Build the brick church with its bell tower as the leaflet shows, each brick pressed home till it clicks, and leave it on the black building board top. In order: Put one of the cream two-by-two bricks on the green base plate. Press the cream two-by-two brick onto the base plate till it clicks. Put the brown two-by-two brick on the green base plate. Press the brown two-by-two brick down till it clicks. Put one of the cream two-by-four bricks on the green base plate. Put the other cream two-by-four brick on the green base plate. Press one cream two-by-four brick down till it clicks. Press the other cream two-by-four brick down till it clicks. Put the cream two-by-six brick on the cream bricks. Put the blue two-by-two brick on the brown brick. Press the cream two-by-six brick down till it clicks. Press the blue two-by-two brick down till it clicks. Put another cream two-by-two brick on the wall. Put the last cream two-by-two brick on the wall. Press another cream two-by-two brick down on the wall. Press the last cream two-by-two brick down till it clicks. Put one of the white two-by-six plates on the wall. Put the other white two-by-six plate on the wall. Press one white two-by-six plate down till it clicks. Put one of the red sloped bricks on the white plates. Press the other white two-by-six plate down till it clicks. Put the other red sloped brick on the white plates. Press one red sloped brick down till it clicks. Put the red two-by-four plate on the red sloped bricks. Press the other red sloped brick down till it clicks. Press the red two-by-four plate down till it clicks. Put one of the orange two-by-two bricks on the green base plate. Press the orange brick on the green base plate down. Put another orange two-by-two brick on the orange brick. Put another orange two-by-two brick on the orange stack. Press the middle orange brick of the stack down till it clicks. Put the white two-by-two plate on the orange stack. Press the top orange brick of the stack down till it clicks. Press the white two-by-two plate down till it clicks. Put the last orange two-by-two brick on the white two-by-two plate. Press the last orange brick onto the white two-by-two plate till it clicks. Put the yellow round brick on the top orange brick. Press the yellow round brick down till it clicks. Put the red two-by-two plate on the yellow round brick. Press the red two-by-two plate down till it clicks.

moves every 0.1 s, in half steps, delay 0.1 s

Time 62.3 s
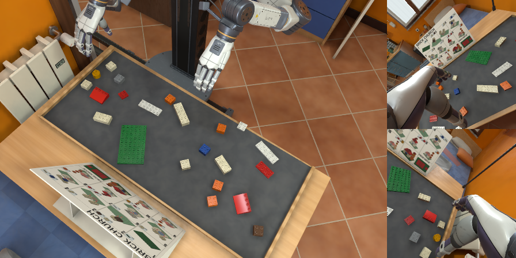C562 R425709443500600500442500419096t515488623i521606624m504606625r487607622l472604602e425723516 L518702404500600500558500582096t515512623i521394624m504394625r487393622l472396602e595692461

hold
B500505502
B500517508
B500533515
B501547521
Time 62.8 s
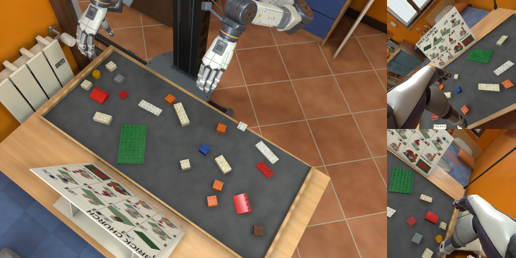C562 R428710440500600500443500418096t515488623i521606624m504606625r487607622l472604602e427723514 L523701403501600500557500582096t515512623i521394624m504394625r487393622l472396602e598692461

B502556524
B502558525
B503553523
B504541518
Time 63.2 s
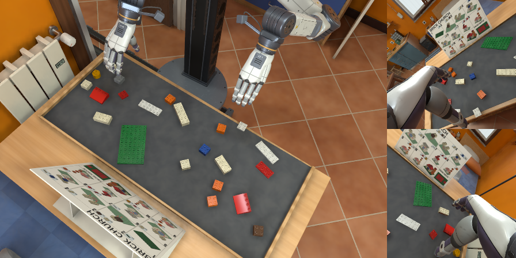C562 R454710422500600500449500414096t515488623i521606624m504606625r487607622l472604602e446723497 L551702391500600500551500586096t515512623i521394624m504394625r487393622l472396602e620692455

B503526512
hold
hold
hold
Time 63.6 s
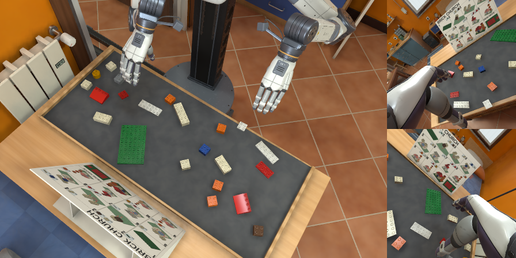C562 R464710415500600500451500413096t515488623i521606624m504606625r487607622l472604602e456723487 L562702387500600500548500588096t515512623i521394624m504394625r487393622l472396602e632692452

hold
hold
hold
hold
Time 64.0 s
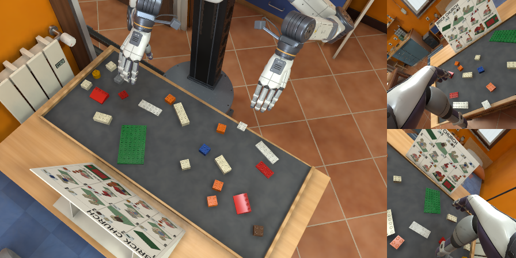C562 R464710415500600500451500413096t515488623i521606624m504606625r487607622l472604602e456723488 L561702387500600500548500588096t515512623i521394624m504394625r487393622l472396602e632692452

hold
hold
hold
hold
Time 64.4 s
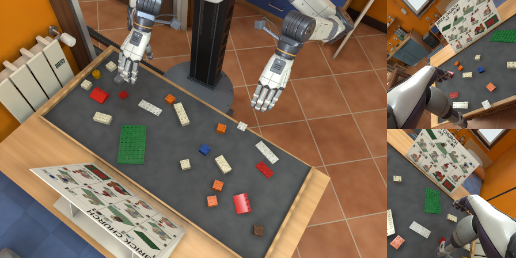C562 R464709415500600500451500413096t515488623i521606624m504606625r487607622l472604602e456723488 L561702387500600500548500588096t515512623i521394624m504394625r487393622l472396602e632692452

R500506500 L500506500
R500518500e500518500 L500518500e500518500
R500536500e500536500 L500536500e500536500
R500552500e500548504 L500550500e500548502
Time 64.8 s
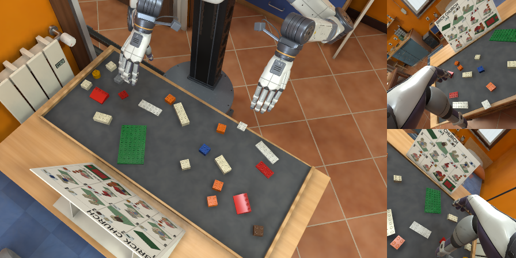C562 R464713415500600500451500413096t515488623i521606624m504606625r487607622l472604602e456727488 L561706387500600500548500588096t515512623i521394624m504394625r487393622l472396602e632696453

R500552500e500548506 L500552500e498548504
R500550500e500546504 L500550500e500548504
R500544500e500544500 L500544500e500544500
R500544500e500544500 L500544500e500542500
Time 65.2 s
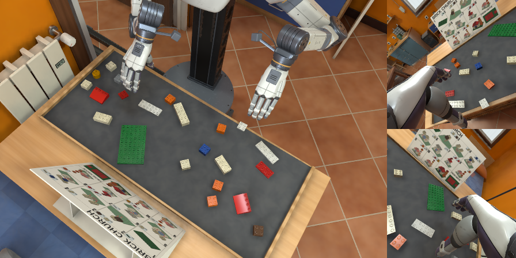C562 R464723415500600500451500413096t515488623i521606624m504606625r487607622l472604602e456734489 L561715387500600500548500588096t515512623i521394624m504394625r487393622l472396602e631703453

R500544500e500544500 L500544500e500544500
R500538500e500542496 L500540500e500542498
R500528500e500536490 L500526500e502536490
L500510500
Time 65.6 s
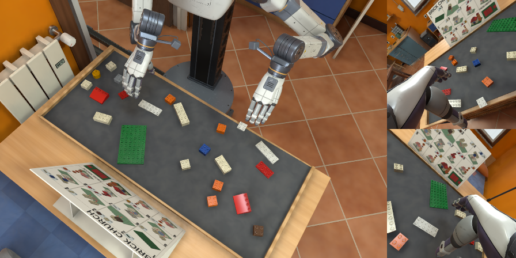C562 R464731415500600500451500413096t515488623i521606624m504606625r487607622l472604602e456743489 L561723387500600500548500588096t515512623i521394624m504394625r487393622l472396602e632712453

R500502500
hold
hold
hold
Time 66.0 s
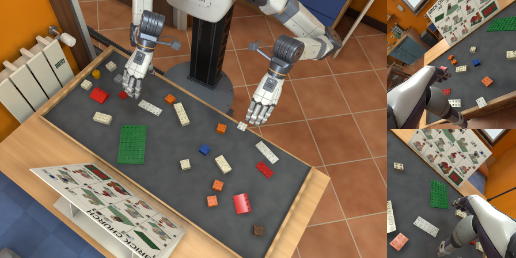C562 R464732415500600500451500413096t515488623i521606624m504606625r487607622l472604602e456745488 L561724387500600500548500588096t515512623i521394624m504394625r487393622l472396602e632714452

hold
Lr500504501
Li501500500m501500500r500524499l501512505
Li502500500m502500500r501557481l505543504
Li502500500r502558455l507562480
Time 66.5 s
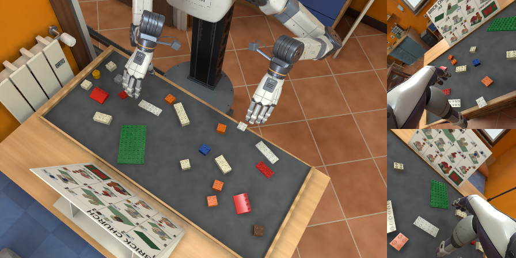C562 R464732415500600500451500413096t515488623i521606624m504606625r487607622l472604602e456745488 L561724387500600500548500588096t515512623i522395624m505394625r487412622l473405606e632714452

Lr503535451l505548456
Lr501510470l502519460
Ll500501477
Lr500500498l501500495
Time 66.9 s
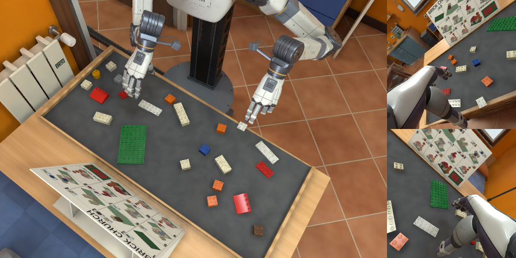C562 R464732415500600500451500413096t515488623i521606624m504606625r487607622l472604602e456745488 L561724387500600500548500588096t515512623i523394624m506394625r490461571l478462565e632714452

Lr500500498l501500498
Rr500497501 Ll501500498
Ri501500500m501500500r500476499l501488505 Lr500500498l500500498
Ri502500500m502500500r501442481l504457504 Lr500500498l500500499
Ri502500500r502441455l507438480 Ll500499499
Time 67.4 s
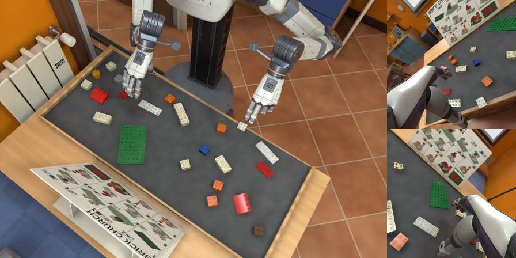C562 R464732415500600500451500413096t515488623i521606624m504606625r487598623l472601604e456745488 L561724387500600500548500588096t515512623i523394624m506394625r490461569l479462561e632714452

Rr502465451l505452456
Rr501491470l502481458 Lr500499499
Rl500499479
Rr501500498 Lr500499499
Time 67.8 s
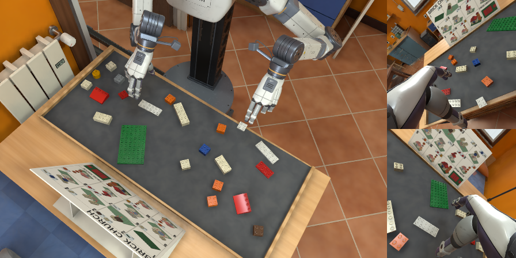C562 R464732415500600500451500413096t515488623i523606624m506606625r489540572l478538568e456745488 L561724387500600500548500588096t515512623i523394624m506394625r490461567l479461559e632714452

R494500492500494500500t500508501i500489501m500492500r501501495l501501497 L492502500500502500500t500492501i500511501m500508500
R478502470500476500500t500512501i500487501m500488500e448488490 L472506498500508500500t500488501i500515501m500512500
R460502448500460500500t500507501i501494500m500488500e404474485 L448510494500516500500t500486501i501513500m500512500
R446504436500450500500t500505500i501497500m500495500e384462485 L418514495500524500500t500488500i501511500m500512500
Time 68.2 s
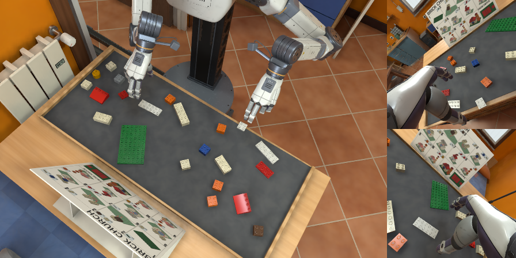C562 R463732413500600500457500410087t515495624i523595626m506599625r490540567l479539560e452744487 L559724387500600500550500586086t515505624i523405626m506401625r490460566l479461559e632713450

R442504434500448500500t500504500i500498500m500499500l500500499e384454489 L400516497500530500500t500487500i500512500m500512500
R444504440498450498500t500501500i500499500m500499500e386448495 L398518501500530500500t500487500i500512500m500512500
R444504446498452498500t500504500i500498500m500497500e394442499 L404518501500530502500t500490500i500505500m500511500e467472414
R436508448500450498500t500501500i500499500m500499500e414446501 L402518503500532502500t500497500i500503500m500505500e443520426
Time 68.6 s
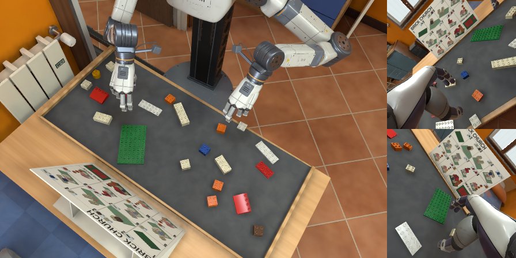C562 R452733400499600501491500400077t515501624i524592625m506593625r491540566l479539559e429735484 L541728386501600500566499575055t515488624i524421625m506417625r490460566l479461559e631703433

R426512449500444498500i499500500 L394518507500534502500t500498500m500503500e418558435
R420514453498442498500t500499500i500501500 L388520513500536502500t500498500i500503500m500502500r500500499e404572443
R418512461498442498500 L388524521500538502500t500499500i500501500m500501500
R418508473498442498500 L390524529500540502500t500499500
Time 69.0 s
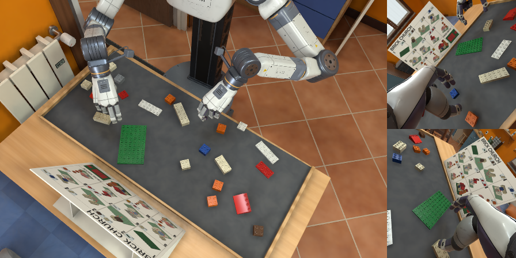C562 R438735390499600501529501404075t515502624i523592625m506592625r491540566l479539559e415725483 L520732388501600500581499558045t515484624i524424625m506423625r490460566l479461559e616711419

R418506485498444500500 L390524535500538502500
R422510499498446500500 L392522541500538500500
R424514513498448500500 L394522547500538500500
R426514521498450500500 L398520551500538502500
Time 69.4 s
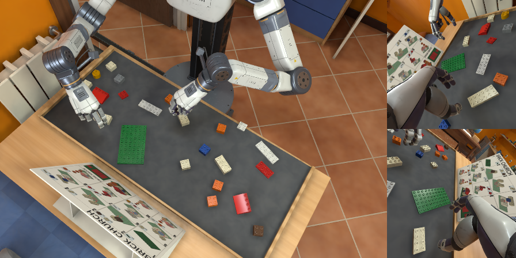C562 R422737386500600500564501423076t515501624i524592625m506592625r491540566l479539559e409716479 L498737394501600500594499534044t515483624i524424625m506424625r490460566l479461559e595722412

R430514525500452500500 L400522553500536502500
R436514528500456500500 L402522555500536502500
R444514532500460500500 L406522555500536502500
R448510536500464500500 L410520563500536502500
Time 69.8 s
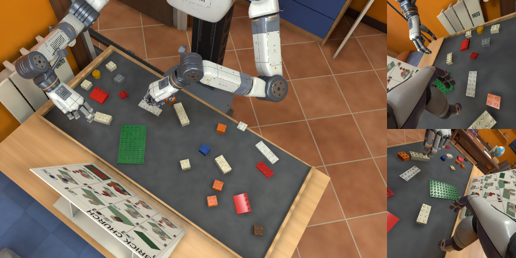C562 R406740392500600500588500452076t515501624i524592625m506592625r491540566l479539559e405707476 L475742406500600500600500504044t515483624i524424625m506423625r490460566l479461559e571727409

R456504534500470500500 L415518571500536500500
R472502524500480502500 L417518577500534500500
R488500510 L415518579500534502500
R498500502 L415518579500534502500
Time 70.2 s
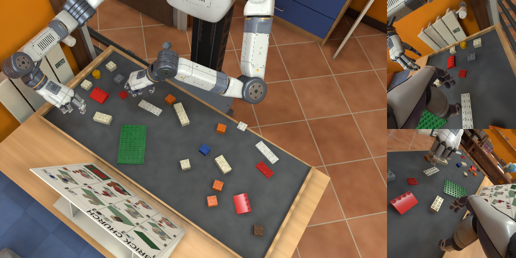C562 R398741398500600499595500468076t515501624i524592625m506592625r491540566l479539559e403704476 L459745419501600500598499482044t515483624i524424625m506423625r490460566l479461559e557729409

L415516581500534502500
L421518585500532500500
L429518587500532500500
L431518589500532502500
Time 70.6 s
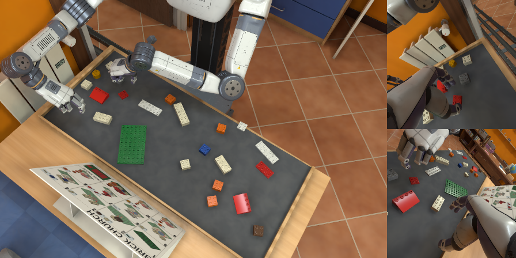C562 R398741398500600500595500469076t515501624i524592625m506592625r491540566l479539559e403704476 L442749436501600500591499459044t515483624i524424625m506423625r490460566l479461559e538728414

L429514591500532502500e418478527
L435514584500528502500e424460511
L445514572500522502500e436452500
L462518552500516502500e454458496
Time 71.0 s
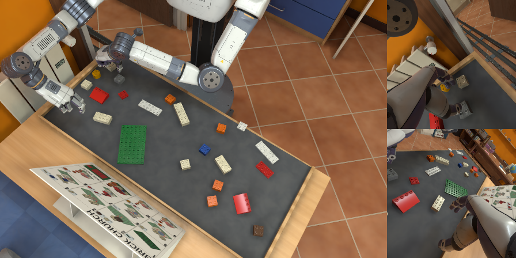C562 R398741398500600500595500469076t515501624i524592625m506592625r491540566l479539559e403704476 L427752454500600500580499440044t515483624i524424625m506423625r490460566l479461559e522724419

L480518530502510500500e474470494
L492514514502504500500e490484494
hold
hold
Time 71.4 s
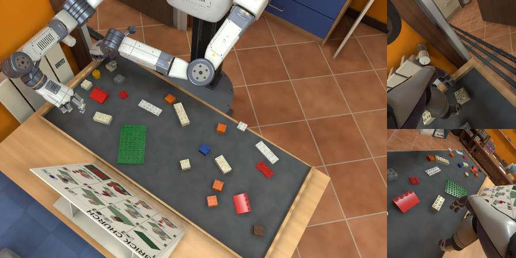C562 R398741398500600500595500469076t515501624i524592625m506592625r491540566l479539559e403704476 L422756462500600500574500433044t515483624i524424625m506423625r490460566l479461559e514717418

hold
L502520502e504498494
L504538506500502500500e504494492
L504540506e502494492
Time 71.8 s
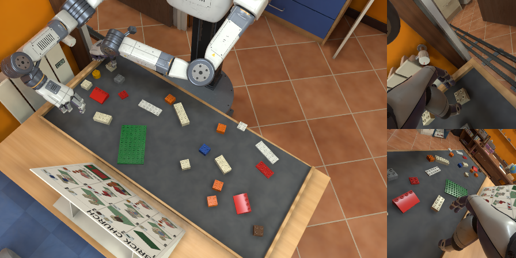C562 R398741398500600500595500469076t515501624i524592625m506592625r491540566l479539559e403704476 L422757462500600500575500433044t515483624i524424625m506423625r490460566l479461559e515717417

L502530506e502496496
L502520504e500494494
L500512502e500490494
hold
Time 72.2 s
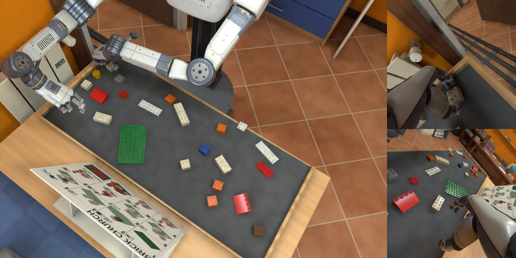C562 R398741398500600500595500469076t515501624i524592625m506592625r491540566l479539559e403704476 L423764463500600500574500433044t515483624i524424625m506423625r490460566l479461559e515715416

hold
Lr500500501
hold
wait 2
Lt500488500i500512500m500512500
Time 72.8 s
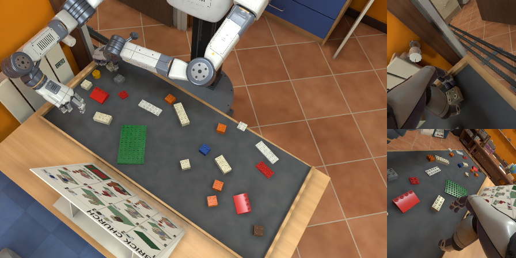C562 R398741398500600500595500469076t515501624i524592625m506592625r491540566l479539559e403704476 L422764463500600500574500433044t515483624i524424625m506424625r490460567l479461560e515715416

hold
Lt500488500i500513500m500512500
Lt500489500i500506500
L502498500t500500499i500507499m500506499
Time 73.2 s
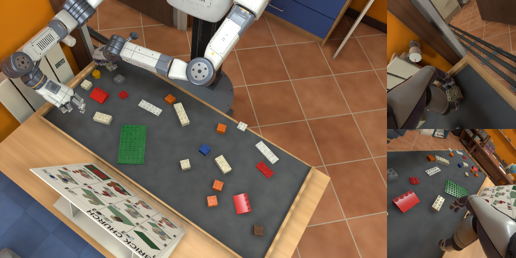C562 R398741398500600500595500469076t515501624i524592625m506592625r491540566l479539559e403704476 L422764463500600500574500433024t515473625i524435626m506435626r490460567l479461560e515715416

L502492498t500496499i499505499m500504499e498488490
L500482496t501490497i499508498m500506498r500500498l500500499e494472482
L498472498t501484496m500505498r500500497l500500497e494466480
L500470500r500500497l501500497
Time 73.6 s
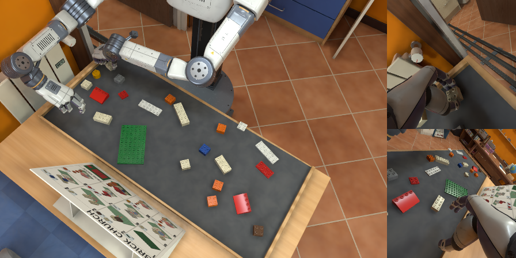C562 R398741398500600500595500469076t515501624i524592625m506592625r491540566l479539559e403704476 L423762463500600500574500433022t514475625i524438626m506437626r490460565l479461559e514712414

L500474500t501485497r500500497
L498482498m500507498r500500497l501499498
L498492498
Lt502484497r500500497l500500498
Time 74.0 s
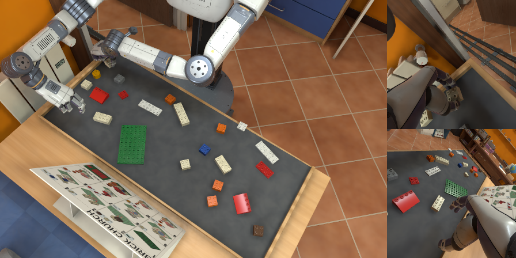C562 R398741398500600500595500469076t515501624i524592625m506592625r491540566l479539559e403704476 L422757463500600500574500433025t514476625i525437626m507435627r490460562l479460555e513708412

Ll500500498
hold
L504492494500498500500t503483496i498508498r500499497l500499498
L512480480500494500500
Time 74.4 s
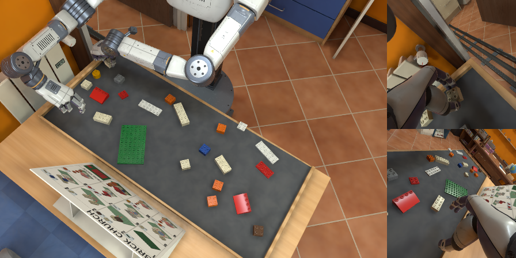C562 R398741398500600500595500469076t515501624i524592625m506592625r491540566l479539559e403704476 L422757462500600500574500433026t514477626i525436626m507435627r490460559l479460553e513708412

L520478454500488500500
L529488428500480500500r500499499l500499499
L535496408500476500500
L539496398500474500500
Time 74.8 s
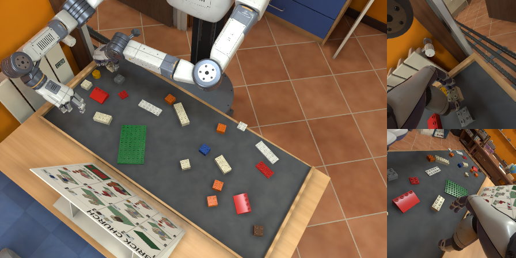C562 R398741398500600500595500469076t515501624i524592625m506592625r491540566l479539559e403704476 L427754452500600500581500441027t515477626i524436627m507435627r490459557l478458552e519707407

L541496394500472500500r499499499
L543498392500472500500e574490461
L543500394500474500500
L543498392500474500500
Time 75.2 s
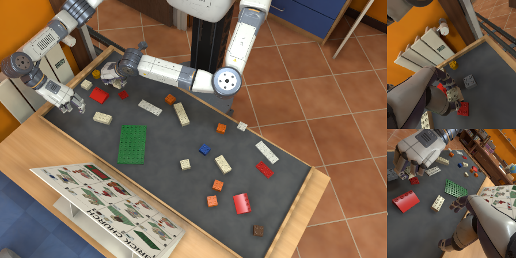C562 R398741398500600500595500469076t515501624i524592625m506592625r491540566l479539559e403704476 L436753430500600500591500458027t515477626i524436627m507435627r490458556l478458551e534706399

L543500394500472500500
L543500394498472500500
L543500396498472500500
L545498394500472500500
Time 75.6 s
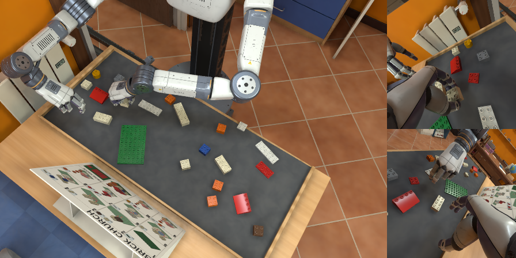C562 R398741398500600500595500469076t515501624i524592625m506592625r491540566l479539559e403704476 L444753408499600499597501476027t515477626i524436627m507435627r490458556l478458551e548705394

L543500392500472500500e550484488
L541502394498474500500
L535510406498476500500
L531522422500478500500
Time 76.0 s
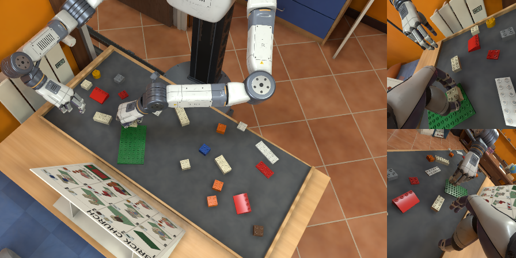C562 R398741398500600500595500469076t515501624i524592625m506592625r491540566l479539559e403704476 L453753386499600499600501495027t515477626i524436627m507435627r490458556l478458551e558702391

L522530440500484500500
L510532464498492500500
L502524486498496500500
L500512496
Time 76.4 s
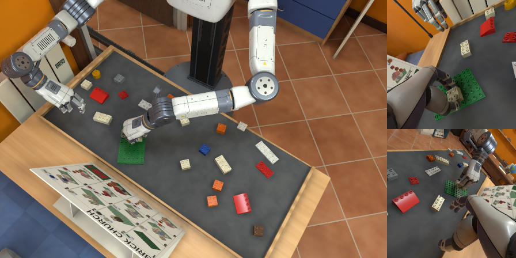C562 R398741398500600500595500469076t515501624i524592625m506592625r491540566l479539559e403704476 L457759376499600499600501505027t515477626i524436627m507435627r490458556l478458551e561703392

hold
hold
hold
L492500502502504500500
L486500502502508502500
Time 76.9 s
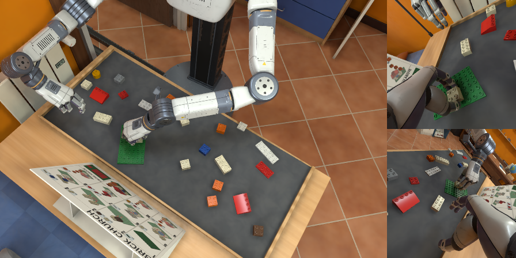C562 R398741398500600500595500469076t515501624i524592625m506592625r491540566l479539559e403704476 L457760375499600499600501505027t515477626i524436627m507435627r490458556l478458551e561704392

L488502502
L496504500
L500506498
L500506498
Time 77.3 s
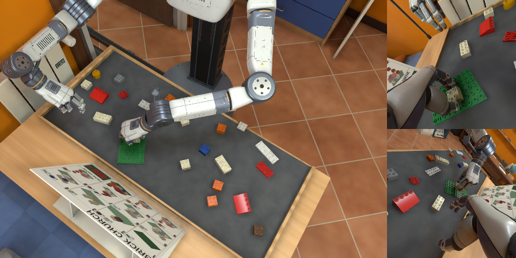C562 R398741398500600500595500469076t515501624i524592625m506592625r491540566l479539559e403704476 L455760376499600500600501502027t515477626i524436627m507435627r490458556l478458551e559705393

L500506500
L498506500
hold
L498504500
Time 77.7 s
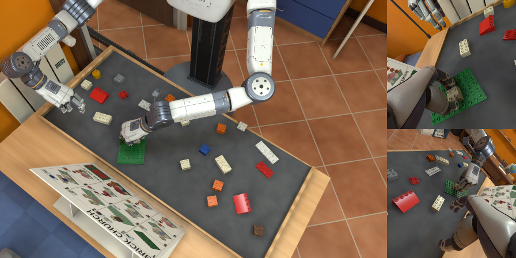C562 R398741398500600500595500469076t515501624i524592625m506592625r491540566l479539559e403704476 L455761376498600500600502502021t515473625i524438626m507437626r490458556l478458551e559705393

hold
hold
Lt500487497i499508498r500499500
hold
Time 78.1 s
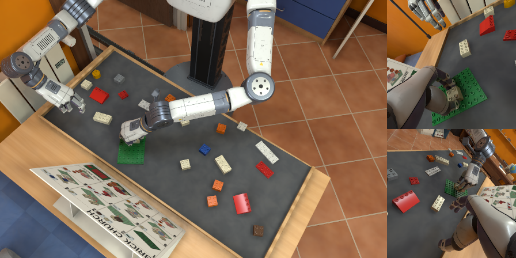C562 R398741398500600500595500469076t515501624i524592625m506592625r491540566l478539559e403704476 L455761376498600499600502502021t516473625i524438626m507437626r490458556l478458551e559705393

hold
L500500500
L500496500
L504496500500502500500
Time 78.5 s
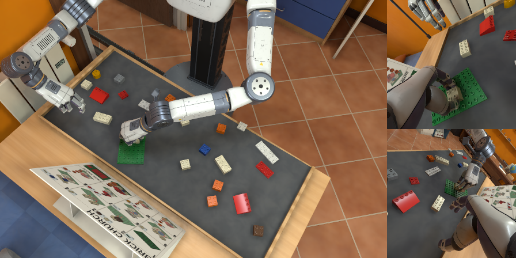C562 R398741398500600500595500469076t515501624i524592625m506592625r491540566l479539559e403704476 L455761376499600500600501502020t514473625i524438626m507437626r490457556l478458551e559705393

L506498500
L506500500
L504504500
L502504500
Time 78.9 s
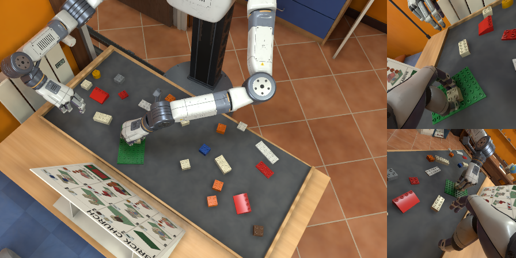C562 R398741398500600500595500469076t515501624i524592625m506592625r491540566l479539559e403704476 L456761376498600500600502501023t514475625i524438626m507436626r490457556l478458551e560705393

L504504500502498500500
L500504500502500498500
L496504500500502498500
L498504498
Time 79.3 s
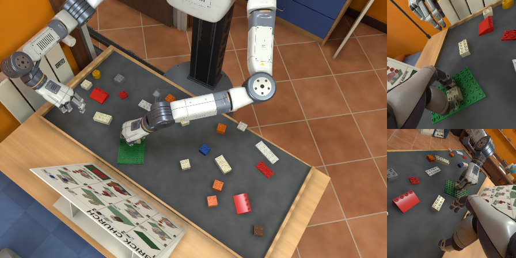C562 R398741398500600500595500469076t515501624i524592625m506592625r491540566l479539559e403704476 L456761376499600500600501501021t514474625i524438626m507437626r490457556l478458551e560705393

L504502496500498500500
L504500498500498500500
L502502504500502500500
L500502504
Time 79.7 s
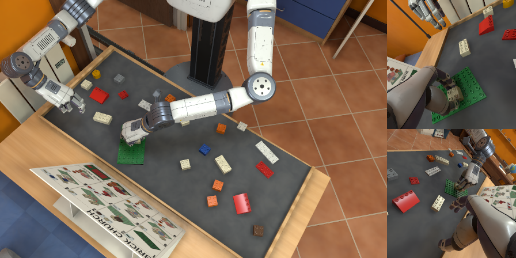C562 R398741398500600500595500469076t515501624i524592625m506592625r491540566l478539559e403704476 L456761375499600500600501501021t514473625i524438627m507437626r490457556l478458551e559705393

L498502502500500500500
hold
hold
hold
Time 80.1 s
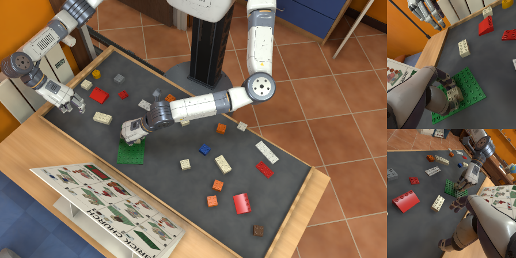C562 R398741398500600500595500469076t515501624i524592625m506592625r491540566l478539559e403704476 L455761376498600500600502501021t514473625i524438627m507437626r490457556l478458551e559705393

hold
L502504498
Lt501490498i499503498m500505498r500501501l500501501
L502502500t500496499i499500499m500502499r500501503l501501503
L502500500t500503500i500495500m500497500r500501505l501501504
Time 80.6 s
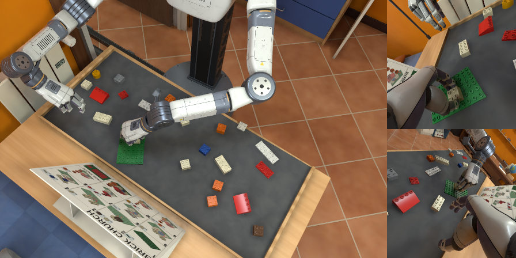C562 R398741398500600500595500469076t515501624i524592625m506592625r491540566l479539559e403704476 L455761376498600500600502501022t514473625i524437626m507436626r490457557l478459551e559705393

Lt500510499i500489499m499490499r500501505l501501504
L500498500t501507499i500491499r500501505l501501504
L500488500i500495499r500501504l501501503
L498474500t501500500m500499500l501501502
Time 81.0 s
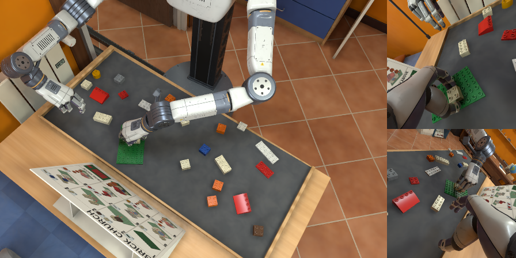C562 R398741398500600500595500469076t515501624i524592625m506592625r491540566l479539559e403704476 L456761376499600500600501501038t515480624i524427625m506427625r490459563l478460557e559705393

L498468498500504498500t500499500r500500502
L498470498500506496500r500500501l500500501
L498480498
hold
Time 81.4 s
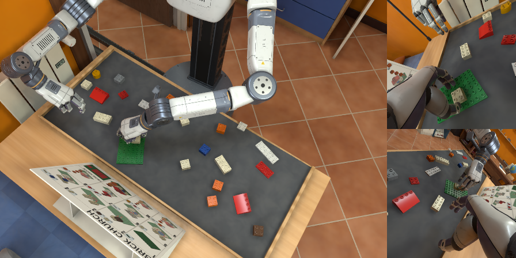C562 R398741398500600500595500469076t515501624i524592625m506592625r491540566l479539559e403704476 L455756376500600500600500499039t515480624i524426625m506426625r490459566l479461559e559703392

hold
Lm500501500
Lt500489500i500511500m500512500
L502502500m500512500
Lt500489500i499512500m500513499
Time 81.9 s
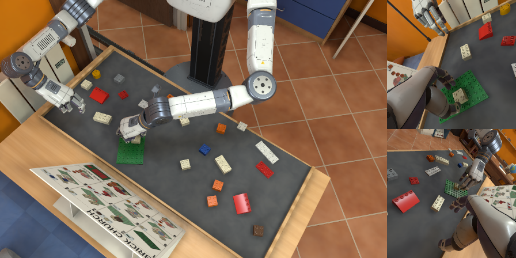C562 R398741398500600500595500469076t515501624i524592625m506592625r491540566l479539559e403704476 L455755375500600500600500498034t515478624i524428625m506430626r490460566l479461559e559702391

L504504500t500491500i499505500m500506499
L502508500t500498500i500505500m500504500e502496498
L500512502t500497500i500504500
L500516502i500501500m500501500
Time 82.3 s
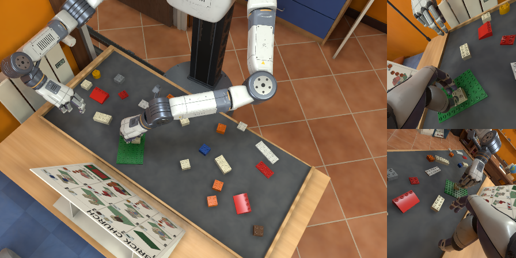C562 R398741398500600500595500469076t515501624i524592625m506592625r491540566l479539559e403704476 L456755376500600500600500498010t515466624i524440625m506442625r490460566l479461559e559702391

L502522502t500493498i499503499m500503498r500500498l500500498
L504526502t500499500i500501500m500501500r499500500l501500500
L506530502t500496499i500503499m500502500r500500499l501500499
L506526500t500495499i500504499m500502501r500500497l501500497
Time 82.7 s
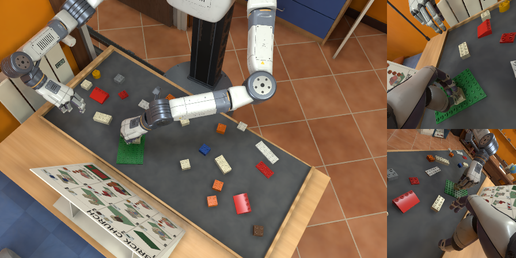C562 R398741398500600499595500469076t515501624i524592625m506592625r491540566l479539559e403704476 L456758376500600499600500498004t516462623i523442625m506445623r490460565l478461558e559703392

L508524498l501500497
L504510498m500500501r500500497l501500497
L500494498t500497499i499503499m500498501r500500497l500500498
L498474498t500499499i499503499
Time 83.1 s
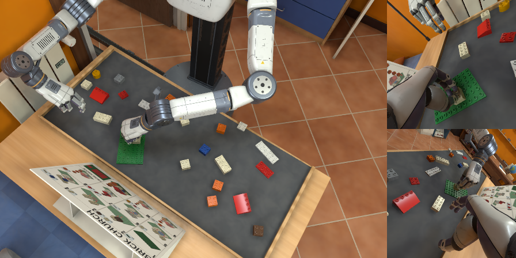C562 R398741398500600499595500469076t515501624i524592625m506592625r491540566l479539559e403704476 L456758376499600499600501498002t516462624i524442625m506448623r490460562l479461556e559703392

L498456498t500500499i499502499m500497501r500499498l500499499
L500462500t500501500r500499500l500499500
Lt500499500l500499501
Lt500496499i500502500m500501500
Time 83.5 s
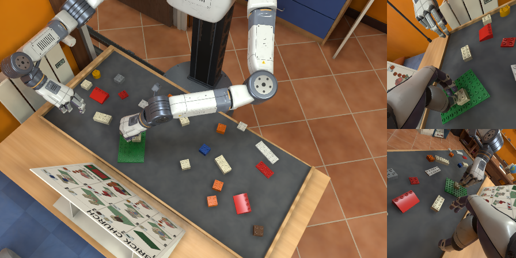C562 R398741398500600500595500469076t515501624i524592625m506592625r491540566l479539559e403704475 L456752376500600500600500498003t515462623i523444625m506445624r490459560l479460554e559701391

Lt500503501i501497501m500498501r500501506l500501505
L502498498t500502501i500498501m500498501r500501503l500501502
L516492488500494500500t500507501i500494501m500494501r500500502l500500502
L534488474500486500500t500513501i500488501m500486501r500500502l500500502
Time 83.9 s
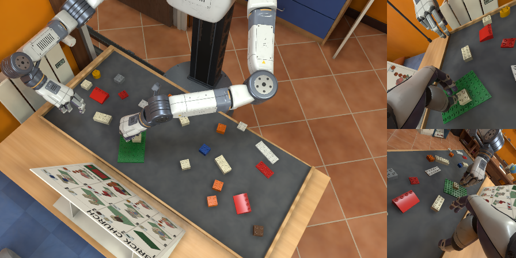C562 R398741398500600500595500469076t515501624i524592625m506592625r491540566l479539559e403704476 L456752376500600500600500498005t515463624i524442625m506444625r490460564l479461558e559701391

L556494454500478500500t500518500i500484500m500482500
L572500437500472500500i500487500m500486500e564488500
L583502429500466500500e570486501
L589498427500464500500t500503500
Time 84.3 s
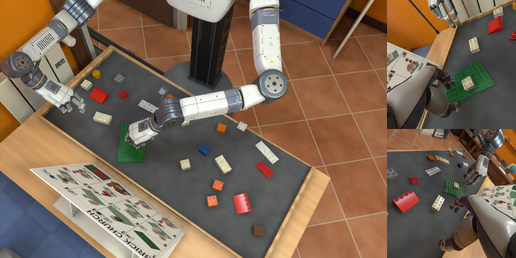C562 R398741398500600500595500469076t515501624i524592625m506592625r491540566l479539559e403704476 L466751367500600500599500512039t515480624i523427626m506426625r490460566l478461560e568699390

L591502427500464500500
L595506425500464500500
L593512427500464500500
L591512427500464500500
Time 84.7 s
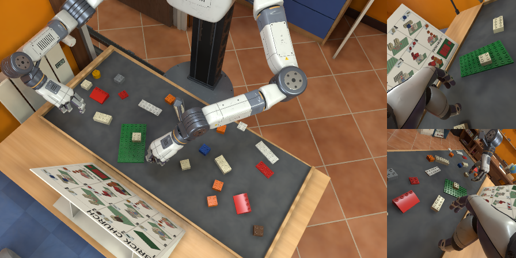C562 R398741398500600500595500469076t515501624i524592625m506592625r491540566l479539559e403704476 L484751352500600500593500537044t515483624i523424626m506424625r490460566l478461560e582697392

L589510427500464500500e544490512
L593506425500464500500e540486510
L591504423500464500500e532486508
L591506421500464500500e526490508
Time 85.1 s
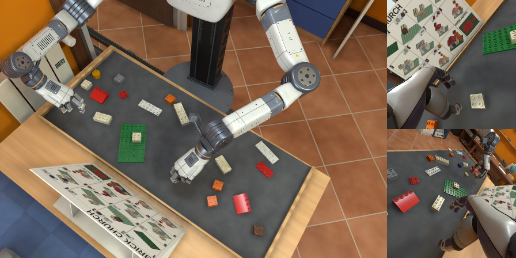C562 R398741398500600500595500469076t515501624i524592625m506592625r491540566l479539559e403704476 L503753337500600500581500559044t515483624i523424626m506424625r490460566l478461560e592695395

L591506425500464500500
L593502429498464500500
L595502427498464498500
L591504427500464498500
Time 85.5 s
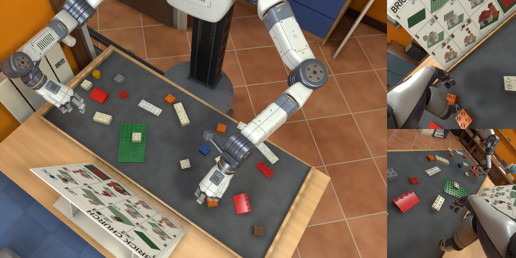C562 R398741398500600500595500469076t515501624i524592625m506592625r491540566l479539559e403704476 L522754322499600500563500578044t515483624i523424626m506424625r490460566l478461560e597694396

L591504427500464500500
L589502427500464500500
L593502425500464498500e484492490
L589504425498464498500e474492486
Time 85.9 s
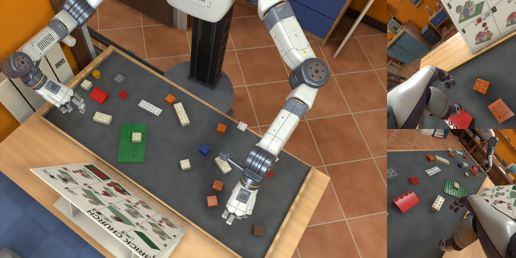C562 R398741398500600500595500469076t515501624i524592625m506592625r491540566l479539559e403704476 L542754307499600501541500591044t515483624i523424626m506424625r490460566l478461560e597693396

L583504429498468500500
L572506439498474500500
L550510460498482498500
L530514476500488498500
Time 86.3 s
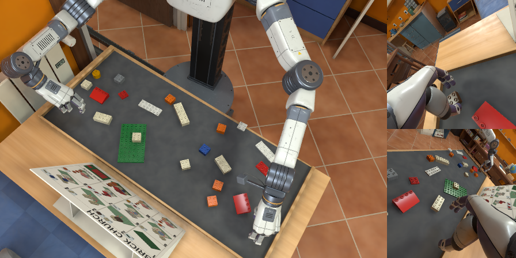C562 R398741398499600500595500469076t515501624i524592625m506592625r491540566l479539559e403704476 L560756292499600500518500598044t515483624i523424626m506424625r490460566l478461560e589693392

L514510488
hold
hold
hold
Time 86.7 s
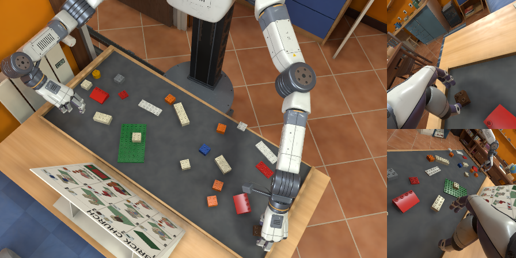C562 R398741398500600500595500469076t515501624i524592625m506592625r491540566l479539559e403704476 L563757289500600501514499599044t515483624i523424626m506424625r490460566l478461560e586693392

L498504508
L496512514
L498528512
L500540506
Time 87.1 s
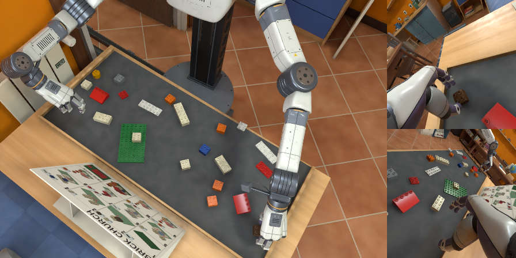C562 R398741398500600500595500469076t515501624i524592625m506592625r491540566l479539559e403704476 L563758291500600500514500599044t515483624i523424626m506424625r490460566l478461560e588693392

L498534502
L498520500
hold
hold
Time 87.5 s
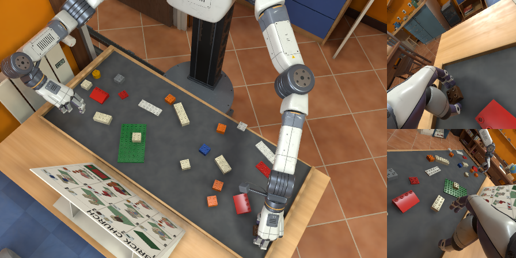C562 R398741398500600500595500469076t515501624i524592625m506592625r491540566l479539559e403704476 L562764292500600500514500599044t515483624i523424626m506424625r490460566l478461560e586696393

hold
hold
Lt500487500i500514500m500512500
hold
Lt500488500i500515499m500513500
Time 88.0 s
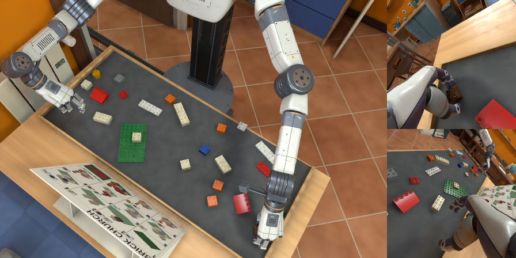C562 R398741398500600500595500469076t515501624i524592625m506592625r491540566l479539559e403704476 L562764292500600500514500599038t515480624i524427626m506427626r490460566l478461560e586696393

Lt500490500m500506500
L500500502500500500500t500500499i500504499m500507499
L500494502t501494498i499506498m500505498
L500484502t501488497i499509498m500507497r500499498l501500498
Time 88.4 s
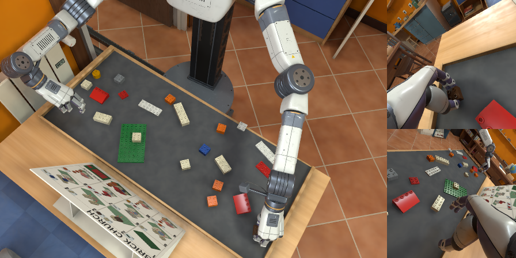C562 R398741398500600500595500469076t515501624i524592625m506592625r491540566l479539559e403704476 L562764292500600500514500599023t514474626i524437626m506436627r490460566l478461560e586696393

L498472500t501485497m500505498r500500497
L496468500t501486497l501500497
L496472500r500500497
L498480500l501500498
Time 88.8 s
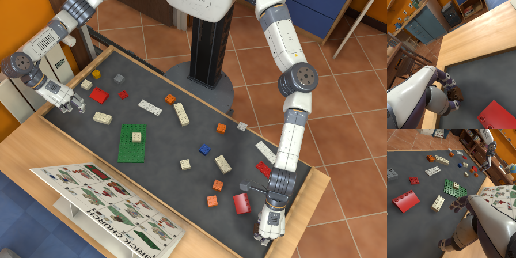C562 R398741398500600500595500469076t515501624i524592625m506592625r491540566l479539559e403704476 L562760292500600500514500599023t514475625i525438626m507437626r491460563l479461557e589694393

L500490500r499500497l500500498
hold
Lt502484497r500500497l500500498
hold
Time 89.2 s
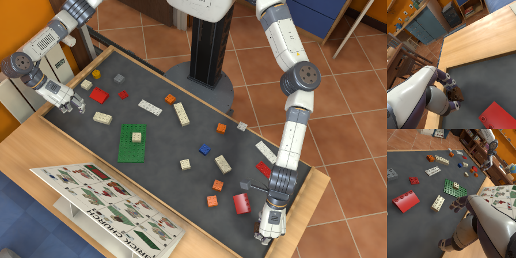C562 R398741398500600500595500469076t515501624i524592625m506592625r491540566l479539559e403704476 L562757292500600500514500599026t514477625i525437627m507436626r490460560l479461555e590693393

L496490504r500499497l500499498
L490472510
L472460522500498500500
L448462536500496500500r500499499l500499499e530480508
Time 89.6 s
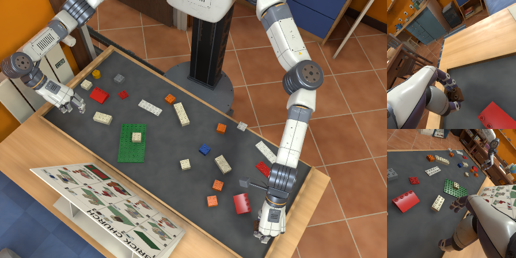C562 R398741398500600500595500469076t515501624i524592625m506592625r491540566l479539559e403704476 L561753293500600500514500599026t514478626i525437627m507436626r490459557l478460552e592692394

L428474551500496500500e526484508
L416486561500496502500
L412496567500496502500t503482496r499498499l500499499
L414498565
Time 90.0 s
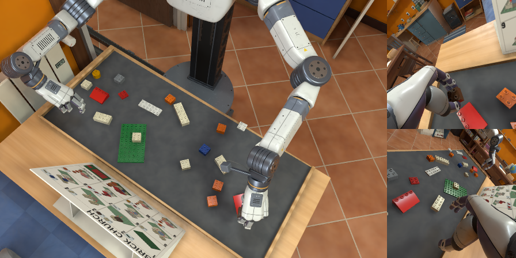C562 R398741398500600500595500469076t515501624i524592625m506592625r491540566l479539559e403704476 L546749304500600499511501599027t514478626i525437627m507436626r490458556l478459551e597690395

L412498565502496500500
L410496565502496500500
L408496567500496502500e476504490
L411498569500496502500
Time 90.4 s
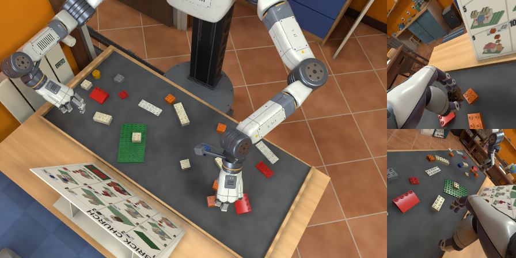C562 R398741398500600500595500469076t515501624i524592625m506592625r491540566l479539559e403704476 L528748317499600499508501600026t515478626i525437627m507436626r490457556l478458551e595692395

L413500569500496500500
L407500569502496500500
L404500565502496500500
L406500561500496502500
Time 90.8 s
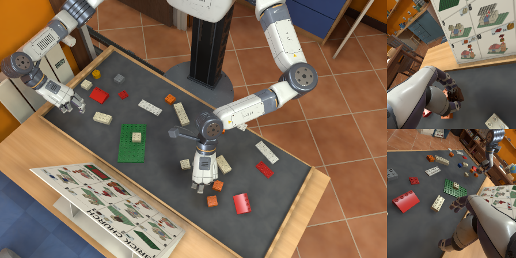C562 R398741398500600500595500469076t515501624i524592625m506592625r491540566l479539559e403704475 L509748331499600499505501600026t515478626i525437627m507436626r490457556l478458551e588694393

L406500563500496502500e432514489
L406498565500496500500e426512491
L408496567500496500500e424510493
L413498569500496500500e426514499
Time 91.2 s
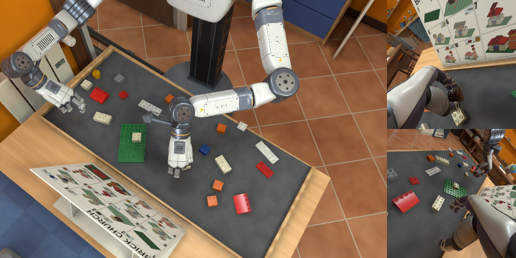C562 R398741398500600500595500469076t515501624i524592625m506592625r491540566l479539559e403704475 L490748344498600499502501600026t515478626i525437627m507436626r490457556l478458551e575698391

L415500571500496500500e422512501
L411504573500496500500
L407502571500494500500
L405500569
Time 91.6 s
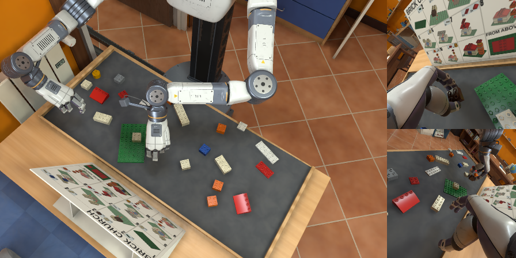C562 R398741398500600500595500469076t515501624i524592625m506592625r491540566l479539559e403704475 L472748359498600499499501600026t515478626i525437627m507436626r490457556l478458551e558700391

L405504569500496502500e404510523
L408514567500496502500e406508529
L422528557498496500500e418512533
L438544544e436518532
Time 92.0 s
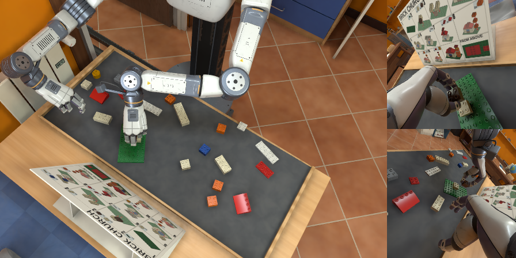C562 R398741398500600500595500469076t515501624i524592625m506592625r491540566l479539559e403704475 L452749373497600498495501600026t515478626i525437627m507436626r490457556l478458551e539703395

L462550528500498500500t504483497i498510497
L482542512
L498528500
L502514498
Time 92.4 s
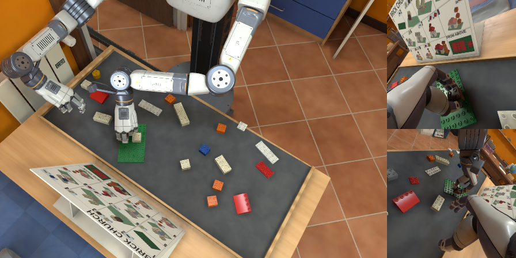C562 R398741398500600500595500469076t515501624i524592625m506592625r491540566l479539559e403704476 L445758377498600498494502600027t516478626i525437627m507436626r490457556l478458551e529707401

hold
Lt501482496
hold
L504500496500502500500
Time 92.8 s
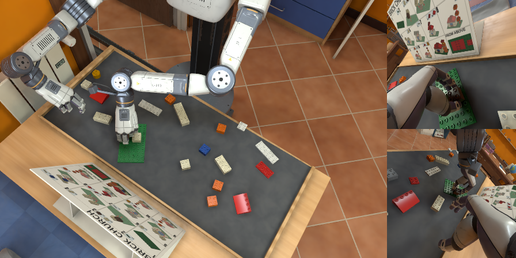C562 R398741398500600500595500469076t515501624i524592625m506592625r491540566l479539559e403704476 L446759377497600498494502600027t516478626i525437627m507436626r490457556l478458551e529707401

L510500492502508500500
L512502492502510500500
L510502496
L508504498
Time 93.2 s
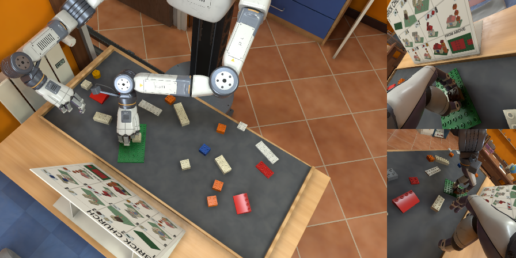C562 R398741398500600500595500469076t515501624i524592625m506592625r491540566l479539559e403704476 L447759376497600499499501600027t515478626i525437627m507436626r490457556l478458551e532707400

L506506500
L504506500
L502506500
L502506500
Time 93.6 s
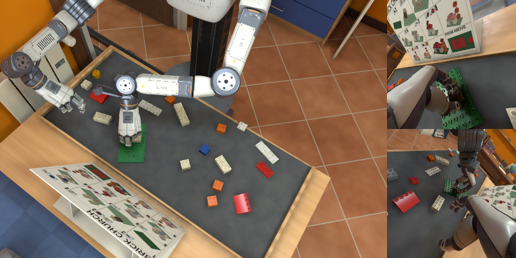C562 R398741398500600500595500469076t515501624i524592625m506592625r491540566l479539559e403704476 L448760376497600499499501600027t515478626i525437627m507436626r490457556l478458551e533708400

hold
L500504500
L500502500t501487497
Lt500487497m500506498
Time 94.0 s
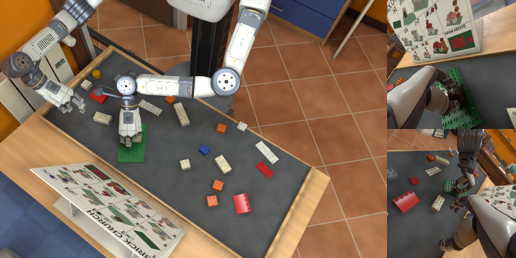C562 R398741398500600500595500469076t515501624i524592625m506592625r491540566l479539559e403704476 L449761376497600499499501600021t516474625i524439626m507437626r490457556l478458551e534708400

hold
hold
Li499507498m499506498
hold
L500506502
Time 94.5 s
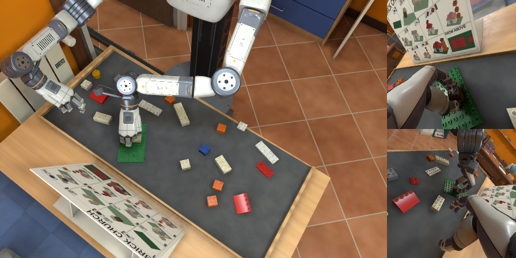C562 R398741398500600500595500469076t515501624i524592625m506592625r491540566l479539559e403704476 L449761376497600499499501600021t515475625i525439626m506438626r490457556l477458551e533708400

hold
hold
L500502502
L500498502
L500498502500496498500i498508498
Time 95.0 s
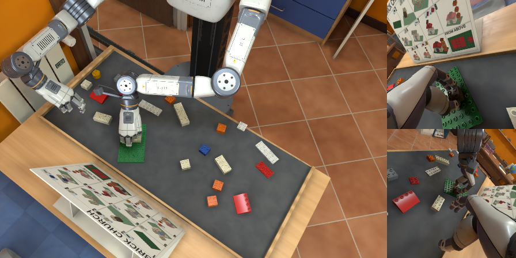C562 R398741398500600500595500469076t515501624i524592625m506592625r491540566l479539559e403704476 L449761376497600499499501600021t515474625i525439626m506438626r490457556l477458551e533708400

L500498502500494500500
L500500504500494500500
L502502504
L500504504
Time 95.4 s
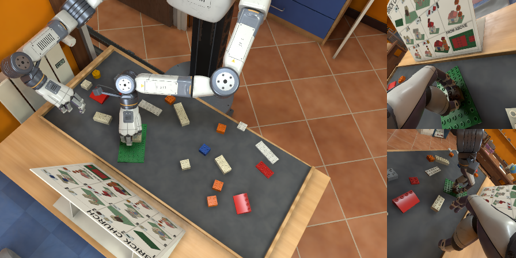C562 R398741398500600500595500469076t515501624i524592625m506592625r491540566l478539559e403704476 L449761377498600499495501600021t515475625i524439627m506438626r490457556l477458551e533709400

L500506504500498500500
L498506500502500500500
L498506498502504500500
L502504500500502500500
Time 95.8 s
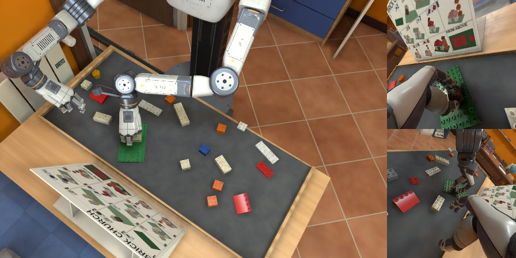C562 R398741398500600500595500469076t515501624i524592625m506592625r491540566l478539559e403704476 L449761377498600499495500600021t514474625i524439627m506437626r490457556l477458551e532709401

L504502502500498500500
L500502504500498500500
L496502502500502500500
L498504502
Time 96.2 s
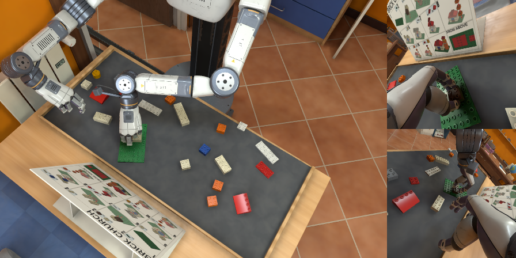C562 R398741398500600500595500469076t515501624i524592625m506592625r491540566l478539559e403704476 L449761377497600499495501600021t514474625i524439627m506437626r490457556l477458551e533709401

L502504500
hold
hold
hold
Lt501492499i499501499m500503499r500501502l501501502
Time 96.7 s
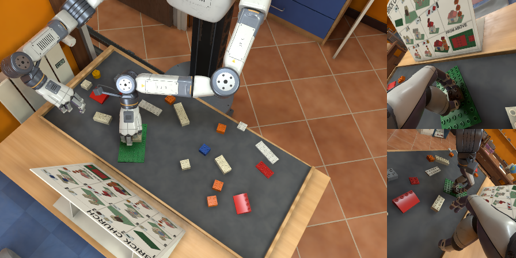C562 R398741398500600500595500469076t515501624i524592625m506592625r491540566l478539559e403704476 L449761377497600499496501600021t514474625i524439627m506437626r490457556l477458551e533709401

L500502500t500498500i500497500m500500499r500502504l501502504
L500500500t500505499i500491499m500494499r500501505l501501504
L500498500500498500500t500509499i500489499m500489499r500501505l501501504
L498490500t501506499m500492500r500501505l501501504
L498478500500500500500t501502500i500496500r500501504l501501504e498484492
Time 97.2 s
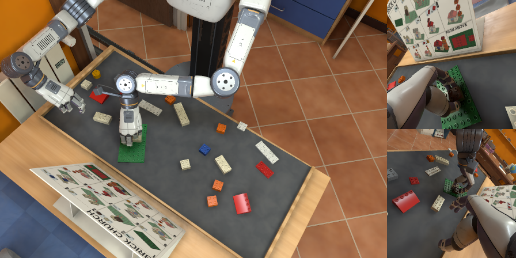C562 R398741398500600500595500469076t515501624i524592625m506592625r491540566l479539559e403704476 L449761377498600499496501600034t514479624i524430626m506430625r490459561l478460555e533709400

L498470500500508498500r500500502l500500502
L500474500502512494500t500499500r500500502l501500501
L500482500502510496500
hold
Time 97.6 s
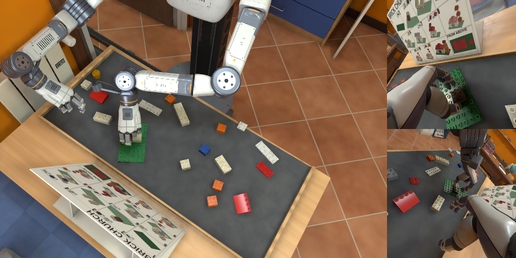C562 R398741398500600500595500469076t515501624i524592625m506592625r491540566l479539559e403704476 L449756377499600500500500600040t515481624i524426626m507426626r490459565l478461559e533706399

hold
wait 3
L500498498
hold
hold
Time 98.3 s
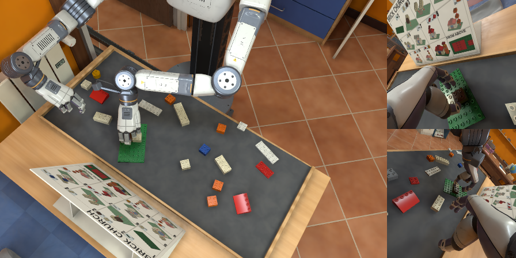C562 R398741398500600500595500469076t515501624i524592625m506592625r491540566l479539559e403704476 L449755377500600500502500600040t515481624i524426626m507426626r490459566l479461559e533705398

hold
Lt500488500i500513500m500513500
L502502498
Lt500489500i500514499m500513499
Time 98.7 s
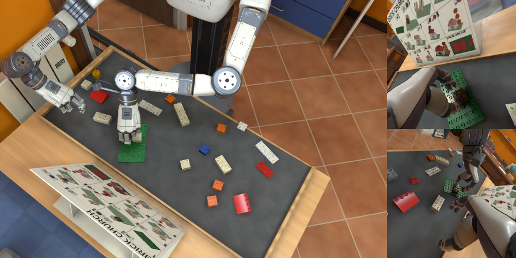C562 R398741398500600500595500469076t515501624i524592625m506592625r491540566l479539559e403704476 L449755377500600500502500600027t515475624i524433626m507433626r490459566l479461559e533705398

L502502500t500494500
L500504500t500497500
L500510500t500496500
L500516500t500498499i499502500m500501500r500500499
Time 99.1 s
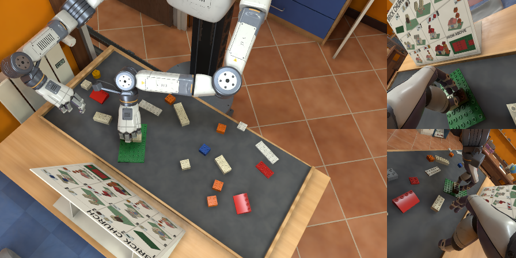C562 R398741398500600500595500469076t515501624i524592625m506592625r491540566l479539559e403704476 L449756377500600500502500600009t515467624i524443625m507442625r490459566l479461559e534705398

L500522502t500493498i499504499m499504499r500500497l500500498
L500526504t500498500i500501500m500501500r500501500l500500501
L500530506t501495499i500501499m500501500r500500499l500500499
L500528506t501495499i499502499m500501500r500500497l501500497
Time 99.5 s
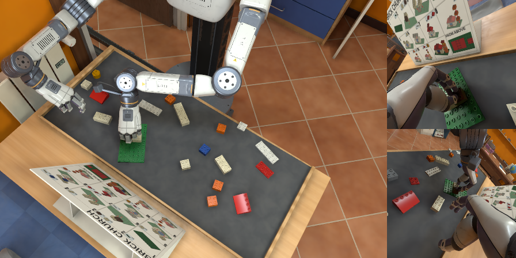C562 R398741398499600499595500469076t515501624i524592625m506592625r491540566l478539559e403704476 L449758377499600499502501600002t515462623i524444625m506445624r490460565l478461559e534707399

L500524504r500500497l501499497
L502510500t500498500m500500501r500500497l501499498
L502488498i500501500r500500497l501499498
L502470498t500501500
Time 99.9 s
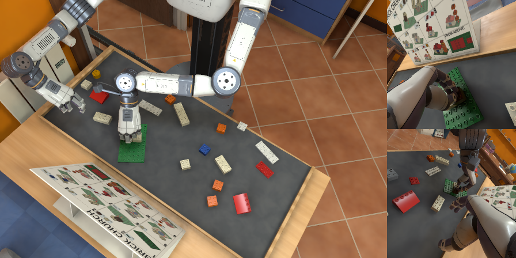C562 R398741398500600500595500469076t515501624i524592625m506592625r491540566l478539559e403704476 L449758377500600500502500600000t516457622i523445624m506446623r490460561l479460556e533707399

L500456498t500501500i500501500r500499498l500500498
L498466500t499506502i501497501m500497502r500499505l500501505
Li501497501m500497501r500500507
hold
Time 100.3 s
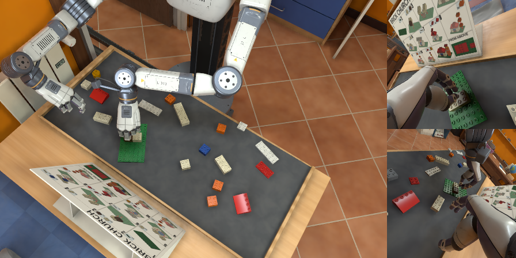C562 R398741398500600500595500469076t515501624i524592625m506592625r491540566l479539559e403704476 L449752377500600500502500600002t515461624i523444625m506444625r490459562l479461557e533705398

L500500498
R504502500 L502500498500502500500t500507500i500494500m500495500
R520504502 L514494496500512500500t500518500i500483500m500483500e524490486
R540510502 L530490492500526500500t500529500i500477500m500477500e552486476
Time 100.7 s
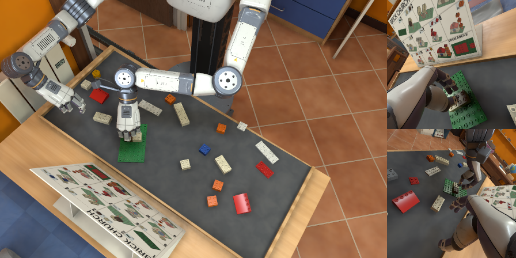C562 R399741398500600500595500469076t515501624i524592625m506592625r491540566l479539559e403704476 L449752377500600500503500600013t515467624i524439625m506439625r490460566l479461560e534705398

R562526504 L552492484500544500500t500529500i500472500m500475501
R580544505 L568500479500558500500m500481500
R582552503 L578506475500566500500
R572552497 L580506471500568500500
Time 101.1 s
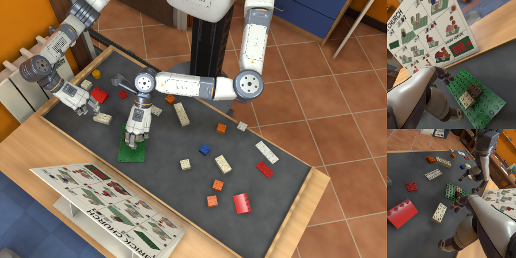C562 R412748399499600500595501469076t515501624i524592625m506592625r491540566l479539559e406712479 L460751373500600500535500593073t515498625i524409626m506410626r490460566l479461560e550702392

R548542498 L582504471502570500500e628468491
R528532500 L582504471502572500500e618458497
R512518500 L586504473502572500500
L588504477502572500500
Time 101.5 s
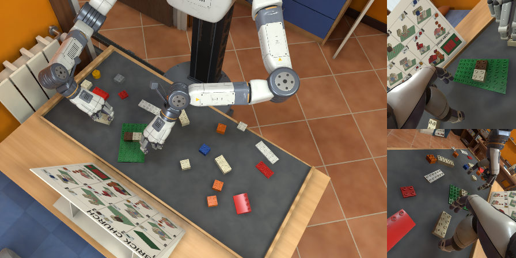C562 R421755399499600500595500469076t515501624i524592625m506592625r491540566l479539559e410719481 L477752368501600500576500565077t515499624i524408626m506408625r490460566l479461560e575696390

L582504475502568502500e578458511
L576502473500564502500e558462510
L572504473500562502500
L572504475502560500500
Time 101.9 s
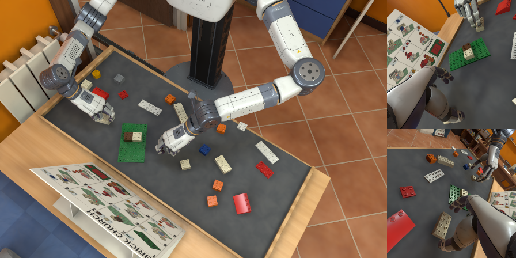C562 R421756399500600500595500469076t515501624i524592625m506592625r491540566l479539559e410719481 L493753363501600499597500523077t515499624i524408626m506408625r490460566l479461560e592688392

L576504475502564500500
L578504479500568500500
L580506479500570500500
L582508477500572500500
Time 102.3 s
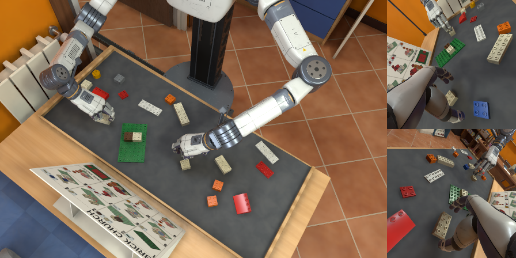C562 R421756399500600500595500469076t515501624i524592625m506592625r491540566l479539559e410719481 L509753358500600499598500478077t515499625i524408626m506408625r490460566l479461560e597689395

L582508475502572500500
L584508477502572500500
L580506479500570498500e470496486
L570504479500562498500e468494486
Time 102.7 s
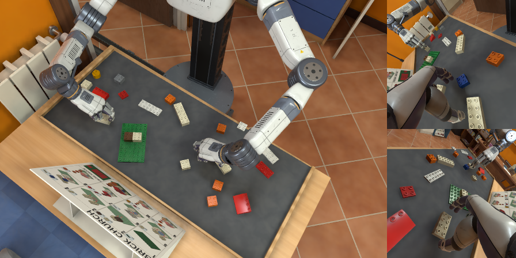C562 R421756399500600500595500469076t515501624i524592625m506592625r491540566l479539559e410719481 L526755354499600500575501434077t515499625i524408626m506408625r490460566l479461560e595690394

L552506482500548498500e470494488
L534514488500532498500
L520514492500520496500
hold
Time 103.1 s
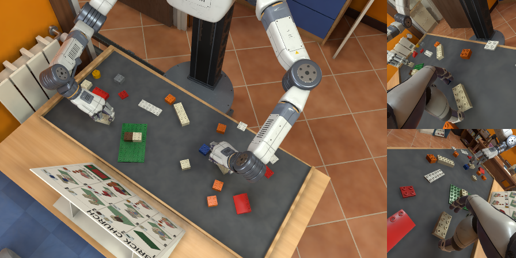C562 R421756399500600500595500469076t515501624i524592625m506592625r491540566l479539559e410719481 L536757351499600500551501414077t515499625i524408626m506408625r490460566l479461560e589690392

hold
hold
R502518496
R504536494500498500500 L500502500
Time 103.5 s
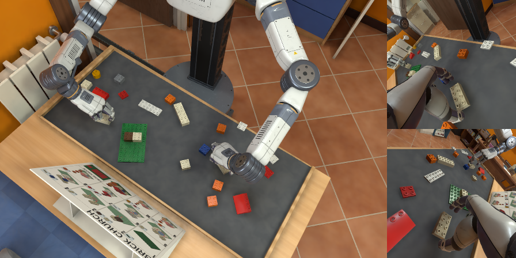C562 R421756399500600500595500469076t515501624i524592625m506592625r491540566l479539559e410719481 L536757350500600500550500413077t515499625i524408626m506408625r490460566l479461560e588690391

R506544496
R502534498
R500522500
R500510500500500500500
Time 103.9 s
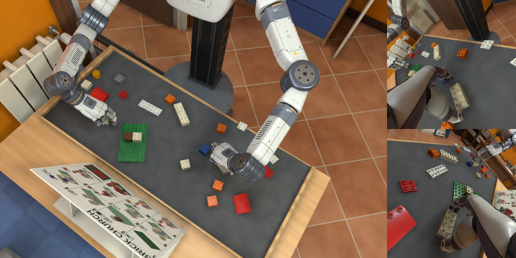C562 R422764398500600500595500470076t515501624i524592625m506592625r491540566l479539559e412720480 L536757350500600500550500413077t515499625i524408626m506408625r490460566l479461560e588690391

hold
R500502500
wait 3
Rt500506500i500494500m500494500
Rt500512500i500488500m500488500
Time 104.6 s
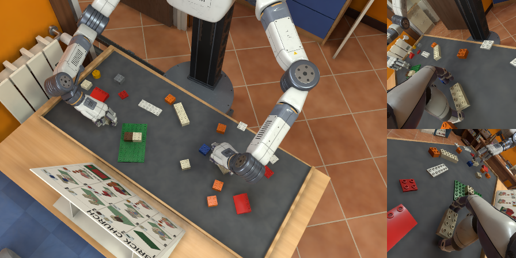C562 R422764398500600500595500470076t515501624i524592625m506593625r491540566l478539559e412721480 L536757350500600500550500413077t515499625i524408626m506408625r490460566l479461560e588690391

Rt500512500i500488500m500488500
Rt500511500i500488500m500488500
R500500500t500501500i500499500m501500500
R500496502t500506500i499497500m500498500r499500499l500500499
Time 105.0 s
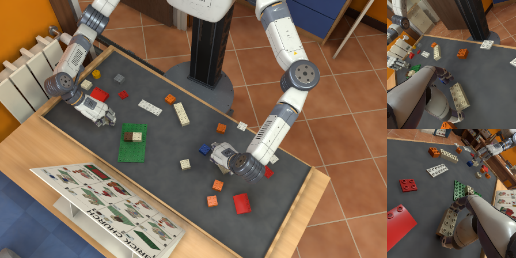C562 R422764398500600500595500470056t515511625i524581626m506582625r491540566l478539559e412721480 L537757350500600500550500413077t515499625i524408626m506408625r490460566l479461560e588690392

R500488502t500510499i499496499m500496499r499500497l501500497
R500476502
R500468500i500495500m500495499r500500497l501501498
R500468500t500509499i500494500r500500497l501500498
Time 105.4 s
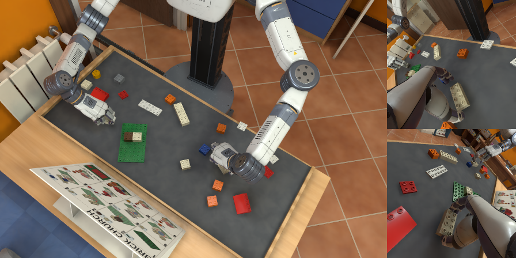C562 R422762398500600500595500469054t515512624i523581625m506582625r490540563l479539557e412720481 L536757350500600500550500413077t515499625i524408626m506408625r490460566l479461560e588690392

R502474500l500500498
R500486502r500500497l500500498
R500496502
Rt501511500i500495500r500501497l500501498
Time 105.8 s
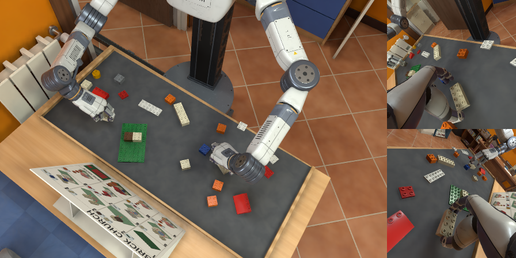C562 R422757398500600500595500470057t515510624i524581625m506582625r490540560l479540554e411719480 L536757350500600500550500413077t515499625i524408626m506408625r490460566l479461560e588690391

hold
R504498498 L500502500
R518494494500496500500r500501498l500501498 L496516502
R536490488500492500500 L494530504
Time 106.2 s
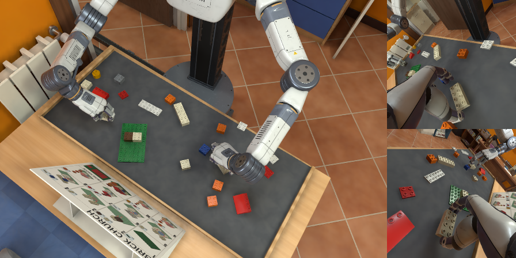C562 R423756398500600500595500470059t515508625i524582626m506583625r490541558l478541552e411719480 L536758350500600500550500413077t515499625i524408626m506408625r490460566l479461560e588690392

R558492478500486498500 L494532502
R576494469500482498500t502513499r500502499 L500524498
R586496467500478498500 L500516498
R588498467502478498500 L500510500
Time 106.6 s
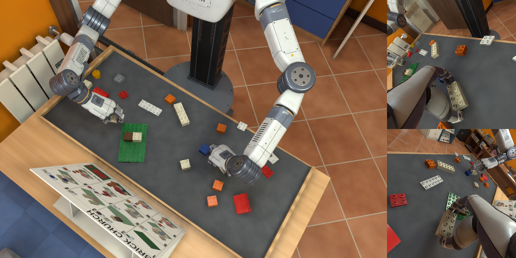C562 R433755394501600500598499478059t515508625i524582626m506583625r490542556l478542551e415718475 L536763351500600500550500413077t515499625i524408626m506408625r490460566l479461560e586693392

R582502469500480498500 L498506500
R572506471500484500500
R548516480500490500500 L500500500
R526520488500494500500
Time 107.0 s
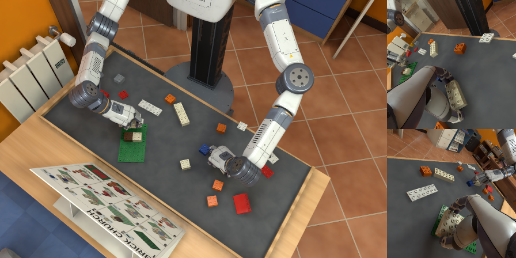C562 R450755388501600501600499492059t516508624i524582626m506583625r490543556l478542551e425716465 L535764351500600500550500413077t515499625i524408626m506408625r490460566l479461560e585693392

R510516498
hold
hold
hold
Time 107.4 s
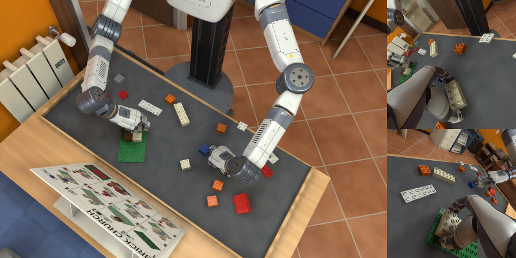C562 R454758387501600501600499495059t516508624i524582626m506583625r490543556l478542551e428716463 L535764351500600500550500413077t515499625i524408626m506408625r490460566l479461560e585693392

R498506494500498498500
R498512490500496498500
R498514490
R498510494
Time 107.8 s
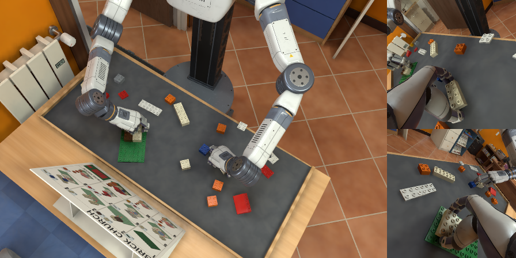C562 R453760385502600501600498496059t516508624i524582626m506583625r490543556l478542551e428715462 L535764351500600500550500413077t515499625i524408626m506408625r490460566l479461560e585693392

R498506496
R500504496
R500504498
R500504498t499509499i499494499
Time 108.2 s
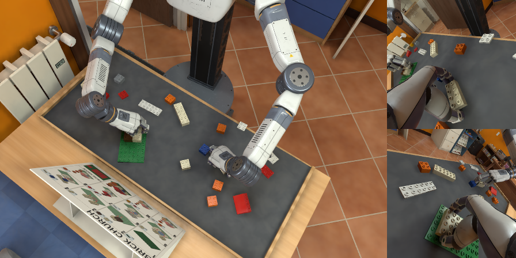C562 R453761385502600501600498497055t516512624i524581626m506582625r490544556l478542550e429714461 L535764351500600500550500413077t515499625i524408626m506408625r490460567l479461560e585693392

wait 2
Rm500495500
hold
Rt500507500i500496500m500496500r500499502l501499502 Lt500495500i500505500m500506500
Rt500502500i500499500m500499500r500498504l501499503 Lt500489500i500511500m500512500
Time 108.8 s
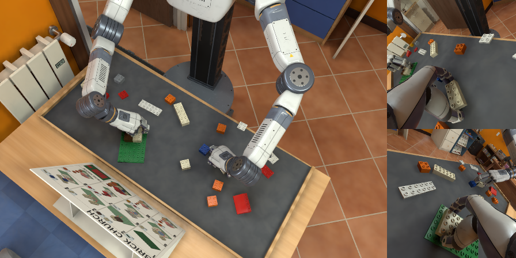C562 R453761384502600501600498497055t515512624i524581625m507582625r490544556l478542550e429714461 L536764351500600500550500413077t515499625i524408626m506408625r490460567l479461560e585693392

R498504498t500497500i500503500m500503500r500498505l501499504 Lt500489500i500511500m500512500
R498502498t500492500i500508500m499508500r500499505l501499504 Lt500489500i500511500m500512500
R500498500m499506500r500499505l501499504 Lt500490500i500505500m500505500
R502488500r500499504l501499504 Lt500502500i500505500m500505500
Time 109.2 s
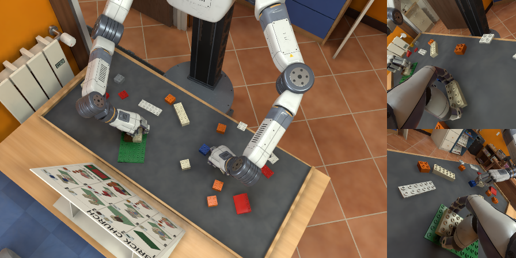C562 R453761384502600501600498496064t515508624i524586625m507586625r491541561l478540555e430714461 L535764351500600500550500413057t515490625i524418626m506419626r490460567l479461560e585693392

R502478500 Lt500499500i499501500m500502500
R502470500500500502500r499500502 Lt501494500i499504500m500505499r500500498l500500499
R504468502498500504500l500500501 L502502498t501489499i499505499m500505498r500500497l500500497
R502480500498500504500 L502496498l501500497
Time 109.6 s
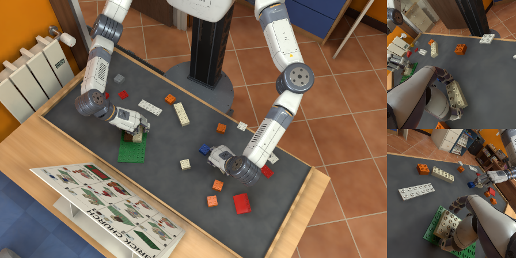C562 R453757385502600501600498496071t515504624i524590625m506590625r490540565l479539559e429714461 L535764351500600500550500413057t515491625i523419626m506420626r490460566l479461559e585693392

L502488498m500506499r500500497
R500500500 L500476500t500491500i500505500r500500497l501499498
L498470502l500500498
L498470502r500500497l500500498
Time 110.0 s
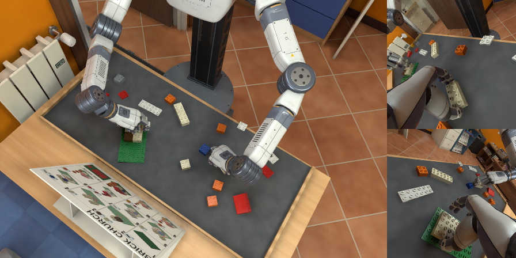C562 R454755384500600500600500496072t515503624i524590625m506590625r490540566l478539560e428714461 L536762351500600500550500413055t515490624i523420625m506421625r490460562l479460556e586692392

L500476502l500500498
L500486502r500500497l500499498
hold
Li500505499r499499498l500499498
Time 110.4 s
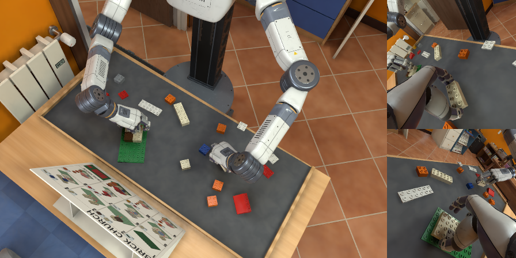C562 R454755385500600500600500496072t515503624i524590625m506590625r490540566l478539560e428714461 L536757351500600500550500413057t515492625i524420626m506420625r491460559l479460553e588690392

hold
R500500500500504500500t500508500i500493500m500494500 L500500500
R500500500500524500500t500514500i500487500m500488500 Lt501487499r500499499l500499499
R498500502500546500500t500513500i500487500m500488500
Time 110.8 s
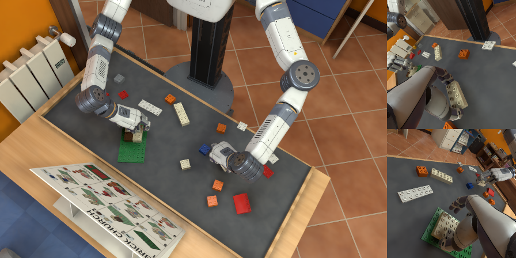C562 R454755385500600500600500496068t515505624i524588625m506588625r490540566l478539560e428714462 L535757351500600500550500413059t515493625i524419625m507419625r490459557l478459552e588690392

R498500502500562500500t500511500i500488500m500488500
R500500502500572500500t500510500i500488500m500488500 Lr500498499
R502502500500580500500t500509500i500488500m500488500
R500502500500586500500t500509500i500488500m500487500e488542556
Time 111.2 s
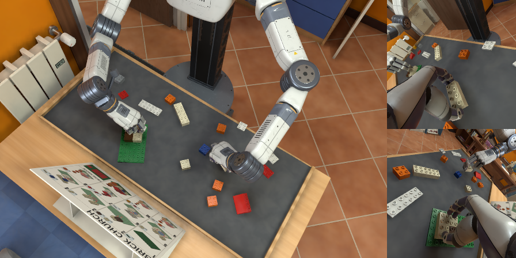C562 R454755385500600500587500451032t515522624i524569625m506570626r490540566l478539560e425725473 L535757351500600500550500413059t515493624i524419625m507419625r490457556l478458551e588690392

R498502500500588500500t500509500i500495500m500494500e480528550
R500500502498586500500t500510500i500494500m500494499
R502500502498582500500t500501500i499497500m500497499r500500499
R504500502500578500500t500504498i499494498m500494498r500500497l501500498e508518518
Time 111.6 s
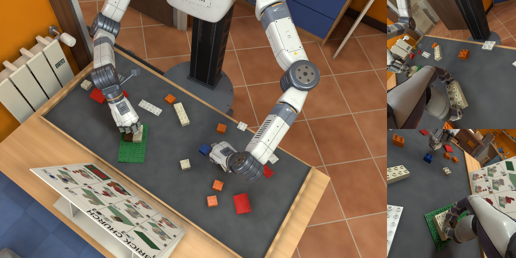C562 R453755385499600500550500413013t515532624i524561626m506561626r490540566l478539560e423729481 L535757351500600500550500413059t515493624i524419625m507419625r490457556l478458551e588690392

R502500502500570500500t500501500i500499500m501500500r501500500l501500500
R498502500500558500500t500505499i500498500m500499500r500500499l500500499
R502508500500536498500t501507498i500498499m500499499r500500497l500500498e518510500
R500512502t500499500i500499500m500500501r500500501l500500501
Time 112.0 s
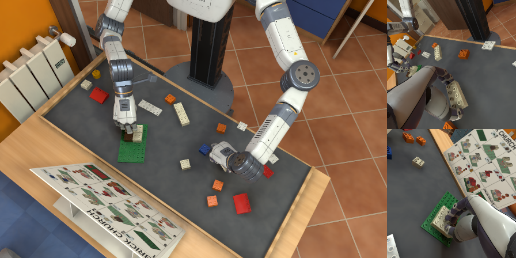C562 R453755385500600500502500400007t515535624i524557625m506557625r490540565l479539559e426733483 L535757351500600500550500413059t515493624i524419625m507419625r490457556l478458551e588690392

R500520502t500501500i500499500m500499500r500500501l500500501
R500528504t499496502i500502501m500501501r500500502l500500502
R500536506t500503500i500499500m500499500r500500499l500500499
R498544510t500506498i499498499m500497499r500500497l501501497
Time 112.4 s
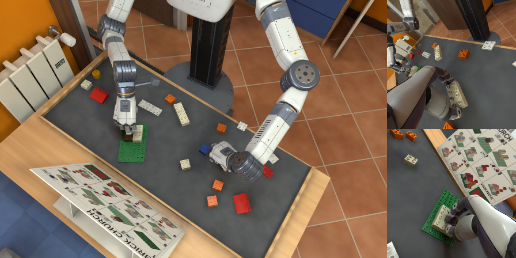C562 R454757385500600498496499400003t515537623i523555625m506556624r490540565l478539559e427734484 L536756351500600500550500413054t516490624i524421625m506421625r490457556l478458551e588690392

R498540510t500506498 Lm500506499
R498536510t500504499i500499500m500500501r500500497l501501497 Li499505500
R498518504508500502500r500500497 L498502496500500500500
R498496500t501504499l500500498
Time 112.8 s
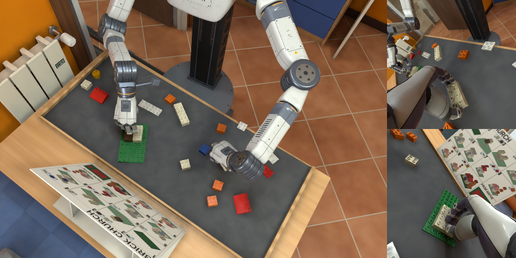C562 R454758385500600497496497400001t515538623i523555624m506553623r490540562l479540555e427735485 L536756351500600500550500413055t516490624i524421625m507421625r490457555l478458551e588690392

R500474498r500501498l500500498
R500456498t500502499i500500501l500501499e484476480
R500462500t499496501i501504501m500504501r500500504l500500504e482478484
Rt499495502r500500505l500500504
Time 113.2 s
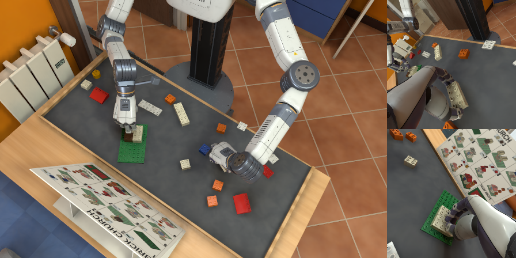C562 R454753385500600500496500400000t516541623i523554625m506554624r490541559l479540553e426733482 L535757351500600500550500413057t515492624i523420625m507421625r490457555l478458551e588690392

hold
R500500498i500501500r500500502l500500502
Rr500500502
hold
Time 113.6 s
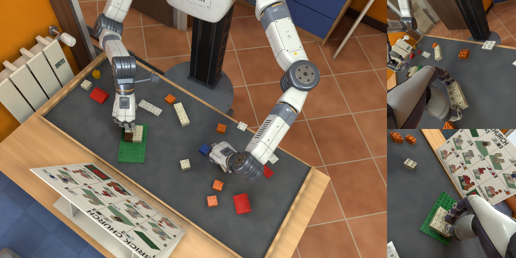C562 R453751385500600500496500400007t515536625i524557625m506558625r490541564l478540558e425731481 L535757351500600500550500413059t515494624i523420625m507420625r490457555l478458551e588690392

R502498506500492500500t500489500i500512500m500511500r500500501l500499501 L492494502500496500500
R508492514500478500500t500482500i500519500m500518500 L476480502500492500500
R514492526500462500500m500516500 L450476508500484500500e494488494
R520496534500446500500 L420484517502474500500
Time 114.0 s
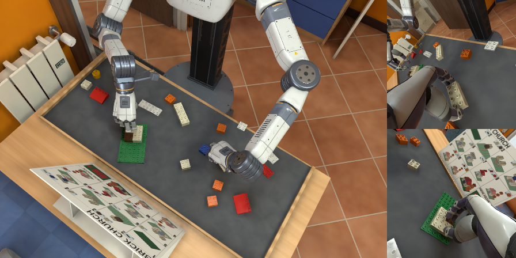C562 R454751386500600500503500400027t515526625i524568625m506568625r490541566l478539559e423731482 L534755351500600500552500415059t515494624i523420625m507420625r490457555l478458551e588690392

R522504542500436500500l501500500 L398496523502466498500
R526504544500428498500 L386498523502460498500
R528504546502424498500t500499500 L384498519502458500500
R528500546500422498500 L382496517502458500500i500505500m499506499e460502492
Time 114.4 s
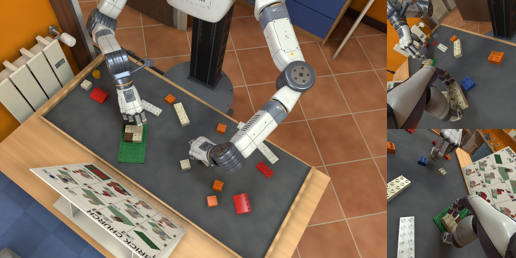C562 R459751394499600500544500410044t515518625i524576625m506576625r490541566l479539559e417729486 L515753355502600501570500428059t515494624i523420625m507420625r490457555l478458551e584690390

R524500546500424500500 L382498519502460500500
R522502546500424500500 L382500523502460500500
R522504546502424500500 L384502525502460500500
R526504546502424498500 L388500521502460500500
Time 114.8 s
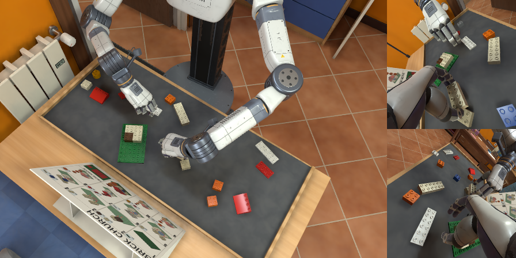C562 R464751404499600499584500445044t515517625i524576625m506576625r490541566l479539559e413726486 L491752359502600504587500451059t515494624i524419626m506420625r490457555l478458551e574692389

R528504548502424498500 L384498519502460502500e438496494
R528502548502424500500 L382498519502460502500
R526504544502428500500 L390506521500462500500
R522504538500438500500 L410518519500468500500
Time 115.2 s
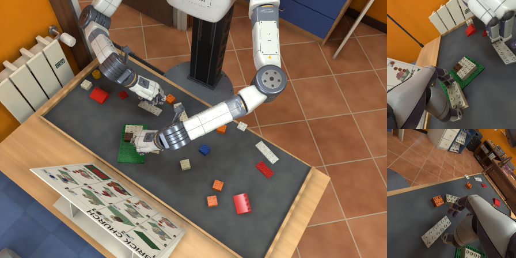C562 R469751413500600499600500496044t515517625i524576625m506577625r490541566l479539559e413723482 L467752363500600506597501478059t515494624i524419626m506420625r490457555l478458551e561692388

R518508530500452500500 L436528514500476502500
R514514518502468500500 L464534508500486502500
R508514510502482500500 L486526504
R504508504 L496514500
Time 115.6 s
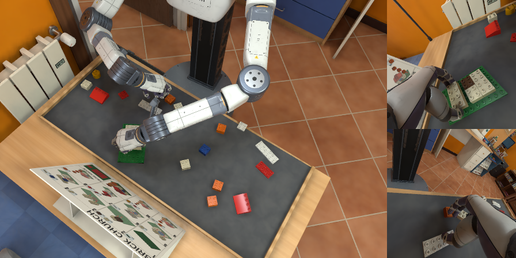C562 R473753420500600499595500531044t515517625i524576625m506577625r490541566l479539559e416722478 L452757367499600507600502495059t515494624i524419626m506420625r490457555l478458551e551694389

R502502502500498500500
hold
hold
L500502504
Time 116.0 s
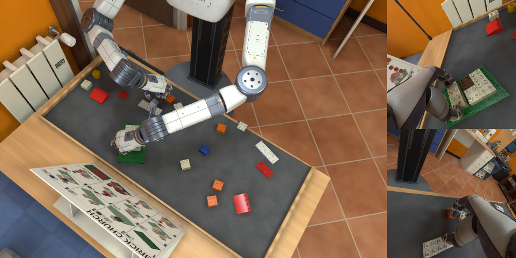C562 R474754420500600500594500535044t515517625i524576625m506577625r490541566l479539559e416722478 L452759367498600507600502495059t515494624i524419626m506420625r490457555l478458551e551695389

L500504506
L500506508
L500506506
L500506504
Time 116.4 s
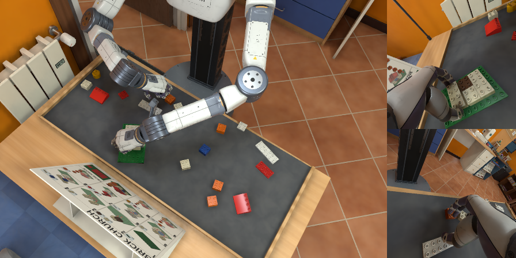C562 R474754420500600500594500535044t515517625i524576625m506577625r490541566l479539559e416722478 L452759368498600507600502495059t515494624i524419626m506420625r490457555l478458551e551695390

L500506502
L500506500
L500506500
Li500505499m500506499
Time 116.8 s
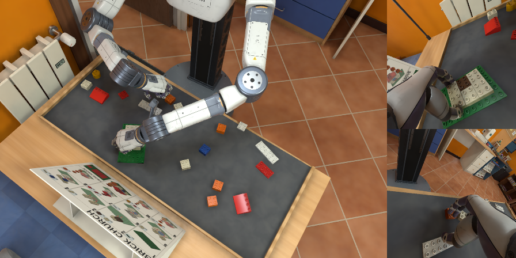C562 R474754420500600500594500535044t515517625i524576625m506577625r490540566l479539559e416722478 L452761368498600507600502495055t516490624i524421626m506421625r490457556l478458551e551696390

hold
L500502500
hold
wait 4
Lt500491500m500506499
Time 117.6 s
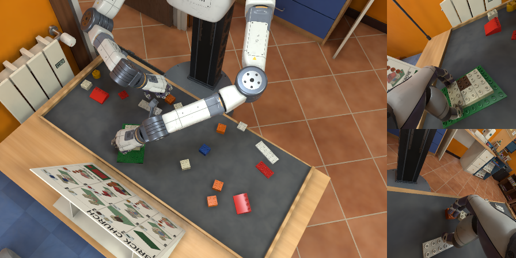C562 R474754420500600500594500535044t515517625i524576625m506577625r490540566l479539559e416722478 L451760368498600507600502495054t516490624i524420625m506421625r490457556l478458551e551696390

L502502500t500495500i499500500m500501500r500501503l501501503
Lt499502500i500494500m501494500r500503507l501503505
L502500500t500506500i500491500m501490500r499501507l501501505
L502492500i500493500r500501506l501502506e504488496
L500480500m500496500r500501504l501501504
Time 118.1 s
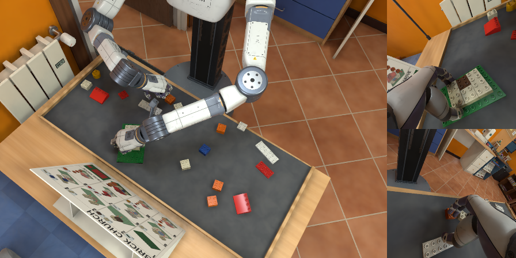C562 R474754420500600500594500535044t515517625i524576625m506577625r490540566l479539560e416722478 L452760368499600507600502495066t515494624i524413625m507412625r490459563l478460556e551696390

L500472502492500498500
L498474506486500498500
L498482504488500498500
L500494502
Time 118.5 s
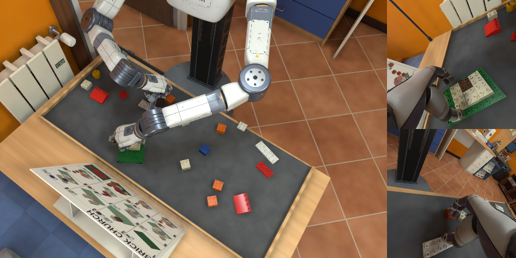C562 R474754420500600500594500535044t515517625i524576625m506577625r490540566l479539559e416722478 L452755369499600501600501495071t515496624i524410625m507410625r490460566l479461559e552691388

hold
hold
R484494510 Lt500488500i500513500m500512500
R468488522 L500500500500496500500
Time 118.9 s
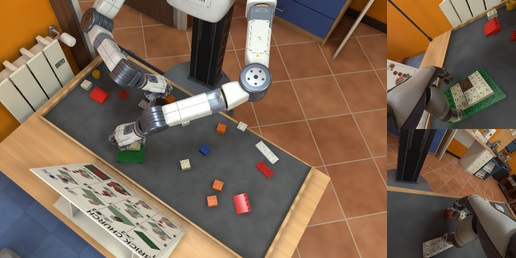C562 R474754420500600500594500535044t515517625i524576625m506577625r490540566l479539559e416722478 L452755369500600500600500495070t515496624i524411625m507411625r490460566l479461559e553690388

R444488538 L498500500500478500500t500488500i500512500m500512500
R428494551 L498500500500456500500t500490500i500512500m500512500
R426500553 L498500502500438500500t499491500i500512500m500512500e512496498
R436504546 L498500502500430500500t499491500i500512500m500513500
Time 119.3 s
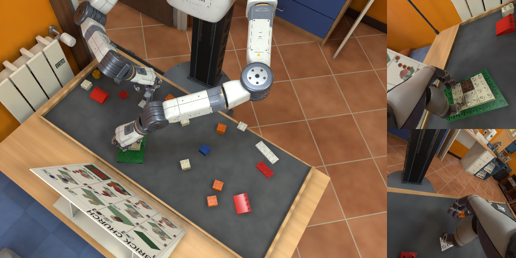C562 R460752430500600499594500534044t515517625i524576625m506577625r490540566l479539559e406721489 L452755369500600500598500522032t515479625i524432625m507431626r490460566l479461559e554689387

R454508532 L498502502502422500500t500490500i500511500m500512500
R470514522 L498500498500416500500t500489500i500505500m500506500
R486512510 L496500500500412500500t500497499
R494506504 L498500500498412500500t500495498i499504499m500504498r500500499l500499499
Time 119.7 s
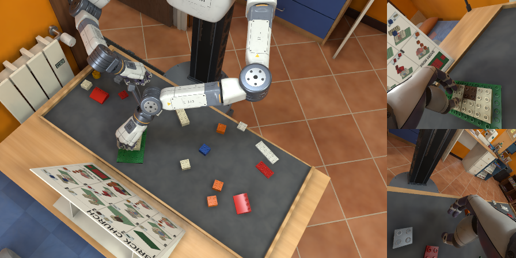C562 R453754435500600500594500535044t515517625i524576625m506577625r490540566l479539559e403721496 L451755369500600501570499571012t515468624i524440625m507441626r490460566l479461559e551692389

L498500500498416500500t500499500i500501500m500501500r500500501l500499500e444516514
L498502500500420500500t500495499i500502499m500503499r500500499l500500499
L498500500500428498500t501493499i500502499m499503499r500500497l500500497
L500502502500438498500t500499500i500500501m500500501r500500501l500500501
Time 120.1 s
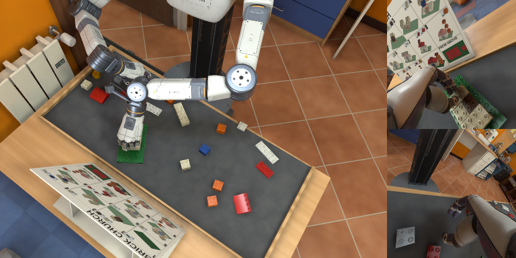C562 R453755435500600500594500535044t515517625i524576625m506577625r490540566l479539559e403721496 L451755369499600500522500598004t515463623i523443624m506444624r490460564l479461558e540696392

L500506502500462498500i500499500m500500501r500500501
L500514502500484498500t499502502i500499501m500498501r500500502
L502522502
L500528504
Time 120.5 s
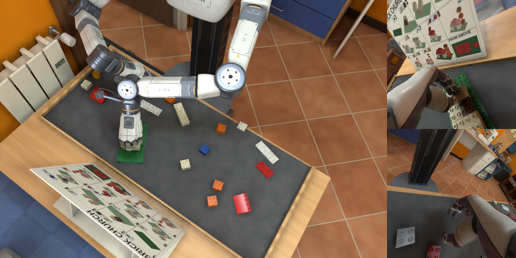C562 R453755435500600500594500535044t515517625i524576625m506577625r490540566l479539559e403721496 L451757369500600499505501600006t515464625i523442625m506444625r490460566l478461560e536697394

L500536508502500500500
L500542510t500500499e496512506
L502538510
L502536506t501501500
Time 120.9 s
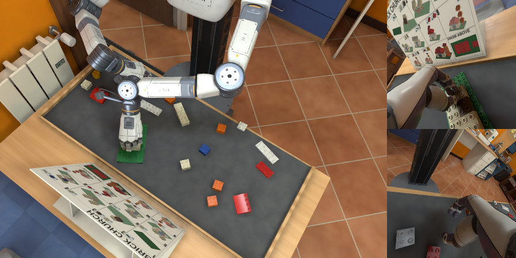C562 R453754435500600499594500535044t515517625i524576625m506577625r490540566l479539559e403721496 L450758369499600498504502600005t514463624i523442626m506444623r490460566l478461560e535698395

L502520504i500501499
L504498500m501498503
L502478498t502501500m501497503
L500460498t501500500m501497503
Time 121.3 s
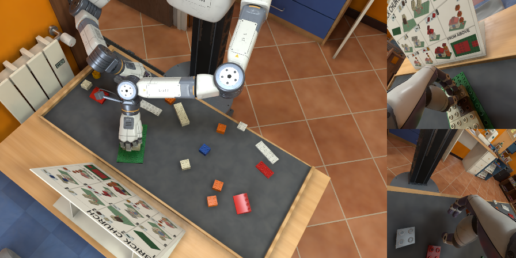C562 R453755435500600500594500535044t515517625i524576625m506577625r490540566l479539559e403721496 L451758369500600500505500600006t515464624i524442625m506444625r490460566l478461560e535698394

L498462500m500499500
Lt499500500m499501499
hold
hold
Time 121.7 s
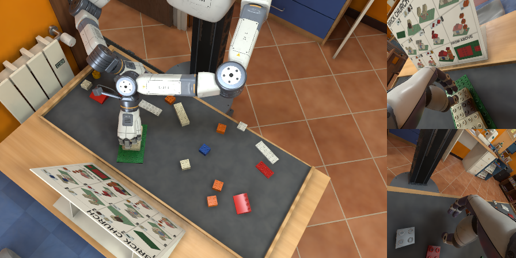C562 R453754435500600500594500535044t515517625i524576625m506577625r490540566l479539559e403721496 L450752369500600500505500600006t515464624i524443625m506442626r490460566l478461560e535695393

L522492498500506500500t500505500i500494500m500495500
L546484498500512500500t500517500i500484500m500483500
L578486491500518500500t500518500i500483500m500482500e590488473
R504498498 L596496489500522500500i500488500e614486475
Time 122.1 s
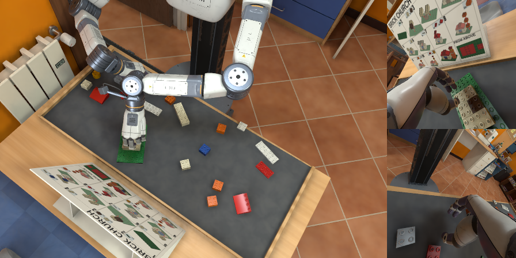C562 R453754435500600500594500535044t515517625i524576625m506577625r490540566l479539559e403721496 L456750369500600500510500599027t515474624i524432625m506431625r490460566l478461560e540695392

R514492490 L610502487500526500500e630484481
R530488480 L612502491502528500500e634482491
R550492464 L614504491502528500500
R566498450 L614508491502528500500
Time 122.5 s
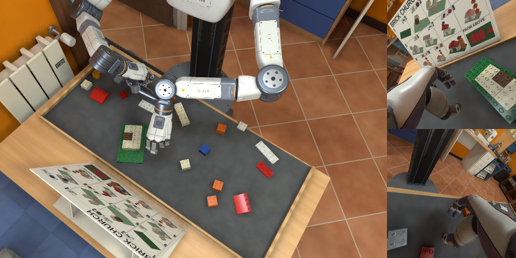C562 R457753432500600500594500535044t515517625i524576625m506577625r490540566l479539559e404721493 L478750367500600500528500596044t515483624i524424625m506423625r490460566l478461560e566691388

R580504441 L616512491500530500500
R586504439 L614510491500530500500
R586504441 L608508493500528500500e614468539
R584504441e549478430 L606506493502528500500
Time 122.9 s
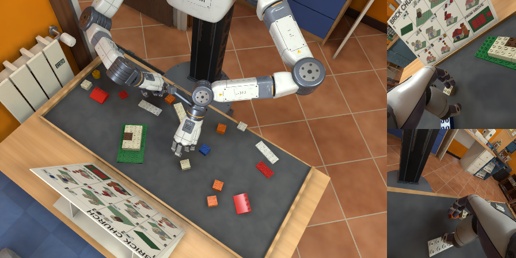C562 R473754420500600500594500535044t515517625i524576625m506577625r490540566l479539559e414722480 L502752365500600500548500588044t515483624i524424625m506423625r490460566l478461560e593688393

R582506441e550472434 L596504491502524500500
R580506443 L584504491500520500500
R576506451 L560508492500514500500
R564508462 L536512496500510500500
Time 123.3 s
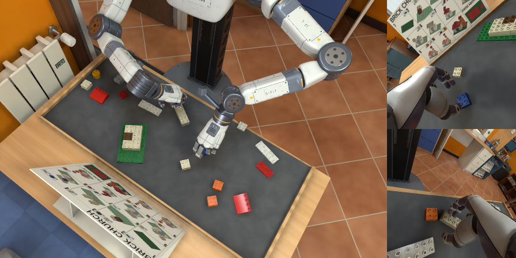C562 R490755409500600500594500535044t515517625i524576625m506577625r490540566l479539559e426718466 L521753363500600500561500579044t515483624i524424625m506423625r490460566l478461560e612681402

R542510472 L514510498
R524514484
R510512492
L500500500
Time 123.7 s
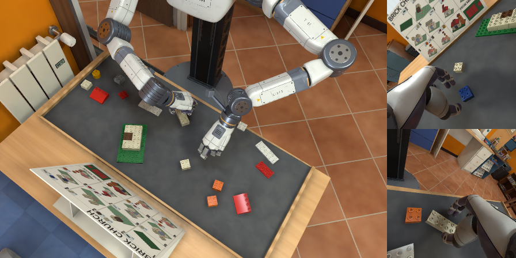C562 R498757404500600500594500535044t515517625i524576625m506577625r490540566l479539559e435717460 L524754363500600500564500577044t515483624i524424625m506423625r490460566l478461560e615680404

hold
hold
R502516502
R504530502500498500500e500500500
R504532500e496494496
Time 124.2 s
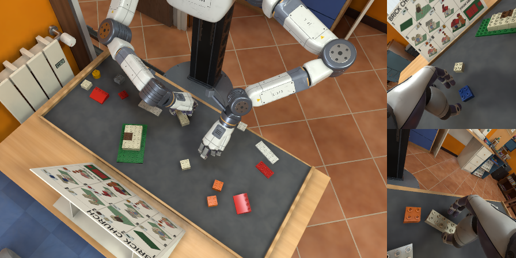C562 R498758404500600500594500535044t515517625i524576625m506577625r490540566l479539559e436717460 L524754363500600500564500577044t515483624i524424625m506423625r490460566l478461560e615680404

R502520498e494492496
R500514500e496498500
R498508502
hold
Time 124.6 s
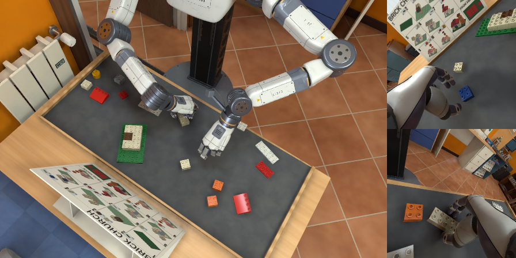C562 R499763404500600500593500535044t515517625i524576625m506577625r490540566l479539559e435716460 L524755363500600500564500577044t515483624i524424625m506423625r490460566l478461560e615680404

R500502500
hold
hold
Rt500507500i500494500m500494500
Rt500513500i500488500m500488500
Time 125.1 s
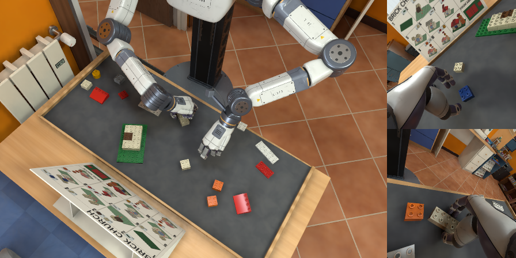C562 R499764404500600500594500535044t515518625i524576625m506576625r490540566l479539559e435717460 L524754363500600500564500577044t515483624i524424625m506423625r490460566l478461560e615680404

Rt500513500i500488500m500488500
Rt500512500i500488500m500488500
Rt500504499i499498500m500498499
Rt501511497i499494499m500494498r500500498l500500498
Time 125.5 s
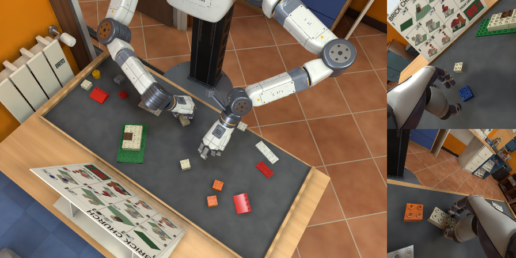C562 R499763404500600500593500535023t515527626i525565626m506565627r490540566l479539560e435717460 L524754363500600500564500577044t515483624i524424625m506423625r490460566l478461560e615680404

Rt501515496i499492498m500492497r500500497
R498498500l501500497
R496490500t501513497r500500497
R498480500r499500497l501501498
R500472500l500500498
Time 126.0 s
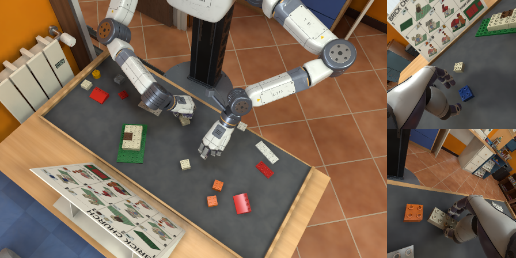C562 R499763404500600500594500535021t515528625i524564626m507565626r491540563l479539556e435716460 L524755363500600500564500577044t515483624i524424625m506423625r490460566l478461560e615680404

R500470500r500500497l500500498
R500474500l500500498
R500486500
Rr500501498l500501498
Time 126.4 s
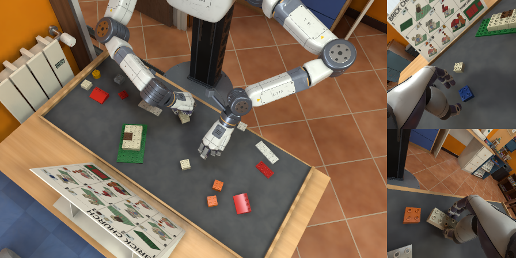C562 R499757404500600500594500535024t514526625i525564626m507565626r490540559l479540554e434715459 L524754363500600500564500577044t515483624i524424625m506423625r490460566l478461560e615680404

hold
R500500500
R498498498i498493498r499501499l500501499 L498502502
R482494488500506500500 L488506508
R464488478500512500500 L478510514
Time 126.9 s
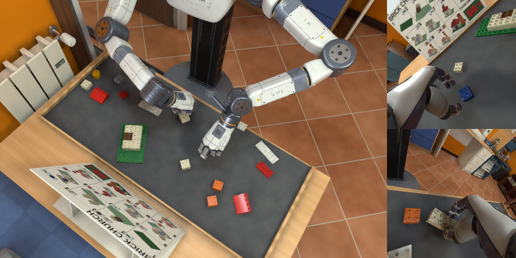C562 R499756404500600500594500535026t514524626i524565626m507566626r490541557l478541552e434714459 L524755363500600500564500577044t515483624i524424625m506423625r490460566l478461560e615680404

R438488464500520500500t502517496r500501499 L478514514
R420488455500524500500 L486516508
R410488445500528500500 L494512504
R410484437498530500500
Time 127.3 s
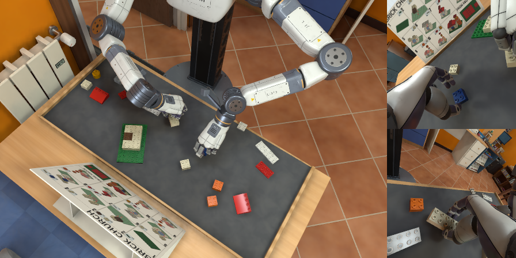C562 R487754397500600500597500524027t515524626i524566626m507566626r490542556l478542551e429712459 L520757365500600500564500577044t515483624i524424625m506423625r490460566l478461560e613683403

R407484433498530500500
R407486433498528500500 L500500500
R418492441498526500500
R430496451498522502500
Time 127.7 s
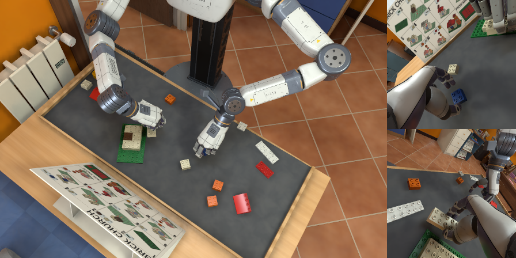C562 R469751384501600499600499503027t515524626i524566626m507566626r490543556l478542551e426706458 L520758365500600500564500577044t515483624i524424625m506423625r490460566l478461560e612683403

R452510468500516502500
R472518480
R488518492
hold
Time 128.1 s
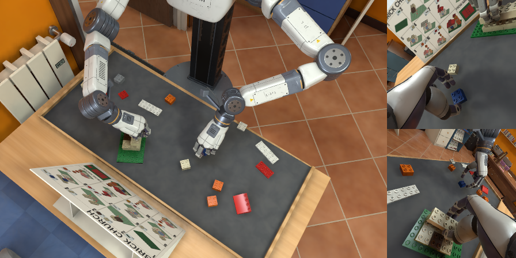C562 R458753376500600499600500491027t515524626i524566626m507566626r490543556l478542551e427702455 L520758365500600500564500577044t515483624i524424625m506423625r490460566l478461560e612683403

hold
hold
R500508504498498500500
R500514504498496500500
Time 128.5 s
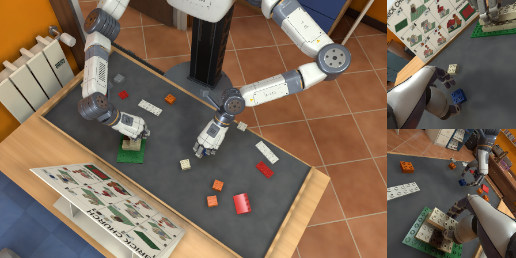C562 R457753376500600499600500491027t515524626i524566626m507566626r490543556l478542551e428702455 L520758365500600500564500577044t515483624i524424625m506423625r490460566l478461560e612683403

R500514504
R502508502
R500506502
hold
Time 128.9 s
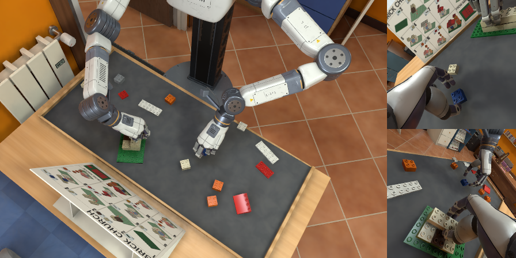C562 R457756377500600498600500493027t515524626i524566626m507566626r490543556l478542551e428704455 L520758365500600500564500577044t515483624i524424625m506423625r490460566l478461560e612683403

R500506500
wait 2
R498504500
R496504498
R496504496
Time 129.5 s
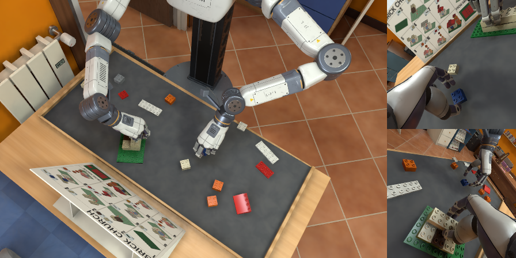C562 R457756377500600498600500493027t515524626i524566626m507566626r490543556l478542551e428704455 L520758366500600500564500577044t515483624i524424625m506423625r490460566l478461560e612683403

R498506496500498500500
R502504500500500500500
R504504502500504500500e490500506
R500504502500502500500t500517496i500493498
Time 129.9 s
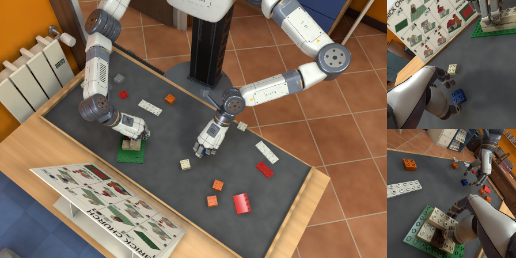C562 R457756376500600498600500493027t515524626i524565626m507566626r490543556l478542551e428703455 L520758366500600500564500577044t515483624i524424625m506423625r490460566l478461560e612683403

R496504502500498500500
R498504498
R500504496500502500500
R500506498
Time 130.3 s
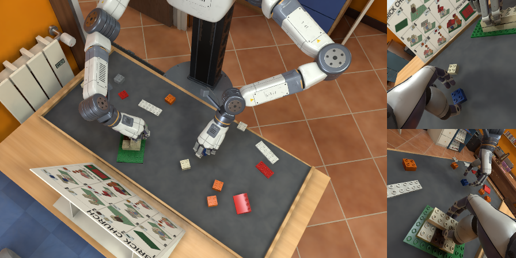C562 R457756376500600498600500493027t515524626i525566626m507566626r490543556l478542551e428702455 L520758366500600500564500577044t515483624i524424625m506423625r490460566l478461560e612683403

R500506500500500500500
hold
hold
hold
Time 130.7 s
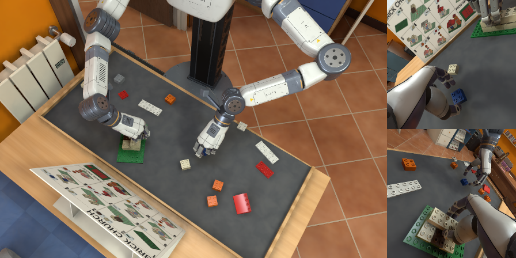C562 R457756376500600498600500493027t515524626i525565626m507566626r490543556l478542551e428703455 L520758366500600500564500577044t515483624i524424625m506423625r490460566l478461560e612683403

R498504500t500513497i499495499m499494498 L498516496
R498502500t500504500i500498500m500498500 L498532492500502500500
Rt500499500i500501500m500501500 L500534494
R498498500t500497500i500503500m500503500 L502526496
R500490500t500495499i500505499m500505499 L502516498
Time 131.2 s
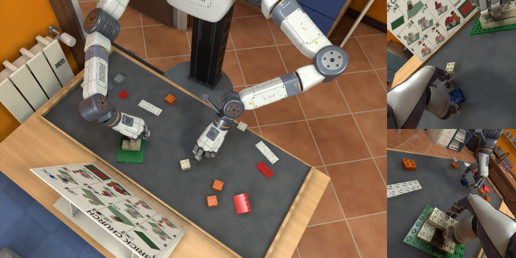C562 R457756376500600498600500493029t515523626i525567626m507567627r490543556l478542551e428703455 L519762365500600500564500577044t515483624i524424625m506423625r490460566l478461560e611685402

R502480500t500493499i499509499m500508499r500499502l500499501 L500510498
R502472500502498500500t500497499i499506499m500506499r500498506l501498505
R500472500504496500500t500500499i499502500m499502500r500500505l500499504
R500482500t500502500r500499506l501499505
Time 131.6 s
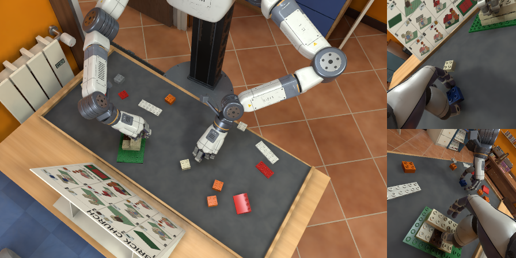C562 R457752376500600498600500493043t515517625i524575625m507575626r490541559l478540553e427701455 L520765364500600500564500577044t515483624i524424625m506423625r490460566l478461560e611686402

Rr500499505l500499504
Rt500501500l501499503
R500500500
R500500498t500507500i500493500m500493500 Lt500494500i500505500m500506500
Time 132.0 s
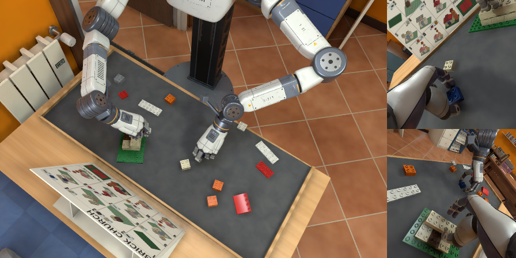C562 R457750376500600499600500495040t515519625i524574626m506574626r490540566l478539559e427700454 L520765364500600500564500577044t515483624i524424625m506423625r490460566l478461560e611686402

R500500492t500512500i500487500m500487500l500500501 Lt500488500i500511500m500512500
R498500484t500512500i500487500m500487500 Lt500488500i500511500m500512500
R498500482t500511500i500493500m500494500 Lt500489500i500511500m500512500
R498502482t500504500i500495500m500495500 Lt500498499i500501500m500502499
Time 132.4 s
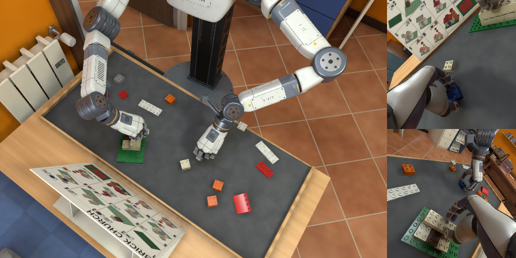C562 R457750375500600500600500495018t515529625i524563626m506563626r490540566l478539560e429699452 L520765364500600500564500577028t515475625i524433625m506433626r490460566l478461560e611686402

R498506488t500504500e514482486 L502504500t501492498i499503499m500505498r500499498l501500498
R498512496t500504499i499496499m500496499r500500499l501500499e502490494 Lt501489497i499505498m500506497r500500497
R494522500t500502499i500499499m500499499r500501500l501500500e500494496 Lr500500497l501500497
R494530500r500501500e506498496 Li500505499r500500497
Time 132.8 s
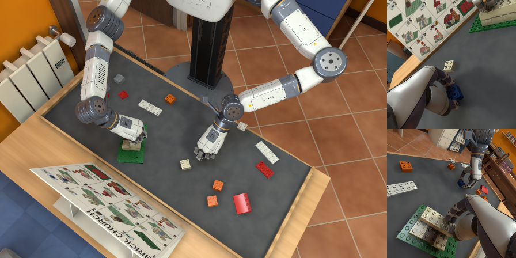C562 R456752373500600500600500495005t515537624i523557625m506557625r490540566l479539559e432695450 L520765364500600500564500577021t515472624i523436625m506436625r490460564l479461558e611686402

R490542502t500499500r500500501e512502494 Lr500500497l501500498
R488552502i500502500e514506496 Lr500500497l500500498
R486552502t500504499i500500501m500499499r500500499l500501499e514508496 Lr500500497l500500498
R488546502t501507498i499498500m500497499r500500497l500500497e504510498 Lr500500497l500500498
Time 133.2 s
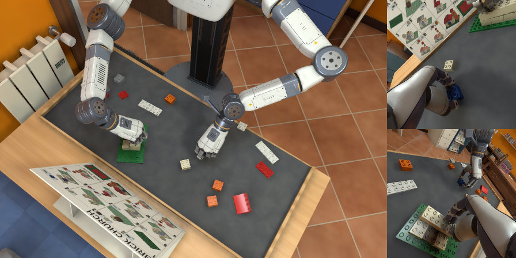C562 R456752372501600499600499495005t515536624i524557624m506557625r490540566l479539560e434693448 L520764365500600499564501577022t515473624i524436625m506436625r491460561l479461556e611685402

R494520502l501500497e482504506
R500492504r500500497l501500497e462496514 Lr499499498l500499498
R500484528r500500497l501501497e430506535
R502484552t500501500r500500497e412512553 Lm500505499l500499498
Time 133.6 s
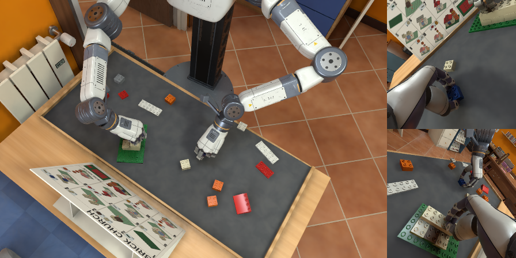C562 R456753373500600500600500495000t516542622i523555624m506554624r490540563l479539557e431692449 L520765364500600500564500577022t515473624i524437625m506437625r490460558l479460553e611686402

R500500550t499494503i501502502m500503502r500500504l500500504 Lr500499499
R500514522i501502501 Ll500499499
R496530502 Li499505499r500498499
R492538498t500498500
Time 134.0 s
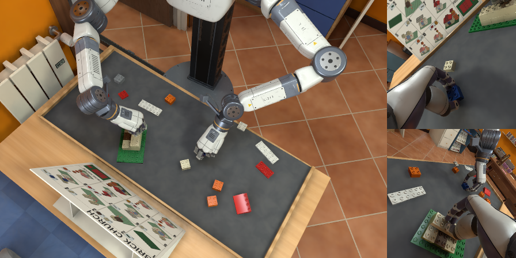C562 R456752381500600499600500495004t515538624i524557625m506556625r490540565l479539559e419695457 L520765364500600500564500577023t515474625i524436625m507436626r490459556l478459551e611686402

R488544502i500502501
R486552502m500502501
R486554502m501503501 L494498496
R486552502i500504502m501504502 L494490496
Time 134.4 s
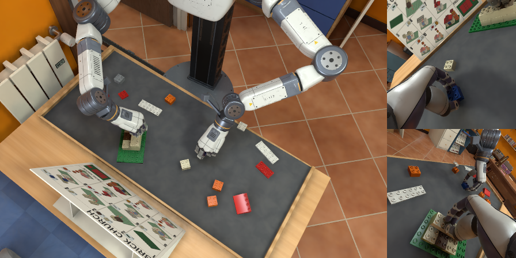C562 R457753380502600498600498495004t515536624i523554624m506555624r490540566l479539560e420696456 L520764365500600499564501577024t515474625i524435626m507436626r490457556l478458551e611686402

R490530502i501505502m501505502 L494480496
R494506500i501506503 L496476496
R498482502t501501500i501506503m500505502 L496474496
R500464504i501506502m500504502 L498472500
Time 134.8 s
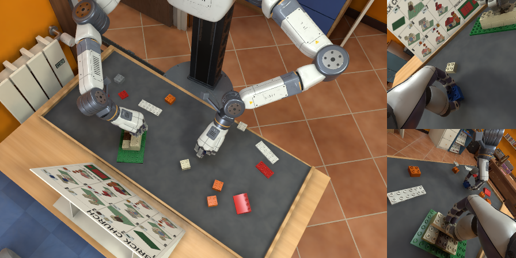C562 R456752380501600499600499495005t515536624i523555624m507557625r490540566l479539560e419696457 L520761365500600500564500577026t515476625i524435626m507435626r490457556l478458551e612684402

R502464504i500501500m499500500
R500482502i500498499m500498499 L502492502
Ri500497499m500497499
hold
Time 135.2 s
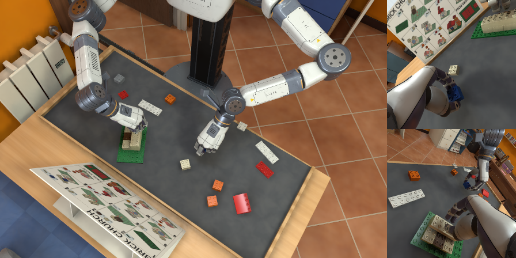C562 R456747381500600499600500495008t515536624i524559626m506559626r490540566l479539560e417694458 L519757365500600500564500577027t514476625i524435626m507435626r490457556l478458551e612683403

hold
hold
R490494512500492500500t500489500i500511500m500511500 L498478500
R476490524500486500500t500481500i500519500m500517500e478490510 L492454500500498500500
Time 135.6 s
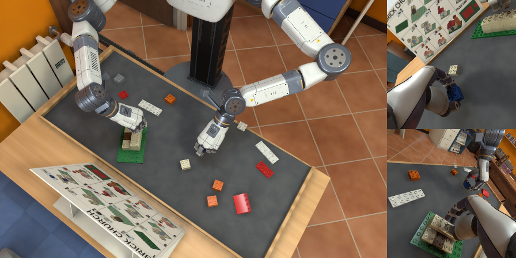C562 R456747381500600500600500495006t515536624i524558625m506557625r490540566l479539560e417694457 L519757365500600500564500577027t514476625i524435626m507435626r490457556l478458551e612683403

R456494540500476500500m500516500e468490520 L470436504500492500500e484482484
R444504554500470500500m500509500 L444440512500484500500
R438512560502464500500 L414454517500476500500
R438516562502464500500 L398476521500472500500t502486497i499506498
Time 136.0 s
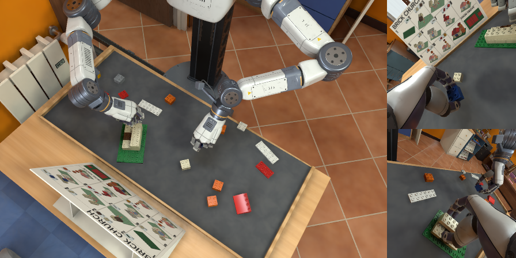C562 R449746389500600499599500510042t515519624i524576625m506575625r490540566l479539560e411692461 L514746366500600499560501580027t514476625i524435626m507435626r490457556l478458551e609680400

R438514564502462500500 L388490521500470500500
R434514566500462500500 L388498519500470500500e368520455
R435512568500462500500 L386502521500470500500
R435512570502462500500e466496538 L384504523498470498500
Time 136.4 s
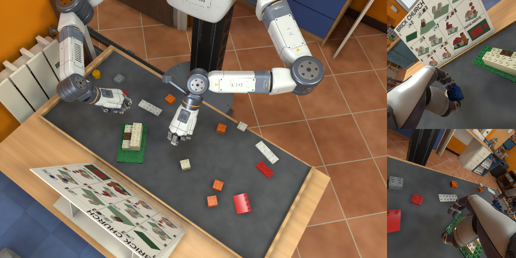C562 R436749402500600499593500536044t515517624i524577625m507576625r490540566l479539560e404694468 L492742370499600500542500591027t515476625i524435626m507435626r490457556l478458551e586685390

R433512571502462500500e466490538 L382504523498470498500
R431510569502462500500 L380502519498470500500
R428508567500462500500 L384508519498468500500
R428510565500462500500 L390520519500470500500
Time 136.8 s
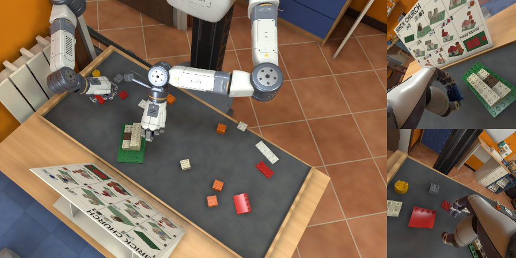C562 R422751416500600499580500560044t515517624i524577625m507576625r490540566l479539560e397693477 L468743374500600499522501598027t515476625i524435626m507435626r490457556l478458551e556689387

R430514565502462500500 L414536515500478500500
R434516564502462502500e472482538 L440548510498484500500e426522531
R444514558502468502500e472472534 L470548504e460518520
R454508548500472500500e478476530 L490538500e486514510
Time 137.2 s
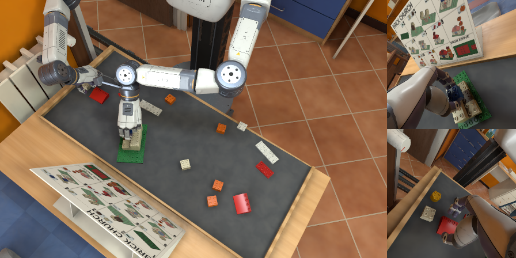C562 R407754430500600500561500579044t515517624i524577625m507576625r490540566l479539560e391691485 L450750377501600499504501600027t515476625i524435626m507435626r490457556l478458551e534694394

R468512534500480500500 L500520498500500502500
R480516522500488500500
R492514512 L500502500
hold
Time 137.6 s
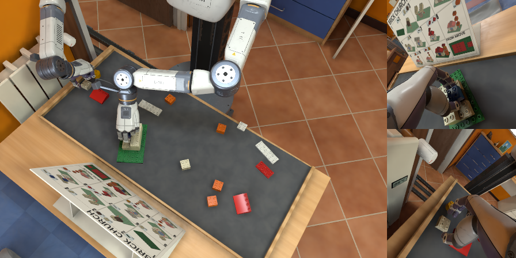C562 R400756437500600499548500588044t515517624i524577625m507576625r490540566l479539560e388688490 L448754377500600499503501600027t515476625i524435626m507435626r490457556l478458551e532696395

hold
hold
L502504498500502498500
L500508496500504496500
L502510498500504496500
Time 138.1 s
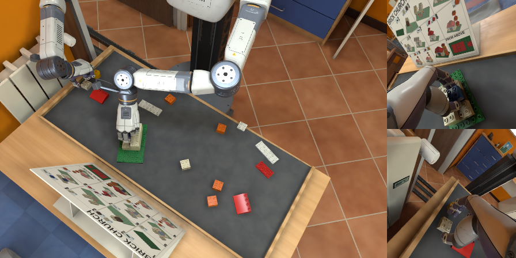C562 R400757438500600499548500588044t515517624i524577625m507576625r490540566l479539560e388689491 L448755377501600499504501600027t515476625i524435626m507435626r490457556l478458551e532696395

L504508500
L504508500
L502508500
L502508500
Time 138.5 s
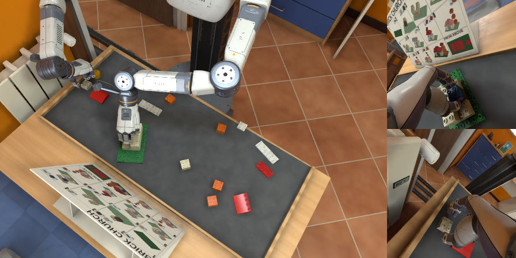C562 R400757438500600499548500588044t515517624i524577625m507576625r490540566l479539560e388689491 L449757377502600499506501600027t515476625i524435626m507435626r490457556l478458551e532697395

hold
L500506500
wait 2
L502504498t500489498i500504499m499506498
L502502498t500496500i500501500m500502500
L502500498t500501500i500499500m500499500
L500496498t500503500i500497500m500497500
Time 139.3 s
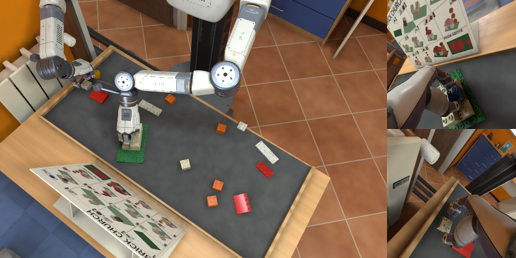C562 R400757438500600499548500588044t515517624i524577625m507576625r490540566l479539560e388689491 L449757377502600499506501600028t515477625i524434626m507435626r490457556l478458551e532697395

L500488500t500505500i500495500m500495500
L500478500t500506499i500492500m500490499r500502504l501502502
L500470500502500502500t500501499i500495500r500501504l500501503
L500466502502498504500m499496499r500502507l501502506
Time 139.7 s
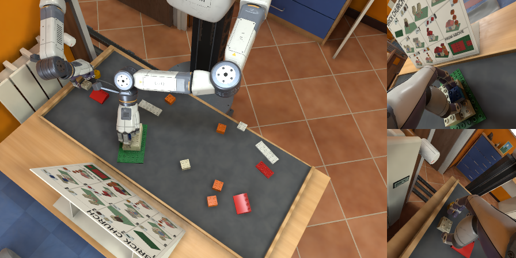C562 R400757438500600500548500588044t515517624i524577625m507576625r490540566l479539560e388689491 L449755376502600499505501600039t515482625i524429626m507429626r490458557l478459552e532696395

L498476502502498504500t500498500m499501500
Lt500498500r500500503l500500503
L500500500m500501500r500500502l500500502
L500500500r500500502
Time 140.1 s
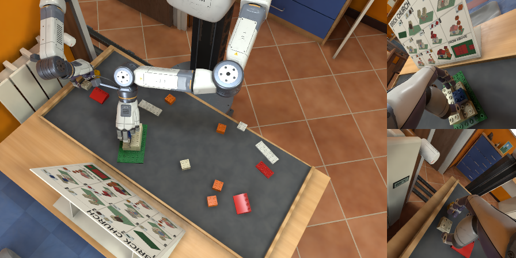C562 R400757438500600499548500588044t515517624i524577625m507576625r490540566l479539560e388689491 L449750377500600500504500600040t515481624i524426626m506426625r490459564l478461558e533694394

Lt500494500i500507500m500506500r500501502l501500502
Lt500488500i500513500m500512500
L500502500t500489500i500513500m500512500r500500501
L502502500t500489500i499507500m500508500
L504504500500498500500t500497500i499505500m500506500
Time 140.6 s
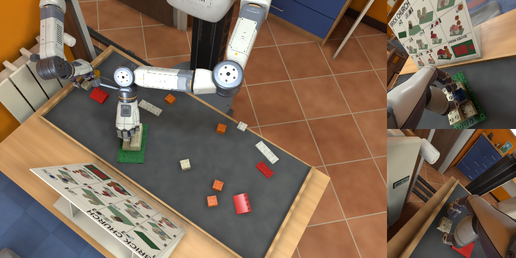C562 R400757438500600499548500588044t515517624i524577625m507576625r490540566l479539560e388689491 L449750377500600500505500600019t515471624i524438626m506436626r490460566l479461560e533694394

L502506500t500496500
L500512500t500498499i500503499m500502499
L500518502t500492498i500504498m500503498r500500497l500500498
L500522502t500499500i501500500m501500500r500500499l500501500
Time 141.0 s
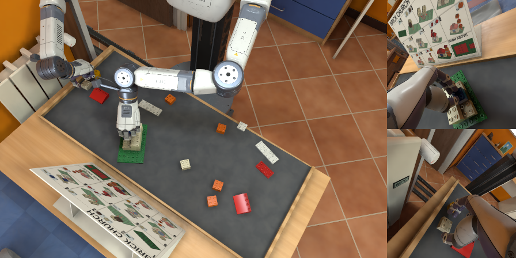C562 R400757438500600499548500588044t515517624i524577625m507576625r490540566l479539560e388689491 L449752377500600500504500600007t515465624i523443626m506442625r490460566l479461560e533695394

L502530506t500501500m500499501r500500501e500506502
L502534506t500499499i499502499m500500501r500500501l501500500
L500534506t500497499i499504498m500502499r500500497l501500497
L500530506r500500497
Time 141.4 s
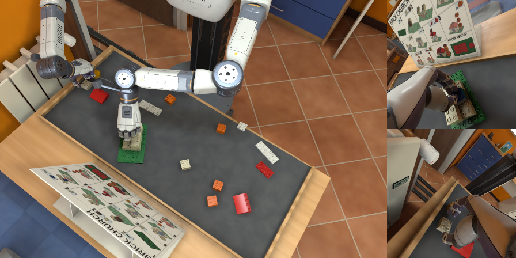C562 R400757438500600499548501588044t515517624i524577625m507576625r490540566l479539560e388689491 L449753377499600499503501600003t515461623i524442625m506444624r490460566l479461560e533695394

L502516502i499505499r500500497l501500497
L502500498t501497500r500500497l501500497
L502478498
L502462502r500500497l500500498
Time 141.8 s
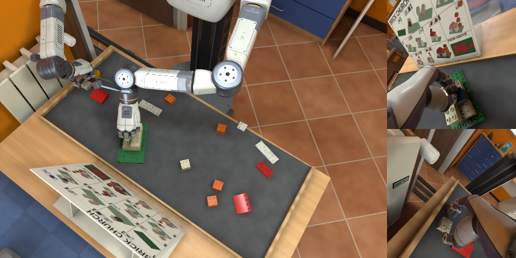C562 R400757438500600499548500588044t515517624i524577625m507576625r490540566l479539560e388689491 L449753377500600499503501600000t515458622i524443625m506445623r490460562l480461556e533695394

L500464502t500506502i501497501m500497502r500500505l500499504
Lr499499505
Ll500500504
Lr500500502
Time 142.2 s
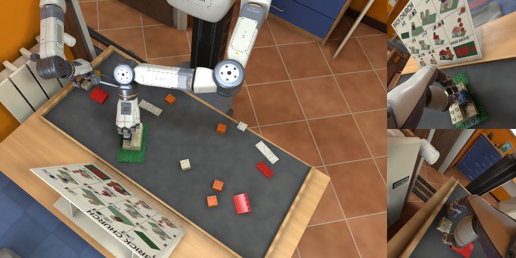C562 R400757438500600499548500588044t515517624i524577625m507576625r490540566l479539560e388689491 L449747377500600500504500600004t515462624i524443625m506443625r490460564l479461558e533693393

L502498498500502500500t500506500i500494500m500494500l500500501
R500500500 L518494492500512500500t500518500i500482500m500483500r500500501
L536492482500526500500t500518500i500484500m500483500
L562502468500542500500i500488500e598484469
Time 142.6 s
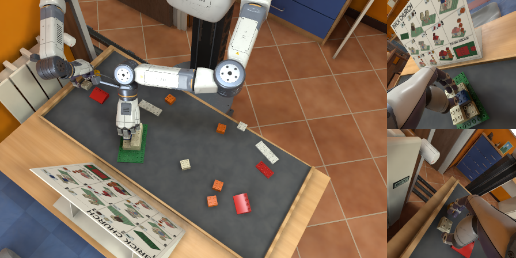C562 R399757438500600499548500588044t515517624i524577625m507576625r490540566l479539560e388689491 L450747376500600500507500600020t515470624i524435626m506435625r490460566l479461559e535693393

L582512457500556500500e628484471
L594520453500564500500e644486481
L598520453502570500500e648484493
L596520455502570500500e636478503
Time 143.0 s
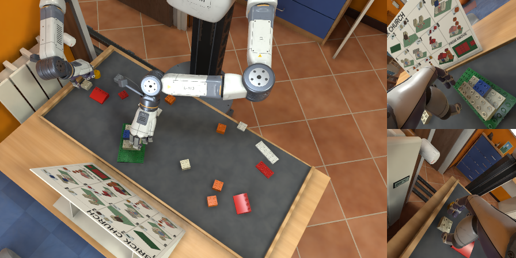C562 R399757438500600499548500588044t515517624i524577625m507576625r490540566l479539560e388689491 L465749368501600499542500591044t515482624i524424626m506424625r490460566l479461560e559690387

L594520453502570502500e620476511
L586518455502564502500e594474513
L580516457500560502500e570468511
L574514459500556500500e550472510
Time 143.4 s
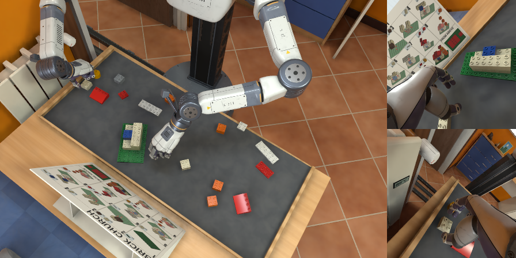C562 R400757438500600499548500588044t515517624i524577625m507576625r490540566l479539560e388689491 L484753360501600500579499561044t515483624i524424626m506424625r490460566l479461560e583685389

L572514459500552500500e542484512
L560516466500542502500
L540518478500528502500
L522516490500516500500
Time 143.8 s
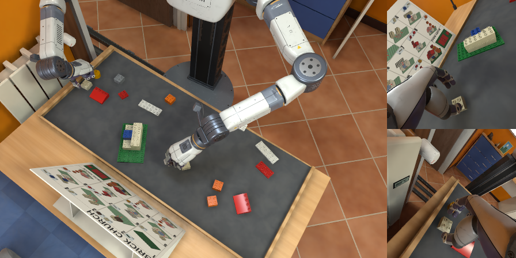C562 R399757438500600499548500588044t515517624i524577625m507576625r490540566l479539560e388689491 L498755352500600500596500529044t515483624i524424626m506424625r490460566l479461560e592682391

hold
L502502500
hold
hold
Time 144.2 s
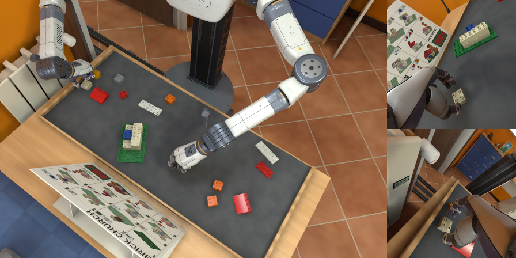C562 R399757438500600499548500588044t515517624i524577625m507576625r490540566l479539560e388689491 L501757350500600500597500523044t515483624i524424626m506424625r490460566l479461560e593683392

L500516498
L498530496
L498530496
L500522496
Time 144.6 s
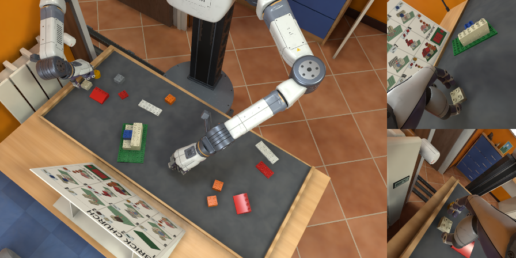C562 R399757438500600499548500588044t515517624i524577625m507576625r490540566l479539560e388689491 L501761350500600500597500523044t515483624i524424626m506424625r490460566l479461560e592685392

L502512498
L502510500
hold
hold
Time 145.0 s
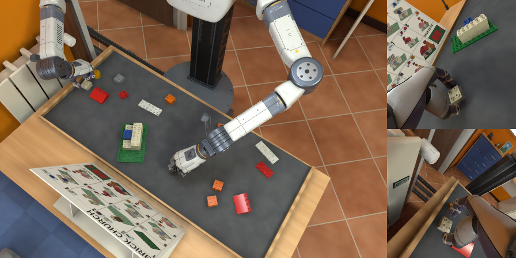C562 R400757438500600499548500588044t515517624i524577625m507576625r490540566l479539560e388689491 L501764349500600500597500523044t515483624i524424626m506424625r490460566l479461560e591687392

hold
Lt500493500i500507500m500506500
Lt500487500i500513500m500512500
Lt500488500i500513500m500512500
Lt500489500i500509500m500512500
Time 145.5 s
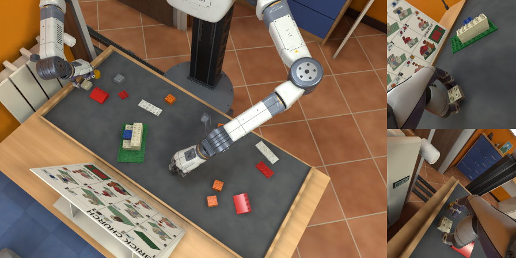C562 R399757438500600499548500588044t515517624i524577625m507576625r490540566l479539560e388689491 L501764349500600500597500523031t515476624i524430626m506430626r490460566l479461560e591687392

Lt500497499i499502499m500501499
Lt501492497i499503498m499502497r500500497l500500498
L502500500t501490497i499504498m499503497
L502492500t501488497i499506498m500506498r500500497l501500497
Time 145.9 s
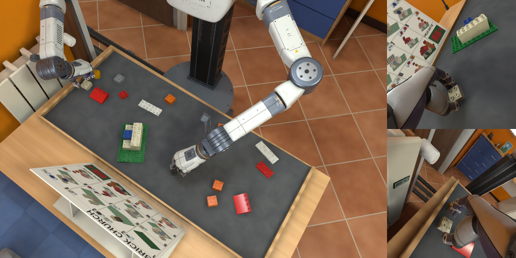C562 R399757438500600499548500588044t515517624i524577625m507576625r490540566l479539560e388689491 L501764349500600500597500523028t515476624i524433626m506432625r490460565l479461558e591687392

L500482500t501489498i499507499r500500497
L500474500r500500497l501499498
L500472500r500500497l500500498
L500472500
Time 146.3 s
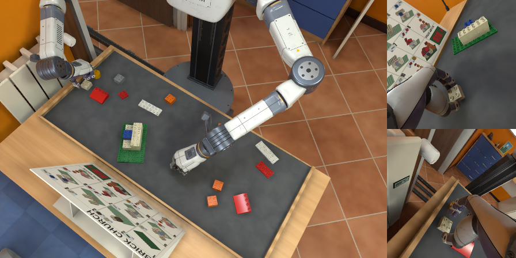C562 R399757438500600499548500588044t515517624i524577625m507576625r490540566l479539560e388689491 L501761349500600500597500523027t515476625i524434626m507433625r490460562l479460556e592685392

L500476500r500499497l500500498
L500486500
Lt501489498r500499498l500499498
hold
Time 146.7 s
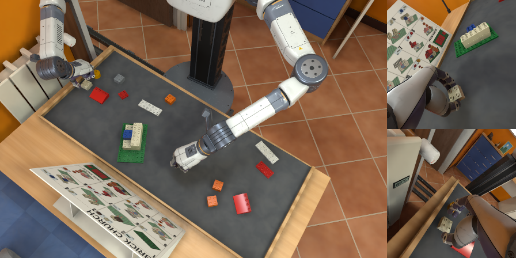C562 R399757438500600499548500588044t515517624i524577625m507576625r490540566l479539560e388689491 L501756349500600500597500523027t515476625i524434626m507433625r490459558l479460553e593684392

Lr500499498l500499498
R502500500 L500496500
R508504502 L498480498e498484496
R514510504500502500500 L494460500m499505499r499498499l500499500
R512524504 L478444512502502496500
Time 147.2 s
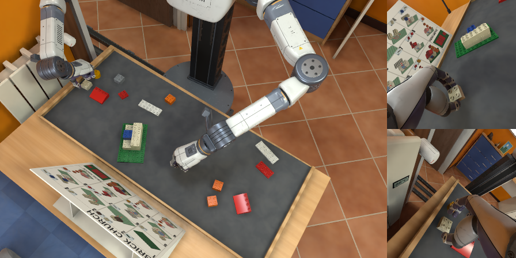C562 R400757438500600499548500588044t515517624i524577625m507576625r490540566l479539560e388689491 L501755349500600500597500523027t515476625i524434626m507433625r490458556l478459551e593683392

R506536502 L460440528504506492500
R502532500 L434452542504508488500
R500518498 L416472553504510484500
L408488559504512484500e414482477
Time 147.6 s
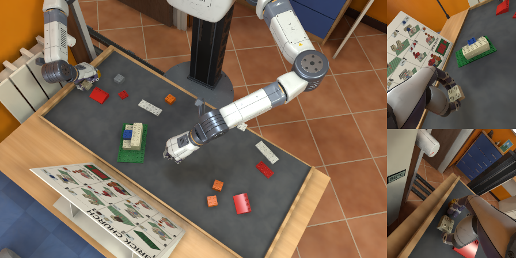C562 R402763438500600500549500587044t515517624i524577625m506576625r490540566l479539560e389692490 L494744354505600501598495519027t515476625i524434626m506433626r490457556l478458551e588677389

R500502500 L408494559502512484500
L410498557502512484500
L414500557502512484500
L414498555502512484500e398492499
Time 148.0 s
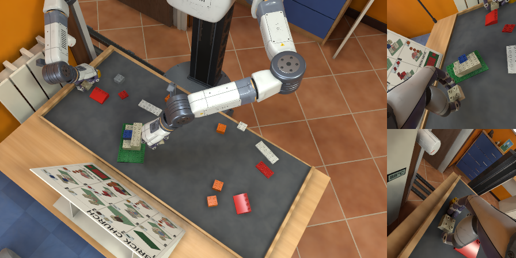C562 R402764438500600500549500587044t515517624i524577625m506576625r490540566l479539560e389692490 L476742366517599503598483511027t515476625i524434626m506433626r490457556l478458551e569675385

L412500553502512484500e390486505
L412508553502510484500e386496513
L416522555502510484500e390508521
L432536545500510488500
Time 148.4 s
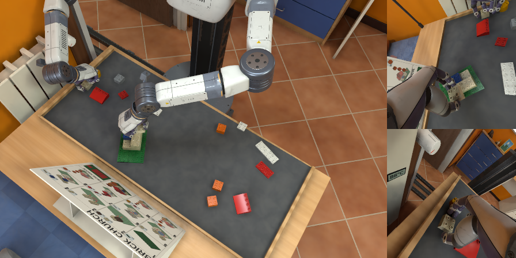C562 R402764438500600500549500587044t515517624i524577625m506576625r490540566l479539560e389693490 L458743377528596502596472503027t515476625i524434626m506433626r490457556l478458551e547673386

L450550532500508492500
L474548516
L490534508
L500518502498500500500
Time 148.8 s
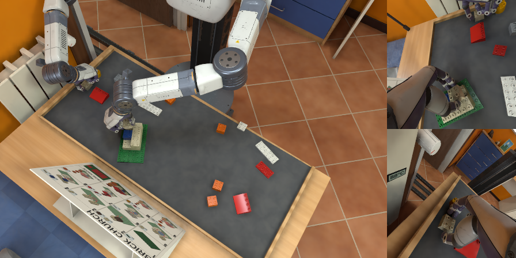C562 R402764438500600500549500587044t515517624i524577625m506576625r490540566l479539560e389693490 L448751384535594501594465498027t515476625i524434626m506433626r490457556l478458551e532678390

L500506500
hold
hold
L494500504
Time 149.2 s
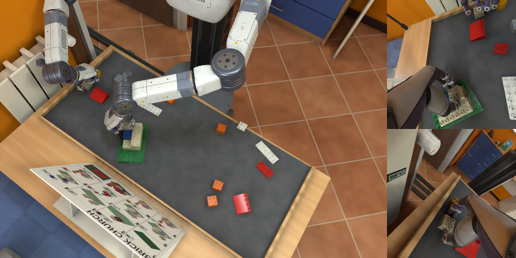C562 R402764438500600499549500587044t515517624i524577625m506576625r490540566l479539560e389693490 L448753384535594501594465498027t515476625i524434626m506433626r490457556l478458551e532679391

L490502506498502500500
L490506504
L496510500
L500510498
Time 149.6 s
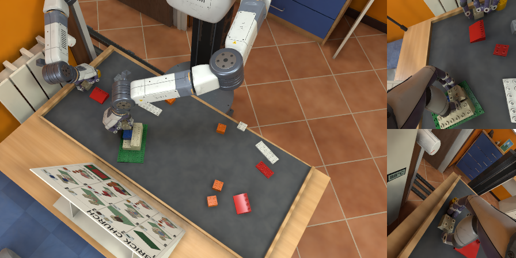C562 R402764438500600499549500587044t515517624i524577625m506576625r490540566l479539560e389693490 L446754385535594499594465497027t515476625i524434626m506433626r490457556l478458551e530680391

L500510498
hold
L498504500
hold
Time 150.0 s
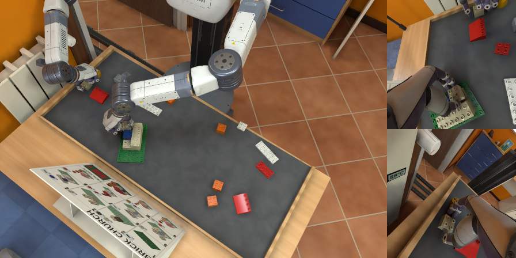C562 R402764438500600500549500587044t515517624i524577625m506576625r490540566l479539560e389693490 L446756385535594499594465497027t515476625i524434626m506433626r490457556l478458551e530681392

hold
hold
Lt500494499i500503499m500502499
L500498500t501500500i500501500m500501500
L500494500t500502500i500498500m500498500
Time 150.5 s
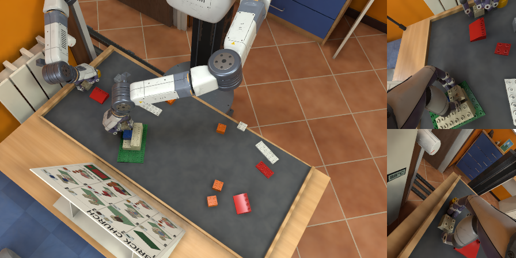C562 R402764438500600500549500587044t515517624i524577625m506576625r490540566l479539560e389693490 L446756385535594499594465497028t515476625i524434626m506433626r490457556l478458551e530681392

L500492500t500504500i500496500m500496500
L500492502t500504500i500495500m500495500
L502494502t500502500i500495500m500496500r500501501l500501501
L506498500t500499500r500501502l500500503
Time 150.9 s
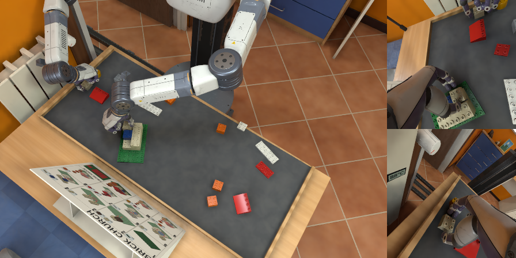C562 R402764438500600500549500587044t515517624i524577625m506576625r490540566l479539560e389693490 L446754385535594499594465497037t515480625i524429626m506428626r490457556l478458551e530680392

L512500496i500499499m500500499r500502506l500501504
L514502496i500501499r500501504l501502506
L512500498r501503504l501502504
L508500498r501502504l501500502
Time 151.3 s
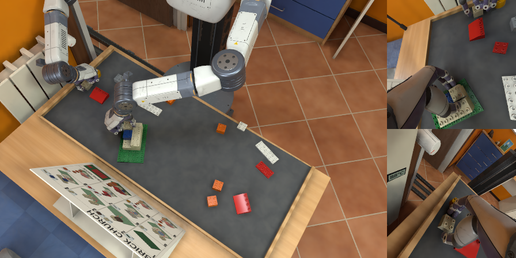C562 R402764438500600499549500587044t515517624i524577625m506576625r490540566l479539560e389693490 L448754385535594499594465497036t515479625i524428625m506428625r490459561l478460557e532680391

Lr500501503l501500502
L500494500
L496488500500500502500r500499501
L494484500500502514500r500499501l500501501e520492492
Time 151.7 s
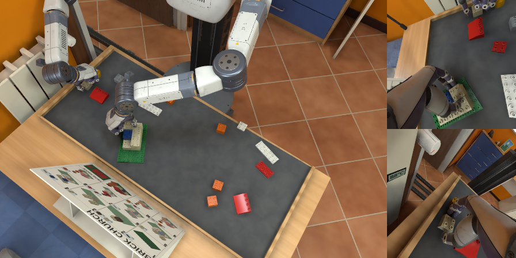C562 R402764438500600500549500587044t515517624i524577625m506576625r490540566l479539560e389693490 L449754384535594499594465497036t515479625i524428625m506428625r490461565l479460559e533680390

L496486502500502526500r500499501e544498486
L500490502502502534500e558506484
L502492504502500536500e564514486
L500492502502500534500e560522492
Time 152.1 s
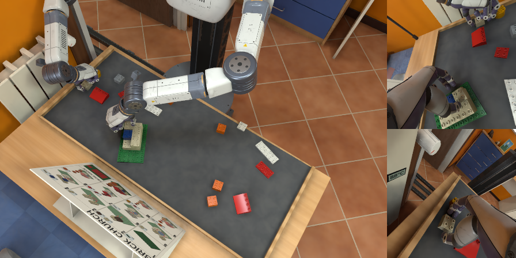C562 R402764438500600499549500587044t515517624i524577625m506576625r490540566l479539560e389692490 L447751385517599500598483496036t515479625i524428625m506428625r490460566l479461560e540679388

L500494502500502530500e548520494
L500498500500502518500
hold
hold
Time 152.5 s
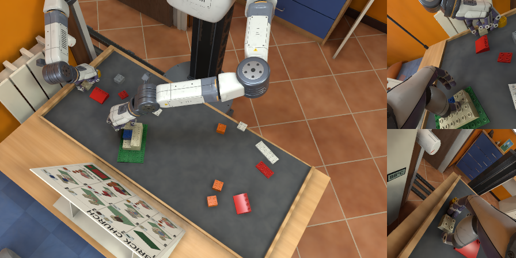C562 R402764438500600500549500587044t515517624i524577625m506576625r490540566l479539560e389692490 L447750385500600500600500495036t515479625i524428625m506428625r490460566l479461560e550683387

hold
L506500514t500493499i500505500m500506500
L514498526t500487499i500511500m500512500
L520498538t500487500i500511500m500512500
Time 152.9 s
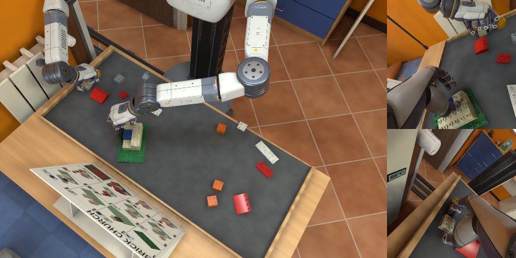C562 R402764438500600500549500587044t515517624i524577625m506576625r490540566l479539560e389692490 L447750387500600500600500495029t515475624i524431625m506431625r490460566l479461560e550683387

L522498540t500497500i499503500m500501500
L518500536t500496499i499502499m500502499r500500499l500500499
L512502524t500497500i500504500m500503500r500500501
L504514512t500497500i500502500m500503500r499500500
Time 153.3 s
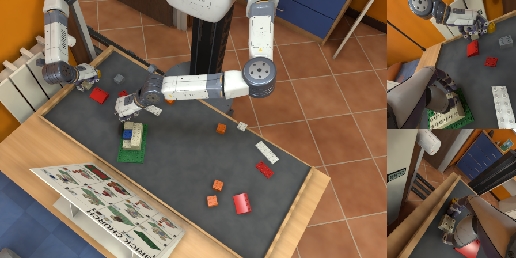C562 R402764438500600499549500587044t515517624i524577625m506576625r490540566l479539560e389692490 L451750394500600500600500495013t515466624i523439625m506439625r490460565l478461559e554682386

L500526504t500494498i500503499m500503499r500500498l501499498
L498532500t500499500i500501500m500501500r500500501l501500500
L500530500t500497499i500502500m500502499r500500499
L500524500t500503501i500498501m500499501r500500501
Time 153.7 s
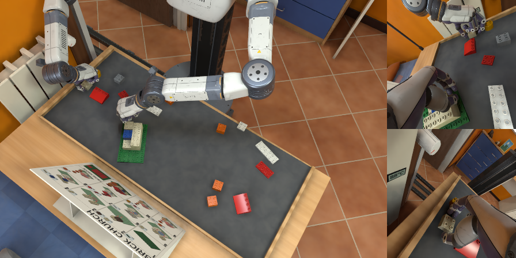C562 R402764438500600500549500587044t515517624i524577625m506576625r490540566l479539560e389692490 L451755395500600500600500495005t515462623i524442625m506442625r490460565l479461559e554684386

L500516498t500497499i500501499m500502499r500500499
L498508496t500501500i499500500m500499500r500500501
L498504494t500496499i500503499m500502499r500500499l500499499
L498500492t500495499i500503500r500500497l500500497
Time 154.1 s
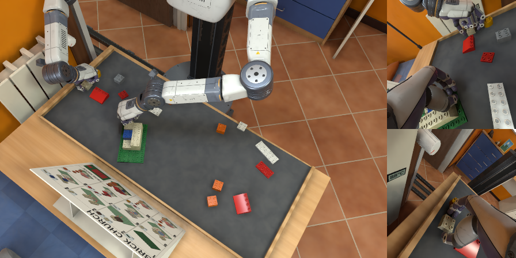C562 R402764438500600500549500587044t515517624i524577625m506576625r490540566l479539560e389692490 L451758394500600500600500495004t515462623i523442625m506443624r490460565l479461559e554686387

L500500492l501500497
L500500492m500502500r500500497l501500497
L500500492t499507502i500498501m500499501r500500502l500500502
Lm500498501r500499503l500500502
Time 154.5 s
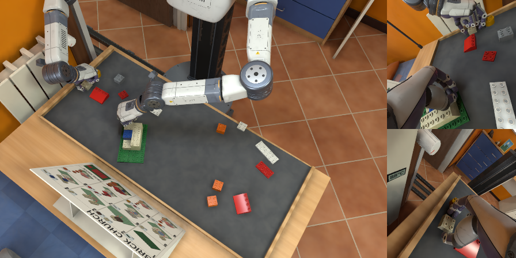C562 R402764438500600499549500587044t515517624i524577625m506576625r490540566l479539560e389692490 L451758393500600500600500495000t516457622i523445625m506445624r490460562l479461556e554686387

L500498498
L500496502m500498501r500500502l500500502
L500488504
L500468500
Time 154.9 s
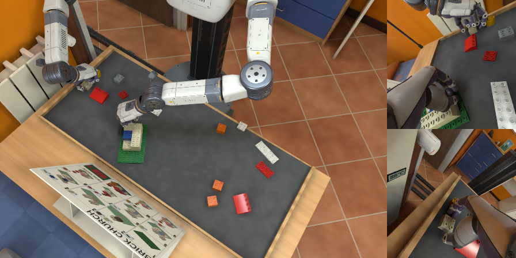C562 R402764438500600500549500587044t515517624i524577625m506576625r490540566l479539560e389692490 L451757393500600500600500495006t514464624i523443625m506442625r490459566l479461559e554686387

L496450492e504468494
L484460468m500501500e488478498
L472486450500500500500e470494502
L476500458
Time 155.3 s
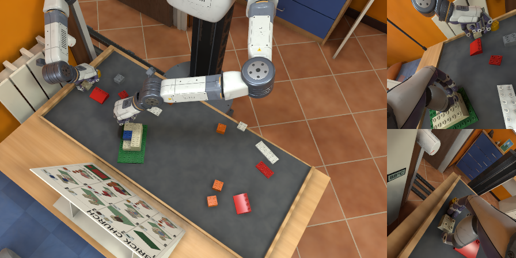C562 R402764438500600499549500587044t515517624i524577625m506576625r490540566l479539560e389692490 L449750389500600500600500495006t515464624i523443625m506442625r490460566l479461559e553682386

hold
hold
hold
hold
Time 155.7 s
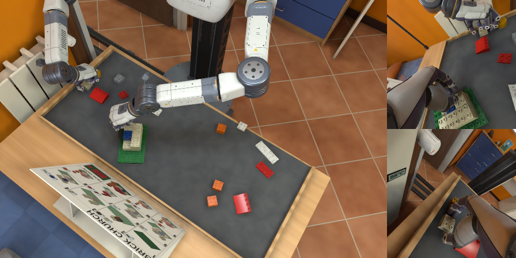C562 R402764438500600499549500587044t515517624i524577625m506576625r490540566l479539560e389692490 L447750385500600500600500495006t515464624i523443625m506443625r490460566l479461559e550682387

hold
Rt500513500i500488500m500488500 L506504496
L514506496500498500500
Rt500512500i500487500m500488500 L514510496
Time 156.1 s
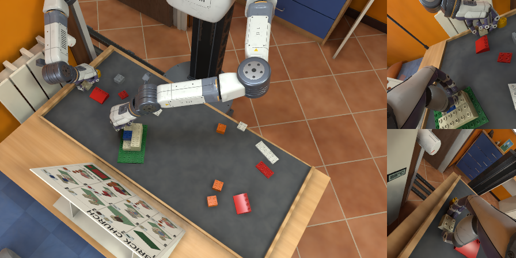C562 R402764438500600499549500587031t515524625i524570626m507570626r490540566l479539560e389692490 L447750385500600500600500495006t515464624i523443625m506443625r490460566l479461559e551683386

Rt500501499i499499499m500499499 L506512500
Rt500507498i499498499m499498498r500500498l500500499 L502518500
Rt501511497i499497499m499497498r500500497l500500497 L502522500
Rt501510498i499496499l501500497 L506528500
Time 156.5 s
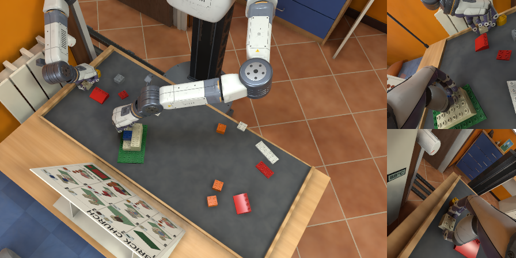C562 R402764438500600499549500587028t515525625i524568626m506568625r490540565l479539559e389692490 L448752384499600500600501496006t515464624i523443625m506443625r490460566l479461559e552684386

Ri499494499m500495499r500500497 L508532500m500499500
R500494498r500500497l501501498 Lt501499500
R498486496l500500498 L508528500
R498476496r500500497l500500498 L506514500i501498501
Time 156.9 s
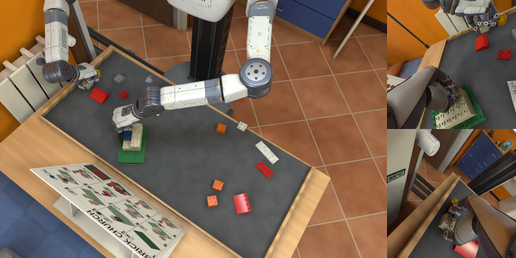C562 R402763439500600499549501587027t515525624i524568626m506567626r491540561l479540556e389692490 L448753385498600500600502496007t514466625i523444625m506443625r490460566l479461559e552685387

R498472496 L504496500t501497500i501497501m501498501
R498472498t500509498r500500497l500501498 L502476500
R500474500 L498458502t500499500m500500501
R502484502 L498466502i500501500m500501500
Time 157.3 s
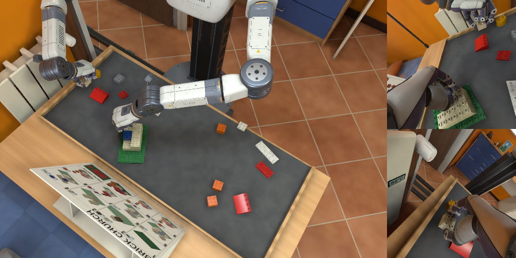C562 R402757438500600499549500587027t515525624i524567626m506567626r491540558l479540553e388690491 L449750384500600500600500496007t515463625i524442626m507441625r490460566l479461559e553684386

Rr499501499l500501498 L500486500t500501500
hold
hold
Rr500501499
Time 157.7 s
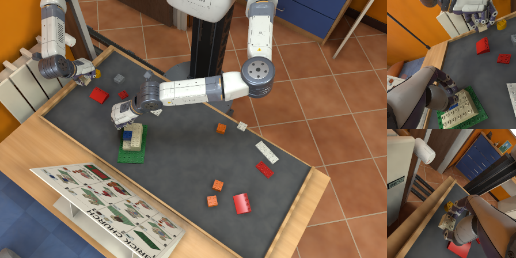C562 R402756438500600499549500587028t515525624i524567626m506567626r490541557l478541551e388689491 L449747384500600500600500496006t515464625i524443626m507442625r490460566l479461559e553682386

R500500500
Lt500505501i500493502m499503497
Rr500502499 Lt499519502i499478503m498513485
Lt500530502i497469502m499517466
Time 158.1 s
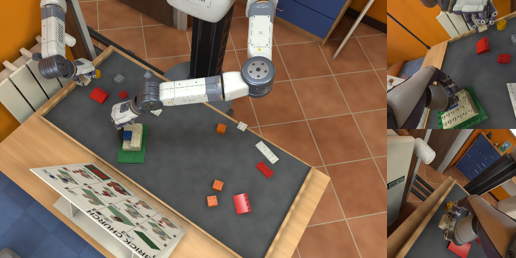C562 R402756438500600500549500587028t515525624i524567626m506567626r490542556l478541551e388689491 L449747385500600500600500496010t515467625i524438627m506445623r490460566l479461559e553682386

Lt500540498i494467498m501509459
Lt501530496i496474495m501500468
Li494484496
Lt500506498
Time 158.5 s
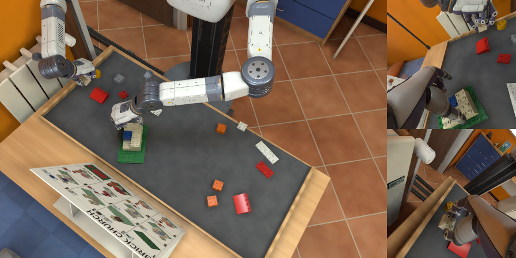C562 R402756438500600499549500587028t515525624i524567626m506567626r490543556l478541551e388689491 L449747385500600500600500496065t515508624i519399625m506457577r490460566l479461559e553682386

hold
hold
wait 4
R504480492500508500500 L522496498500498500500t500485501i500516500e520486496
R510460480498520502500e498480494 L546492494500494500500t500483499i500518499e546484494
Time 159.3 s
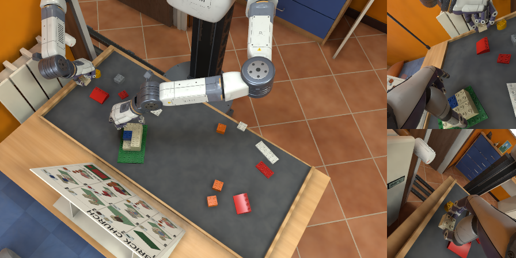C562 R402756438500600499549500587028t515525624i524567626m506567626r490543556l478541551e388689491 L449747385500600500600500496071t515512623i515394624m506457575r490460566l479461559e553682386

R522456462496538504500e500480488 L576496487500488500500t500485496i500515494e576488495
R536466446494556506500 L596504483500486500500t500489489i501513483e592492499
R544482434494568506500 L610512481500484500500t501489485i501511486
R545490432494574508500 L610512481500484500500t501490488i500503493
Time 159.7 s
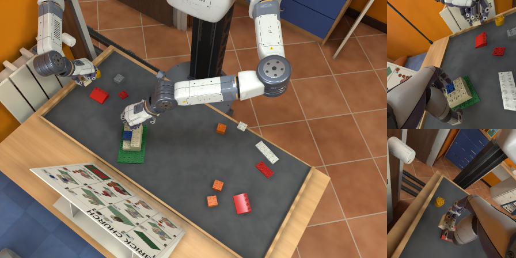C562 R406749431497600497569504572027t515525624i524567626m506567626r490543556l478541551e388686489 L463746382500600500600500503039t515491619i515418617m506457575r490460566l479461559e566679385

R545498430494576508500 L612512481502484500500t500495493i500502498
R545500428494574510500e510502484 L610510483502484500500t500498498
R543500428496574510500e510498482 L614512485500482500500m500500499
R543500430498574510500e510496482 L614516489500482498500t500499500
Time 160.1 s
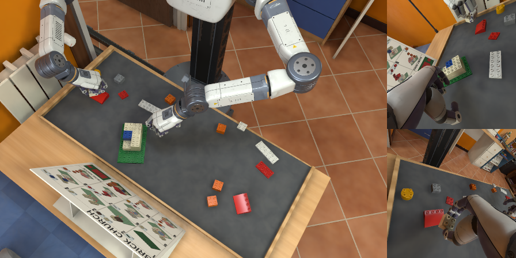C562 R415747417490599498595511528027t515525624i524567626m506567626r490543556l478541551e390688486 L485748379500600500599500515027t516482607i516424608m506457575r490460566l479461559e588678389

R543502432498576510500 L616516487500484498500
R545502430500576510500 L612514481500484500500
R547502430502574510500 L610514479500484500500
R545502430502574510500 L608514481502484498500
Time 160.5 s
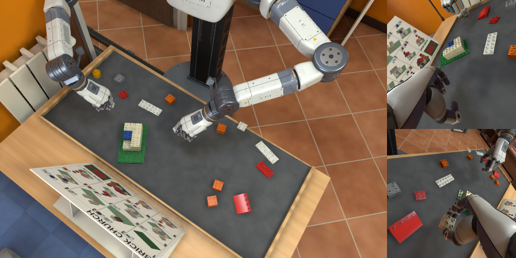C562 R424747402483598506595518475027t515525624i524567626m506567626r490543556l478541551e393687481 L509751376500600499596501527026t516481607i516424608m506457574r490460566l479461559e609677399

R545502428504574510500e532486452 L610514481502484500500
R543504428506576510500e540480444 L614514483500482500500
R543500424506576510500e548476440 L614512481500482500500
R539500426506574508500 L610512477500482500500
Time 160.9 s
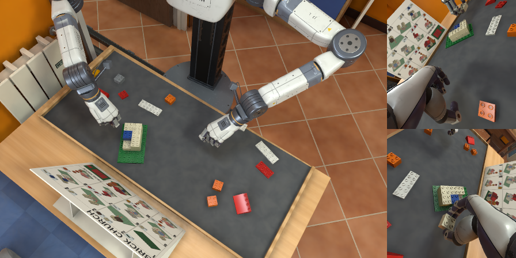C562 R434748388483597519569525432027t515525624i524567626m506567626r490543556l478541551e400685470 L532754372500600500592500538026t516481607i516424608m506457574r490460566l479461559e624675411

R539500426508574506500 L614516477500484498500
R537504430508574504500 L616518477500484498500
R536510436508566504500 L618516481500484500500
R528520448508556504500 L616514483500482500500
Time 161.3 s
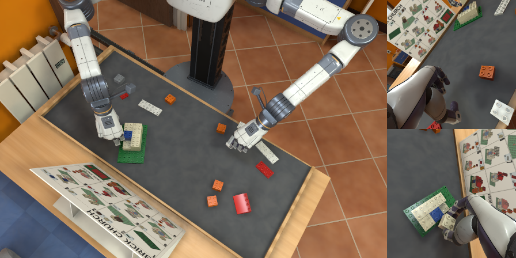C562 R442748374493595532525532409027t515525624i524567626m506567626r490543556l478541551e413682457 L555757368500600500587500549026t516481607i516424608m506457574r490460566l479461559e633672424

R518530466504536504500 L602512485500484500500
R508532482502520502500 L584510485500488500500
R502522494 L558510488500492500500
R500508498 L534510492500494498500
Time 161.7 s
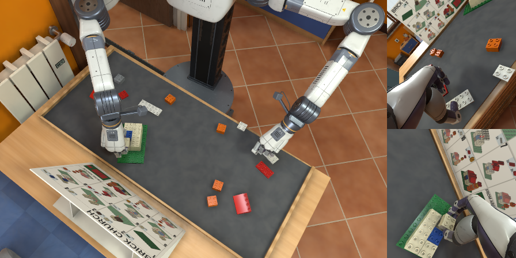C562 R447753366502593536498536407027t515525624i524567626m506567626r490543556l478541551e425684450 L576760364499600500581501558026t516481607i516424608m506457574r490460566l479461559e638668432

L516508498
L506504500
hold
hold
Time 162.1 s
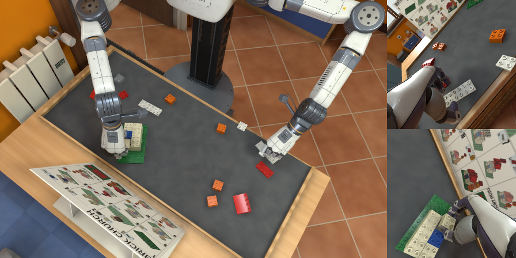C562 R447754366502593536497536407027t515525624i524567626m506567626r490543556l478541551e426685450 L581761364500600500580500560026t516481607i516424608m506457574r490460566l479461559e639668433

R500500498500502500500
R502500498500504500500
R504502500
R502506502
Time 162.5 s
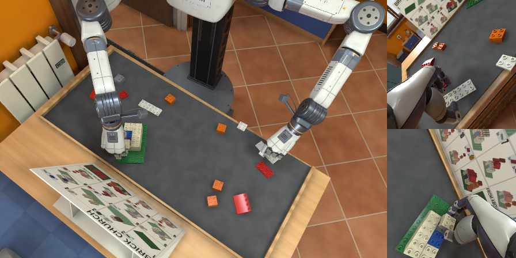C562 R447754365502593536495536407027t515525624i524567626m506567626r490543556l478541551e426685450 L581761363500600500580500560026t516481607i516424608m506457574r490460566l479461559e639668433

R500510502
R500510502
hold
R500504500
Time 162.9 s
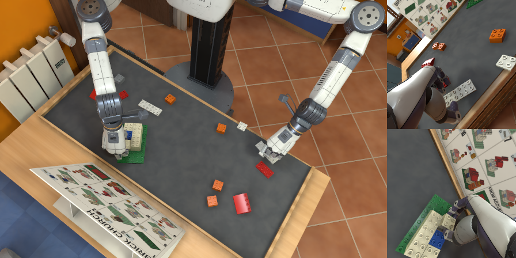C562 R447755366502593536495536407027t515525624i524567626m506567626r490543556l478541551e426686450 L581761363500600500580500560026t516481607i516424608m506457574r490460566l479461559e639668433

hold
hold
hold
R502498500t500505499i500498499m500498499
R502496500t501500500i500499500m500499500
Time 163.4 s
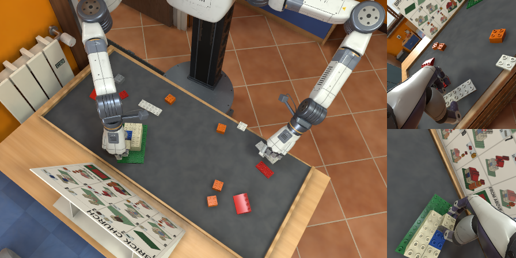C562 R447756366502593536495536407027t515525624i524567626m506567626r490543556l478541551e426686450 L581761363500600500580500560026t516481607i516424608m506457574r490460566l479461559e639668433

R500494500t500498500i500502500m500502500
R500492500t500496500i500504500m500504500
R500494500i500504500m500504500
R500494500t500499500i500504500m500503500r500499502l500499501
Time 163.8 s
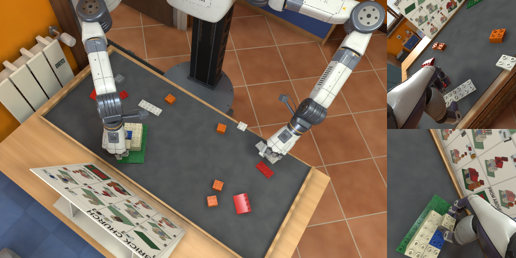C562 R447754366502593536495536407034t515522625i524570626m506571626r490543556l478541551e426685450 L581761363500600500580500560026t516481607i516424608m506457574r490460566l479461559e639668433

R500496504i500502500r500498504l500499503e492490504
R500498510i500500499r500497505l500499503
R500500516r500499506l501499505
R502500516i500499500l500500504
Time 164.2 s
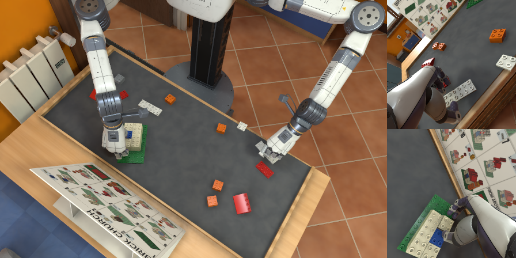C562 R447754367502593536495536407037t515521625i524573626m506573626r490541560l478540553e424684450 L581761363500600500580500560026t516481607i516424608m506457574r490460566l479461559e639668433

R500500512r500500504l500500503
R502500506m500499499l500500502
R500494500
R500488496498500500500r500500501
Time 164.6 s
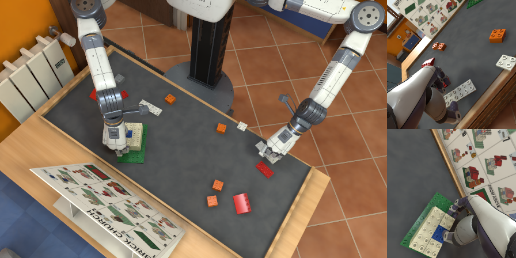C562 R448754369502593536495536407036t515521625i524572626m506573626r490540565l478540558e422684452 L581761363500600500580500560026t516481607i516424608m506457574r490460566l479461559e639668433

R498486494486500500500l500499501
R498488496472500502500
R498490500464498502500
R500490500464498502500
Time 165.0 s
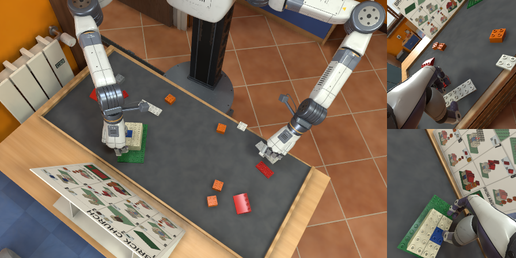C562 R447752368502596527495527404036t515521625i524572626m506572625r490540566l478539559e417683454 L581761363500600500580500560026t516481607i516424608m506457574r490460566l479461559e639668433

R500494500466498502500l501500500
R500496498470500502500e468498526
R500498500482500500500
hold
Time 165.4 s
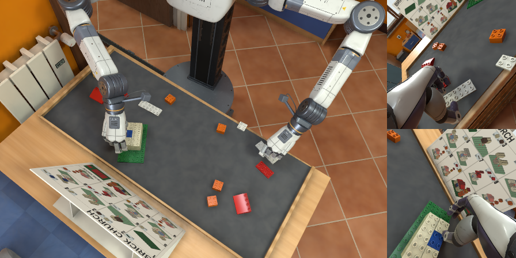C562 R447750367500600503496503400036t515521625i524572626m506572625r490540566l479539559e409683461 L581761363500600500580500560026t516481607i516424608m506457574r490460566l479461559e639668433

hold
R502502500500500500500
hold
R500500500
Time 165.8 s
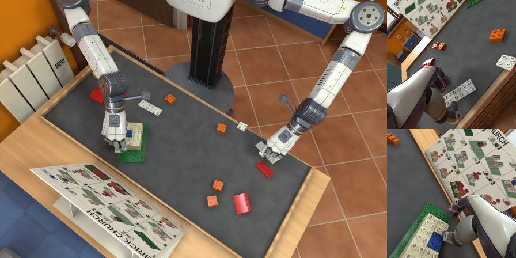C562 R447750367500600500496500400036t515521625i524572626m506572625r490540566l479539559e408683462 L581761363500600500580500560026t516481607i516424608m506457574r490460566l479461559e639668433

hold
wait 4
R500500506t500513500i500487500m500489501 L492504498
R502500510 L484512498
R502500514t500512500i500491500m500488500 L484528498
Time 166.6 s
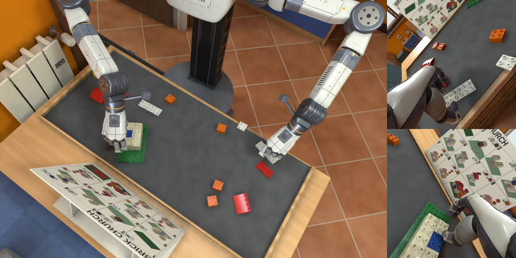C562 R447750367500600500496500400030t515524625i524569626m506569625r490540566l479539559e407683462 L580762363500600500580500560026t516481607i516424608m506457574r490460566l479461559e639668433

R504502512t501505499i499496499m500497499 L492542498
R502506508t500503500i500498500m500497500 L498536498
R502512502t500503499i500496499m500498499 L498520498
R500518500t500499500i500499500m500499500 L500508500
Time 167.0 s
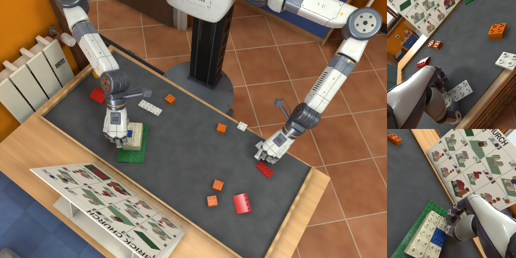C562 R448750369500600500496500400008t515536624i523558625m506559625r490540566l479539559e406683463 L578768363500600500580500560026t516481607i516424608m506457574r490460566l479461559e636670428

R498522502t500499500m500499500
R498528506t500499500
R498534508
R498532508
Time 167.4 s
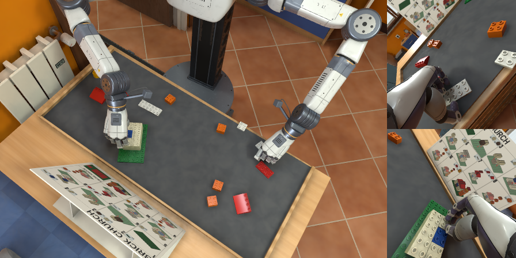C562 R448752369500600499496499400006t515536624i523556625m506557625r490540566l479539559e406685463 L578769363500600500580500560026t516481607i516424608m506457574r490460566l479461559e636671428

R498528506t500501500i501503501m500502501
R500516504
R500500500i501504501m500503501
R500478500i501504501
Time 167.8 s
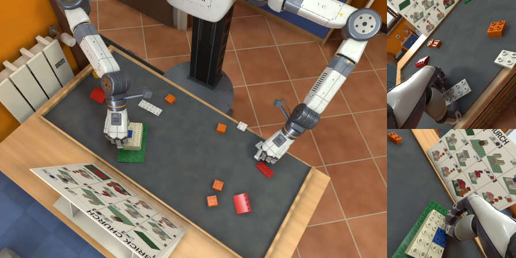C562 R448752369500600499496499400006t515536624i523556625m506556625r490540566l479539559e406685463 L578769363500600500580500560026t516481607i516424608m506457574r490460566l479461559e636671428

R502462498i501503501
R502466500i500500501m501500500e498476496
Ri500498500m500499500
hold
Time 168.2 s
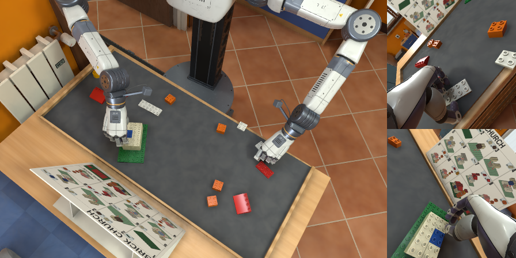C562 R448747369500600500496500400008t515536624i524559626m507558625r490540566l479539559e406681463 L578769363500600500580500560026t516481607i516425608m506457574r490460566l479461559e636671428

hold
hold
Rt500495502i500507502m500497497
Rt500482503i500523503m499487485
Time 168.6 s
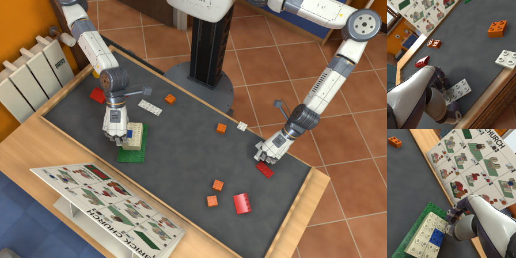C562 R448747369500600500496500400007t515536624i524558626m506557625r490540566l479539559e406681463 L578769363500600500580500560026t516481607i516425608m506457574r490460566l479461559e636671428

Rt500466501i495534501m499483466
Rt501464498i493535497m500491459
Rt501471497i495525496m501500468
Ri495513496
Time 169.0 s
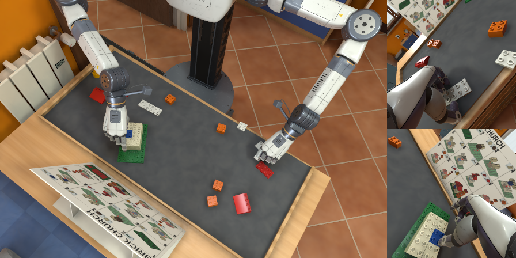C562 R448747369500600500496500400054t515500626i519597626m505541584r490540566l479539559e406681463 L578769363500600500580500560026t516481607i516425608m506457574r490460566l479461559e636671428

Rt500492498
hold
hold
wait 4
Rt500516501i500483500 Lt501489499i501512500
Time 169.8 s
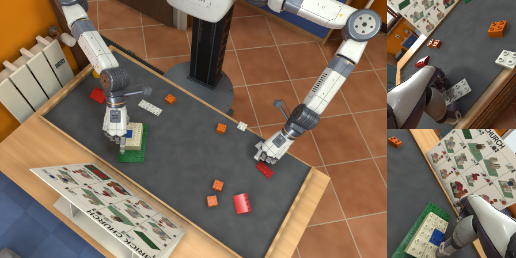C562 R448747369500600500496500400072t516488623i515605623m506543575r490540566l479539559e406681463 L578769363500600500580500560026t516481607i516425608m506457574r490460566l479461559e636671428

Rt500517500i500481497
Rt500514497i500484491 Lt501491500i501512500
Rt500509491i501487484 Lt500502500i500501499
Rt500511484i501490488 Lt500502499i501503498m500500498r500500498l500500499
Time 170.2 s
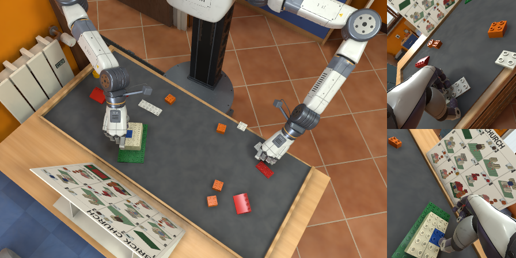C562 R448747369500600500496500400043t516506622i515583617m506543575r490540566l479539559e406681463 L578769363500600500580500560015t517475607i517433609m506457574r490460566l479461559e636671428

Rt500510486i500497493 Li501503497m500500497r500500497l501500497
Rt499504492i500498499 Lt500497499i501505499m500500497
Rt500503498i500499500 Lt500496499m500500497r500500497l501499497
Rt500501500i500497500m500500499 Lm500500497r500500497
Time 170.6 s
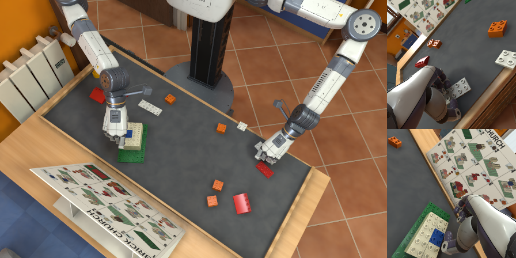C562 R448747369500600500496500400028t516516607i516576608m506543575r490540566l479539559e406681463 L578769363500600500580500560016t517477607i518434608m506457571r490460563l479461557e636671428

Rt501504500i501496499m500500497r500500497l500501498 Lm500500497r500500497l500500498
R504500508500504500500t500501500i500501500m501500500r499500500l500500501 Lm500500497r500500497l500500498
R512498526500508500500t500501499i500502500m500500501r500500501l500500501 Lm500500497
R522502548500516500500 L498498500
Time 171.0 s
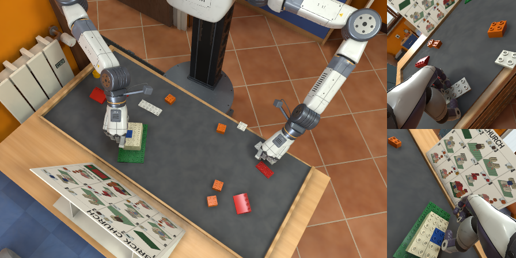C562 R449747371500600500494500400025t516519607i517574607m506543573r490540565l479539559e406681463 L578769363500600500580500560016t517476607i518434608m506456567r491460560l479460554e636670428

R531514568500524500500 L500492500m500499498r499499499l500499499
R539528582500530500500e488522518 L500482500
R545536590500532500500e496528512 L500472502
R545536592500532500500e502534508 L500468502r500499499
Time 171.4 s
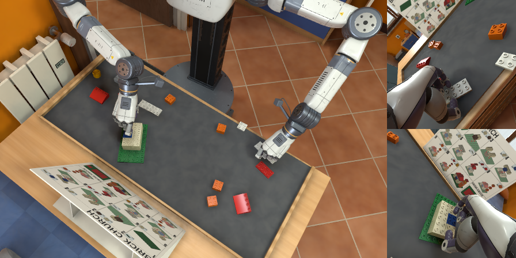C562 R455750385500600500477500403025t516519606i516575608m506543574r490540566l479539560e403684467 L578766363500600500580500560016t517475607i518433609m506456564r490459558l478459553e637670429

R547536596502532500500e508538504 L500468500
R543530590502532500500e512536500 L500474498e508502516
R537526580502528500500e516536498
R526526562502520502500e514532498 L500496500
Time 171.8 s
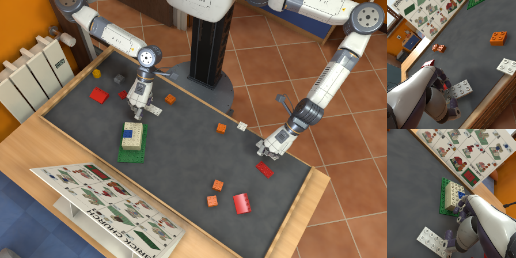C562 R465757405500600499454500411025t516519606i516575608m506543574r490540566l479539560e404693468 L578760363500600500580500560016t517475607i518433609m506455564r490458558l479459553e639669433

R516526538502512502500e512524498
R510520520502506500500 L500500500
hold
hold
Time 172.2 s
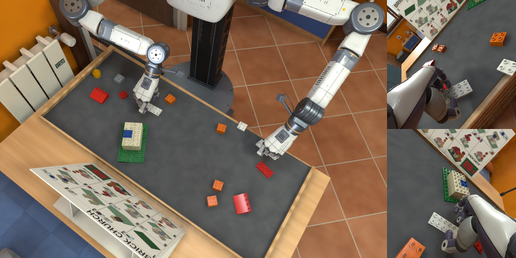C562 R467761411500600500448500414025t516519606i516575608m506543574r490540566l479539560e406696468 L578760363500600500580500560016t517475607i518433609m506456564r490458558l479459553e639669433

hold
R494518504 L480492502502504502500
R490532506 L456486504502508502500
R492538506 L426486507504512504500
R498528500 L404490509504516504500
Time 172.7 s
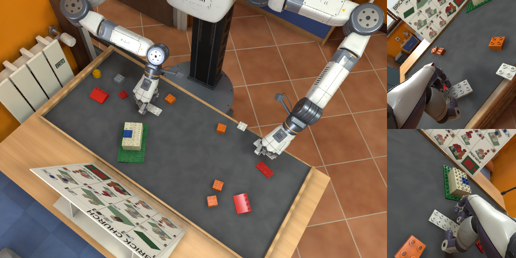C562 R466764412500600500448500414025t516519606i516575608m506543574r490540566l479539560e406698469 L574759364499600501581500558016t517475607i518433609m506456564r490458558l479459553e638670431

R500520498 L388492511506518504500
R500512498 L386492515506518504500
L384492517506518504500
L382492517506518504500
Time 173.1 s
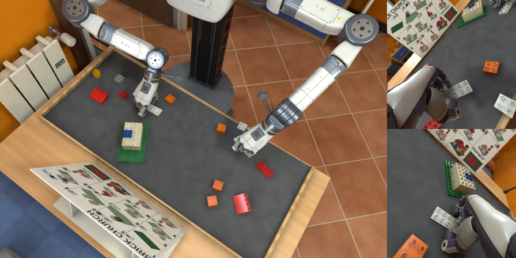C562 R466769411500600500449500414025t516519606i516575608m506543574r490540566l479539560e406701470 L550757366497600505588500547016t517475607i518433609m506456564r490458558l479459553e629673418

L384492511506518504500e439512432
R500500500 L386492509506520504500e431512433
L386492507506520504500e426512435
L386492509506518504500e422510439
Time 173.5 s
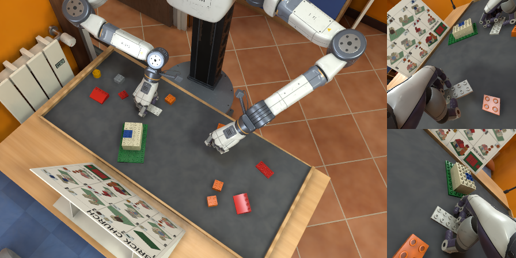C562 R466769411500600500449500414025t516519606i516575608m506543574r490540566l479539560e406701470 L529756369496599510593501536016t517475607i518433609m506456564r490458558l479459553e620675408

L386490507506518504500e416514443
L384492509506518502500e410516447
L382494511506518502500e406518453
L380492513506520502500e398516457
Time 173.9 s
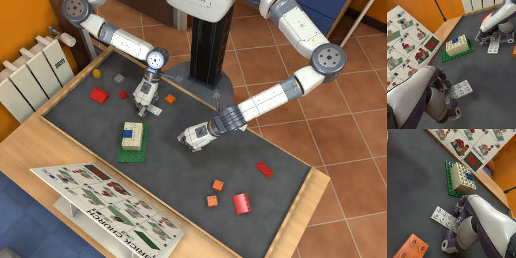C562 R466769411500600500449500414025t516519606i516575607m506543574r490540566l479539560e406701470 L502754371496599516598501522016t517475607i518433609m506456564r490458558l479459553e598679393

L382492513506520502500e398514465
L382492513506518502500
L384490513506518502500
L388490513506518502500
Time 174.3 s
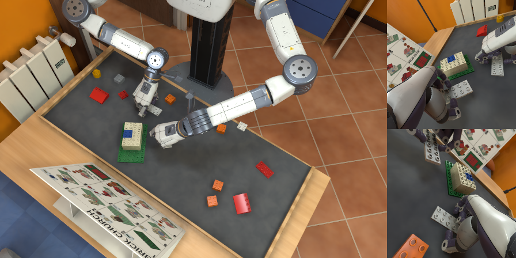C562 R466769411500600500449500414025t516519606i516575607m506543574r490540566l479539560e406701470 L481752373497598520600501510016t517475607i518433609m506456564r490458558l479459553e581681388

L400494513506516502500e398516495
L414502513504514502500
L444512508502508500500
L470520504502504500500
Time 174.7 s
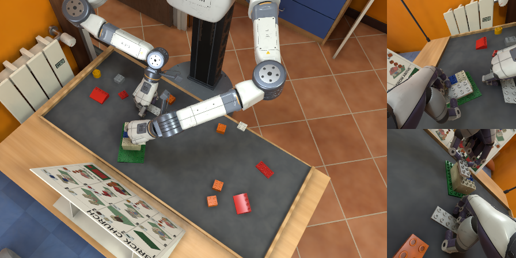C562 R466769411500600500449500414025t516519606i516575607m506543574r490540566l479539560e406701470 L458752376499597525600502497016t517475607i518433609m506456564r490458558l479459553e557686387

L488514500
L496506500
hold
hold
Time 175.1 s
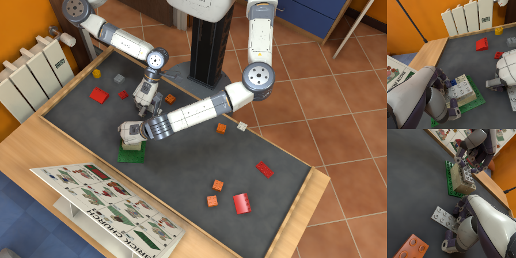C562 R466769411500600500449500414025t516519606i516575607m506543574r490540566l479539560e406701470 L456754377499597526600502496016t517475607i518433609m506455564r490458558l479459553e555688387

L504506504504502500500
L504510506510504500500
L504510506
L502508502
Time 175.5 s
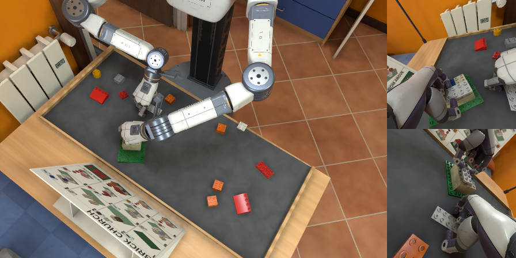C562 R466769411500600500449500414025t516519606i516575607m506543574r490540566l479539560e406701470 L457755378499596529600502495016t517475607i518433609m506456564r490458558l479459553e555689387

L500506500
L500506500
L500506500
hold
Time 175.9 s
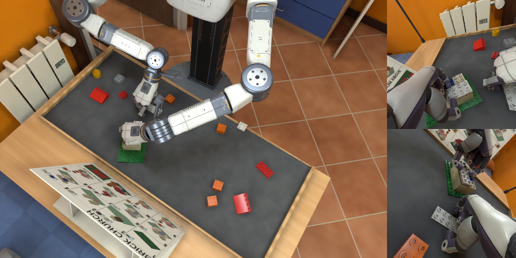C562 R466769411500600500449500414025t516519606i516575607m506543574r490540566l479539560e406701470 L457756378499595530600502494016t517475607i518433609m506455564r490458558l479459553e554691388

L502506500
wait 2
L500504498
hold
L498504496500498498500
L500506496
L502506500
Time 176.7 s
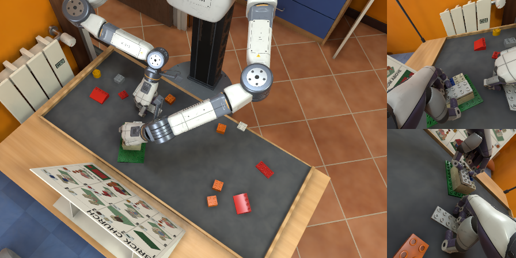C562 R466769412500600500449500414025t516519606i516575607m506543574r490540566l479539560e406701470 L457756377500595530600502495016t517475607i518433609m506455564r490458558l479459553e554691388

L504504502500502500500
L502504502500500500500
L500506500
hold
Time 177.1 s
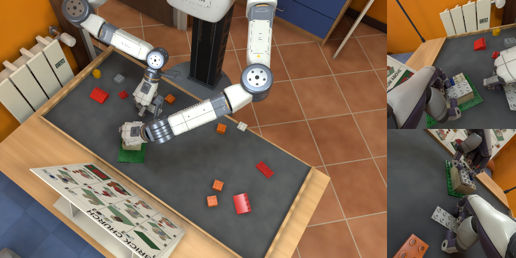C562 R466769411500600500449500414025t516519606i516575607m506543574r490540566l479539560e406701470 L457756378499595530600502495016t517475607i518433609m506455564r490458558l479459553e554691388

L504504498502502500500
L502504498
L500504500500500500500t500499499i500506497r500499499
hold
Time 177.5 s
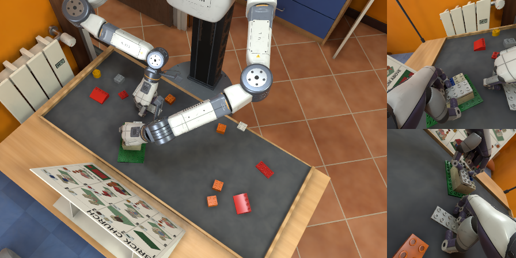C562 R466769412500600500449500414025t516519606i516575607m506543574r490540566l479539560e406701470 L457756377499595531600502494016t518475607i518433608m506455564r490458558l479459553e554691388

hold
hold
Rt501511500i501488500 Lt500499500i500503499
L502500500t500499500i500500501
Rt501509500i501488500 Lt500502500i500498500
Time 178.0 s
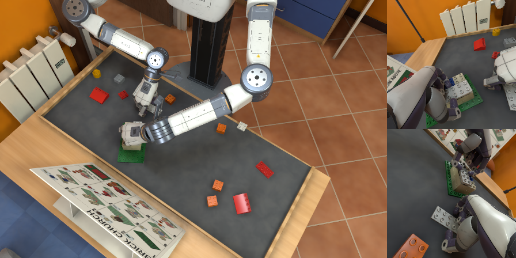C562 R466769412500600500449500414022t516521606i517572608m506543574r490540566l479539560e406701470 L457757378499595530600502495016t517476607i517433608m506455564r490458557l479459553e554691388

Rt500498500i500499499 L502498500t499505501i499495500
Rt500498499i501497498m500500498r500500498l500500498 L500488500t499507500i499491499m500501502r500500502l500500502
Rt500499498i501497497m500500497r500500497 L500478500496500498500t499504499m500501506r500502503l500501504
Rt501503499i501495499m500500497l501500497 L498480502468498498500t500501499i500497499m500500506r500503504e518448488
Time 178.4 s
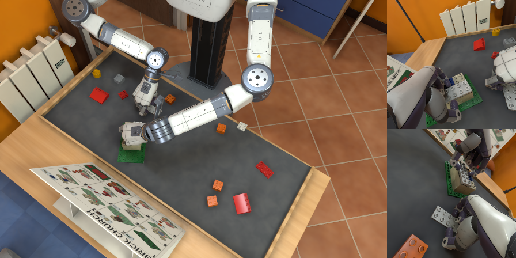C562 R466769411500600500449500414017t516524607i517567608m506543574r490540566l479539559e406701470 L457756378499595530600502495023t517480607i517428608m506456565r490458558l478459553e555691388

Rm500500497r500500497 L500488506442496498500m500500506r500502504l500500503
Rt500503499m500500497r500500497l501501498 L498492508450498500500m500500504r500501503l500500502
R500500500m500500497l500500498 L500496504478500500500m500500503r500500502
R498494498m500500497r500500497l500500498 Lr500500502l500500501
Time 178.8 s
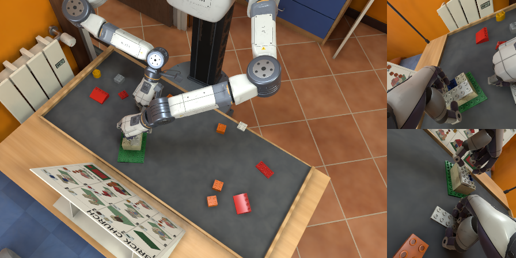C562 R466769412500600500449500414016t517524607i518567608m506544570r490540562l479539556e406701470 L457753377500600502600500496026t517481606i516425607m506457572r490460563l478460557e557679385

R498486500m500500497l500500498 Lr500500502l501500501
R498476500e496484496
R500470502m500501498r499501498l500501499e496480494 Lr500499501
R500468500 Lr500499501l500501501
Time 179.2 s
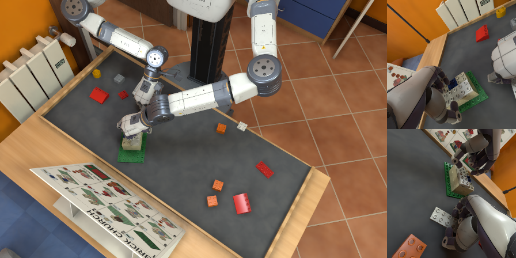C562 R466766412500600500449500414016t517525607i518567608m506544566r491540559l479540553e406699470 L457753377500600500600500496026t517481606i516425607m506456574r490461565l479460559e557678385

R500468498
R500476498
Rr500502499l500501499
hold
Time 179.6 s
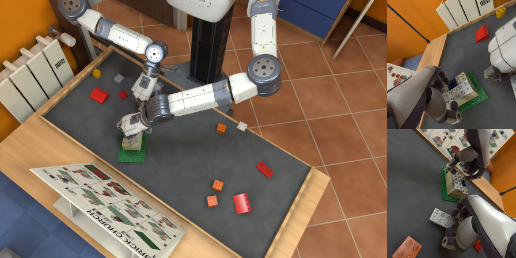C562 R466760411500600500449500414016t517525607i518567608m506545565r490541558l478541553e405696469 L457753377500600500600500496026t517481606i516425607m506456574r490460566l479461560e557678385

hold
L498502506t501491500i501509500
L498502512t501488500i501511500
L498502514i501511500
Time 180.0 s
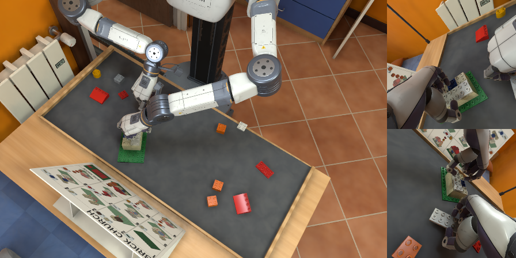C562 R466760411500600500449500414016t517525607i518567608m506545565r490543557l478542552e405696469 L457753378500600500600500496018t517477606i517430607m506456574r490460566l479461560e557678385

L498500512i500505500
L498506508t500496500i500505500
L500512504t500496500i501505500
L504524500t500504499i501503499
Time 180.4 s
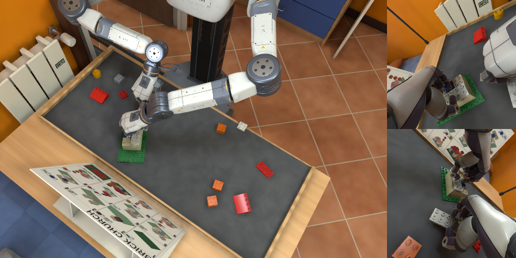C562 R466760411500600500449500414016t517525607i518567608m506545565r490543557l478542552e405696469 L456754380500600500600500496005t517468606i518438608m506456574r490460566l479461560e557678385

L506532498t500501499i501505499m500500497r500500497l501500498
L508538496t500499501i500501501m500500501r499500500l501500500
L512546496r500500501e498516502
L512546496t500497502m500500502l500500501
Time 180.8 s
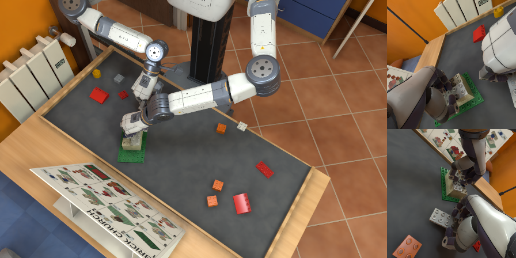C562 R466759412500600500449500414016t517525607i518567608m506545565r490543557l478542552e405696469 L456756380499600500600501496002t518467604i519442605m506457573r490460565l479461559e557680386

L510540494t500501502i499501501m500500499
L506508496t500500502i500503501m500500497r500500497l500500498
L500478490m500500497
L496472464t500500502m500500497r500500497l501500497
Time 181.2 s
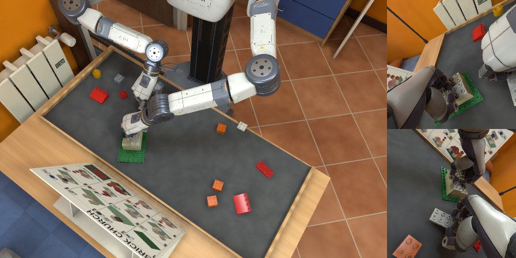C562 R466760412500600500449500414016t517525607i518567608m506545565r490543557l478542552e405696469 L457756380500600500600500496000t518465604i519443606m506456572r490460564l479461558e556679385

L496478444500500502500t500498500i500502500m500500497r500500497l501499497
L500502456t500500501i499497501m500500502r500500502l500500502
L502518484m500500502r500499503l500500502
L502530500m500500502
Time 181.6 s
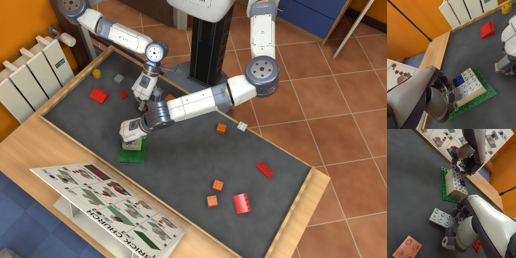C562 R466760412500600500449500414016t517525607i518567608m506545565r490543557l478542552e405696469 L456754372500600500600500496000t518464605i519443607m506457571r490460563l479461557e556680386

L506536502m500500502r500500502l500500502e496512502
L508536502i500500501
L510544502t500501502m500500502l500500501
L510544502
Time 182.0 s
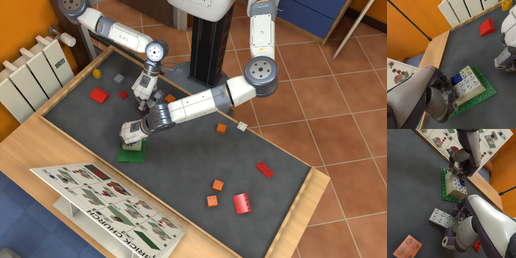C562 R466759412500600500449500414016t517525607i518567608m506545565r490543557l478542552e405696469 L456756372498600499600502496000t517464604i519441606m506457573r490460566l479461560e556682386

L508540502t501501504
L502518502t501502505
L498490504
L496462504t500503505i499500504
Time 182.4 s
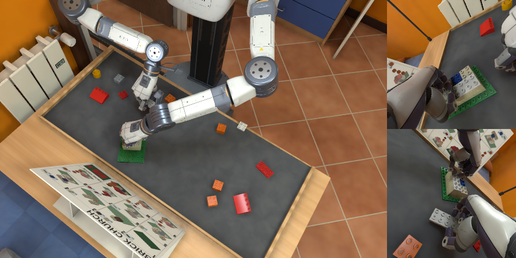C562 R466760412500600500449500414016t517525607i518567608m506545565r490543557l478542552e405696469 L456756372499600499600501496000t517464605i519442607m506457574r490460566l479461560e556682386

L496438504t500503503
L498448502t500500499i500500499
L500478502t500499498e500482498
hold
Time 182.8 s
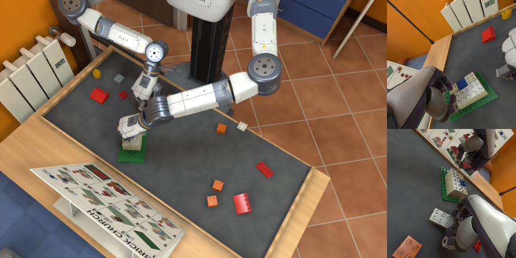C562 R466760412500600500449500414016t517525607i518567608m506545565r490543557l478542552e405696469 L456747372500600500600500496002t518466608i518441609m507457574r490460566l479461560e557677385

hold
hold
Lt500503504i499495506m499499503
Lt500513513i498482515m499495522
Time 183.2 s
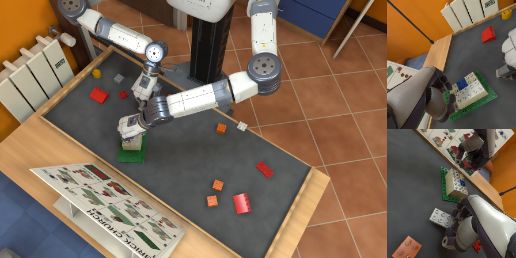C562 R466760411500600500449500414016t517525607i518567608m506545565r490543557l478542552e405696469 L456747372500600500600500496002t518465607i518441608m506457574r490460566l479461560e557676385

Lt501533517i500467516m498473543
Lt497537512i506465509m499450544
Lt498530503i506477502m500446526
Li505490499m503464506
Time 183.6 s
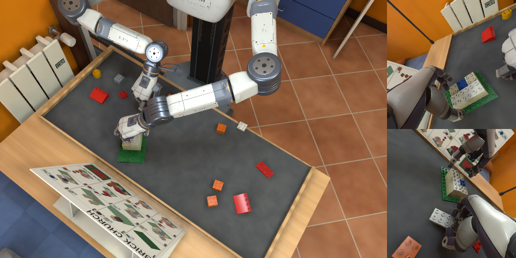C562 R466760411500600500449500414016t517525607i518567608m506545565r490543557l478542552e405696469 L456747372500600500600500496086t516505625i521400626m505410626r490460566l479461560e557676385

Rt500501499i500495497 Lt499507498i502496499m502484499
Li501496499
Li501498499
Li500499500
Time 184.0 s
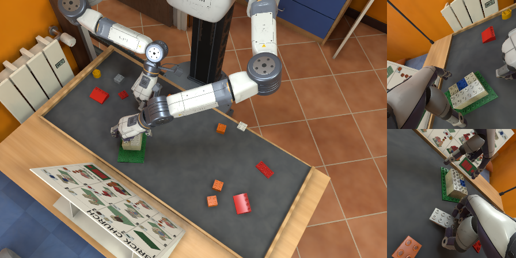C562 R466760411500600500449500414016t517524607i517566608m506545565r490543557l478542552e405696469 L456747372500600500600500496096t515512623i523395624m506394625r490460566l479461560e557676385

hold
hold
hold
L518492488500492500500t500490501i500511501m500509500
L540488474500480500500i500513501m500513500
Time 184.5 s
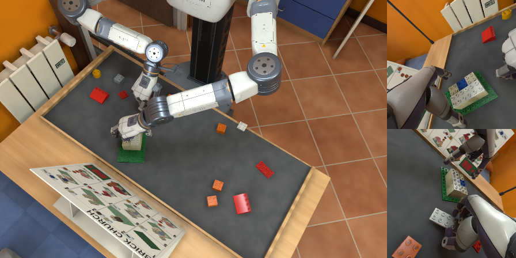C562 R466760411500600500449500414016t517524607i517566608m506545565r490543557l478542552e405696469 L456747372500600500600500496096t515512623i523395625m506394625r490460566l479461560e557676385

L568492457500466500500t500492501i500506500m500511500
R502496500 L584502447500458500500t500495500i500503500e572470501
R498480498500504500500 L596508441500450500500t500494501i500502500r500500499
R494462492500510498500 L598510441500448500500t500497500r499500500
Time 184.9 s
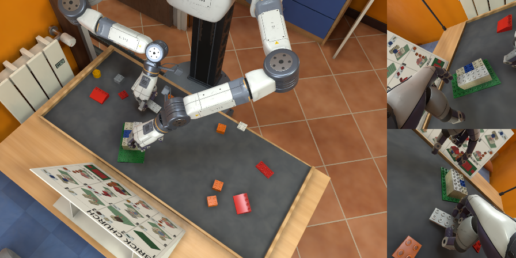C562 R466758411500600500448500415016t517524607i517566608m506545565r490543557l478542552e405695469 L473746361500600500597500526077t515499624i523407625m506407625r490460566l479461560e571670385

R484452472500526494500 L602514441500446500500
R474454452500542490500e510486482 L602512441500446500500
R466468438498556486500e518496478 L600514441500446500500e562500516
R463482432496562484500e524506478 L600514441500446498500
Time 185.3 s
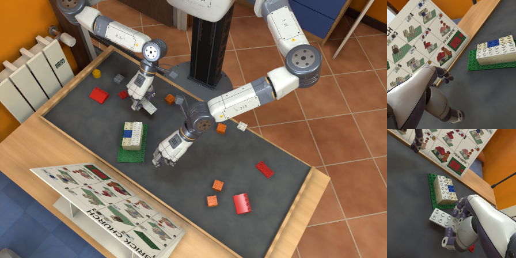C562 R462750405505600499431503428016t517524607i517566608m506545565r490543557l478542552e405693467 L491749351500600500583501556076t515498624i523408625m506407625r490460566l479461560e583670387

R461494432494564486500e530514478 L600512441500446498500
R459496432492566486500e534514476 L604512437500446500500
R461500432492564488500e538514474 L602514435500446500500
R463502430490562488500e542512472 L600514435500446500500
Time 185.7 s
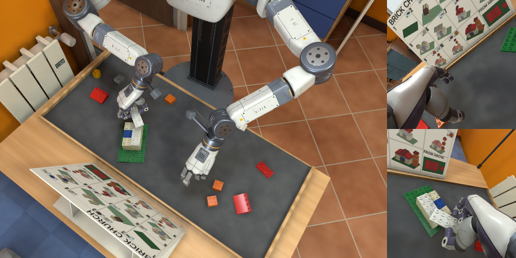C562 R454748390514599490407510466016t517524607i517566608m506545565r490543557l478542552e411695463 L512751339500600500556500583076t515499624i523408625m506407625r490460566l479461560e594671391

R466508438490556490500e542510474 L600514439500446500500
R472514450490548494500 L606512441500446498500
R482522468492532496500 L606508443500446498500
R492524482494518498500 L602504445500448500500
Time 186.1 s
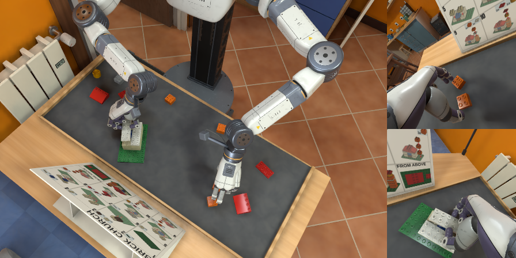C562 R448750378514597479401515501016t517524607i517566608m506545565r490543557l478542552e419697457 L533754326500600500520500598076t515499624i523408625m506407625r490460566l479461560e600673394

R496516492 L588506449500454500500
L572510453500462498500
R500502500 L548516468500472498500e488502494
L530518480500482500500
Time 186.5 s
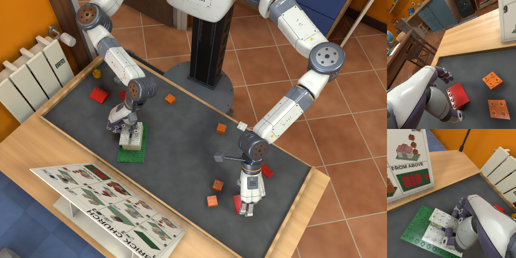C562 R447753376514596476401516506016t517524607i517566608m506545565r490543557l478542552e422699457 L550755316500600501489499599076t515499624i523408625m506407625r490460566l479461560e602674395

L512510492498492500500
hold
L500500500
hold
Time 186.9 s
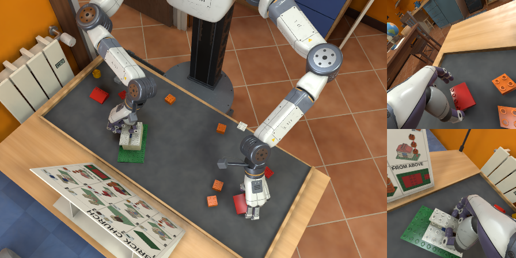C562 R447753376514596476401516506016t517524607i517566608m506545565r490543557l478542552e422699457 L553757314500600500483500599076t515499624i523408625m506407625r490460566l479461560e601675394

R500500502
R502502506496498496500
R502502510492496490500
R502504508
R502506502
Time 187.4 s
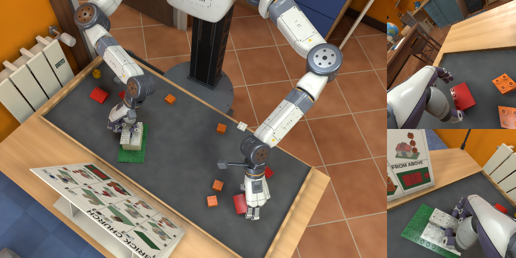C562 R448754378518595473402520504016t517524607i517566608m506545565r490543557l478542552e420700459 L553758314500600500483500599076t515499624i523408625m506407625r490460566l479461560e601675394

R504508498
R502508500
R500506500
R500504500
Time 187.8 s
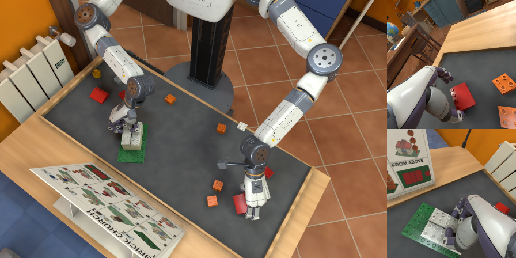C562 R448755378518595473402520503016t517524607i517566608m506545565r490543557l478542552e419701459 L553758314500600500483500599076t515499624i523408625m506407625r490460566l479461560e601675394

hold
Rt499502499i501496499
hold
hold
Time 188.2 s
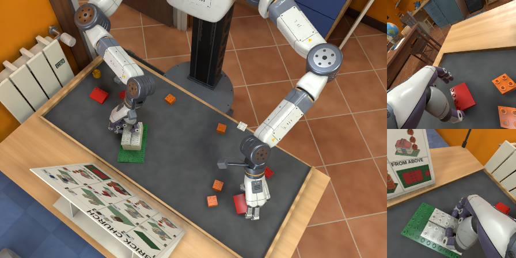C562 R448755378518595473402520504016t517524607i517566608m506545565r490543557l478542552e420701459 L553758314500600500483500599076t515499624i523408625m506407625r490460566l479461560e601675394

Rt499501499i500498499 L506516502
Rt500499500i499500500 L510530502
Rt500497500i499502500 L508534502
R500496500502500502500t500495500i500504500 L500526500500502500500
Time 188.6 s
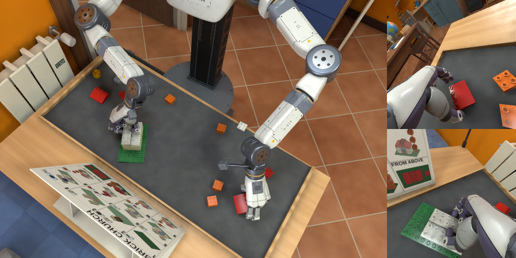C562 R448755378518595473402520504017t517524607i517566608m506545565r490543557l478542552e420701459 L554761314500600500483500599076t515499624i523408625m506407625r490460566l479461560e601676394

R500486498514500510500t500495500i499508500m500499503r500499502l500499502 L498516500
R502474496526498518500m500499506r500498504l500498503 L498510500
R506466492536498524500t499499500m500499507r500499503l500499502 L500506500
R504466492538498526500m500500505r500497504l501498503e568446445
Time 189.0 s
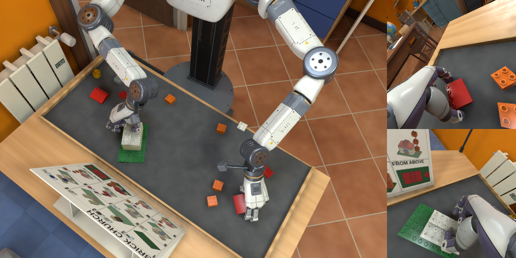C562 R448752378511598485401512505026t517518607i516574608m506543569r490541560l478540554e423699455 L554764315500600500484500599076t515499624i523408625m506407625r490460566l479461560e600678394

R502476496526498518500m500500503r500498504l501498503e548456462
R500488500510500508500m500500502l501499503
hold
Rr500501501l500500501
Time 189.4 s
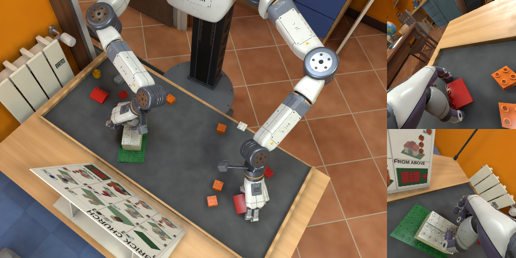C562 R448748377500600500400500505026t516518607i516575608m506543574r490539564l479538558e433691448 L554765315500600500484500599076t515499624i523408625m507407625r490460566l479461560e600678394

Rr500501501l500500501
Rr500501501
Rr500501501l500501501
R502502500r500500501
hold
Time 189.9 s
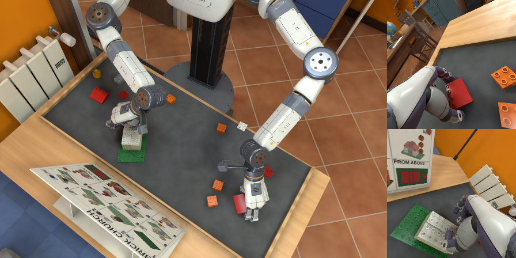C562 R448748377500600500400500505026t516518607i516575608m506543574r490540565l478539559e433691448 L554765315500600500484500599076t515499624i523408625m507407625r490460566l479461560e600678394

hold
hold
Rt500500501i500502502m500500501
Rt501496508i500508510m500501512
Rt502486515i501519516m499510532
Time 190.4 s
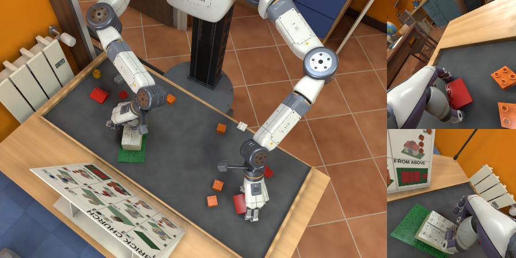C562 R448748377500600500400500505026t516518607i516575609m506543574r490540566l478539559e433691448 L554765315500600500484500599076t515499624i523408625m507407625r490460566l479461560e600678394

Rt500476515i505525513m499539546
Rt498475507i507519505m501559536
Rt498484501i506508500m501543516
Ri503503499m501525501
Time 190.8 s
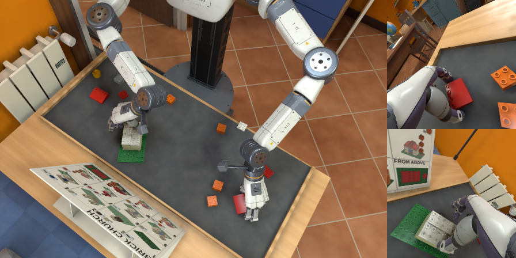C562 R448748377500600500400500505091t516491624i522604625m506590626r490540566l478539559e433691448 L554765315500600500484500599076t515499624i523408625m507407625r490460566l479461560e600678394

Rm500510499
hold
hold
hold
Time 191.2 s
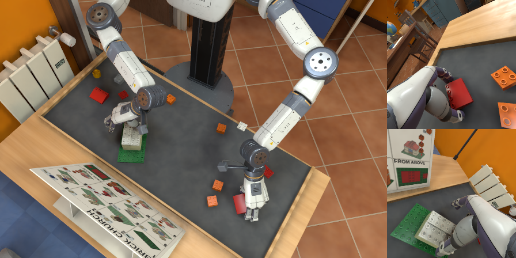C562 R448748377500600500400500505096t515488623i523604625m506606625r490540566l478539559e433691448 L554765315500600500484500599076t515499624i523408625m507407625r490460566l479461560e600678394

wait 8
R500500498t500508501i500496500m500495500 Lt500495500i500505500m500505500
R500500496t500516501i500488500m500488500 Lt500488500i500512500m500512500
R500498496t499515501m500488500 Lt500488500i500512500m500512500
R500498496t499512500i501493499m500488500 Lt500489500i500512500m500512500
R500500496t500513500i501491499m500488500 Lt500498500i501500500m500499500
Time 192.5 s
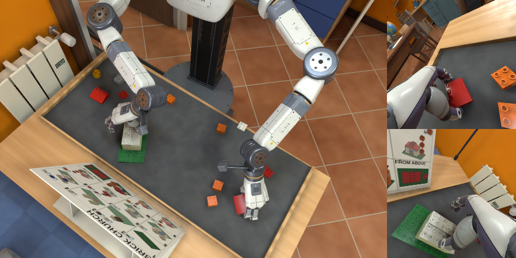C562 R448748377500600500400500505074t515504625i523592625m506594625r490540566l478539559e434691448 L554765315500600500484500599060t515492624i523417626m507417625r490460566l479461560e600678394

R500502494t500513500i500488500m500488500 Lt501493500i500501500m500501500r500500498l500500498
Rt500512500i500488500m500488500 Lt501489500m500501499r500500497l501500497
R500500496t500510500i500488500m500488500 Li499504500m500504499
R500500496t500509500i500488500m500488500 Lr500500497l501499497
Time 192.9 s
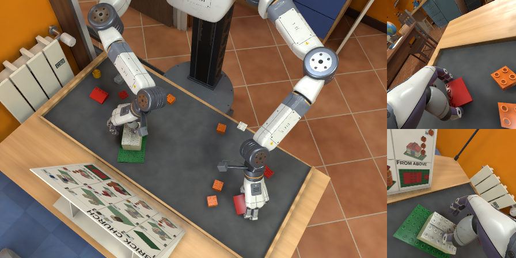C562 R448748376500600500400500505045t515519625i524578625m506578625r490540566l478539559e435691447 L554765315500600500484500599060t515491625i524416626m507416625r490460564l479461557e600678394

R500500496t500509500i500488500m501488500 Li500505499m499505499r500500497
R500500494t500510500i500488500m501488500 Ll500500498
R500500494t500511500i500489500m500489500 Li500505500r500499497l500500498
R500500494500498500500t500504499i499497499m500498499r500500499
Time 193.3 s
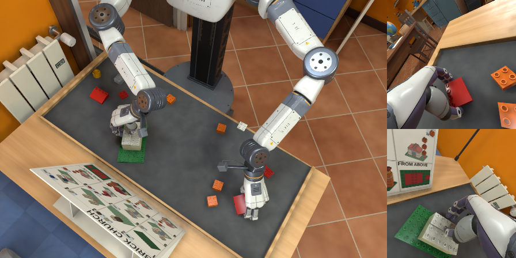C562 R448748375500600500400500505017t515530625i524563626m507562625r490540566l478539559e435691447 L554765315500600500484500599060t515491625i524416625m506416625r490460561l479460555e600678394

R500502496t500503500i500496500m500497500r500501500 Lr500499497l500499498
R500506498t500503499i500498500m500498500
R502512500t501507498i500495499m500495499r500500498l501500498
R502522500t500502500i500499500m500499500r500499500l501500500 Lm500504500r500499498l500499498
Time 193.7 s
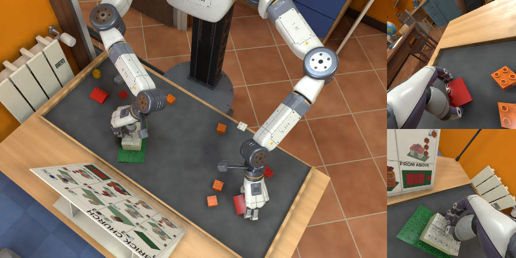C562 R448749374500600500400500504007t515536624i524558625m507558625r490541566l478539559e436691447 L554765315500600500484500599060t515491625i524416625m506416625r490459558l478459552e600678394

R504530500t500504499i499498499m500498499r500500499l500500499
R508540500t500505498i499498499m500498499r500500497l500500497
R510552500t501504499l501500497
R508550502i500498500r500500497
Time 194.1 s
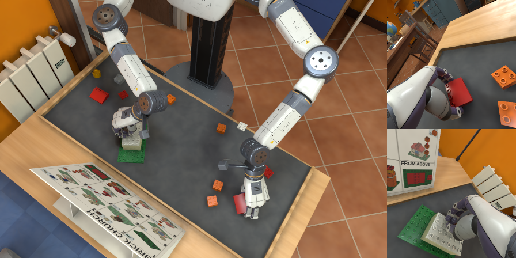C562 R449751374499600498400499505000t515542622i523555624m506554623r490540563l479539557e438692447 L554764315500600500484500599060t515491625i524416625m506416625r490458556l478458551e600678394

R508544502r500500497l501501498
R502518502l500500498
R498490506r500500497l500500498
R498484530l500500498e460494512
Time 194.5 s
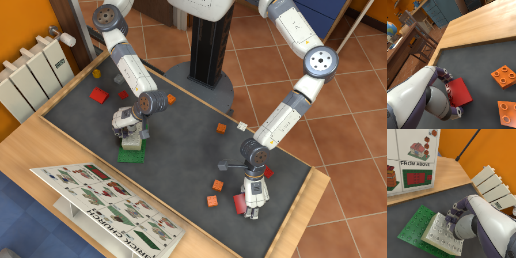C562 R449751374499600499400499505000t516543622i523555624m506554623r490540560l479540554e438692447 L554765315500600500484500599060t515491625i524416625m506416625r490458556l478458551e600678394

R500488554t499493502i501503501m500503502r500500503l500500503e446500520
R502502548
R500516520
R500528502r500500502l500500502
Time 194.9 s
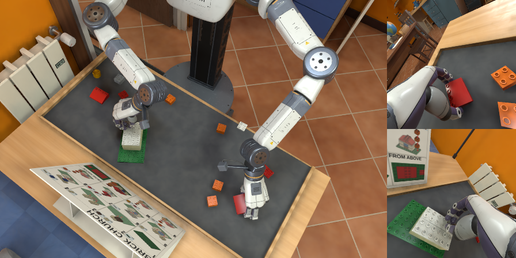C562 R449750382500600500400500504005t515537624i524557625m506557625r490540562l479539556e430692450 L554764315500600500484500599060t515491625i524417626m506417625r490458556l478458551e600678394

R504534500r500500502l500500502
R508544502m500502501r500500502
R508548500t501499501r500500502l500500502 L498502498
R510550502i499500501 L498498496
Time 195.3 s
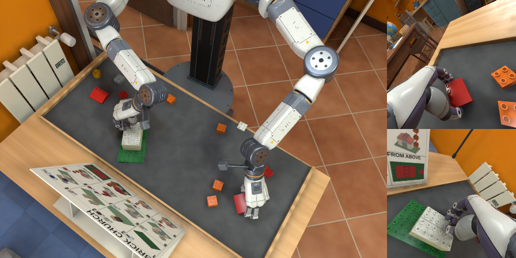C562 R449751382499600498400499505006t514535624i524557625m506556624r490540564l479539558e430694450 L554764315500600500484500599060t515491625i524417626m506417625r490458556l478458551e600678394

R510546502t502501500m500503502r500500501 L500492494
R504524504t502501500m500503502 L500484492
R500500504i500500501m500503502 L500478494
R498478504m500503502e488484500 L498476496
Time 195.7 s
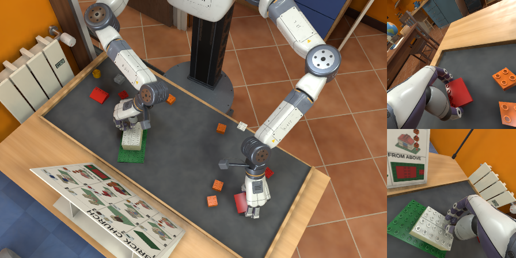C562 R449751382499600498400499504007t516536625i524558626m506557625r490540566l478539559e430694450 L554761315500600500484500599060t515491625i524417626m506417625r490458556l478458551e601677394

R498462502t499500500e490468494 L498474498
R500466500m500499500e496470492 L500482500
R500486500m500498499
hold
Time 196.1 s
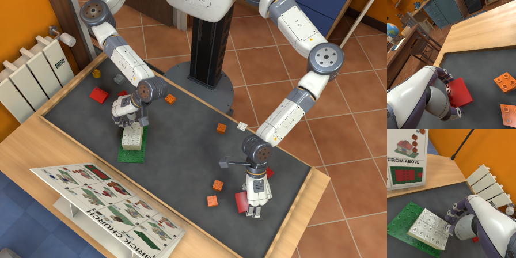C562 R449745382500600500400500504007t515536625i524557626m506559626r490540566l478539559e428689450 L554757315500600500484500599060t515491625i524417626m506417625r490458556l478458551e602675395

hold
hold
hold
hold
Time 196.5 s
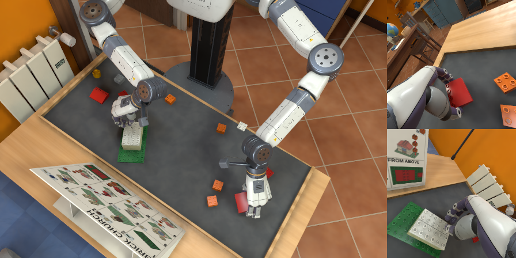C562 R449745382500600500400500504006t515536625i524557626m506558626r490540566l478539559e428689450 L554757314500600500484500599060t515491625i524417626m506417625r490458556l478458551e602675395

R500500500
hold
hold
R504510500
R506520500
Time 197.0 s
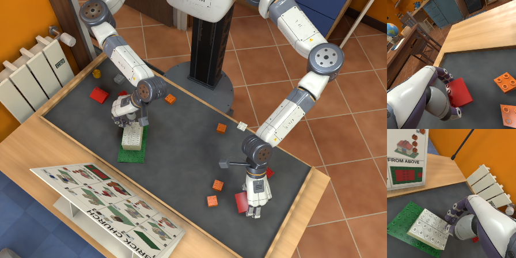C562 R449745382500600500400500504006t515536625i524557626m506558626r490540566l478539559e428689450 L554757314500600500484500599060t515491625i524417626m506417625r490458556l478458551e602675395

R506528500
R502528500
R502528500
R504530500
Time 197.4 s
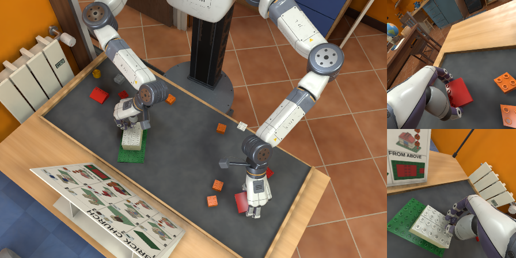C562 R450751382500600500400500504006t515536625i523557626m506557625r490540566l478539559e430692450 L554757314500600500484500599060t515491625i524417626m506417625r490458556l478458551e602675395

R508536500
R510546498
R510548498 L498506496
R510542500i501502501
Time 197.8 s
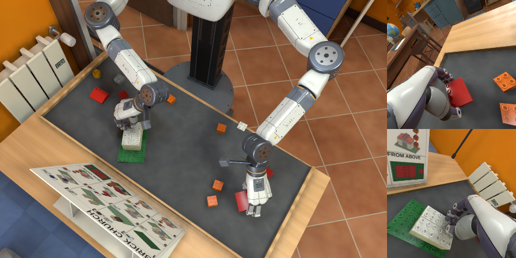C562 R449751382498600498400498505005t515536625i523556625m506556625r490540566l478539559e431693450 L554756315500600499484501599060t515491625i524417626m506417625r490458556l478458551e602675395

R506518500i501503501m501502501
R502492494 Lt500490499i499504499m501504499r500499500
R498488468
R496490444
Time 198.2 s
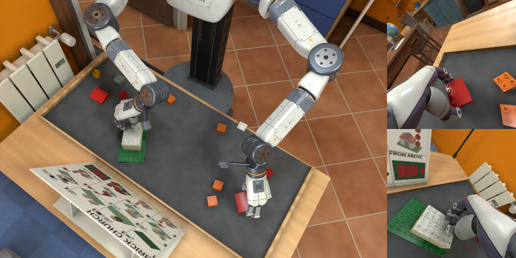C562 R450750381500600500400500504007t515536625i524558626m507558625r490540566l478539559e430693450 L554758314500600500484500599059t515491625i523417625m507416625r490458556l478458551e602675395

R500502456i500499500e544482478
R500512480m499500500e522492490
R500524496
R502530500
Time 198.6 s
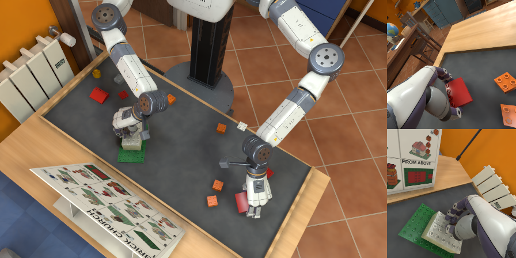C562 R449751374500600500400500504006t515536625i524557625m506558625r490540566l479539559e437690446 L554757314500600500484500599059t515491624i523416625m507416625r490457556l478458551e602675395

R508540500
R512548500
R512548500i501503501
R510544500i501504501
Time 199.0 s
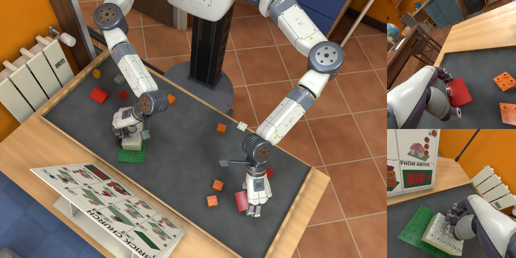C562 R449751374498600498400498505005t515536625i523555624m506556624r490540566l479539559e439691446 L554756315500600499484501599059t515491624i523416625m507416625r490457556l478458551e602675395

R506524500i501504502m501502502
R502500500i501504502
R498480500i501504502m501502502
R496462500
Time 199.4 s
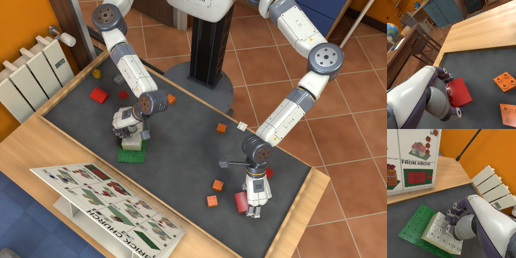C562 R449750374500600500400500504007t515536625i524558626m507558626r490540566l479539559e438691446 L554757315500600500484500599059t515491624i523416625m507416625r490457556l478458551e602675395

R496464502i500499500m500499500
R500484502500500500500
Rm499499499
hold
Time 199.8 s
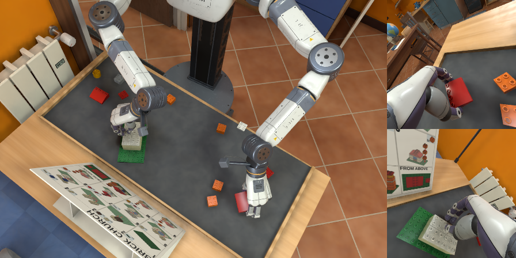C562 R449745374500600500400500504007t515536625i524558626m507558626r490540566l479539559e436688446 L554757315500600500484500599059t515491624i523416625m507416625r490457556l478458551e602675395

hold
hold
R514512500
R528522498
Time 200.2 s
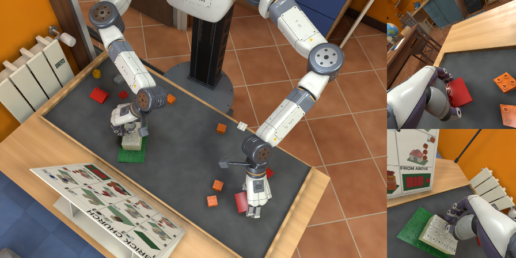C562 R449745374500600500400500504007t515536625i524558626m506557625r490540566l479539559e436688446 L554757315500600500484500599059t515491624i523416625m507416625r490457556l478458551e602675395

R526526498
R512522500
R504526500 Lt501491500i499505501
R504532500
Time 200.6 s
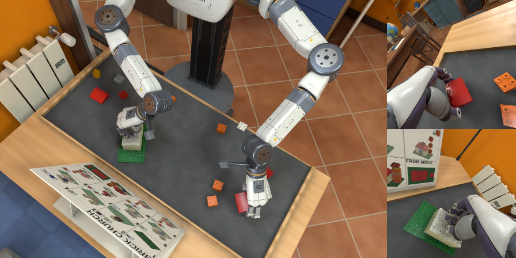C562 R453750374500600500400500504007t515536625i524558626m506557625r490540566l479539559e440691445 L554757314500600500484500599060t515491624i523416625m507416625r490457556l478458551e602675395

R510540500
R514550500i500501500
R514554502
R512548502m501501501e506514502
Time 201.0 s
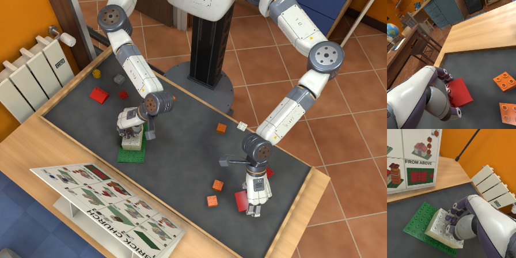C562 R453751373497600498400497505006t515536625i523557625m506557624r490540566l479539559e442692445 L554756315500600499484501599060t515491624i523417626m507416625r490457556l478458551e602675395

R506520502i500501501e492500502
R500494506m501501502e478490504
R496488534
R496488560
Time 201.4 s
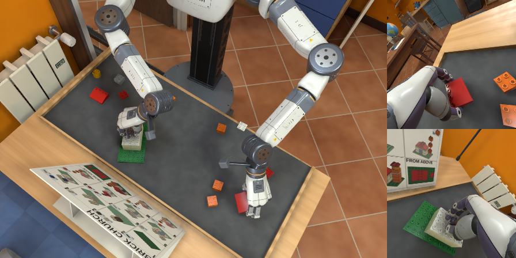C562 R453750374499600500400499504007t515536625i524558625m507558626r490540566l479539559e440691445 L554758314500600500484500599060t515491624i523417626m507416625r490457556l478458551e602675395

R496498552m499500500
R498512520
R504528498
R508536494
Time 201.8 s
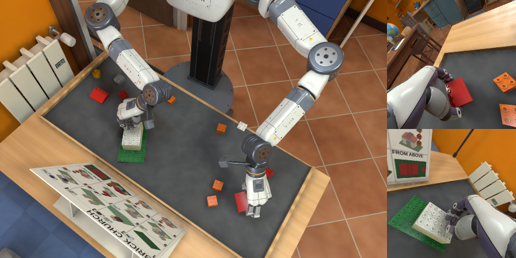C562 R452751382500600500400500504006t514536625i523558625m506557625r490540566l479539559e431692449 L554757315500600500484500599060t515491624i523417626m507416625r490457556l478458551e602675395

R508542500m500501500
R508548500t503497501
R508550500i500497499
R506548500t504495501i500496499m501501501
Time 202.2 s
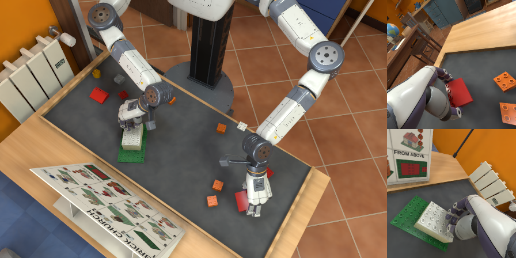C562 R453751382499600498400499505004t513540623i524560626m506557624r490540566l479539559e433693449 L554756315500600499484501599060t515491624i523417626m507416625r490457556l478458551e602675395

R502526500t504494502m501501502
R498504500i500495499
R498480500t504494502i499494499m500501502e488484500
R500462500t503494502m500502502e488466496
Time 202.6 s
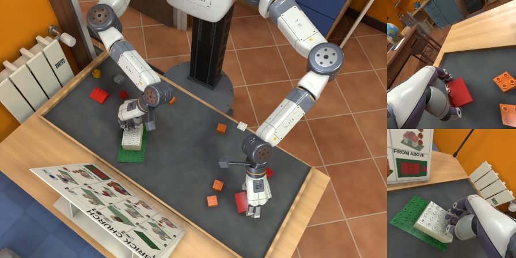C562 R453751382500600500400500504007t516536624i525559626m507556625r490540566l479539559e433693449 L554757315500600500484500599060t515491624i523417626m507416625r490457556l478458551e602675395

R500464502t499500500i499498499m500501500e492468494
Rt498502499i500502500m500500499
Rt498503499
hold
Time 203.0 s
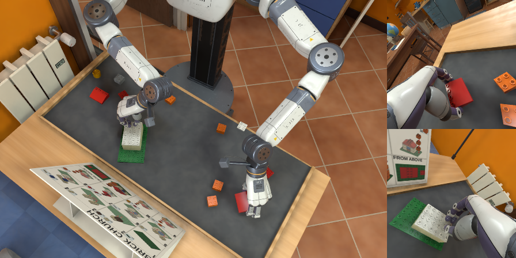C562 R453745382500600500400500504007t516535625i523556625m507558626r490540566l479539559e431688448 L554757315500600500484500599060t515491624i523417626m507416625r490457556l478458551e602675395

hold
hold
R488494514500506500500t500488500i500513500m500512500e484492506 L484494512500508500500
R474494530500510500500t500476500i500523500m500524500e466478510 L464488524500518500500
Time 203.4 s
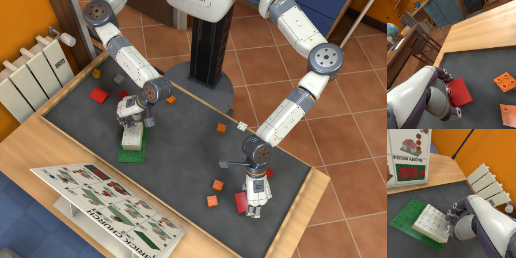C562 R453745382500600500400500505008t515535624i524557625m507558625r490540566l479539559e431688448 L554757315500600500484500599060t515491624i523417626m507416625r490457556l478458551e602675395

R456500550500516500500t500468500i500531501m499528501e444466520 L442484538500530500500
R443512568500522500500i500523500m500522500e434464528 L426484551500540500500e504488500
R437520580500528500500e428480539 L412488559500546502500e496488500
R435524584502528498500m500505499e430500547 L402490563500548502500
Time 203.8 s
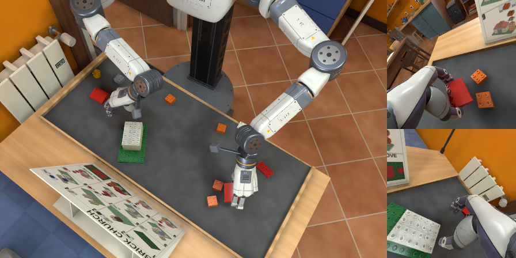C562 R444746393500600499402500517071t515503625i524590626m506589626r490540566l479539559e421683452 L541754323500600500507500600060t515491624i523417626m507416625r490457556l478458551e604674396

R433524587502528498500e430490551 L398492565502548502500
R433520587502528500500e436470548 L402488563502548500500
R433520589502528500500e438474552 L404488563500550500500i500504500m499504500
R435522586502528500500e440496560 L406492563500550502500
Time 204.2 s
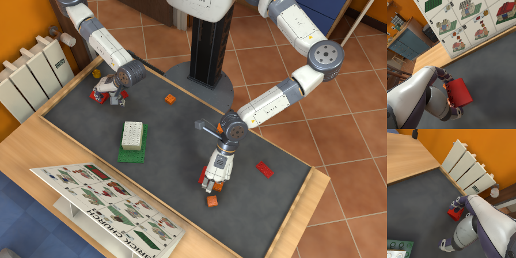C562 R428751413500600500408500539076t515501624i524592625m506592625r490540566l479539559e404678465 L518751338500600500545500589060t515491624i523416626m507416625r490457556l478458551e599671393

R439522574500524500500e446508562 L404492561502548502500
R448520562500520500500e460508550 L400490561502548502500
R464518544502514500500 L400490563500548502500
R480518526502510500500 L404492565500548502500
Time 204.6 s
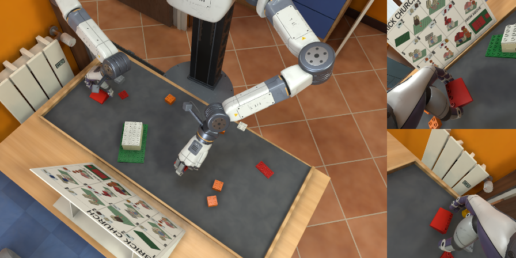C562 R418755426500600500414500551076t515501624i524592625m506592625r490540566l479539559e396679474 L501750349499600501569500572060t515491624i523416626m506416625r490457556l478458551e593670390

R492512510 L404492565502548500500
L406492565502550500500e434490482
R498500500 L406490565502548502500e432490485
L406486567502548502500e428494487
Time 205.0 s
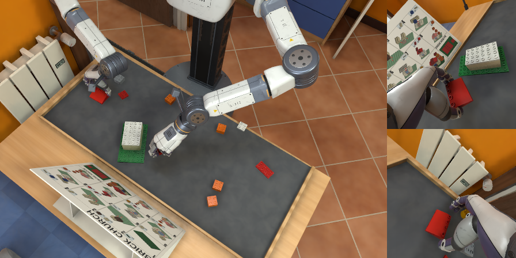C562 R417757428500600500415500553076t515501624i524592625m506592625r490540566l479539559e394680476 L482748362499600502590500544060t515491624i523416626m506416625r490457556l478458551e581669387

L406486565500548500500e424502489
L404484561500548500500e420506493
L412492557500544502500
L428502547502536502500
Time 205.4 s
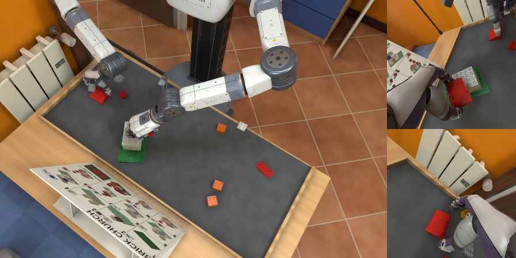C562 R416757428500600500415500553076t515501624i524592625m506592625r490540566l479539559e394681476 L462745375500600502599500512060t515491624i523416626m506416625r490457556l478458551e565669385

L452514530502524500500
L474522516500514500500
L492518506
hold
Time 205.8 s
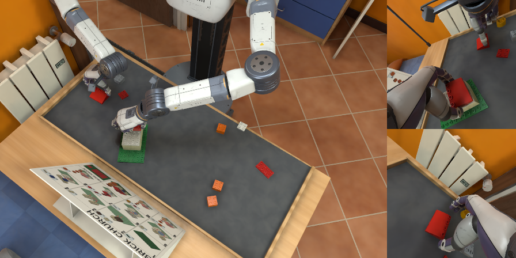C562 R416757428500600500415500553076t515501624i524592625m506592625r490540566l479539559e394681476 L453748381500600503600500496060t515491624i523416626m506416625r490457556l478458551e555674385

hold
hold
L500508500
L500516498498500502500
L500514500
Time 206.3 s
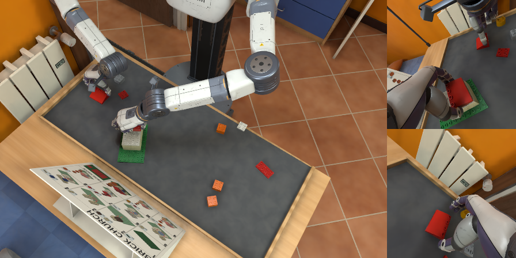C562 R416757428500600500415500553076t515501624i524592625m506592625r490540566l479539559e394681476 L453749381500600502600500496060t515491624i523416626m506416625r490457556l478458551e555676385

L500508500t499491499i500505499
L498504500
hold
L498504500
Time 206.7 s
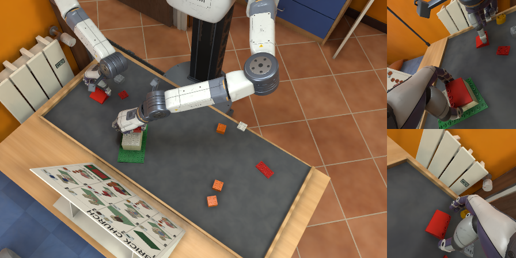C562 R417757428500600500415500553076t515501624i524592625m506592625r490540566l479539559e394681476 L453751381499600502600501496060t515491624i523417625m506416625r490457556l478458551e555677385

hold
hold
L500502498
L500502496500498500500
L498504496500496500500
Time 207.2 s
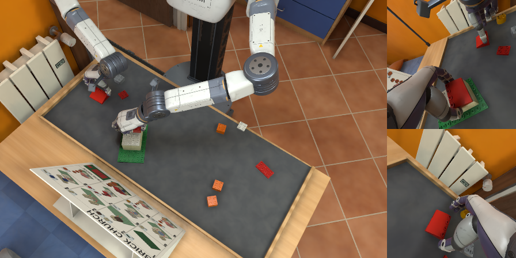C562 R417757428500600500415500553076t515501624i524592625m506592625r490540566l479539559e394681476 L453751380499600502600501496060t514491624i523417625m506417625r490457556l478458551e555677385

L498504496t501490500i500504500
L502502498
L504504500500504500500
L502504500500502500500
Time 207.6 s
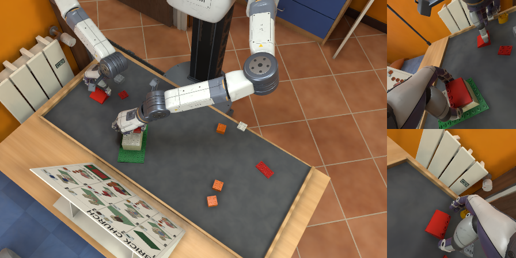C562 R417757428500600500415500553076t515501624i524592625m506592625r490540566l479539559e394681476 L453751380499600502600501498059t514491624i524417625m506416626r490457556l478458551e554677385

L498504500500498498500e490492500
L500504498
L502504496500502500500
L504504498
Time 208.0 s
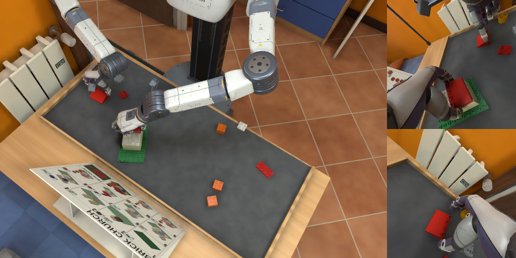C562 R417757428500600500415500553076t515501624i524592625m506592625r490540566l479539559e394681476 L453751380499600501600501497060t515491624i524417625m506416625r490457556l478458551e554676385

L504504500500500500500
L502504502
hold
hold
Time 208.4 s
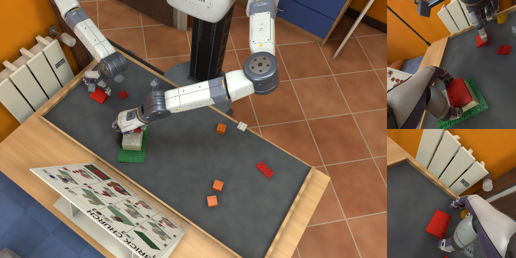C562 R416757428500600500415500553076t515501624i524592625m506592625r490540566l479539559e394681476 L453751380499600501600501497059t515490624i524416625m506416626r490457556l478458551e555676385

R498516500 L502502500t501494500i499504500m500504499
R496532500 Lt500498500i500501500m500501500
R498536500 L500500500t500501500i500499500m500499500
R498526500 L500496502t500503500i500497500m500497500
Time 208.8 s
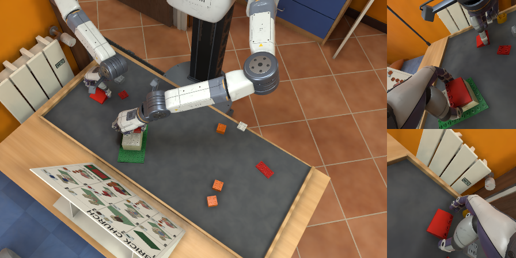C562 R416761428500600500415500553076t515501624i524592625m506592625r490540566l479539559e395682476 L453751380499600501600501497061t514491624i523415625m506415625r490457556l478458551e555676385

R500518500 L500486502t500505500i500495500m500495500
R502512500 L498476500t500505500r500500503l501501504
R502506500 L498468502498502498500r500501504l500501503
L500468508t501501500r500502507l501502506
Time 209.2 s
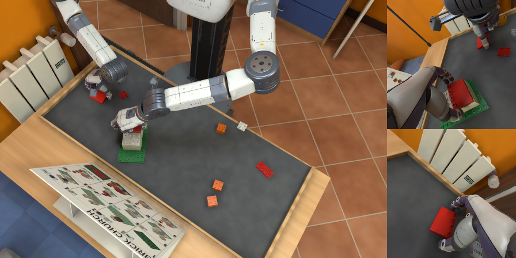C562 R416764428500600500415500553076t515501624i524592625m506592625r490540566l479539559e395685476 L453748380499600501600501497071t514496624i524410625m506410625r490457558l478459553e555674385

L500478506498502500500r500501504l500501503
Lr500499503l500500503
L500500500r500500502l500500502
L500500500
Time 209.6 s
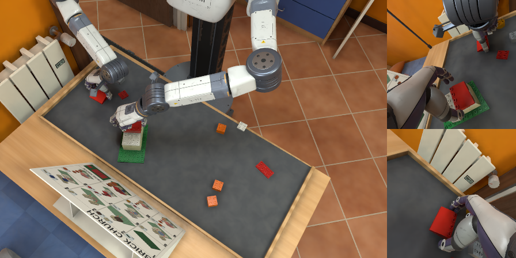C562 R416764428500600500415500553076t515501624i524592625m506592625r490540566l479539559e395685476 L453744381500600500600500495071t515496624i524410625m506410625r490458563l478460557e555672385

Rt500506500i500493500m500494500 Lt500493500i500507500m500506500r500502503l501501502
Rt500512500i500487500m500488500 L504500502t500487500i500513500m500512500r500501502
Rt500512500i500488500m500488500 L506502506t500488500i500512500m500512500
Rt500511500i500489500m500488500 L506504506t500489500i500512500m500512500
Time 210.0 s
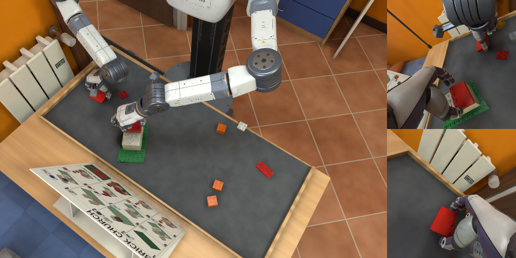C562 R416764428500600500415500553061t515508624i524583625m506584625r490540566l479539559e395685476 L454744382500600500600500495053t515487624i524420625m506419626r490460566l479461559e556672385

Rt500503500i500499500m500501500 L506504508t500490500i500512500m500512500
Rt501508500i499499500m500500499r500501498l500500498 L506504508t500491500i500507500m500511500
Rt501510500r500500497l501500497 L508504506t500493500i500505500m500506500
Ri499495499m500496499 L504510504t500497500e500496500
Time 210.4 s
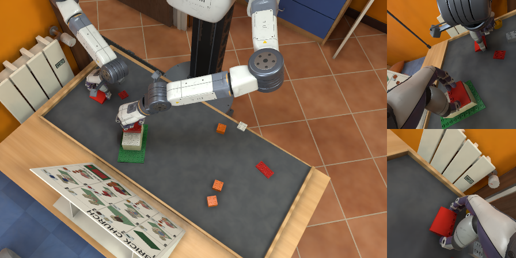C562 R416764428500600500415500553060t515508625i524583626m506584625r490540564l478539558e395685476 L455745383500600500600500495028t515476624i524432625m506433626r490460566l479461560e557672385

Ri500494500r500500497l501501497 L502518502t500501500i500501500m500501500
Rr500500497 L502528502t500496499i500503500m500503499r500500499l500500499
Rl500500498 L506536500t500492498i500504499m500504499r500500497l501500497
Rr499500497l500500498 L512546500
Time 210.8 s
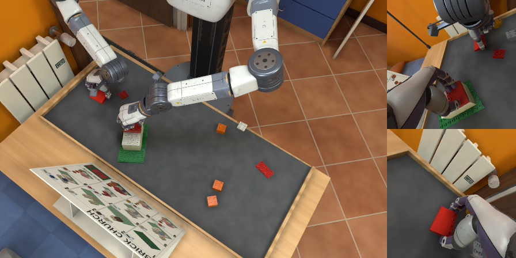C562 R416764428500600500415500553060t515509625i524583626m507584625r491540561l479540555e395685476 L455747384498600500600502495022t516472624i524435625m506436623r490460566l479461559e557672385

L516552502m500501501r500500497l501500497
Rr500501497l500501498 L514552500r500500497l500500497
L510546498r500500497
L504516496r500500497l500500498
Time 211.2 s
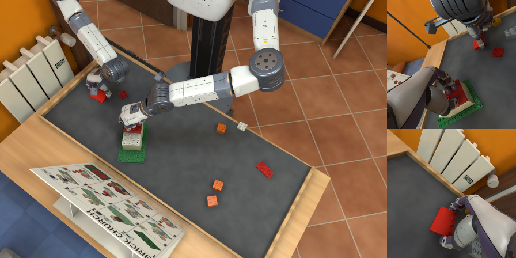C562 R417764429500600500415500553060t515509625i524583626m507584625r490541558l479541552e395685476 L456748384497600498600503495013t516467622i524437624m506440621r490460561l479461555e557673385

Rr499501499l500501499 L498488496
L484482498i500501500r500499497l500499498e482486500
L474486500t499506502i500497501m500493504r499498505l499499505
Rr500502499 L480504502l500500507
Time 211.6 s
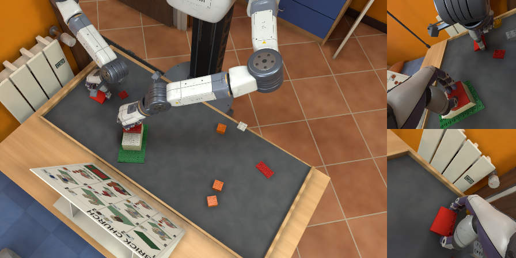C562 R416764428500600500415500553060t515509625i524583626m506584625r490542556l478542551e395685476 L454746384500600500600500495013t515466623i524438624m506439624r491460558l479461553e556672385

L490516500r500500507
L500528498m500499500r500501503l500500502
L506538496
L512546496
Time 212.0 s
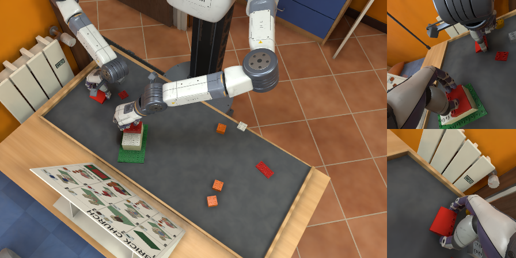C562 R416764428500600500415500553060t515509625i524583626m507584625r490543556l478542551e395685476 L451748384498600500600502495021t515472624i524435625m506437623r490459566l478461560e553673385

L516554496m501496502l501500500
R498498494 L514556498m501496503
R498488492 L512552498t500502501
R498480492 L506530498
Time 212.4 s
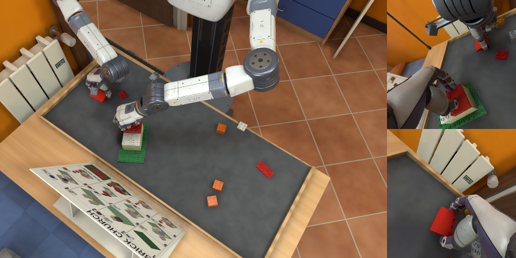C562 R417763428500600500415500553060t515509625i524583626m507584625r490543556l478542551e395685476 L452748384497600498600503496020t515470623i524435625m506435623r490460566l479461560e554674385

R496476494 L502506500t500503502
R498474496 L502484500t500504502e502484500
R500474500 L504468502m500496504
L502470504t500500499
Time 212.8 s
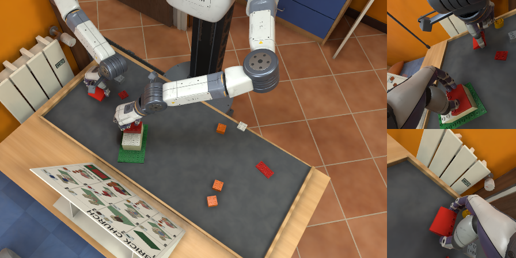C562 R416758427500600500415500553060t515509625i524583626m507584625r490543556l478542551e394682476 L452746384500600500600500495025t515473625i524435625m507433626r490460566l479461560e554672385

R500496504 Lt500499499m500501499
L498498500t500499499m500502498
Lm500502498
hold
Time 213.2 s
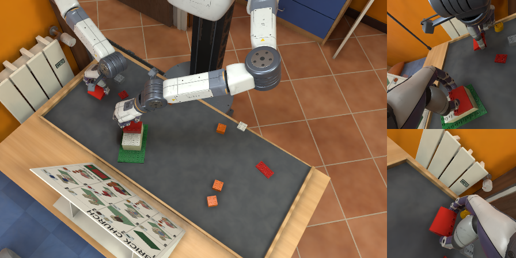C562 R416757428500600500415500553060t515509625i524583626m507584625r490543556l478542551e394680477 L452743384500600500600500495023t515473624i524435625m507434626r490460566l479461560e554670385

hold
hold
L500500500
hold
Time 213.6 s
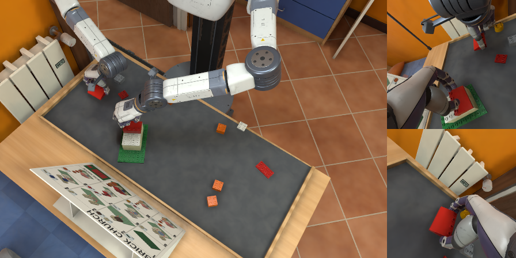C562 R416756428500600500415500553060t515509625i524583626m507584625r490543556l478542551e394680477 L452743384500600500600500495023t515472624i524435625m507434625r490460566l479461560e554670385

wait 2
Lt500504501i500494501m499504498
Lt500516503i498481503m499516486
Lt500525502i497470501m499520469
Lt500532498i494472498m500517461
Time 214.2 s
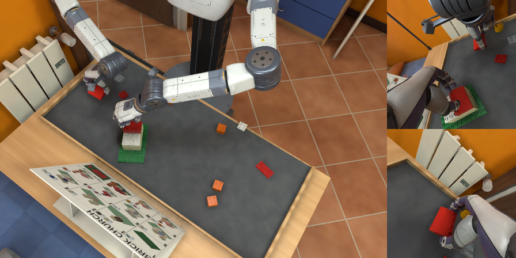C562 R416757428500600500415500553060t515509625i524583626m507584625r490543556l478542551e394680477 L452743384500600500600500495030t515478626i523426627m506441620r490460566l479461560e554670385

Lt500524496i494480496m501507470
Li495490497m501501482
hold
Lm500499496
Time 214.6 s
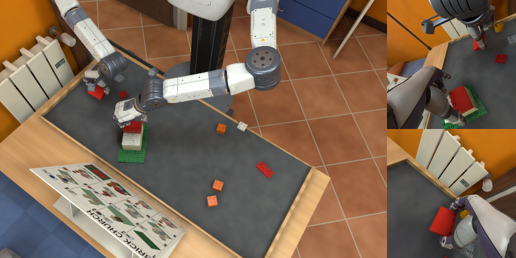C562 R416757428500600500415500553060t515509625i524583626m507584625r490543556l478542551e394680477 L452743384500600500600500495068t515510624i516396625m506457578r490460566l479461560e554670385

R500496500 L504500500t500490501i499505501
R500476498 L520496496500498500500t500484500i499516500
R500452496 L540492490500494500500t500486498i500516498
R502426488500498500500e496436494 L566496482500488500500t500489492i500512492
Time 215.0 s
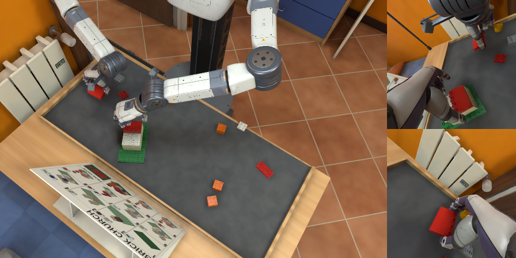C562 R416755428500600500415500553060t515509625i524583626m507584625r490543556l478542551e394679477 L454743384500600500600500496057t515502624i515403625m506456574r490460566l479461560e556670385

R510412478500494500500 L584506475500484500500t501488484i501512483
R530420452500488500500e534400452 L598514471500482500500t501490486i501511486e588488503
R549442428500482500500e556416434 L606518471500482500500t500495495i500502498
R557468408500476500500 L608518467500482500500t499497498i500501500m500500498r500500499l500500499
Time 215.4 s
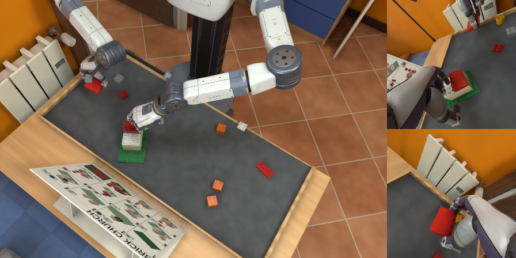C562 R419739423501600500413501550060t515509625i524583626m507584625r490543556l478542551e396666473 L469743380500600500600500506031t516485610i516423609m506456574r490460566l479461560e571668385

R559490402500474500500 L610518461500480498500t500500499i500498500m501500500r501500500l500501500
R557496396500474500500 L608512461500480498500t500499499i501502497m500500499r500500499l500500499
R559498394500474500500 L608512463500482498500t500497500i501504498m500500497r500500497l500500497e592496533
R565500398498474500500 L610514465502482500500t500497500l501500497e586498537
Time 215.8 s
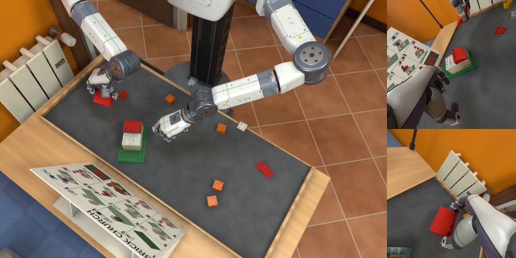C562 R430735403500600500406500534060t515509625i524583626m507584625r490543556l478542551e410661458 L491746372500600499598500520029t516483608i516422609m507456573r490460566l479461559e591668390

R569504403498474500500 L604516465502482500500t501496498i501504498m500500497r500500497l501499497e574500537
R567512405498474500500e586536453 L606516465500480500500t500504500i500500499m500500503r500500503l500500503
R563522410498476500500e584562461 L606516465500482500500t500500498i500501499m500500503r500500502l500500502e542500524
R547542430498482500500e572576475 L608518463500482500500t500501499i499498500m500500504r500500502e564506546
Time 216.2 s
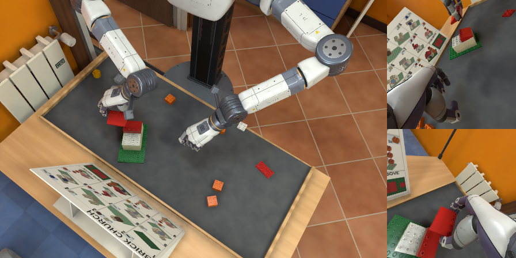C562 R444735383501600501401500516060t515509625i524583626m507584625r490543556l478542551e428665447 L514749365500600500595500533024t516481607i517427607m506457571r490460563l479461557e607668398

R532558450498488500500e562576484 L606516461500480500500r500500501l500500501
R516558472e540564496 L608520463500480498500i500498501m500500501
R506546488e520550504 L604518465500482498500r500500501
R498526498 L604518469500482500500
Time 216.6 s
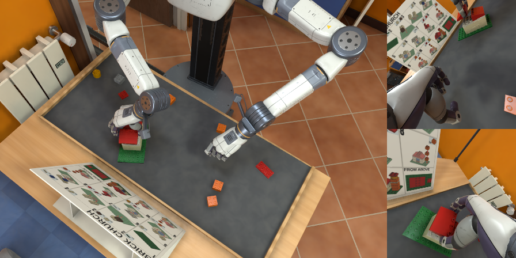C562 R452745372501600501400501507060t515509625i524583626m507584625r490543556l478542551e442679443 L535753358500600500589500545025t516481606i516425607m506457574r490460565l479461559e620669407

R498510500498498500500 L604518471500480500500
L606520469500480500500
L606518467500482500500
L594518469500484498500
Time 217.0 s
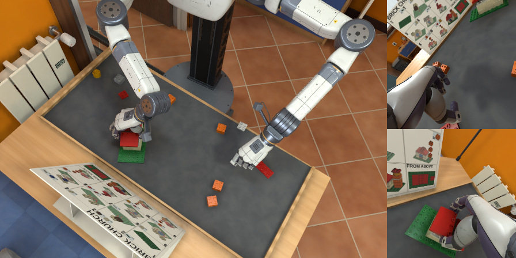C562 R452748371501600500400501506060t515509625i524583626m507584625r490543556l478542551e442682443 L557757352500600500582500557026t516481606i517425608m506457574r490460566l479461559e628670416

L576516475498486498500
L550516484498490500500
L532516490500494500500
L514510494
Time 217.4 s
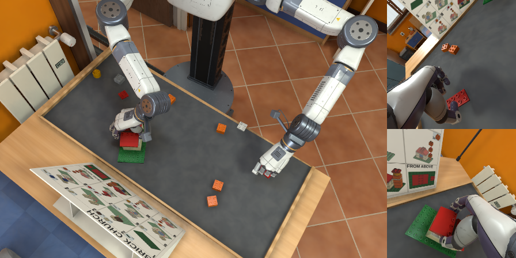C562 R452748371501600499400501506060t515509625i524583626m507584625r490543556l478542551e442682443 L573760346500600500576500565026t516481606i517425608m506457574r490460566l479461559e631670420

L506504498
hold
hold
R504502510498502500500
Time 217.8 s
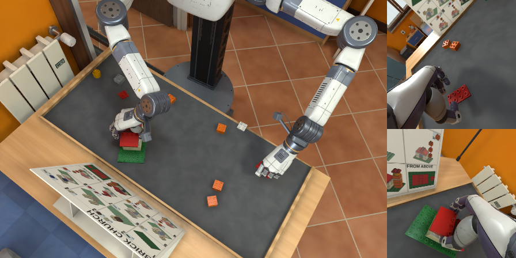C562 R452748371501600500400501506060t515509625i524583626m507584625r490543556l478542551e442682443 L575762346500600500576500565026t516481606i517425608m506457574r490460566l479461559e630671419

R506506516496502500500e480516510
R506506516e482518510
R502506510e490518508
R500504506
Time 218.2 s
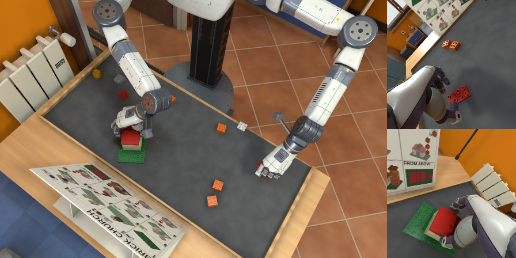C562 R453749374501600498400501507060t515509625i524583626m507584625r490543556l478542551e439685445 L575762346500600500576500565026t516481606i517425608m506457574r490460566l479461559e630670419

R500506506
R500504504
R502506502
hold
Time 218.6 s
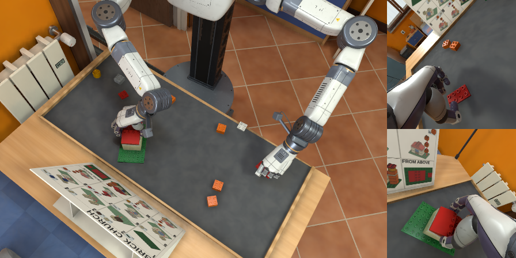C562 R453750375501600498400501507060t515509625i524583626m507584625r490543556l478542551e438686445 L575762346500600500576500565026t516481606i517425608m506457574r490460566l479461559e630670419

R502504500
hold
hold
R502502500
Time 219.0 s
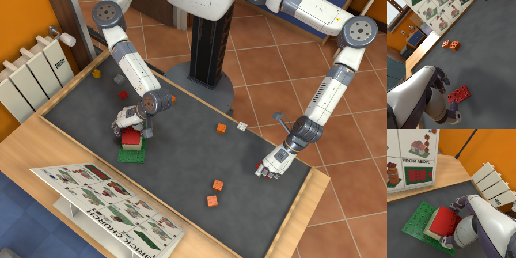C562 R453751375500600498400501507060t515509625i524583626m507584625r490543556l478542551e438686445 L575762346500600500576500565026t516481606i517425608m506457574r490460566l479461559e630670419

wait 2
R502500500
hold
R504502498500498500500
hold
R502502502500500500500
R498502504500504500500
R498502500500502500500
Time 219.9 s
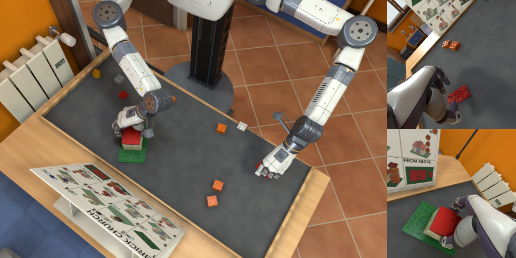C562 R453751374500600498400500506060t515509625i524583626m507584625r490543556l478542551e439687445 L575762346500600500576500565026t516481606i517425608m506457574r490460566l479461559e630670419

R498500496500498500500
R500500498500498500500
R502500502500502500500
hold
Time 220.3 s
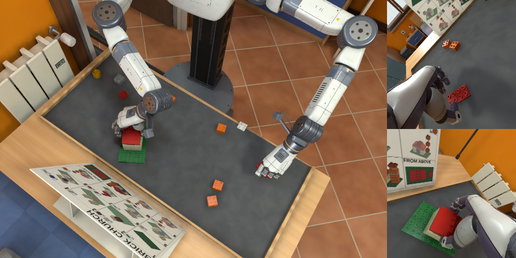C562 R453751374500600498400501506060t515509625i524583626m507583625r490543556l478542551e439687445 L575762346500600500576500565026t516481606i517425608m506457574r490460566l479461559e630670419

R500502502500500500500
R498500500
hold
hold
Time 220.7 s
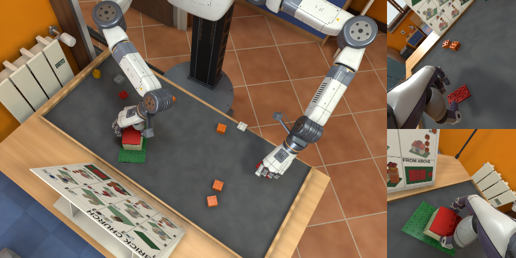C562 R453751375500600498400501506060t516509625i524583626m507583625r490543556l478542551e438687445 L575762346500600500576500565026t516481606i517425608m506457574r490460566l479461559e630670419

hold
hold
R498502500
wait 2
R498500500t501507500i499497500m500498501 L496518498
R496498500t500502500i500499500m500499500 L494532498500498500500
Rt500499500i500501500m500501500 L496536498
R498496498t500497500i500503500m500503499 L498526500
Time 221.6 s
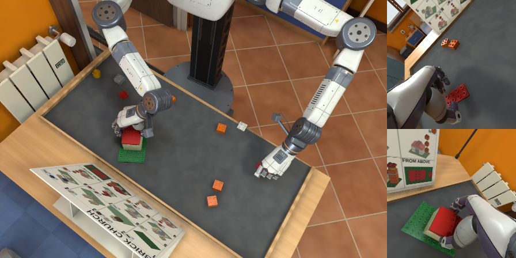C562 R453750375500600498400500507060t516508625i524583626m507583626r490543556l478542551e438687445 L575765346500600500575500566026t516481606i517425608m506457574r490460566l479461559e629671418

R500486500t500496500i500505500m500505500 L500518500
R502476500m500504500 L500510500
R502468496502498500500t500499500i500504500m500504500r500499502l500499501
R502468490506496500500r500498504l501498503
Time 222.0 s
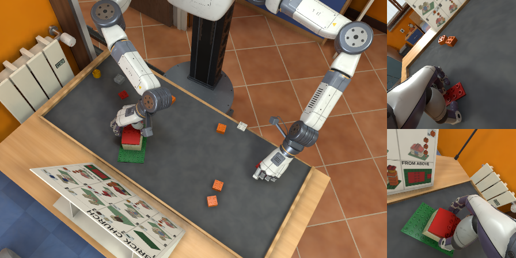C562 R452748375500600498400500507069t516503625i524587626m507588625r490543556l478542551e438685445 L574769346500600500575500566026t516481606i517425608m506457574r490460566l479461559e628672416

R502480492r500497505l501497504
Rr500499506l501499505
hold
R498500500r500500504l500500503 L500500500
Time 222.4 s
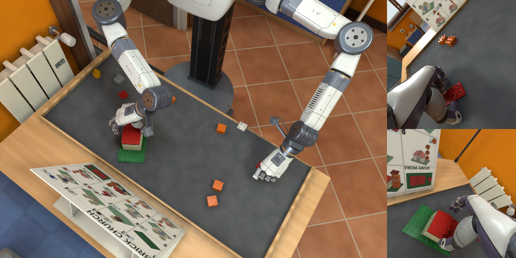C562 R453744373500600500400500505071t515504625i524590626m507590625r490540561l479539556e439683444 L575769345500600500575500566026t516481606i517425608m506457574r490460566l479461559e628672416

Rt500505500i500496500m500494501r500500503l500500503 Lt501495500i501506500
R498500496t500511500i500490500m500488501l500500502 Lt501488500i501512500
R498502494i500490500m500488500r500500501 Li501512500
R498504492t499510500i500490500m500487500 Li501511500
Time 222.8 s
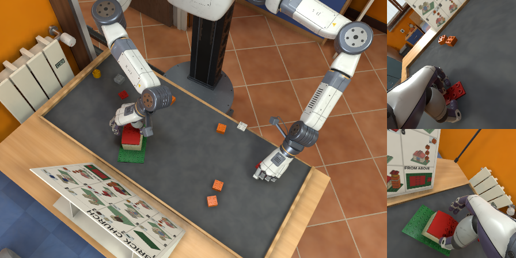C562 R453744373500600500400500505061t516508625i524585626m507584626r490541566l479539560e439683444 L575769345500600500575500566018t517476606i517431608m506457574r490460566l479461559e628672416

R500504492500502500500t499509500i500488500m500487500 L500502500t499504499i500502498m500500499
R500504492t500509500i500487500m500494500 Lt500502498i501503497m500500497r500500497l501500498
R500502494t500510500i500493500m500495500 Lt500500498m500500497
R498502494t500502499i500497499m500496499 Lt501495499i501504499m500500497r500500497l501500497
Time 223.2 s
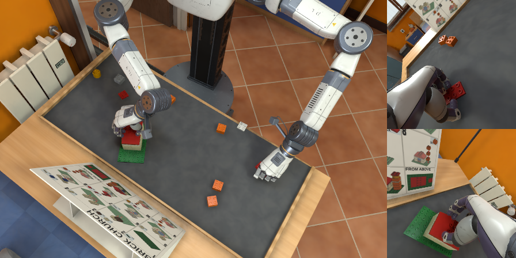C562 R452744372500600500400500506034t515521625i524570626m507569626r490540566l479539560e441683444 L574769345500600500575500566017t516478606i517434608m506457573r490460565l479461559e628672416

R496502494t500506498i499495498m499494498r500500498l500500498 Lm500500497r500500497
R498512496t500502499i500498499m500499499r500499500l501500500 Lt500497499m500500497r500500497l500500498
R498522498t500506499i500497500m500499500r500500499l500500499 Lm500500497r500500497l500500498
R502530500t500505499i500498500m500499500r500500497l500500497 Lm500500497l500500498
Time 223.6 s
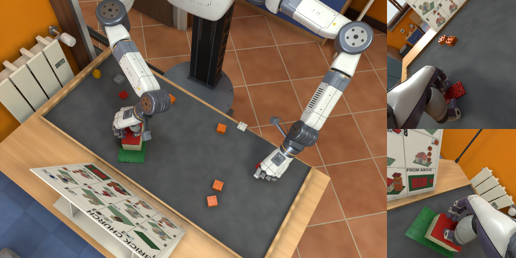C562 R452745371500600500400500506022t515527623i523564624m506564624r490540565l479539559e442684444 L575769346500600500575500566016t517476607i518434608m506456569r490460561l479461556e628672416

R504534500l501500497
R512544498r500500497l501501497 Lm500499498r500499498l500499499
R514552498r500500497l501501498
R512550498t500500501l500500498
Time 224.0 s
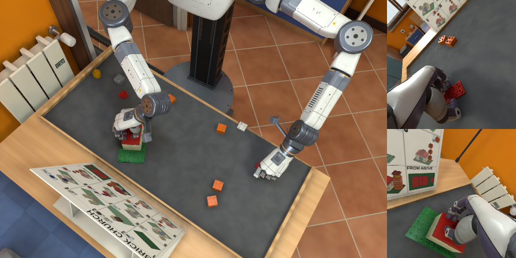C562 R452748370499600499400499506015t515533622i524562624m506563622r490540562l479540556e444685444 L575769346500600500575500566016t517476607i518434608m506456566r491460559l479461554e628672416

R506540500r500501497l500500498 Lm500500499r499499499l500499499
R500512500e492496500
R496486500e482480498
R508482500t500497501r500501499l500501499e492484498
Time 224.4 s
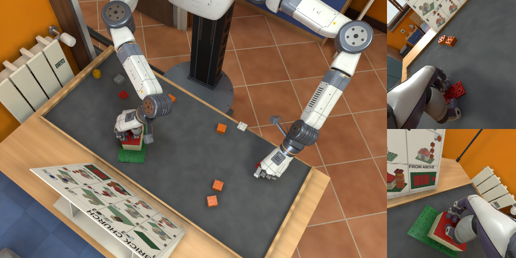C562 R452748370500600500400500506010t516536622i524562624m506560620r490541559l479540553e445685443 L575769346500600500575500566016t517476607i518434608m506456565r490459557l478459553e628672416

R518488500t500494502i500504501m500506503r500499505l500499504
R520504500r500499505
R508516500m500502501
R504528498r500500502l500500502
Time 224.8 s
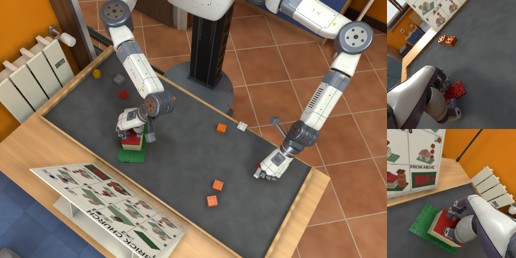C562 R455746370500600500400500506021t515529624i524565625m506565625r490540562l479539556e445684443 L575769346500600500575500566016t517476607i518434608m506456564r490458557l478459552e628672416

R506538500r500500502l500500502
R510544500r500500502
R512552502r500500502l500500502 L500500498
R512554500m501502503 L500496496
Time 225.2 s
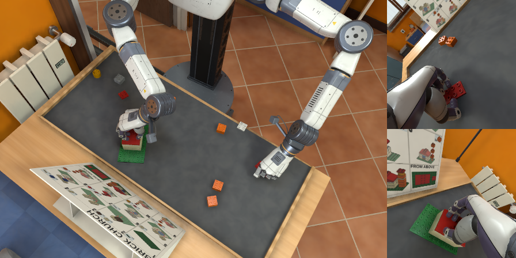C562 R455748370499600499400499506021t515529624i524566625m506565623r490540565l478539559e447685443 L575768346500600500575500566016t517476607i518434608m506456564r490458557l478459552e628672416

R508550500m501501504 L500490494
R502528500t499496501 L498482492
R496502500m501501505 L496478492
R496480500t499495501 L496472496
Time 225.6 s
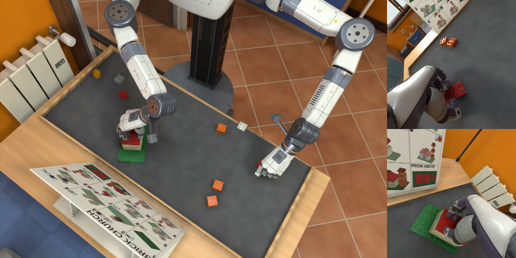C562 R455748370499600500400499506020t516530624i524566625m506565623r490540566l478539560e448685443 L575766346500600500575500566016t517476607i518434608m506456564r490458557l478459552e629671417

R498466502t499498500m500504504 L498468500
R498468504t500501500m500501501 L500476504
Rm499499499 L500490502
Rm500499498
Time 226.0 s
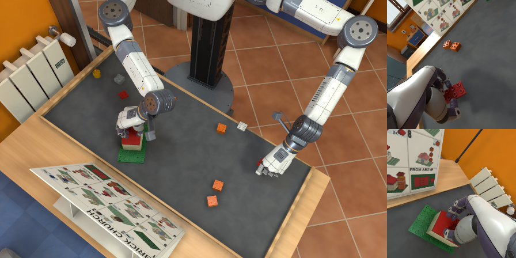C562 R455743370500600500400500506025t515526624i524566625m507567627r490540566l478539560e444683443 L575760346500600500575500566016t517476607i518434608m506456564r490458557l478459552e631670420

hold
Rm500500499
hold
hold
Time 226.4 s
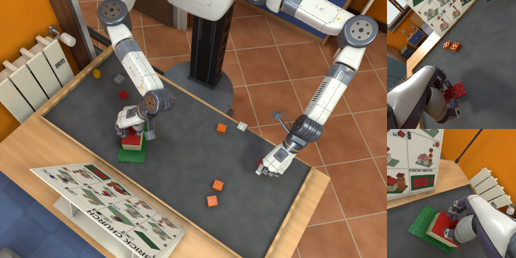C562 R455742370500600500400500506023t515528624i524566625m506566625r490540566l478539560e444682443 L574760346500600500575500566016t517476607i518434608m506456564r490458557l478459552e631670420

hold
hold
R492512504
R486522506
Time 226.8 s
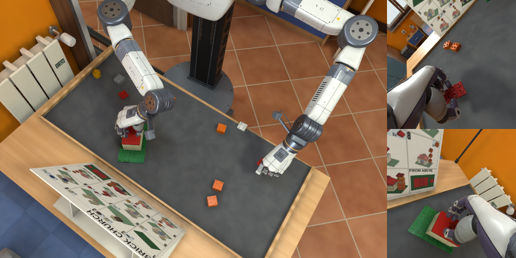C562 R455742370500600500400500506023t515528624i524566625m506566625r490540566l478539560e444682443 L574760346500600500575500566016t517476607i518434608m506456564r490458557l478459552e631670420

R486526504
R496524500
R504528498
R508532500e516508496
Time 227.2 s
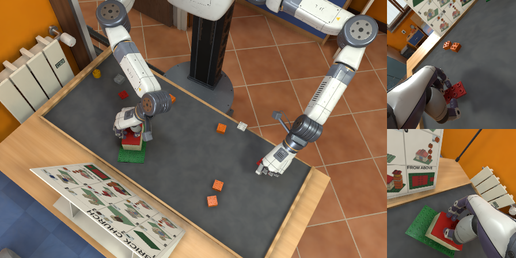C562 R452747371500600500400500506023t515528624i524566625m506565624r490540566l478539560e443685444 L574760346500600500575500566016t517476607i518434608m506456564r490458557l478459552e631670420

R510538500m500502502e516512498
R510548500
R510552500
Rt501497501
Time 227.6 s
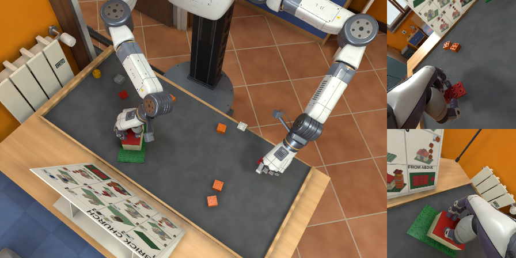C562 R453748371499600499400499506021t514530624i524566625m506566623r490540566l478539560e445685443 L575760347500600500575500566016t517476607i518434608m506456564r490458557l478459552e631670420

Rm500500503
R506548502t501495502m500500504
R502528502
R500506502
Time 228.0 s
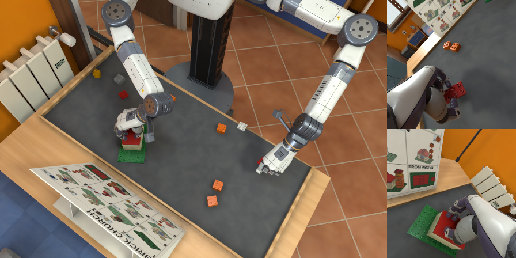C562 R453748371499600499400499506021t514530624i524566625m506566623r490540566l478539560e445685443 L575760347500600500575500566016t517476607i518434608m506456564r490458557l478459552e631670420

R500486502t501495501m501500504
R502470502m501502504
R500472502t500501500
Rt500502499m500500498
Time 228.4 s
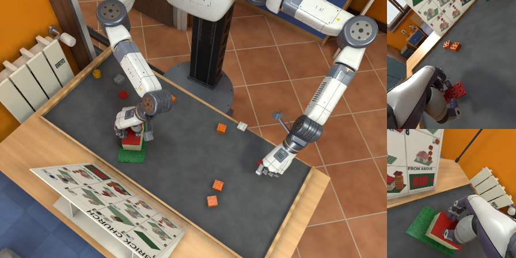C562 R453744371500600500400500506026t515525625i524566625m507566628r490540566l478539560e443683443 L575760346500600500575500566016t517476607i518434608m506456564r490458557l478459552e631671420

hold
Rm499500498
hold
hold
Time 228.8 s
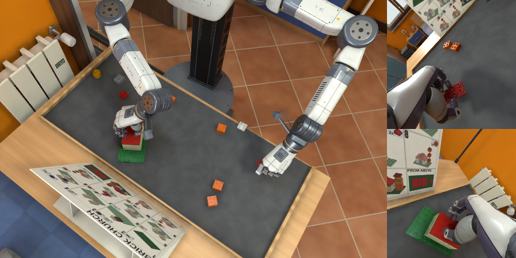C562 R453743371500600500400500506023t515527624i524566625m506566626r490540566l478539560e442682443 L574760346500600500575500566016t517476607i518434608m506456564r490458557l478459552e631671420

R496508504
R492518504
R492524504
R498524502
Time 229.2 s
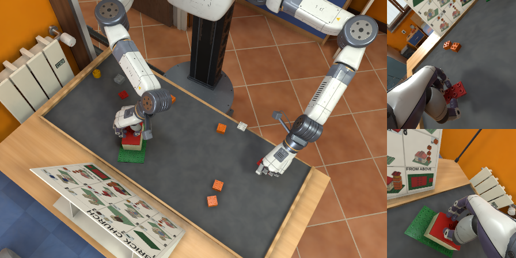C562 R452745371500600500400500506024t515527624i524566625m506566625r490540566l478539560e441683444 L574760346500600500575500566016t517476607i518434608m506456564r490458557l478459552e631670420

R504528500
R506536498
R508544498
R508552500m501506503
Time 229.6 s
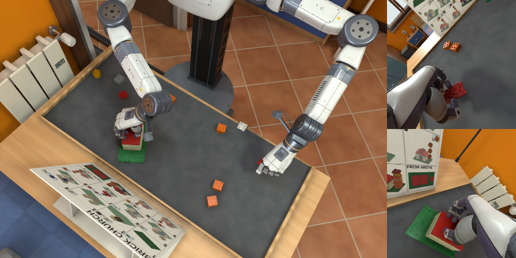C562 R453748371499600499400499506020t515529623i524566625m506562623r490540566l478539560e443685444 L575760346500600500575500566016t517476607i518434608m506456564r490458557l478459552e631670420

R504552502t500498502m501506503
Rt500496502m501506504
Rt499495503m501505505
R498548500t499494503
R494530502t499493503m501505505e496504500
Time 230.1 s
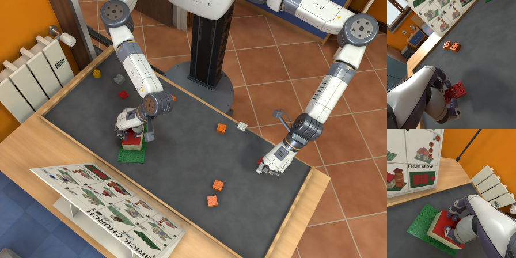C562 R453748371500600499400500506018t516532623i524566625m506565623r490540566l478539560e444686444 L575760347500600500575500566016t517476607i518434608m506456564r490458557l478459552e631670420

R490508502t499492503
R490488502t498492502m501507505
R494472502t498492501m501509505
R498470502t499498499m500508503
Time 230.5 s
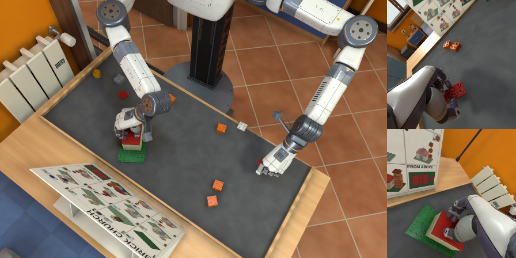C562 R452747371501600500400501506024t515526626i524566625m507564626r490540566l478539560e442684444 L574761346500600500575500566016t517476607i518434608m506456564r490458557l478459552e631671420

R500484502t501503499m499500499
Rt501504499m499496497
hold
Rm500497498
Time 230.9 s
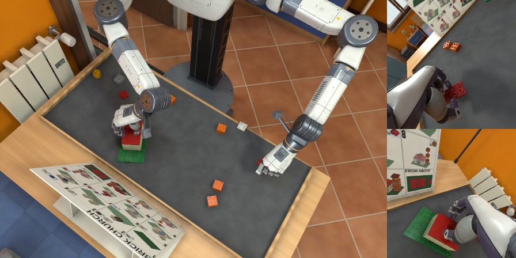C562 R452743372500600500400500506026t515526625i524566625m506569627r490540566l478539560e441682444 L574760346500600500575500566016t517476607i518434608m506456564r490458557l478459552e631670420

hold
R502496510500498500500t500490500i500510500m500510500 L490496504500498500500
R502492524500490500500 L472492508500496500500
R500494544500482500500 L446488516500490502500
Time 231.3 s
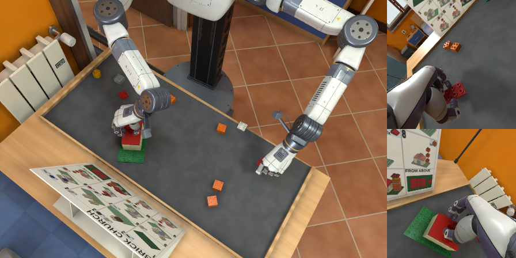C562 R452743372500600500400500506029t515525625i524569626m506568625r490540566l478539560e440682444 L574760346500600500575500566016t517476607i518434608m506456564r490458557l478459552e631670420

R503502568500474500500 L422488525502486502500
R507512584500468500500i500501500e416502539 L406488529502482502500e480494474
R509518590502464500500e420500543 L398486525500480502500
R509518590502464500500e428502545 L396484523500480502500
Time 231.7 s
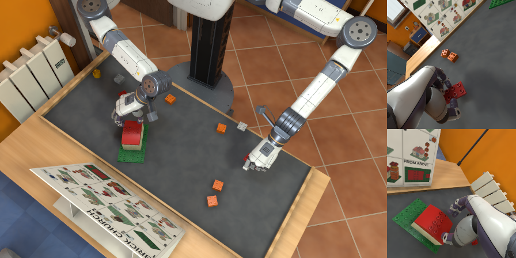C562 R453743384500600499401500488044t515517625i524576625m506576626r490540566l478539560e425682450 L560758351499600501569500573016t517476607i518434608m506456564r490458557l478459552e629670417

R509518592502462498500e432504547 L396488527502480502500
R509518592502462498500e438502546 L394488529502480502500
R507516590502464500500e444498544 L396488529502480502500
R507514590502464500500 L394488529500480504500
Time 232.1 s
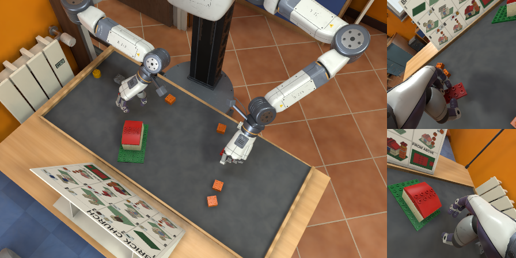C562 R455746403500600500407500463044t515517625i524576625m506576626r490540566l478539560e411683459 L538755356498600502558500581016t517476607i518434608m506456564r490458557l478459552e621671408

R509514594500462500500 L392490527500478504500
R511514596500462500500 L394492527502478502500
R511514596502462500500e462498540 L392488529502480502500e406514449
R509514586502466500500e468494536 L392486529500480502500e404512451
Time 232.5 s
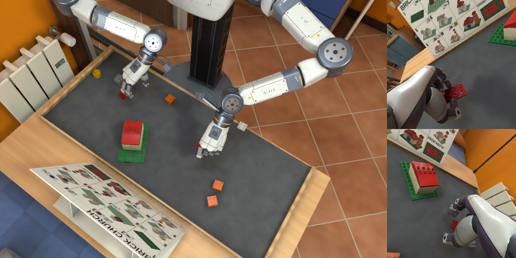C562 R456749422500600499420499440044t515517625i524576625m506576626r490540566l478539560e401683468 L516753361495600502545501589016t517476607i518434608m506456564r490458557l478459552e606674397

R507512574502470500500e472496534 L390486527500480502500e396514455
R504514556500478498500e480502528 L394488525500480502500e392514465
R502518538500486500500 L396488525500480502500e390510471
R500518520500492500500 L396486525500480502500e388512479
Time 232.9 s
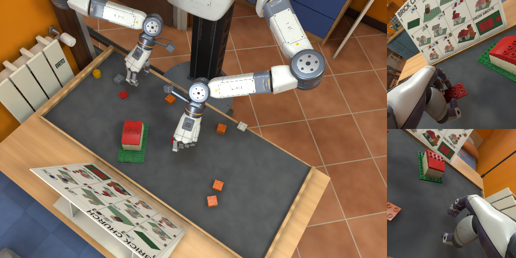C562 R458752438500600500435500424044t515517625i524576625m506576626r490540566l478539560e396683475 L494750367494600501532501595016t517476607i518434608m506456564r490458557l478459552e586677389

R500510508 L394486525500482502500e384512487
L392488527500482504500e384512495
L394490529500480504500e384510503
L406492529500480502500
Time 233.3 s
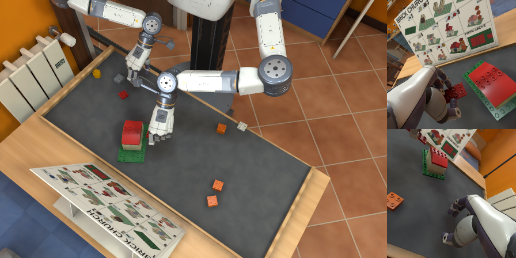C562 R458754440500600500438500422044t515517625i524576625m506576626r490540566l478539560e395684477 L472747372492600500519501598016t517476607i518434608m506456564r490458557l478459552e562679385

L416494527500484502500
L436504522500488502500
L462514512
L482516506498496500500
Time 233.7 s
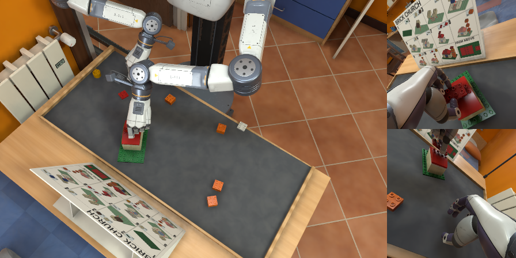C562 R458754440500600500438500422044t515517625i524576625m506576626r490540566l478539560e395684476 L455746377490600500507501600016t517476607i518434608m506456564r490458557l478459552e543682388

hold
hold
hold
hold
L502498498502500510500
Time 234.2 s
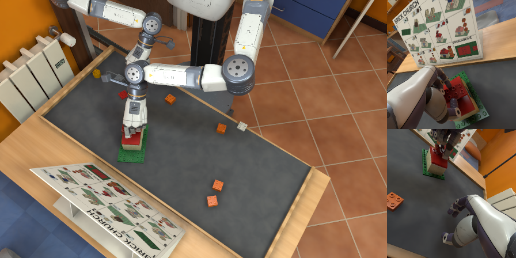C562 R458754440500600500438500422044t515517625i524576625m506576626r490540566l478539560e395684476 L453748378490600499505502600016t517476607i518434608m506456564r490458557l478459552e540683389

L504496496502500520500
L508498496502500526500e546508492
L508498498502500524500e542508494
L504500500502500516500e526504496
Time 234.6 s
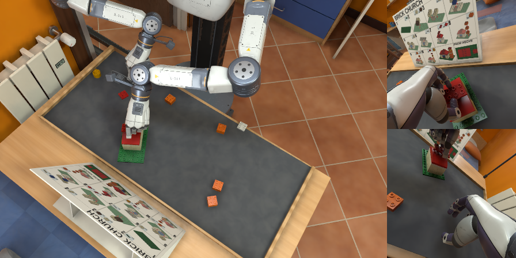C562 R458754440500600500438500422044t515517625i524576625m506576626r490540566l478539560e395684477 L453748378479598500505501600016t517476607i518434608m506456564r490458557l478459552e545684388

hold
hold
R500500500
hold
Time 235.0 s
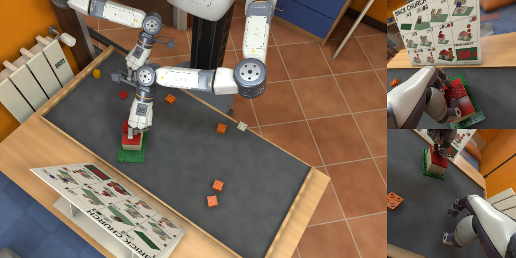C562 R458754440500600500438500422044t515517625i524576625m506576626r490540566l478539560e395684477 L453748378472596501505501600016t517476607i518434608m506456564r490458557l478459552e549685388

hold
L500502498t500498499i500506497r500499500
L500502496
hold
hold
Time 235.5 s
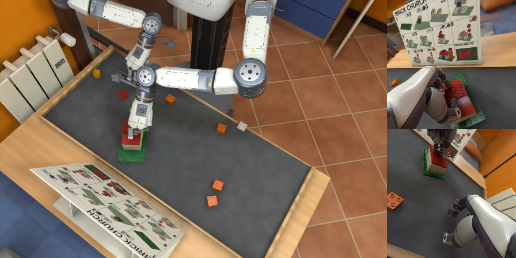C562 R458754440500600500438500422044t515517625i524576625m506576626r490540566l478539560e395684476 L453748377472596501505501600016t518476607i517434608m506456564r490458557l478459552e549685388

hold
L498504500502504498500
L498510498504506494500
L498510498
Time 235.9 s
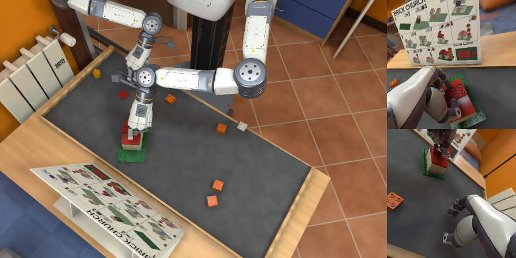C562 R458754440500600500438500422044t515517625i524576625m506576626r490540566l478539560e395684476 L453748377473596502507500600016t518476607i517434608m506456564r490458557l478459552e549685388

L500508500500502498500
L502506502
hold
L502502500
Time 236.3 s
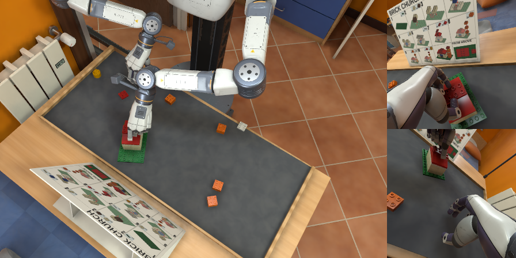C562 R458754440500600500438500422044t515517625i524576625m506576626r490540566l478539560e395684476 L453750377475597503508499600016t518476607i517434608m506456564r490458557l478459552e548686388

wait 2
L500500500
L498498500
L498500500500498500500
hold
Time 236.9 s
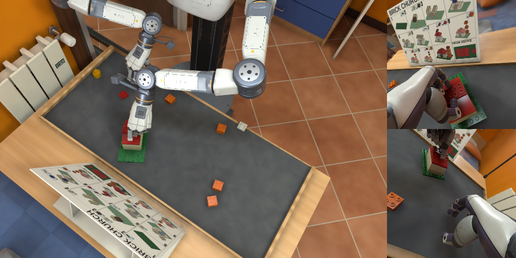C562 R458754440500600500438500422044t515517625i524576625m506576626r490540566l478539560e395684476 L453750377475597503508499600016t518476607i517434608m506456564r490458557l478459552e548686388

L500502498500500500500
L504502498500504500500
L502502500500500500500
L498502502
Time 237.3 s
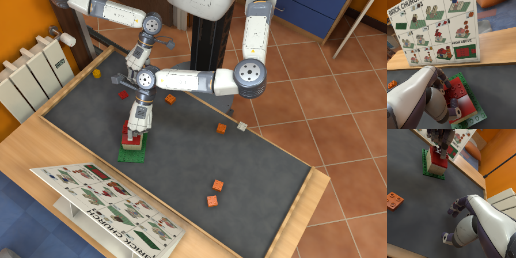C562 R458754440500600500438500422044t515517625i524576625m506576626r490540566l478539560e395684476 L454750377475597503509499600016t518476607i517434608m506456564r490458557l478459552e549686388

L496500500
L498500496500502500500
hold
L500500500500500500500
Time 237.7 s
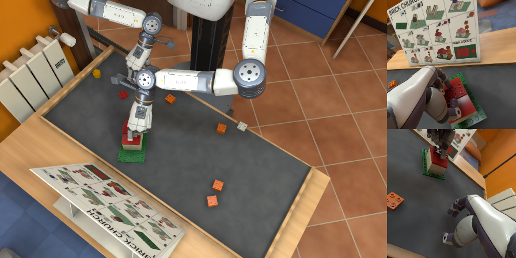C562 R458754440500600500438500422044t515517625i524576625m506576626r490540566l478539560e395684476 L453750377475597503509499600016t518476607i517434608m506456564r490458557l478459552e548686388

hold
L498500502
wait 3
L500498500t499499499i500503499
L500496502t501500500i500501500
Lt500502500i500498500
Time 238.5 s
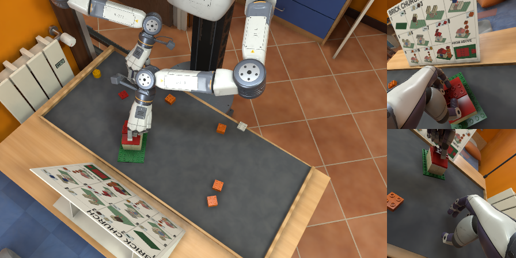C562 R458754440500600500438500422044t515517625i524576625m506576626r490540566l478539560e395684476 L453750377475597503508499600016t518476607i517434608m506456564r490458557l478459552e548686388

L500494500t500505501i500495500
L500488500t499506500i499491500m500501502r500500502l500500502
L500480500500500496500t499504499m500501505r500500503l500500503
L496482500498496472500t499501499m500501507r500500504l500500503
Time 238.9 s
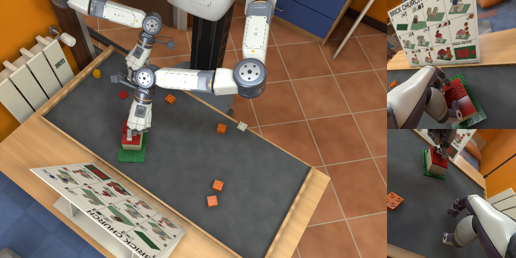C562 R458754440500600500438500422044t515517625i524576625m506576626r490540566l478539560e395684476 L453747377476597503508499600026t517482607i517426608m506457567r490458559l478459554e548685388

L492490500496494450500m500500506r500500503e412464515
L492496502496496458500m500500504r500502504l500500502
Lr500502504
Lm500500502l500500502
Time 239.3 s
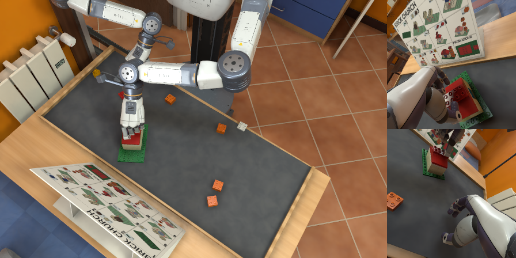C562 R458754441500600500438500422044t515517625i524576625m506576626r490540566l478539560e395684476 L453746377500600500505500600026t517482607i516425608m506457573r490459564l478459557e536680390

Lr500500502
Lt500494500i501506500l501502502
L500500500t501488500i502512500
L504502500i502512500
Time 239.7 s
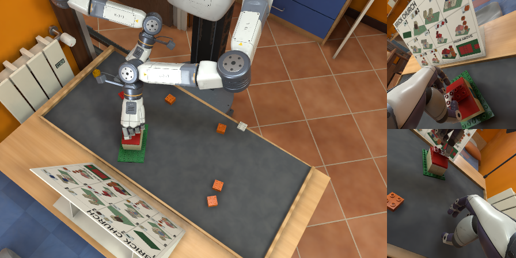C562 R458754440500600500438500422044t515517625i524576625m506576626r490540566l478539560e395684476 L453746377500600500505500600021t517478607i517428608m506457574r490460566l478460559e536680390

L506502500i501510500
L508504500t500495500
L504506500t500496500
L500512500t500501499i500502499
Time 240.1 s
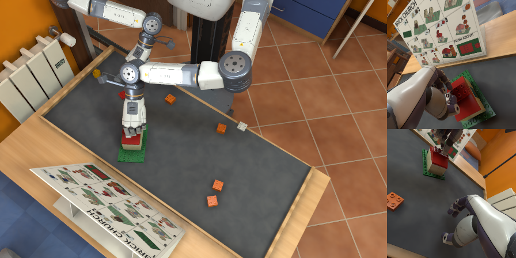C562 R458754440500600500438500422044t515517625i524576625m506576626r490540566l478539560e395684476 L455747377500600500505500600004t518468607i518440608m506457574r490460566l479461559e537680389

L500520502t500502498i501504498m500500498r500500498l500500499
L500528504t500499500i500501500m500499500r500500499l501500500
L500532506t500499500i500501500m500500499
L500540508t501498500i500502500m500500497r500500497l500499498
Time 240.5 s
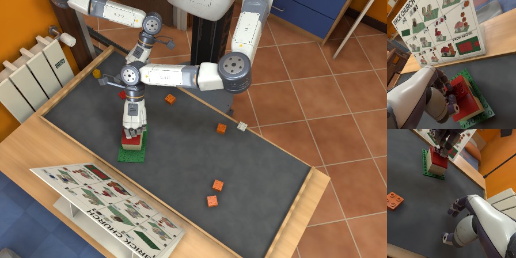C562 R458754441500600500438500422044t515517625i524576625m506576626r490540566l478539560e395684476 L454749377499600500505500600003t517467605i519443606m506456574r490460565l479461559e537682390

L500540508t501499500l500500497
L502534504m500500497r500500497
L502514500m500500497r500500497l501499498
L502488494m500500497l501499498e502482496
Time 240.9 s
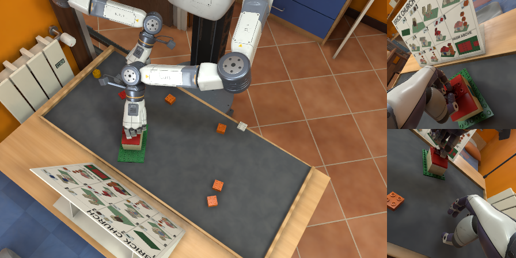C562 R458754441500600500438499422044t515517625i524576625m506576626r490540566l478539560e395684476 L454750378499600499505501600000t517465602i519443604m507457570r490460562l479461556e536683390

L500460494m500500497r500500497l500499498
L500434498t500499501m500500497r500499498l500500498
L502450504t500499502i499496502m500500506r500500505l500501505
L500478502r500500506
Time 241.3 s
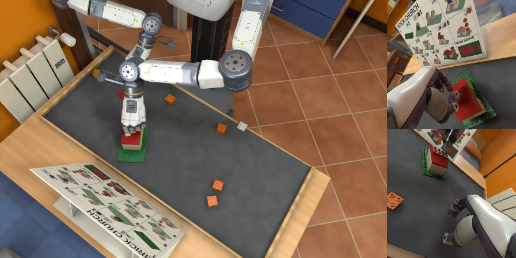C562 R458754440500600500438500422044t515517625i524576625m506576626r490540566l478539560e395684476 L454742377500600500505500600000t518465605i519445606m507457566r490459559l479460554e537678389

L500500500
Lr500500502
Lm500500501
Lt500504505i499496506m499500505
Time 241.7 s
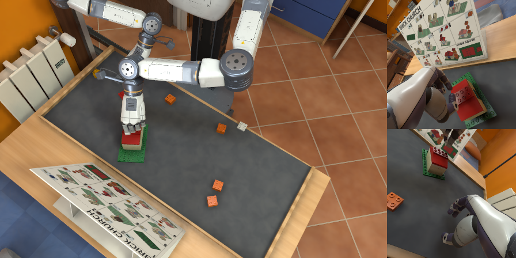C562 R458754440500600500438500422044t515517625i524576625m506576626r490540566l478539560e395684476 L454741377500600500505500600001t518465606i518441608m507457573r490460566l479461559e537677389

Lt500515514i498482515m499496522
Lt500531517i500467516m498475542
Lt498539511i505465509m499452544
Lt498530503i505473500m501445526
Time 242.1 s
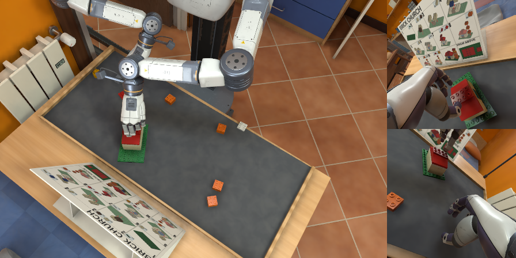C562 R458754440500600500438500422044t515517625i524576625m506576626r490540566l478539560e395684476 L454741377500600500505500600045t518488623i517413626m504443610r490460566l479461559e537677389

Lt498514499i506488498
Lt499506499m501482500
Li502499500
hold
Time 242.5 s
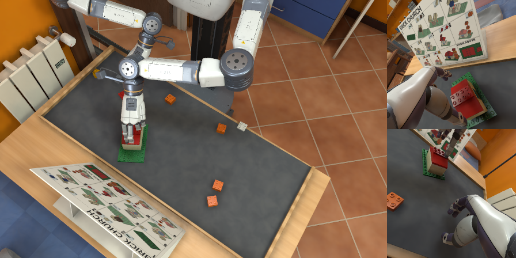C562 R458754440500600500438500422044t515517625i524576625m506576626r490540566l478539560e395684476 L454741377500600500505500600096t515511623i524395624m506395626r490460566l479461559e537677389

hold
L520498502500512500500t500490501i500505501m500505499
L542496504500528500500t500483502i500512501m500512500
L572504503500544500500t500484501i500513501m500512500
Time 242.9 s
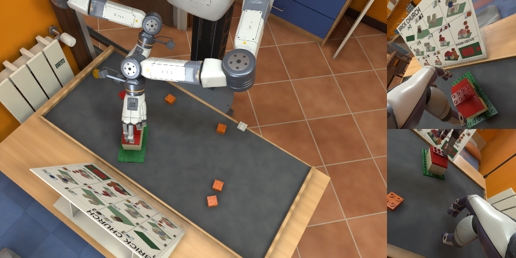C562 R458754440500600500438500422044t515517625i524576625m506576626r490540566l478539560e395684476 L457741377500600500511500599093t515506624i524398625m506397625r490460566l479461559e539677388

L590514507500556500500t500487500i500511500m500512500e630486481
L604522511500566500500t499488500i500511500m500512500e650486491
L608522513500570500500t499493500i500510500m500512500e658484505
L614524515502572500500t500494500i500511500m500512500
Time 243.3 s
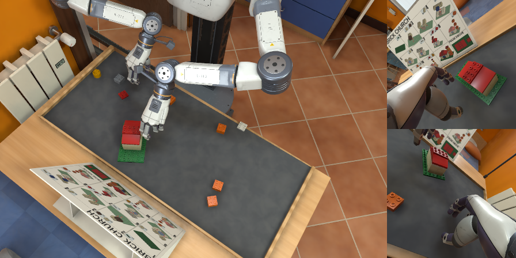C562 R458754440500600500438500422044t515517625i524576625m506576626r490540566l478539560e395684476 L475743379500600499550500587058t515488625i524415626m506414625r490460566l479461559e563674385

L614524515502572500500i500504500m500505500
L612524513502572500500i500504500m500504500
L606522513502570500500e614466545
Re500500500 L594518511500560500500t500495499i500505499m500504499r500500498l500500498e584458539
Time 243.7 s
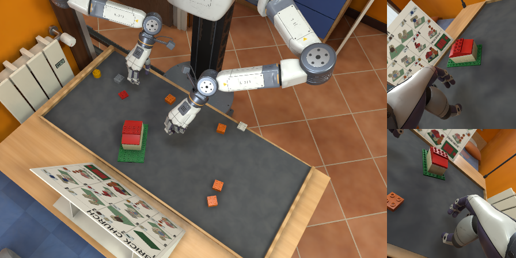C562 R458754440500600500438500422044t515517625i524576625m506576626r490540566l478539560e395684476 L498748382500600500586500551046t515484624i524422626m506423625r490460566l479461559e594672391

L580512509500550500500t500498500i500502500m500501500r499500500l500500501
L572510507502546500500t499500500i500499500m500499500r500500501l500500501
L568512505502542500500t500502500i500498500
L566514504500542500500t500501500e548510534
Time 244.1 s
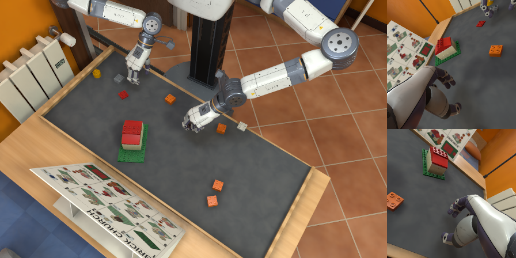C562 R458754440500600500438500422044t515517625i524576625m506576626r490540566l478539560e395684477 L515751385500600500599500517043t515482624i524424626m506424625r490460566l478461560e609664399

L566516506500542498500e548526534
L568518507500544500500e544532538
L572516509500546500500e536524536
L566518510500544500500e526518526
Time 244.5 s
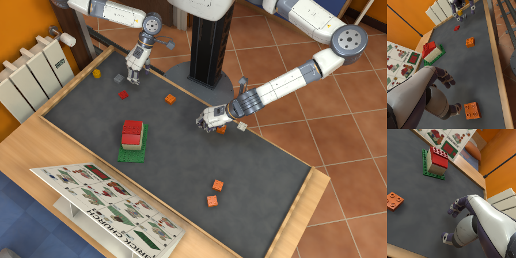C562 R458754440500600500438500422044t515517625i524576625m506576626r490540566l478539560e395684477 L528754386500600500599500488044t515483624i524423625m506423625r490460566l478461560e618668406

L546520506500534500500
L526522502502520500500
hold
L502504500
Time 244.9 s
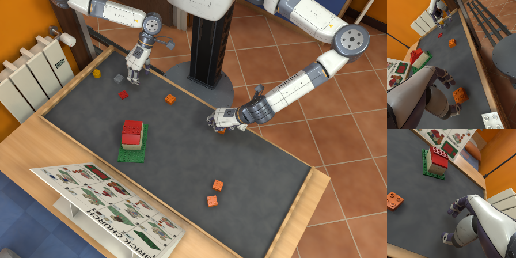C562 R458754440500600500438500422044t515517625i524576625m506576626r490540566l478539560e395684477 L537758387500600500595501468044t515483624i524423625m506423625r490460566l478461560e622670409

L500500500
hold
L498506500
L494522502
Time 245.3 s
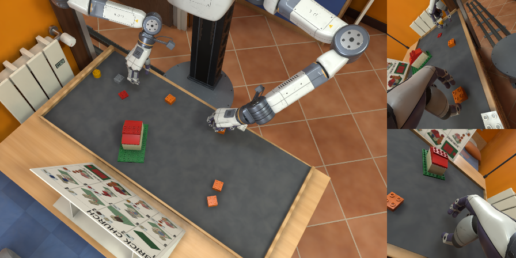C562 R458754440500600500438500422044t515517625i524576625m506576626r490540566l478539560e395684476 L537758387500600500595500468044t515483624i524423625m506423625r490460566l478461560e622670409

L492532502500502500500
L494528502
L498520502
L500512502
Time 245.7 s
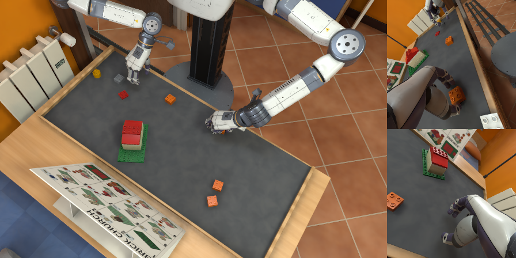C562 R458754440500600500438500422044t515517625i524576625m506576626r490540566l478539560e395684476 L536763387500600501595500467044t515483624i524423625m506423625r490460566l478461560e619672407

L500506500
L500504500
hold
hold
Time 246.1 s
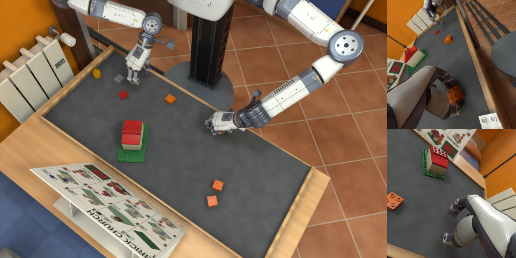C562 R458754440500600500438500422044t515517625i524576625m506576626r490540566l478539560e395684476 L536765388500600500595500467045t515483624i524423625m506423625r490460566l478461560e619673407

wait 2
Lt500490500i500509500m500509500
Lt500488500i500512500m500512500
Lt500488500i500512500m500512500
Lt500488500i500511500m500511500
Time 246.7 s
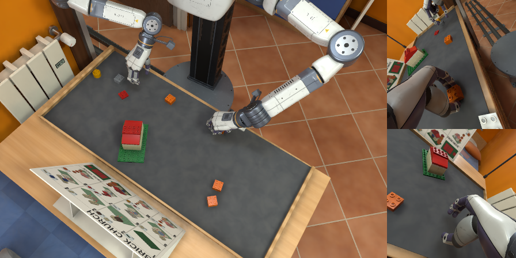C562 R458754440500600500438500422044t515517625i524576625m506576626r490540566l478539560e395684476 L536765388500600500595500467029t515477625i524433626m506432625r490460566l478461560e619672407

Lt501496499i500500499m500500499
L500502500t501492498i499501499m500501498r500500497l500500498
L500500500t501490497l501500497
L498492502t501488497i499506499m500506498r500500497
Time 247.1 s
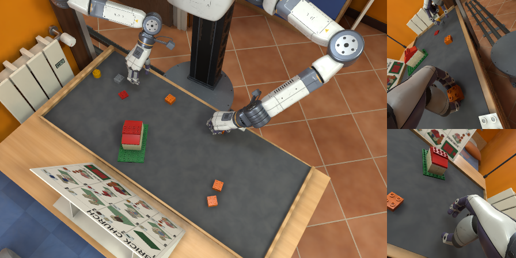C562 R458754440500600500438500422044t515517625i524576625m506576626r490540566l478539560e395684476 L536765388500600500595500467028t515476625i524433626m506433625r490460564l479461558e619672407

L498482502r500500497l501499497
L500472500r500500497
L502470498r500500497l500500498
L502472498r500500497l500500498
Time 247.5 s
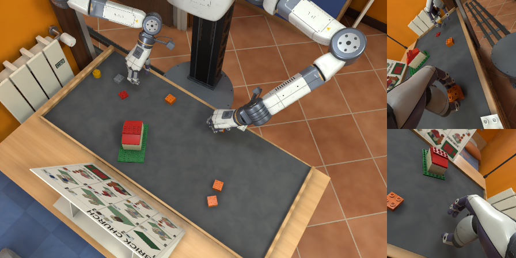C562 R458754440500600500438500422044t515517625i524576625m506576626r490540566l478539560e395684477 L536760388500600500595500467027t515476625i524434626m506433625r490460561l479460555e620672408

L500480500
Lr500499497l500499498
L500496500
hold
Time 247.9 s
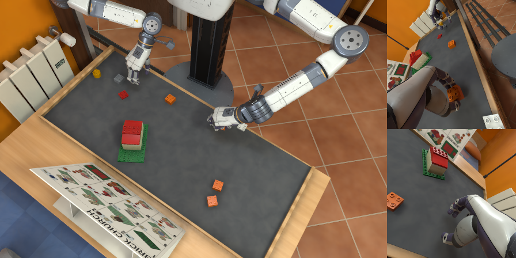C562 R458754440500600500438500422044t515517625i524576625m506576626r490540566l478539560e395684476 L536757388500600500595500467027t515476625i524434626m506433625r491459558l479459553e622671409

Lr499499499l500499499
L500492500
L500472500
L490450496500498500500r500498499l500500499
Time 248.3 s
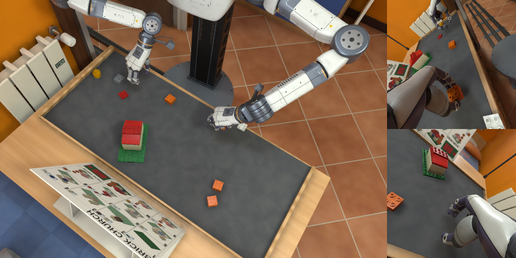C562 R458754440500600500438500422044t515517625i524576625m506576626r490540566l478539560e395684477 L536755388500600500595500467027t515476625i524434626m506433625r490458556l478458551e622670410

L464436486500496500500
L436440474500494500500e464482464
L412460467500492498500e440482444
L400480461502490500500e418488437
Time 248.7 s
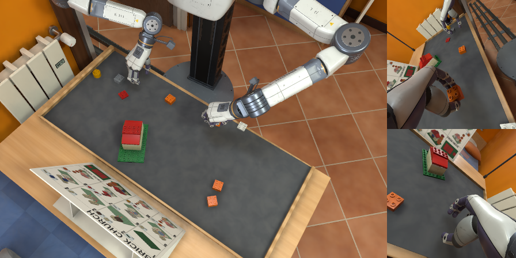C562 R458754440500600500438500422044t515517625i524576625m506576626r490540566l478539560e395684476 L525743383500600500596500471027t515476625i524434626m506433625r490457556l478458551e616667404

L396496459502490500500e410494437
L392498457500490500500e408498443
L390500459500490500500e402500449
L392500459500488502500e400498457
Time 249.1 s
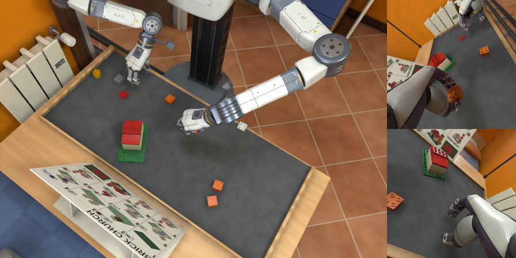C562 R458754440500600500438500422044t515517625i524576625m506576626r490540566l478539560e395684476 L506743376501600501597500477027t515476625i524434626m506433625r490457556l478458551e602666395

L390500459500488502500
L392502461500488502500
L396502461500490502500
L398502461500490500500e398506485
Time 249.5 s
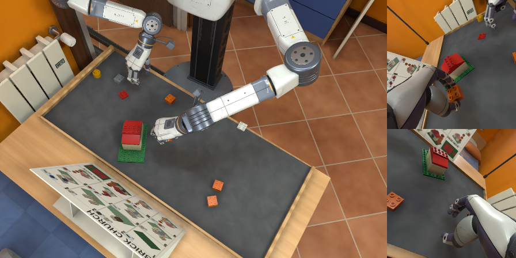C562 R458754440500600500438500422044t515517625i524576625m506576626r490540566l478539560e395684476 L480743366500600503599501486027t515476625i524434626m506433625r490457556l478458551e576668386

L394502461500490500500
L392512461500488500500
L400532465500490502500
L420548471498492502500
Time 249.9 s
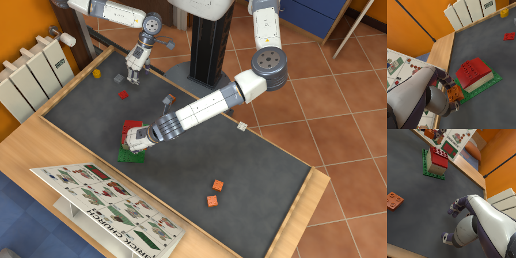C562 R458754440500600500438500422044t515517625i524576625m506576626r490540566l478539560e395684476 L461744360500600504600501493027t515476625i524434626m506433625r490457556l478458551e559670385

L452564482
L484566492e468538512
L500556496
L502536496
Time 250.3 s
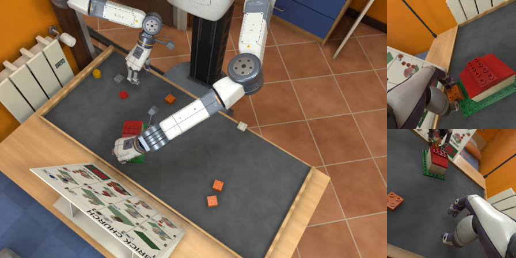C562 R458754440500600500438500422044t515517625i524576625m506576626r490540566l478539560e395684476 L452756356499600503600501495027t515476625i524434626m506433625r490457556l478458551e544680387

L502520498500498500500
hold
hold
hold
L498502502
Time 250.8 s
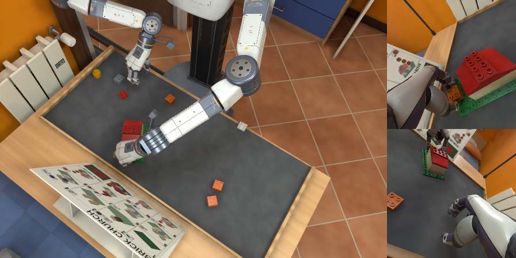C562 R458754440500600500438500422044t515517625i524576625m506576626r490540566l478539560e395684477 L453760356499600503600501496027t515476625i524434626m506433625r490457556l478458551e543683388

L494506504
L494508504
L498508502
L500508500
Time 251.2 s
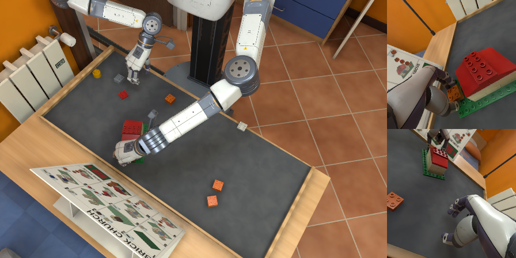C562 R458754440500600500438500422044t515517625i524576625m506576626r490540566l478539560e395684477 L452761357499600503600501496027t515476625i524434626m506433625r490457556l478458551e542683389

L500508500
L500504500
L502504500
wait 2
L500504500
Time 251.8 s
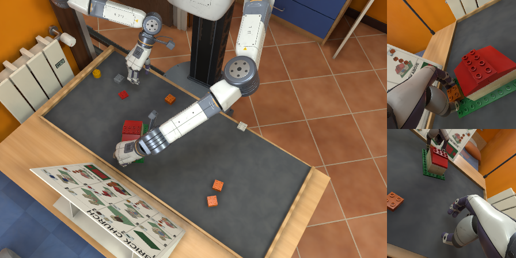C562 R458754440500600500438500422044t515517625i524576625m506576626r490540566l478539560e395684477 L452762357499600503600501496027t515476624i524434626m506433625r490457556l478458551e542684389

L498502500
L496504502500498500500
L494504500
L498504500500500500500
L504506498500504500500
L504506500500502500500
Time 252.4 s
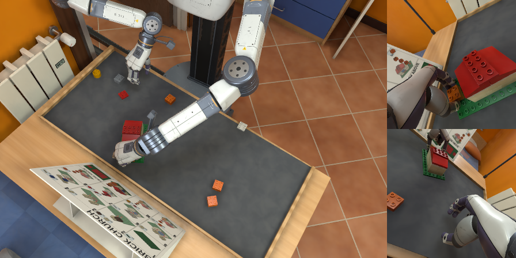C562 R458754440500600500438500422044t515517625i524576625m506576626r490540566l478539560e395684476 L451762357499600503600501497027t515476624i524434626m506434625r490457556l478458551e542684389

L500504504500498500500t500490498m500505499
L498506502500498500500
L498506498500502500500
hold
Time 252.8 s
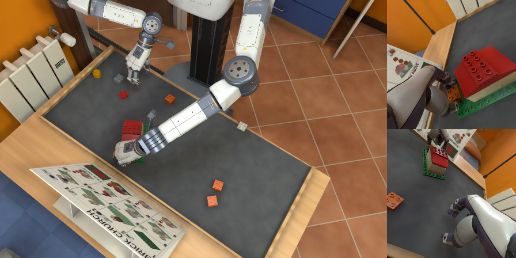C562 R458754440500600500438500422044t515517625i524576625m506576626r490540566l478539560e395684476 L451762357499600503600501496027t515476624i524434626m506434626r490457556l478458551e541685389

L502504500
hold
hold
hold
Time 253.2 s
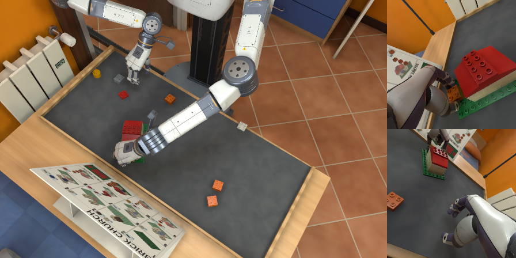C562 R458754440500600500438500422044t515517625i524576625m506576626r490540566l478539560e395684477 L451762357499600503600501496027t515476624i524434626m506434626r490457556l478458551e542685389

Lt500495499i500503499m500502499
L502502500t500501500i500501500m500501500
L502500500t500502500i500498500m500498500
L502496500t500504500i500496500m500496500
L500488500t500506500i500491500m500492500r500501502l500501501
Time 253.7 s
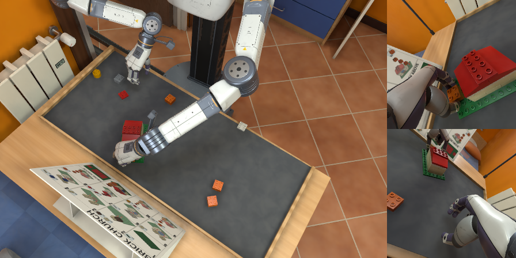C562 R458754440500600500438500422044t515517625i524576625m506576626r490540566l478539560e395684477 L452762357499600503600501496031t515478624i524432626m506432626r490457556l478458551e542684389

L500478500t500503500r500504504l501502505
L500468500498500500500t501500500i500497500m500497500r500501505l500501504
L500466502494502498500r500501503l501502504
L500478502t500499500r500499504l501501504
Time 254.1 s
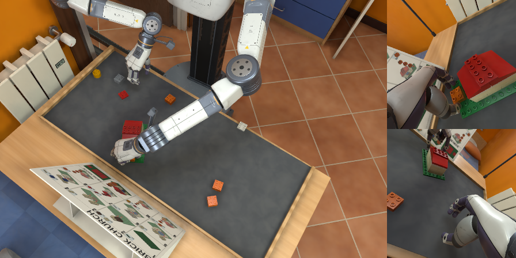C562 R458754440500600500438500422044t515517625i524576625m506576626r490540566l478539560e395684476 L452757357499600502600501495041t515481624i524425626m506425626r490459560l478460555e543682388

Ll501501504
L500500500r500499503
Lr500500502
hold
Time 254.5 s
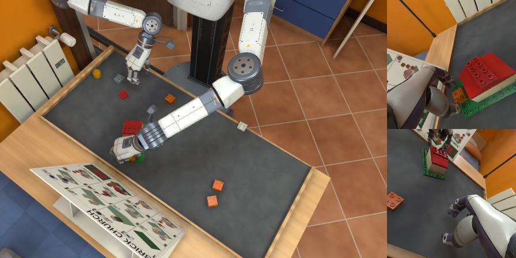C562 R458754440500600500438500422044t515517625i524576625m506576626r490540566l478539560e395684477 L452755357500600500600500494040t515481624i524426626m506426626r490459564l479461559e544679387

Lr500501501
Lr500501501
L498500502
hold
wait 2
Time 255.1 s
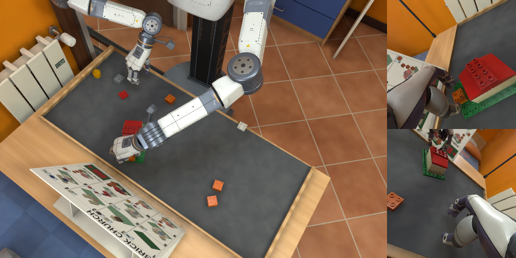C562 R458754440500600500438500422044t515517625i524576625m506576626r490540566l478539560e395684477 L451755357500600500600500494040t515481624i524426626m506426626r490460566l479461559e544679387

Lt500488500i500514499m500513499
hold
L502500500t500488500i499513500m500513500
L502502500t500496500m500505500
L500506498t500497500i500503500m500504500
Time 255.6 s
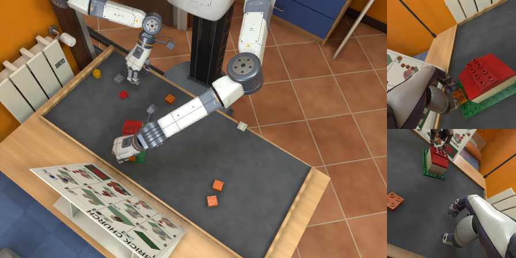C562 R458754440500600500438500422044t515517625i524576625m506576626r490540566l478539560e395684477 L452755357500600500600500494015t515469624i524439626m506439625r490460566l479461559e544679387

L498512500t500500499i500502499m500501499
L500518500t500495499i500503499m500503499r500500499e494504502
L502522500t500497500i501500500m500501500r500500501
L506526498t500497499i500502499m500501500r499500500
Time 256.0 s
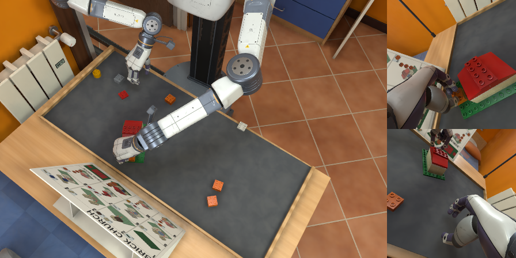C562 R458754440500600500438500422044t515517625i524576625m506576626r490540566l478539560e395684476 L451757357500600500600500495009t515467624i524443625m506443624r490460566l479461559e543680388

L506532498t501494498i499504499m500502499r500500497l500499498
L508530498t501492498r500500497l501500497
L508526496r500500497l501500497
L506512496i499503499r500500497l501499498
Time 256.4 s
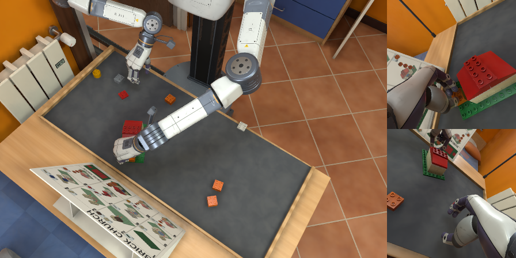C562 R458754441500600499438499422044t515517625i524576625m506576626r490540566l478539560e395684477 L451758357498600500600502495008t515467624i524444625m506445623r490460563l479461557e543681388

L504496498l501500498
L502474498t501493498r500500497l500500498
L502456500i499504499l500500498
L502462502t499503501i501497501m500497502r500500502l500500502
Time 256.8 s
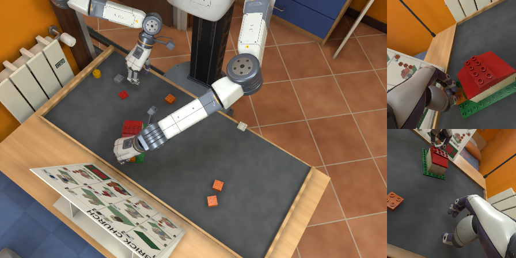C562 R458754440500600500438500422044t515517625i524576625m506576626r490540566l478539560e395684476 L452756357500600500600500495001t516461623i523445624m506445624r490460560l479461554e544680387

hold
Lm500498501r500500503
Lr500500502l500500502
Lr500500502
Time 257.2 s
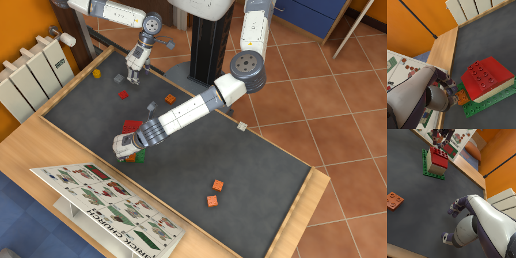C562 R458754440500600500438500422044t515517625i524576625m506576626r490540566l478539560e395684476 L452751357500600500600500494006t515464624i524443625m506442625r490460562l479461556e545677387

L500498500r500500502l500500502
R508498496 L508494496t500512500i500488500m500488500r500500502l500500502
R522492486 L526490490500502500500t500519500i500481500m500483500
R544492472 L552490480500506500500m500484500e540492492
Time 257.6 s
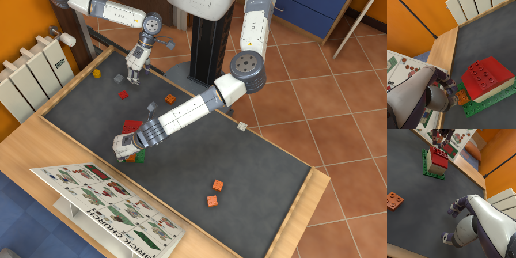C562 R458754440500600500438500422044t515517625i524576625m506576626r490540566l478539560e396684476 L452751357500600500600500494012t515467624i524439625m507440625r490460565l479461559e546676387

R564498458 L576498469500510500500e552498492
R576504449 L594506463500512500500e564508494
R582506445 L602512465500512500500e574516497
R578508445 L606510465500512500500e572512499
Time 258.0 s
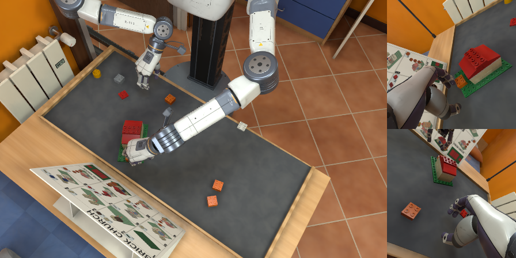C562 R470753433500600500438500422044t515517625i524576625m506576626r490540566l478539560e406687465 L466750351500600500599500488044t515482624i524424625m507424625r490460566l479461559e556676385

R568508449 L604510463502512500500e558512502
R552512462 L602508461502512500500e550512504
R532516474 L602506465500512500500e552510506
R516514486 L604506467500512500500e548508506
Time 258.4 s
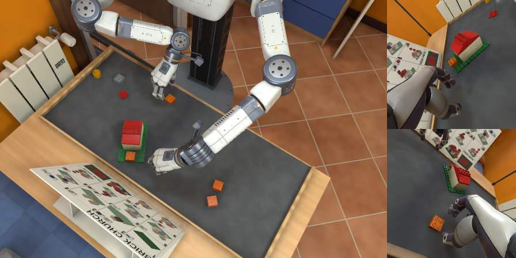C562 R484755423500600500438500422044t515517625i524576625m506576626r490540566l478539560e419690455 L488752344500600500598500480044t515483624i524423625m507424625r490460566l479461559e569679386

R506508494 L604506465500514498500
L602508465500514498500
L602510467500512500500
L598508467500510500500
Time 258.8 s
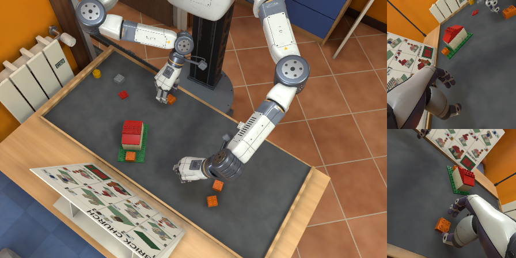C562 R486757421500600500438500422044t515517625i524576625m506576626r490540566l478539560e422692454 L509754337500600500596500471044t515483624i524423625m507424625r490460566l479461559e578681387

L588506469502510500500e504504502
L566508476500508498500
L540514486500506498500
L520514494
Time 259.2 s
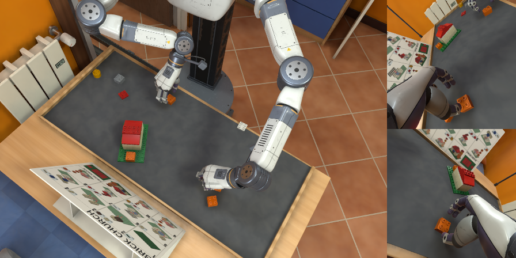C562 R486757421500600500438500422044t515517625i524576625m506576626r490540566l478539560e422692454 L527755331499600500593501464044t515483624i524423625m507424625r490460566l479461559e581682388

L508508498
hold
hold
L500500500
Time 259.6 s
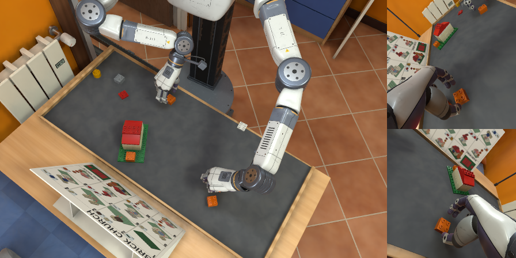C562 R486757421500600500438500422044t515517625i524576625m506576626r490540566l478539560e422692454 L529757330500600500593500463044t515483624i524423625m507424625r490460566l479461559e580683388

L500510500
L500524502
L498532502
L500528502
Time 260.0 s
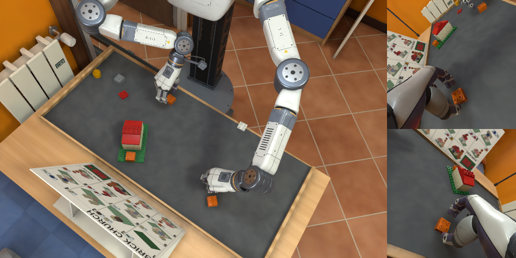C562 R486757421500600500438500422044t515517625i524576625m506576626r490540566l478539560e422692454 L529760330500600500593500463044t515483624i524423625m507424625r490460566l479461559e579685388

L502522500
L504514498
hold
L500504500
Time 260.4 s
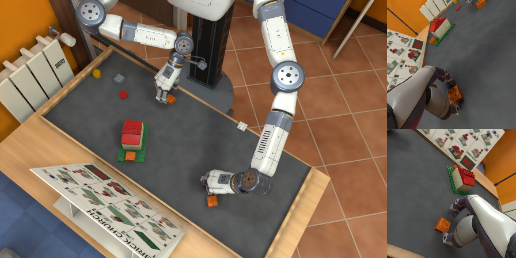C562 R486757421500600500438500422044t515517625i524576625m506576626r490540566l478539560e422692454 L530764330500600500593500463044t515483624i524423625m507424625r490460566l479461559e577688389

hold
hold
hold
Lt500488500i500512500m500512500
hold
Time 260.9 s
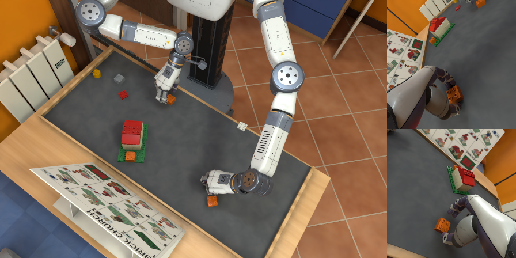C562 R486757421500600500438500422044t515517625i524576625m506576626r490540566l478539560e422692454 L530764330500600500593500463043t515482624i524424625m507424625r490460566l479461559e577688389

Lt500488500i499513500m500513500
Lt500500499i499501499m500501499
L500500500t501495498i499502499m499502498r500500499l500500499
Lt501490498i499502499m499502498r500500497l501500497
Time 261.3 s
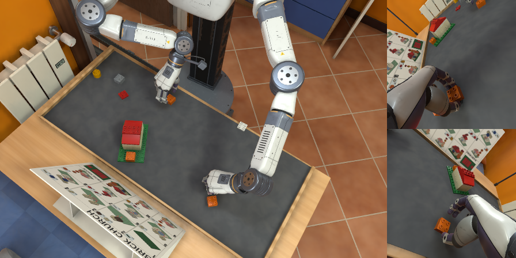C562 R486757421500600500438500422044t515517625i524576625m506576626r490540566l478539560e422692454 L530764330500600500593500463029t515477625i524433626m507433626r490460566l479461559e577688389

L500496500
L500488500i500505499m500504499r500500497l501499497
L500480500r500500497
L498474502r500500497l500500498
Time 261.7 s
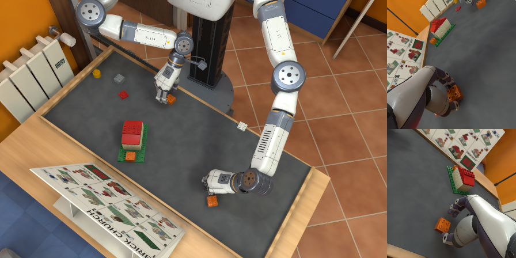C562 R486757421500600500438500422044t515517625i524576625m506576626r490540566l478539560e422692454 L530763330500600500593500463028t515475624i524432626m506432625r490460562l479460556e577687389

L498472502t500492498r500500497l500500498
L498472500
L498480500r500499498l500499498
hold
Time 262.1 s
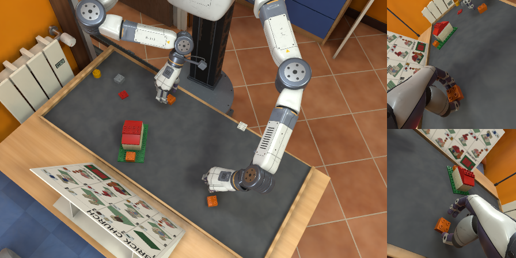C562 R486757421500600500438500422044t515517625i524576625m506576626r490540566l478539560e422692454 L529757331500600500593500463028t515475624i524433626m506432625r491460559l479460553e580684388

hold
Lr499499498l500499499
hold
R500508502 L490496504
R500524502 L472488510500498500500r500498499e504486500
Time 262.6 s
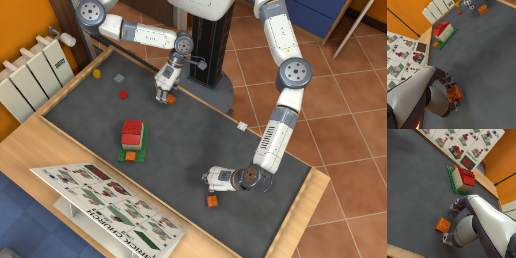C562 R486757421500600500438500422044t515517625i524576625m506576626r490540566l478539560e422692454 L529757331500600500593500463028t515475624i524433626m506432625r490459556l478458551e581684388

R500532504 L446486518500494500500e502482498
R500530502 L424490525500490500500e494486496
R500522502 L408494531502488500500e486492496
R500514500 L400496535502486500500e478492494
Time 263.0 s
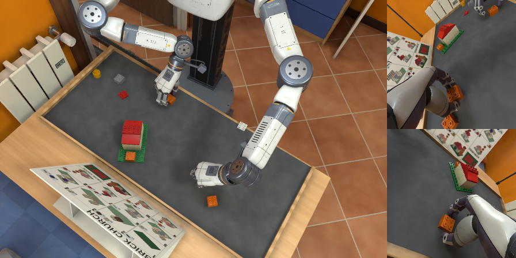C562 R486763421500600500438500422044t515517625i524576625m506576626r490540566l478539560e422694455 L517754335500600500595500468028t514475624i524433626m506432625r490457556l478458551e580681388

L394498539500486500500e472494492
L394498539500488500500e462494492
L396500535500488500500e452496492
R498500500 L398500531500486500500e448496494
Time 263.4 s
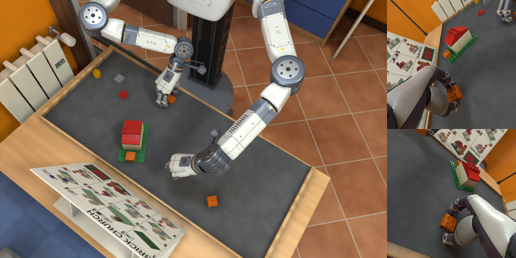C562 R486764421500600500438500422044t515517625i524576625m506576626r490540566l478539560e423696455 L496754342501600501597500477028t514475624i524433626m506432625r490457556l478458551e574680386

L396498533500486500500e442496494
L396494533500486500500e438492496
L394490535500488502500e434488498
L392490535500488502500
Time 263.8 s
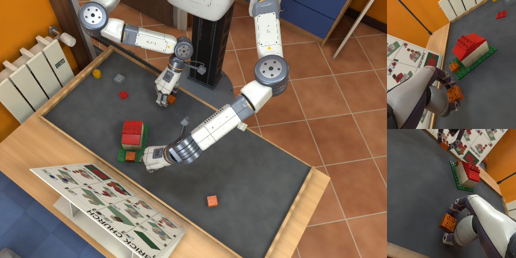C562 R486764421500600500438500422044t515517625i524576625m506576626r490540566l478539560e422695455 L474753349501600502599499487028t514475624i524433626m506432625r490457556l478458551e562679385

L402494533500488500500
L416498531500488500500
L438506524500492500500
L464516514500496500500
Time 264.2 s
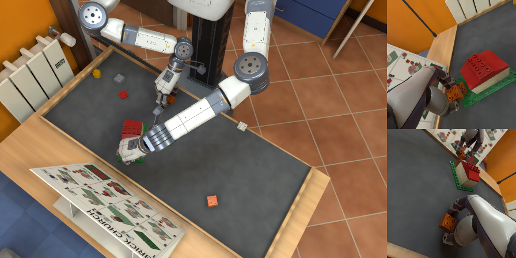C562 R486764421500600500438500422044t515517625i524576625m506576626r490540566l478539560e422695455 L455752356501600502600499495028t514475624i524433626m506432625r490457556l478458551e548677386

L484518506
L494510504500498502500
hold
hold
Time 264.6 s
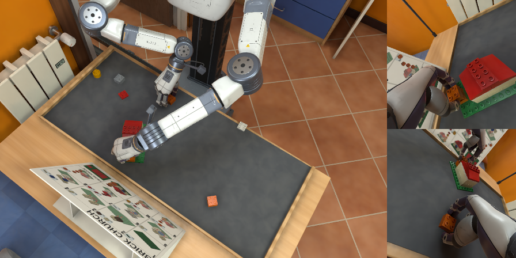C562 R486764421500600500438500422044t515517625i524576625m506576626r490540566l478539560e422695455 L452755357500600502600500496028t514475624i524433626m506432625r490457556l478458551e544679388

L500500498
hold
hold
L502506502
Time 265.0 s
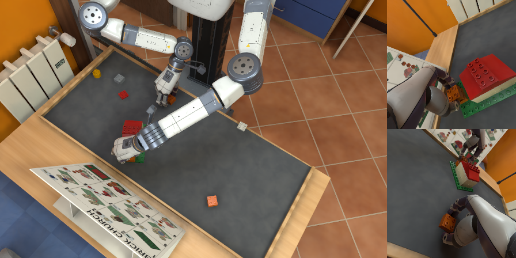C562 R486764421500600500438500422044t515517625i524576625m506576626r490540566l478539560e422695455 L452755357500600502600500496028t514475624i524433626m506432625r490457556l478458551e544679387

L502510502500500498500
L502510502
L500506502
L498504502
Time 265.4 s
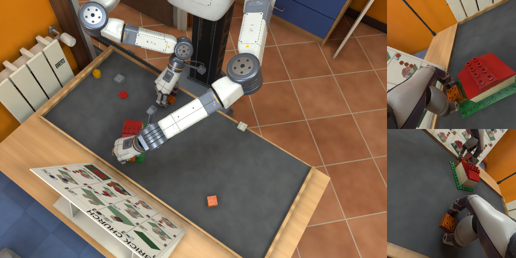C562 R486764421500600500438500422044t515517625i524576625m506576626r490540566l478539560e422695455 L452757357501600502600499496028t514475624i524433626m506432625r490457556l478458551e544680388

L498502502
hold
hold
hold
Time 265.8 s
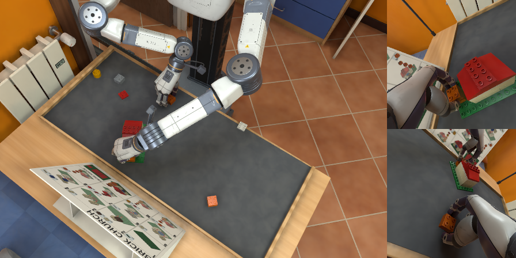C562 R486764421500600500438500422044t515517625i524576625m506576626r490540566l478539560e422695455 L452757358501600502600499496028t514475624i524433626m506432625r490457556l478458551e543680388

hold
hold
L500502498
hold
L500502500
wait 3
L500500498
L500502496e494496500
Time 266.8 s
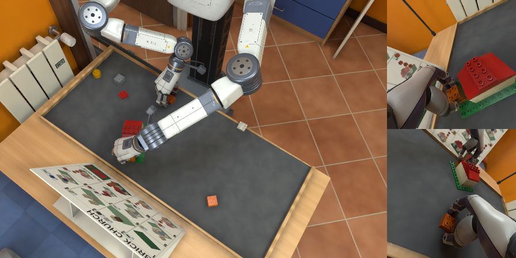C562 R486764421500600500438500422044t515517625i524576625m506576626r490540566l478539560e422695455 L452757357501600502600499496028t514475624i524433626m506432625r490457556l478458551e543680388

L502504496
L502502500
L502502502498502500500
L500504500
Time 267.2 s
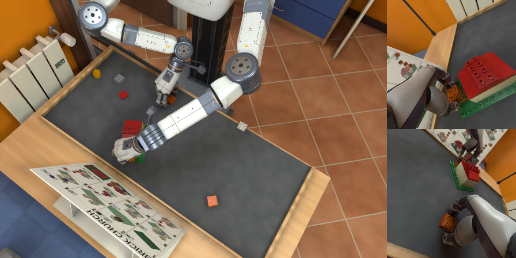C562 R486764421500600500438500422044t515517625i524576625m506576626r490540566l478539560e422695455 L452757357501600502600499496027t514475624i524433626m506432625r490457556l478458551e543680388

L498504498500498500500
L500502498500498500500
L504502500500502500500
L502502500
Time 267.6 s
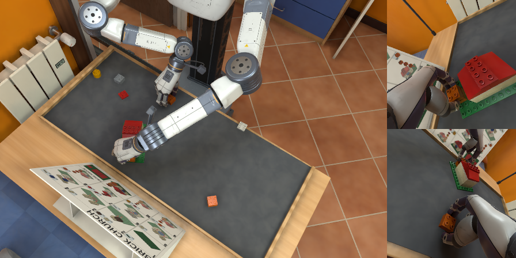C562 R486764421500600500438500422044t515517625i524576625m506576626r490540566l478539560e422695455 L452757357501600502600499497028t514475624i524433626m506432625r490457556l478458551e543680388

L500502500
L498502500500498500500
hold
hold
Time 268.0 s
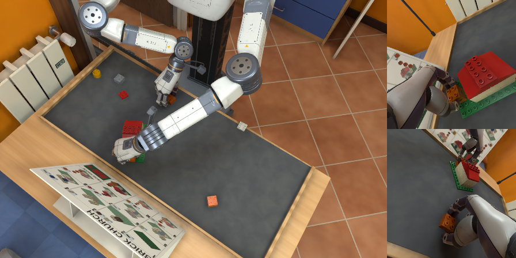C562 R486764421500600500438500422044t515517625i524576625m506576626r490540566l478539560e422695455 L452757357501600502600499496028t515475624i524433626m506432625r490457556l478458551e543680388

Rt500507500i500494500m500493500 L500500500t501494499i499503499m500503499
Rt500513500i500488500m500487500 L500498500t500498500i500501500m500501500
Rt500513500i500488500m500487500 Lt500501500i500499500m500499500
Rt500512500i500488500m500488500 L500494500t500503500i500497500m500497500
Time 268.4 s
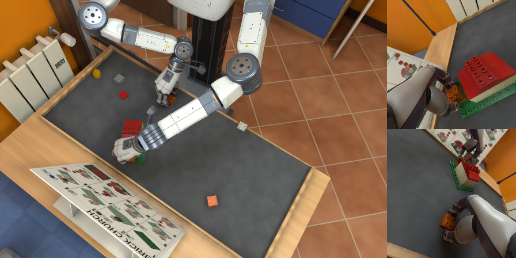C562 R486764421500600500438500422029t515525625i524568626m506568626r490540566l478539560e422695455 L452757357501600502600499496029t514476624i524432626m506432626r490457556l478458551e543680388

Rt500504498i500499499m500498498l501500499 L500486500t500505500i500495500m500495500
Rt501509497i499498498m500497497r500500497l501500497 L498476500i500494500m500495500r500502504l500501502
Rt501511496 L498470502498502500500t501502500i500496500r500501504l500502505
Rt501512497i499495499m499494498r500500497l501500497 L498470504496502502500r500502507l500501504
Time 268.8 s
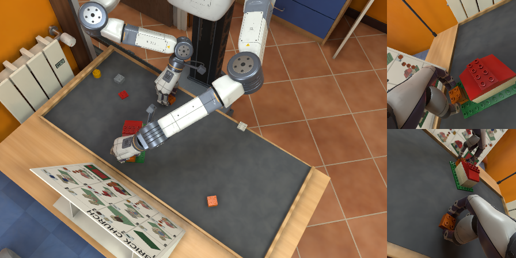C562 R486764421500600500438500422028t515525625i524568625m507568626r490540564l479539558e422695455 L452753357501600501600499496040t514481624i524426626m506426626r490459559l478460554e544677387

R500492500i499494499r500500497l501500497 L498480504
R500486500 Lr500499503l500500502
R500478500m500493498r500500497l500500498 Lr500500502
R500474500e496482496 Lr500500502
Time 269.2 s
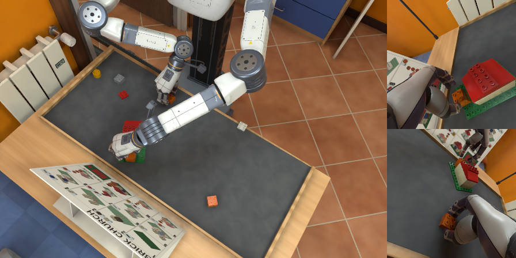C562 R486762421500600500438500422027t515526624i523568626m506567626r491540561l479539555e422694455 L451750358500600500600500495040t515481624i524426626m506426626r490459564l478460557e545675387

R500470500r499500497l500500498e496478494 Ll501500502
R502472500
R502484500
R500494500r500501499l500501499 Lr500501501l500501501
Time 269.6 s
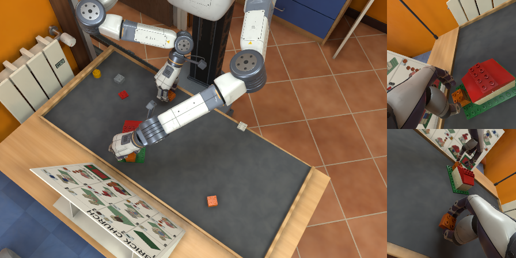C562 R486756421500600500438500422027t515525624i523568626m506567626r490540558l479539553e422691454 L451750358500600500600500495040t515481624i524426626m506426626r490459565l479460559e545675387

hold
hold
Rr500501499l500501499 L502500498t500494500i500507500m500507500
Lt500488500i500513500m500513500
L504500496t500488500i500513500m500513500
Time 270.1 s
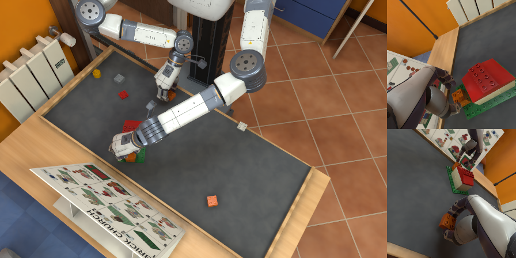C562 R486756421500600500438500422027t515525624i523568626m506567626r490541557l478541551e422691454 L452750357500600500600500495033t515478624i524430626m506430626r490460566l478461560e545676387

Rt500511498r500502499 L502502496t500489500i500507499m500506499
L502506496t500497500i499506499m500505499
L500512500t500496500
L502518500t500498499i500501500m500502500r500500499
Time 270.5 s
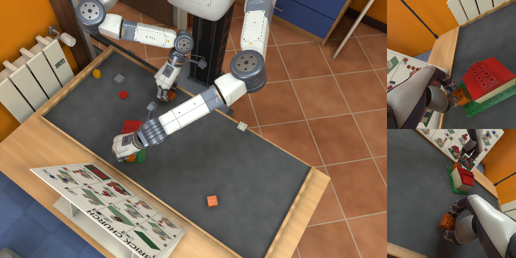C562 R486756421500600500438500422027t515525625i523567626m506567626r490542556l478541551e422691454 L452751357500600500600500495011t515466624i524440625m506440625r490460566l478461560e545676387

L502522502t500493498i500503499m500503499r500500497l501499498
L508528500t500492497i500503499m500504498
L510532498i499504499m500503499r500500497l501500497e500512502
L510534498r500500497l500500498e498512502
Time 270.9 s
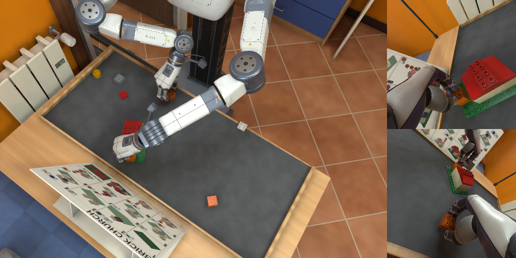C562 R486756422500600500438500422027t515525625i523567626m506567626r490543556l478541551e422691454 L452753357499600499600501496005t515463624i524442625m506444624r490460564l479460558e545678387

L508532498r500500497l500500498e496510502
L504518496r500500497l500500498e492502500
L502502496
L500480498r500499497l500499498
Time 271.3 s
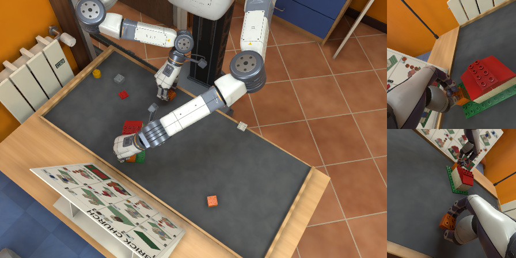C562 R486756422500600500438499422027t515525625i523567626m506567626r490543556l478541551e422691454 L452753357498600500600502496005t515464623i523443624m506445624r490460561l479460555e545678387

L500460500t501495499l500499498
L498462502l500499498
Lt500499500m500501500r499499499l500499498
Lt499505502i501497501m500498501r500500508l500502507
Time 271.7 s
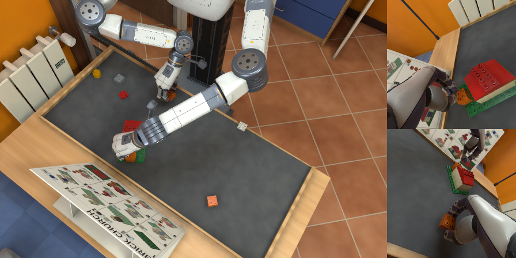C562 R486756421500600500438500422027t515525625i523567626m506567626r490543556l478541551e422691454 L452747357500600500600500496000t516458622i523446624m506445624r490459558l478459553e546673386

Lt499506502m500497501r500501506l500502505
Lm500497501
Lr500500502l501500502
L502506502
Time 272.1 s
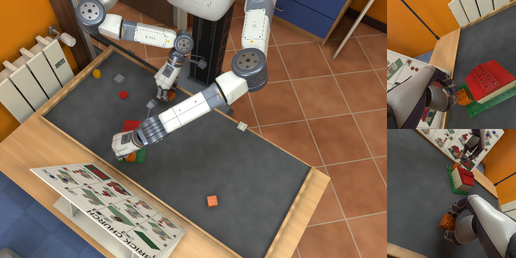C562 R486756421500600500438500422027t515525625i523567626m506567626r490543556l478541551e422691454 L452747357500600500600500495005t515463624i524443625m506443625r490460564l478461557e546673386

L504518502r500500502
L506526502l500500501
L504526502
L502524502
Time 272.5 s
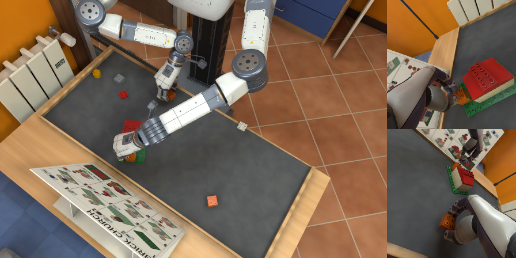C562 R486756421500600500438500422027t515525625i523567626m506567626r490543556l478541551e422691454 L453750357500600500600500495006t515464624i524443625m506443625r490460566l479461559e546675386

L502526502
L504528500
L510538498i500498501m500499501
L512540498e500514502
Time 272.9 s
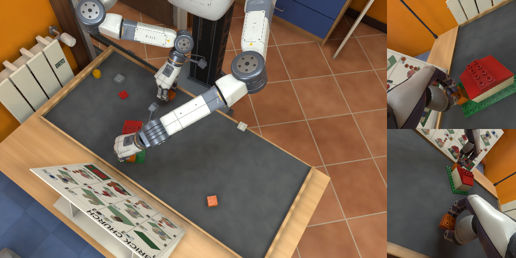C562 R486756422500600500438499422027t515525625i523567626m506567626r490543556l478541551e422691454 L453753357499600499600501495004t515464624i523445624m506444624r490460566l479461560e546678387

L514542496
L510532496m500497502
L506512496i501494503
L504492496i501495503m500496503
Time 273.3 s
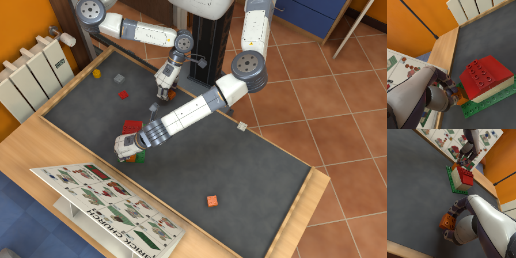C562 R486756422500600499438499422027t515525625i523567626m506567626r490543556l478541551e422691454 L453753357497600499600503495004t515464624i523446624m506444624r490460566l479461560e546678387

L504470496i501494502
L500462498i501496501
L500472502i500501499m500501499
hold
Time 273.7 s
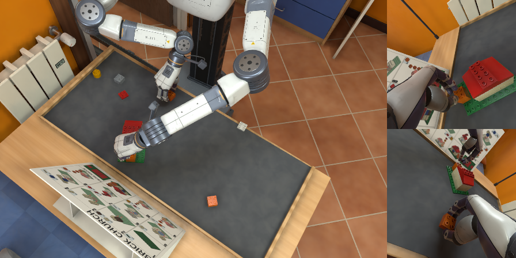C562 R486756421500600500438500422027t515525625i523567626m506567626r490543556l478541551e422691454 L453748357500600500600500495009t515464624i524440626m506441627r490460566l479461560e547674386

Li499503499
Lm500501499
Li500501500
hold
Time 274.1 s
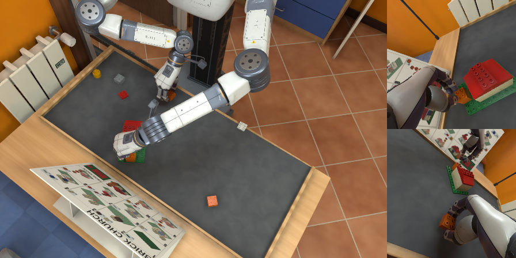C562 R486756421500600500438500422027t515525625i523567626m506567626r490543556l478541551e422691454 L453747357500600500600500495007t515464624i523443625m506442625r490460566l479461560e548673386

Lt500505501i500493502m500503498
Lt500518503i500479503m499512485
Lt500535502i495463501m499517466
Lt500538499i493465498m500509458
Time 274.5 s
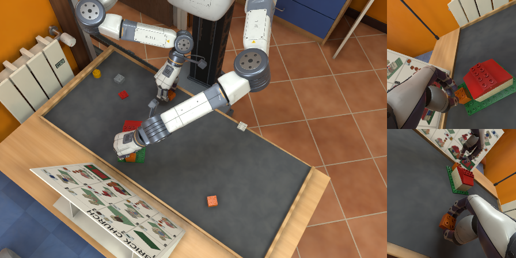C562 R486756421500600500438500422027t515525625i523567626m506567626r490543556l478541551e422691454 L453747357500600500600500495015t515471626i524434628m506448620r490460566l479461560e548673386

Lt501528496i495477496m501500468
Lt500516496i495488496
Li497494498
Lt500503499
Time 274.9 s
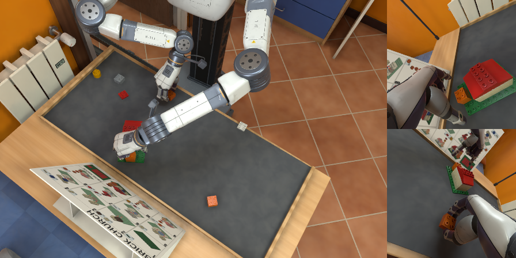C562 R486756421500600500438500422027t515525625i523567626m506567626r490543556l478541551e422691454 L453747357500600500600500495066t515509624i517400626m506457575r490460566l479461560e548673386

hold
hold
R500476500 L518494508500504500500t500490502i500505502e518486496
R498450496 L540492516500506500500t500484501i500511502
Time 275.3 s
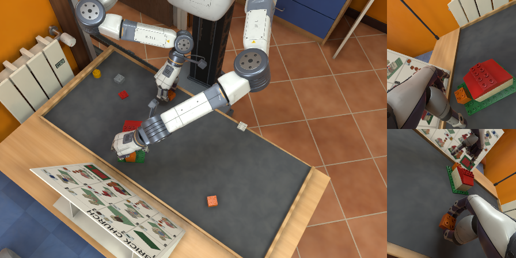C562 R486756421500600500438500422027t515525625i523567626m506567626r490543556l478541551e422691454 L453747357500600500600500495072t515512623i515394624m506456574r490460566l479461560e548674386

R490428482500494500500 L570498521500508500500t500485497i500514501
R480424464502488500500 L590510525500512500500t500489493i500512496
R464440436500482500500e460438512 L604514529502514500500t501489486i500510490
R451464412500476500500e456448520 L608514535502516500500t501490486i501512483
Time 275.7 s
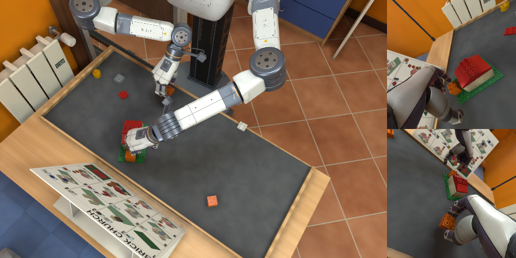C562 R484744418500600500441500419027t515525625i523567626m506567626r490543556l478541551e418684454 L466747361500600499599500490045t515494621i515411625m506456574r490460566l479461560e560671385

R445484400500470500500e462462522 L608514537500516500500t500495491i501510486
R445494396500470500500e466476522 L608516537500516498500t500496495i500503493
R443498392498470500500e474484518 L610516537502516498500t500497498i500502499
R441500392498470498500e484490512 L610516537502514500500i500502499m500500499r500500499l500500499
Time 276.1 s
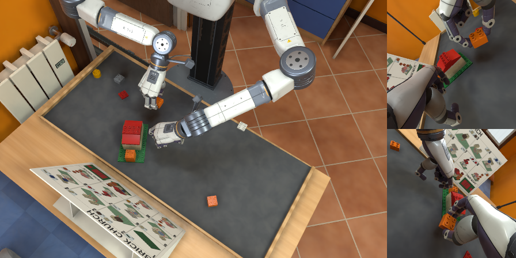C562 R474739399500600501457500410027t515525625i523567626m506567626r490543556l478541551e411675458 L488750368500600499598500479029t516484608i516423608m506456574r490460566l479461560e582671387

R439500392498470498500e490494508 L614518535502514500500i500502500m501500500r499500500l500499500
R439500394498470500500e500498500 L612516531500516500500m501500500l500499500
R441508394498470500500e512502490 L608516533502516498500m500500501r500500501l500500501
R443518398498470500500 L606514533502516498500m499500500
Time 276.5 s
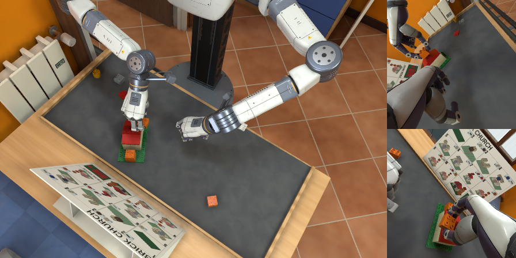C562 R462739377500600501477501403027t515525625i523567626m506567626r490543556l478541551e409674459 L511753375499600499595500469026t516482606i516425608m507456574r490460566l479460559e601672394

R451532414498474498500 L608514533502516498500e576494551
R464548438498482500500 L612512535500514500500
R478550466498490500500 L612512537500514500500
R492542488 L610512539502514500500
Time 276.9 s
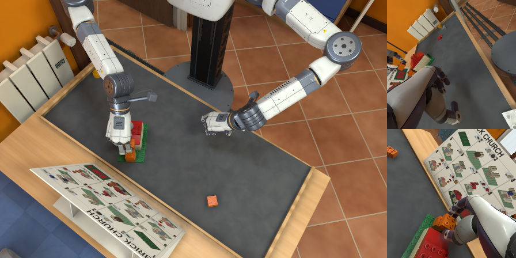C562 R451745359500600500496500400027t515525625i523567626m506567626r490543556l478541551e415679455 L536756384500600499591500458026t516482606i516425608m506456574r490460566l478461560e621671409

R498526498 L598510533502514498500
L580510525502512498500
L556516516500508498500
L534520510500504500500
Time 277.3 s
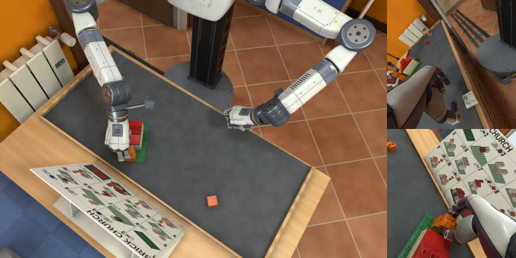C562 R451750358501600500497500400027t515525625i523567626m506567626r490543556l478541551e416681455 L553758389500600500587500450026t516482606i516425608m506456574r490460566l478461560e629671417

L514514504
L504506500
hold
hold
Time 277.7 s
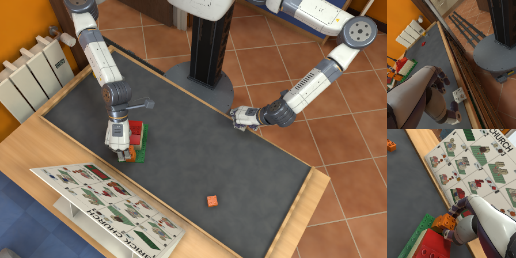C562 R451750358500600500496500400027t515525625i523567626m506567626r490543556l478541551e416681455 L558761391499600500586500449026t516482606i516425608m506456574r490460566l478461560e630671419

R504504498500500498500
R506506494
R506508494
R502506496
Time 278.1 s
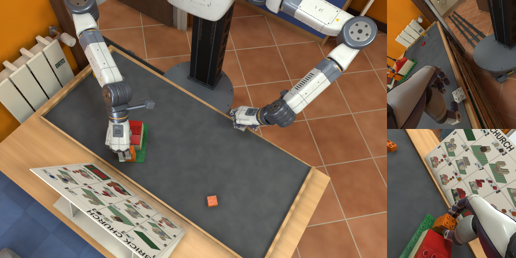C562 R452751358501600500496500400027t515525625i523567626m506567626r490543556l478541551e416682455 L558761391500600500586500449026t516482606i516425608m506456574r490460566l478461560e630671419

R500508500
R498506500
R500506502
R500504500
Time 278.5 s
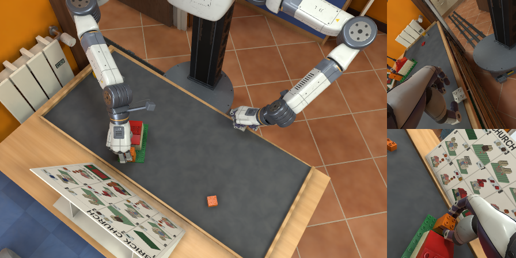C562 R452752357501600500496500400027t515525625i523567626m506567626r490543556l478541551e417683455 L558761391500600500586500449026t516482606i516425608m506456574r490460566l478461560e630671419

hold
R500504500
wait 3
R498502502
R496502502
R496504502
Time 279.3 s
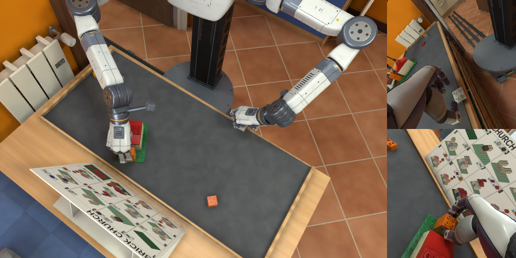C562 R452752357501600499496500400027t515525625i523567626m506567626r490543556l478541551e417683455 L558761391500600500586500449026t516482606i516425608m506456574r490460566l478461560e630671419

R500504498
R504502498500502500500
R502502500
R500504502500498500500
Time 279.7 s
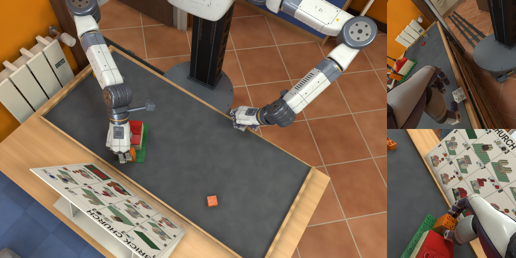C562 R452752357501600500496500400027t515525625i523567625m506567626r490543556l478541551e417683455 L558761391500600500586500449026t516482606i516425608m506456574r490460566l478461560e630671419

R500504500500500500500 L500500500
R498504498
R500504498
R500504500
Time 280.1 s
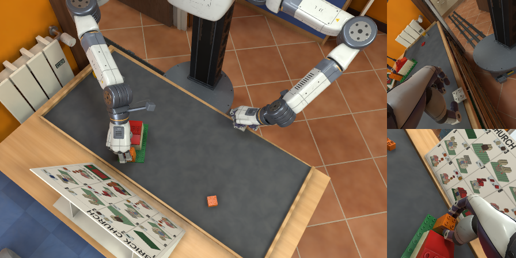C562 R452752357501600499495499400027t514525625i523567625m506567626r490543556l478541551e417683455 L558761391500600500586500449026t516482606i516425608m506456574r490460566l478461560e630671419

hold
hold
R500502500t501509498i500497499m500496498 L498518500
R500500500t500503500i500499500m500498500 L496536502
R500498500t500499500i500501500m500501500 L496540502
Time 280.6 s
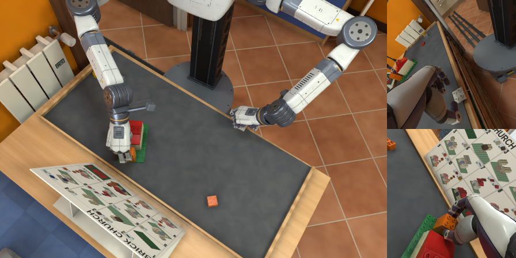C562 R452752357501600499495499400027t514525625i523567625m506567626r490543556l478541551e417683455 L558762391500600500586500449026t516482606i516425608m506456574r490460566l478461560e630671419

R500496500t500497500i500503500m500503500 L500530500
R502486500t500495500i500505500m500505500 L500518500
R502474502t500495500i500506500m500506500r500500503l500500503e494478500 L500512500
R500466500t501496500i500503500r500499504l500499503
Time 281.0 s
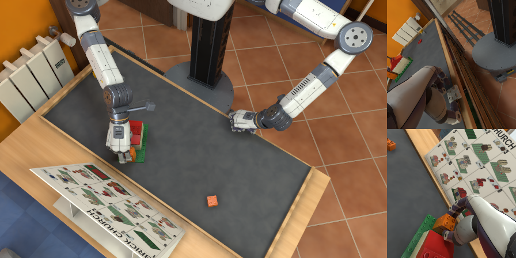C562 R452751357501600499495500400033t514522625i524571626m506570626r490543556l478541551e417683455 L557768391500600500586500449026t516482606i516425608m506456574r490460566l478461560e628673416

R498466498502500504500t501500500r500498507l501498506
R500478498r500499504
Rr499501503l500500503
Rr500500502l500500502
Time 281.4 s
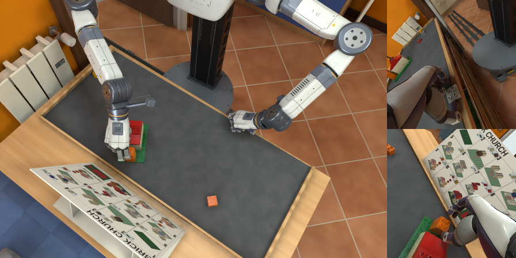C562 R452745357500600500495500400040t515519625i524574626m506575626r490541562l479539557e416678454 L557769391500600500586500449026t516482606i516425608m506456574r490460566l478461560e627673416

Rr500500502l500500502
hold
Rr500499501
Rt500514500i500487500m500487500r500499501 Lt501488500i501512500
R500502502r500499501
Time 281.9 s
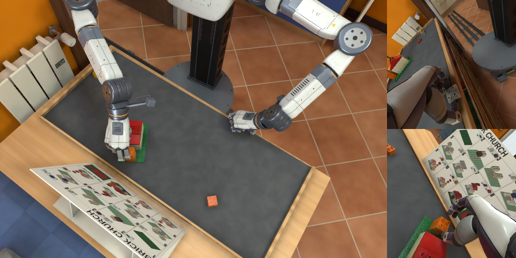C562 R452745357500600500495500400038t515520625i524573626m506574626r490541565l478539559e416678454 L557769391500600500586500449025t516481606i516426608m506456574r490460566l478461560e628673416

Rt500513499i500487499m500486499 Li501512500
R502502502t500506498i500496499m500497498 Lt500502500i500501499l500500499
R502506500t500503500i500497500m500496500 Lt500503498i501503497m500500498r500499498l501500498
R502510500t500502500i500499500m500498500 Lt500501498i501503497m501500497r500500497l501500497
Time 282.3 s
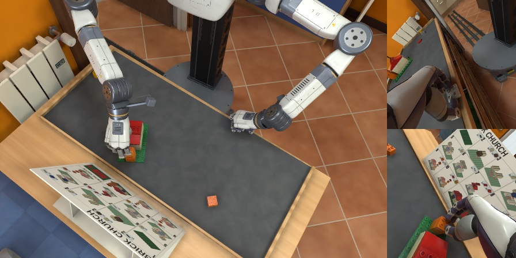C562 R452745358500600500495500400009t515535624i524559625m507560625r490540566l479539559e416678455 L557769391500600500586500449016t517476607i517433609m506457574r490460566l478461560e628673416

R500516500t500505498i499497499m500496499r500500497l500500497 Lt500497498i501505498m501500497r500500497
R500518502t500502500i500499500m500499500r499500500l501500500 Li500504500m500500497r500500497l501500497
R500524506t500499501r500500501 Lm500500497r500500497
R498532508t500499500l500500501 L498500500t500498499m500500497r500500497l500500498
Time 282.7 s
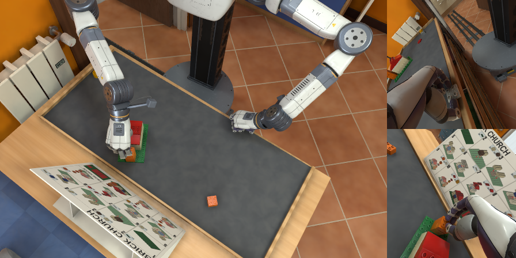C562 R452747357500600500496499400003t515539623i523557625m507557625r490540565l479539559e417679454 L557769391500600500586500449016t517476606i517434608m506456570r490460562l479461556e628673416

R498534508t500504498i500498499m500498499r500501498l500500498 L498496500i501505498m500500497r500500497l500500498
R498534508t500503499i500499500r500500497 L498490500m500500497l500499498
R498524506m500499500r500500497l501500497 L498482498
R498506502t500502500i500498500m500499500r500500497 L498474496m500499498r500499499l500499499
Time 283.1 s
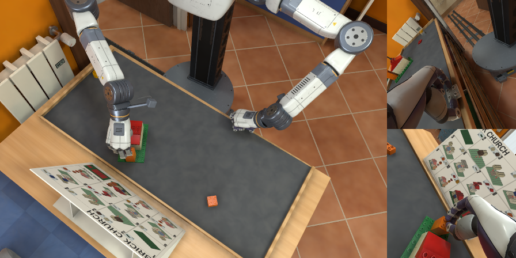C562 R452748357500600498495498400000t515541623i523556624m507555624r490540563l479539557e416680455 L557767392500600500586500449016t517476607i517434608m506456566r490460559l479460553e628673416

R498488500t500495502i500501501m500502501r500500502l500500502 L498470496
R498468498i500501501r500501503l500500502 L498468496
R500460498e498472496 L500474500r499499499l500499499
R500476500r500500502l500500502
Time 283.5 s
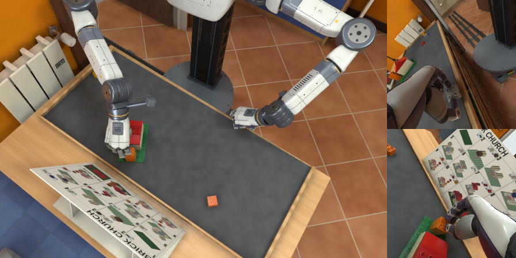C562 R452744357500600500495500400005t515537624i524557626m507557625r490541565l479539558e416679455 L557762391500600500586500449016t517476607i517434608m506455565r490459558l479459553e630671418

R500494500 L500496500
hold
R500500498
hold
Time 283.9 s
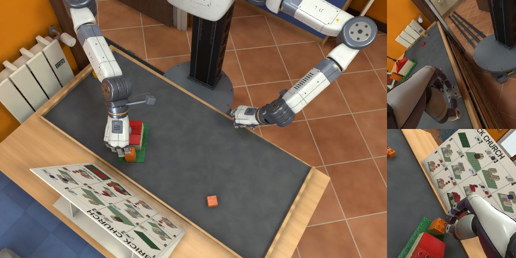C562 R452742357500600500495500400006t515536625i524558626m507557625r490540566l479539560e416676455 L557761391500600500586500449016t517476607i517434608m506455565r490459558l478459552e630671419

hold
hold
R500500498
hold
R502500500
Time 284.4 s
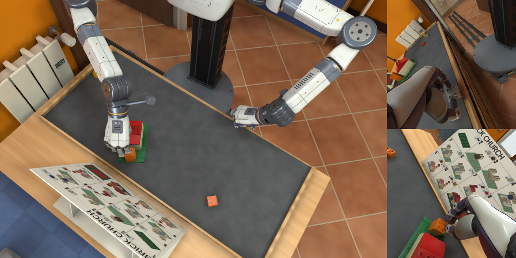C562 R452742357500600500495500400006t515536625i524558626m507557625r490540566l479539560e416676454 L557760391500600500586500449016t517476607i517434608m506455565r490459558l478459552e630671419

hold
R500500502500498500500t500495500i500505500m500506501 L496500498
R494494512500488500500t500483500i500517500m500518501 L480494494500496500500
R488488526500474500500t500482500i500518500m500518500 L458488488502494498500
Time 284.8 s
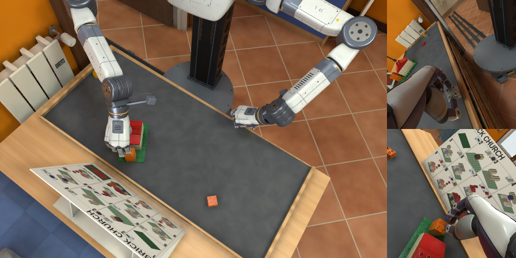C562 R452742357500600500496500400008t515535625i524559626m507558625r490540566l479539560e416676454 L557760391500600500586500449016t517476607i517434608m506455565r490459558l478459552e630671419

R478490542500454500500 L432482479502492498500e468498458
R470498554500440498500 L414482471502488498500
R464504562500432498500 L400486465502486500500
R465504568500428498500 L394492465502486500500
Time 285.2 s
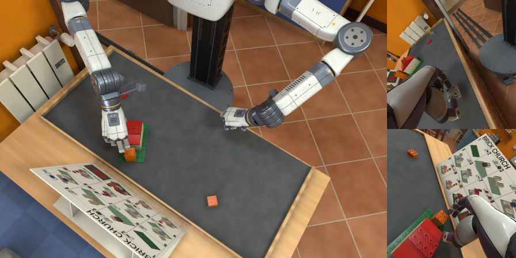C562 R448740365499600500525500403043t515518625i524576626m507576625r490540566l479539560e407677462 L544757387501600501589500454016t517476607i517434608m506455565r490459558l478459552e624671411

R469504570500426500500 L390492465502484500500
R469504568500426500500 L388490467502484500500e418500441
R469506568502426498500 L386486465502484500500e414494445
R469506568502424498500 L386484461502486500500
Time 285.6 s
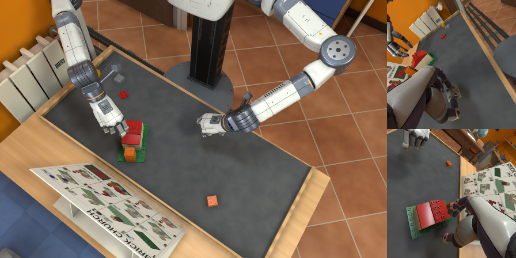C562 R442741379499600499568500427044t515517625i524577626m507576625r490540566l479539560e398682472 L522756380501600503593500464016t517476607i517434608m506455565r490459558l478459552e609672399

R468506566502426498500 L390484459502486500500
R466504566502426500500e496506508 L390482459502484500500
R465506570502424500500e496496506 L390486463502484500500
R463506570502424500500 L390490463502486500500
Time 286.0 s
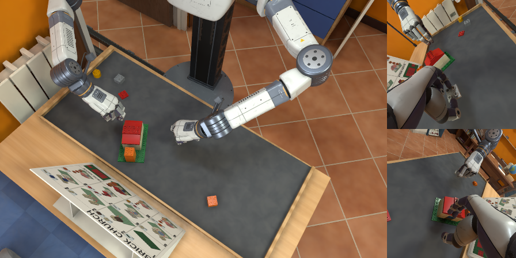C562 R435742393500600499596500471044t515517625i524577626m507576625r490540566l479539560e396686476 L499752372501600506597500474016t517476607i517434608m506455565r490459558l478459552e590672389

R465506568502426500500 L390490463502486500500
R468506566502426500500 L388488463500484500500e396502487
R468506566502426500500 L388484467500484500500e392496493
R467504568502424500500 L390484471500486500500e394502501
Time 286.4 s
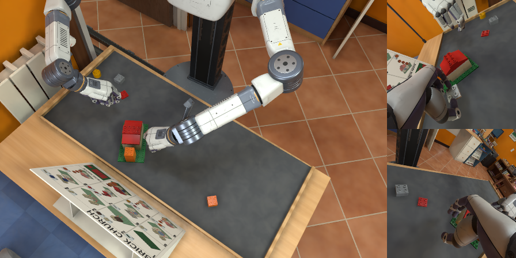C562 R428743406500600499597500523044t515517625i524577626m507576625r490540566l479539560e396685476 L476750364501600508599500484016t517476607i517434608m506455565r490459558l478459552e569673385

R467506568502426500500 L404490475502488500500e406508509
R468510566502428502500 L420498477502488500500e416512513
R470518560502434502500 L446508480e442514514
R474526550502444502500 L468516490498496502500e462516508
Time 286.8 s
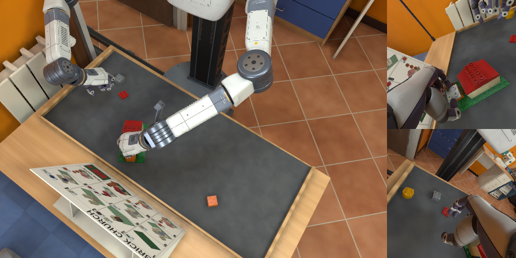C562 R421744420501600498573501568044t515517625i524577626m507576625r490540566l479539560e394684479 L456748359501600510600500493016t517476607i517434608m506455565r490459558l478459552e548675386

R482532534502464502500 L488514496498498502500
R492532518502482502500
R498524508502492500500
hold
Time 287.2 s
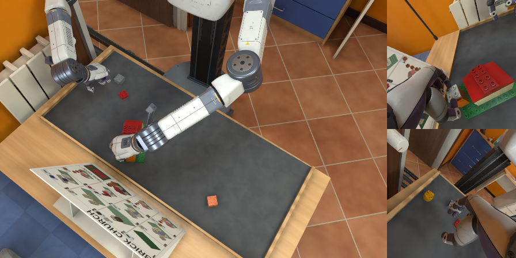C562 R417750427500600499552501586044t515517625i524577626m507576625r490540566l479539560e393685481 L452750357500600509600501495016t517476607i517434608m506455565r490459558l478459552e543677387

hold
hold
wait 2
R498500498
hold
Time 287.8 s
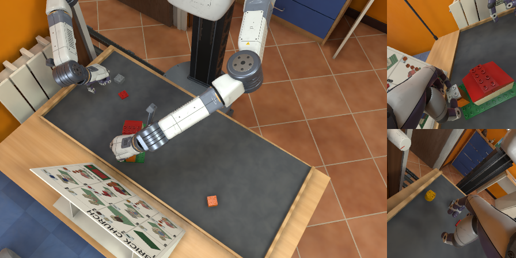C562 R417751428500600500550500586044t515517625i524577626m507576625r490540566l479539560e393686480 L452750357500600509600501495016t517476607i517434608m506455565r490459558l478459552e543677387

hold
hold
L500506496506498498500
L500510494510498498500
L500512496
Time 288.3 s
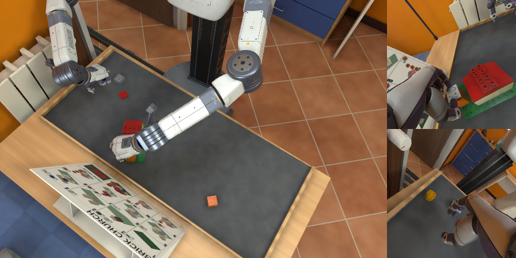C562 R417751428500600500550500586044t515517625i524577626m507576625r490540566l479539560e393686480 L452750357500599511600500496016t517476607i517434608m506455565r490459558l478459552e541678388

L502510498
L500506500
L500504500
hold
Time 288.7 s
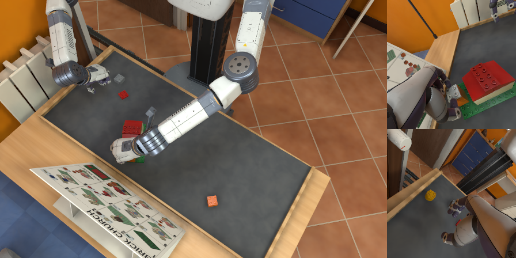C562 R417751428500600500550500586044t515517625i524577626m507576625r490540566l479539560e393686480 L452752357500599513600500496016t517476607i517434608m506455565r490459558l478459552e541680388

hold
Lt500499500i500503499
L500500498t500500501i500501500
L500498498t500502500i500498500
L500496498t500505501i500495500
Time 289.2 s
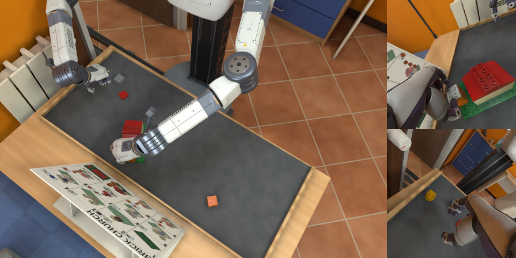C562 R417751428500600500550500586044t515517625i524577626m507576625r490540566l479539560e393686480 L452752357500599513600500496016t517476607i517434608m506455565r490459558l478459552e541680388

L502488498t498507500i499490499m500501502r500500502l500500502
L502480498498500500500t499503499i499493499m500501505r500502503l500502504
L500478500486502500500m500500506r501503504l500501503
L498486504474502500500m500500506r501502503l501501504
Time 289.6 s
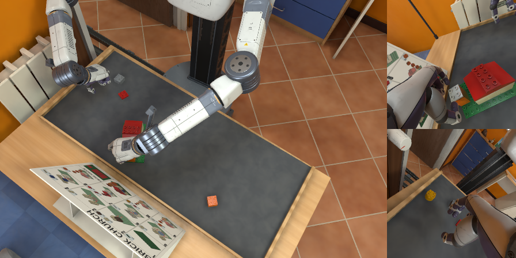C562 R417751428500600500550500586044t515517625i524577626m507576625r490540566l479539560e393686480 L452749356500599512600500496026t516482607i516425607m506456568r490460560l478460555e542678388

L500494506478502502500m500500505r500500502l501501504
Lr500500502
hold
Lr500500502
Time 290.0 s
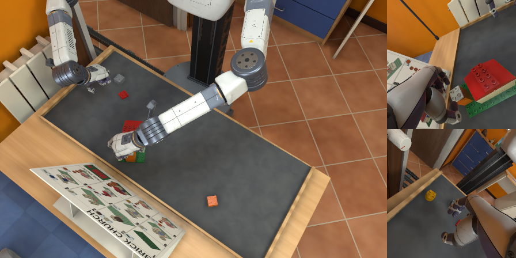C562 R417751428500600500550500586044t515517625i524577626m507576625r490540566l479539560e393686480 L452748357500600500600500495026t516481606i516425607m506456574r490461564l479461559e545673386

Lt501495500i501506500r500499502
L498500500t501489500i501512500
Li501511500
L498502500t501493500i501510500
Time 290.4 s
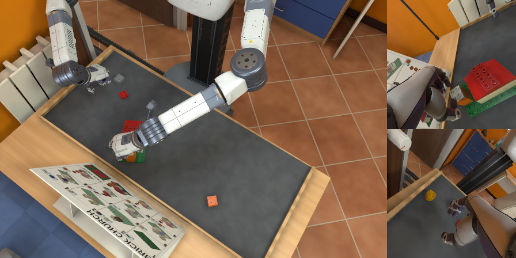C562 R417751428500600500550500586044t515517625i524577626m507576625r490540566l479539560e393686480 L452748356500600500600500495014t517474606i517433607m506456574r491460566l479461559e545674387

L498502500t500495500i500505500
L498506500t500496500i500504500
L500512500t500501500i500501500
L502520500t500502499i501505499m500500498r500499498l500500499
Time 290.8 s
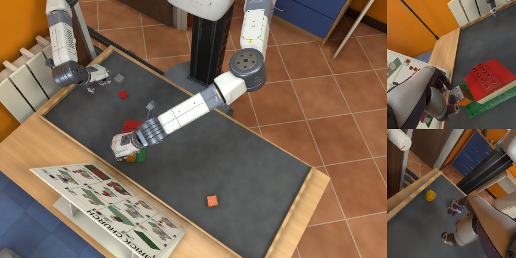C562 R417751428500600500550500586044t515517625i524577626m507576625r490540566l479539560e393686480 L452749356500600500600500495004t517467606i518440608m506456574r491460566l479461559e545674387

L504524500t500498500i500501500m499500500r500499500l500500501
L506526500m500500501l500500501
L508530500t501499501
L506530500t501500500i500502500m500500499l500500499e498510502
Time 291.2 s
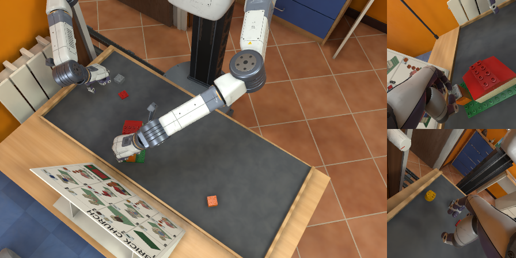C562 R417751428500600499550500586044t515517625i524577626m507576625r490540566l479539560e393686480 L452751356499600500600501495002t517466605i519442606m506457574r491459566l479461560e545676387

L504526498t501500501i501503500m500500497r500500497l501500497e496500502
L500508496t501500501i500503500m500500497e494496500
L496488496m500500497r499500497l501500497
L498458498t500500501m500500497r499500497
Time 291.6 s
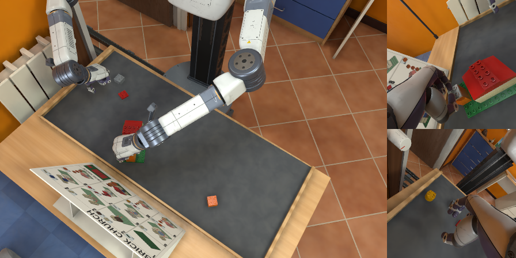C562 R417751428500600500550500586044t515517625i524577626m507576625r490540566l479539560e393686480 L452751356499600500600501495000t518465604i519444606m506456571r491460563l479461557e544675387

L500434504i500500501m500500497l500500498
L502446506t499500502i499496502m500500502r500499503l500500503
Lm500499504l500499503
L500500500t500500501l500500503
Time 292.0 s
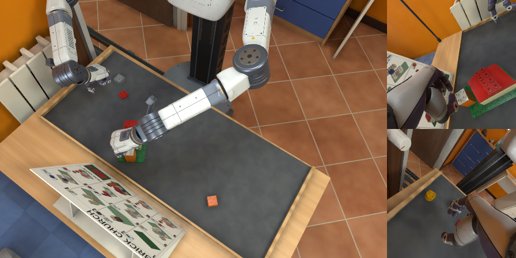C562 R417751428500600500550500586044t515517625i524577626m507576625r490540566l479539560e393686480 L452742357499600500600501495001t517465606i518443607m506457570r490459563l479461557e546670386

Lm500500502r500500502l500500502
Lm500500502
Lt500503504i499496506m499500503
Lt500514513i498483515m499495523
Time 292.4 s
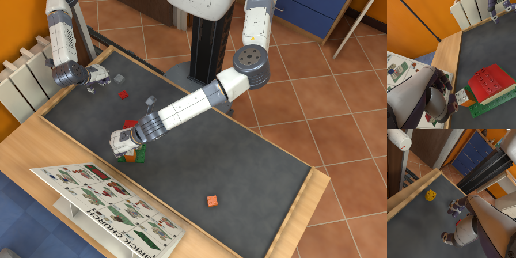C562 R417751428500600500550500586044t515517625i524577626m507576625r490540566l479539560e393686480 L452742357500600500600500495002t517465606i518440608m506456574r490459566l479461560e546670386

Lt502533517i500467516m498473544
Lt497536512i506464509m498452544r500501500
Lt498530504i505473501m499452526
Lt499514499i505488498m503470507
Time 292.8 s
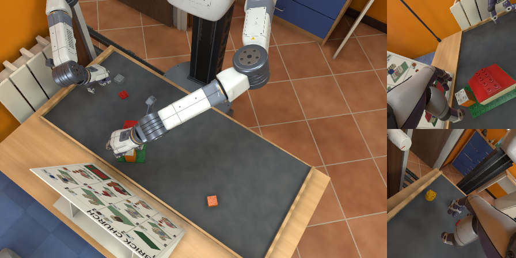C562 R417751428500600500550500586044t515517625i524577626m507576625r490540566l479539560e393686480 L452742357500600500600500495075t516501625i520401626m504420623r490460566l479461560e546670386

Lt499506499m502484500
Lt499503499m502489499
Li501498499m501493500
hold
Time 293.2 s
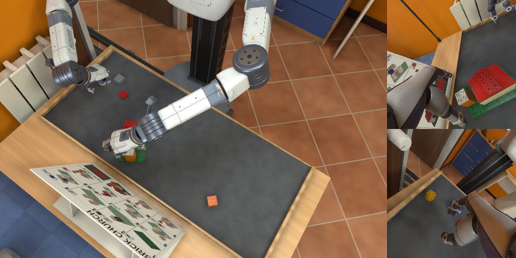C562 R417751428500600500550500586044t515517625i524577626m507576625r490540566l479539560e393686480 L452742357500600500600500495096t515511623i523396625m506395625r490460566l479461560e546670386

L504500498500498500500t500495501i501505500m500507500
L518496490500488500500t500484501i500510500m500512500
Re500498500 L536492480500474500500t500484501m500512500e534466494
L560500468500458500500t500488500i500505498m500512500e548452494
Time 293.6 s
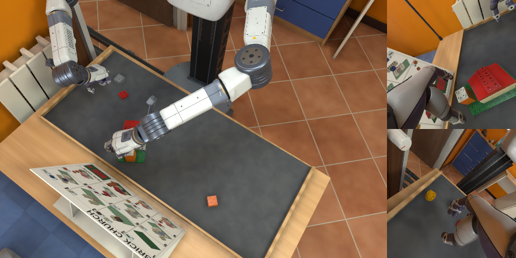C562 R417751428500600500550500586044t515517625i524577626m507576625r490540566l479539560e393686480 L454742355500600500600500501081t515501625i523407627m506403625r490460566l479461560e548669386

L578512457500446500500t500488500i500507499m500512500
L590520449500438500500t500487500i500511500m500512500e552450500
L594520445500434500500t500495500i500512500m500511500e542454502
L590520449500434500500t500497500i500505500m500505500e532460504
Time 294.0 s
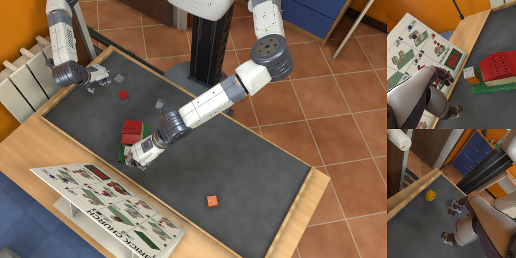C562 R417751428500600500550500586044t515517625i524577626m507576625r490540566l479539560e393686480 L470744346500600500592500538053t515486624i523417625m506418625r490460566l479461560e558659385

L584520455500438500500t500498500i500505500m500504500e532476504
L584522457500436500500t500497500e548510500
L590522451500434500500m500503500l500500499e568542499
L598522443500430500500t500499500m500501500l501500500e572558501
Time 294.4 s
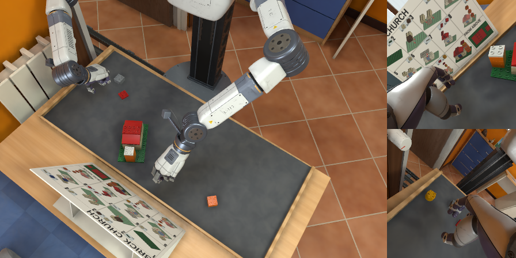C562 R417751428500600500550500586044t515517625i524577626m507576625r490540566l479539560e393686480 L488748337500600500566500575045t515484624i523423625m506424625r490460566l479461560e566655386

L600520441500430500500e560560504
L600520441500432498500m500499500
L600520445500432498500
L592518449500436500500
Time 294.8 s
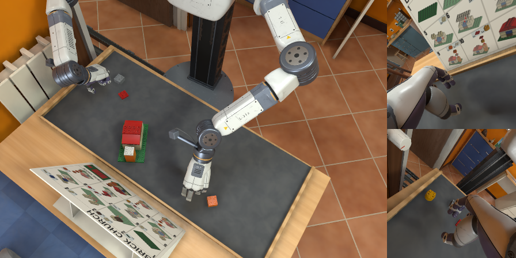C562 R417751428500600500550500586044t515517625i524577626m507576625r490540566l479539560e393686480 L509752325500600500523500597044t515483624i523424625m506424625r490460566l479461560e578666386

L578518457500446500500e502512500
L556518468500462498500e492510498
L532520480500476498500e488508498
L514516492500488500500e492510498
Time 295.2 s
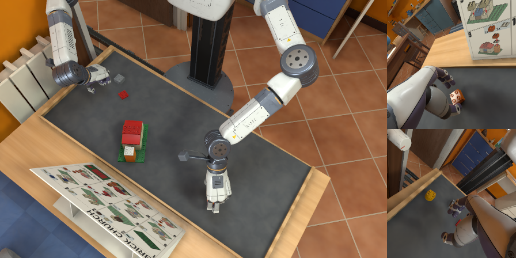C562 R417751428500600500550500586044t515517625i524577626m507576625r490540566l479539560e393686480 L523756317500600500489500599044t515483624i523424625m506424625r490460566l479461560e580669387

L506510498
hold
hold
L506514500
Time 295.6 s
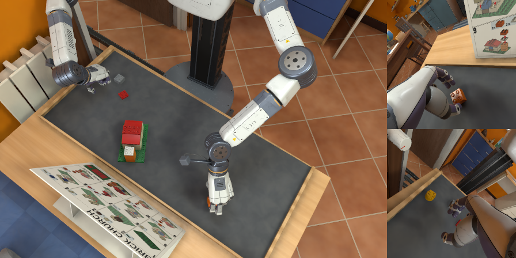C562 R417751428500600500550500586044t515517625i524577626m507576625r490540566l479539560e393686480 L524758317500600500486500599044t515483624i523424625m506424625r490460566l479461560e579670386

L510528498
L510534498
R500500500 L502526498
L498516498
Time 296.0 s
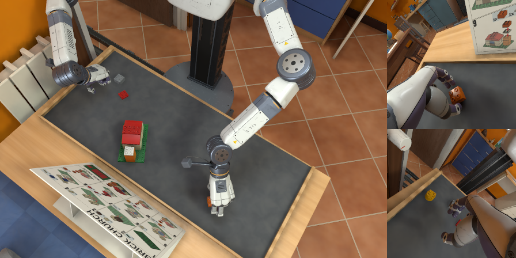C562 R417751428500600500550500586044t515517625i524577626m507576625r490540566l479539560e393686480 L526763316500600500486500599044t515483624i523424625m506424625r490460566l479461560e579672386

L498510500
L500504500
L500502500
hold
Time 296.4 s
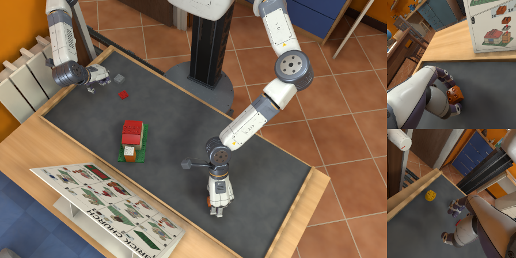C562 R417751428500600500550500586044t515517625i524577626m507576625r490540566l479539560e393686480 L525765316500600500486500599044t515483624i523424625m506424625r490460566l479461560e578674386

hold
Lt500488500i500512500m500512500
hold
L500502500t500488500i500513500m500512500
Lt500499499i500502499m500501499
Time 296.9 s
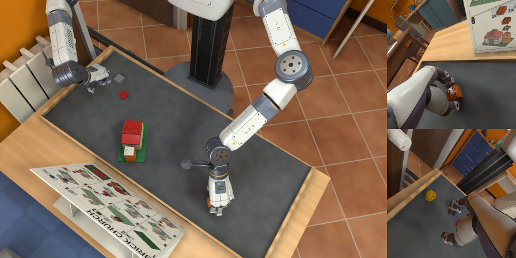C562 R417751428500600500550500586044t515517625i524577626m507576625r490540566l479539560e393686480 L525765316500600500486500599028t515476625i524432626m506432626r490460566l479461560e578674386

Lt500494498i500503498m500502498r500500499l500500499
Lt501489497i499504498m500504498r500500497l500500497
L500498500
L500488500t501491498r500500497l501500497
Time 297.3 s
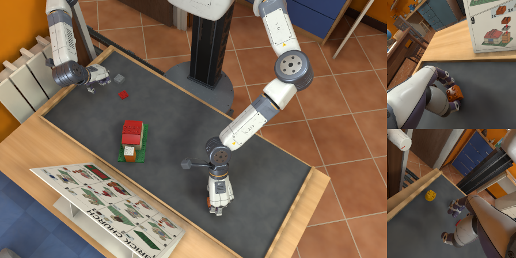C562 R417751428500600500550500586044t515517625i524577626m507576625r490540566l479539560e393686480 L525765316500600500486500599028t515476624i524433625m507433625r490460564l479461558e578674386

L500478498t501491498r500500497
L502468498l501500498
L502468498r500500497l500500498
L500472500e506482500
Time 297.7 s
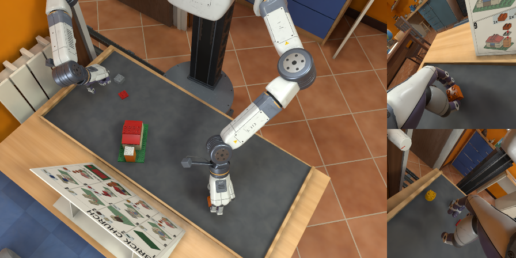C562 R417751428500600500550500586044t515517625i524577626m507576625r490540566l479539560e393686480 L526760316500600500486500599028t515475624i523433625m507432625r490460561l479461555e579672387

L498480500r500499497l500500498e502482500
hold
hold
Lr499499499l500499499
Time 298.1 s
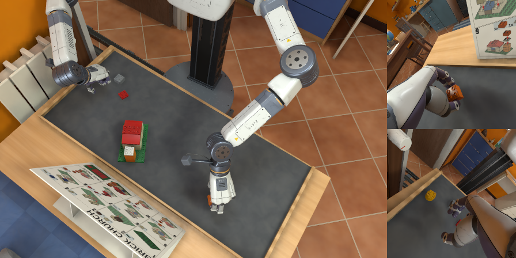C562 R417751428500600500550500586044t515517625i524577626m507576625r490540566l479539560e393686480 L525757316500600500486500599028t515475624i523433625m507432625r490460558l479461553e580669387

hold
L500500500
L500496500r500499499l500499499
R500502500e502492498 L500490500e500490500
Re504488496 L500484500e500484500
Re506486496 L500480500m499505498r500498499e498478500
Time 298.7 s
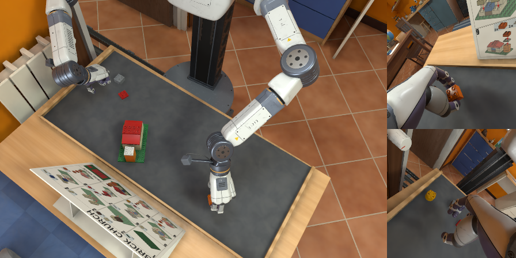C562 R417751428500600500550500586044t515517625i524577626m507576625r490540566l479539560e393685480 L525755316500600500486500599028t515475624i523433625m507432625r490458556l478459551e580668387

Re506488498 L500476500e500476500
Re506484496 L500470500e500470500
Re506482496 L502468500e500468500
Re508480496 L500464500e500462500
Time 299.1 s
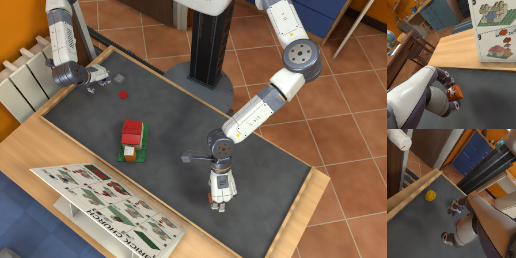C562 R417752428500600500550500586044t515517625i524577626m507576625r490540566l479539560e394682480 L525750316500600500486500599027t515475624i523433625m506433625r490457556l478459551e580663387

Re510478494 L500460500e498460500
Re512478494 L500458500e498458500
Re512476494 L500456500e500456500
Re512476494 L500454500e500456500
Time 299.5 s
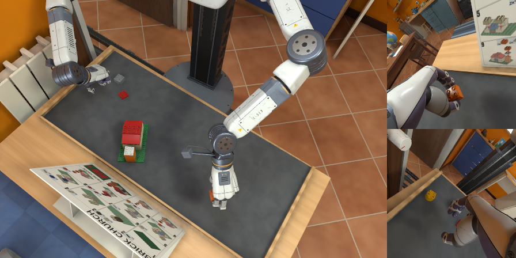C562 R417751428500600500551500586044t515517625i524577626m507576625r490540566l479539560e396678478 L526741316500600500486500599027t515475624i523433625m506433625r490457556l478459551e580655387

Re514478494 L500454500e500456500
Re514478492 L500454500e500454500
Re516478492 L500454500e500454500
Re516476492 L500454500e500456500
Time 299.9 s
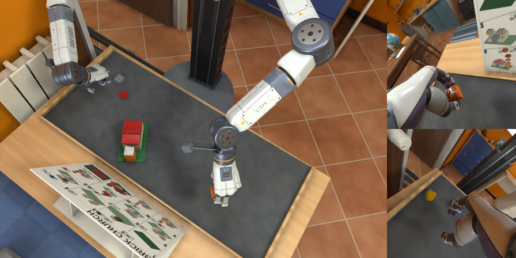C562 R417752428500600500550500586044t515517625i524577626m507576625r490540566l479539560e399673477 L526732316500600500486500599027t515475624i523433625m506433625r490457556l478459551e580646387

Re518476492 L500456500e500456500
Re520476490 L502458500e498456500
Re518478492 L500462500e498460500
Re516480492 L500466500e498464500
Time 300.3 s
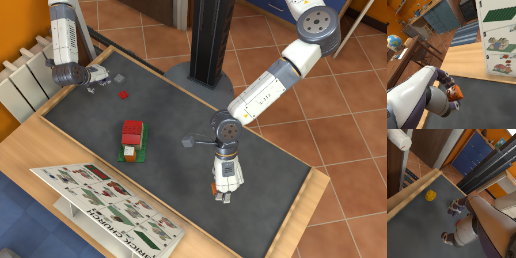C562 R417752428500600500551500586044t515517625i524577626m507576625r490540566l479539560e404667475 L526722316500600500486500599027t515475624i523433625m506433625r490457556l478459551e580635387

Re516484492 L500468500e498468500
Re514486494 L500472500e500472500
R500498500e512488496 L500478500e500478500
Re508490496 L500482500e500482500
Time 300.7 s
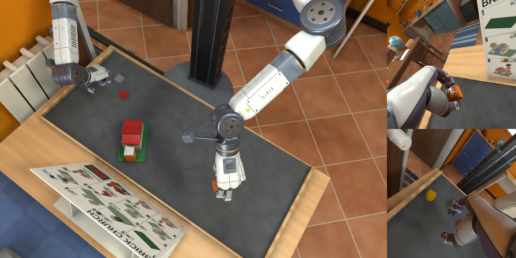C562 R417752428500600500550500586044t515517625i524577626m507576625r490540566l479539560e406665473 L526717316500600500486500599027t515475624i523433625m506433625r490457556l478459551e580630387

L500486500e500486500
L500492500
hold
hold
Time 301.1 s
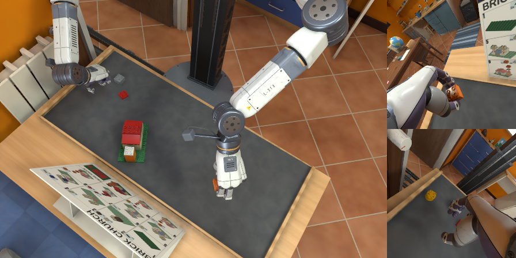C562 R417751428500600500550500586044t515517625i524577626m507576625r490540566l479539560e408663473 L526715316500600500486500599027t515475624i523433625m506433625r490457556l478459551e580627387

hold
R494494520 L482500510
R486494542 L462504520500502500500
R477504568 L440514534500506500500
R471516584 L424522541500506500500
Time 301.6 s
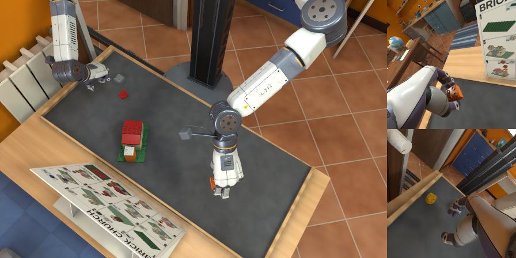C562 R416751431500600500550500586044t515517625i524577626m507576625r490540566l479539560e404663477 L522715318500600500486500599027t515475624i523433625m506433625r490457556l478459551e579627386

R469522586502500500500 L414530547500506500500e442516492
R471520576 L408536551500506500500e434516494
R480520552 L408536553500508500500e430518497
R490520530 L412534551500508500500
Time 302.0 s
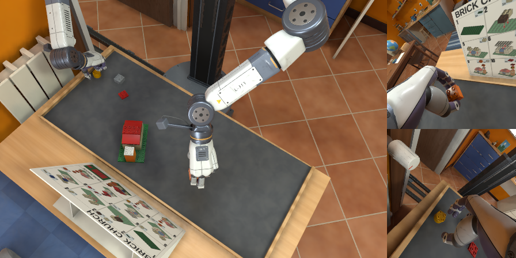C562 R409755450500600500550500586044t515517625i524577626m507576625r490540566l479539560e394663492 L503722328500600500491500600027t515475624i523433625m506433625r490457556l478459551e565632385

R498512512 L412532551500506500500
L414532551500506500500
L412532553500506500500e426528511
R500500500 L410532553500508500500e424524515
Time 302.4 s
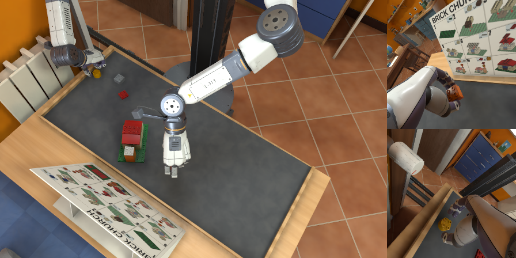C562 R409757452500600500550500586044t515517625i524577626m507576625r490540566l479539560e394663493 L488728337500600500496500600027t515475624i523433625m506433625r490457556l478459551e554636386

L412530551500508502500e428526519
L416528547500506502500e430530523
L414528549500506500500e426532529
L414530549500508500500e424534535
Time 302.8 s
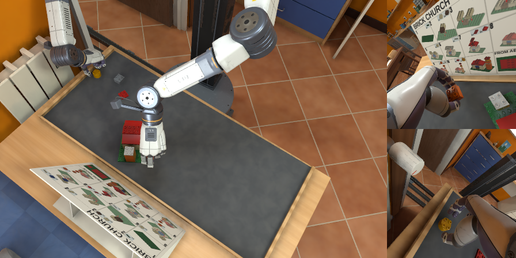C562 R408757452500600500550500586044t515517625i524577626m507576625r490540566l479539560e394663493 L470734348499600501500499600027t515475624i523433625m506433625r490457556l478459551e540642389

L426530543e436532534
L440530534498504502500e446532532
L464530520498504500500e464528526
L480528510
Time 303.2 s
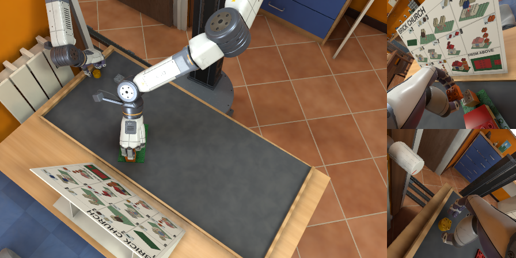C562 R408757452500600500550500586044t515517625i524577626m507576625r490540566l479539560e394664493 L454740357499600500504500600027t515475624i523433625m506433625r490457556l478459551e526648396

L494518502
L498508502
hold
hold
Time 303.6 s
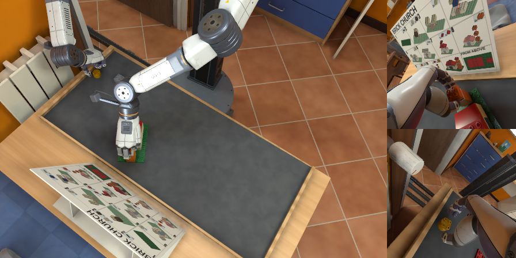C562 R409757452500600500550500586044t515517625i524577626m507576625r490540566l479539560e394663493 L452744358500600500506500600027t515475624i523433625m506433625r490457556l478459551e523652399

L506502496500500502500
L508504496502500504500
L506506496
L500506500
L500506502
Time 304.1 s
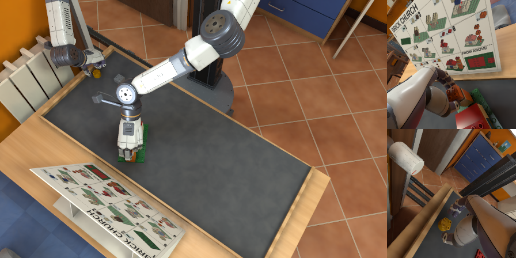C562 R409757452500600500550500586044t515517625i524577626m507576625r490540566l479539560e394663493 L453745357498600501506499600027t515475624i523433625m506433625r490457556l478459551e524652398

L500506502
L500506502
hold
hold
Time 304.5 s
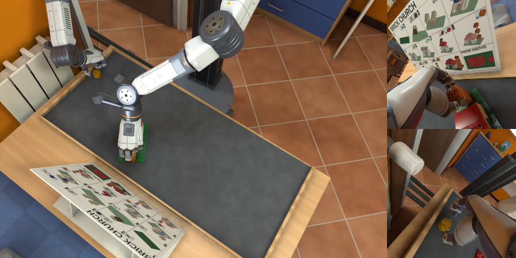C562 R408757452500600500550500586044t515517625i524577626m507576625r490540566l479539560e394663493 L453746357498600501506499600027t515475624i523433625m506433625r490457556l478459551e524653399

Lt499491498m500504499
hold
hold
L500500498
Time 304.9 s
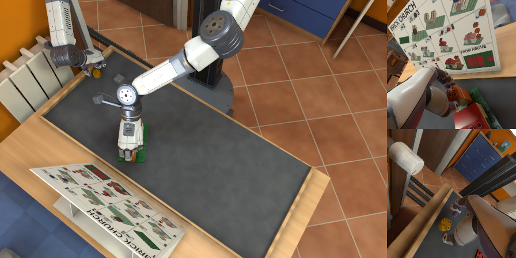C562 R408757452500600500550500586044t515517625i524577626m507576625r490540566l479539560e394663493 L453746358498600501506499600027t514475624i523433625m506433625r490457556l478459551e524653399

hold
L502500498
L502500498500498500500
L500500500500500500500t502491498
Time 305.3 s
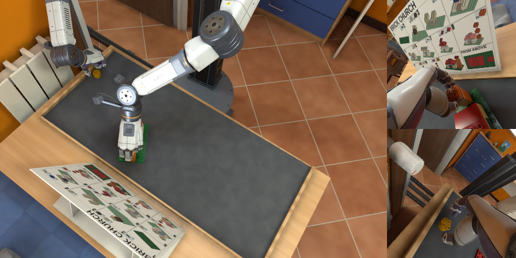C562 R408757452500600500550500586044t515517625i524577626m507576625r490540566l479539560e394663493 L453746357498600501506499600027t514475624i523433625m506433625r490457556l478459551e524653399

L496500502500502500500
L496500500
L498498496500498500500
L502498500500500500500
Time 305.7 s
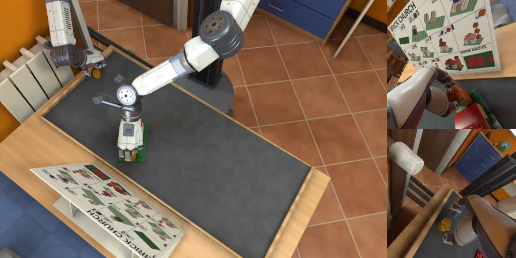C562 R409757452500600500550500586044t515517625i524577626m507576625r490540566l479539560e394663493 L452746357498600501506499600027t515475624i523433625m506433625r490457556l478459551e524653399

L506498504500502500500
L504500502
hold
L496502500500498500500
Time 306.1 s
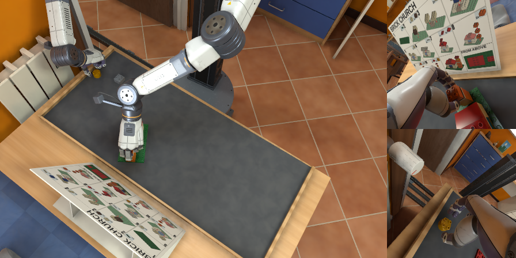C562 R409757452500600500550500586044t515517625i524577626m507576625r490540566l479539560e394663493 L453746357498600501507499600027t515475624i523433625m506433625r490457556l478459551e525653399

hold
hold
hold
L502500500
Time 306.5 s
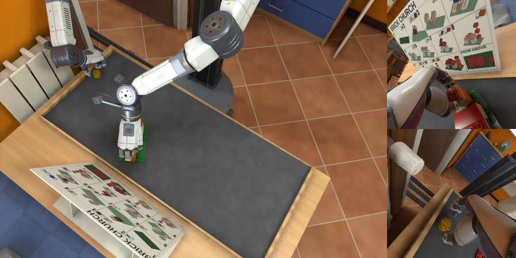C562 R408757452500600500550500586044t515517625i524577626m507576625r490540566l479539560e394663493 L453746357498600501506499600027t515475624i523433625m506433625r490457556l478459551e524653399

L504500500
L504500502500498500500
L504500502
L498502500500500500500
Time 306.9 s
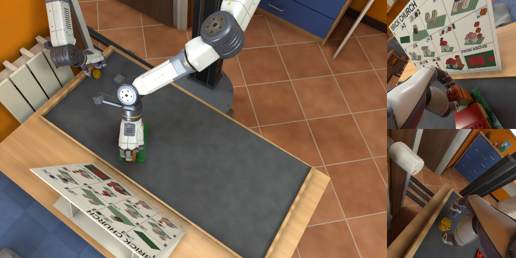C562 R408757452500600500550500586044t515517625i524577626m507576625r490540566l479539560e394663493 L453746358498600501505499600027t515475624i523433625m506433625r490457556l478459551e524653399

L494502496500502500500
L498502496
L506500496500498500500
L504500500500500500500
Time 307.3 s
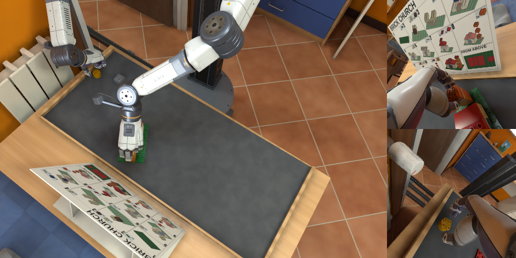C562 R408757452500600500550500586044t515517625i524577626m507576625r490540566l479539560e394663493 L453746357498600501506499600028t515475624i523433625m506433625r490457556l478459551e524653399

L498498504
L496500500
L496500496500498500500
L500500498
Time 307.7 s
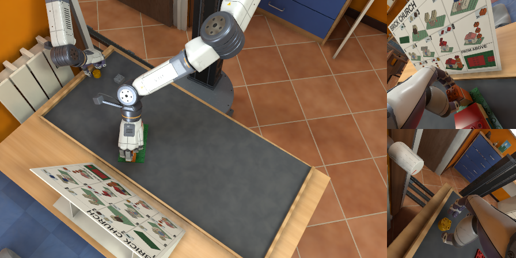C562 R409757452500600500550500586044t515517625i524577626m507576625r490540566l479539560e394663493 L453746357498600501506499600028t515475624i523433625m506433625r490457556l478459551e524653399

L500498502500500500500
hold
hold
hold
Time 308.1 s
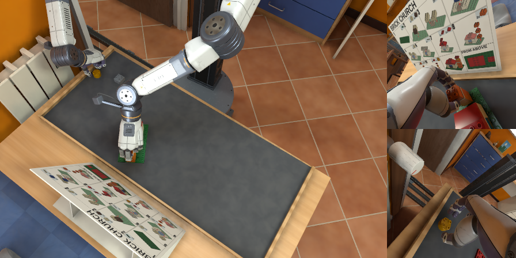C562 R409757452500600500550500586044t515517625i524577626m507576625r490540566l479539560e394663493 L453746357498600501505499600028t515475624i523433625m506433625r490457556l478459551e524653399

R506504504500498500500 Lt500495499i500502499m500502499
R512510504500494500500 L502498500t501500500i500501500m500501500
R512526504 Lt500502500i500498500m500498500
R508536502 L500494500t500504500i500496500m500496500
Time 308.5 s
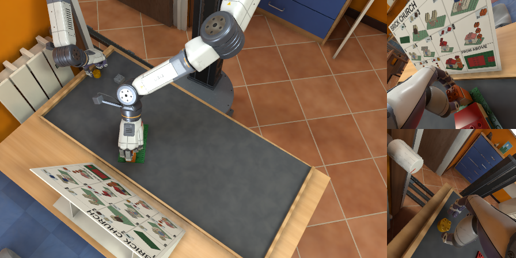C562 R410758453500600500548500588044t515517625i524577626m507576625r490540566l479539560e395664493 L453746357498600501505499600029t515477624i524432625m506432625r490457556l478459551e524653399

R504532502 L498488500t500504500i500495500m500495500e496486496
R502518498 L496478500t500502500i500496500m500495500r500501502l500500501
L498468500498500496500m500497500r500502504l500501503
L500464500i500499500r500504505
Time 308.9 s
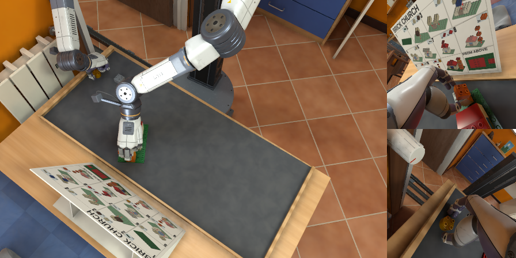C562 R411764453500600501548499588044t515517625i524577626m507576625r490540566l479539560e398667492 L453743357498600501505499600038t515480624i524427625m506427625r490457557l478459552e524651398

L500476500498498496500r500501506l501502505
Lr500500504l501500503
Lr500499503l500500503
Lr500500502l500500502
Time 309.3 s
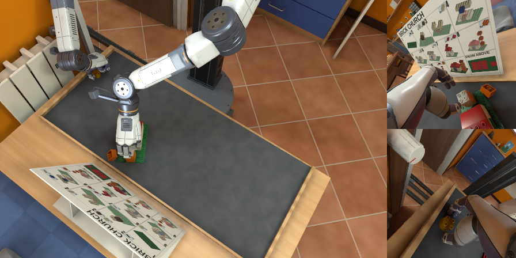C562 R411764453500600500548500588044t515517625i524577626m507576625r490540566l479539560e398667491 L453738357500600499504501600039t515480624i524427625m506426625r490459563l478460557e524648397

Lr500500502
Ll501500501
Rt500508500i500493500m500494500 L502496500502500502500t500503500i500497500m500498500l501500501
Rt500514500i500487500m500488500 L508480498508500508500r500501501
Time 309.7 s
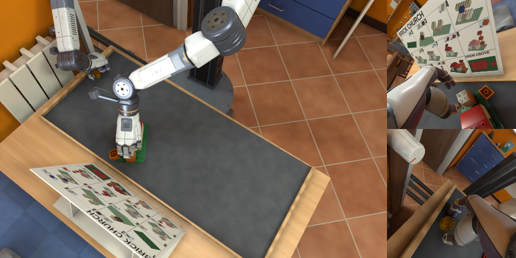C562 R411764453500600500548500588044t515518625i524576626m507576625r490540566l479539560e398667491 L453739357500600499504500600039t515480624i524426625m506426625r490459565l479460559e524648397

Rt500514500i500486500m500488500 L520464498516498514500
Rt500511500m500488500 L540458500528494526500
Rt501504498i499497498m500501499r500500499l500500499 L556460504540492538500e624472455
Rt501508496i499495497m500502498r500500497l500500497 L566466506548490546500e640482463
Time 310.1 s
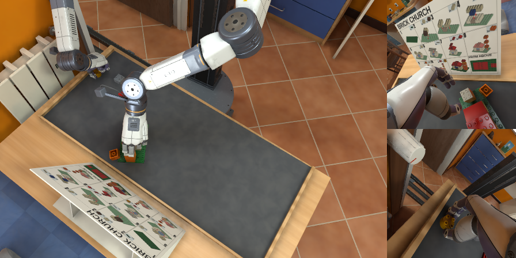C562 R411764453500600500548500588024t515526626i524568627m507563626r490540566l479539560e398667492 L458732358487598514502487599044t515483624i524424625m506424625r490460566l479461559e535644391

Rt501508497l501500497 L566472508550490550500
Rt501505499i499495499r500500497 L568476509550490552500
Rr500500497l501501498 L568476509548490554500
R500494498l500500498 L564476510548490554500
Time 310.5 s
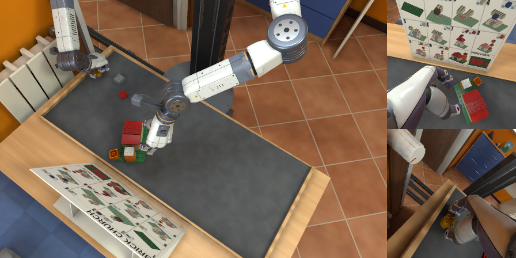C562 R411764453500600500548500588025t514527624i524569626m507566624r490540562l479540556e398667492 L471724361450574545508452587044t515483624i524424625m506424625r490460566l479461559e570644387

R502488496r500500497l500500498 L562476510546490556500
R504482486t502506499l500501498 L564476510546490556500
R508480476t502507498i499494498m500499500r499501498 L566478510544490556500
R518484458l500501499e516492464 L562482510538492552500
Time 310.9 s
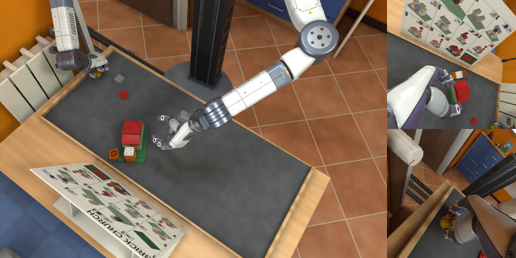C562 R411761451500600500548500588025t515527624i524568626m507566624r490540560l479540554e397667491 L481718364428539557522434572044t515483624i524424625m506424625r490460566l479461559e586652393

R526488444r500501499l500501499 L552486508532492546500
R528494436i499493499r500501499 L536488506524494534500
R528500438t501507499r500501498 L524494504516496524500
R528506438l500500499 L510498502508498512500
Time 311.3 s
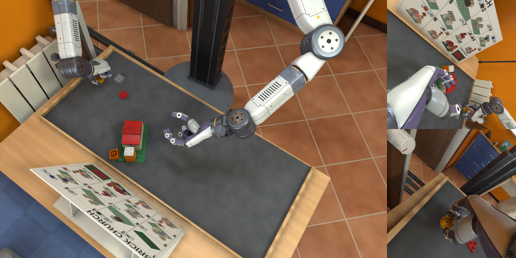C562 R417759438500600501548499588025t515527624i524568626m507565624r490542558l478542553e405667480 L491714365418503558539429559044t515483624i524424625m506424625r490460566l479461559e598665404

R526510442m500499500r500501499
R522516456
R516520470t502508498
R508518486r500500499
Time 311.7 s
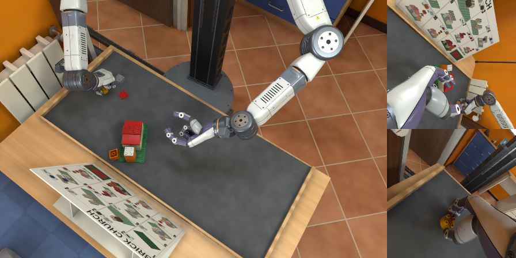C562 R421762429500600501548499588025t515527624i524568626m507565624r490543557l478541552e413669472 L491714365418501557540429558044t515483624i524424625m506424625r490460566l479461559e598666404

R502512496l500500499
hold
hold
hold
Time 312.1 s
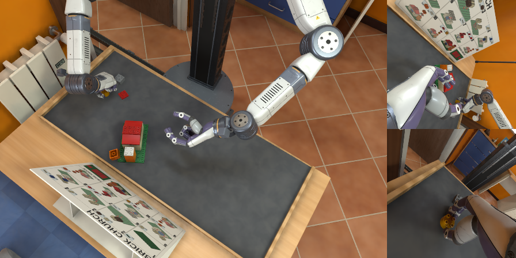C562 R422764428500600501548499588025t515527624i524568626m507565624r490542556l478541551e418671469 L491714365418501557540429558044t515483624i524424625m506424625r490460566l479461559e598666404

Rt501506499i499494499
Rt500502500i500498500
Rt500499500i500501500m500501500
Rt500497500i500503500m500504500
Rt500495500i500505500m500506500
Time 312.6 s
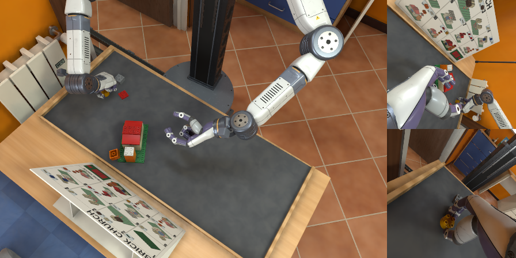C562 R422764428500600500548500588026t515526624i524569626m507565624r490542556l478541551e418671469 L491714365418501557540429558044t515483624i524424625m506424625r490460566l479461559e598666404

Rt500492500i500508500m500509501r500500503l501499504
Ri500505499r500499504l500499503
Rr500500505l501498506
Rm500502500r500499504l500500503
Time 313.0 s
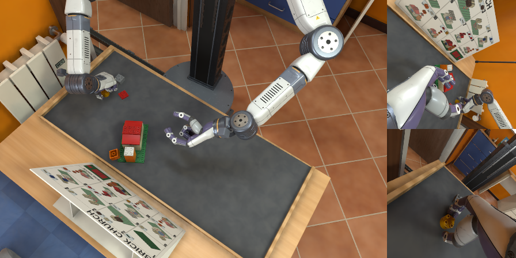C562 R422764428500600500548500588042t515519624i524577626m507574625r490542559l478540554e418671469 L491714365418501557540429558044t515483624i524424625m506424625r490460566l479461559e598666404

Rr500500503l500500503
Rl500500502
R500490498r500500502
R500476498
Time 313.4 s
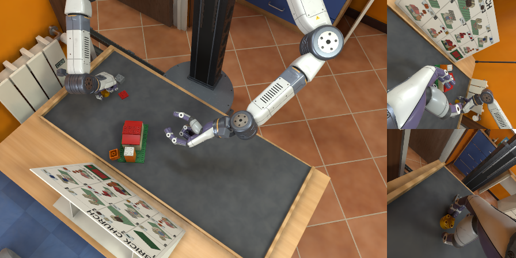C562 R422764428500600500548500588044t515517624i524577625m507576625r490542563l478540558e418671469 L491714365418501557540429558044t515483624i524424625m506424625r490460566l479461559e598666404

R498462500l501500501
R498458502r500499501
R500460502
R500466500r500499501e476478506
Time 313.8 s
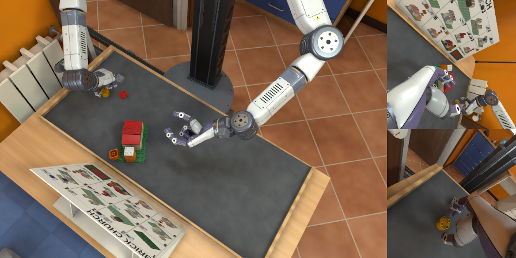C562 R421757428500600500548500588044t515517624i524577625m507576625r490541565l479539559e412667472 L491714365418501557540429558044t515483624i524424625m506424625r490460566l479461559e598666404

R500480500 L500500500
hold
hold
hold
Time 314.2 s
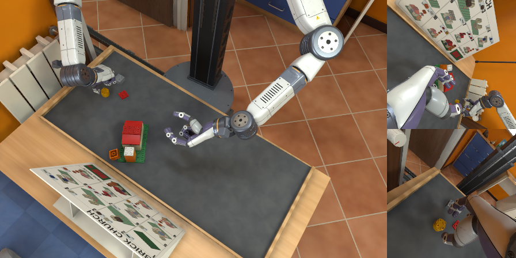C562 R422752428500600500548500588044t515517624i524577625m507576625r490540566l479540559e409664472 L491714365418501557540429558044t515483624i524424625m506424625r490460566l479461559e598666404

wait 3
Re494502502 L500498500e502500496
Le506502496
R500498500e488508506 Le508506496
Re486510506 Le508510496
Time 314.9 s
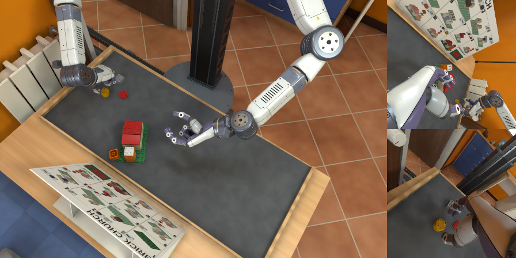C562 R422753428500600500548500588044t515517624i524577625m507576625r490540566l479540559e408665473 L491713365418501557540429558044t515483624i524424625m506424625r490460566l479461559e598666404

Re484514506 Le510512496
Re482516508 Le510514496
Re482518508 Le512516496
Re482520508 Le512518496
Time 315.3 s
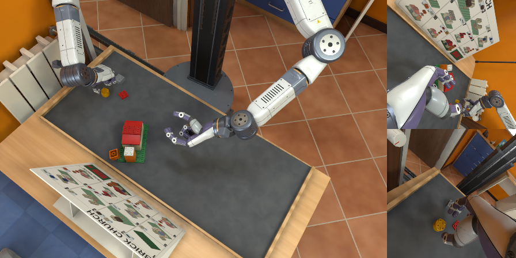C562 R422752428500600500548500588044t515517624i524577625m507576625r490540566l479540559e405668474 L491713365418501557540429558044t515483624i524424625m506424625r490460566l479461559e600668403

Re482522508 Le512520496
Re482522508 L500498500e512520496
Re484522508 Le512522496
Re484522508 Le510522496
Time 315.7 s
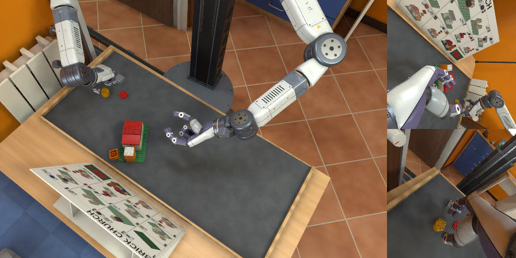C562 R422752428500600500548500588044t515517624i524577625m507576625r490540566l479540559e402672476 L491714365418501557540429558044t515483624i524424625m506424625r490460566l479461559e603672402

Re486524506 Le510522496
Re486524506 Le510524496
Re486526506 Le510524498
Re488524506 Le508524498
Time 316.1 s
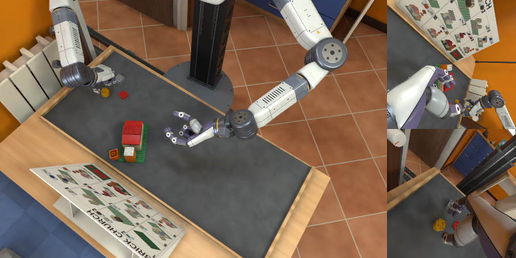C562 R422752428500600500548500588044t515517624i524577625m507576625r490540566l479540559e398677477 L491713366418501557540429558044t515483624i524424625m506424625r490460566l479461559e605677402

Re490524506 Le506524498
Re490522504 Le506522498
Re490520504 L500502500e506522498
R500502500e492518502 Le504520498
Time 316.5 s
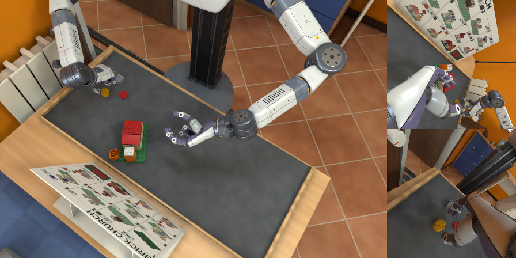C562 R422752428500600500548500588044t515517624i524577625m507576625r490540566l479540559e396682478 L491713365418501557540429558044t515483624i524424625m506424625r490460566l479461559e607682401

Re494516502 Le504516498
hold
Re498512502 Le502512500
hold
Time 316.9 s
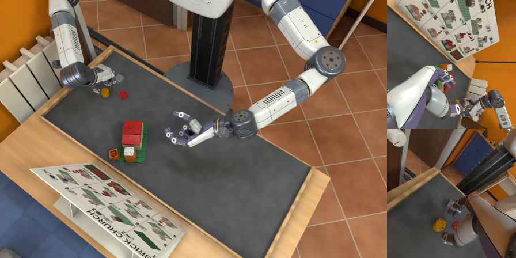C562 R422752428500600500548500588044t515517624i524577625m507576625r490540566l479540559e395685479 L491714365418501557540429558044t515483624i524424625m506424625r490460566l479461559e607685401

hold
hold
hold
R500482494500506500500
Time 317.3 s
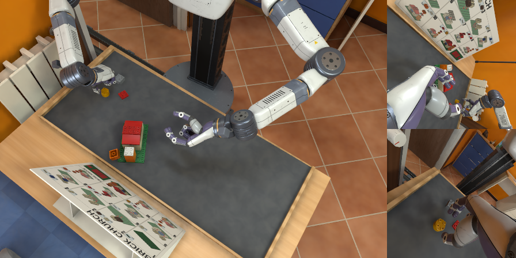C562 R422752428500600500548500588044t515517624i524577625m507576625r490540566l479540559e395686479 L491713365418501557540429558044t515483624i524424625m506424625r490460566l479461559e608686401

R502464484500516500500
R506458464502536502500
R512468448504554504500
R514480438506564502500
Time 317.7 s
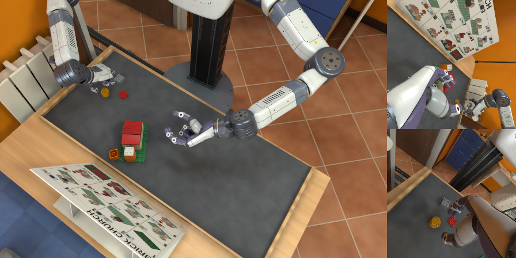C562 R422746423499600501562499578044t515517624i524577625m507576625r490540566l479540559e395684478 L491713366418501557540429558044t515483624i524424625m506424625r490460566l479461559e608686401

R516490436506568502500
R516496434506570502500e516502480
R515498432504572500500e512498480
R515496430504570500500e512500488
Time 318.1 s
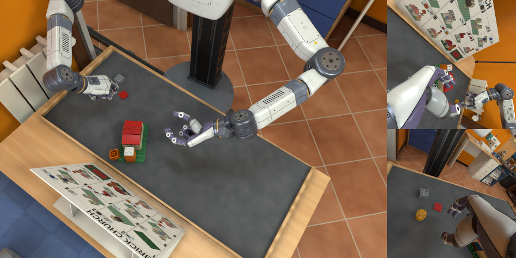C562 R426744410500600507592498540044t515517624i524577625m507576625r490540566l479540559e399685472 L491714365418501557540429558044t515483624i524424625m506424625r490460566l479461559e608686401

R513496432504570500500
R511496432504570500500
R509500432504570498500
R511502430504572498500
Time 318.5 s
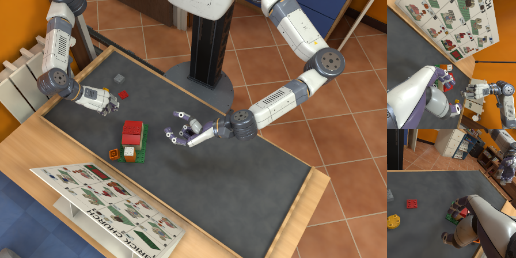C562 R429743394505599510599496485044t515517624i524577625m507576625r490540566l479540559e402686469 L491713365418501557540429558044t515483624i524424625m506424625r490460566l479461559e608686401

R511506430504572496500e504502498
R513504430502570496500
R513502430502570496500
R513502432502570496500
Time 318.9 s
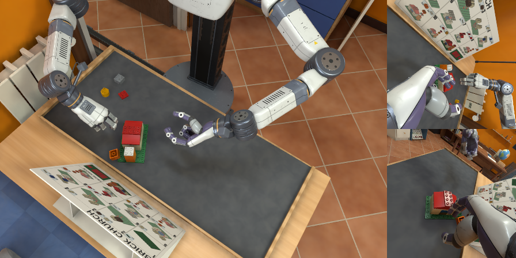C562 R432743382512599509583495444044t515517624i524577625m507576625r490540566l479540559e403686468 L491714365418501557540429558044t515483624i524424625m506424625r490460566l479461559e608686401

R512502434500570496500
R514508434500572496500e502488494
R514516434498570496500e508484488
R512532442498558496500
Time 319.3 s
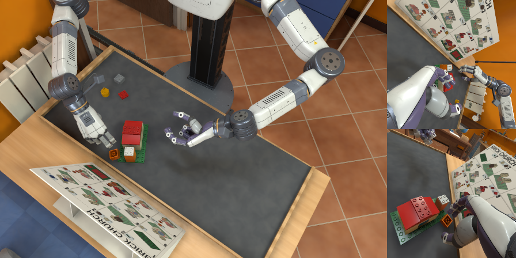C562 R434744368519598504545495411044t515517624i524577625m507576625r490540566l479540559e404685467 L491714366418501557540429558044t515483624i524424625m506424625r490460566l479461559e608686401

R508544452498544498500
R502548472498526500500
R500542490498512500500
R498526500
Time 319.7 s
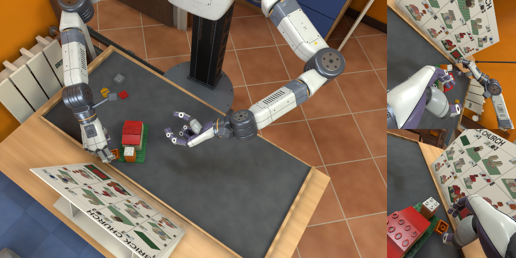C562 R436752359521598497519493402044t515517624i524577625m507576625r490540566l479540559e409686462 L491714365418501557540429558044t515483624i524424625m506424625r490460566l479461559e608686401

hold
R500500500500500502500
hold
hold
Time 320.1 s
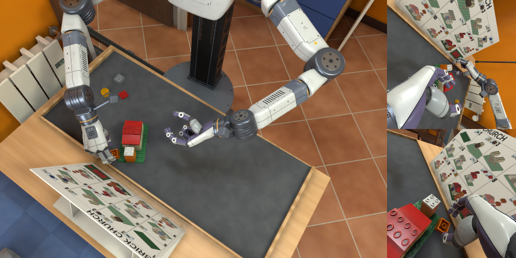C562 R436755359521598497519493402044t515517624i524577625m507576625r490540566l479540559e410688462 L491714365418501557540429558044t515483624i524424625m506424625r490460566l479461559e608686401

R502518500
R504534498
R506540498
R506532498
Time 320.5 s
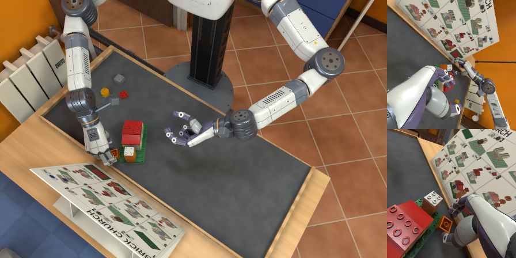C562 R436759359521598497519493402044t515517624i524577625m507576625r490540566l479540559e411690462 L491714366418501557540429558044t515483624i524424625m506424625r490460566l479461559e608686401

R504520502
R504512502
R502506502
R500504500
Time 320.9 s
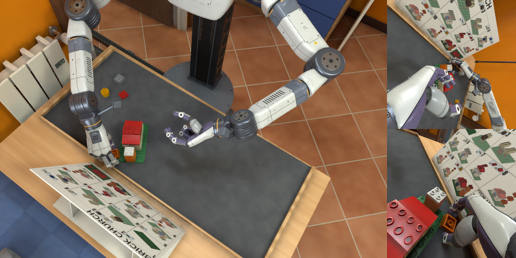C562 R437763359520598497519493402044t515517624i524577625m507576625r490540566l479540559e413693462 L491713366418501557540429558044t515483624i524424625m506424625r490460566l479461559e608686401

hold
hold
Rt500506500i500494500m499495500
Rt500512500i500488500m499489500
Rt500512500i500489500m500489500
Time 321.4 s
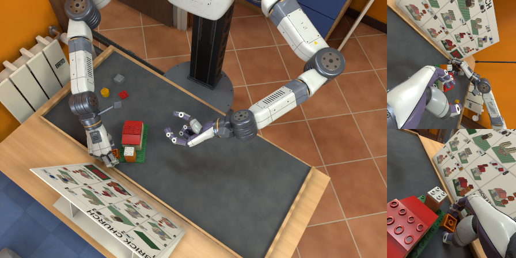C562 R437763359520598497519493402038t515520624i524573625m506573625r490540566l479540559e413693462 L491714365418501557540429558044t515483624i524424625m506424625r490460566l479461559e608686401

Rt500511500i500488500m500488500
Rt500502499i499499499m500500499
Rt501507498i499499499m500498498r500500498l500500498
Rt502510497r500500497
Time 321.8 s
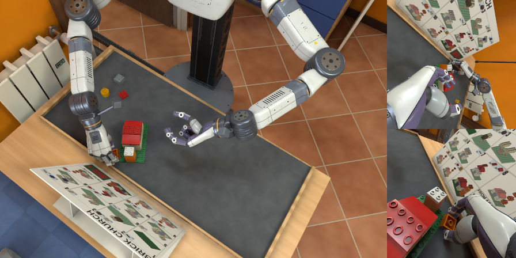C562 R437763359520598497519493402029t514524625i524567626m506567626r490540566l479540559e413693461 L491714365418501557540429558044t515483624i524424625m506424625r490460566l479461559e608686401

R500492500t502511497i500495499m500495498l500500497
R498484500t501510498r500500497
R496476502i499494499r500500497l501501498
R494472504r500500497l501501498e484476504
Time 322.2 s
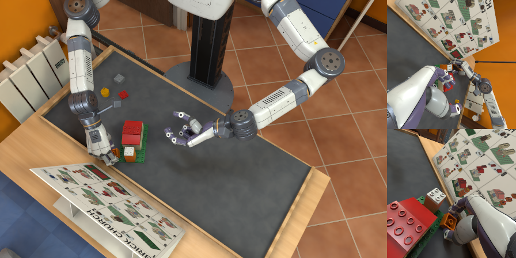C562 R437761359520598497519493402027t515525624i524568626m507568625r491540562l479540556e412693462 L491714365418501557540429558044t515483624i524424625m506424625r490460566l479461559e608686401

R494468502
R494466498m499495499r500500497l500500498
R498478500
Rr499501498l500500498
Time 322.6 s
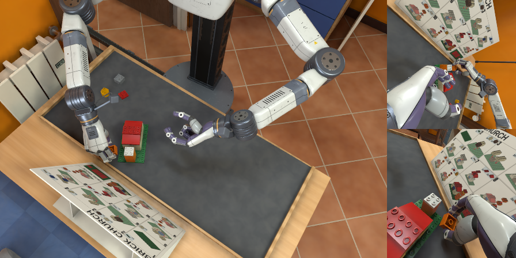C562 R436755359520598497519493402027t515525625i524568626m506567625r491540559l479541553e410688462 L491714365418501557540429558044t515483624i524424625m506424625r490460566l479461559e608686401

hold
hold
R500488502496500496500r500501499l500501499
R502474504494502494500
R502462508490502488500
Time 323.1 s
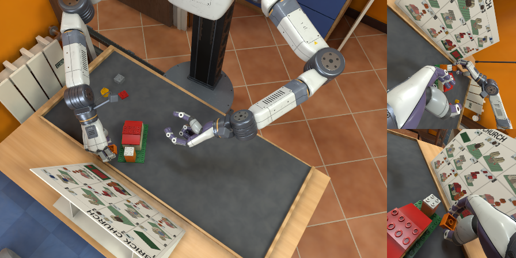C562 R436754360521598496519492402027t515525625i524568626m506567625r490541557l479541552e408687463 L491714365418501557540429558044t515483624i524424625m506424625r490460566l479461559e608686401

R508458514488502484500t500510498r500502499
R512454518484502480500
R518446522480502478500e460498542
R526444526478502474500
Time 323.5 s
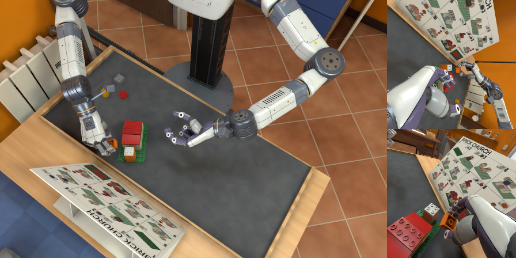C562 R437745362531594488516482403027t515525625i524568626m506567625r490543556l478542551e402687469 L491714365418501557540429558044t515483624i524424625m506424625r490460566l479461559e608686401

R536442530476504472500
R544448532474504468500
R552452534474504466500
R556456534472504466500
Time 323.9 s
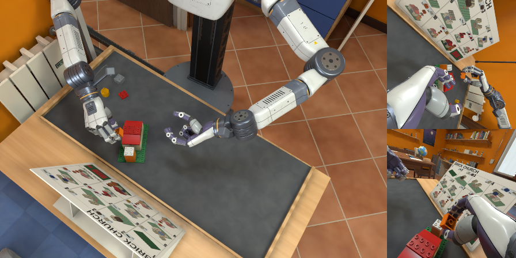C562 R445733367547583471508463407027t515525625i524568626m506567625r490543556l478542551e395688480 L491714365418501557540429558044t515483624i524424625m506424625r490460566l479461559e608686401

R560456532470502466500
R564462530470502464500
R566468526470504462500
R566472518470504462500
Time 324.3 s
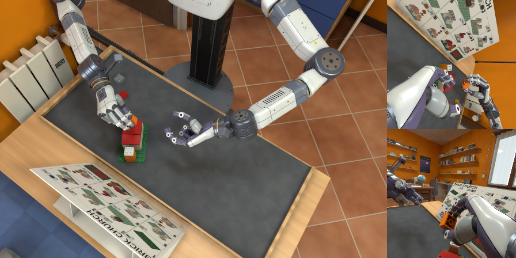C562 R457723373564562455495445417027t515525625i524568626m506567625r490543556l478542551e394701489 L491714365418501557540429558044t515483624i524424625m506424625r490460566l479461559e608686401

R564478510470504464500
R558484506472504466500
R554490502474504468500
R546494498476504472500
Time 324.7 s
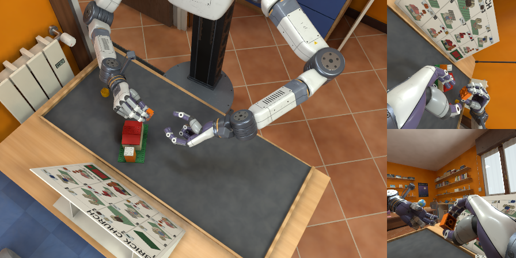C562 R471716375575534443478432430027t515525625i524568626m506567625r490543556l478542551e418732496 L491714365418501557540429558044t515483624i524424625m506424625r490460566l479461559e608686401

R542496492478504474500
R532498490482504478500
R526498492486504482500e588514491
R514498496492502490500e542504494
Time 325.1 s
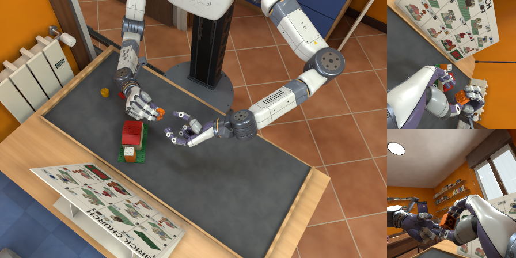C562 R479714374577512438464428441027t515525625i524568626m506567625r490543556l478542551e449745496 L491714365418501557540429558044t515483624i524424625m506424625r490460566l479461559e608686401

R506500498e514502498
Re502500498
hold
L498500502
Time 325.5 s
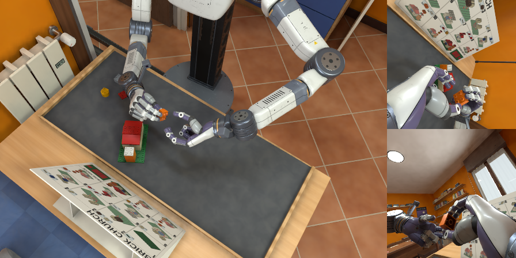C562 R481714373577506437460427444027t515525625i524568626m506567625r490543556l478542551e455746495 L491714365418501557540429558044t515483624i524424625m506424625r490460566l479461559e608686401

L488506512500500502500
L476510524500500504500
L472508526
L474504520
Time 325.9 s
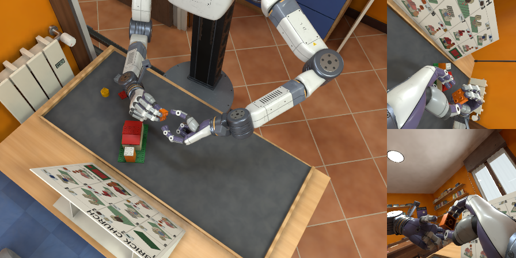C562 R481714373577506437460427444027t515525625i524568626m506567625r490543556l478542551e455746495 L488715369418500557541430558044t515483624i524424625m506424625r490460566l479461559e607687401

L478502516
L480500514
L486498510
L490498506
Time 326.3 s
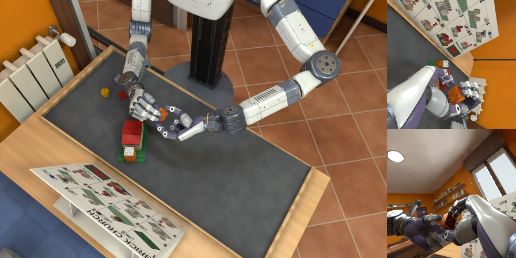C562 R481714373577506437460427444027t515525625i524568626m506567625r490543556l478542551e455745495 L483715372418500557541430558044t515483624i524424625m506424625r490460566l479461559e605688400

hold
hold
hold
Lt500488500i500512500m500512500
hold
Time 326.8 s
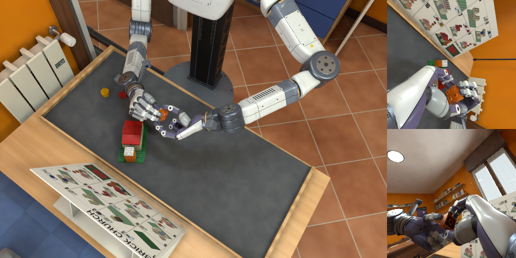C562 R481714373577506437460427444027t515525625i524568626m506567625r490543556l478542551e455745495 L483715372418500557541430558044t515483624i524424625m506424625r490460566l479461559e605688399

Lt500488500i500513500m500513500
Lt500499499i500500499m500500499
Lt501494498i499501499m500501498r500499498l500500499
Lt501490497m500502497r500500497l500500497
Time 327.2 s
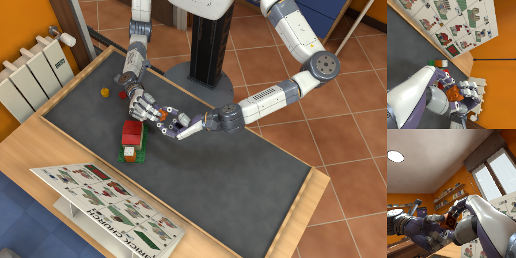C562 R481714373577506437460427444027t514525625i523567626m506567625r490543556l478542551e455745495 L483715372418500557541430558028t515477625i524434626m506434626r490460566l479461559e605688400

Lt501491498i500503499r500500497
Li500504499m500505499r500500497l501500497
Lr500500497
Lr500500497l501499498
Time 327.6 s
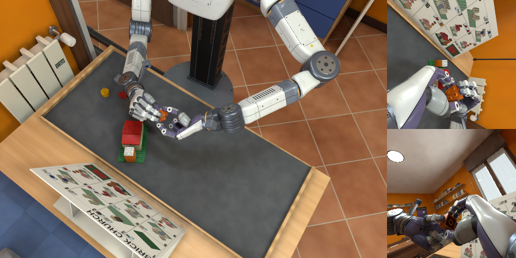C562 R481714373577506437460427444027t514525625i523568626m506567625r490543556l478542551e455745495 L483715372418500557541430558028t515476624i524433625m507433625r490460563l479460556e605688399

Lt500491499r500500497l500500498
hold
Lm499504499r500499497l500500498
Rt501505499i500498499m500497499
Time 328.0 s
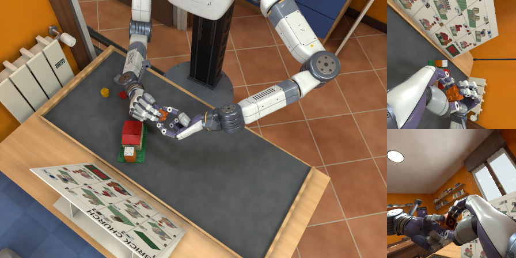C562 R481714373577506437460427444027t514525625i523567626m506567625r490543556l478542551e455745495 L483715372418500557541430558028t515476625i524433625m507433625r490460559l479460553e605688400

Rt501500500i500501500m500499500
Rt500498500i500502500m500502500 Lt501491498r499499499l500499499
Rt500496500i500504500m500505500
Rt500492500i500508500m500509500r500499502l500499501
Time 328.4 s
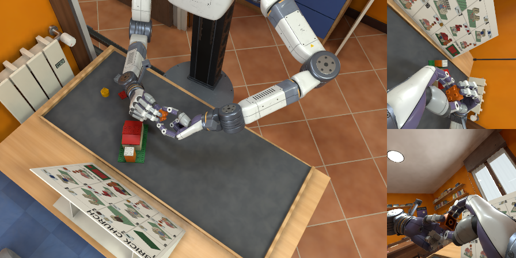C562 R481714373577506437460427444030t514523625i524569626m506568626r490543556l478542551e455745495 L483715372418500557541430558028t515476625i524433625m506433625r490459557l479460552e605688400

Rt500494500m500507500r500497503l500498504 Lr500498499l500499499
Rt501497500i500504500r500498506l500499503
Rr500499504l501499505
hold
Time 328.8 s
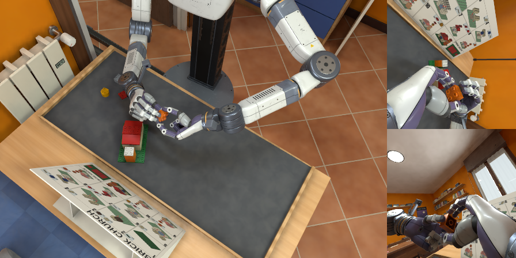C562 R481714373577506437460427444045t514517625i524576626m506577626r490540560l478540554e455745495 L483715372418500557541430558028t515476624i524433625m506433626r490457556l478458551e605688400

Rr500500502l501499504
R496500502r500500502l500500502
R490500508r500500502l500500502
R480498514r500500502
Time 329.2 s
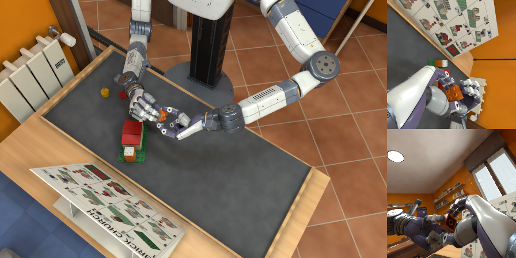C562 R480714373577506437460427444045t515517625i524577626m506577626r490540563l479539559e454746496 L483715372418500557541430558028t515476624i524433625m506433626r490457556l478458551e605688400

R470498522r500500502
R462498528
R456502530e468504530
R462500526e474502524
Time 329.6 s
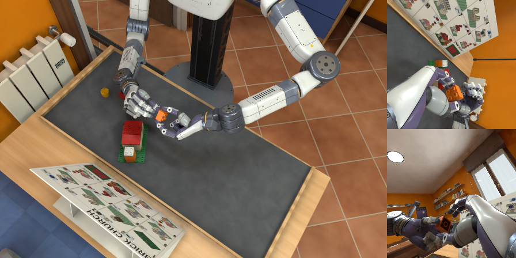C562 R475714377577506437460427444045t515517625i524577626m506577626r490540565l479539560e451746499 L483715372418500557541430558028t515476624i524433625m506433626r490457556l478458551e605688399

Re486502512
hold
hold
R500500500
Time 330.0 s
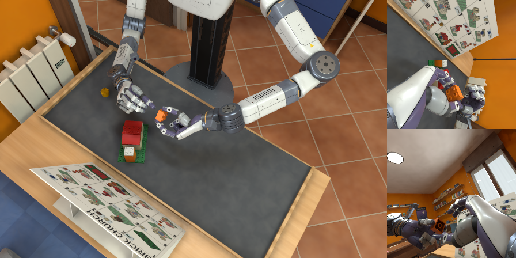C562 R470714381577506437460427444045t515517625i524577626m506577626r490540566l479539560e447747503 L483715372418500557541430558028t515476624i524433625m506433626r490457556l478458551e605688399

R494500504502494502500
R486498510506482508500
R476504516510468516500
R464514522512456524500
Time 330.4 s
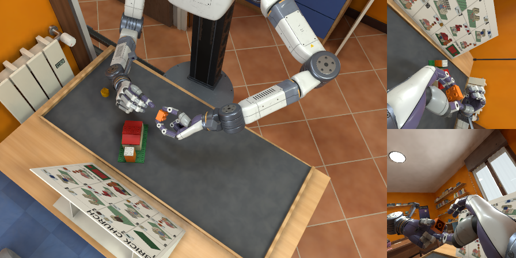C562 R469714382580509441465427441045t515517625i524577626m506577626r490540566l479539560e442745502 L483715372418500557541430558028t515476624i524433625m506433626r490457556l478458551e605688399

R458524528514446530500e386436471 L494502498496500494500
R454528532512440534500e398426457 L486502494488504484500
R454532534510438538500 L474506488480506470500
R454534534506438538500 L464516482472508458500t499491498e448444460
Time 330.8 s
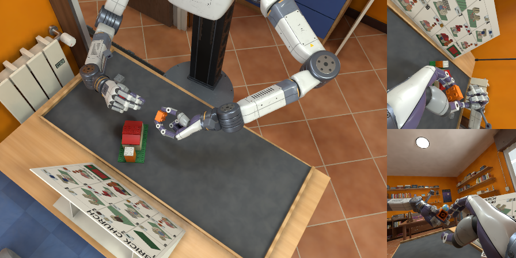C562 R462719388592530474502430429045t515517625i524577626m506577626r490540566l479539560e420734497 L482715372419506558538430560028t515476624i524433625m506433626r490457556l478458551e603686398

R456534532502438538500 L458526478464510450500e430442457
R460532532496436538500 L454532476460510444500
R464532532492436538500 L450534478458510444500
R466530534488436538500 L450534480454510444500
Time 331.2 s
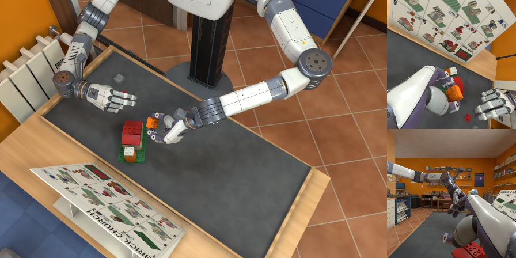C562 R453727397583554513549438439045t515517625i524577626m506577626r490540566l479539560e412719482 L474722368431544557520436574028t514476624i524433625m506433626r490457556l478458551e590676390

R466532538484436536500 L450534482454510444500
R468530538480436534500 L448534482452510444500e374454485
R470532538478436532500e510438450 L446536484452512446500e364462495
R472534538474436530500e498442464 L444540484452512446500e360474507
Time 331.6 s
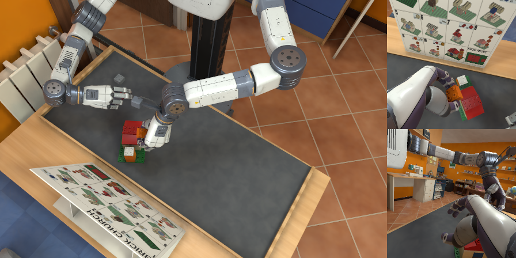C562 R444734405556574537583450475045t515517625i524577626m506577626r490540566l479539560e413706468 L465730363460582540506458591028t514476624i524433625m506433626r490457556l478458551e566667385

R470536540470436526500e490454482 L446542486454510450500t501491498e362488519
R468540542470436522500e484472498 L454544488458508458500e378502525
R464538542466436518500e472474512 L464542492468506468500e406510525
R464536544466438514500e458470524 L478540498480504480500
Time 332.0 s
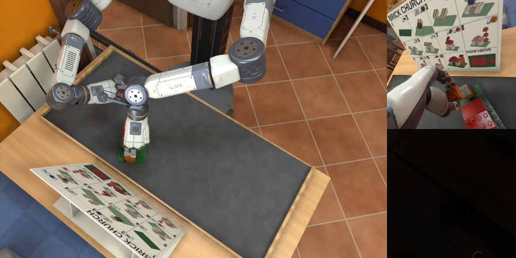C562 R435743415519591537591469529045t515517625i524577626m506577626r490540566l479539560e410696465 L455740358496599509503491600027t514476624i524433625m506433626r490457556l478458551e535664389

R462536548464438510500e446460534 L490530502490504490500
R460538550464438506500e446464540 L498516502496502496500
R460536546464440502500e450476548
R464532540470448498500
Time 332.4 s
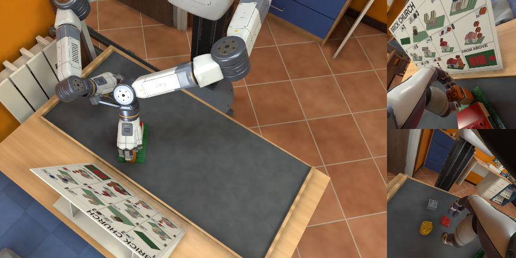C562 R428750423501598519573486567045t515517625i524577626m506577626r490540566l479539560e402690471 L453745357503600502505497600027t514476624i524433625m506433626r490457556l478458551e531666390

R472528528476460496500
R482526518484474496500
R492520508492486498500
R498512504 L500500500
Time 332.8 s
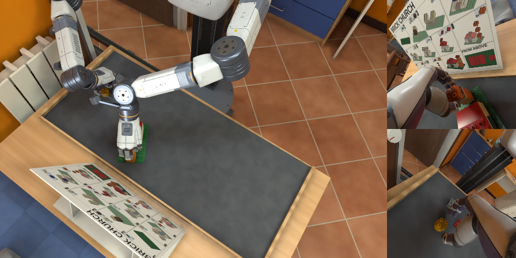C562 R422756428500600501550499587045t515517625i524577626m506577626r490540566l479539560e395689479 L453745357503600502505497600027t514476624i524433625m506433626r490457556l478458551e531666390

hold
R500500500500500500500
Lt502491498
L498500500498500500500
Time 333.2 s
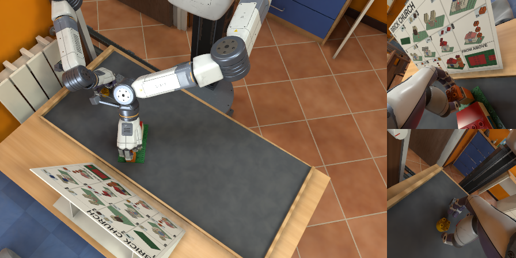C562 R421758429500600500548500588045t515517625i524577626m506577626r490540566l479539560e395690480 L453745357503600503505497600027t514476624i524433625m506433626r490457556l478458551e531666390

L494502500496498500500
L494504500
L496506500498498498500
L500506500
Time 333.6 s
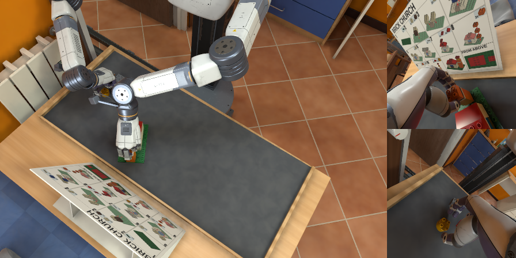C562 R421758429500600500548500588045t515517625i524577626m506577626r490540566l479539560e395690480 L452745357503600501504499600027t516475624i524433625m506433626r490457556l478458551e530667391

L500508500
hold
L500504500
L500502500
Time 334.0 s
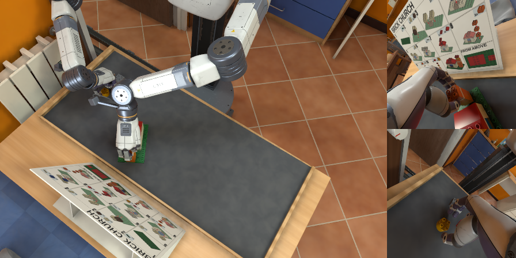C562 R421758429500600500548500588045t515517625i524577626m506577626r490540566l479539560e395690480 L452746357504600500503499600027t516475624i524433625m506433626r490457556l478458551e529668391

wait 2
L500498500
L500496500
L502496500500502500500t500492498
L504498500500504500500
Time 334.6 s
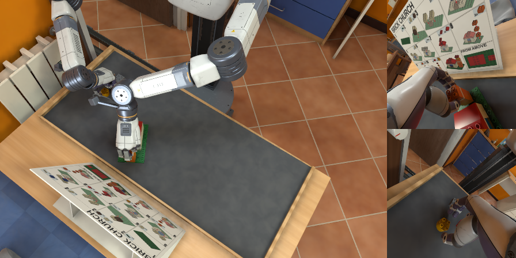C562 R421758429500600500548500588045t515517625i524577626m506577626r490540566l479539560e395690480 L452746357504600500504499600027t516475624i524433625m506433626r490457556l478458551e529668391

L502500500500504500500
L502502500
L502504500
L502504500500498500500
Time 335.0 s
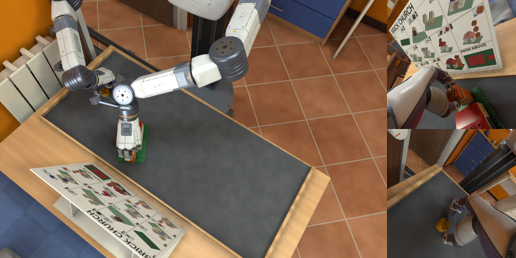C562 R421758429500600500548500588045t515517625i524577626m506577626r490540566l479539560e395690480 L453746357504600500506499600028t515476624i524433625m506433626r490457556l478458551e530667391

L498502500500500500500
L496502502500504500500
L498502500500502500500
L502502496500498500500
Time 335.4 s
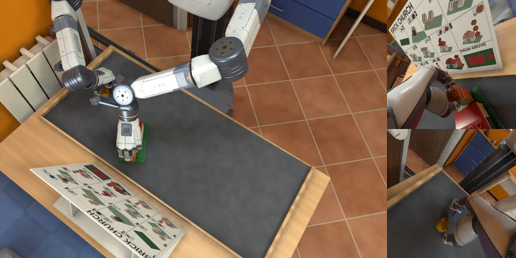C562 R421758429500600500548500588045t515517625i524577626m506577626r490540566l479539560e395690480 L453746357504600500506499600028t515476624i524433625m506433626r490457556l478458551e530668391

L502500498
L502500502500502500500
hold
L500500500500500500500
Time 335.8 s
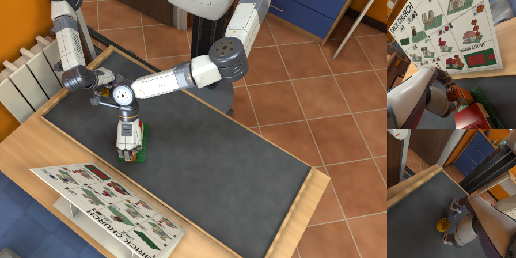C562 R421758429500600500548500588045t515517625i524577626m506577626r490540566l479539560e395690480 L453746357504600500506500600028t515476624i524433625m506433626r490457556l478458551e530668391

hold
hold
R500516502 L500498498t499494499i499503499m501504498
R500530504 Lt500498500i500501500m500501500
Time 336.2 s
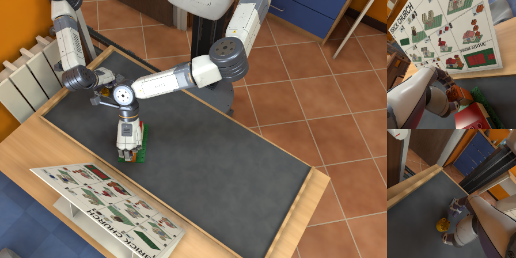C562 R421758429500600500548500588045t515517625i524577626m506577626r490540566l479539560e395690480 L453746357504600500506500600028t515476624i524433625m506433626r490457556l478458551e530668391

R502532506 L498496498t500501500i500499500m500499500
R502524504 L498494500t500503500i500496500m499497500
R502516502 L500486502t500505500i500495500m500495500
R500510502 L502476502500500502500t500508500i500491500m500490500r500502504l500502504
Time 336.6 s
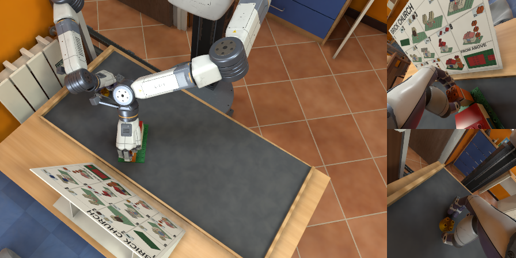C562 R422763430500600500548500588045t515517625i524577626m506577626r490540566l479539560e396693480 L453746357504600500506500600031t515478624i524431625m506432626r490457556l478458551e530668391

L502468500500498504500t500505500r500501503l500501503e514478496
L502464498500496508500r500502506l501502506e514474496
Re500498496 L500476500m500499500r500500504l501500503
L502492500r500500504l500500503
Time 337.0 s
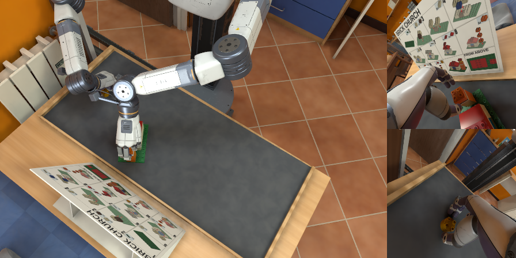C562 R422764430500600500548500588045t515517625i524577626m506577625r490540566l479539560e396693480 L453740357501600500505500600047t515484624i524423625m506422626r490459560l478460555e532664390

Lr500500502l500500502
R500504500 Lr500500502
R500502500 Ll500500501
Lr500500501l500500501
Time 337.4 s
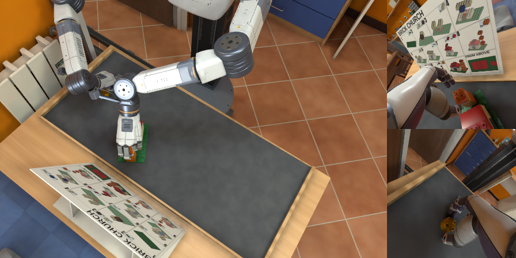C562 R422764430500600500548500588045t515517625i524577626m506577625r490540566l479539560e396693480 L453739357500600500504500600047t515484624i524422625m506422626r490459565l478460558e533662390

Rt499501500m501500500 L498500500500498498500r500501501
L496500500502496494500
L494514502502496494500r500501501l501501501
L496536500
L500544500
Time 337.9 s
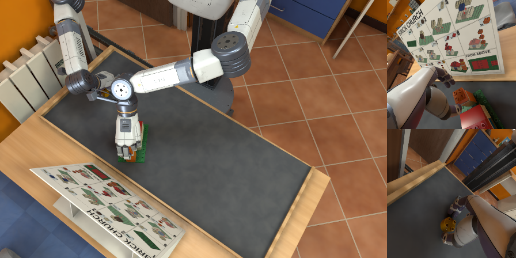C562 R422764430500600500548500588045t515517625i524576626m507576625r490540566l479539560e396693480 L453739357503600501502499600047t515484624i524422625m506422626r490460566l478461559e530663391

Rt499502499 L502532500
Ri500499500 L500514502
Rm499499500
Rt500499501 L500500500
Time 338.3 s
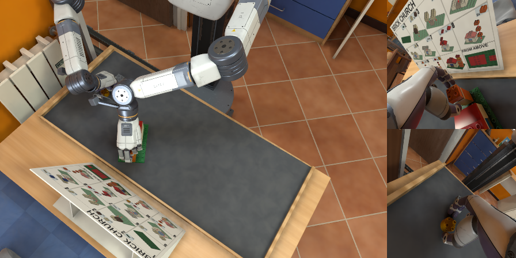C562 R422764430500600500548500588043t514518624i524576626m507576625r490540566l479539560e396693480 L453746357503600501502499600047t515484624i524422625m506422626r490460566l479461560e529667391

Rt501499501
hold
Rm500501500 Lt500488500i500512500m500513499
Rt500499500i500501500
Lt500489500i500512500m500513500
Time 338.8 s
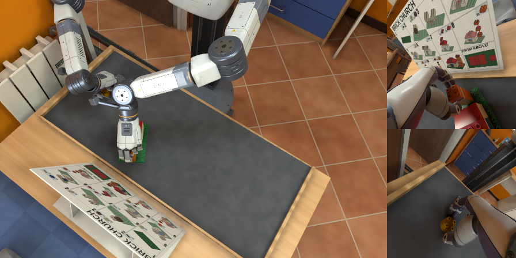C562 R422764430500600500548500588042t515518625i524576626m506576625r490540566l479539560e396693480 L453746358503600501502499600041t515482624i524425625m506425626r490460566l479461560e529667391

Rt501498500 Lt500498500m500505500
Lt501496499i499501499m500501499r500500499l500500499
Lt502491498i499502499m500502498r500500497l500500497
L498500502m500502498l501500497
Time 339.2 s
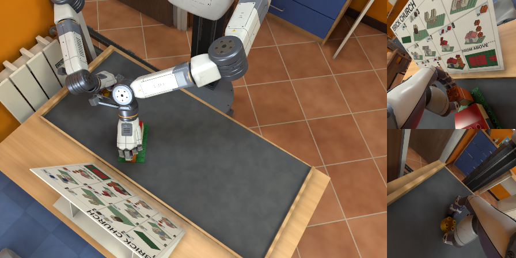C562 R422764430500600500548500588043t515518624i524576625m506577625r490540566l479539560e396693480 L453746357503600501502499600029t514477625i524433626m506433626r490460566l479461560e530667391

Rt501497500 L498496500t501490498i500506499m500506498r500500497
L498492498r500500497l501499497
L500488498t501491498r500500497
Ri501501500 L500490498r500500497l500500498
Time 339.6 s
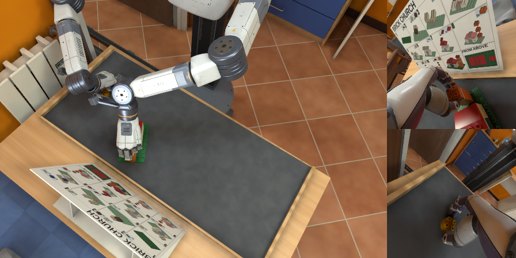C562 R422764430500600500548500588044t515517624i523576625m506577625r490540566l479539560e396693480 L452745357503600501502499600027t515475624i524433626m506433625r490460562l479461556e529667391

Rt500499500 Li499505499r500500497l500500498
Rm501500500
L500500500
Lr500499498l500499499
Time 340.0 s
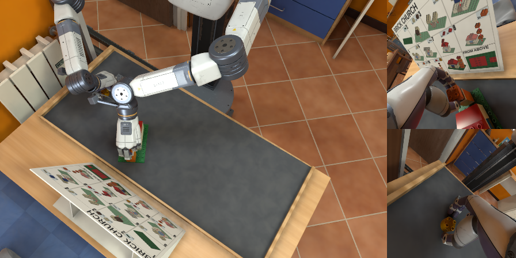C562 R422764430500600500548500588045t516516624i524576625m506577625r490540566l479539560e396693480 L453744357503600501502499600027t515475624i524433626m506433625r491460558l479460553e530666391

Rt499500500 L502500500500500504500
Ri500501500 L502502502498502510500
L504502502498504516500r499499499l500499499
Rt499501500i499500500 L506502502498504520500
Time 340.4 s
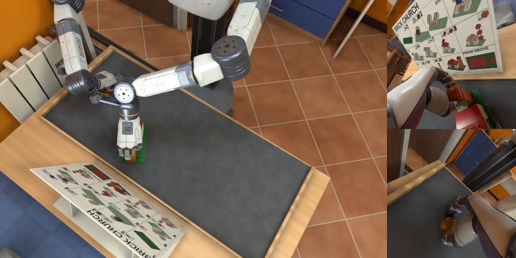C562 R422764430500600500548500588045t515516624i524577625m507576625r490540566l479539560e396693480 L453744358498600500503500600027t515475624i524433626m506433625r491459557l479459552e532666390

L506500500498502516500
Rm499499500 Lr500498499
hold
Rt500501500
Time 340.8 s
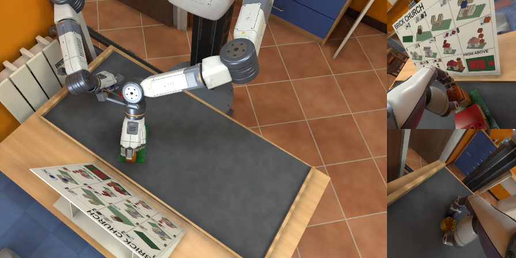C562 R422764430500600500548500588045t515517624i523577625m506576625r490540566l479539560e396693480 L453744358490599499504501600027t515475624i524433626m506433625r490458556l478459551e537666388

hold
L502504498500502502500
Ri501500500m500501500 L502510496500502504500
L502514496
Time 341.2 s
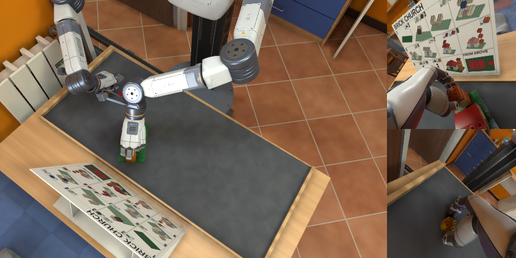C562 R422764430500600500548500588044t515517624i523577625m506576625r490540566l479539560e396693480 L453744357489599499505501600027t515475624i524433626m506433625r490457556l478459551e538666388

L500510496
L500506498
Rt500501500 L500504500
L500504500
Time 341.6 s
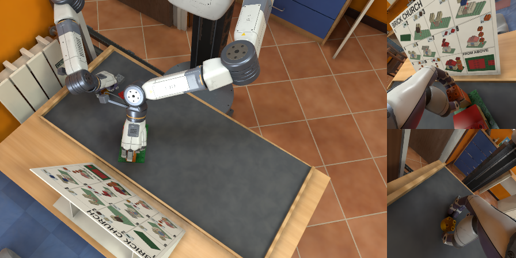C562 R422764430500600500548500588045t515517624i524577625m506576625r490540566l479539560e396693480 L453746357488599499505501600027t515475624i524433626m506433625r490457556l478459551e538668388

Rt500502500i500499500
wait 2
L500500502
L500496502
L498496502
Ri499500500 L498496502
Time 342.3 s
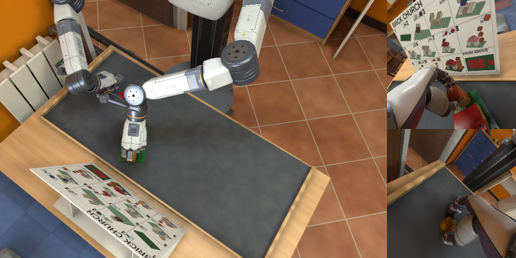C562 R422764430500600500548500588044t515517624i524576625m506577625r490540566l479539560e396693480 L453746357488599499505501600027t515475624i524433626m506433625r490457556l478459551e538668388

L500502502
L500506502
L502508502
L500504504
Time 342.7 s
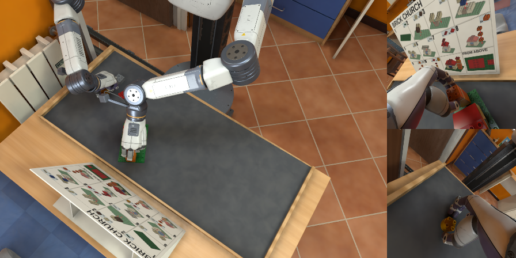C562 R422764430500600500548500588044t515517624i523576625m506577625r490540566l479539560e396693480 L453746358488599499505501600027t515475624i524433626m506433625r490457556l478459551e538668388

L500504500
L498504496500502500500
Ri501500500 L502504498
L504504500500498500500
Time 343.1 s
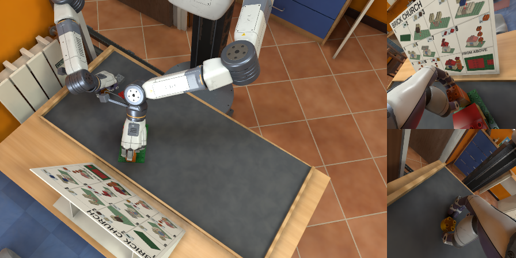C562 R422764430500600500548500588044t515517624i523576625m506577625r490540566l479539560e396693480 L453746357488599499506502600027t515476624i524433626m506433625r490457556l478459551e538668388

Rt501501500 L502502502500498500500
L496502500502502500500
hold
L500502500500500500500
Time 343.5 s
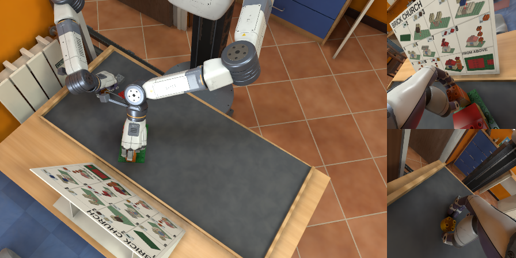C562 R422764430500600500548500588044t515517624i524576625m506577625r490540566l479539560e396693480 L453746357488599500506501600027t515476624i524433626m506433625r490457556l478459551e539668388

Rt500501500
hold
Ri499500500
hold
L500502498
hold
L500500496
L500500494
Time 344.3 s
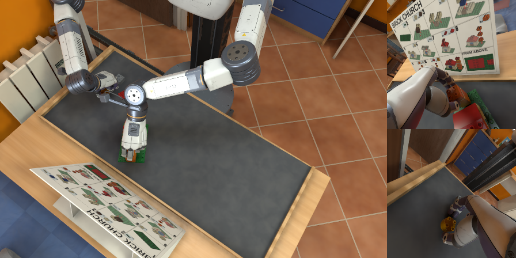C562 R422764430500600500548500588044t515518624i523576625m506577625r490540566l479539560e396693480 L453746357488599499506502600027t515476624i524433626m506433625r490457556l478459551e539668388

L500502494500498500500
L502502500500500500500
L502502506500504500500
Ri501500500 L498502504500502500500
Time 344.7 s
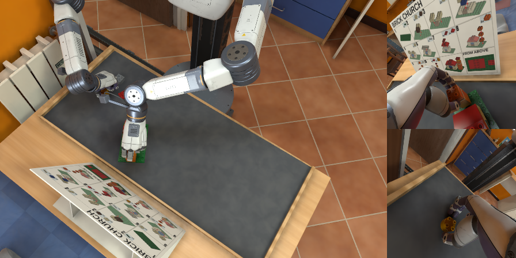C562 R422764430500600500548500588044t515518624i523576625m506577625r490540566l479539560e396693480 L453746357488599499506501600027t515476624i524433626m506434625r490457556l478459551e539669388

L494504500500498500500
L498502498e492494502
L504502500500502500500
L502502502500502500500
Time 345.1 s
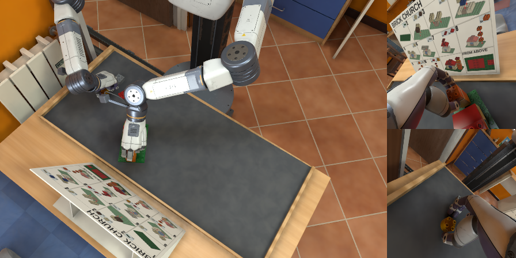C562 R422764430500600500548500588044t515518624i524576625m506577625r490540566l479539560e396693480 L453746357488599499506501600027t515476624i524433626m506434625r490457556l478459551e538668388

Rt501500500 L498502502500498500500
L498502502
L500500500502500500500
Ri499500500
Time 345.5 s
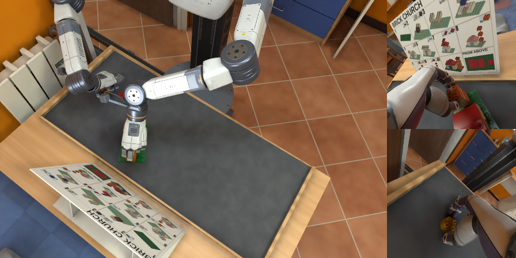C562 R422764430500600500548500588044t515518624i524576625m506577625r490540566l479539560e396692480 L453747357488599499505502600027t515476624i524433626m506433625r490457556l478459551e538668388

hold
Rt500499500
hold
Rt500506500i500494500m500494500 Lt500493499i500504499m500503499
Rt500512500i500488500m500488500 Lt500498500i500501500m500501500
Ri500488500m500488500 L500498500t500501500i500499500m500499500
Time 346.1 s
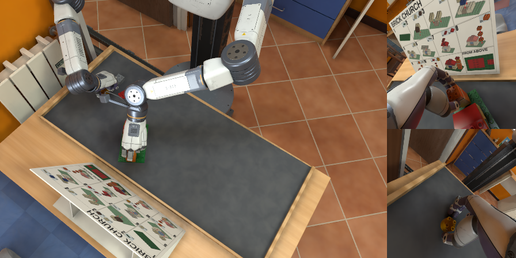C562 R422764430500600500548500588043t515518624i523575625m506575625r490540566l479539560e396692480 L453746357488599500506501600028t515476624i524433626m506433625r490457556l478459551e538668388

Rt500512500i500488500m500488500 L500496500t500503500i500497500m500497500
Rt500502500i500500499m500495500 L500494498t500505500i500495500m500495500
Rt500505499i500498499m500500499 L500486498t500508500i500490500m500490500r500502504l500500503
Rt501510497i499496498m500499498r500500499l500500498 L498478498500500498500t500505500i500492500m500492500r500501504l500501503
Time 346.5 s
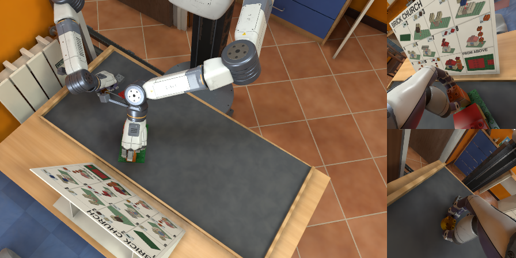C562 R422764430500600500548500588026t515523626i524565626m506563626r490540566l479539560e396692480 L453746357488599500506501600034t515479625i524430626m507430625r490457556l478459551e539667388

Rt501513497i499494499m500497498r500500497l501500497 L494470498500498486500m500496500r500502507l501502506
Rt501512497 L490468500502496476500
R500494502r500500497l501501497 L492476502502498480500r500500503l500500503
R498486502r500500497 Li500501500r500500502l500500502
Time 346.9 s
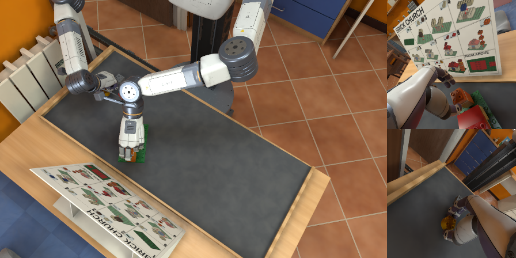C562 R422764430500600500548500588025t515524625i524565626m506564625r490540563l479539557e396692480 L453740357496600500505500600047t515484625i524422626m507422625r490460563l479461557e535664389

R500476498t501510498m500496499l500500498 L502500500r500500502
R502472496i499493498r500500497l500500498 Lr500500502
R500470498
R498474502r500501497l500501498 Lr500500501l500500501
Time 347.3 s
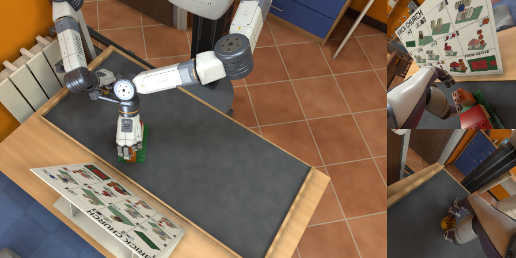C562 R422760430500600500548500588025t515525625i524566626m506564625r491540560l479540554e395691480 L453739357500600501504499600046t515484625i524423626m507423625r490460565l479461559e533663390

R500484500
L500500500
Rr499501499l500501498
hold
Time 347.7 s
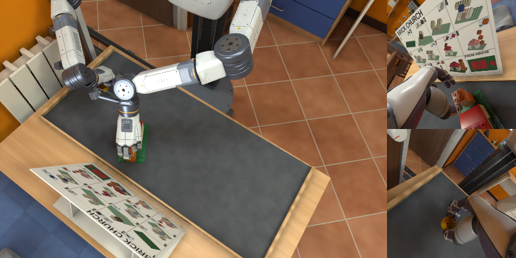C562 R422757430500600500548500588025t515525625i524565626m506564625r491541557l479541552e395689481 L453739357500600501505499600046t515484625i524423626m507423625r490460566l478461560e533663390

Lt500494500i500508500m500506500
Rr500501499 Lt500488500i500514500m500512500
L502500500t500488500i500514500m500512500
Lt500489500i500510500m500513500
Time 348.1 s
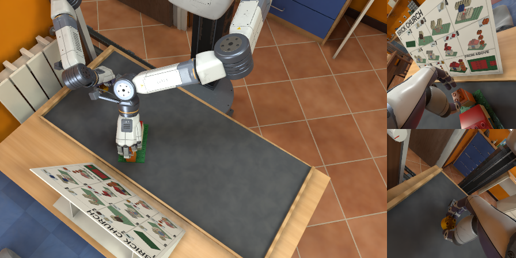C562 R422757430500600500548500588025t515525625i524565626m506564625r490542556l478542551e395689480 L453739357500600501505499600029t515476625i524433626m507431626r490460566l478461560e533663390

Lt500490500i499508500m500506500
Lt500496500m500506500
Lt500498499i500503499m500501499
Lt500495498i500503498m500504498r500500499l501500499
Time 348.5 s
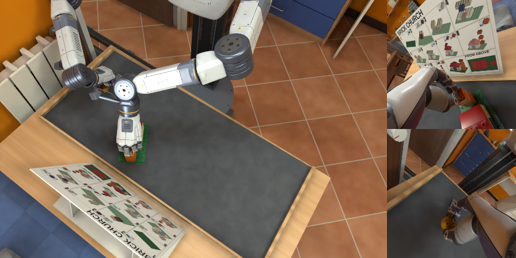C562 R422757430500600500548500588025t515525625i524565626m506564625r490543556l478542551e395689480 L453739357500600501504499600010t515466625i523443626m507441626r490460566l478461560e533663390

Lt500498500i500500499m500501500r500501500l501500500
L500502500r500501500
L502502500i500498501r500500501
hold
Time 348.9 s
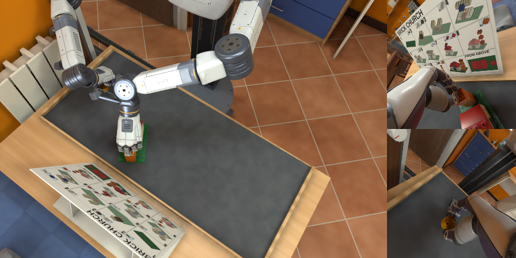C562 R422757430500600500548500588025t515525625i524565626m506564625r490543556l478542551e395689480 L453739357500600501504499600006t515464624i523443625m507442625r490460566l479461560e533663390

L502502502
L500506502
L502512502
L502518500
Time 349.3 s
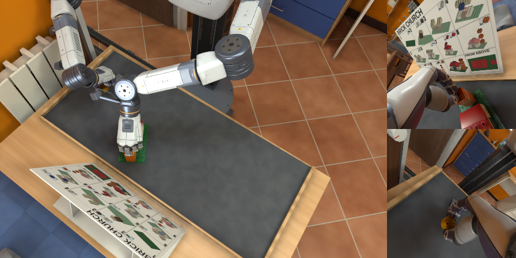C562 R422757430500600500548500588025t515525625i524565626m506564625r490543556l478542551e395689480 L453740357500600501504499600007t515464624i524442626m507442625r490460567l479461560e533664390

L502522502
L502528504t500499500
L500532506
L502530506i500501499
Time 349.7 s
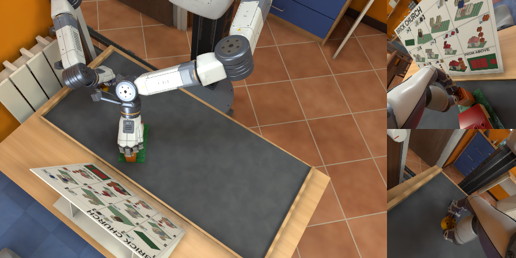C562 R422757430500600500548500588025t515525625i524565626m506564625r490543556l478542551e395689480 L453742357499600499504501600008t515465625i524442626m506443624r490460567l479461560e533665390

Li500501500
Re498500500 L504514502t500497499e500496500
R498502498 L504496500i500502500m500498502
L502476498m499498502
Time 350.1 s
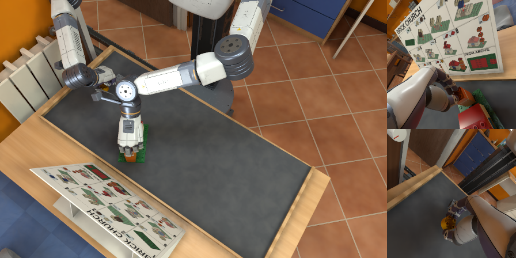C562 R422757430500600500548500588025t515525625i524565626m506564625r490543556l478542551e395689480 L454742357499600500504500600007t515465625i524441626m507443624r490460567l479461560e533665390

L500460496m499498502
L500464498t500501500m500501500
Li500499500
hold
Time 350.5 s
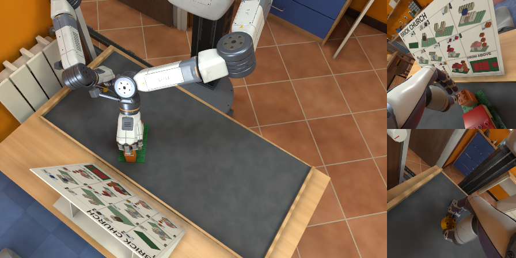C562 R422757430500600500548500588025t515525625i524565626m506564625r490543556l478542551e394689481 L454736357500600500505500600005t515463624i524443625m506442626r490460567l479461560e534662389

hold
hold
R504478490500510500500 L512484498t500506500i500494500m500494499
R510458478500522500500 L526472494500502500500t500518500i500482500m500483499
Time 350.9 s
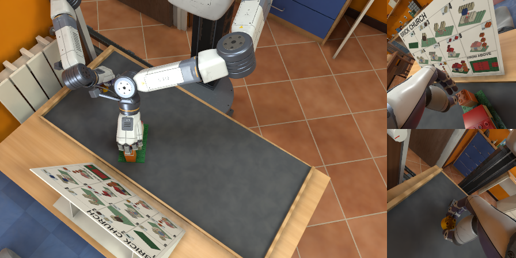C562 R422757430500600500548500588025t515525625i524565626m506564625r490543556l478542551e394689481 L454736357500600501505499600007t515464624i524442625m506443626r490460567l479461560e534661389

R520454458500540500500 L556474486500506500500t500519500i500481500m500482500e560470486
R528466444500558500500 L584488481500508500500m500487500
R532476434500570500500 L602498475500510500500
R529484432500574500500e508498488 L610502473500510500500m500498500
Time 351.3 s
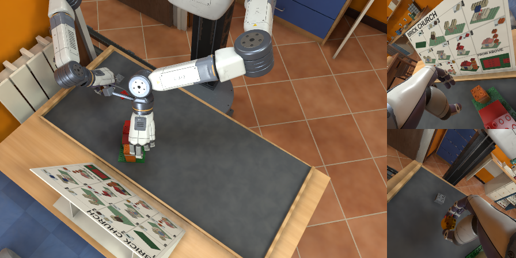C562 R426748421500600500574500568025t515525625i524565626m506564625r490543556l478542551e395687478 L466731354500600500509500600045t515483624i524423625m506424625r490460567l479461560e545657387

R529486430500574500500 L610502475500510500500
R527482430500576500500 L610502477500510500500e612492503
R529482432500576500500 L606500477502510500500e604494509
R529486432498576500500 L602498475500510500500e600498515
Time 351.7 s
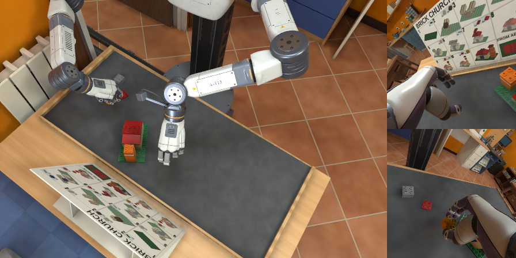C562 R432745406500600501598500521025t515525625i524565626m506564625r490543556l478542551e397687475 L489732349500600500516500599047t515484624i524422625m506423625r490460567l479461560e569656385

R531488432498576500500 L606498473500510500500e604500523
R530490436498576500500 L610502473500510500500e600502529
R530488434498576500500 L598502475500508500500
R531486432498576500500 L582504479500508500500
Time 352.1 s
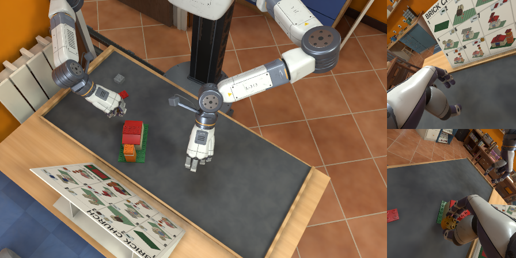C562 R438743393500600501595500468025t515525625i524565626m506564625r490543556l478542551e397687475 L511732344500600500523500597047t515484624i524422625m506423625r490460567l479461560e590655390

R531486430498574500500 L556502486
R529486430498576500500e510472478 L538500490502504500500
R529486432498576500500e516466470 L518498494
R532488434498576500500e524462462
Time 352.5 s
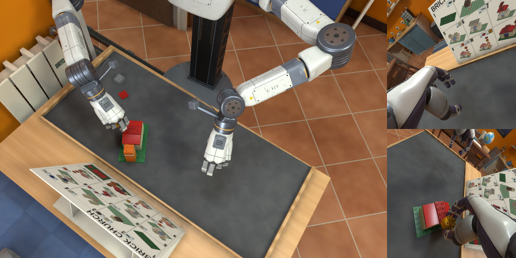C562 R444740378501600501565500424025t515525625i524565626m506564625r490543556l478542551e399684472 L522732341500600501526499596047t515484624i524422625m506423625r490460567l479461560e601657395

R531488432498576502500
R531486430498574502500
R528488436498566502500
R524496446498556502500
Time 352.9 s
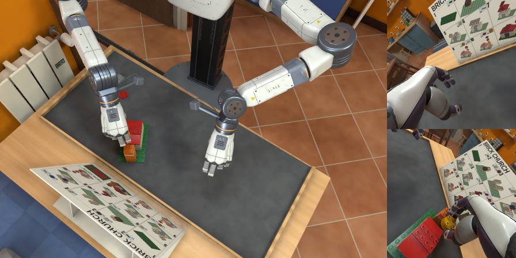C562 R451737364501600500519500402025t515525625i524565626m506564625r490543556l478542551e406677462 L522732341500600501526499596047t515484624i524422625m506423625r490460567l479461560e602657395

R516508460498540502500
R510516476498524502500
R504516490498512502500
hold
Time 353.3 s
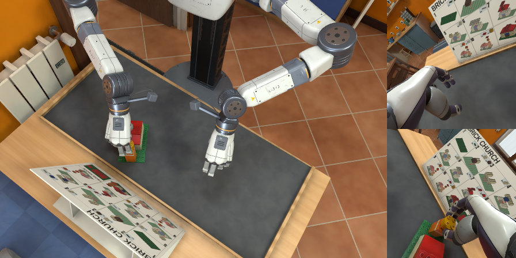C562 R454738357501600499493499400025t515525625i524565626m506564625r490543556l478542551e415677455 L522732341500600501526499596047t515484624i524422625m506423625r490460567l479461560e602657395

hold
hold
R492500502
R488500504502498498500
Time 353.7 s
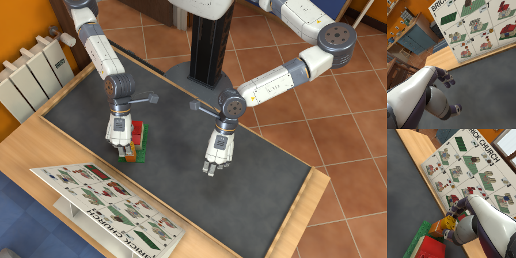C562 R453739357500600499492499400025t515525625i524565626m506564625r490543556l478542551e416677455 L522732341500600501526499596047t515484624i524422625m506423625r490460567l479461560e602657395

R490502504
R496504502
R500506500
R500506500
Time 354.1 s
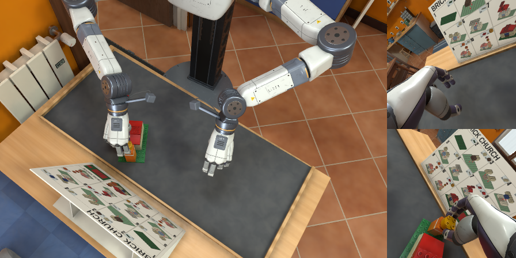C562 R452739358501600500493500400025t515525625i524565626m506564625r490543556l478542551e415678455 L522732341500600501526499596047t515484624i524422625m506423625r490460567l479461560e602657395

R500506500
R500506502
R500506502
hold
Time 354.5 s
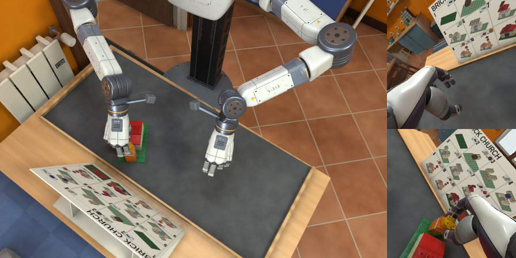C562 R452741358501600500493500400025t515525625i524565626m506564625r490543556l478542551e415678455 L522732341500600501526499596047t515484624i524422625m506423625r490460567l479461560e602657395

R500502500
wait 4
R500502500
hold
hold
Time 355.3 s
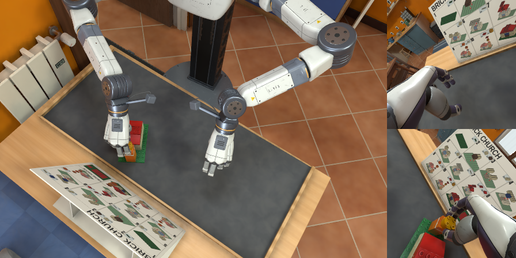C562 R452741358501600500493500400025t515525625i524565626m506564625r490543556l478542551e415679455 L522732341500600501526499596047t515484624i524422625m506423625r490460567l479461560e602657395

R500500502e498490500
R502496502e498490500
R502496498
hold
R500500496
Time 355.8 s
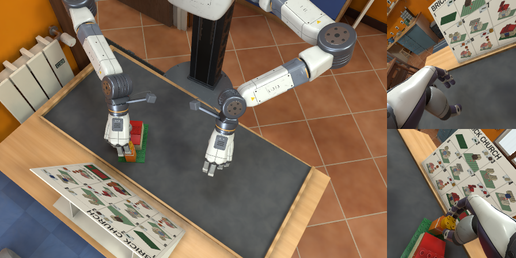C562 R452740358501600500493500400025t515525625i524565626m506564625r490543556l478542551e415677455 L522732341500600501526499596047t515484624i524422625m506423625r490460567l479461560e602657395

R500502498
R500504498
R502506496
R502504500
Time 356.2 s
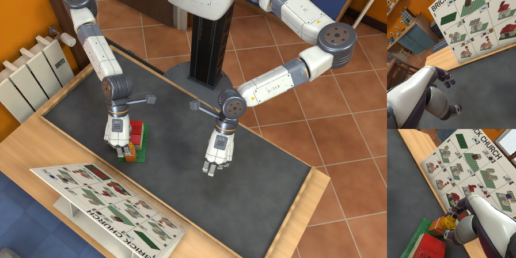C562 R452741357501600500493500400025t515525625i524565626m506564625r490543556l478542551e415678455 L522732341500600501526499596047t515484624i524422625m506423625r490460567l479461560e602657395

R502504504500504500500
R498504502500502500500
R498502498500498500500
R500502498
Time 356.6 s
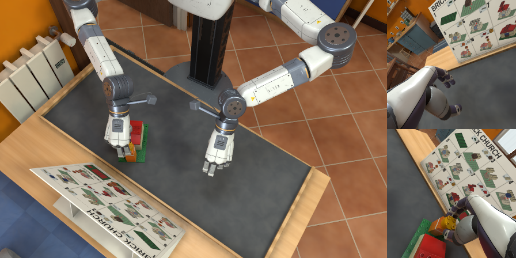C562 R452741357501600499492500400025t514524625i524565625m506563625r490543556l478542551e416678455 L522732341500600501526499596047t515484624i524422625m506423625r490460567l479461560e602657395

R506502500500502500500
R504502502
R502502502500500500500
Rt503510498m500496498
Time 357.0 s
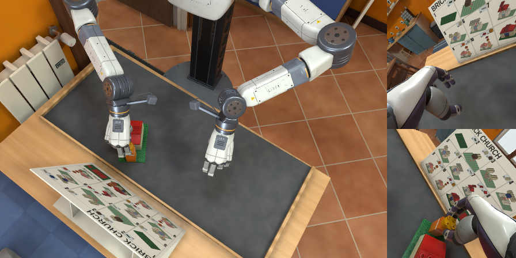C562 R453741357501600499492499400025t514525625i524565625m506564625r490543556l478542551e416678455 L522732341500600501526499596047t515484624i524422625m506423625r490460567l479461560e602657395

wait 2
R500502500t501505499i499497499m500498499
R498500500t499500500i500499500m500500501
Rt500498500i500502500m500502500
R498496500t500496500i500504500m500504500
R498488500t500490500i500511500m500513500r500499502l500499501
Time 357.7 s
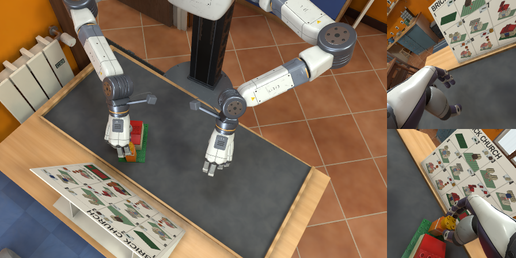C562 R453741357501600499492500400028t514523625i524567626m506565625r490543556l478542551e415678455 L522732341500600501526499596047t515484624i524422625m506423625r490460567l479461560e602657395

R498476500500498500500t500492500i500511500m500512500r500497503l500498505
R500468500500494502500t501496500i500507500r500498506l500499504
R500466498500492502500i500502500r500499504l501498504
R500478498502494502500r500500503l501499504
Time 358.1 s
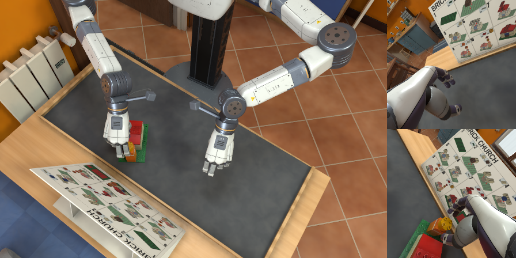C562 R453736357501600499495499400048t515515625i524578626m506578625r490540561l478540555e415676455 L522732341500600501526499596047t515484624i524422625m506423625r490460567l479461560e602657395

Rt500501500r500500502l501499504
Rr500500502
Rr500500502
Rt500506500i500493500m500495501r500500503
R500500500t500512500i500487500m500489501
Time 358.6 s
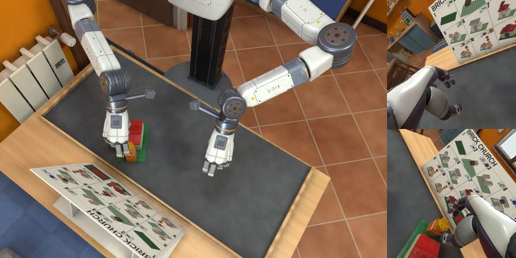C562 R452734357500600500497500400047t515516625i524578626m506578625r490540564l479539559e415675455 L522732341500600501526499596047t515484624i524422625m506423625r490460567l479461560e602657395

R498500500t500512500i500487500m500488500
Rt500512500i500486500m500487500
Rt500510500i500493500m500494500
Rt500504499i500495499m500494499
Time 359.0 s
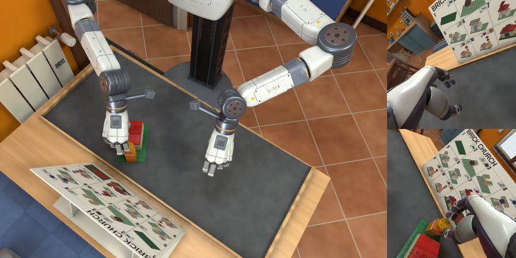C562 R452734357500600500497500400020t515529625i524563626m506564626r490540566l479539559e415675455 L522732341500600501526499596047t515484624i524422625m506423625r490460567l479461560e602657395

Ri500497499m500498499
R500506500t500504499i499496499m500496499r500501499
R500512500t500502500i500499500m500498500r500501500
R500518502t500502500i500499500m500499500
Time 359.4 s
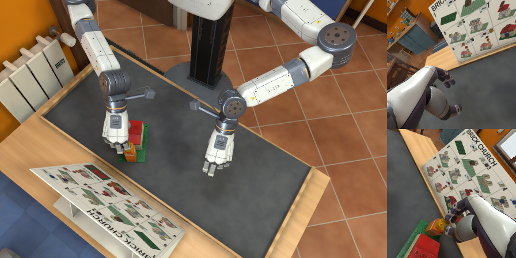C562 R452735357500600500497500400009t515534624i524557625m506559625r490540566l479539559e415675455 L522732341500600501526499596047t515484624i524422625m506423625r490460567l479461560e602657395

R500522502i500501500
R498530506t500502500i499500500m500499500r500500499e500506500
R498534506t500506498i499498499m500497499r500500497l500501498e498508504
R500532506t501506498i500497499l501500497
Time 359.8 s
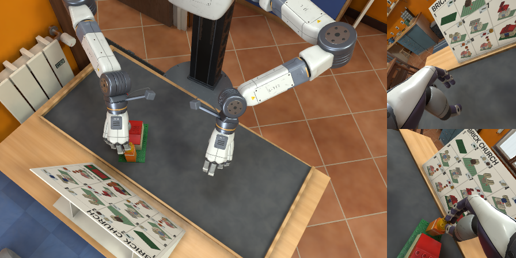C562 R452736357500600499497499400005t515537624i523556625m506557625r490541566l479539559e415676455 L522732341500600501526499596047t515484624i524422625m506423625r490460567l479461560e602657395

R500530504r500500497l501500497
R498516500r500500497l501500497
R498498496r500500497
R496476494r500500497l500500498
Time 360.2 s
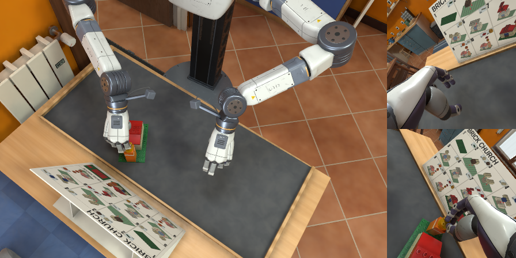C562 R452737358500600500497500400000t514540622i523553624m506555624r490541562l479539556e414676455 L522732341500600501526500596047t515484624i524422625m506423625r490460567l479461560e602657395

R498458494r500500497l500500498
R500464500t500494503i500504502m500503502r500500502l499501504 L500498502
Rt500495502
Rt500496502l500500505
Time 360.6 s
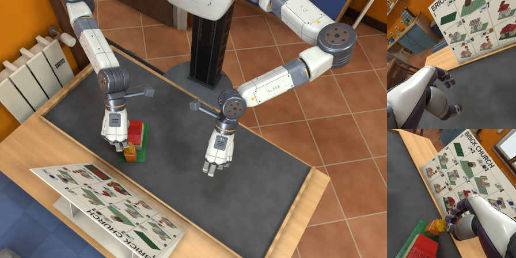C562 R452731357500600500497500400000t515541623i523554624m506555624r491540560l479539554e414673455 L522732341500600501526499596047t515484624i524422625m506423625r490460567l479461560e602657395

R498502498r500500502
Rt500499500r500500502
hold
R500498500r499500502
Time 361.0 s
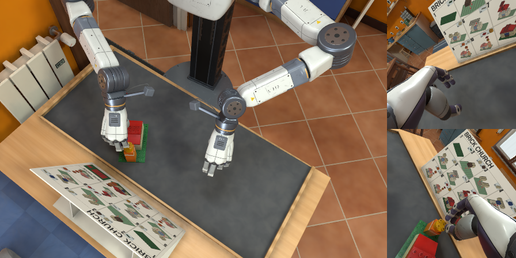C562 R452731357500600500497500400006t515537625i523557626m506558626r491540563l479539559e414673455 L522732341500600501526499596047t515484624i524422625m506423625r490460567l479461560e602657395

hold
Rr500500502
hold
hold
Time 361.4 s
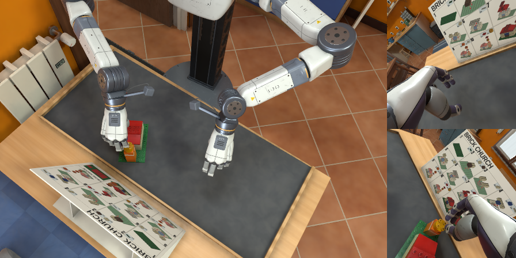C562 R452731357500600500497500400006t515536624i523557626m506558626r490540566l479539559e414673455 L522732341500600501526499596047t515484624i524422625m506423625r490460567l479461560e602657395

Rt500499501i501503501m500499499
Rt499489503i500515503m500492492
Rt500476502i497531502m499484475
Rt501463500i496534500m500486460
Rt501469498i494529496m501496462
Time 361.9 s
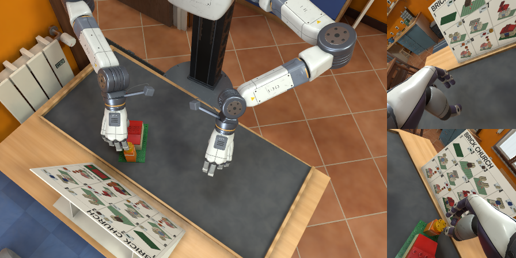C562 R452731357500600500497500400028t515519627i522581629m505544606r490540566l479539559e414673455 L522732341500600501526499596047t515484624i524422625m506423625r490460567l479461560e602657395

Rt501479497i495519495m501501478
Rt500487497i496510497
Rm500501497
Ri499503499
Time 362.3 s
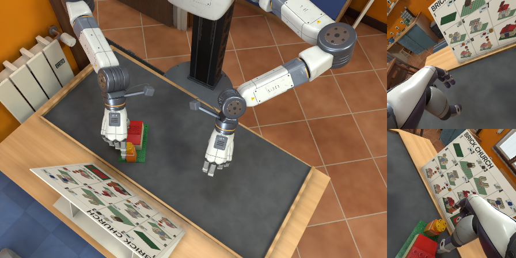C562 R452731357500600500497500400068t516490624i516604624m506542576r490540566l479539559e414673455 L522732341500600501526499596047t515484624i524422625m506423625r490460567l479461560e602657395

hold
hold
R496498516500508500500t500515501i500489501
R494498536500514500500t500516501
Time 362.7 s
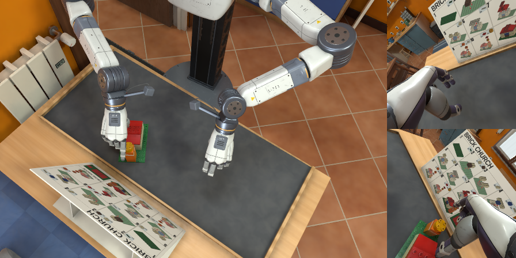C562 R452731357500600500496500400071t515488623i516605624m506543575r490540566l479539559e414673455 L522732341500600501526499596047t515484624i524422625m506423625r490460567l479461560e602657395

R492512562500522500500t500513498i500487499e462492528
R491530580500528500500t500509492i500486488
R485542592500532500500t500512485i500485483
R481544596500534500500t501510486i501490486
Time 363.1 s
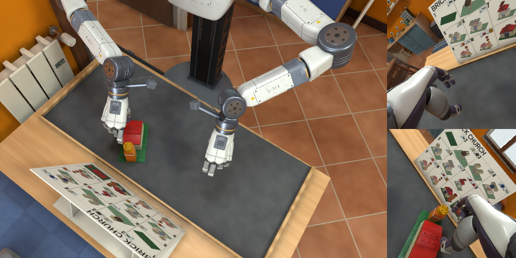C562 R450734371500600500479500402040t516508619i516583618m506543575r490540566l479539559e407672461 L522732341500600501526499596047t515484624i524422625m506423625r490460567l479461560e602657395

R481542594500536500500t500505494i499501500
R481540594502536500500t500506496i500495498m500500498r500500498l500500499e468516538
R481540594502534500500t500504497i500500499m500500499r499500500l501500500
R483542596502534500500t501505497i501498497m500500499r500500499l500500499
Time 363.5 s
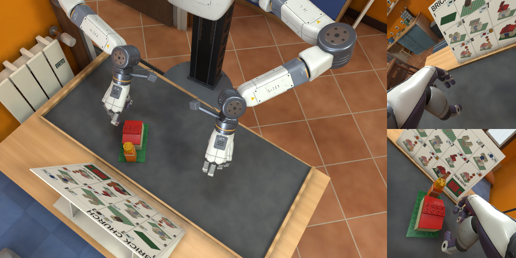C562 R446742390500600499456499410026t516518608i516576609m506543573r490540565l479539559e399676470 L522732341500600501526499596047t515484624i524422625m506423625r490460567l479461560e602657395

R487546596502536500500t500499499i500500499m500500501r500500501l500500501
R487544594502536500500
R487542596502536500500e488528530
R487538594502534502500
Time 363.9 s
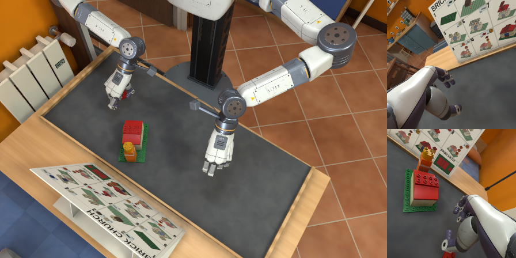C562 R443751410500600499435500424026t516519606i516575608m506543574r490540566l478539560e394683478 L522732341500600501526499596047t515484624i524422625m506423625r490460567l479461560e602657395

R489536584502530502500
R491534568502526500500
R492530544502518500500
R494526528502510500500
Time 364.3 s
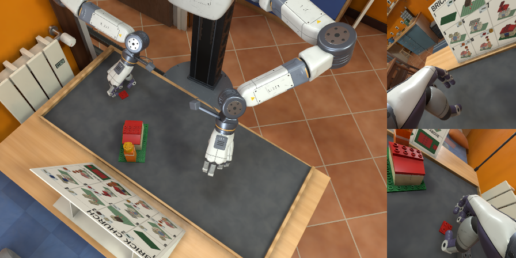C562 R440758426500600499421500439026t516519606i516575608m506543574r490540566l478539560e392688484 L522732341500600501526499596047t515484624i524422625m506423625r490460567l479461560e602657395

R498516512502504500500
hold
hold
hold
hold
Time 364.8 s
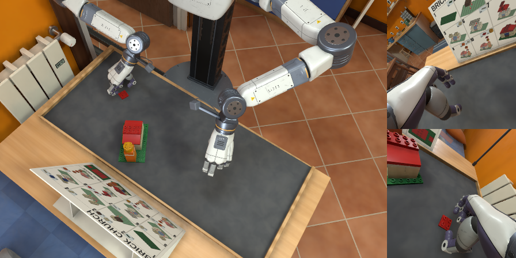C562 R440761428500600500419500441026t516519606i516575608m506543574r490540566l478539560e392691486 L522732341500600501526499596047t515484624i524422625m506423625r490460567l479461560e602657395

hold
hold
R500500498
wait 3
R494518498
R488534496e502508502
R490538498
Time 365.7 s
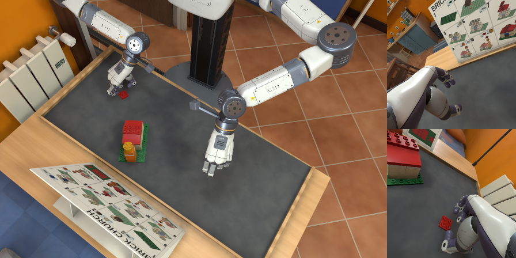C562 R439762427500600500419500441026t516519606i516575608m506543574r490540566l478539560e392691486 L522732341500600501526499596047t515484624i524422625m506423625r490460567l479461560e602657395

R496528498
R500520500
R500510498
R500506500
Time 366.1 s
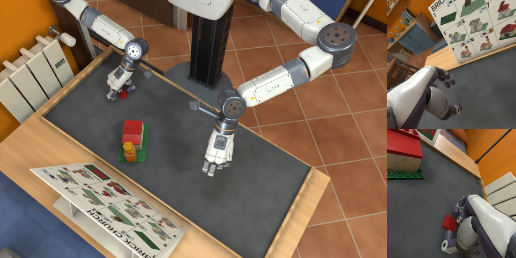C562 R438768427500600500419500441026t516519606i516575608m506543574r490540566l478539560e393694486 L522732341500600501526499596047t515484624i524422625m506423625r490460567l479461560e602657395

hold
hold
hold
Rt501511500i501488500
hold
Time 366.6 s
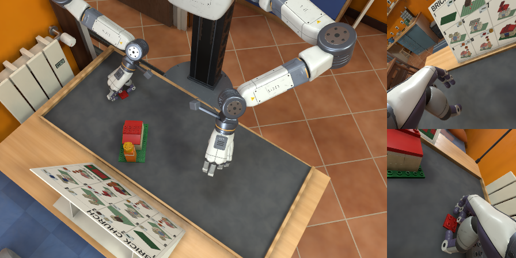C562 R438769427500600500419500441026t516519606i516575608m506543574r490540566l478539560e393694486 L522732341500600501526499596047t515484624i524422625m506423625r490460567l479461560e602657395

Rt501509500i501488500
Rt500499500i500499499
Rt500497498i501497497m500500498r500500498l500500499
R500502500t500499498i501496497m500500497r500500497l501500497
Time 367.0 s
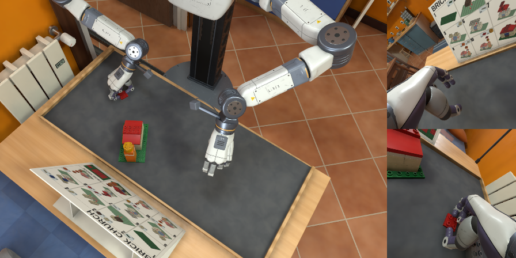C562 R438768427500600500419500441016t516525607i517567609m506543574r490540566l478539560e393694486 L522732341500600501526499596047t515484624i524422625m506423625r490460567l479461560e602657395

R500500500t501503499i501495499m500500497r500500497
R500498498m500500497r500500497l501500497
R498494498m500500497r500500497
R498488500t500502499m500500497r500500497l500500498
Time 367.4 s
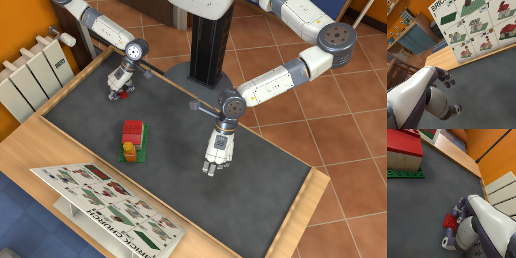C562 R438768427500600500419500441016t517524607i518566608m506544571r490540563l479539557e393694486 L522732341500600501526499596047t515484624i524422625m506423625r490460567l479461560e602657395

R500480502m500500497r500500497l500500498
R502474500m500500497r500501498l500501498
R500470500
R498468500m500501498r500501499l500501499e494480498
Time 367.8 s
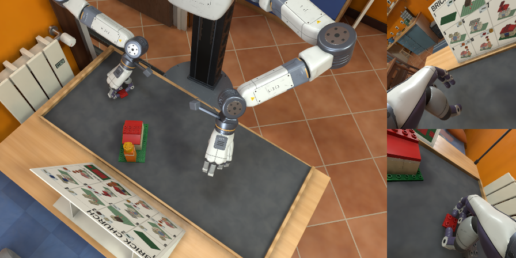C562 R438764427500600500419500441016t518524607i518566608m506544566r490540559l479540554e392692486 L522732341500600501526499596047t515484624i524422625m506423625r490460567l479461560e602657395

R498474500
Rr499501499l500501499
hold
hold
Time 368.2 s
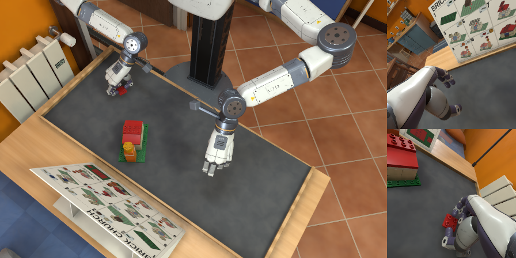C562 R438760427500600500419500441016t518524607i518566608m506545565r490541558l478541553e391690486 L522732341500600501526499596047t515484624i524422625m506423625r490460567l479461560e602657395

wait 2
R502482488500496500500
R504466472498490500500
R512460446498480498500
R519468424498472496500e510472470
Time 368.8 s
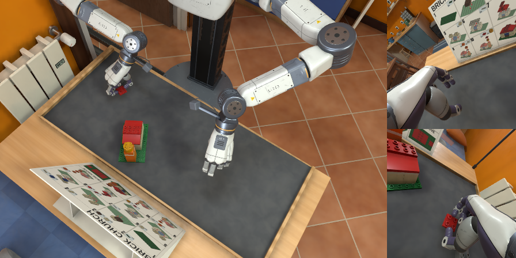C562 R438757424500600500421500439016t518524607i518566608m506545565r490542558l478542552e391688485 L522732341500600501526499596047t515484624i524422625m506423625r490460567l479461560e602657395

R521470412498468496500e512470466
R517468408496464496500e514472468
R517468408496464496500e512474472
R517466404496464496500e516472468
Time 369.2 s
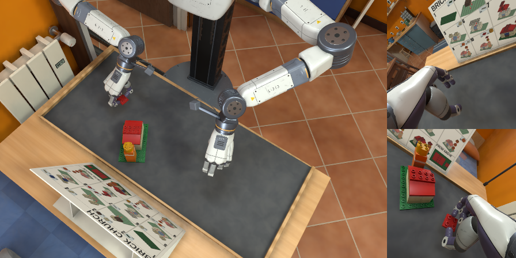C562 R442750408502600499436501423016t518524607i518566608m506545565r490542558l478542552e393682479 L522732341500600501526499596047t515484624i524422625m506423625r490460567l479461560e602657395

R519466402498464496500
R521468402498462494500
R521470402498462494500
R517468404496464494500
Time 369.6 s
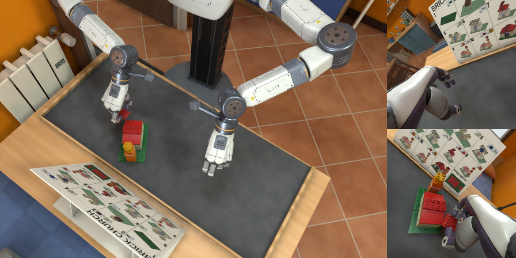C562 R446744388506600499458502409016t518524607i518566608m506545565r490542558l478542552e398677471 L522732341500600501526499596047t515484624i524422625m506423625r490460567l479461560e602657395

R517468406498464494500
R519472410498466496500
R519480418498468496500e546492456
R515488428498472496500
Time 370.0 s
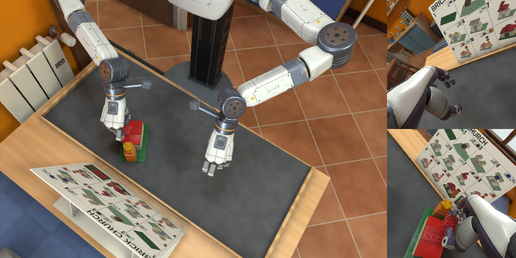C562 R450737369509600500482502402016t518524607i518566608m506545565r490542558l478542552e405675463 L522732341500600501526499596047t515484624i524422625m506423625r490460567l479461560e602657395

R508502450498482498500
R504516470498490498500
R500516488
Rt498502498r500501499
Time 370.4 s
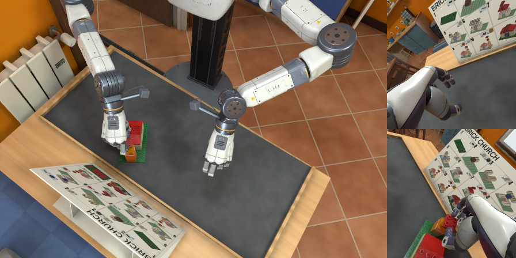C562 R453737358511599501497502400016t518524607i518566608m506545565r490542558l478542552e413676457 L522732341500600501526499596047t515484624i524422625m506423625r490460567l479461560e602657395

hold
hold
hold
hold
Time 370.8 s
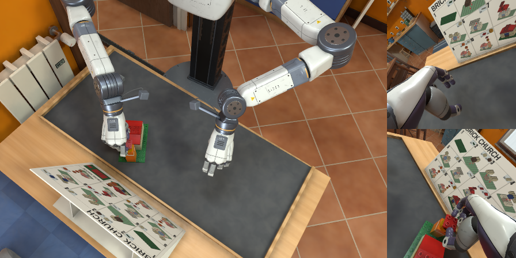C562 R453738357511599501497501400016t516524606i518566609m506545565r490542557l478542552e413677456 L522732341500600501526499596047t515484624i524422625m506423625r490460567l479461560e602657395

R500502502
hold
hold
hold
R500504500496504488500
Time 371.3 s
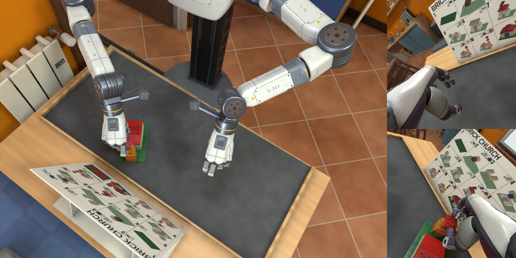C562 R453738358511599501497501400016t516524606i518566609m506545565r490542557l478542552e413677456 L522732341500600501526499596047t515484624i524422625m506423625r490460567l479461560e602657395

R500506498492508478500
R498508500
R500506500498504492500
R502506500500500498500
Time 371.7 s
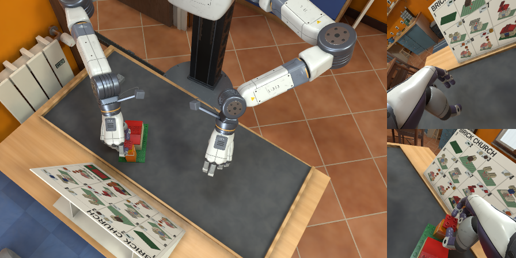C562 R453739357521598497493498400016t516524606i518566609m506545565r490542557l478542552e411680459 L522732341500600501526499596047t515484624i524422625m506423625r490460567l479461560e602657395

Rt501501499
hold
hold
R498500498
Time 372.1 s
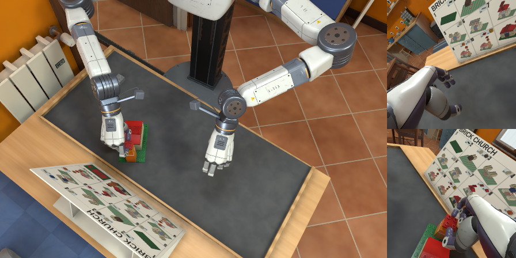C562 R453740357522598497493498400016t517524607i518566609m506545565r490542557l478542552e411681459 L522732341500600501526499596047t515484624i524422625m506423625r490460567l479461560e602657395

R496500498500502500500
R496500500500500500500
R496502500
R500502500500502500500
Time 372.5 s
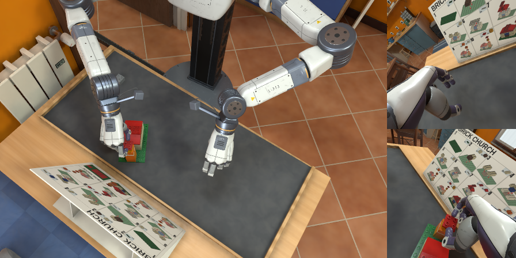C562 R453740357522598497493498400016t517524607i518566609m506545565r490542557l478542552e411681459 L522732341500600501526499596047t515484624i524422625m506423625r490460567l479461560e602657395

R504500498
R502500502
R500500504500498500500
R498500502
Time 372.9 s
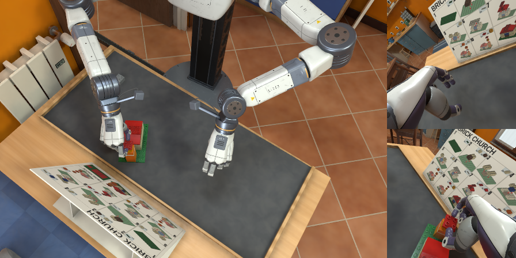C562 R453740357522598496492498400016t517524607i518566608m506545565r490542557l478542552e411681459 L522732341500600501526499596047t515484624i524422625m506423625r490460567l479461560e602657395

R500500496500502500500
R500500498
R500502500500500500500
R500502502
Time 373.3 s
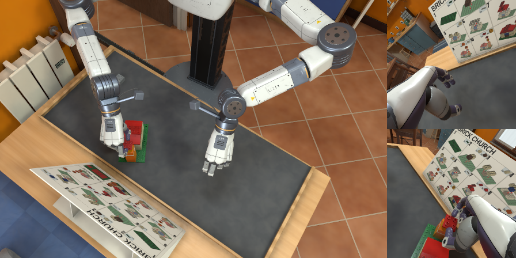C562 R453740357522598496492498400016t517524607i518566608m506545565r490542557l478542552e411681459 L522732341500600501526499596047t515484624i524422625m506423625r490460567l479461560e602657395

hold
hold
hold
R500500500i500497499
R500498500t501500500i500499500
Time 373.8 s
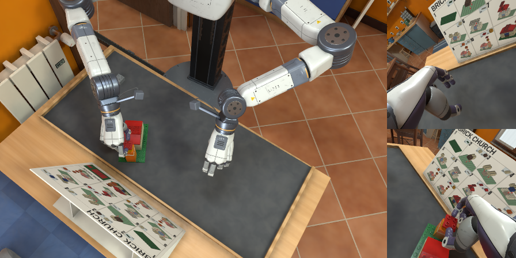C562 R453740357522598496493498400016t517524607i518566608m506545565r490542557l478542552e411681459 L522732341500600501526499596047t515484624i524422625m506423625r490460567l479461560e602657395

R500496500t500498500i500502500
R500494500t500495500i500505500
R500486500t498493500i499510499m500499502r500500502l500500502
R500478500500500504500t499497500i499507499m500499505r500498503l500498503
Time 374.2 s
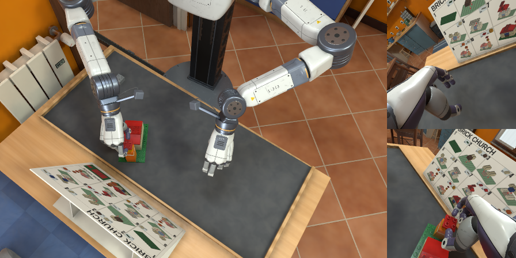C562 R453739357522598497492498400022t517521607i517570609m506545565r490542557l478542552e411681459 L522732341500600501526499596047t515484624i524422625m506423625r490460567l479461560e602657395

R502482498502496524500m500499507r500497504l500499503e514464482
R506490498506492544500m500500506r500498504l501498503
R506496498506494536500m500500504r500499503l501499503
Rl501499503
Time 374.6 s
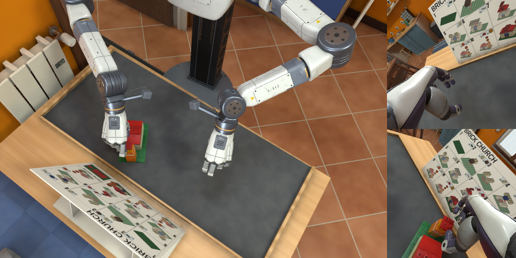C562 R453736357501600500496500400026t516519607i517575608m506543573r490539563l479539557e415674455 L522732341500600501526499596047t515484624i524422625m506423625r490460567l479461560e602657395

Rm500500501r500500502
R498500500m500500501l500500502
Rt500506500i500494500r500501502
R502502500t501512500i501488500
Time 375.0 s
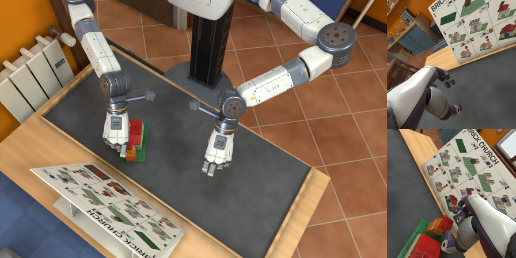C562 R452736357500600500496500400025t516519607i517575608m506543574r490539565l478539559e415674455 L521732341500600501526499596047t515484624i524422625m506423625r490460567l479461560e602657395

R500504500i501488500
R496504500i501490500
R494504502t501504500i501495500
R496506502t500504500i500497500
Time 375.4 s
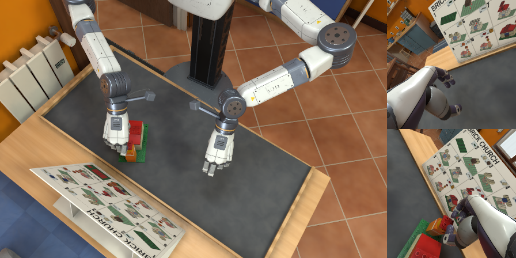C562 R452737357500600500496500400007t517531607i518561608m506543574r490540566l478539560e415674455 L522732341500600501526499596047t515484624i524422625m506423625r490460567l479461560e602657395

R500512502t500497499i501498499
R500520502t500498498i501495498m500500498r500500498l501500498
R498526502t500502500i500499500m500501500r500500501l501500500
R498528504t500503501m500500501r500500501
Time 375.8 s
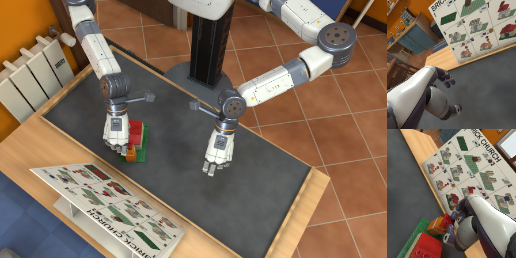C562 R452740357500600500496500400004t517532605i519557606m506543573r490540565l479539559e415676455 L522732341500600501526499596047t515484624i524422625m506423625r490460567l479461560e602657395

R498530506t500503502l500500501
R498532506t501499501i500500501
R496528504t501500500i500497500m500500497r500500498l500500498
R496510502r500500497
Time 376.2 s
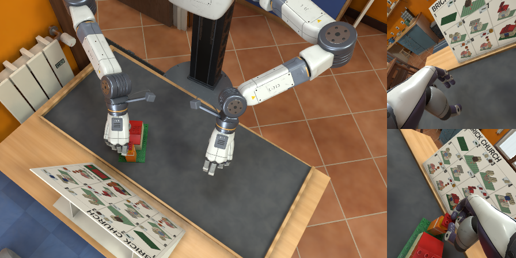C562 R452740358500600499496499400000t517535604i519557605m506543574r490540566l479539559e415676455 L522732341500600501526500596047t515484624i524422625m506423625r490460567l479461560e602657395

R496488498m500500497r500500497l501500497
R496460496t500500501m500500497r500500497e498472498
R496436496t500501500i500499500m500500497r500500497l501501497
R498450500t500500502i500503502m500500502r500500502l500500502
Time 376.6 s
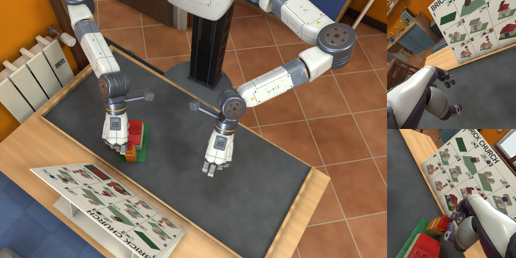C562 R451735357500600500496500400000t518535605i519556606m506543570r490540562l479539556e415674455 L521732341500600501526499596047t515484624i524422625m506423625r490460567l479461560e602657395

Rm500500502r500501504l500500503
R500500500i499503501m500500502l500500504
Rm500500503r500500502
R500496502t500495500i499506500m500500502 L502498502
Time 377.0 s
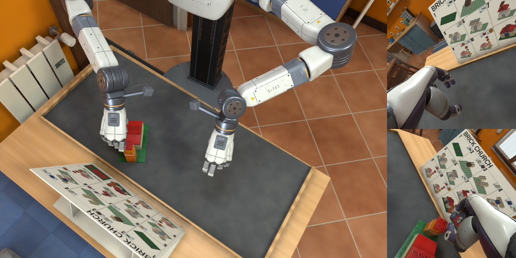C562 R451731357500600500496500400001t518535606i518559608m506543572r490541565l479539559e414671455 L522732341500600501526499596047t515484624i524422625m506423625r490460567l479461560e602657395

R500478510500504502500t499484501i498517500m500500502 L514488512498504500500
R498458520500510502500t497480507i497523509 L530476522498508500500
R496452542500520500500t496481510i498517509 L550462534500512500500
R490458566500530500500t497488508i499509506 L564452542500516500500
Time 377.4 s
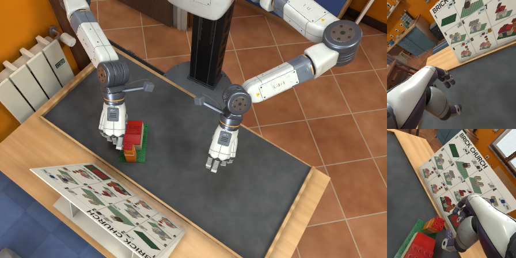C562 R451726360500600500491500400029t516518611i515579614m506543574r490540566l479539560e412668456 L526729344500600500530500595047t515484624i524422625m506423625r490460567l479461560e606657397

R483466586500536500500t500494504i500504503 L568446547500520500500
R481474594500538500500t501497501i500502501e456466542 L566446550502520500500
R483482594502540500500t500499501e462470540 L560450544502518500500
R485484592502540500500t500499500e470478534 L552456538502516500500
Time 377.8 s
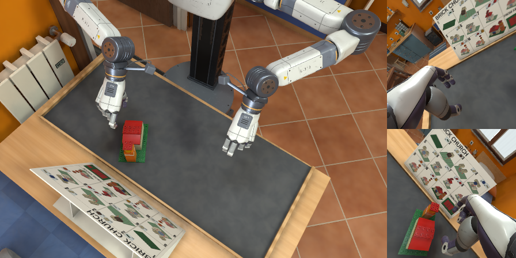C562 R448719377500600499467499406041t515508617i515585618m506543574r490540566l479539560e403662464 L539718353500600500542500591047t515484624i524422625m506423625r490460567l479461560e623659410

R485484594502540500500e470482536 L538466530500512500500
R481480594502540500500e472480536 L526476522500508500500
R483484584502536500500e478484530 L512490512
R487490570502530500500e486486522 L504498504502502498500
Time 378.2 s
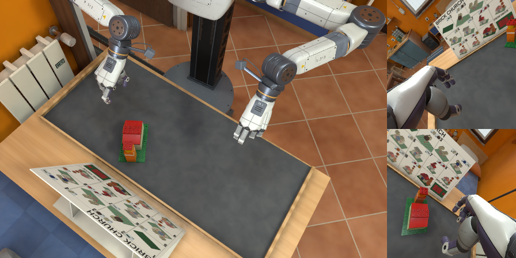C562 R444715396500600499442499419042t515508617i515585618m506543574r490540566l479539560e397658472 L547712359499600500549500587047t515484624i524422625m506423625r490460567l479461560e631664421

R492494552502522500500e492490514
R494496536504516500500e494498508 L500500498
Re498500502
R500500506
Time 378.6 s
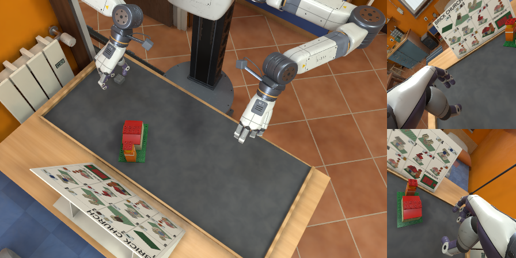C562 R442714406500600500430500428042t515508617i515585618m506543574r490540566l479539560e394656476 L547711359500600501549499587047t515484624i524422625m506423625r490460567l479461560e632664421

hold
hold
R500500500
hold
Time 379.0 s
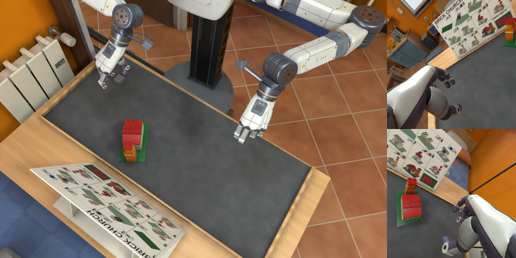C562 R442714406500600500430500428042t515508617i515585618m506543574r490540566l479539560e394656476 L547712359500600501549499587047t515484624i524422625m506423625r490460567l479461560e632664421

hold
hold
hold
hold
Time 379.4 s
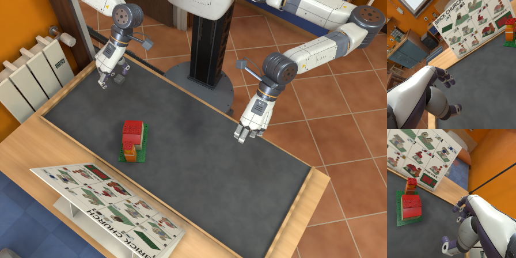C562 R442714406500600500430500428042t515508617i515585618m506543574r490540566l479539560e394656476 L547711359500600501549499587047t515484624i524422625m506423625r490460567l479461560e632664421

done
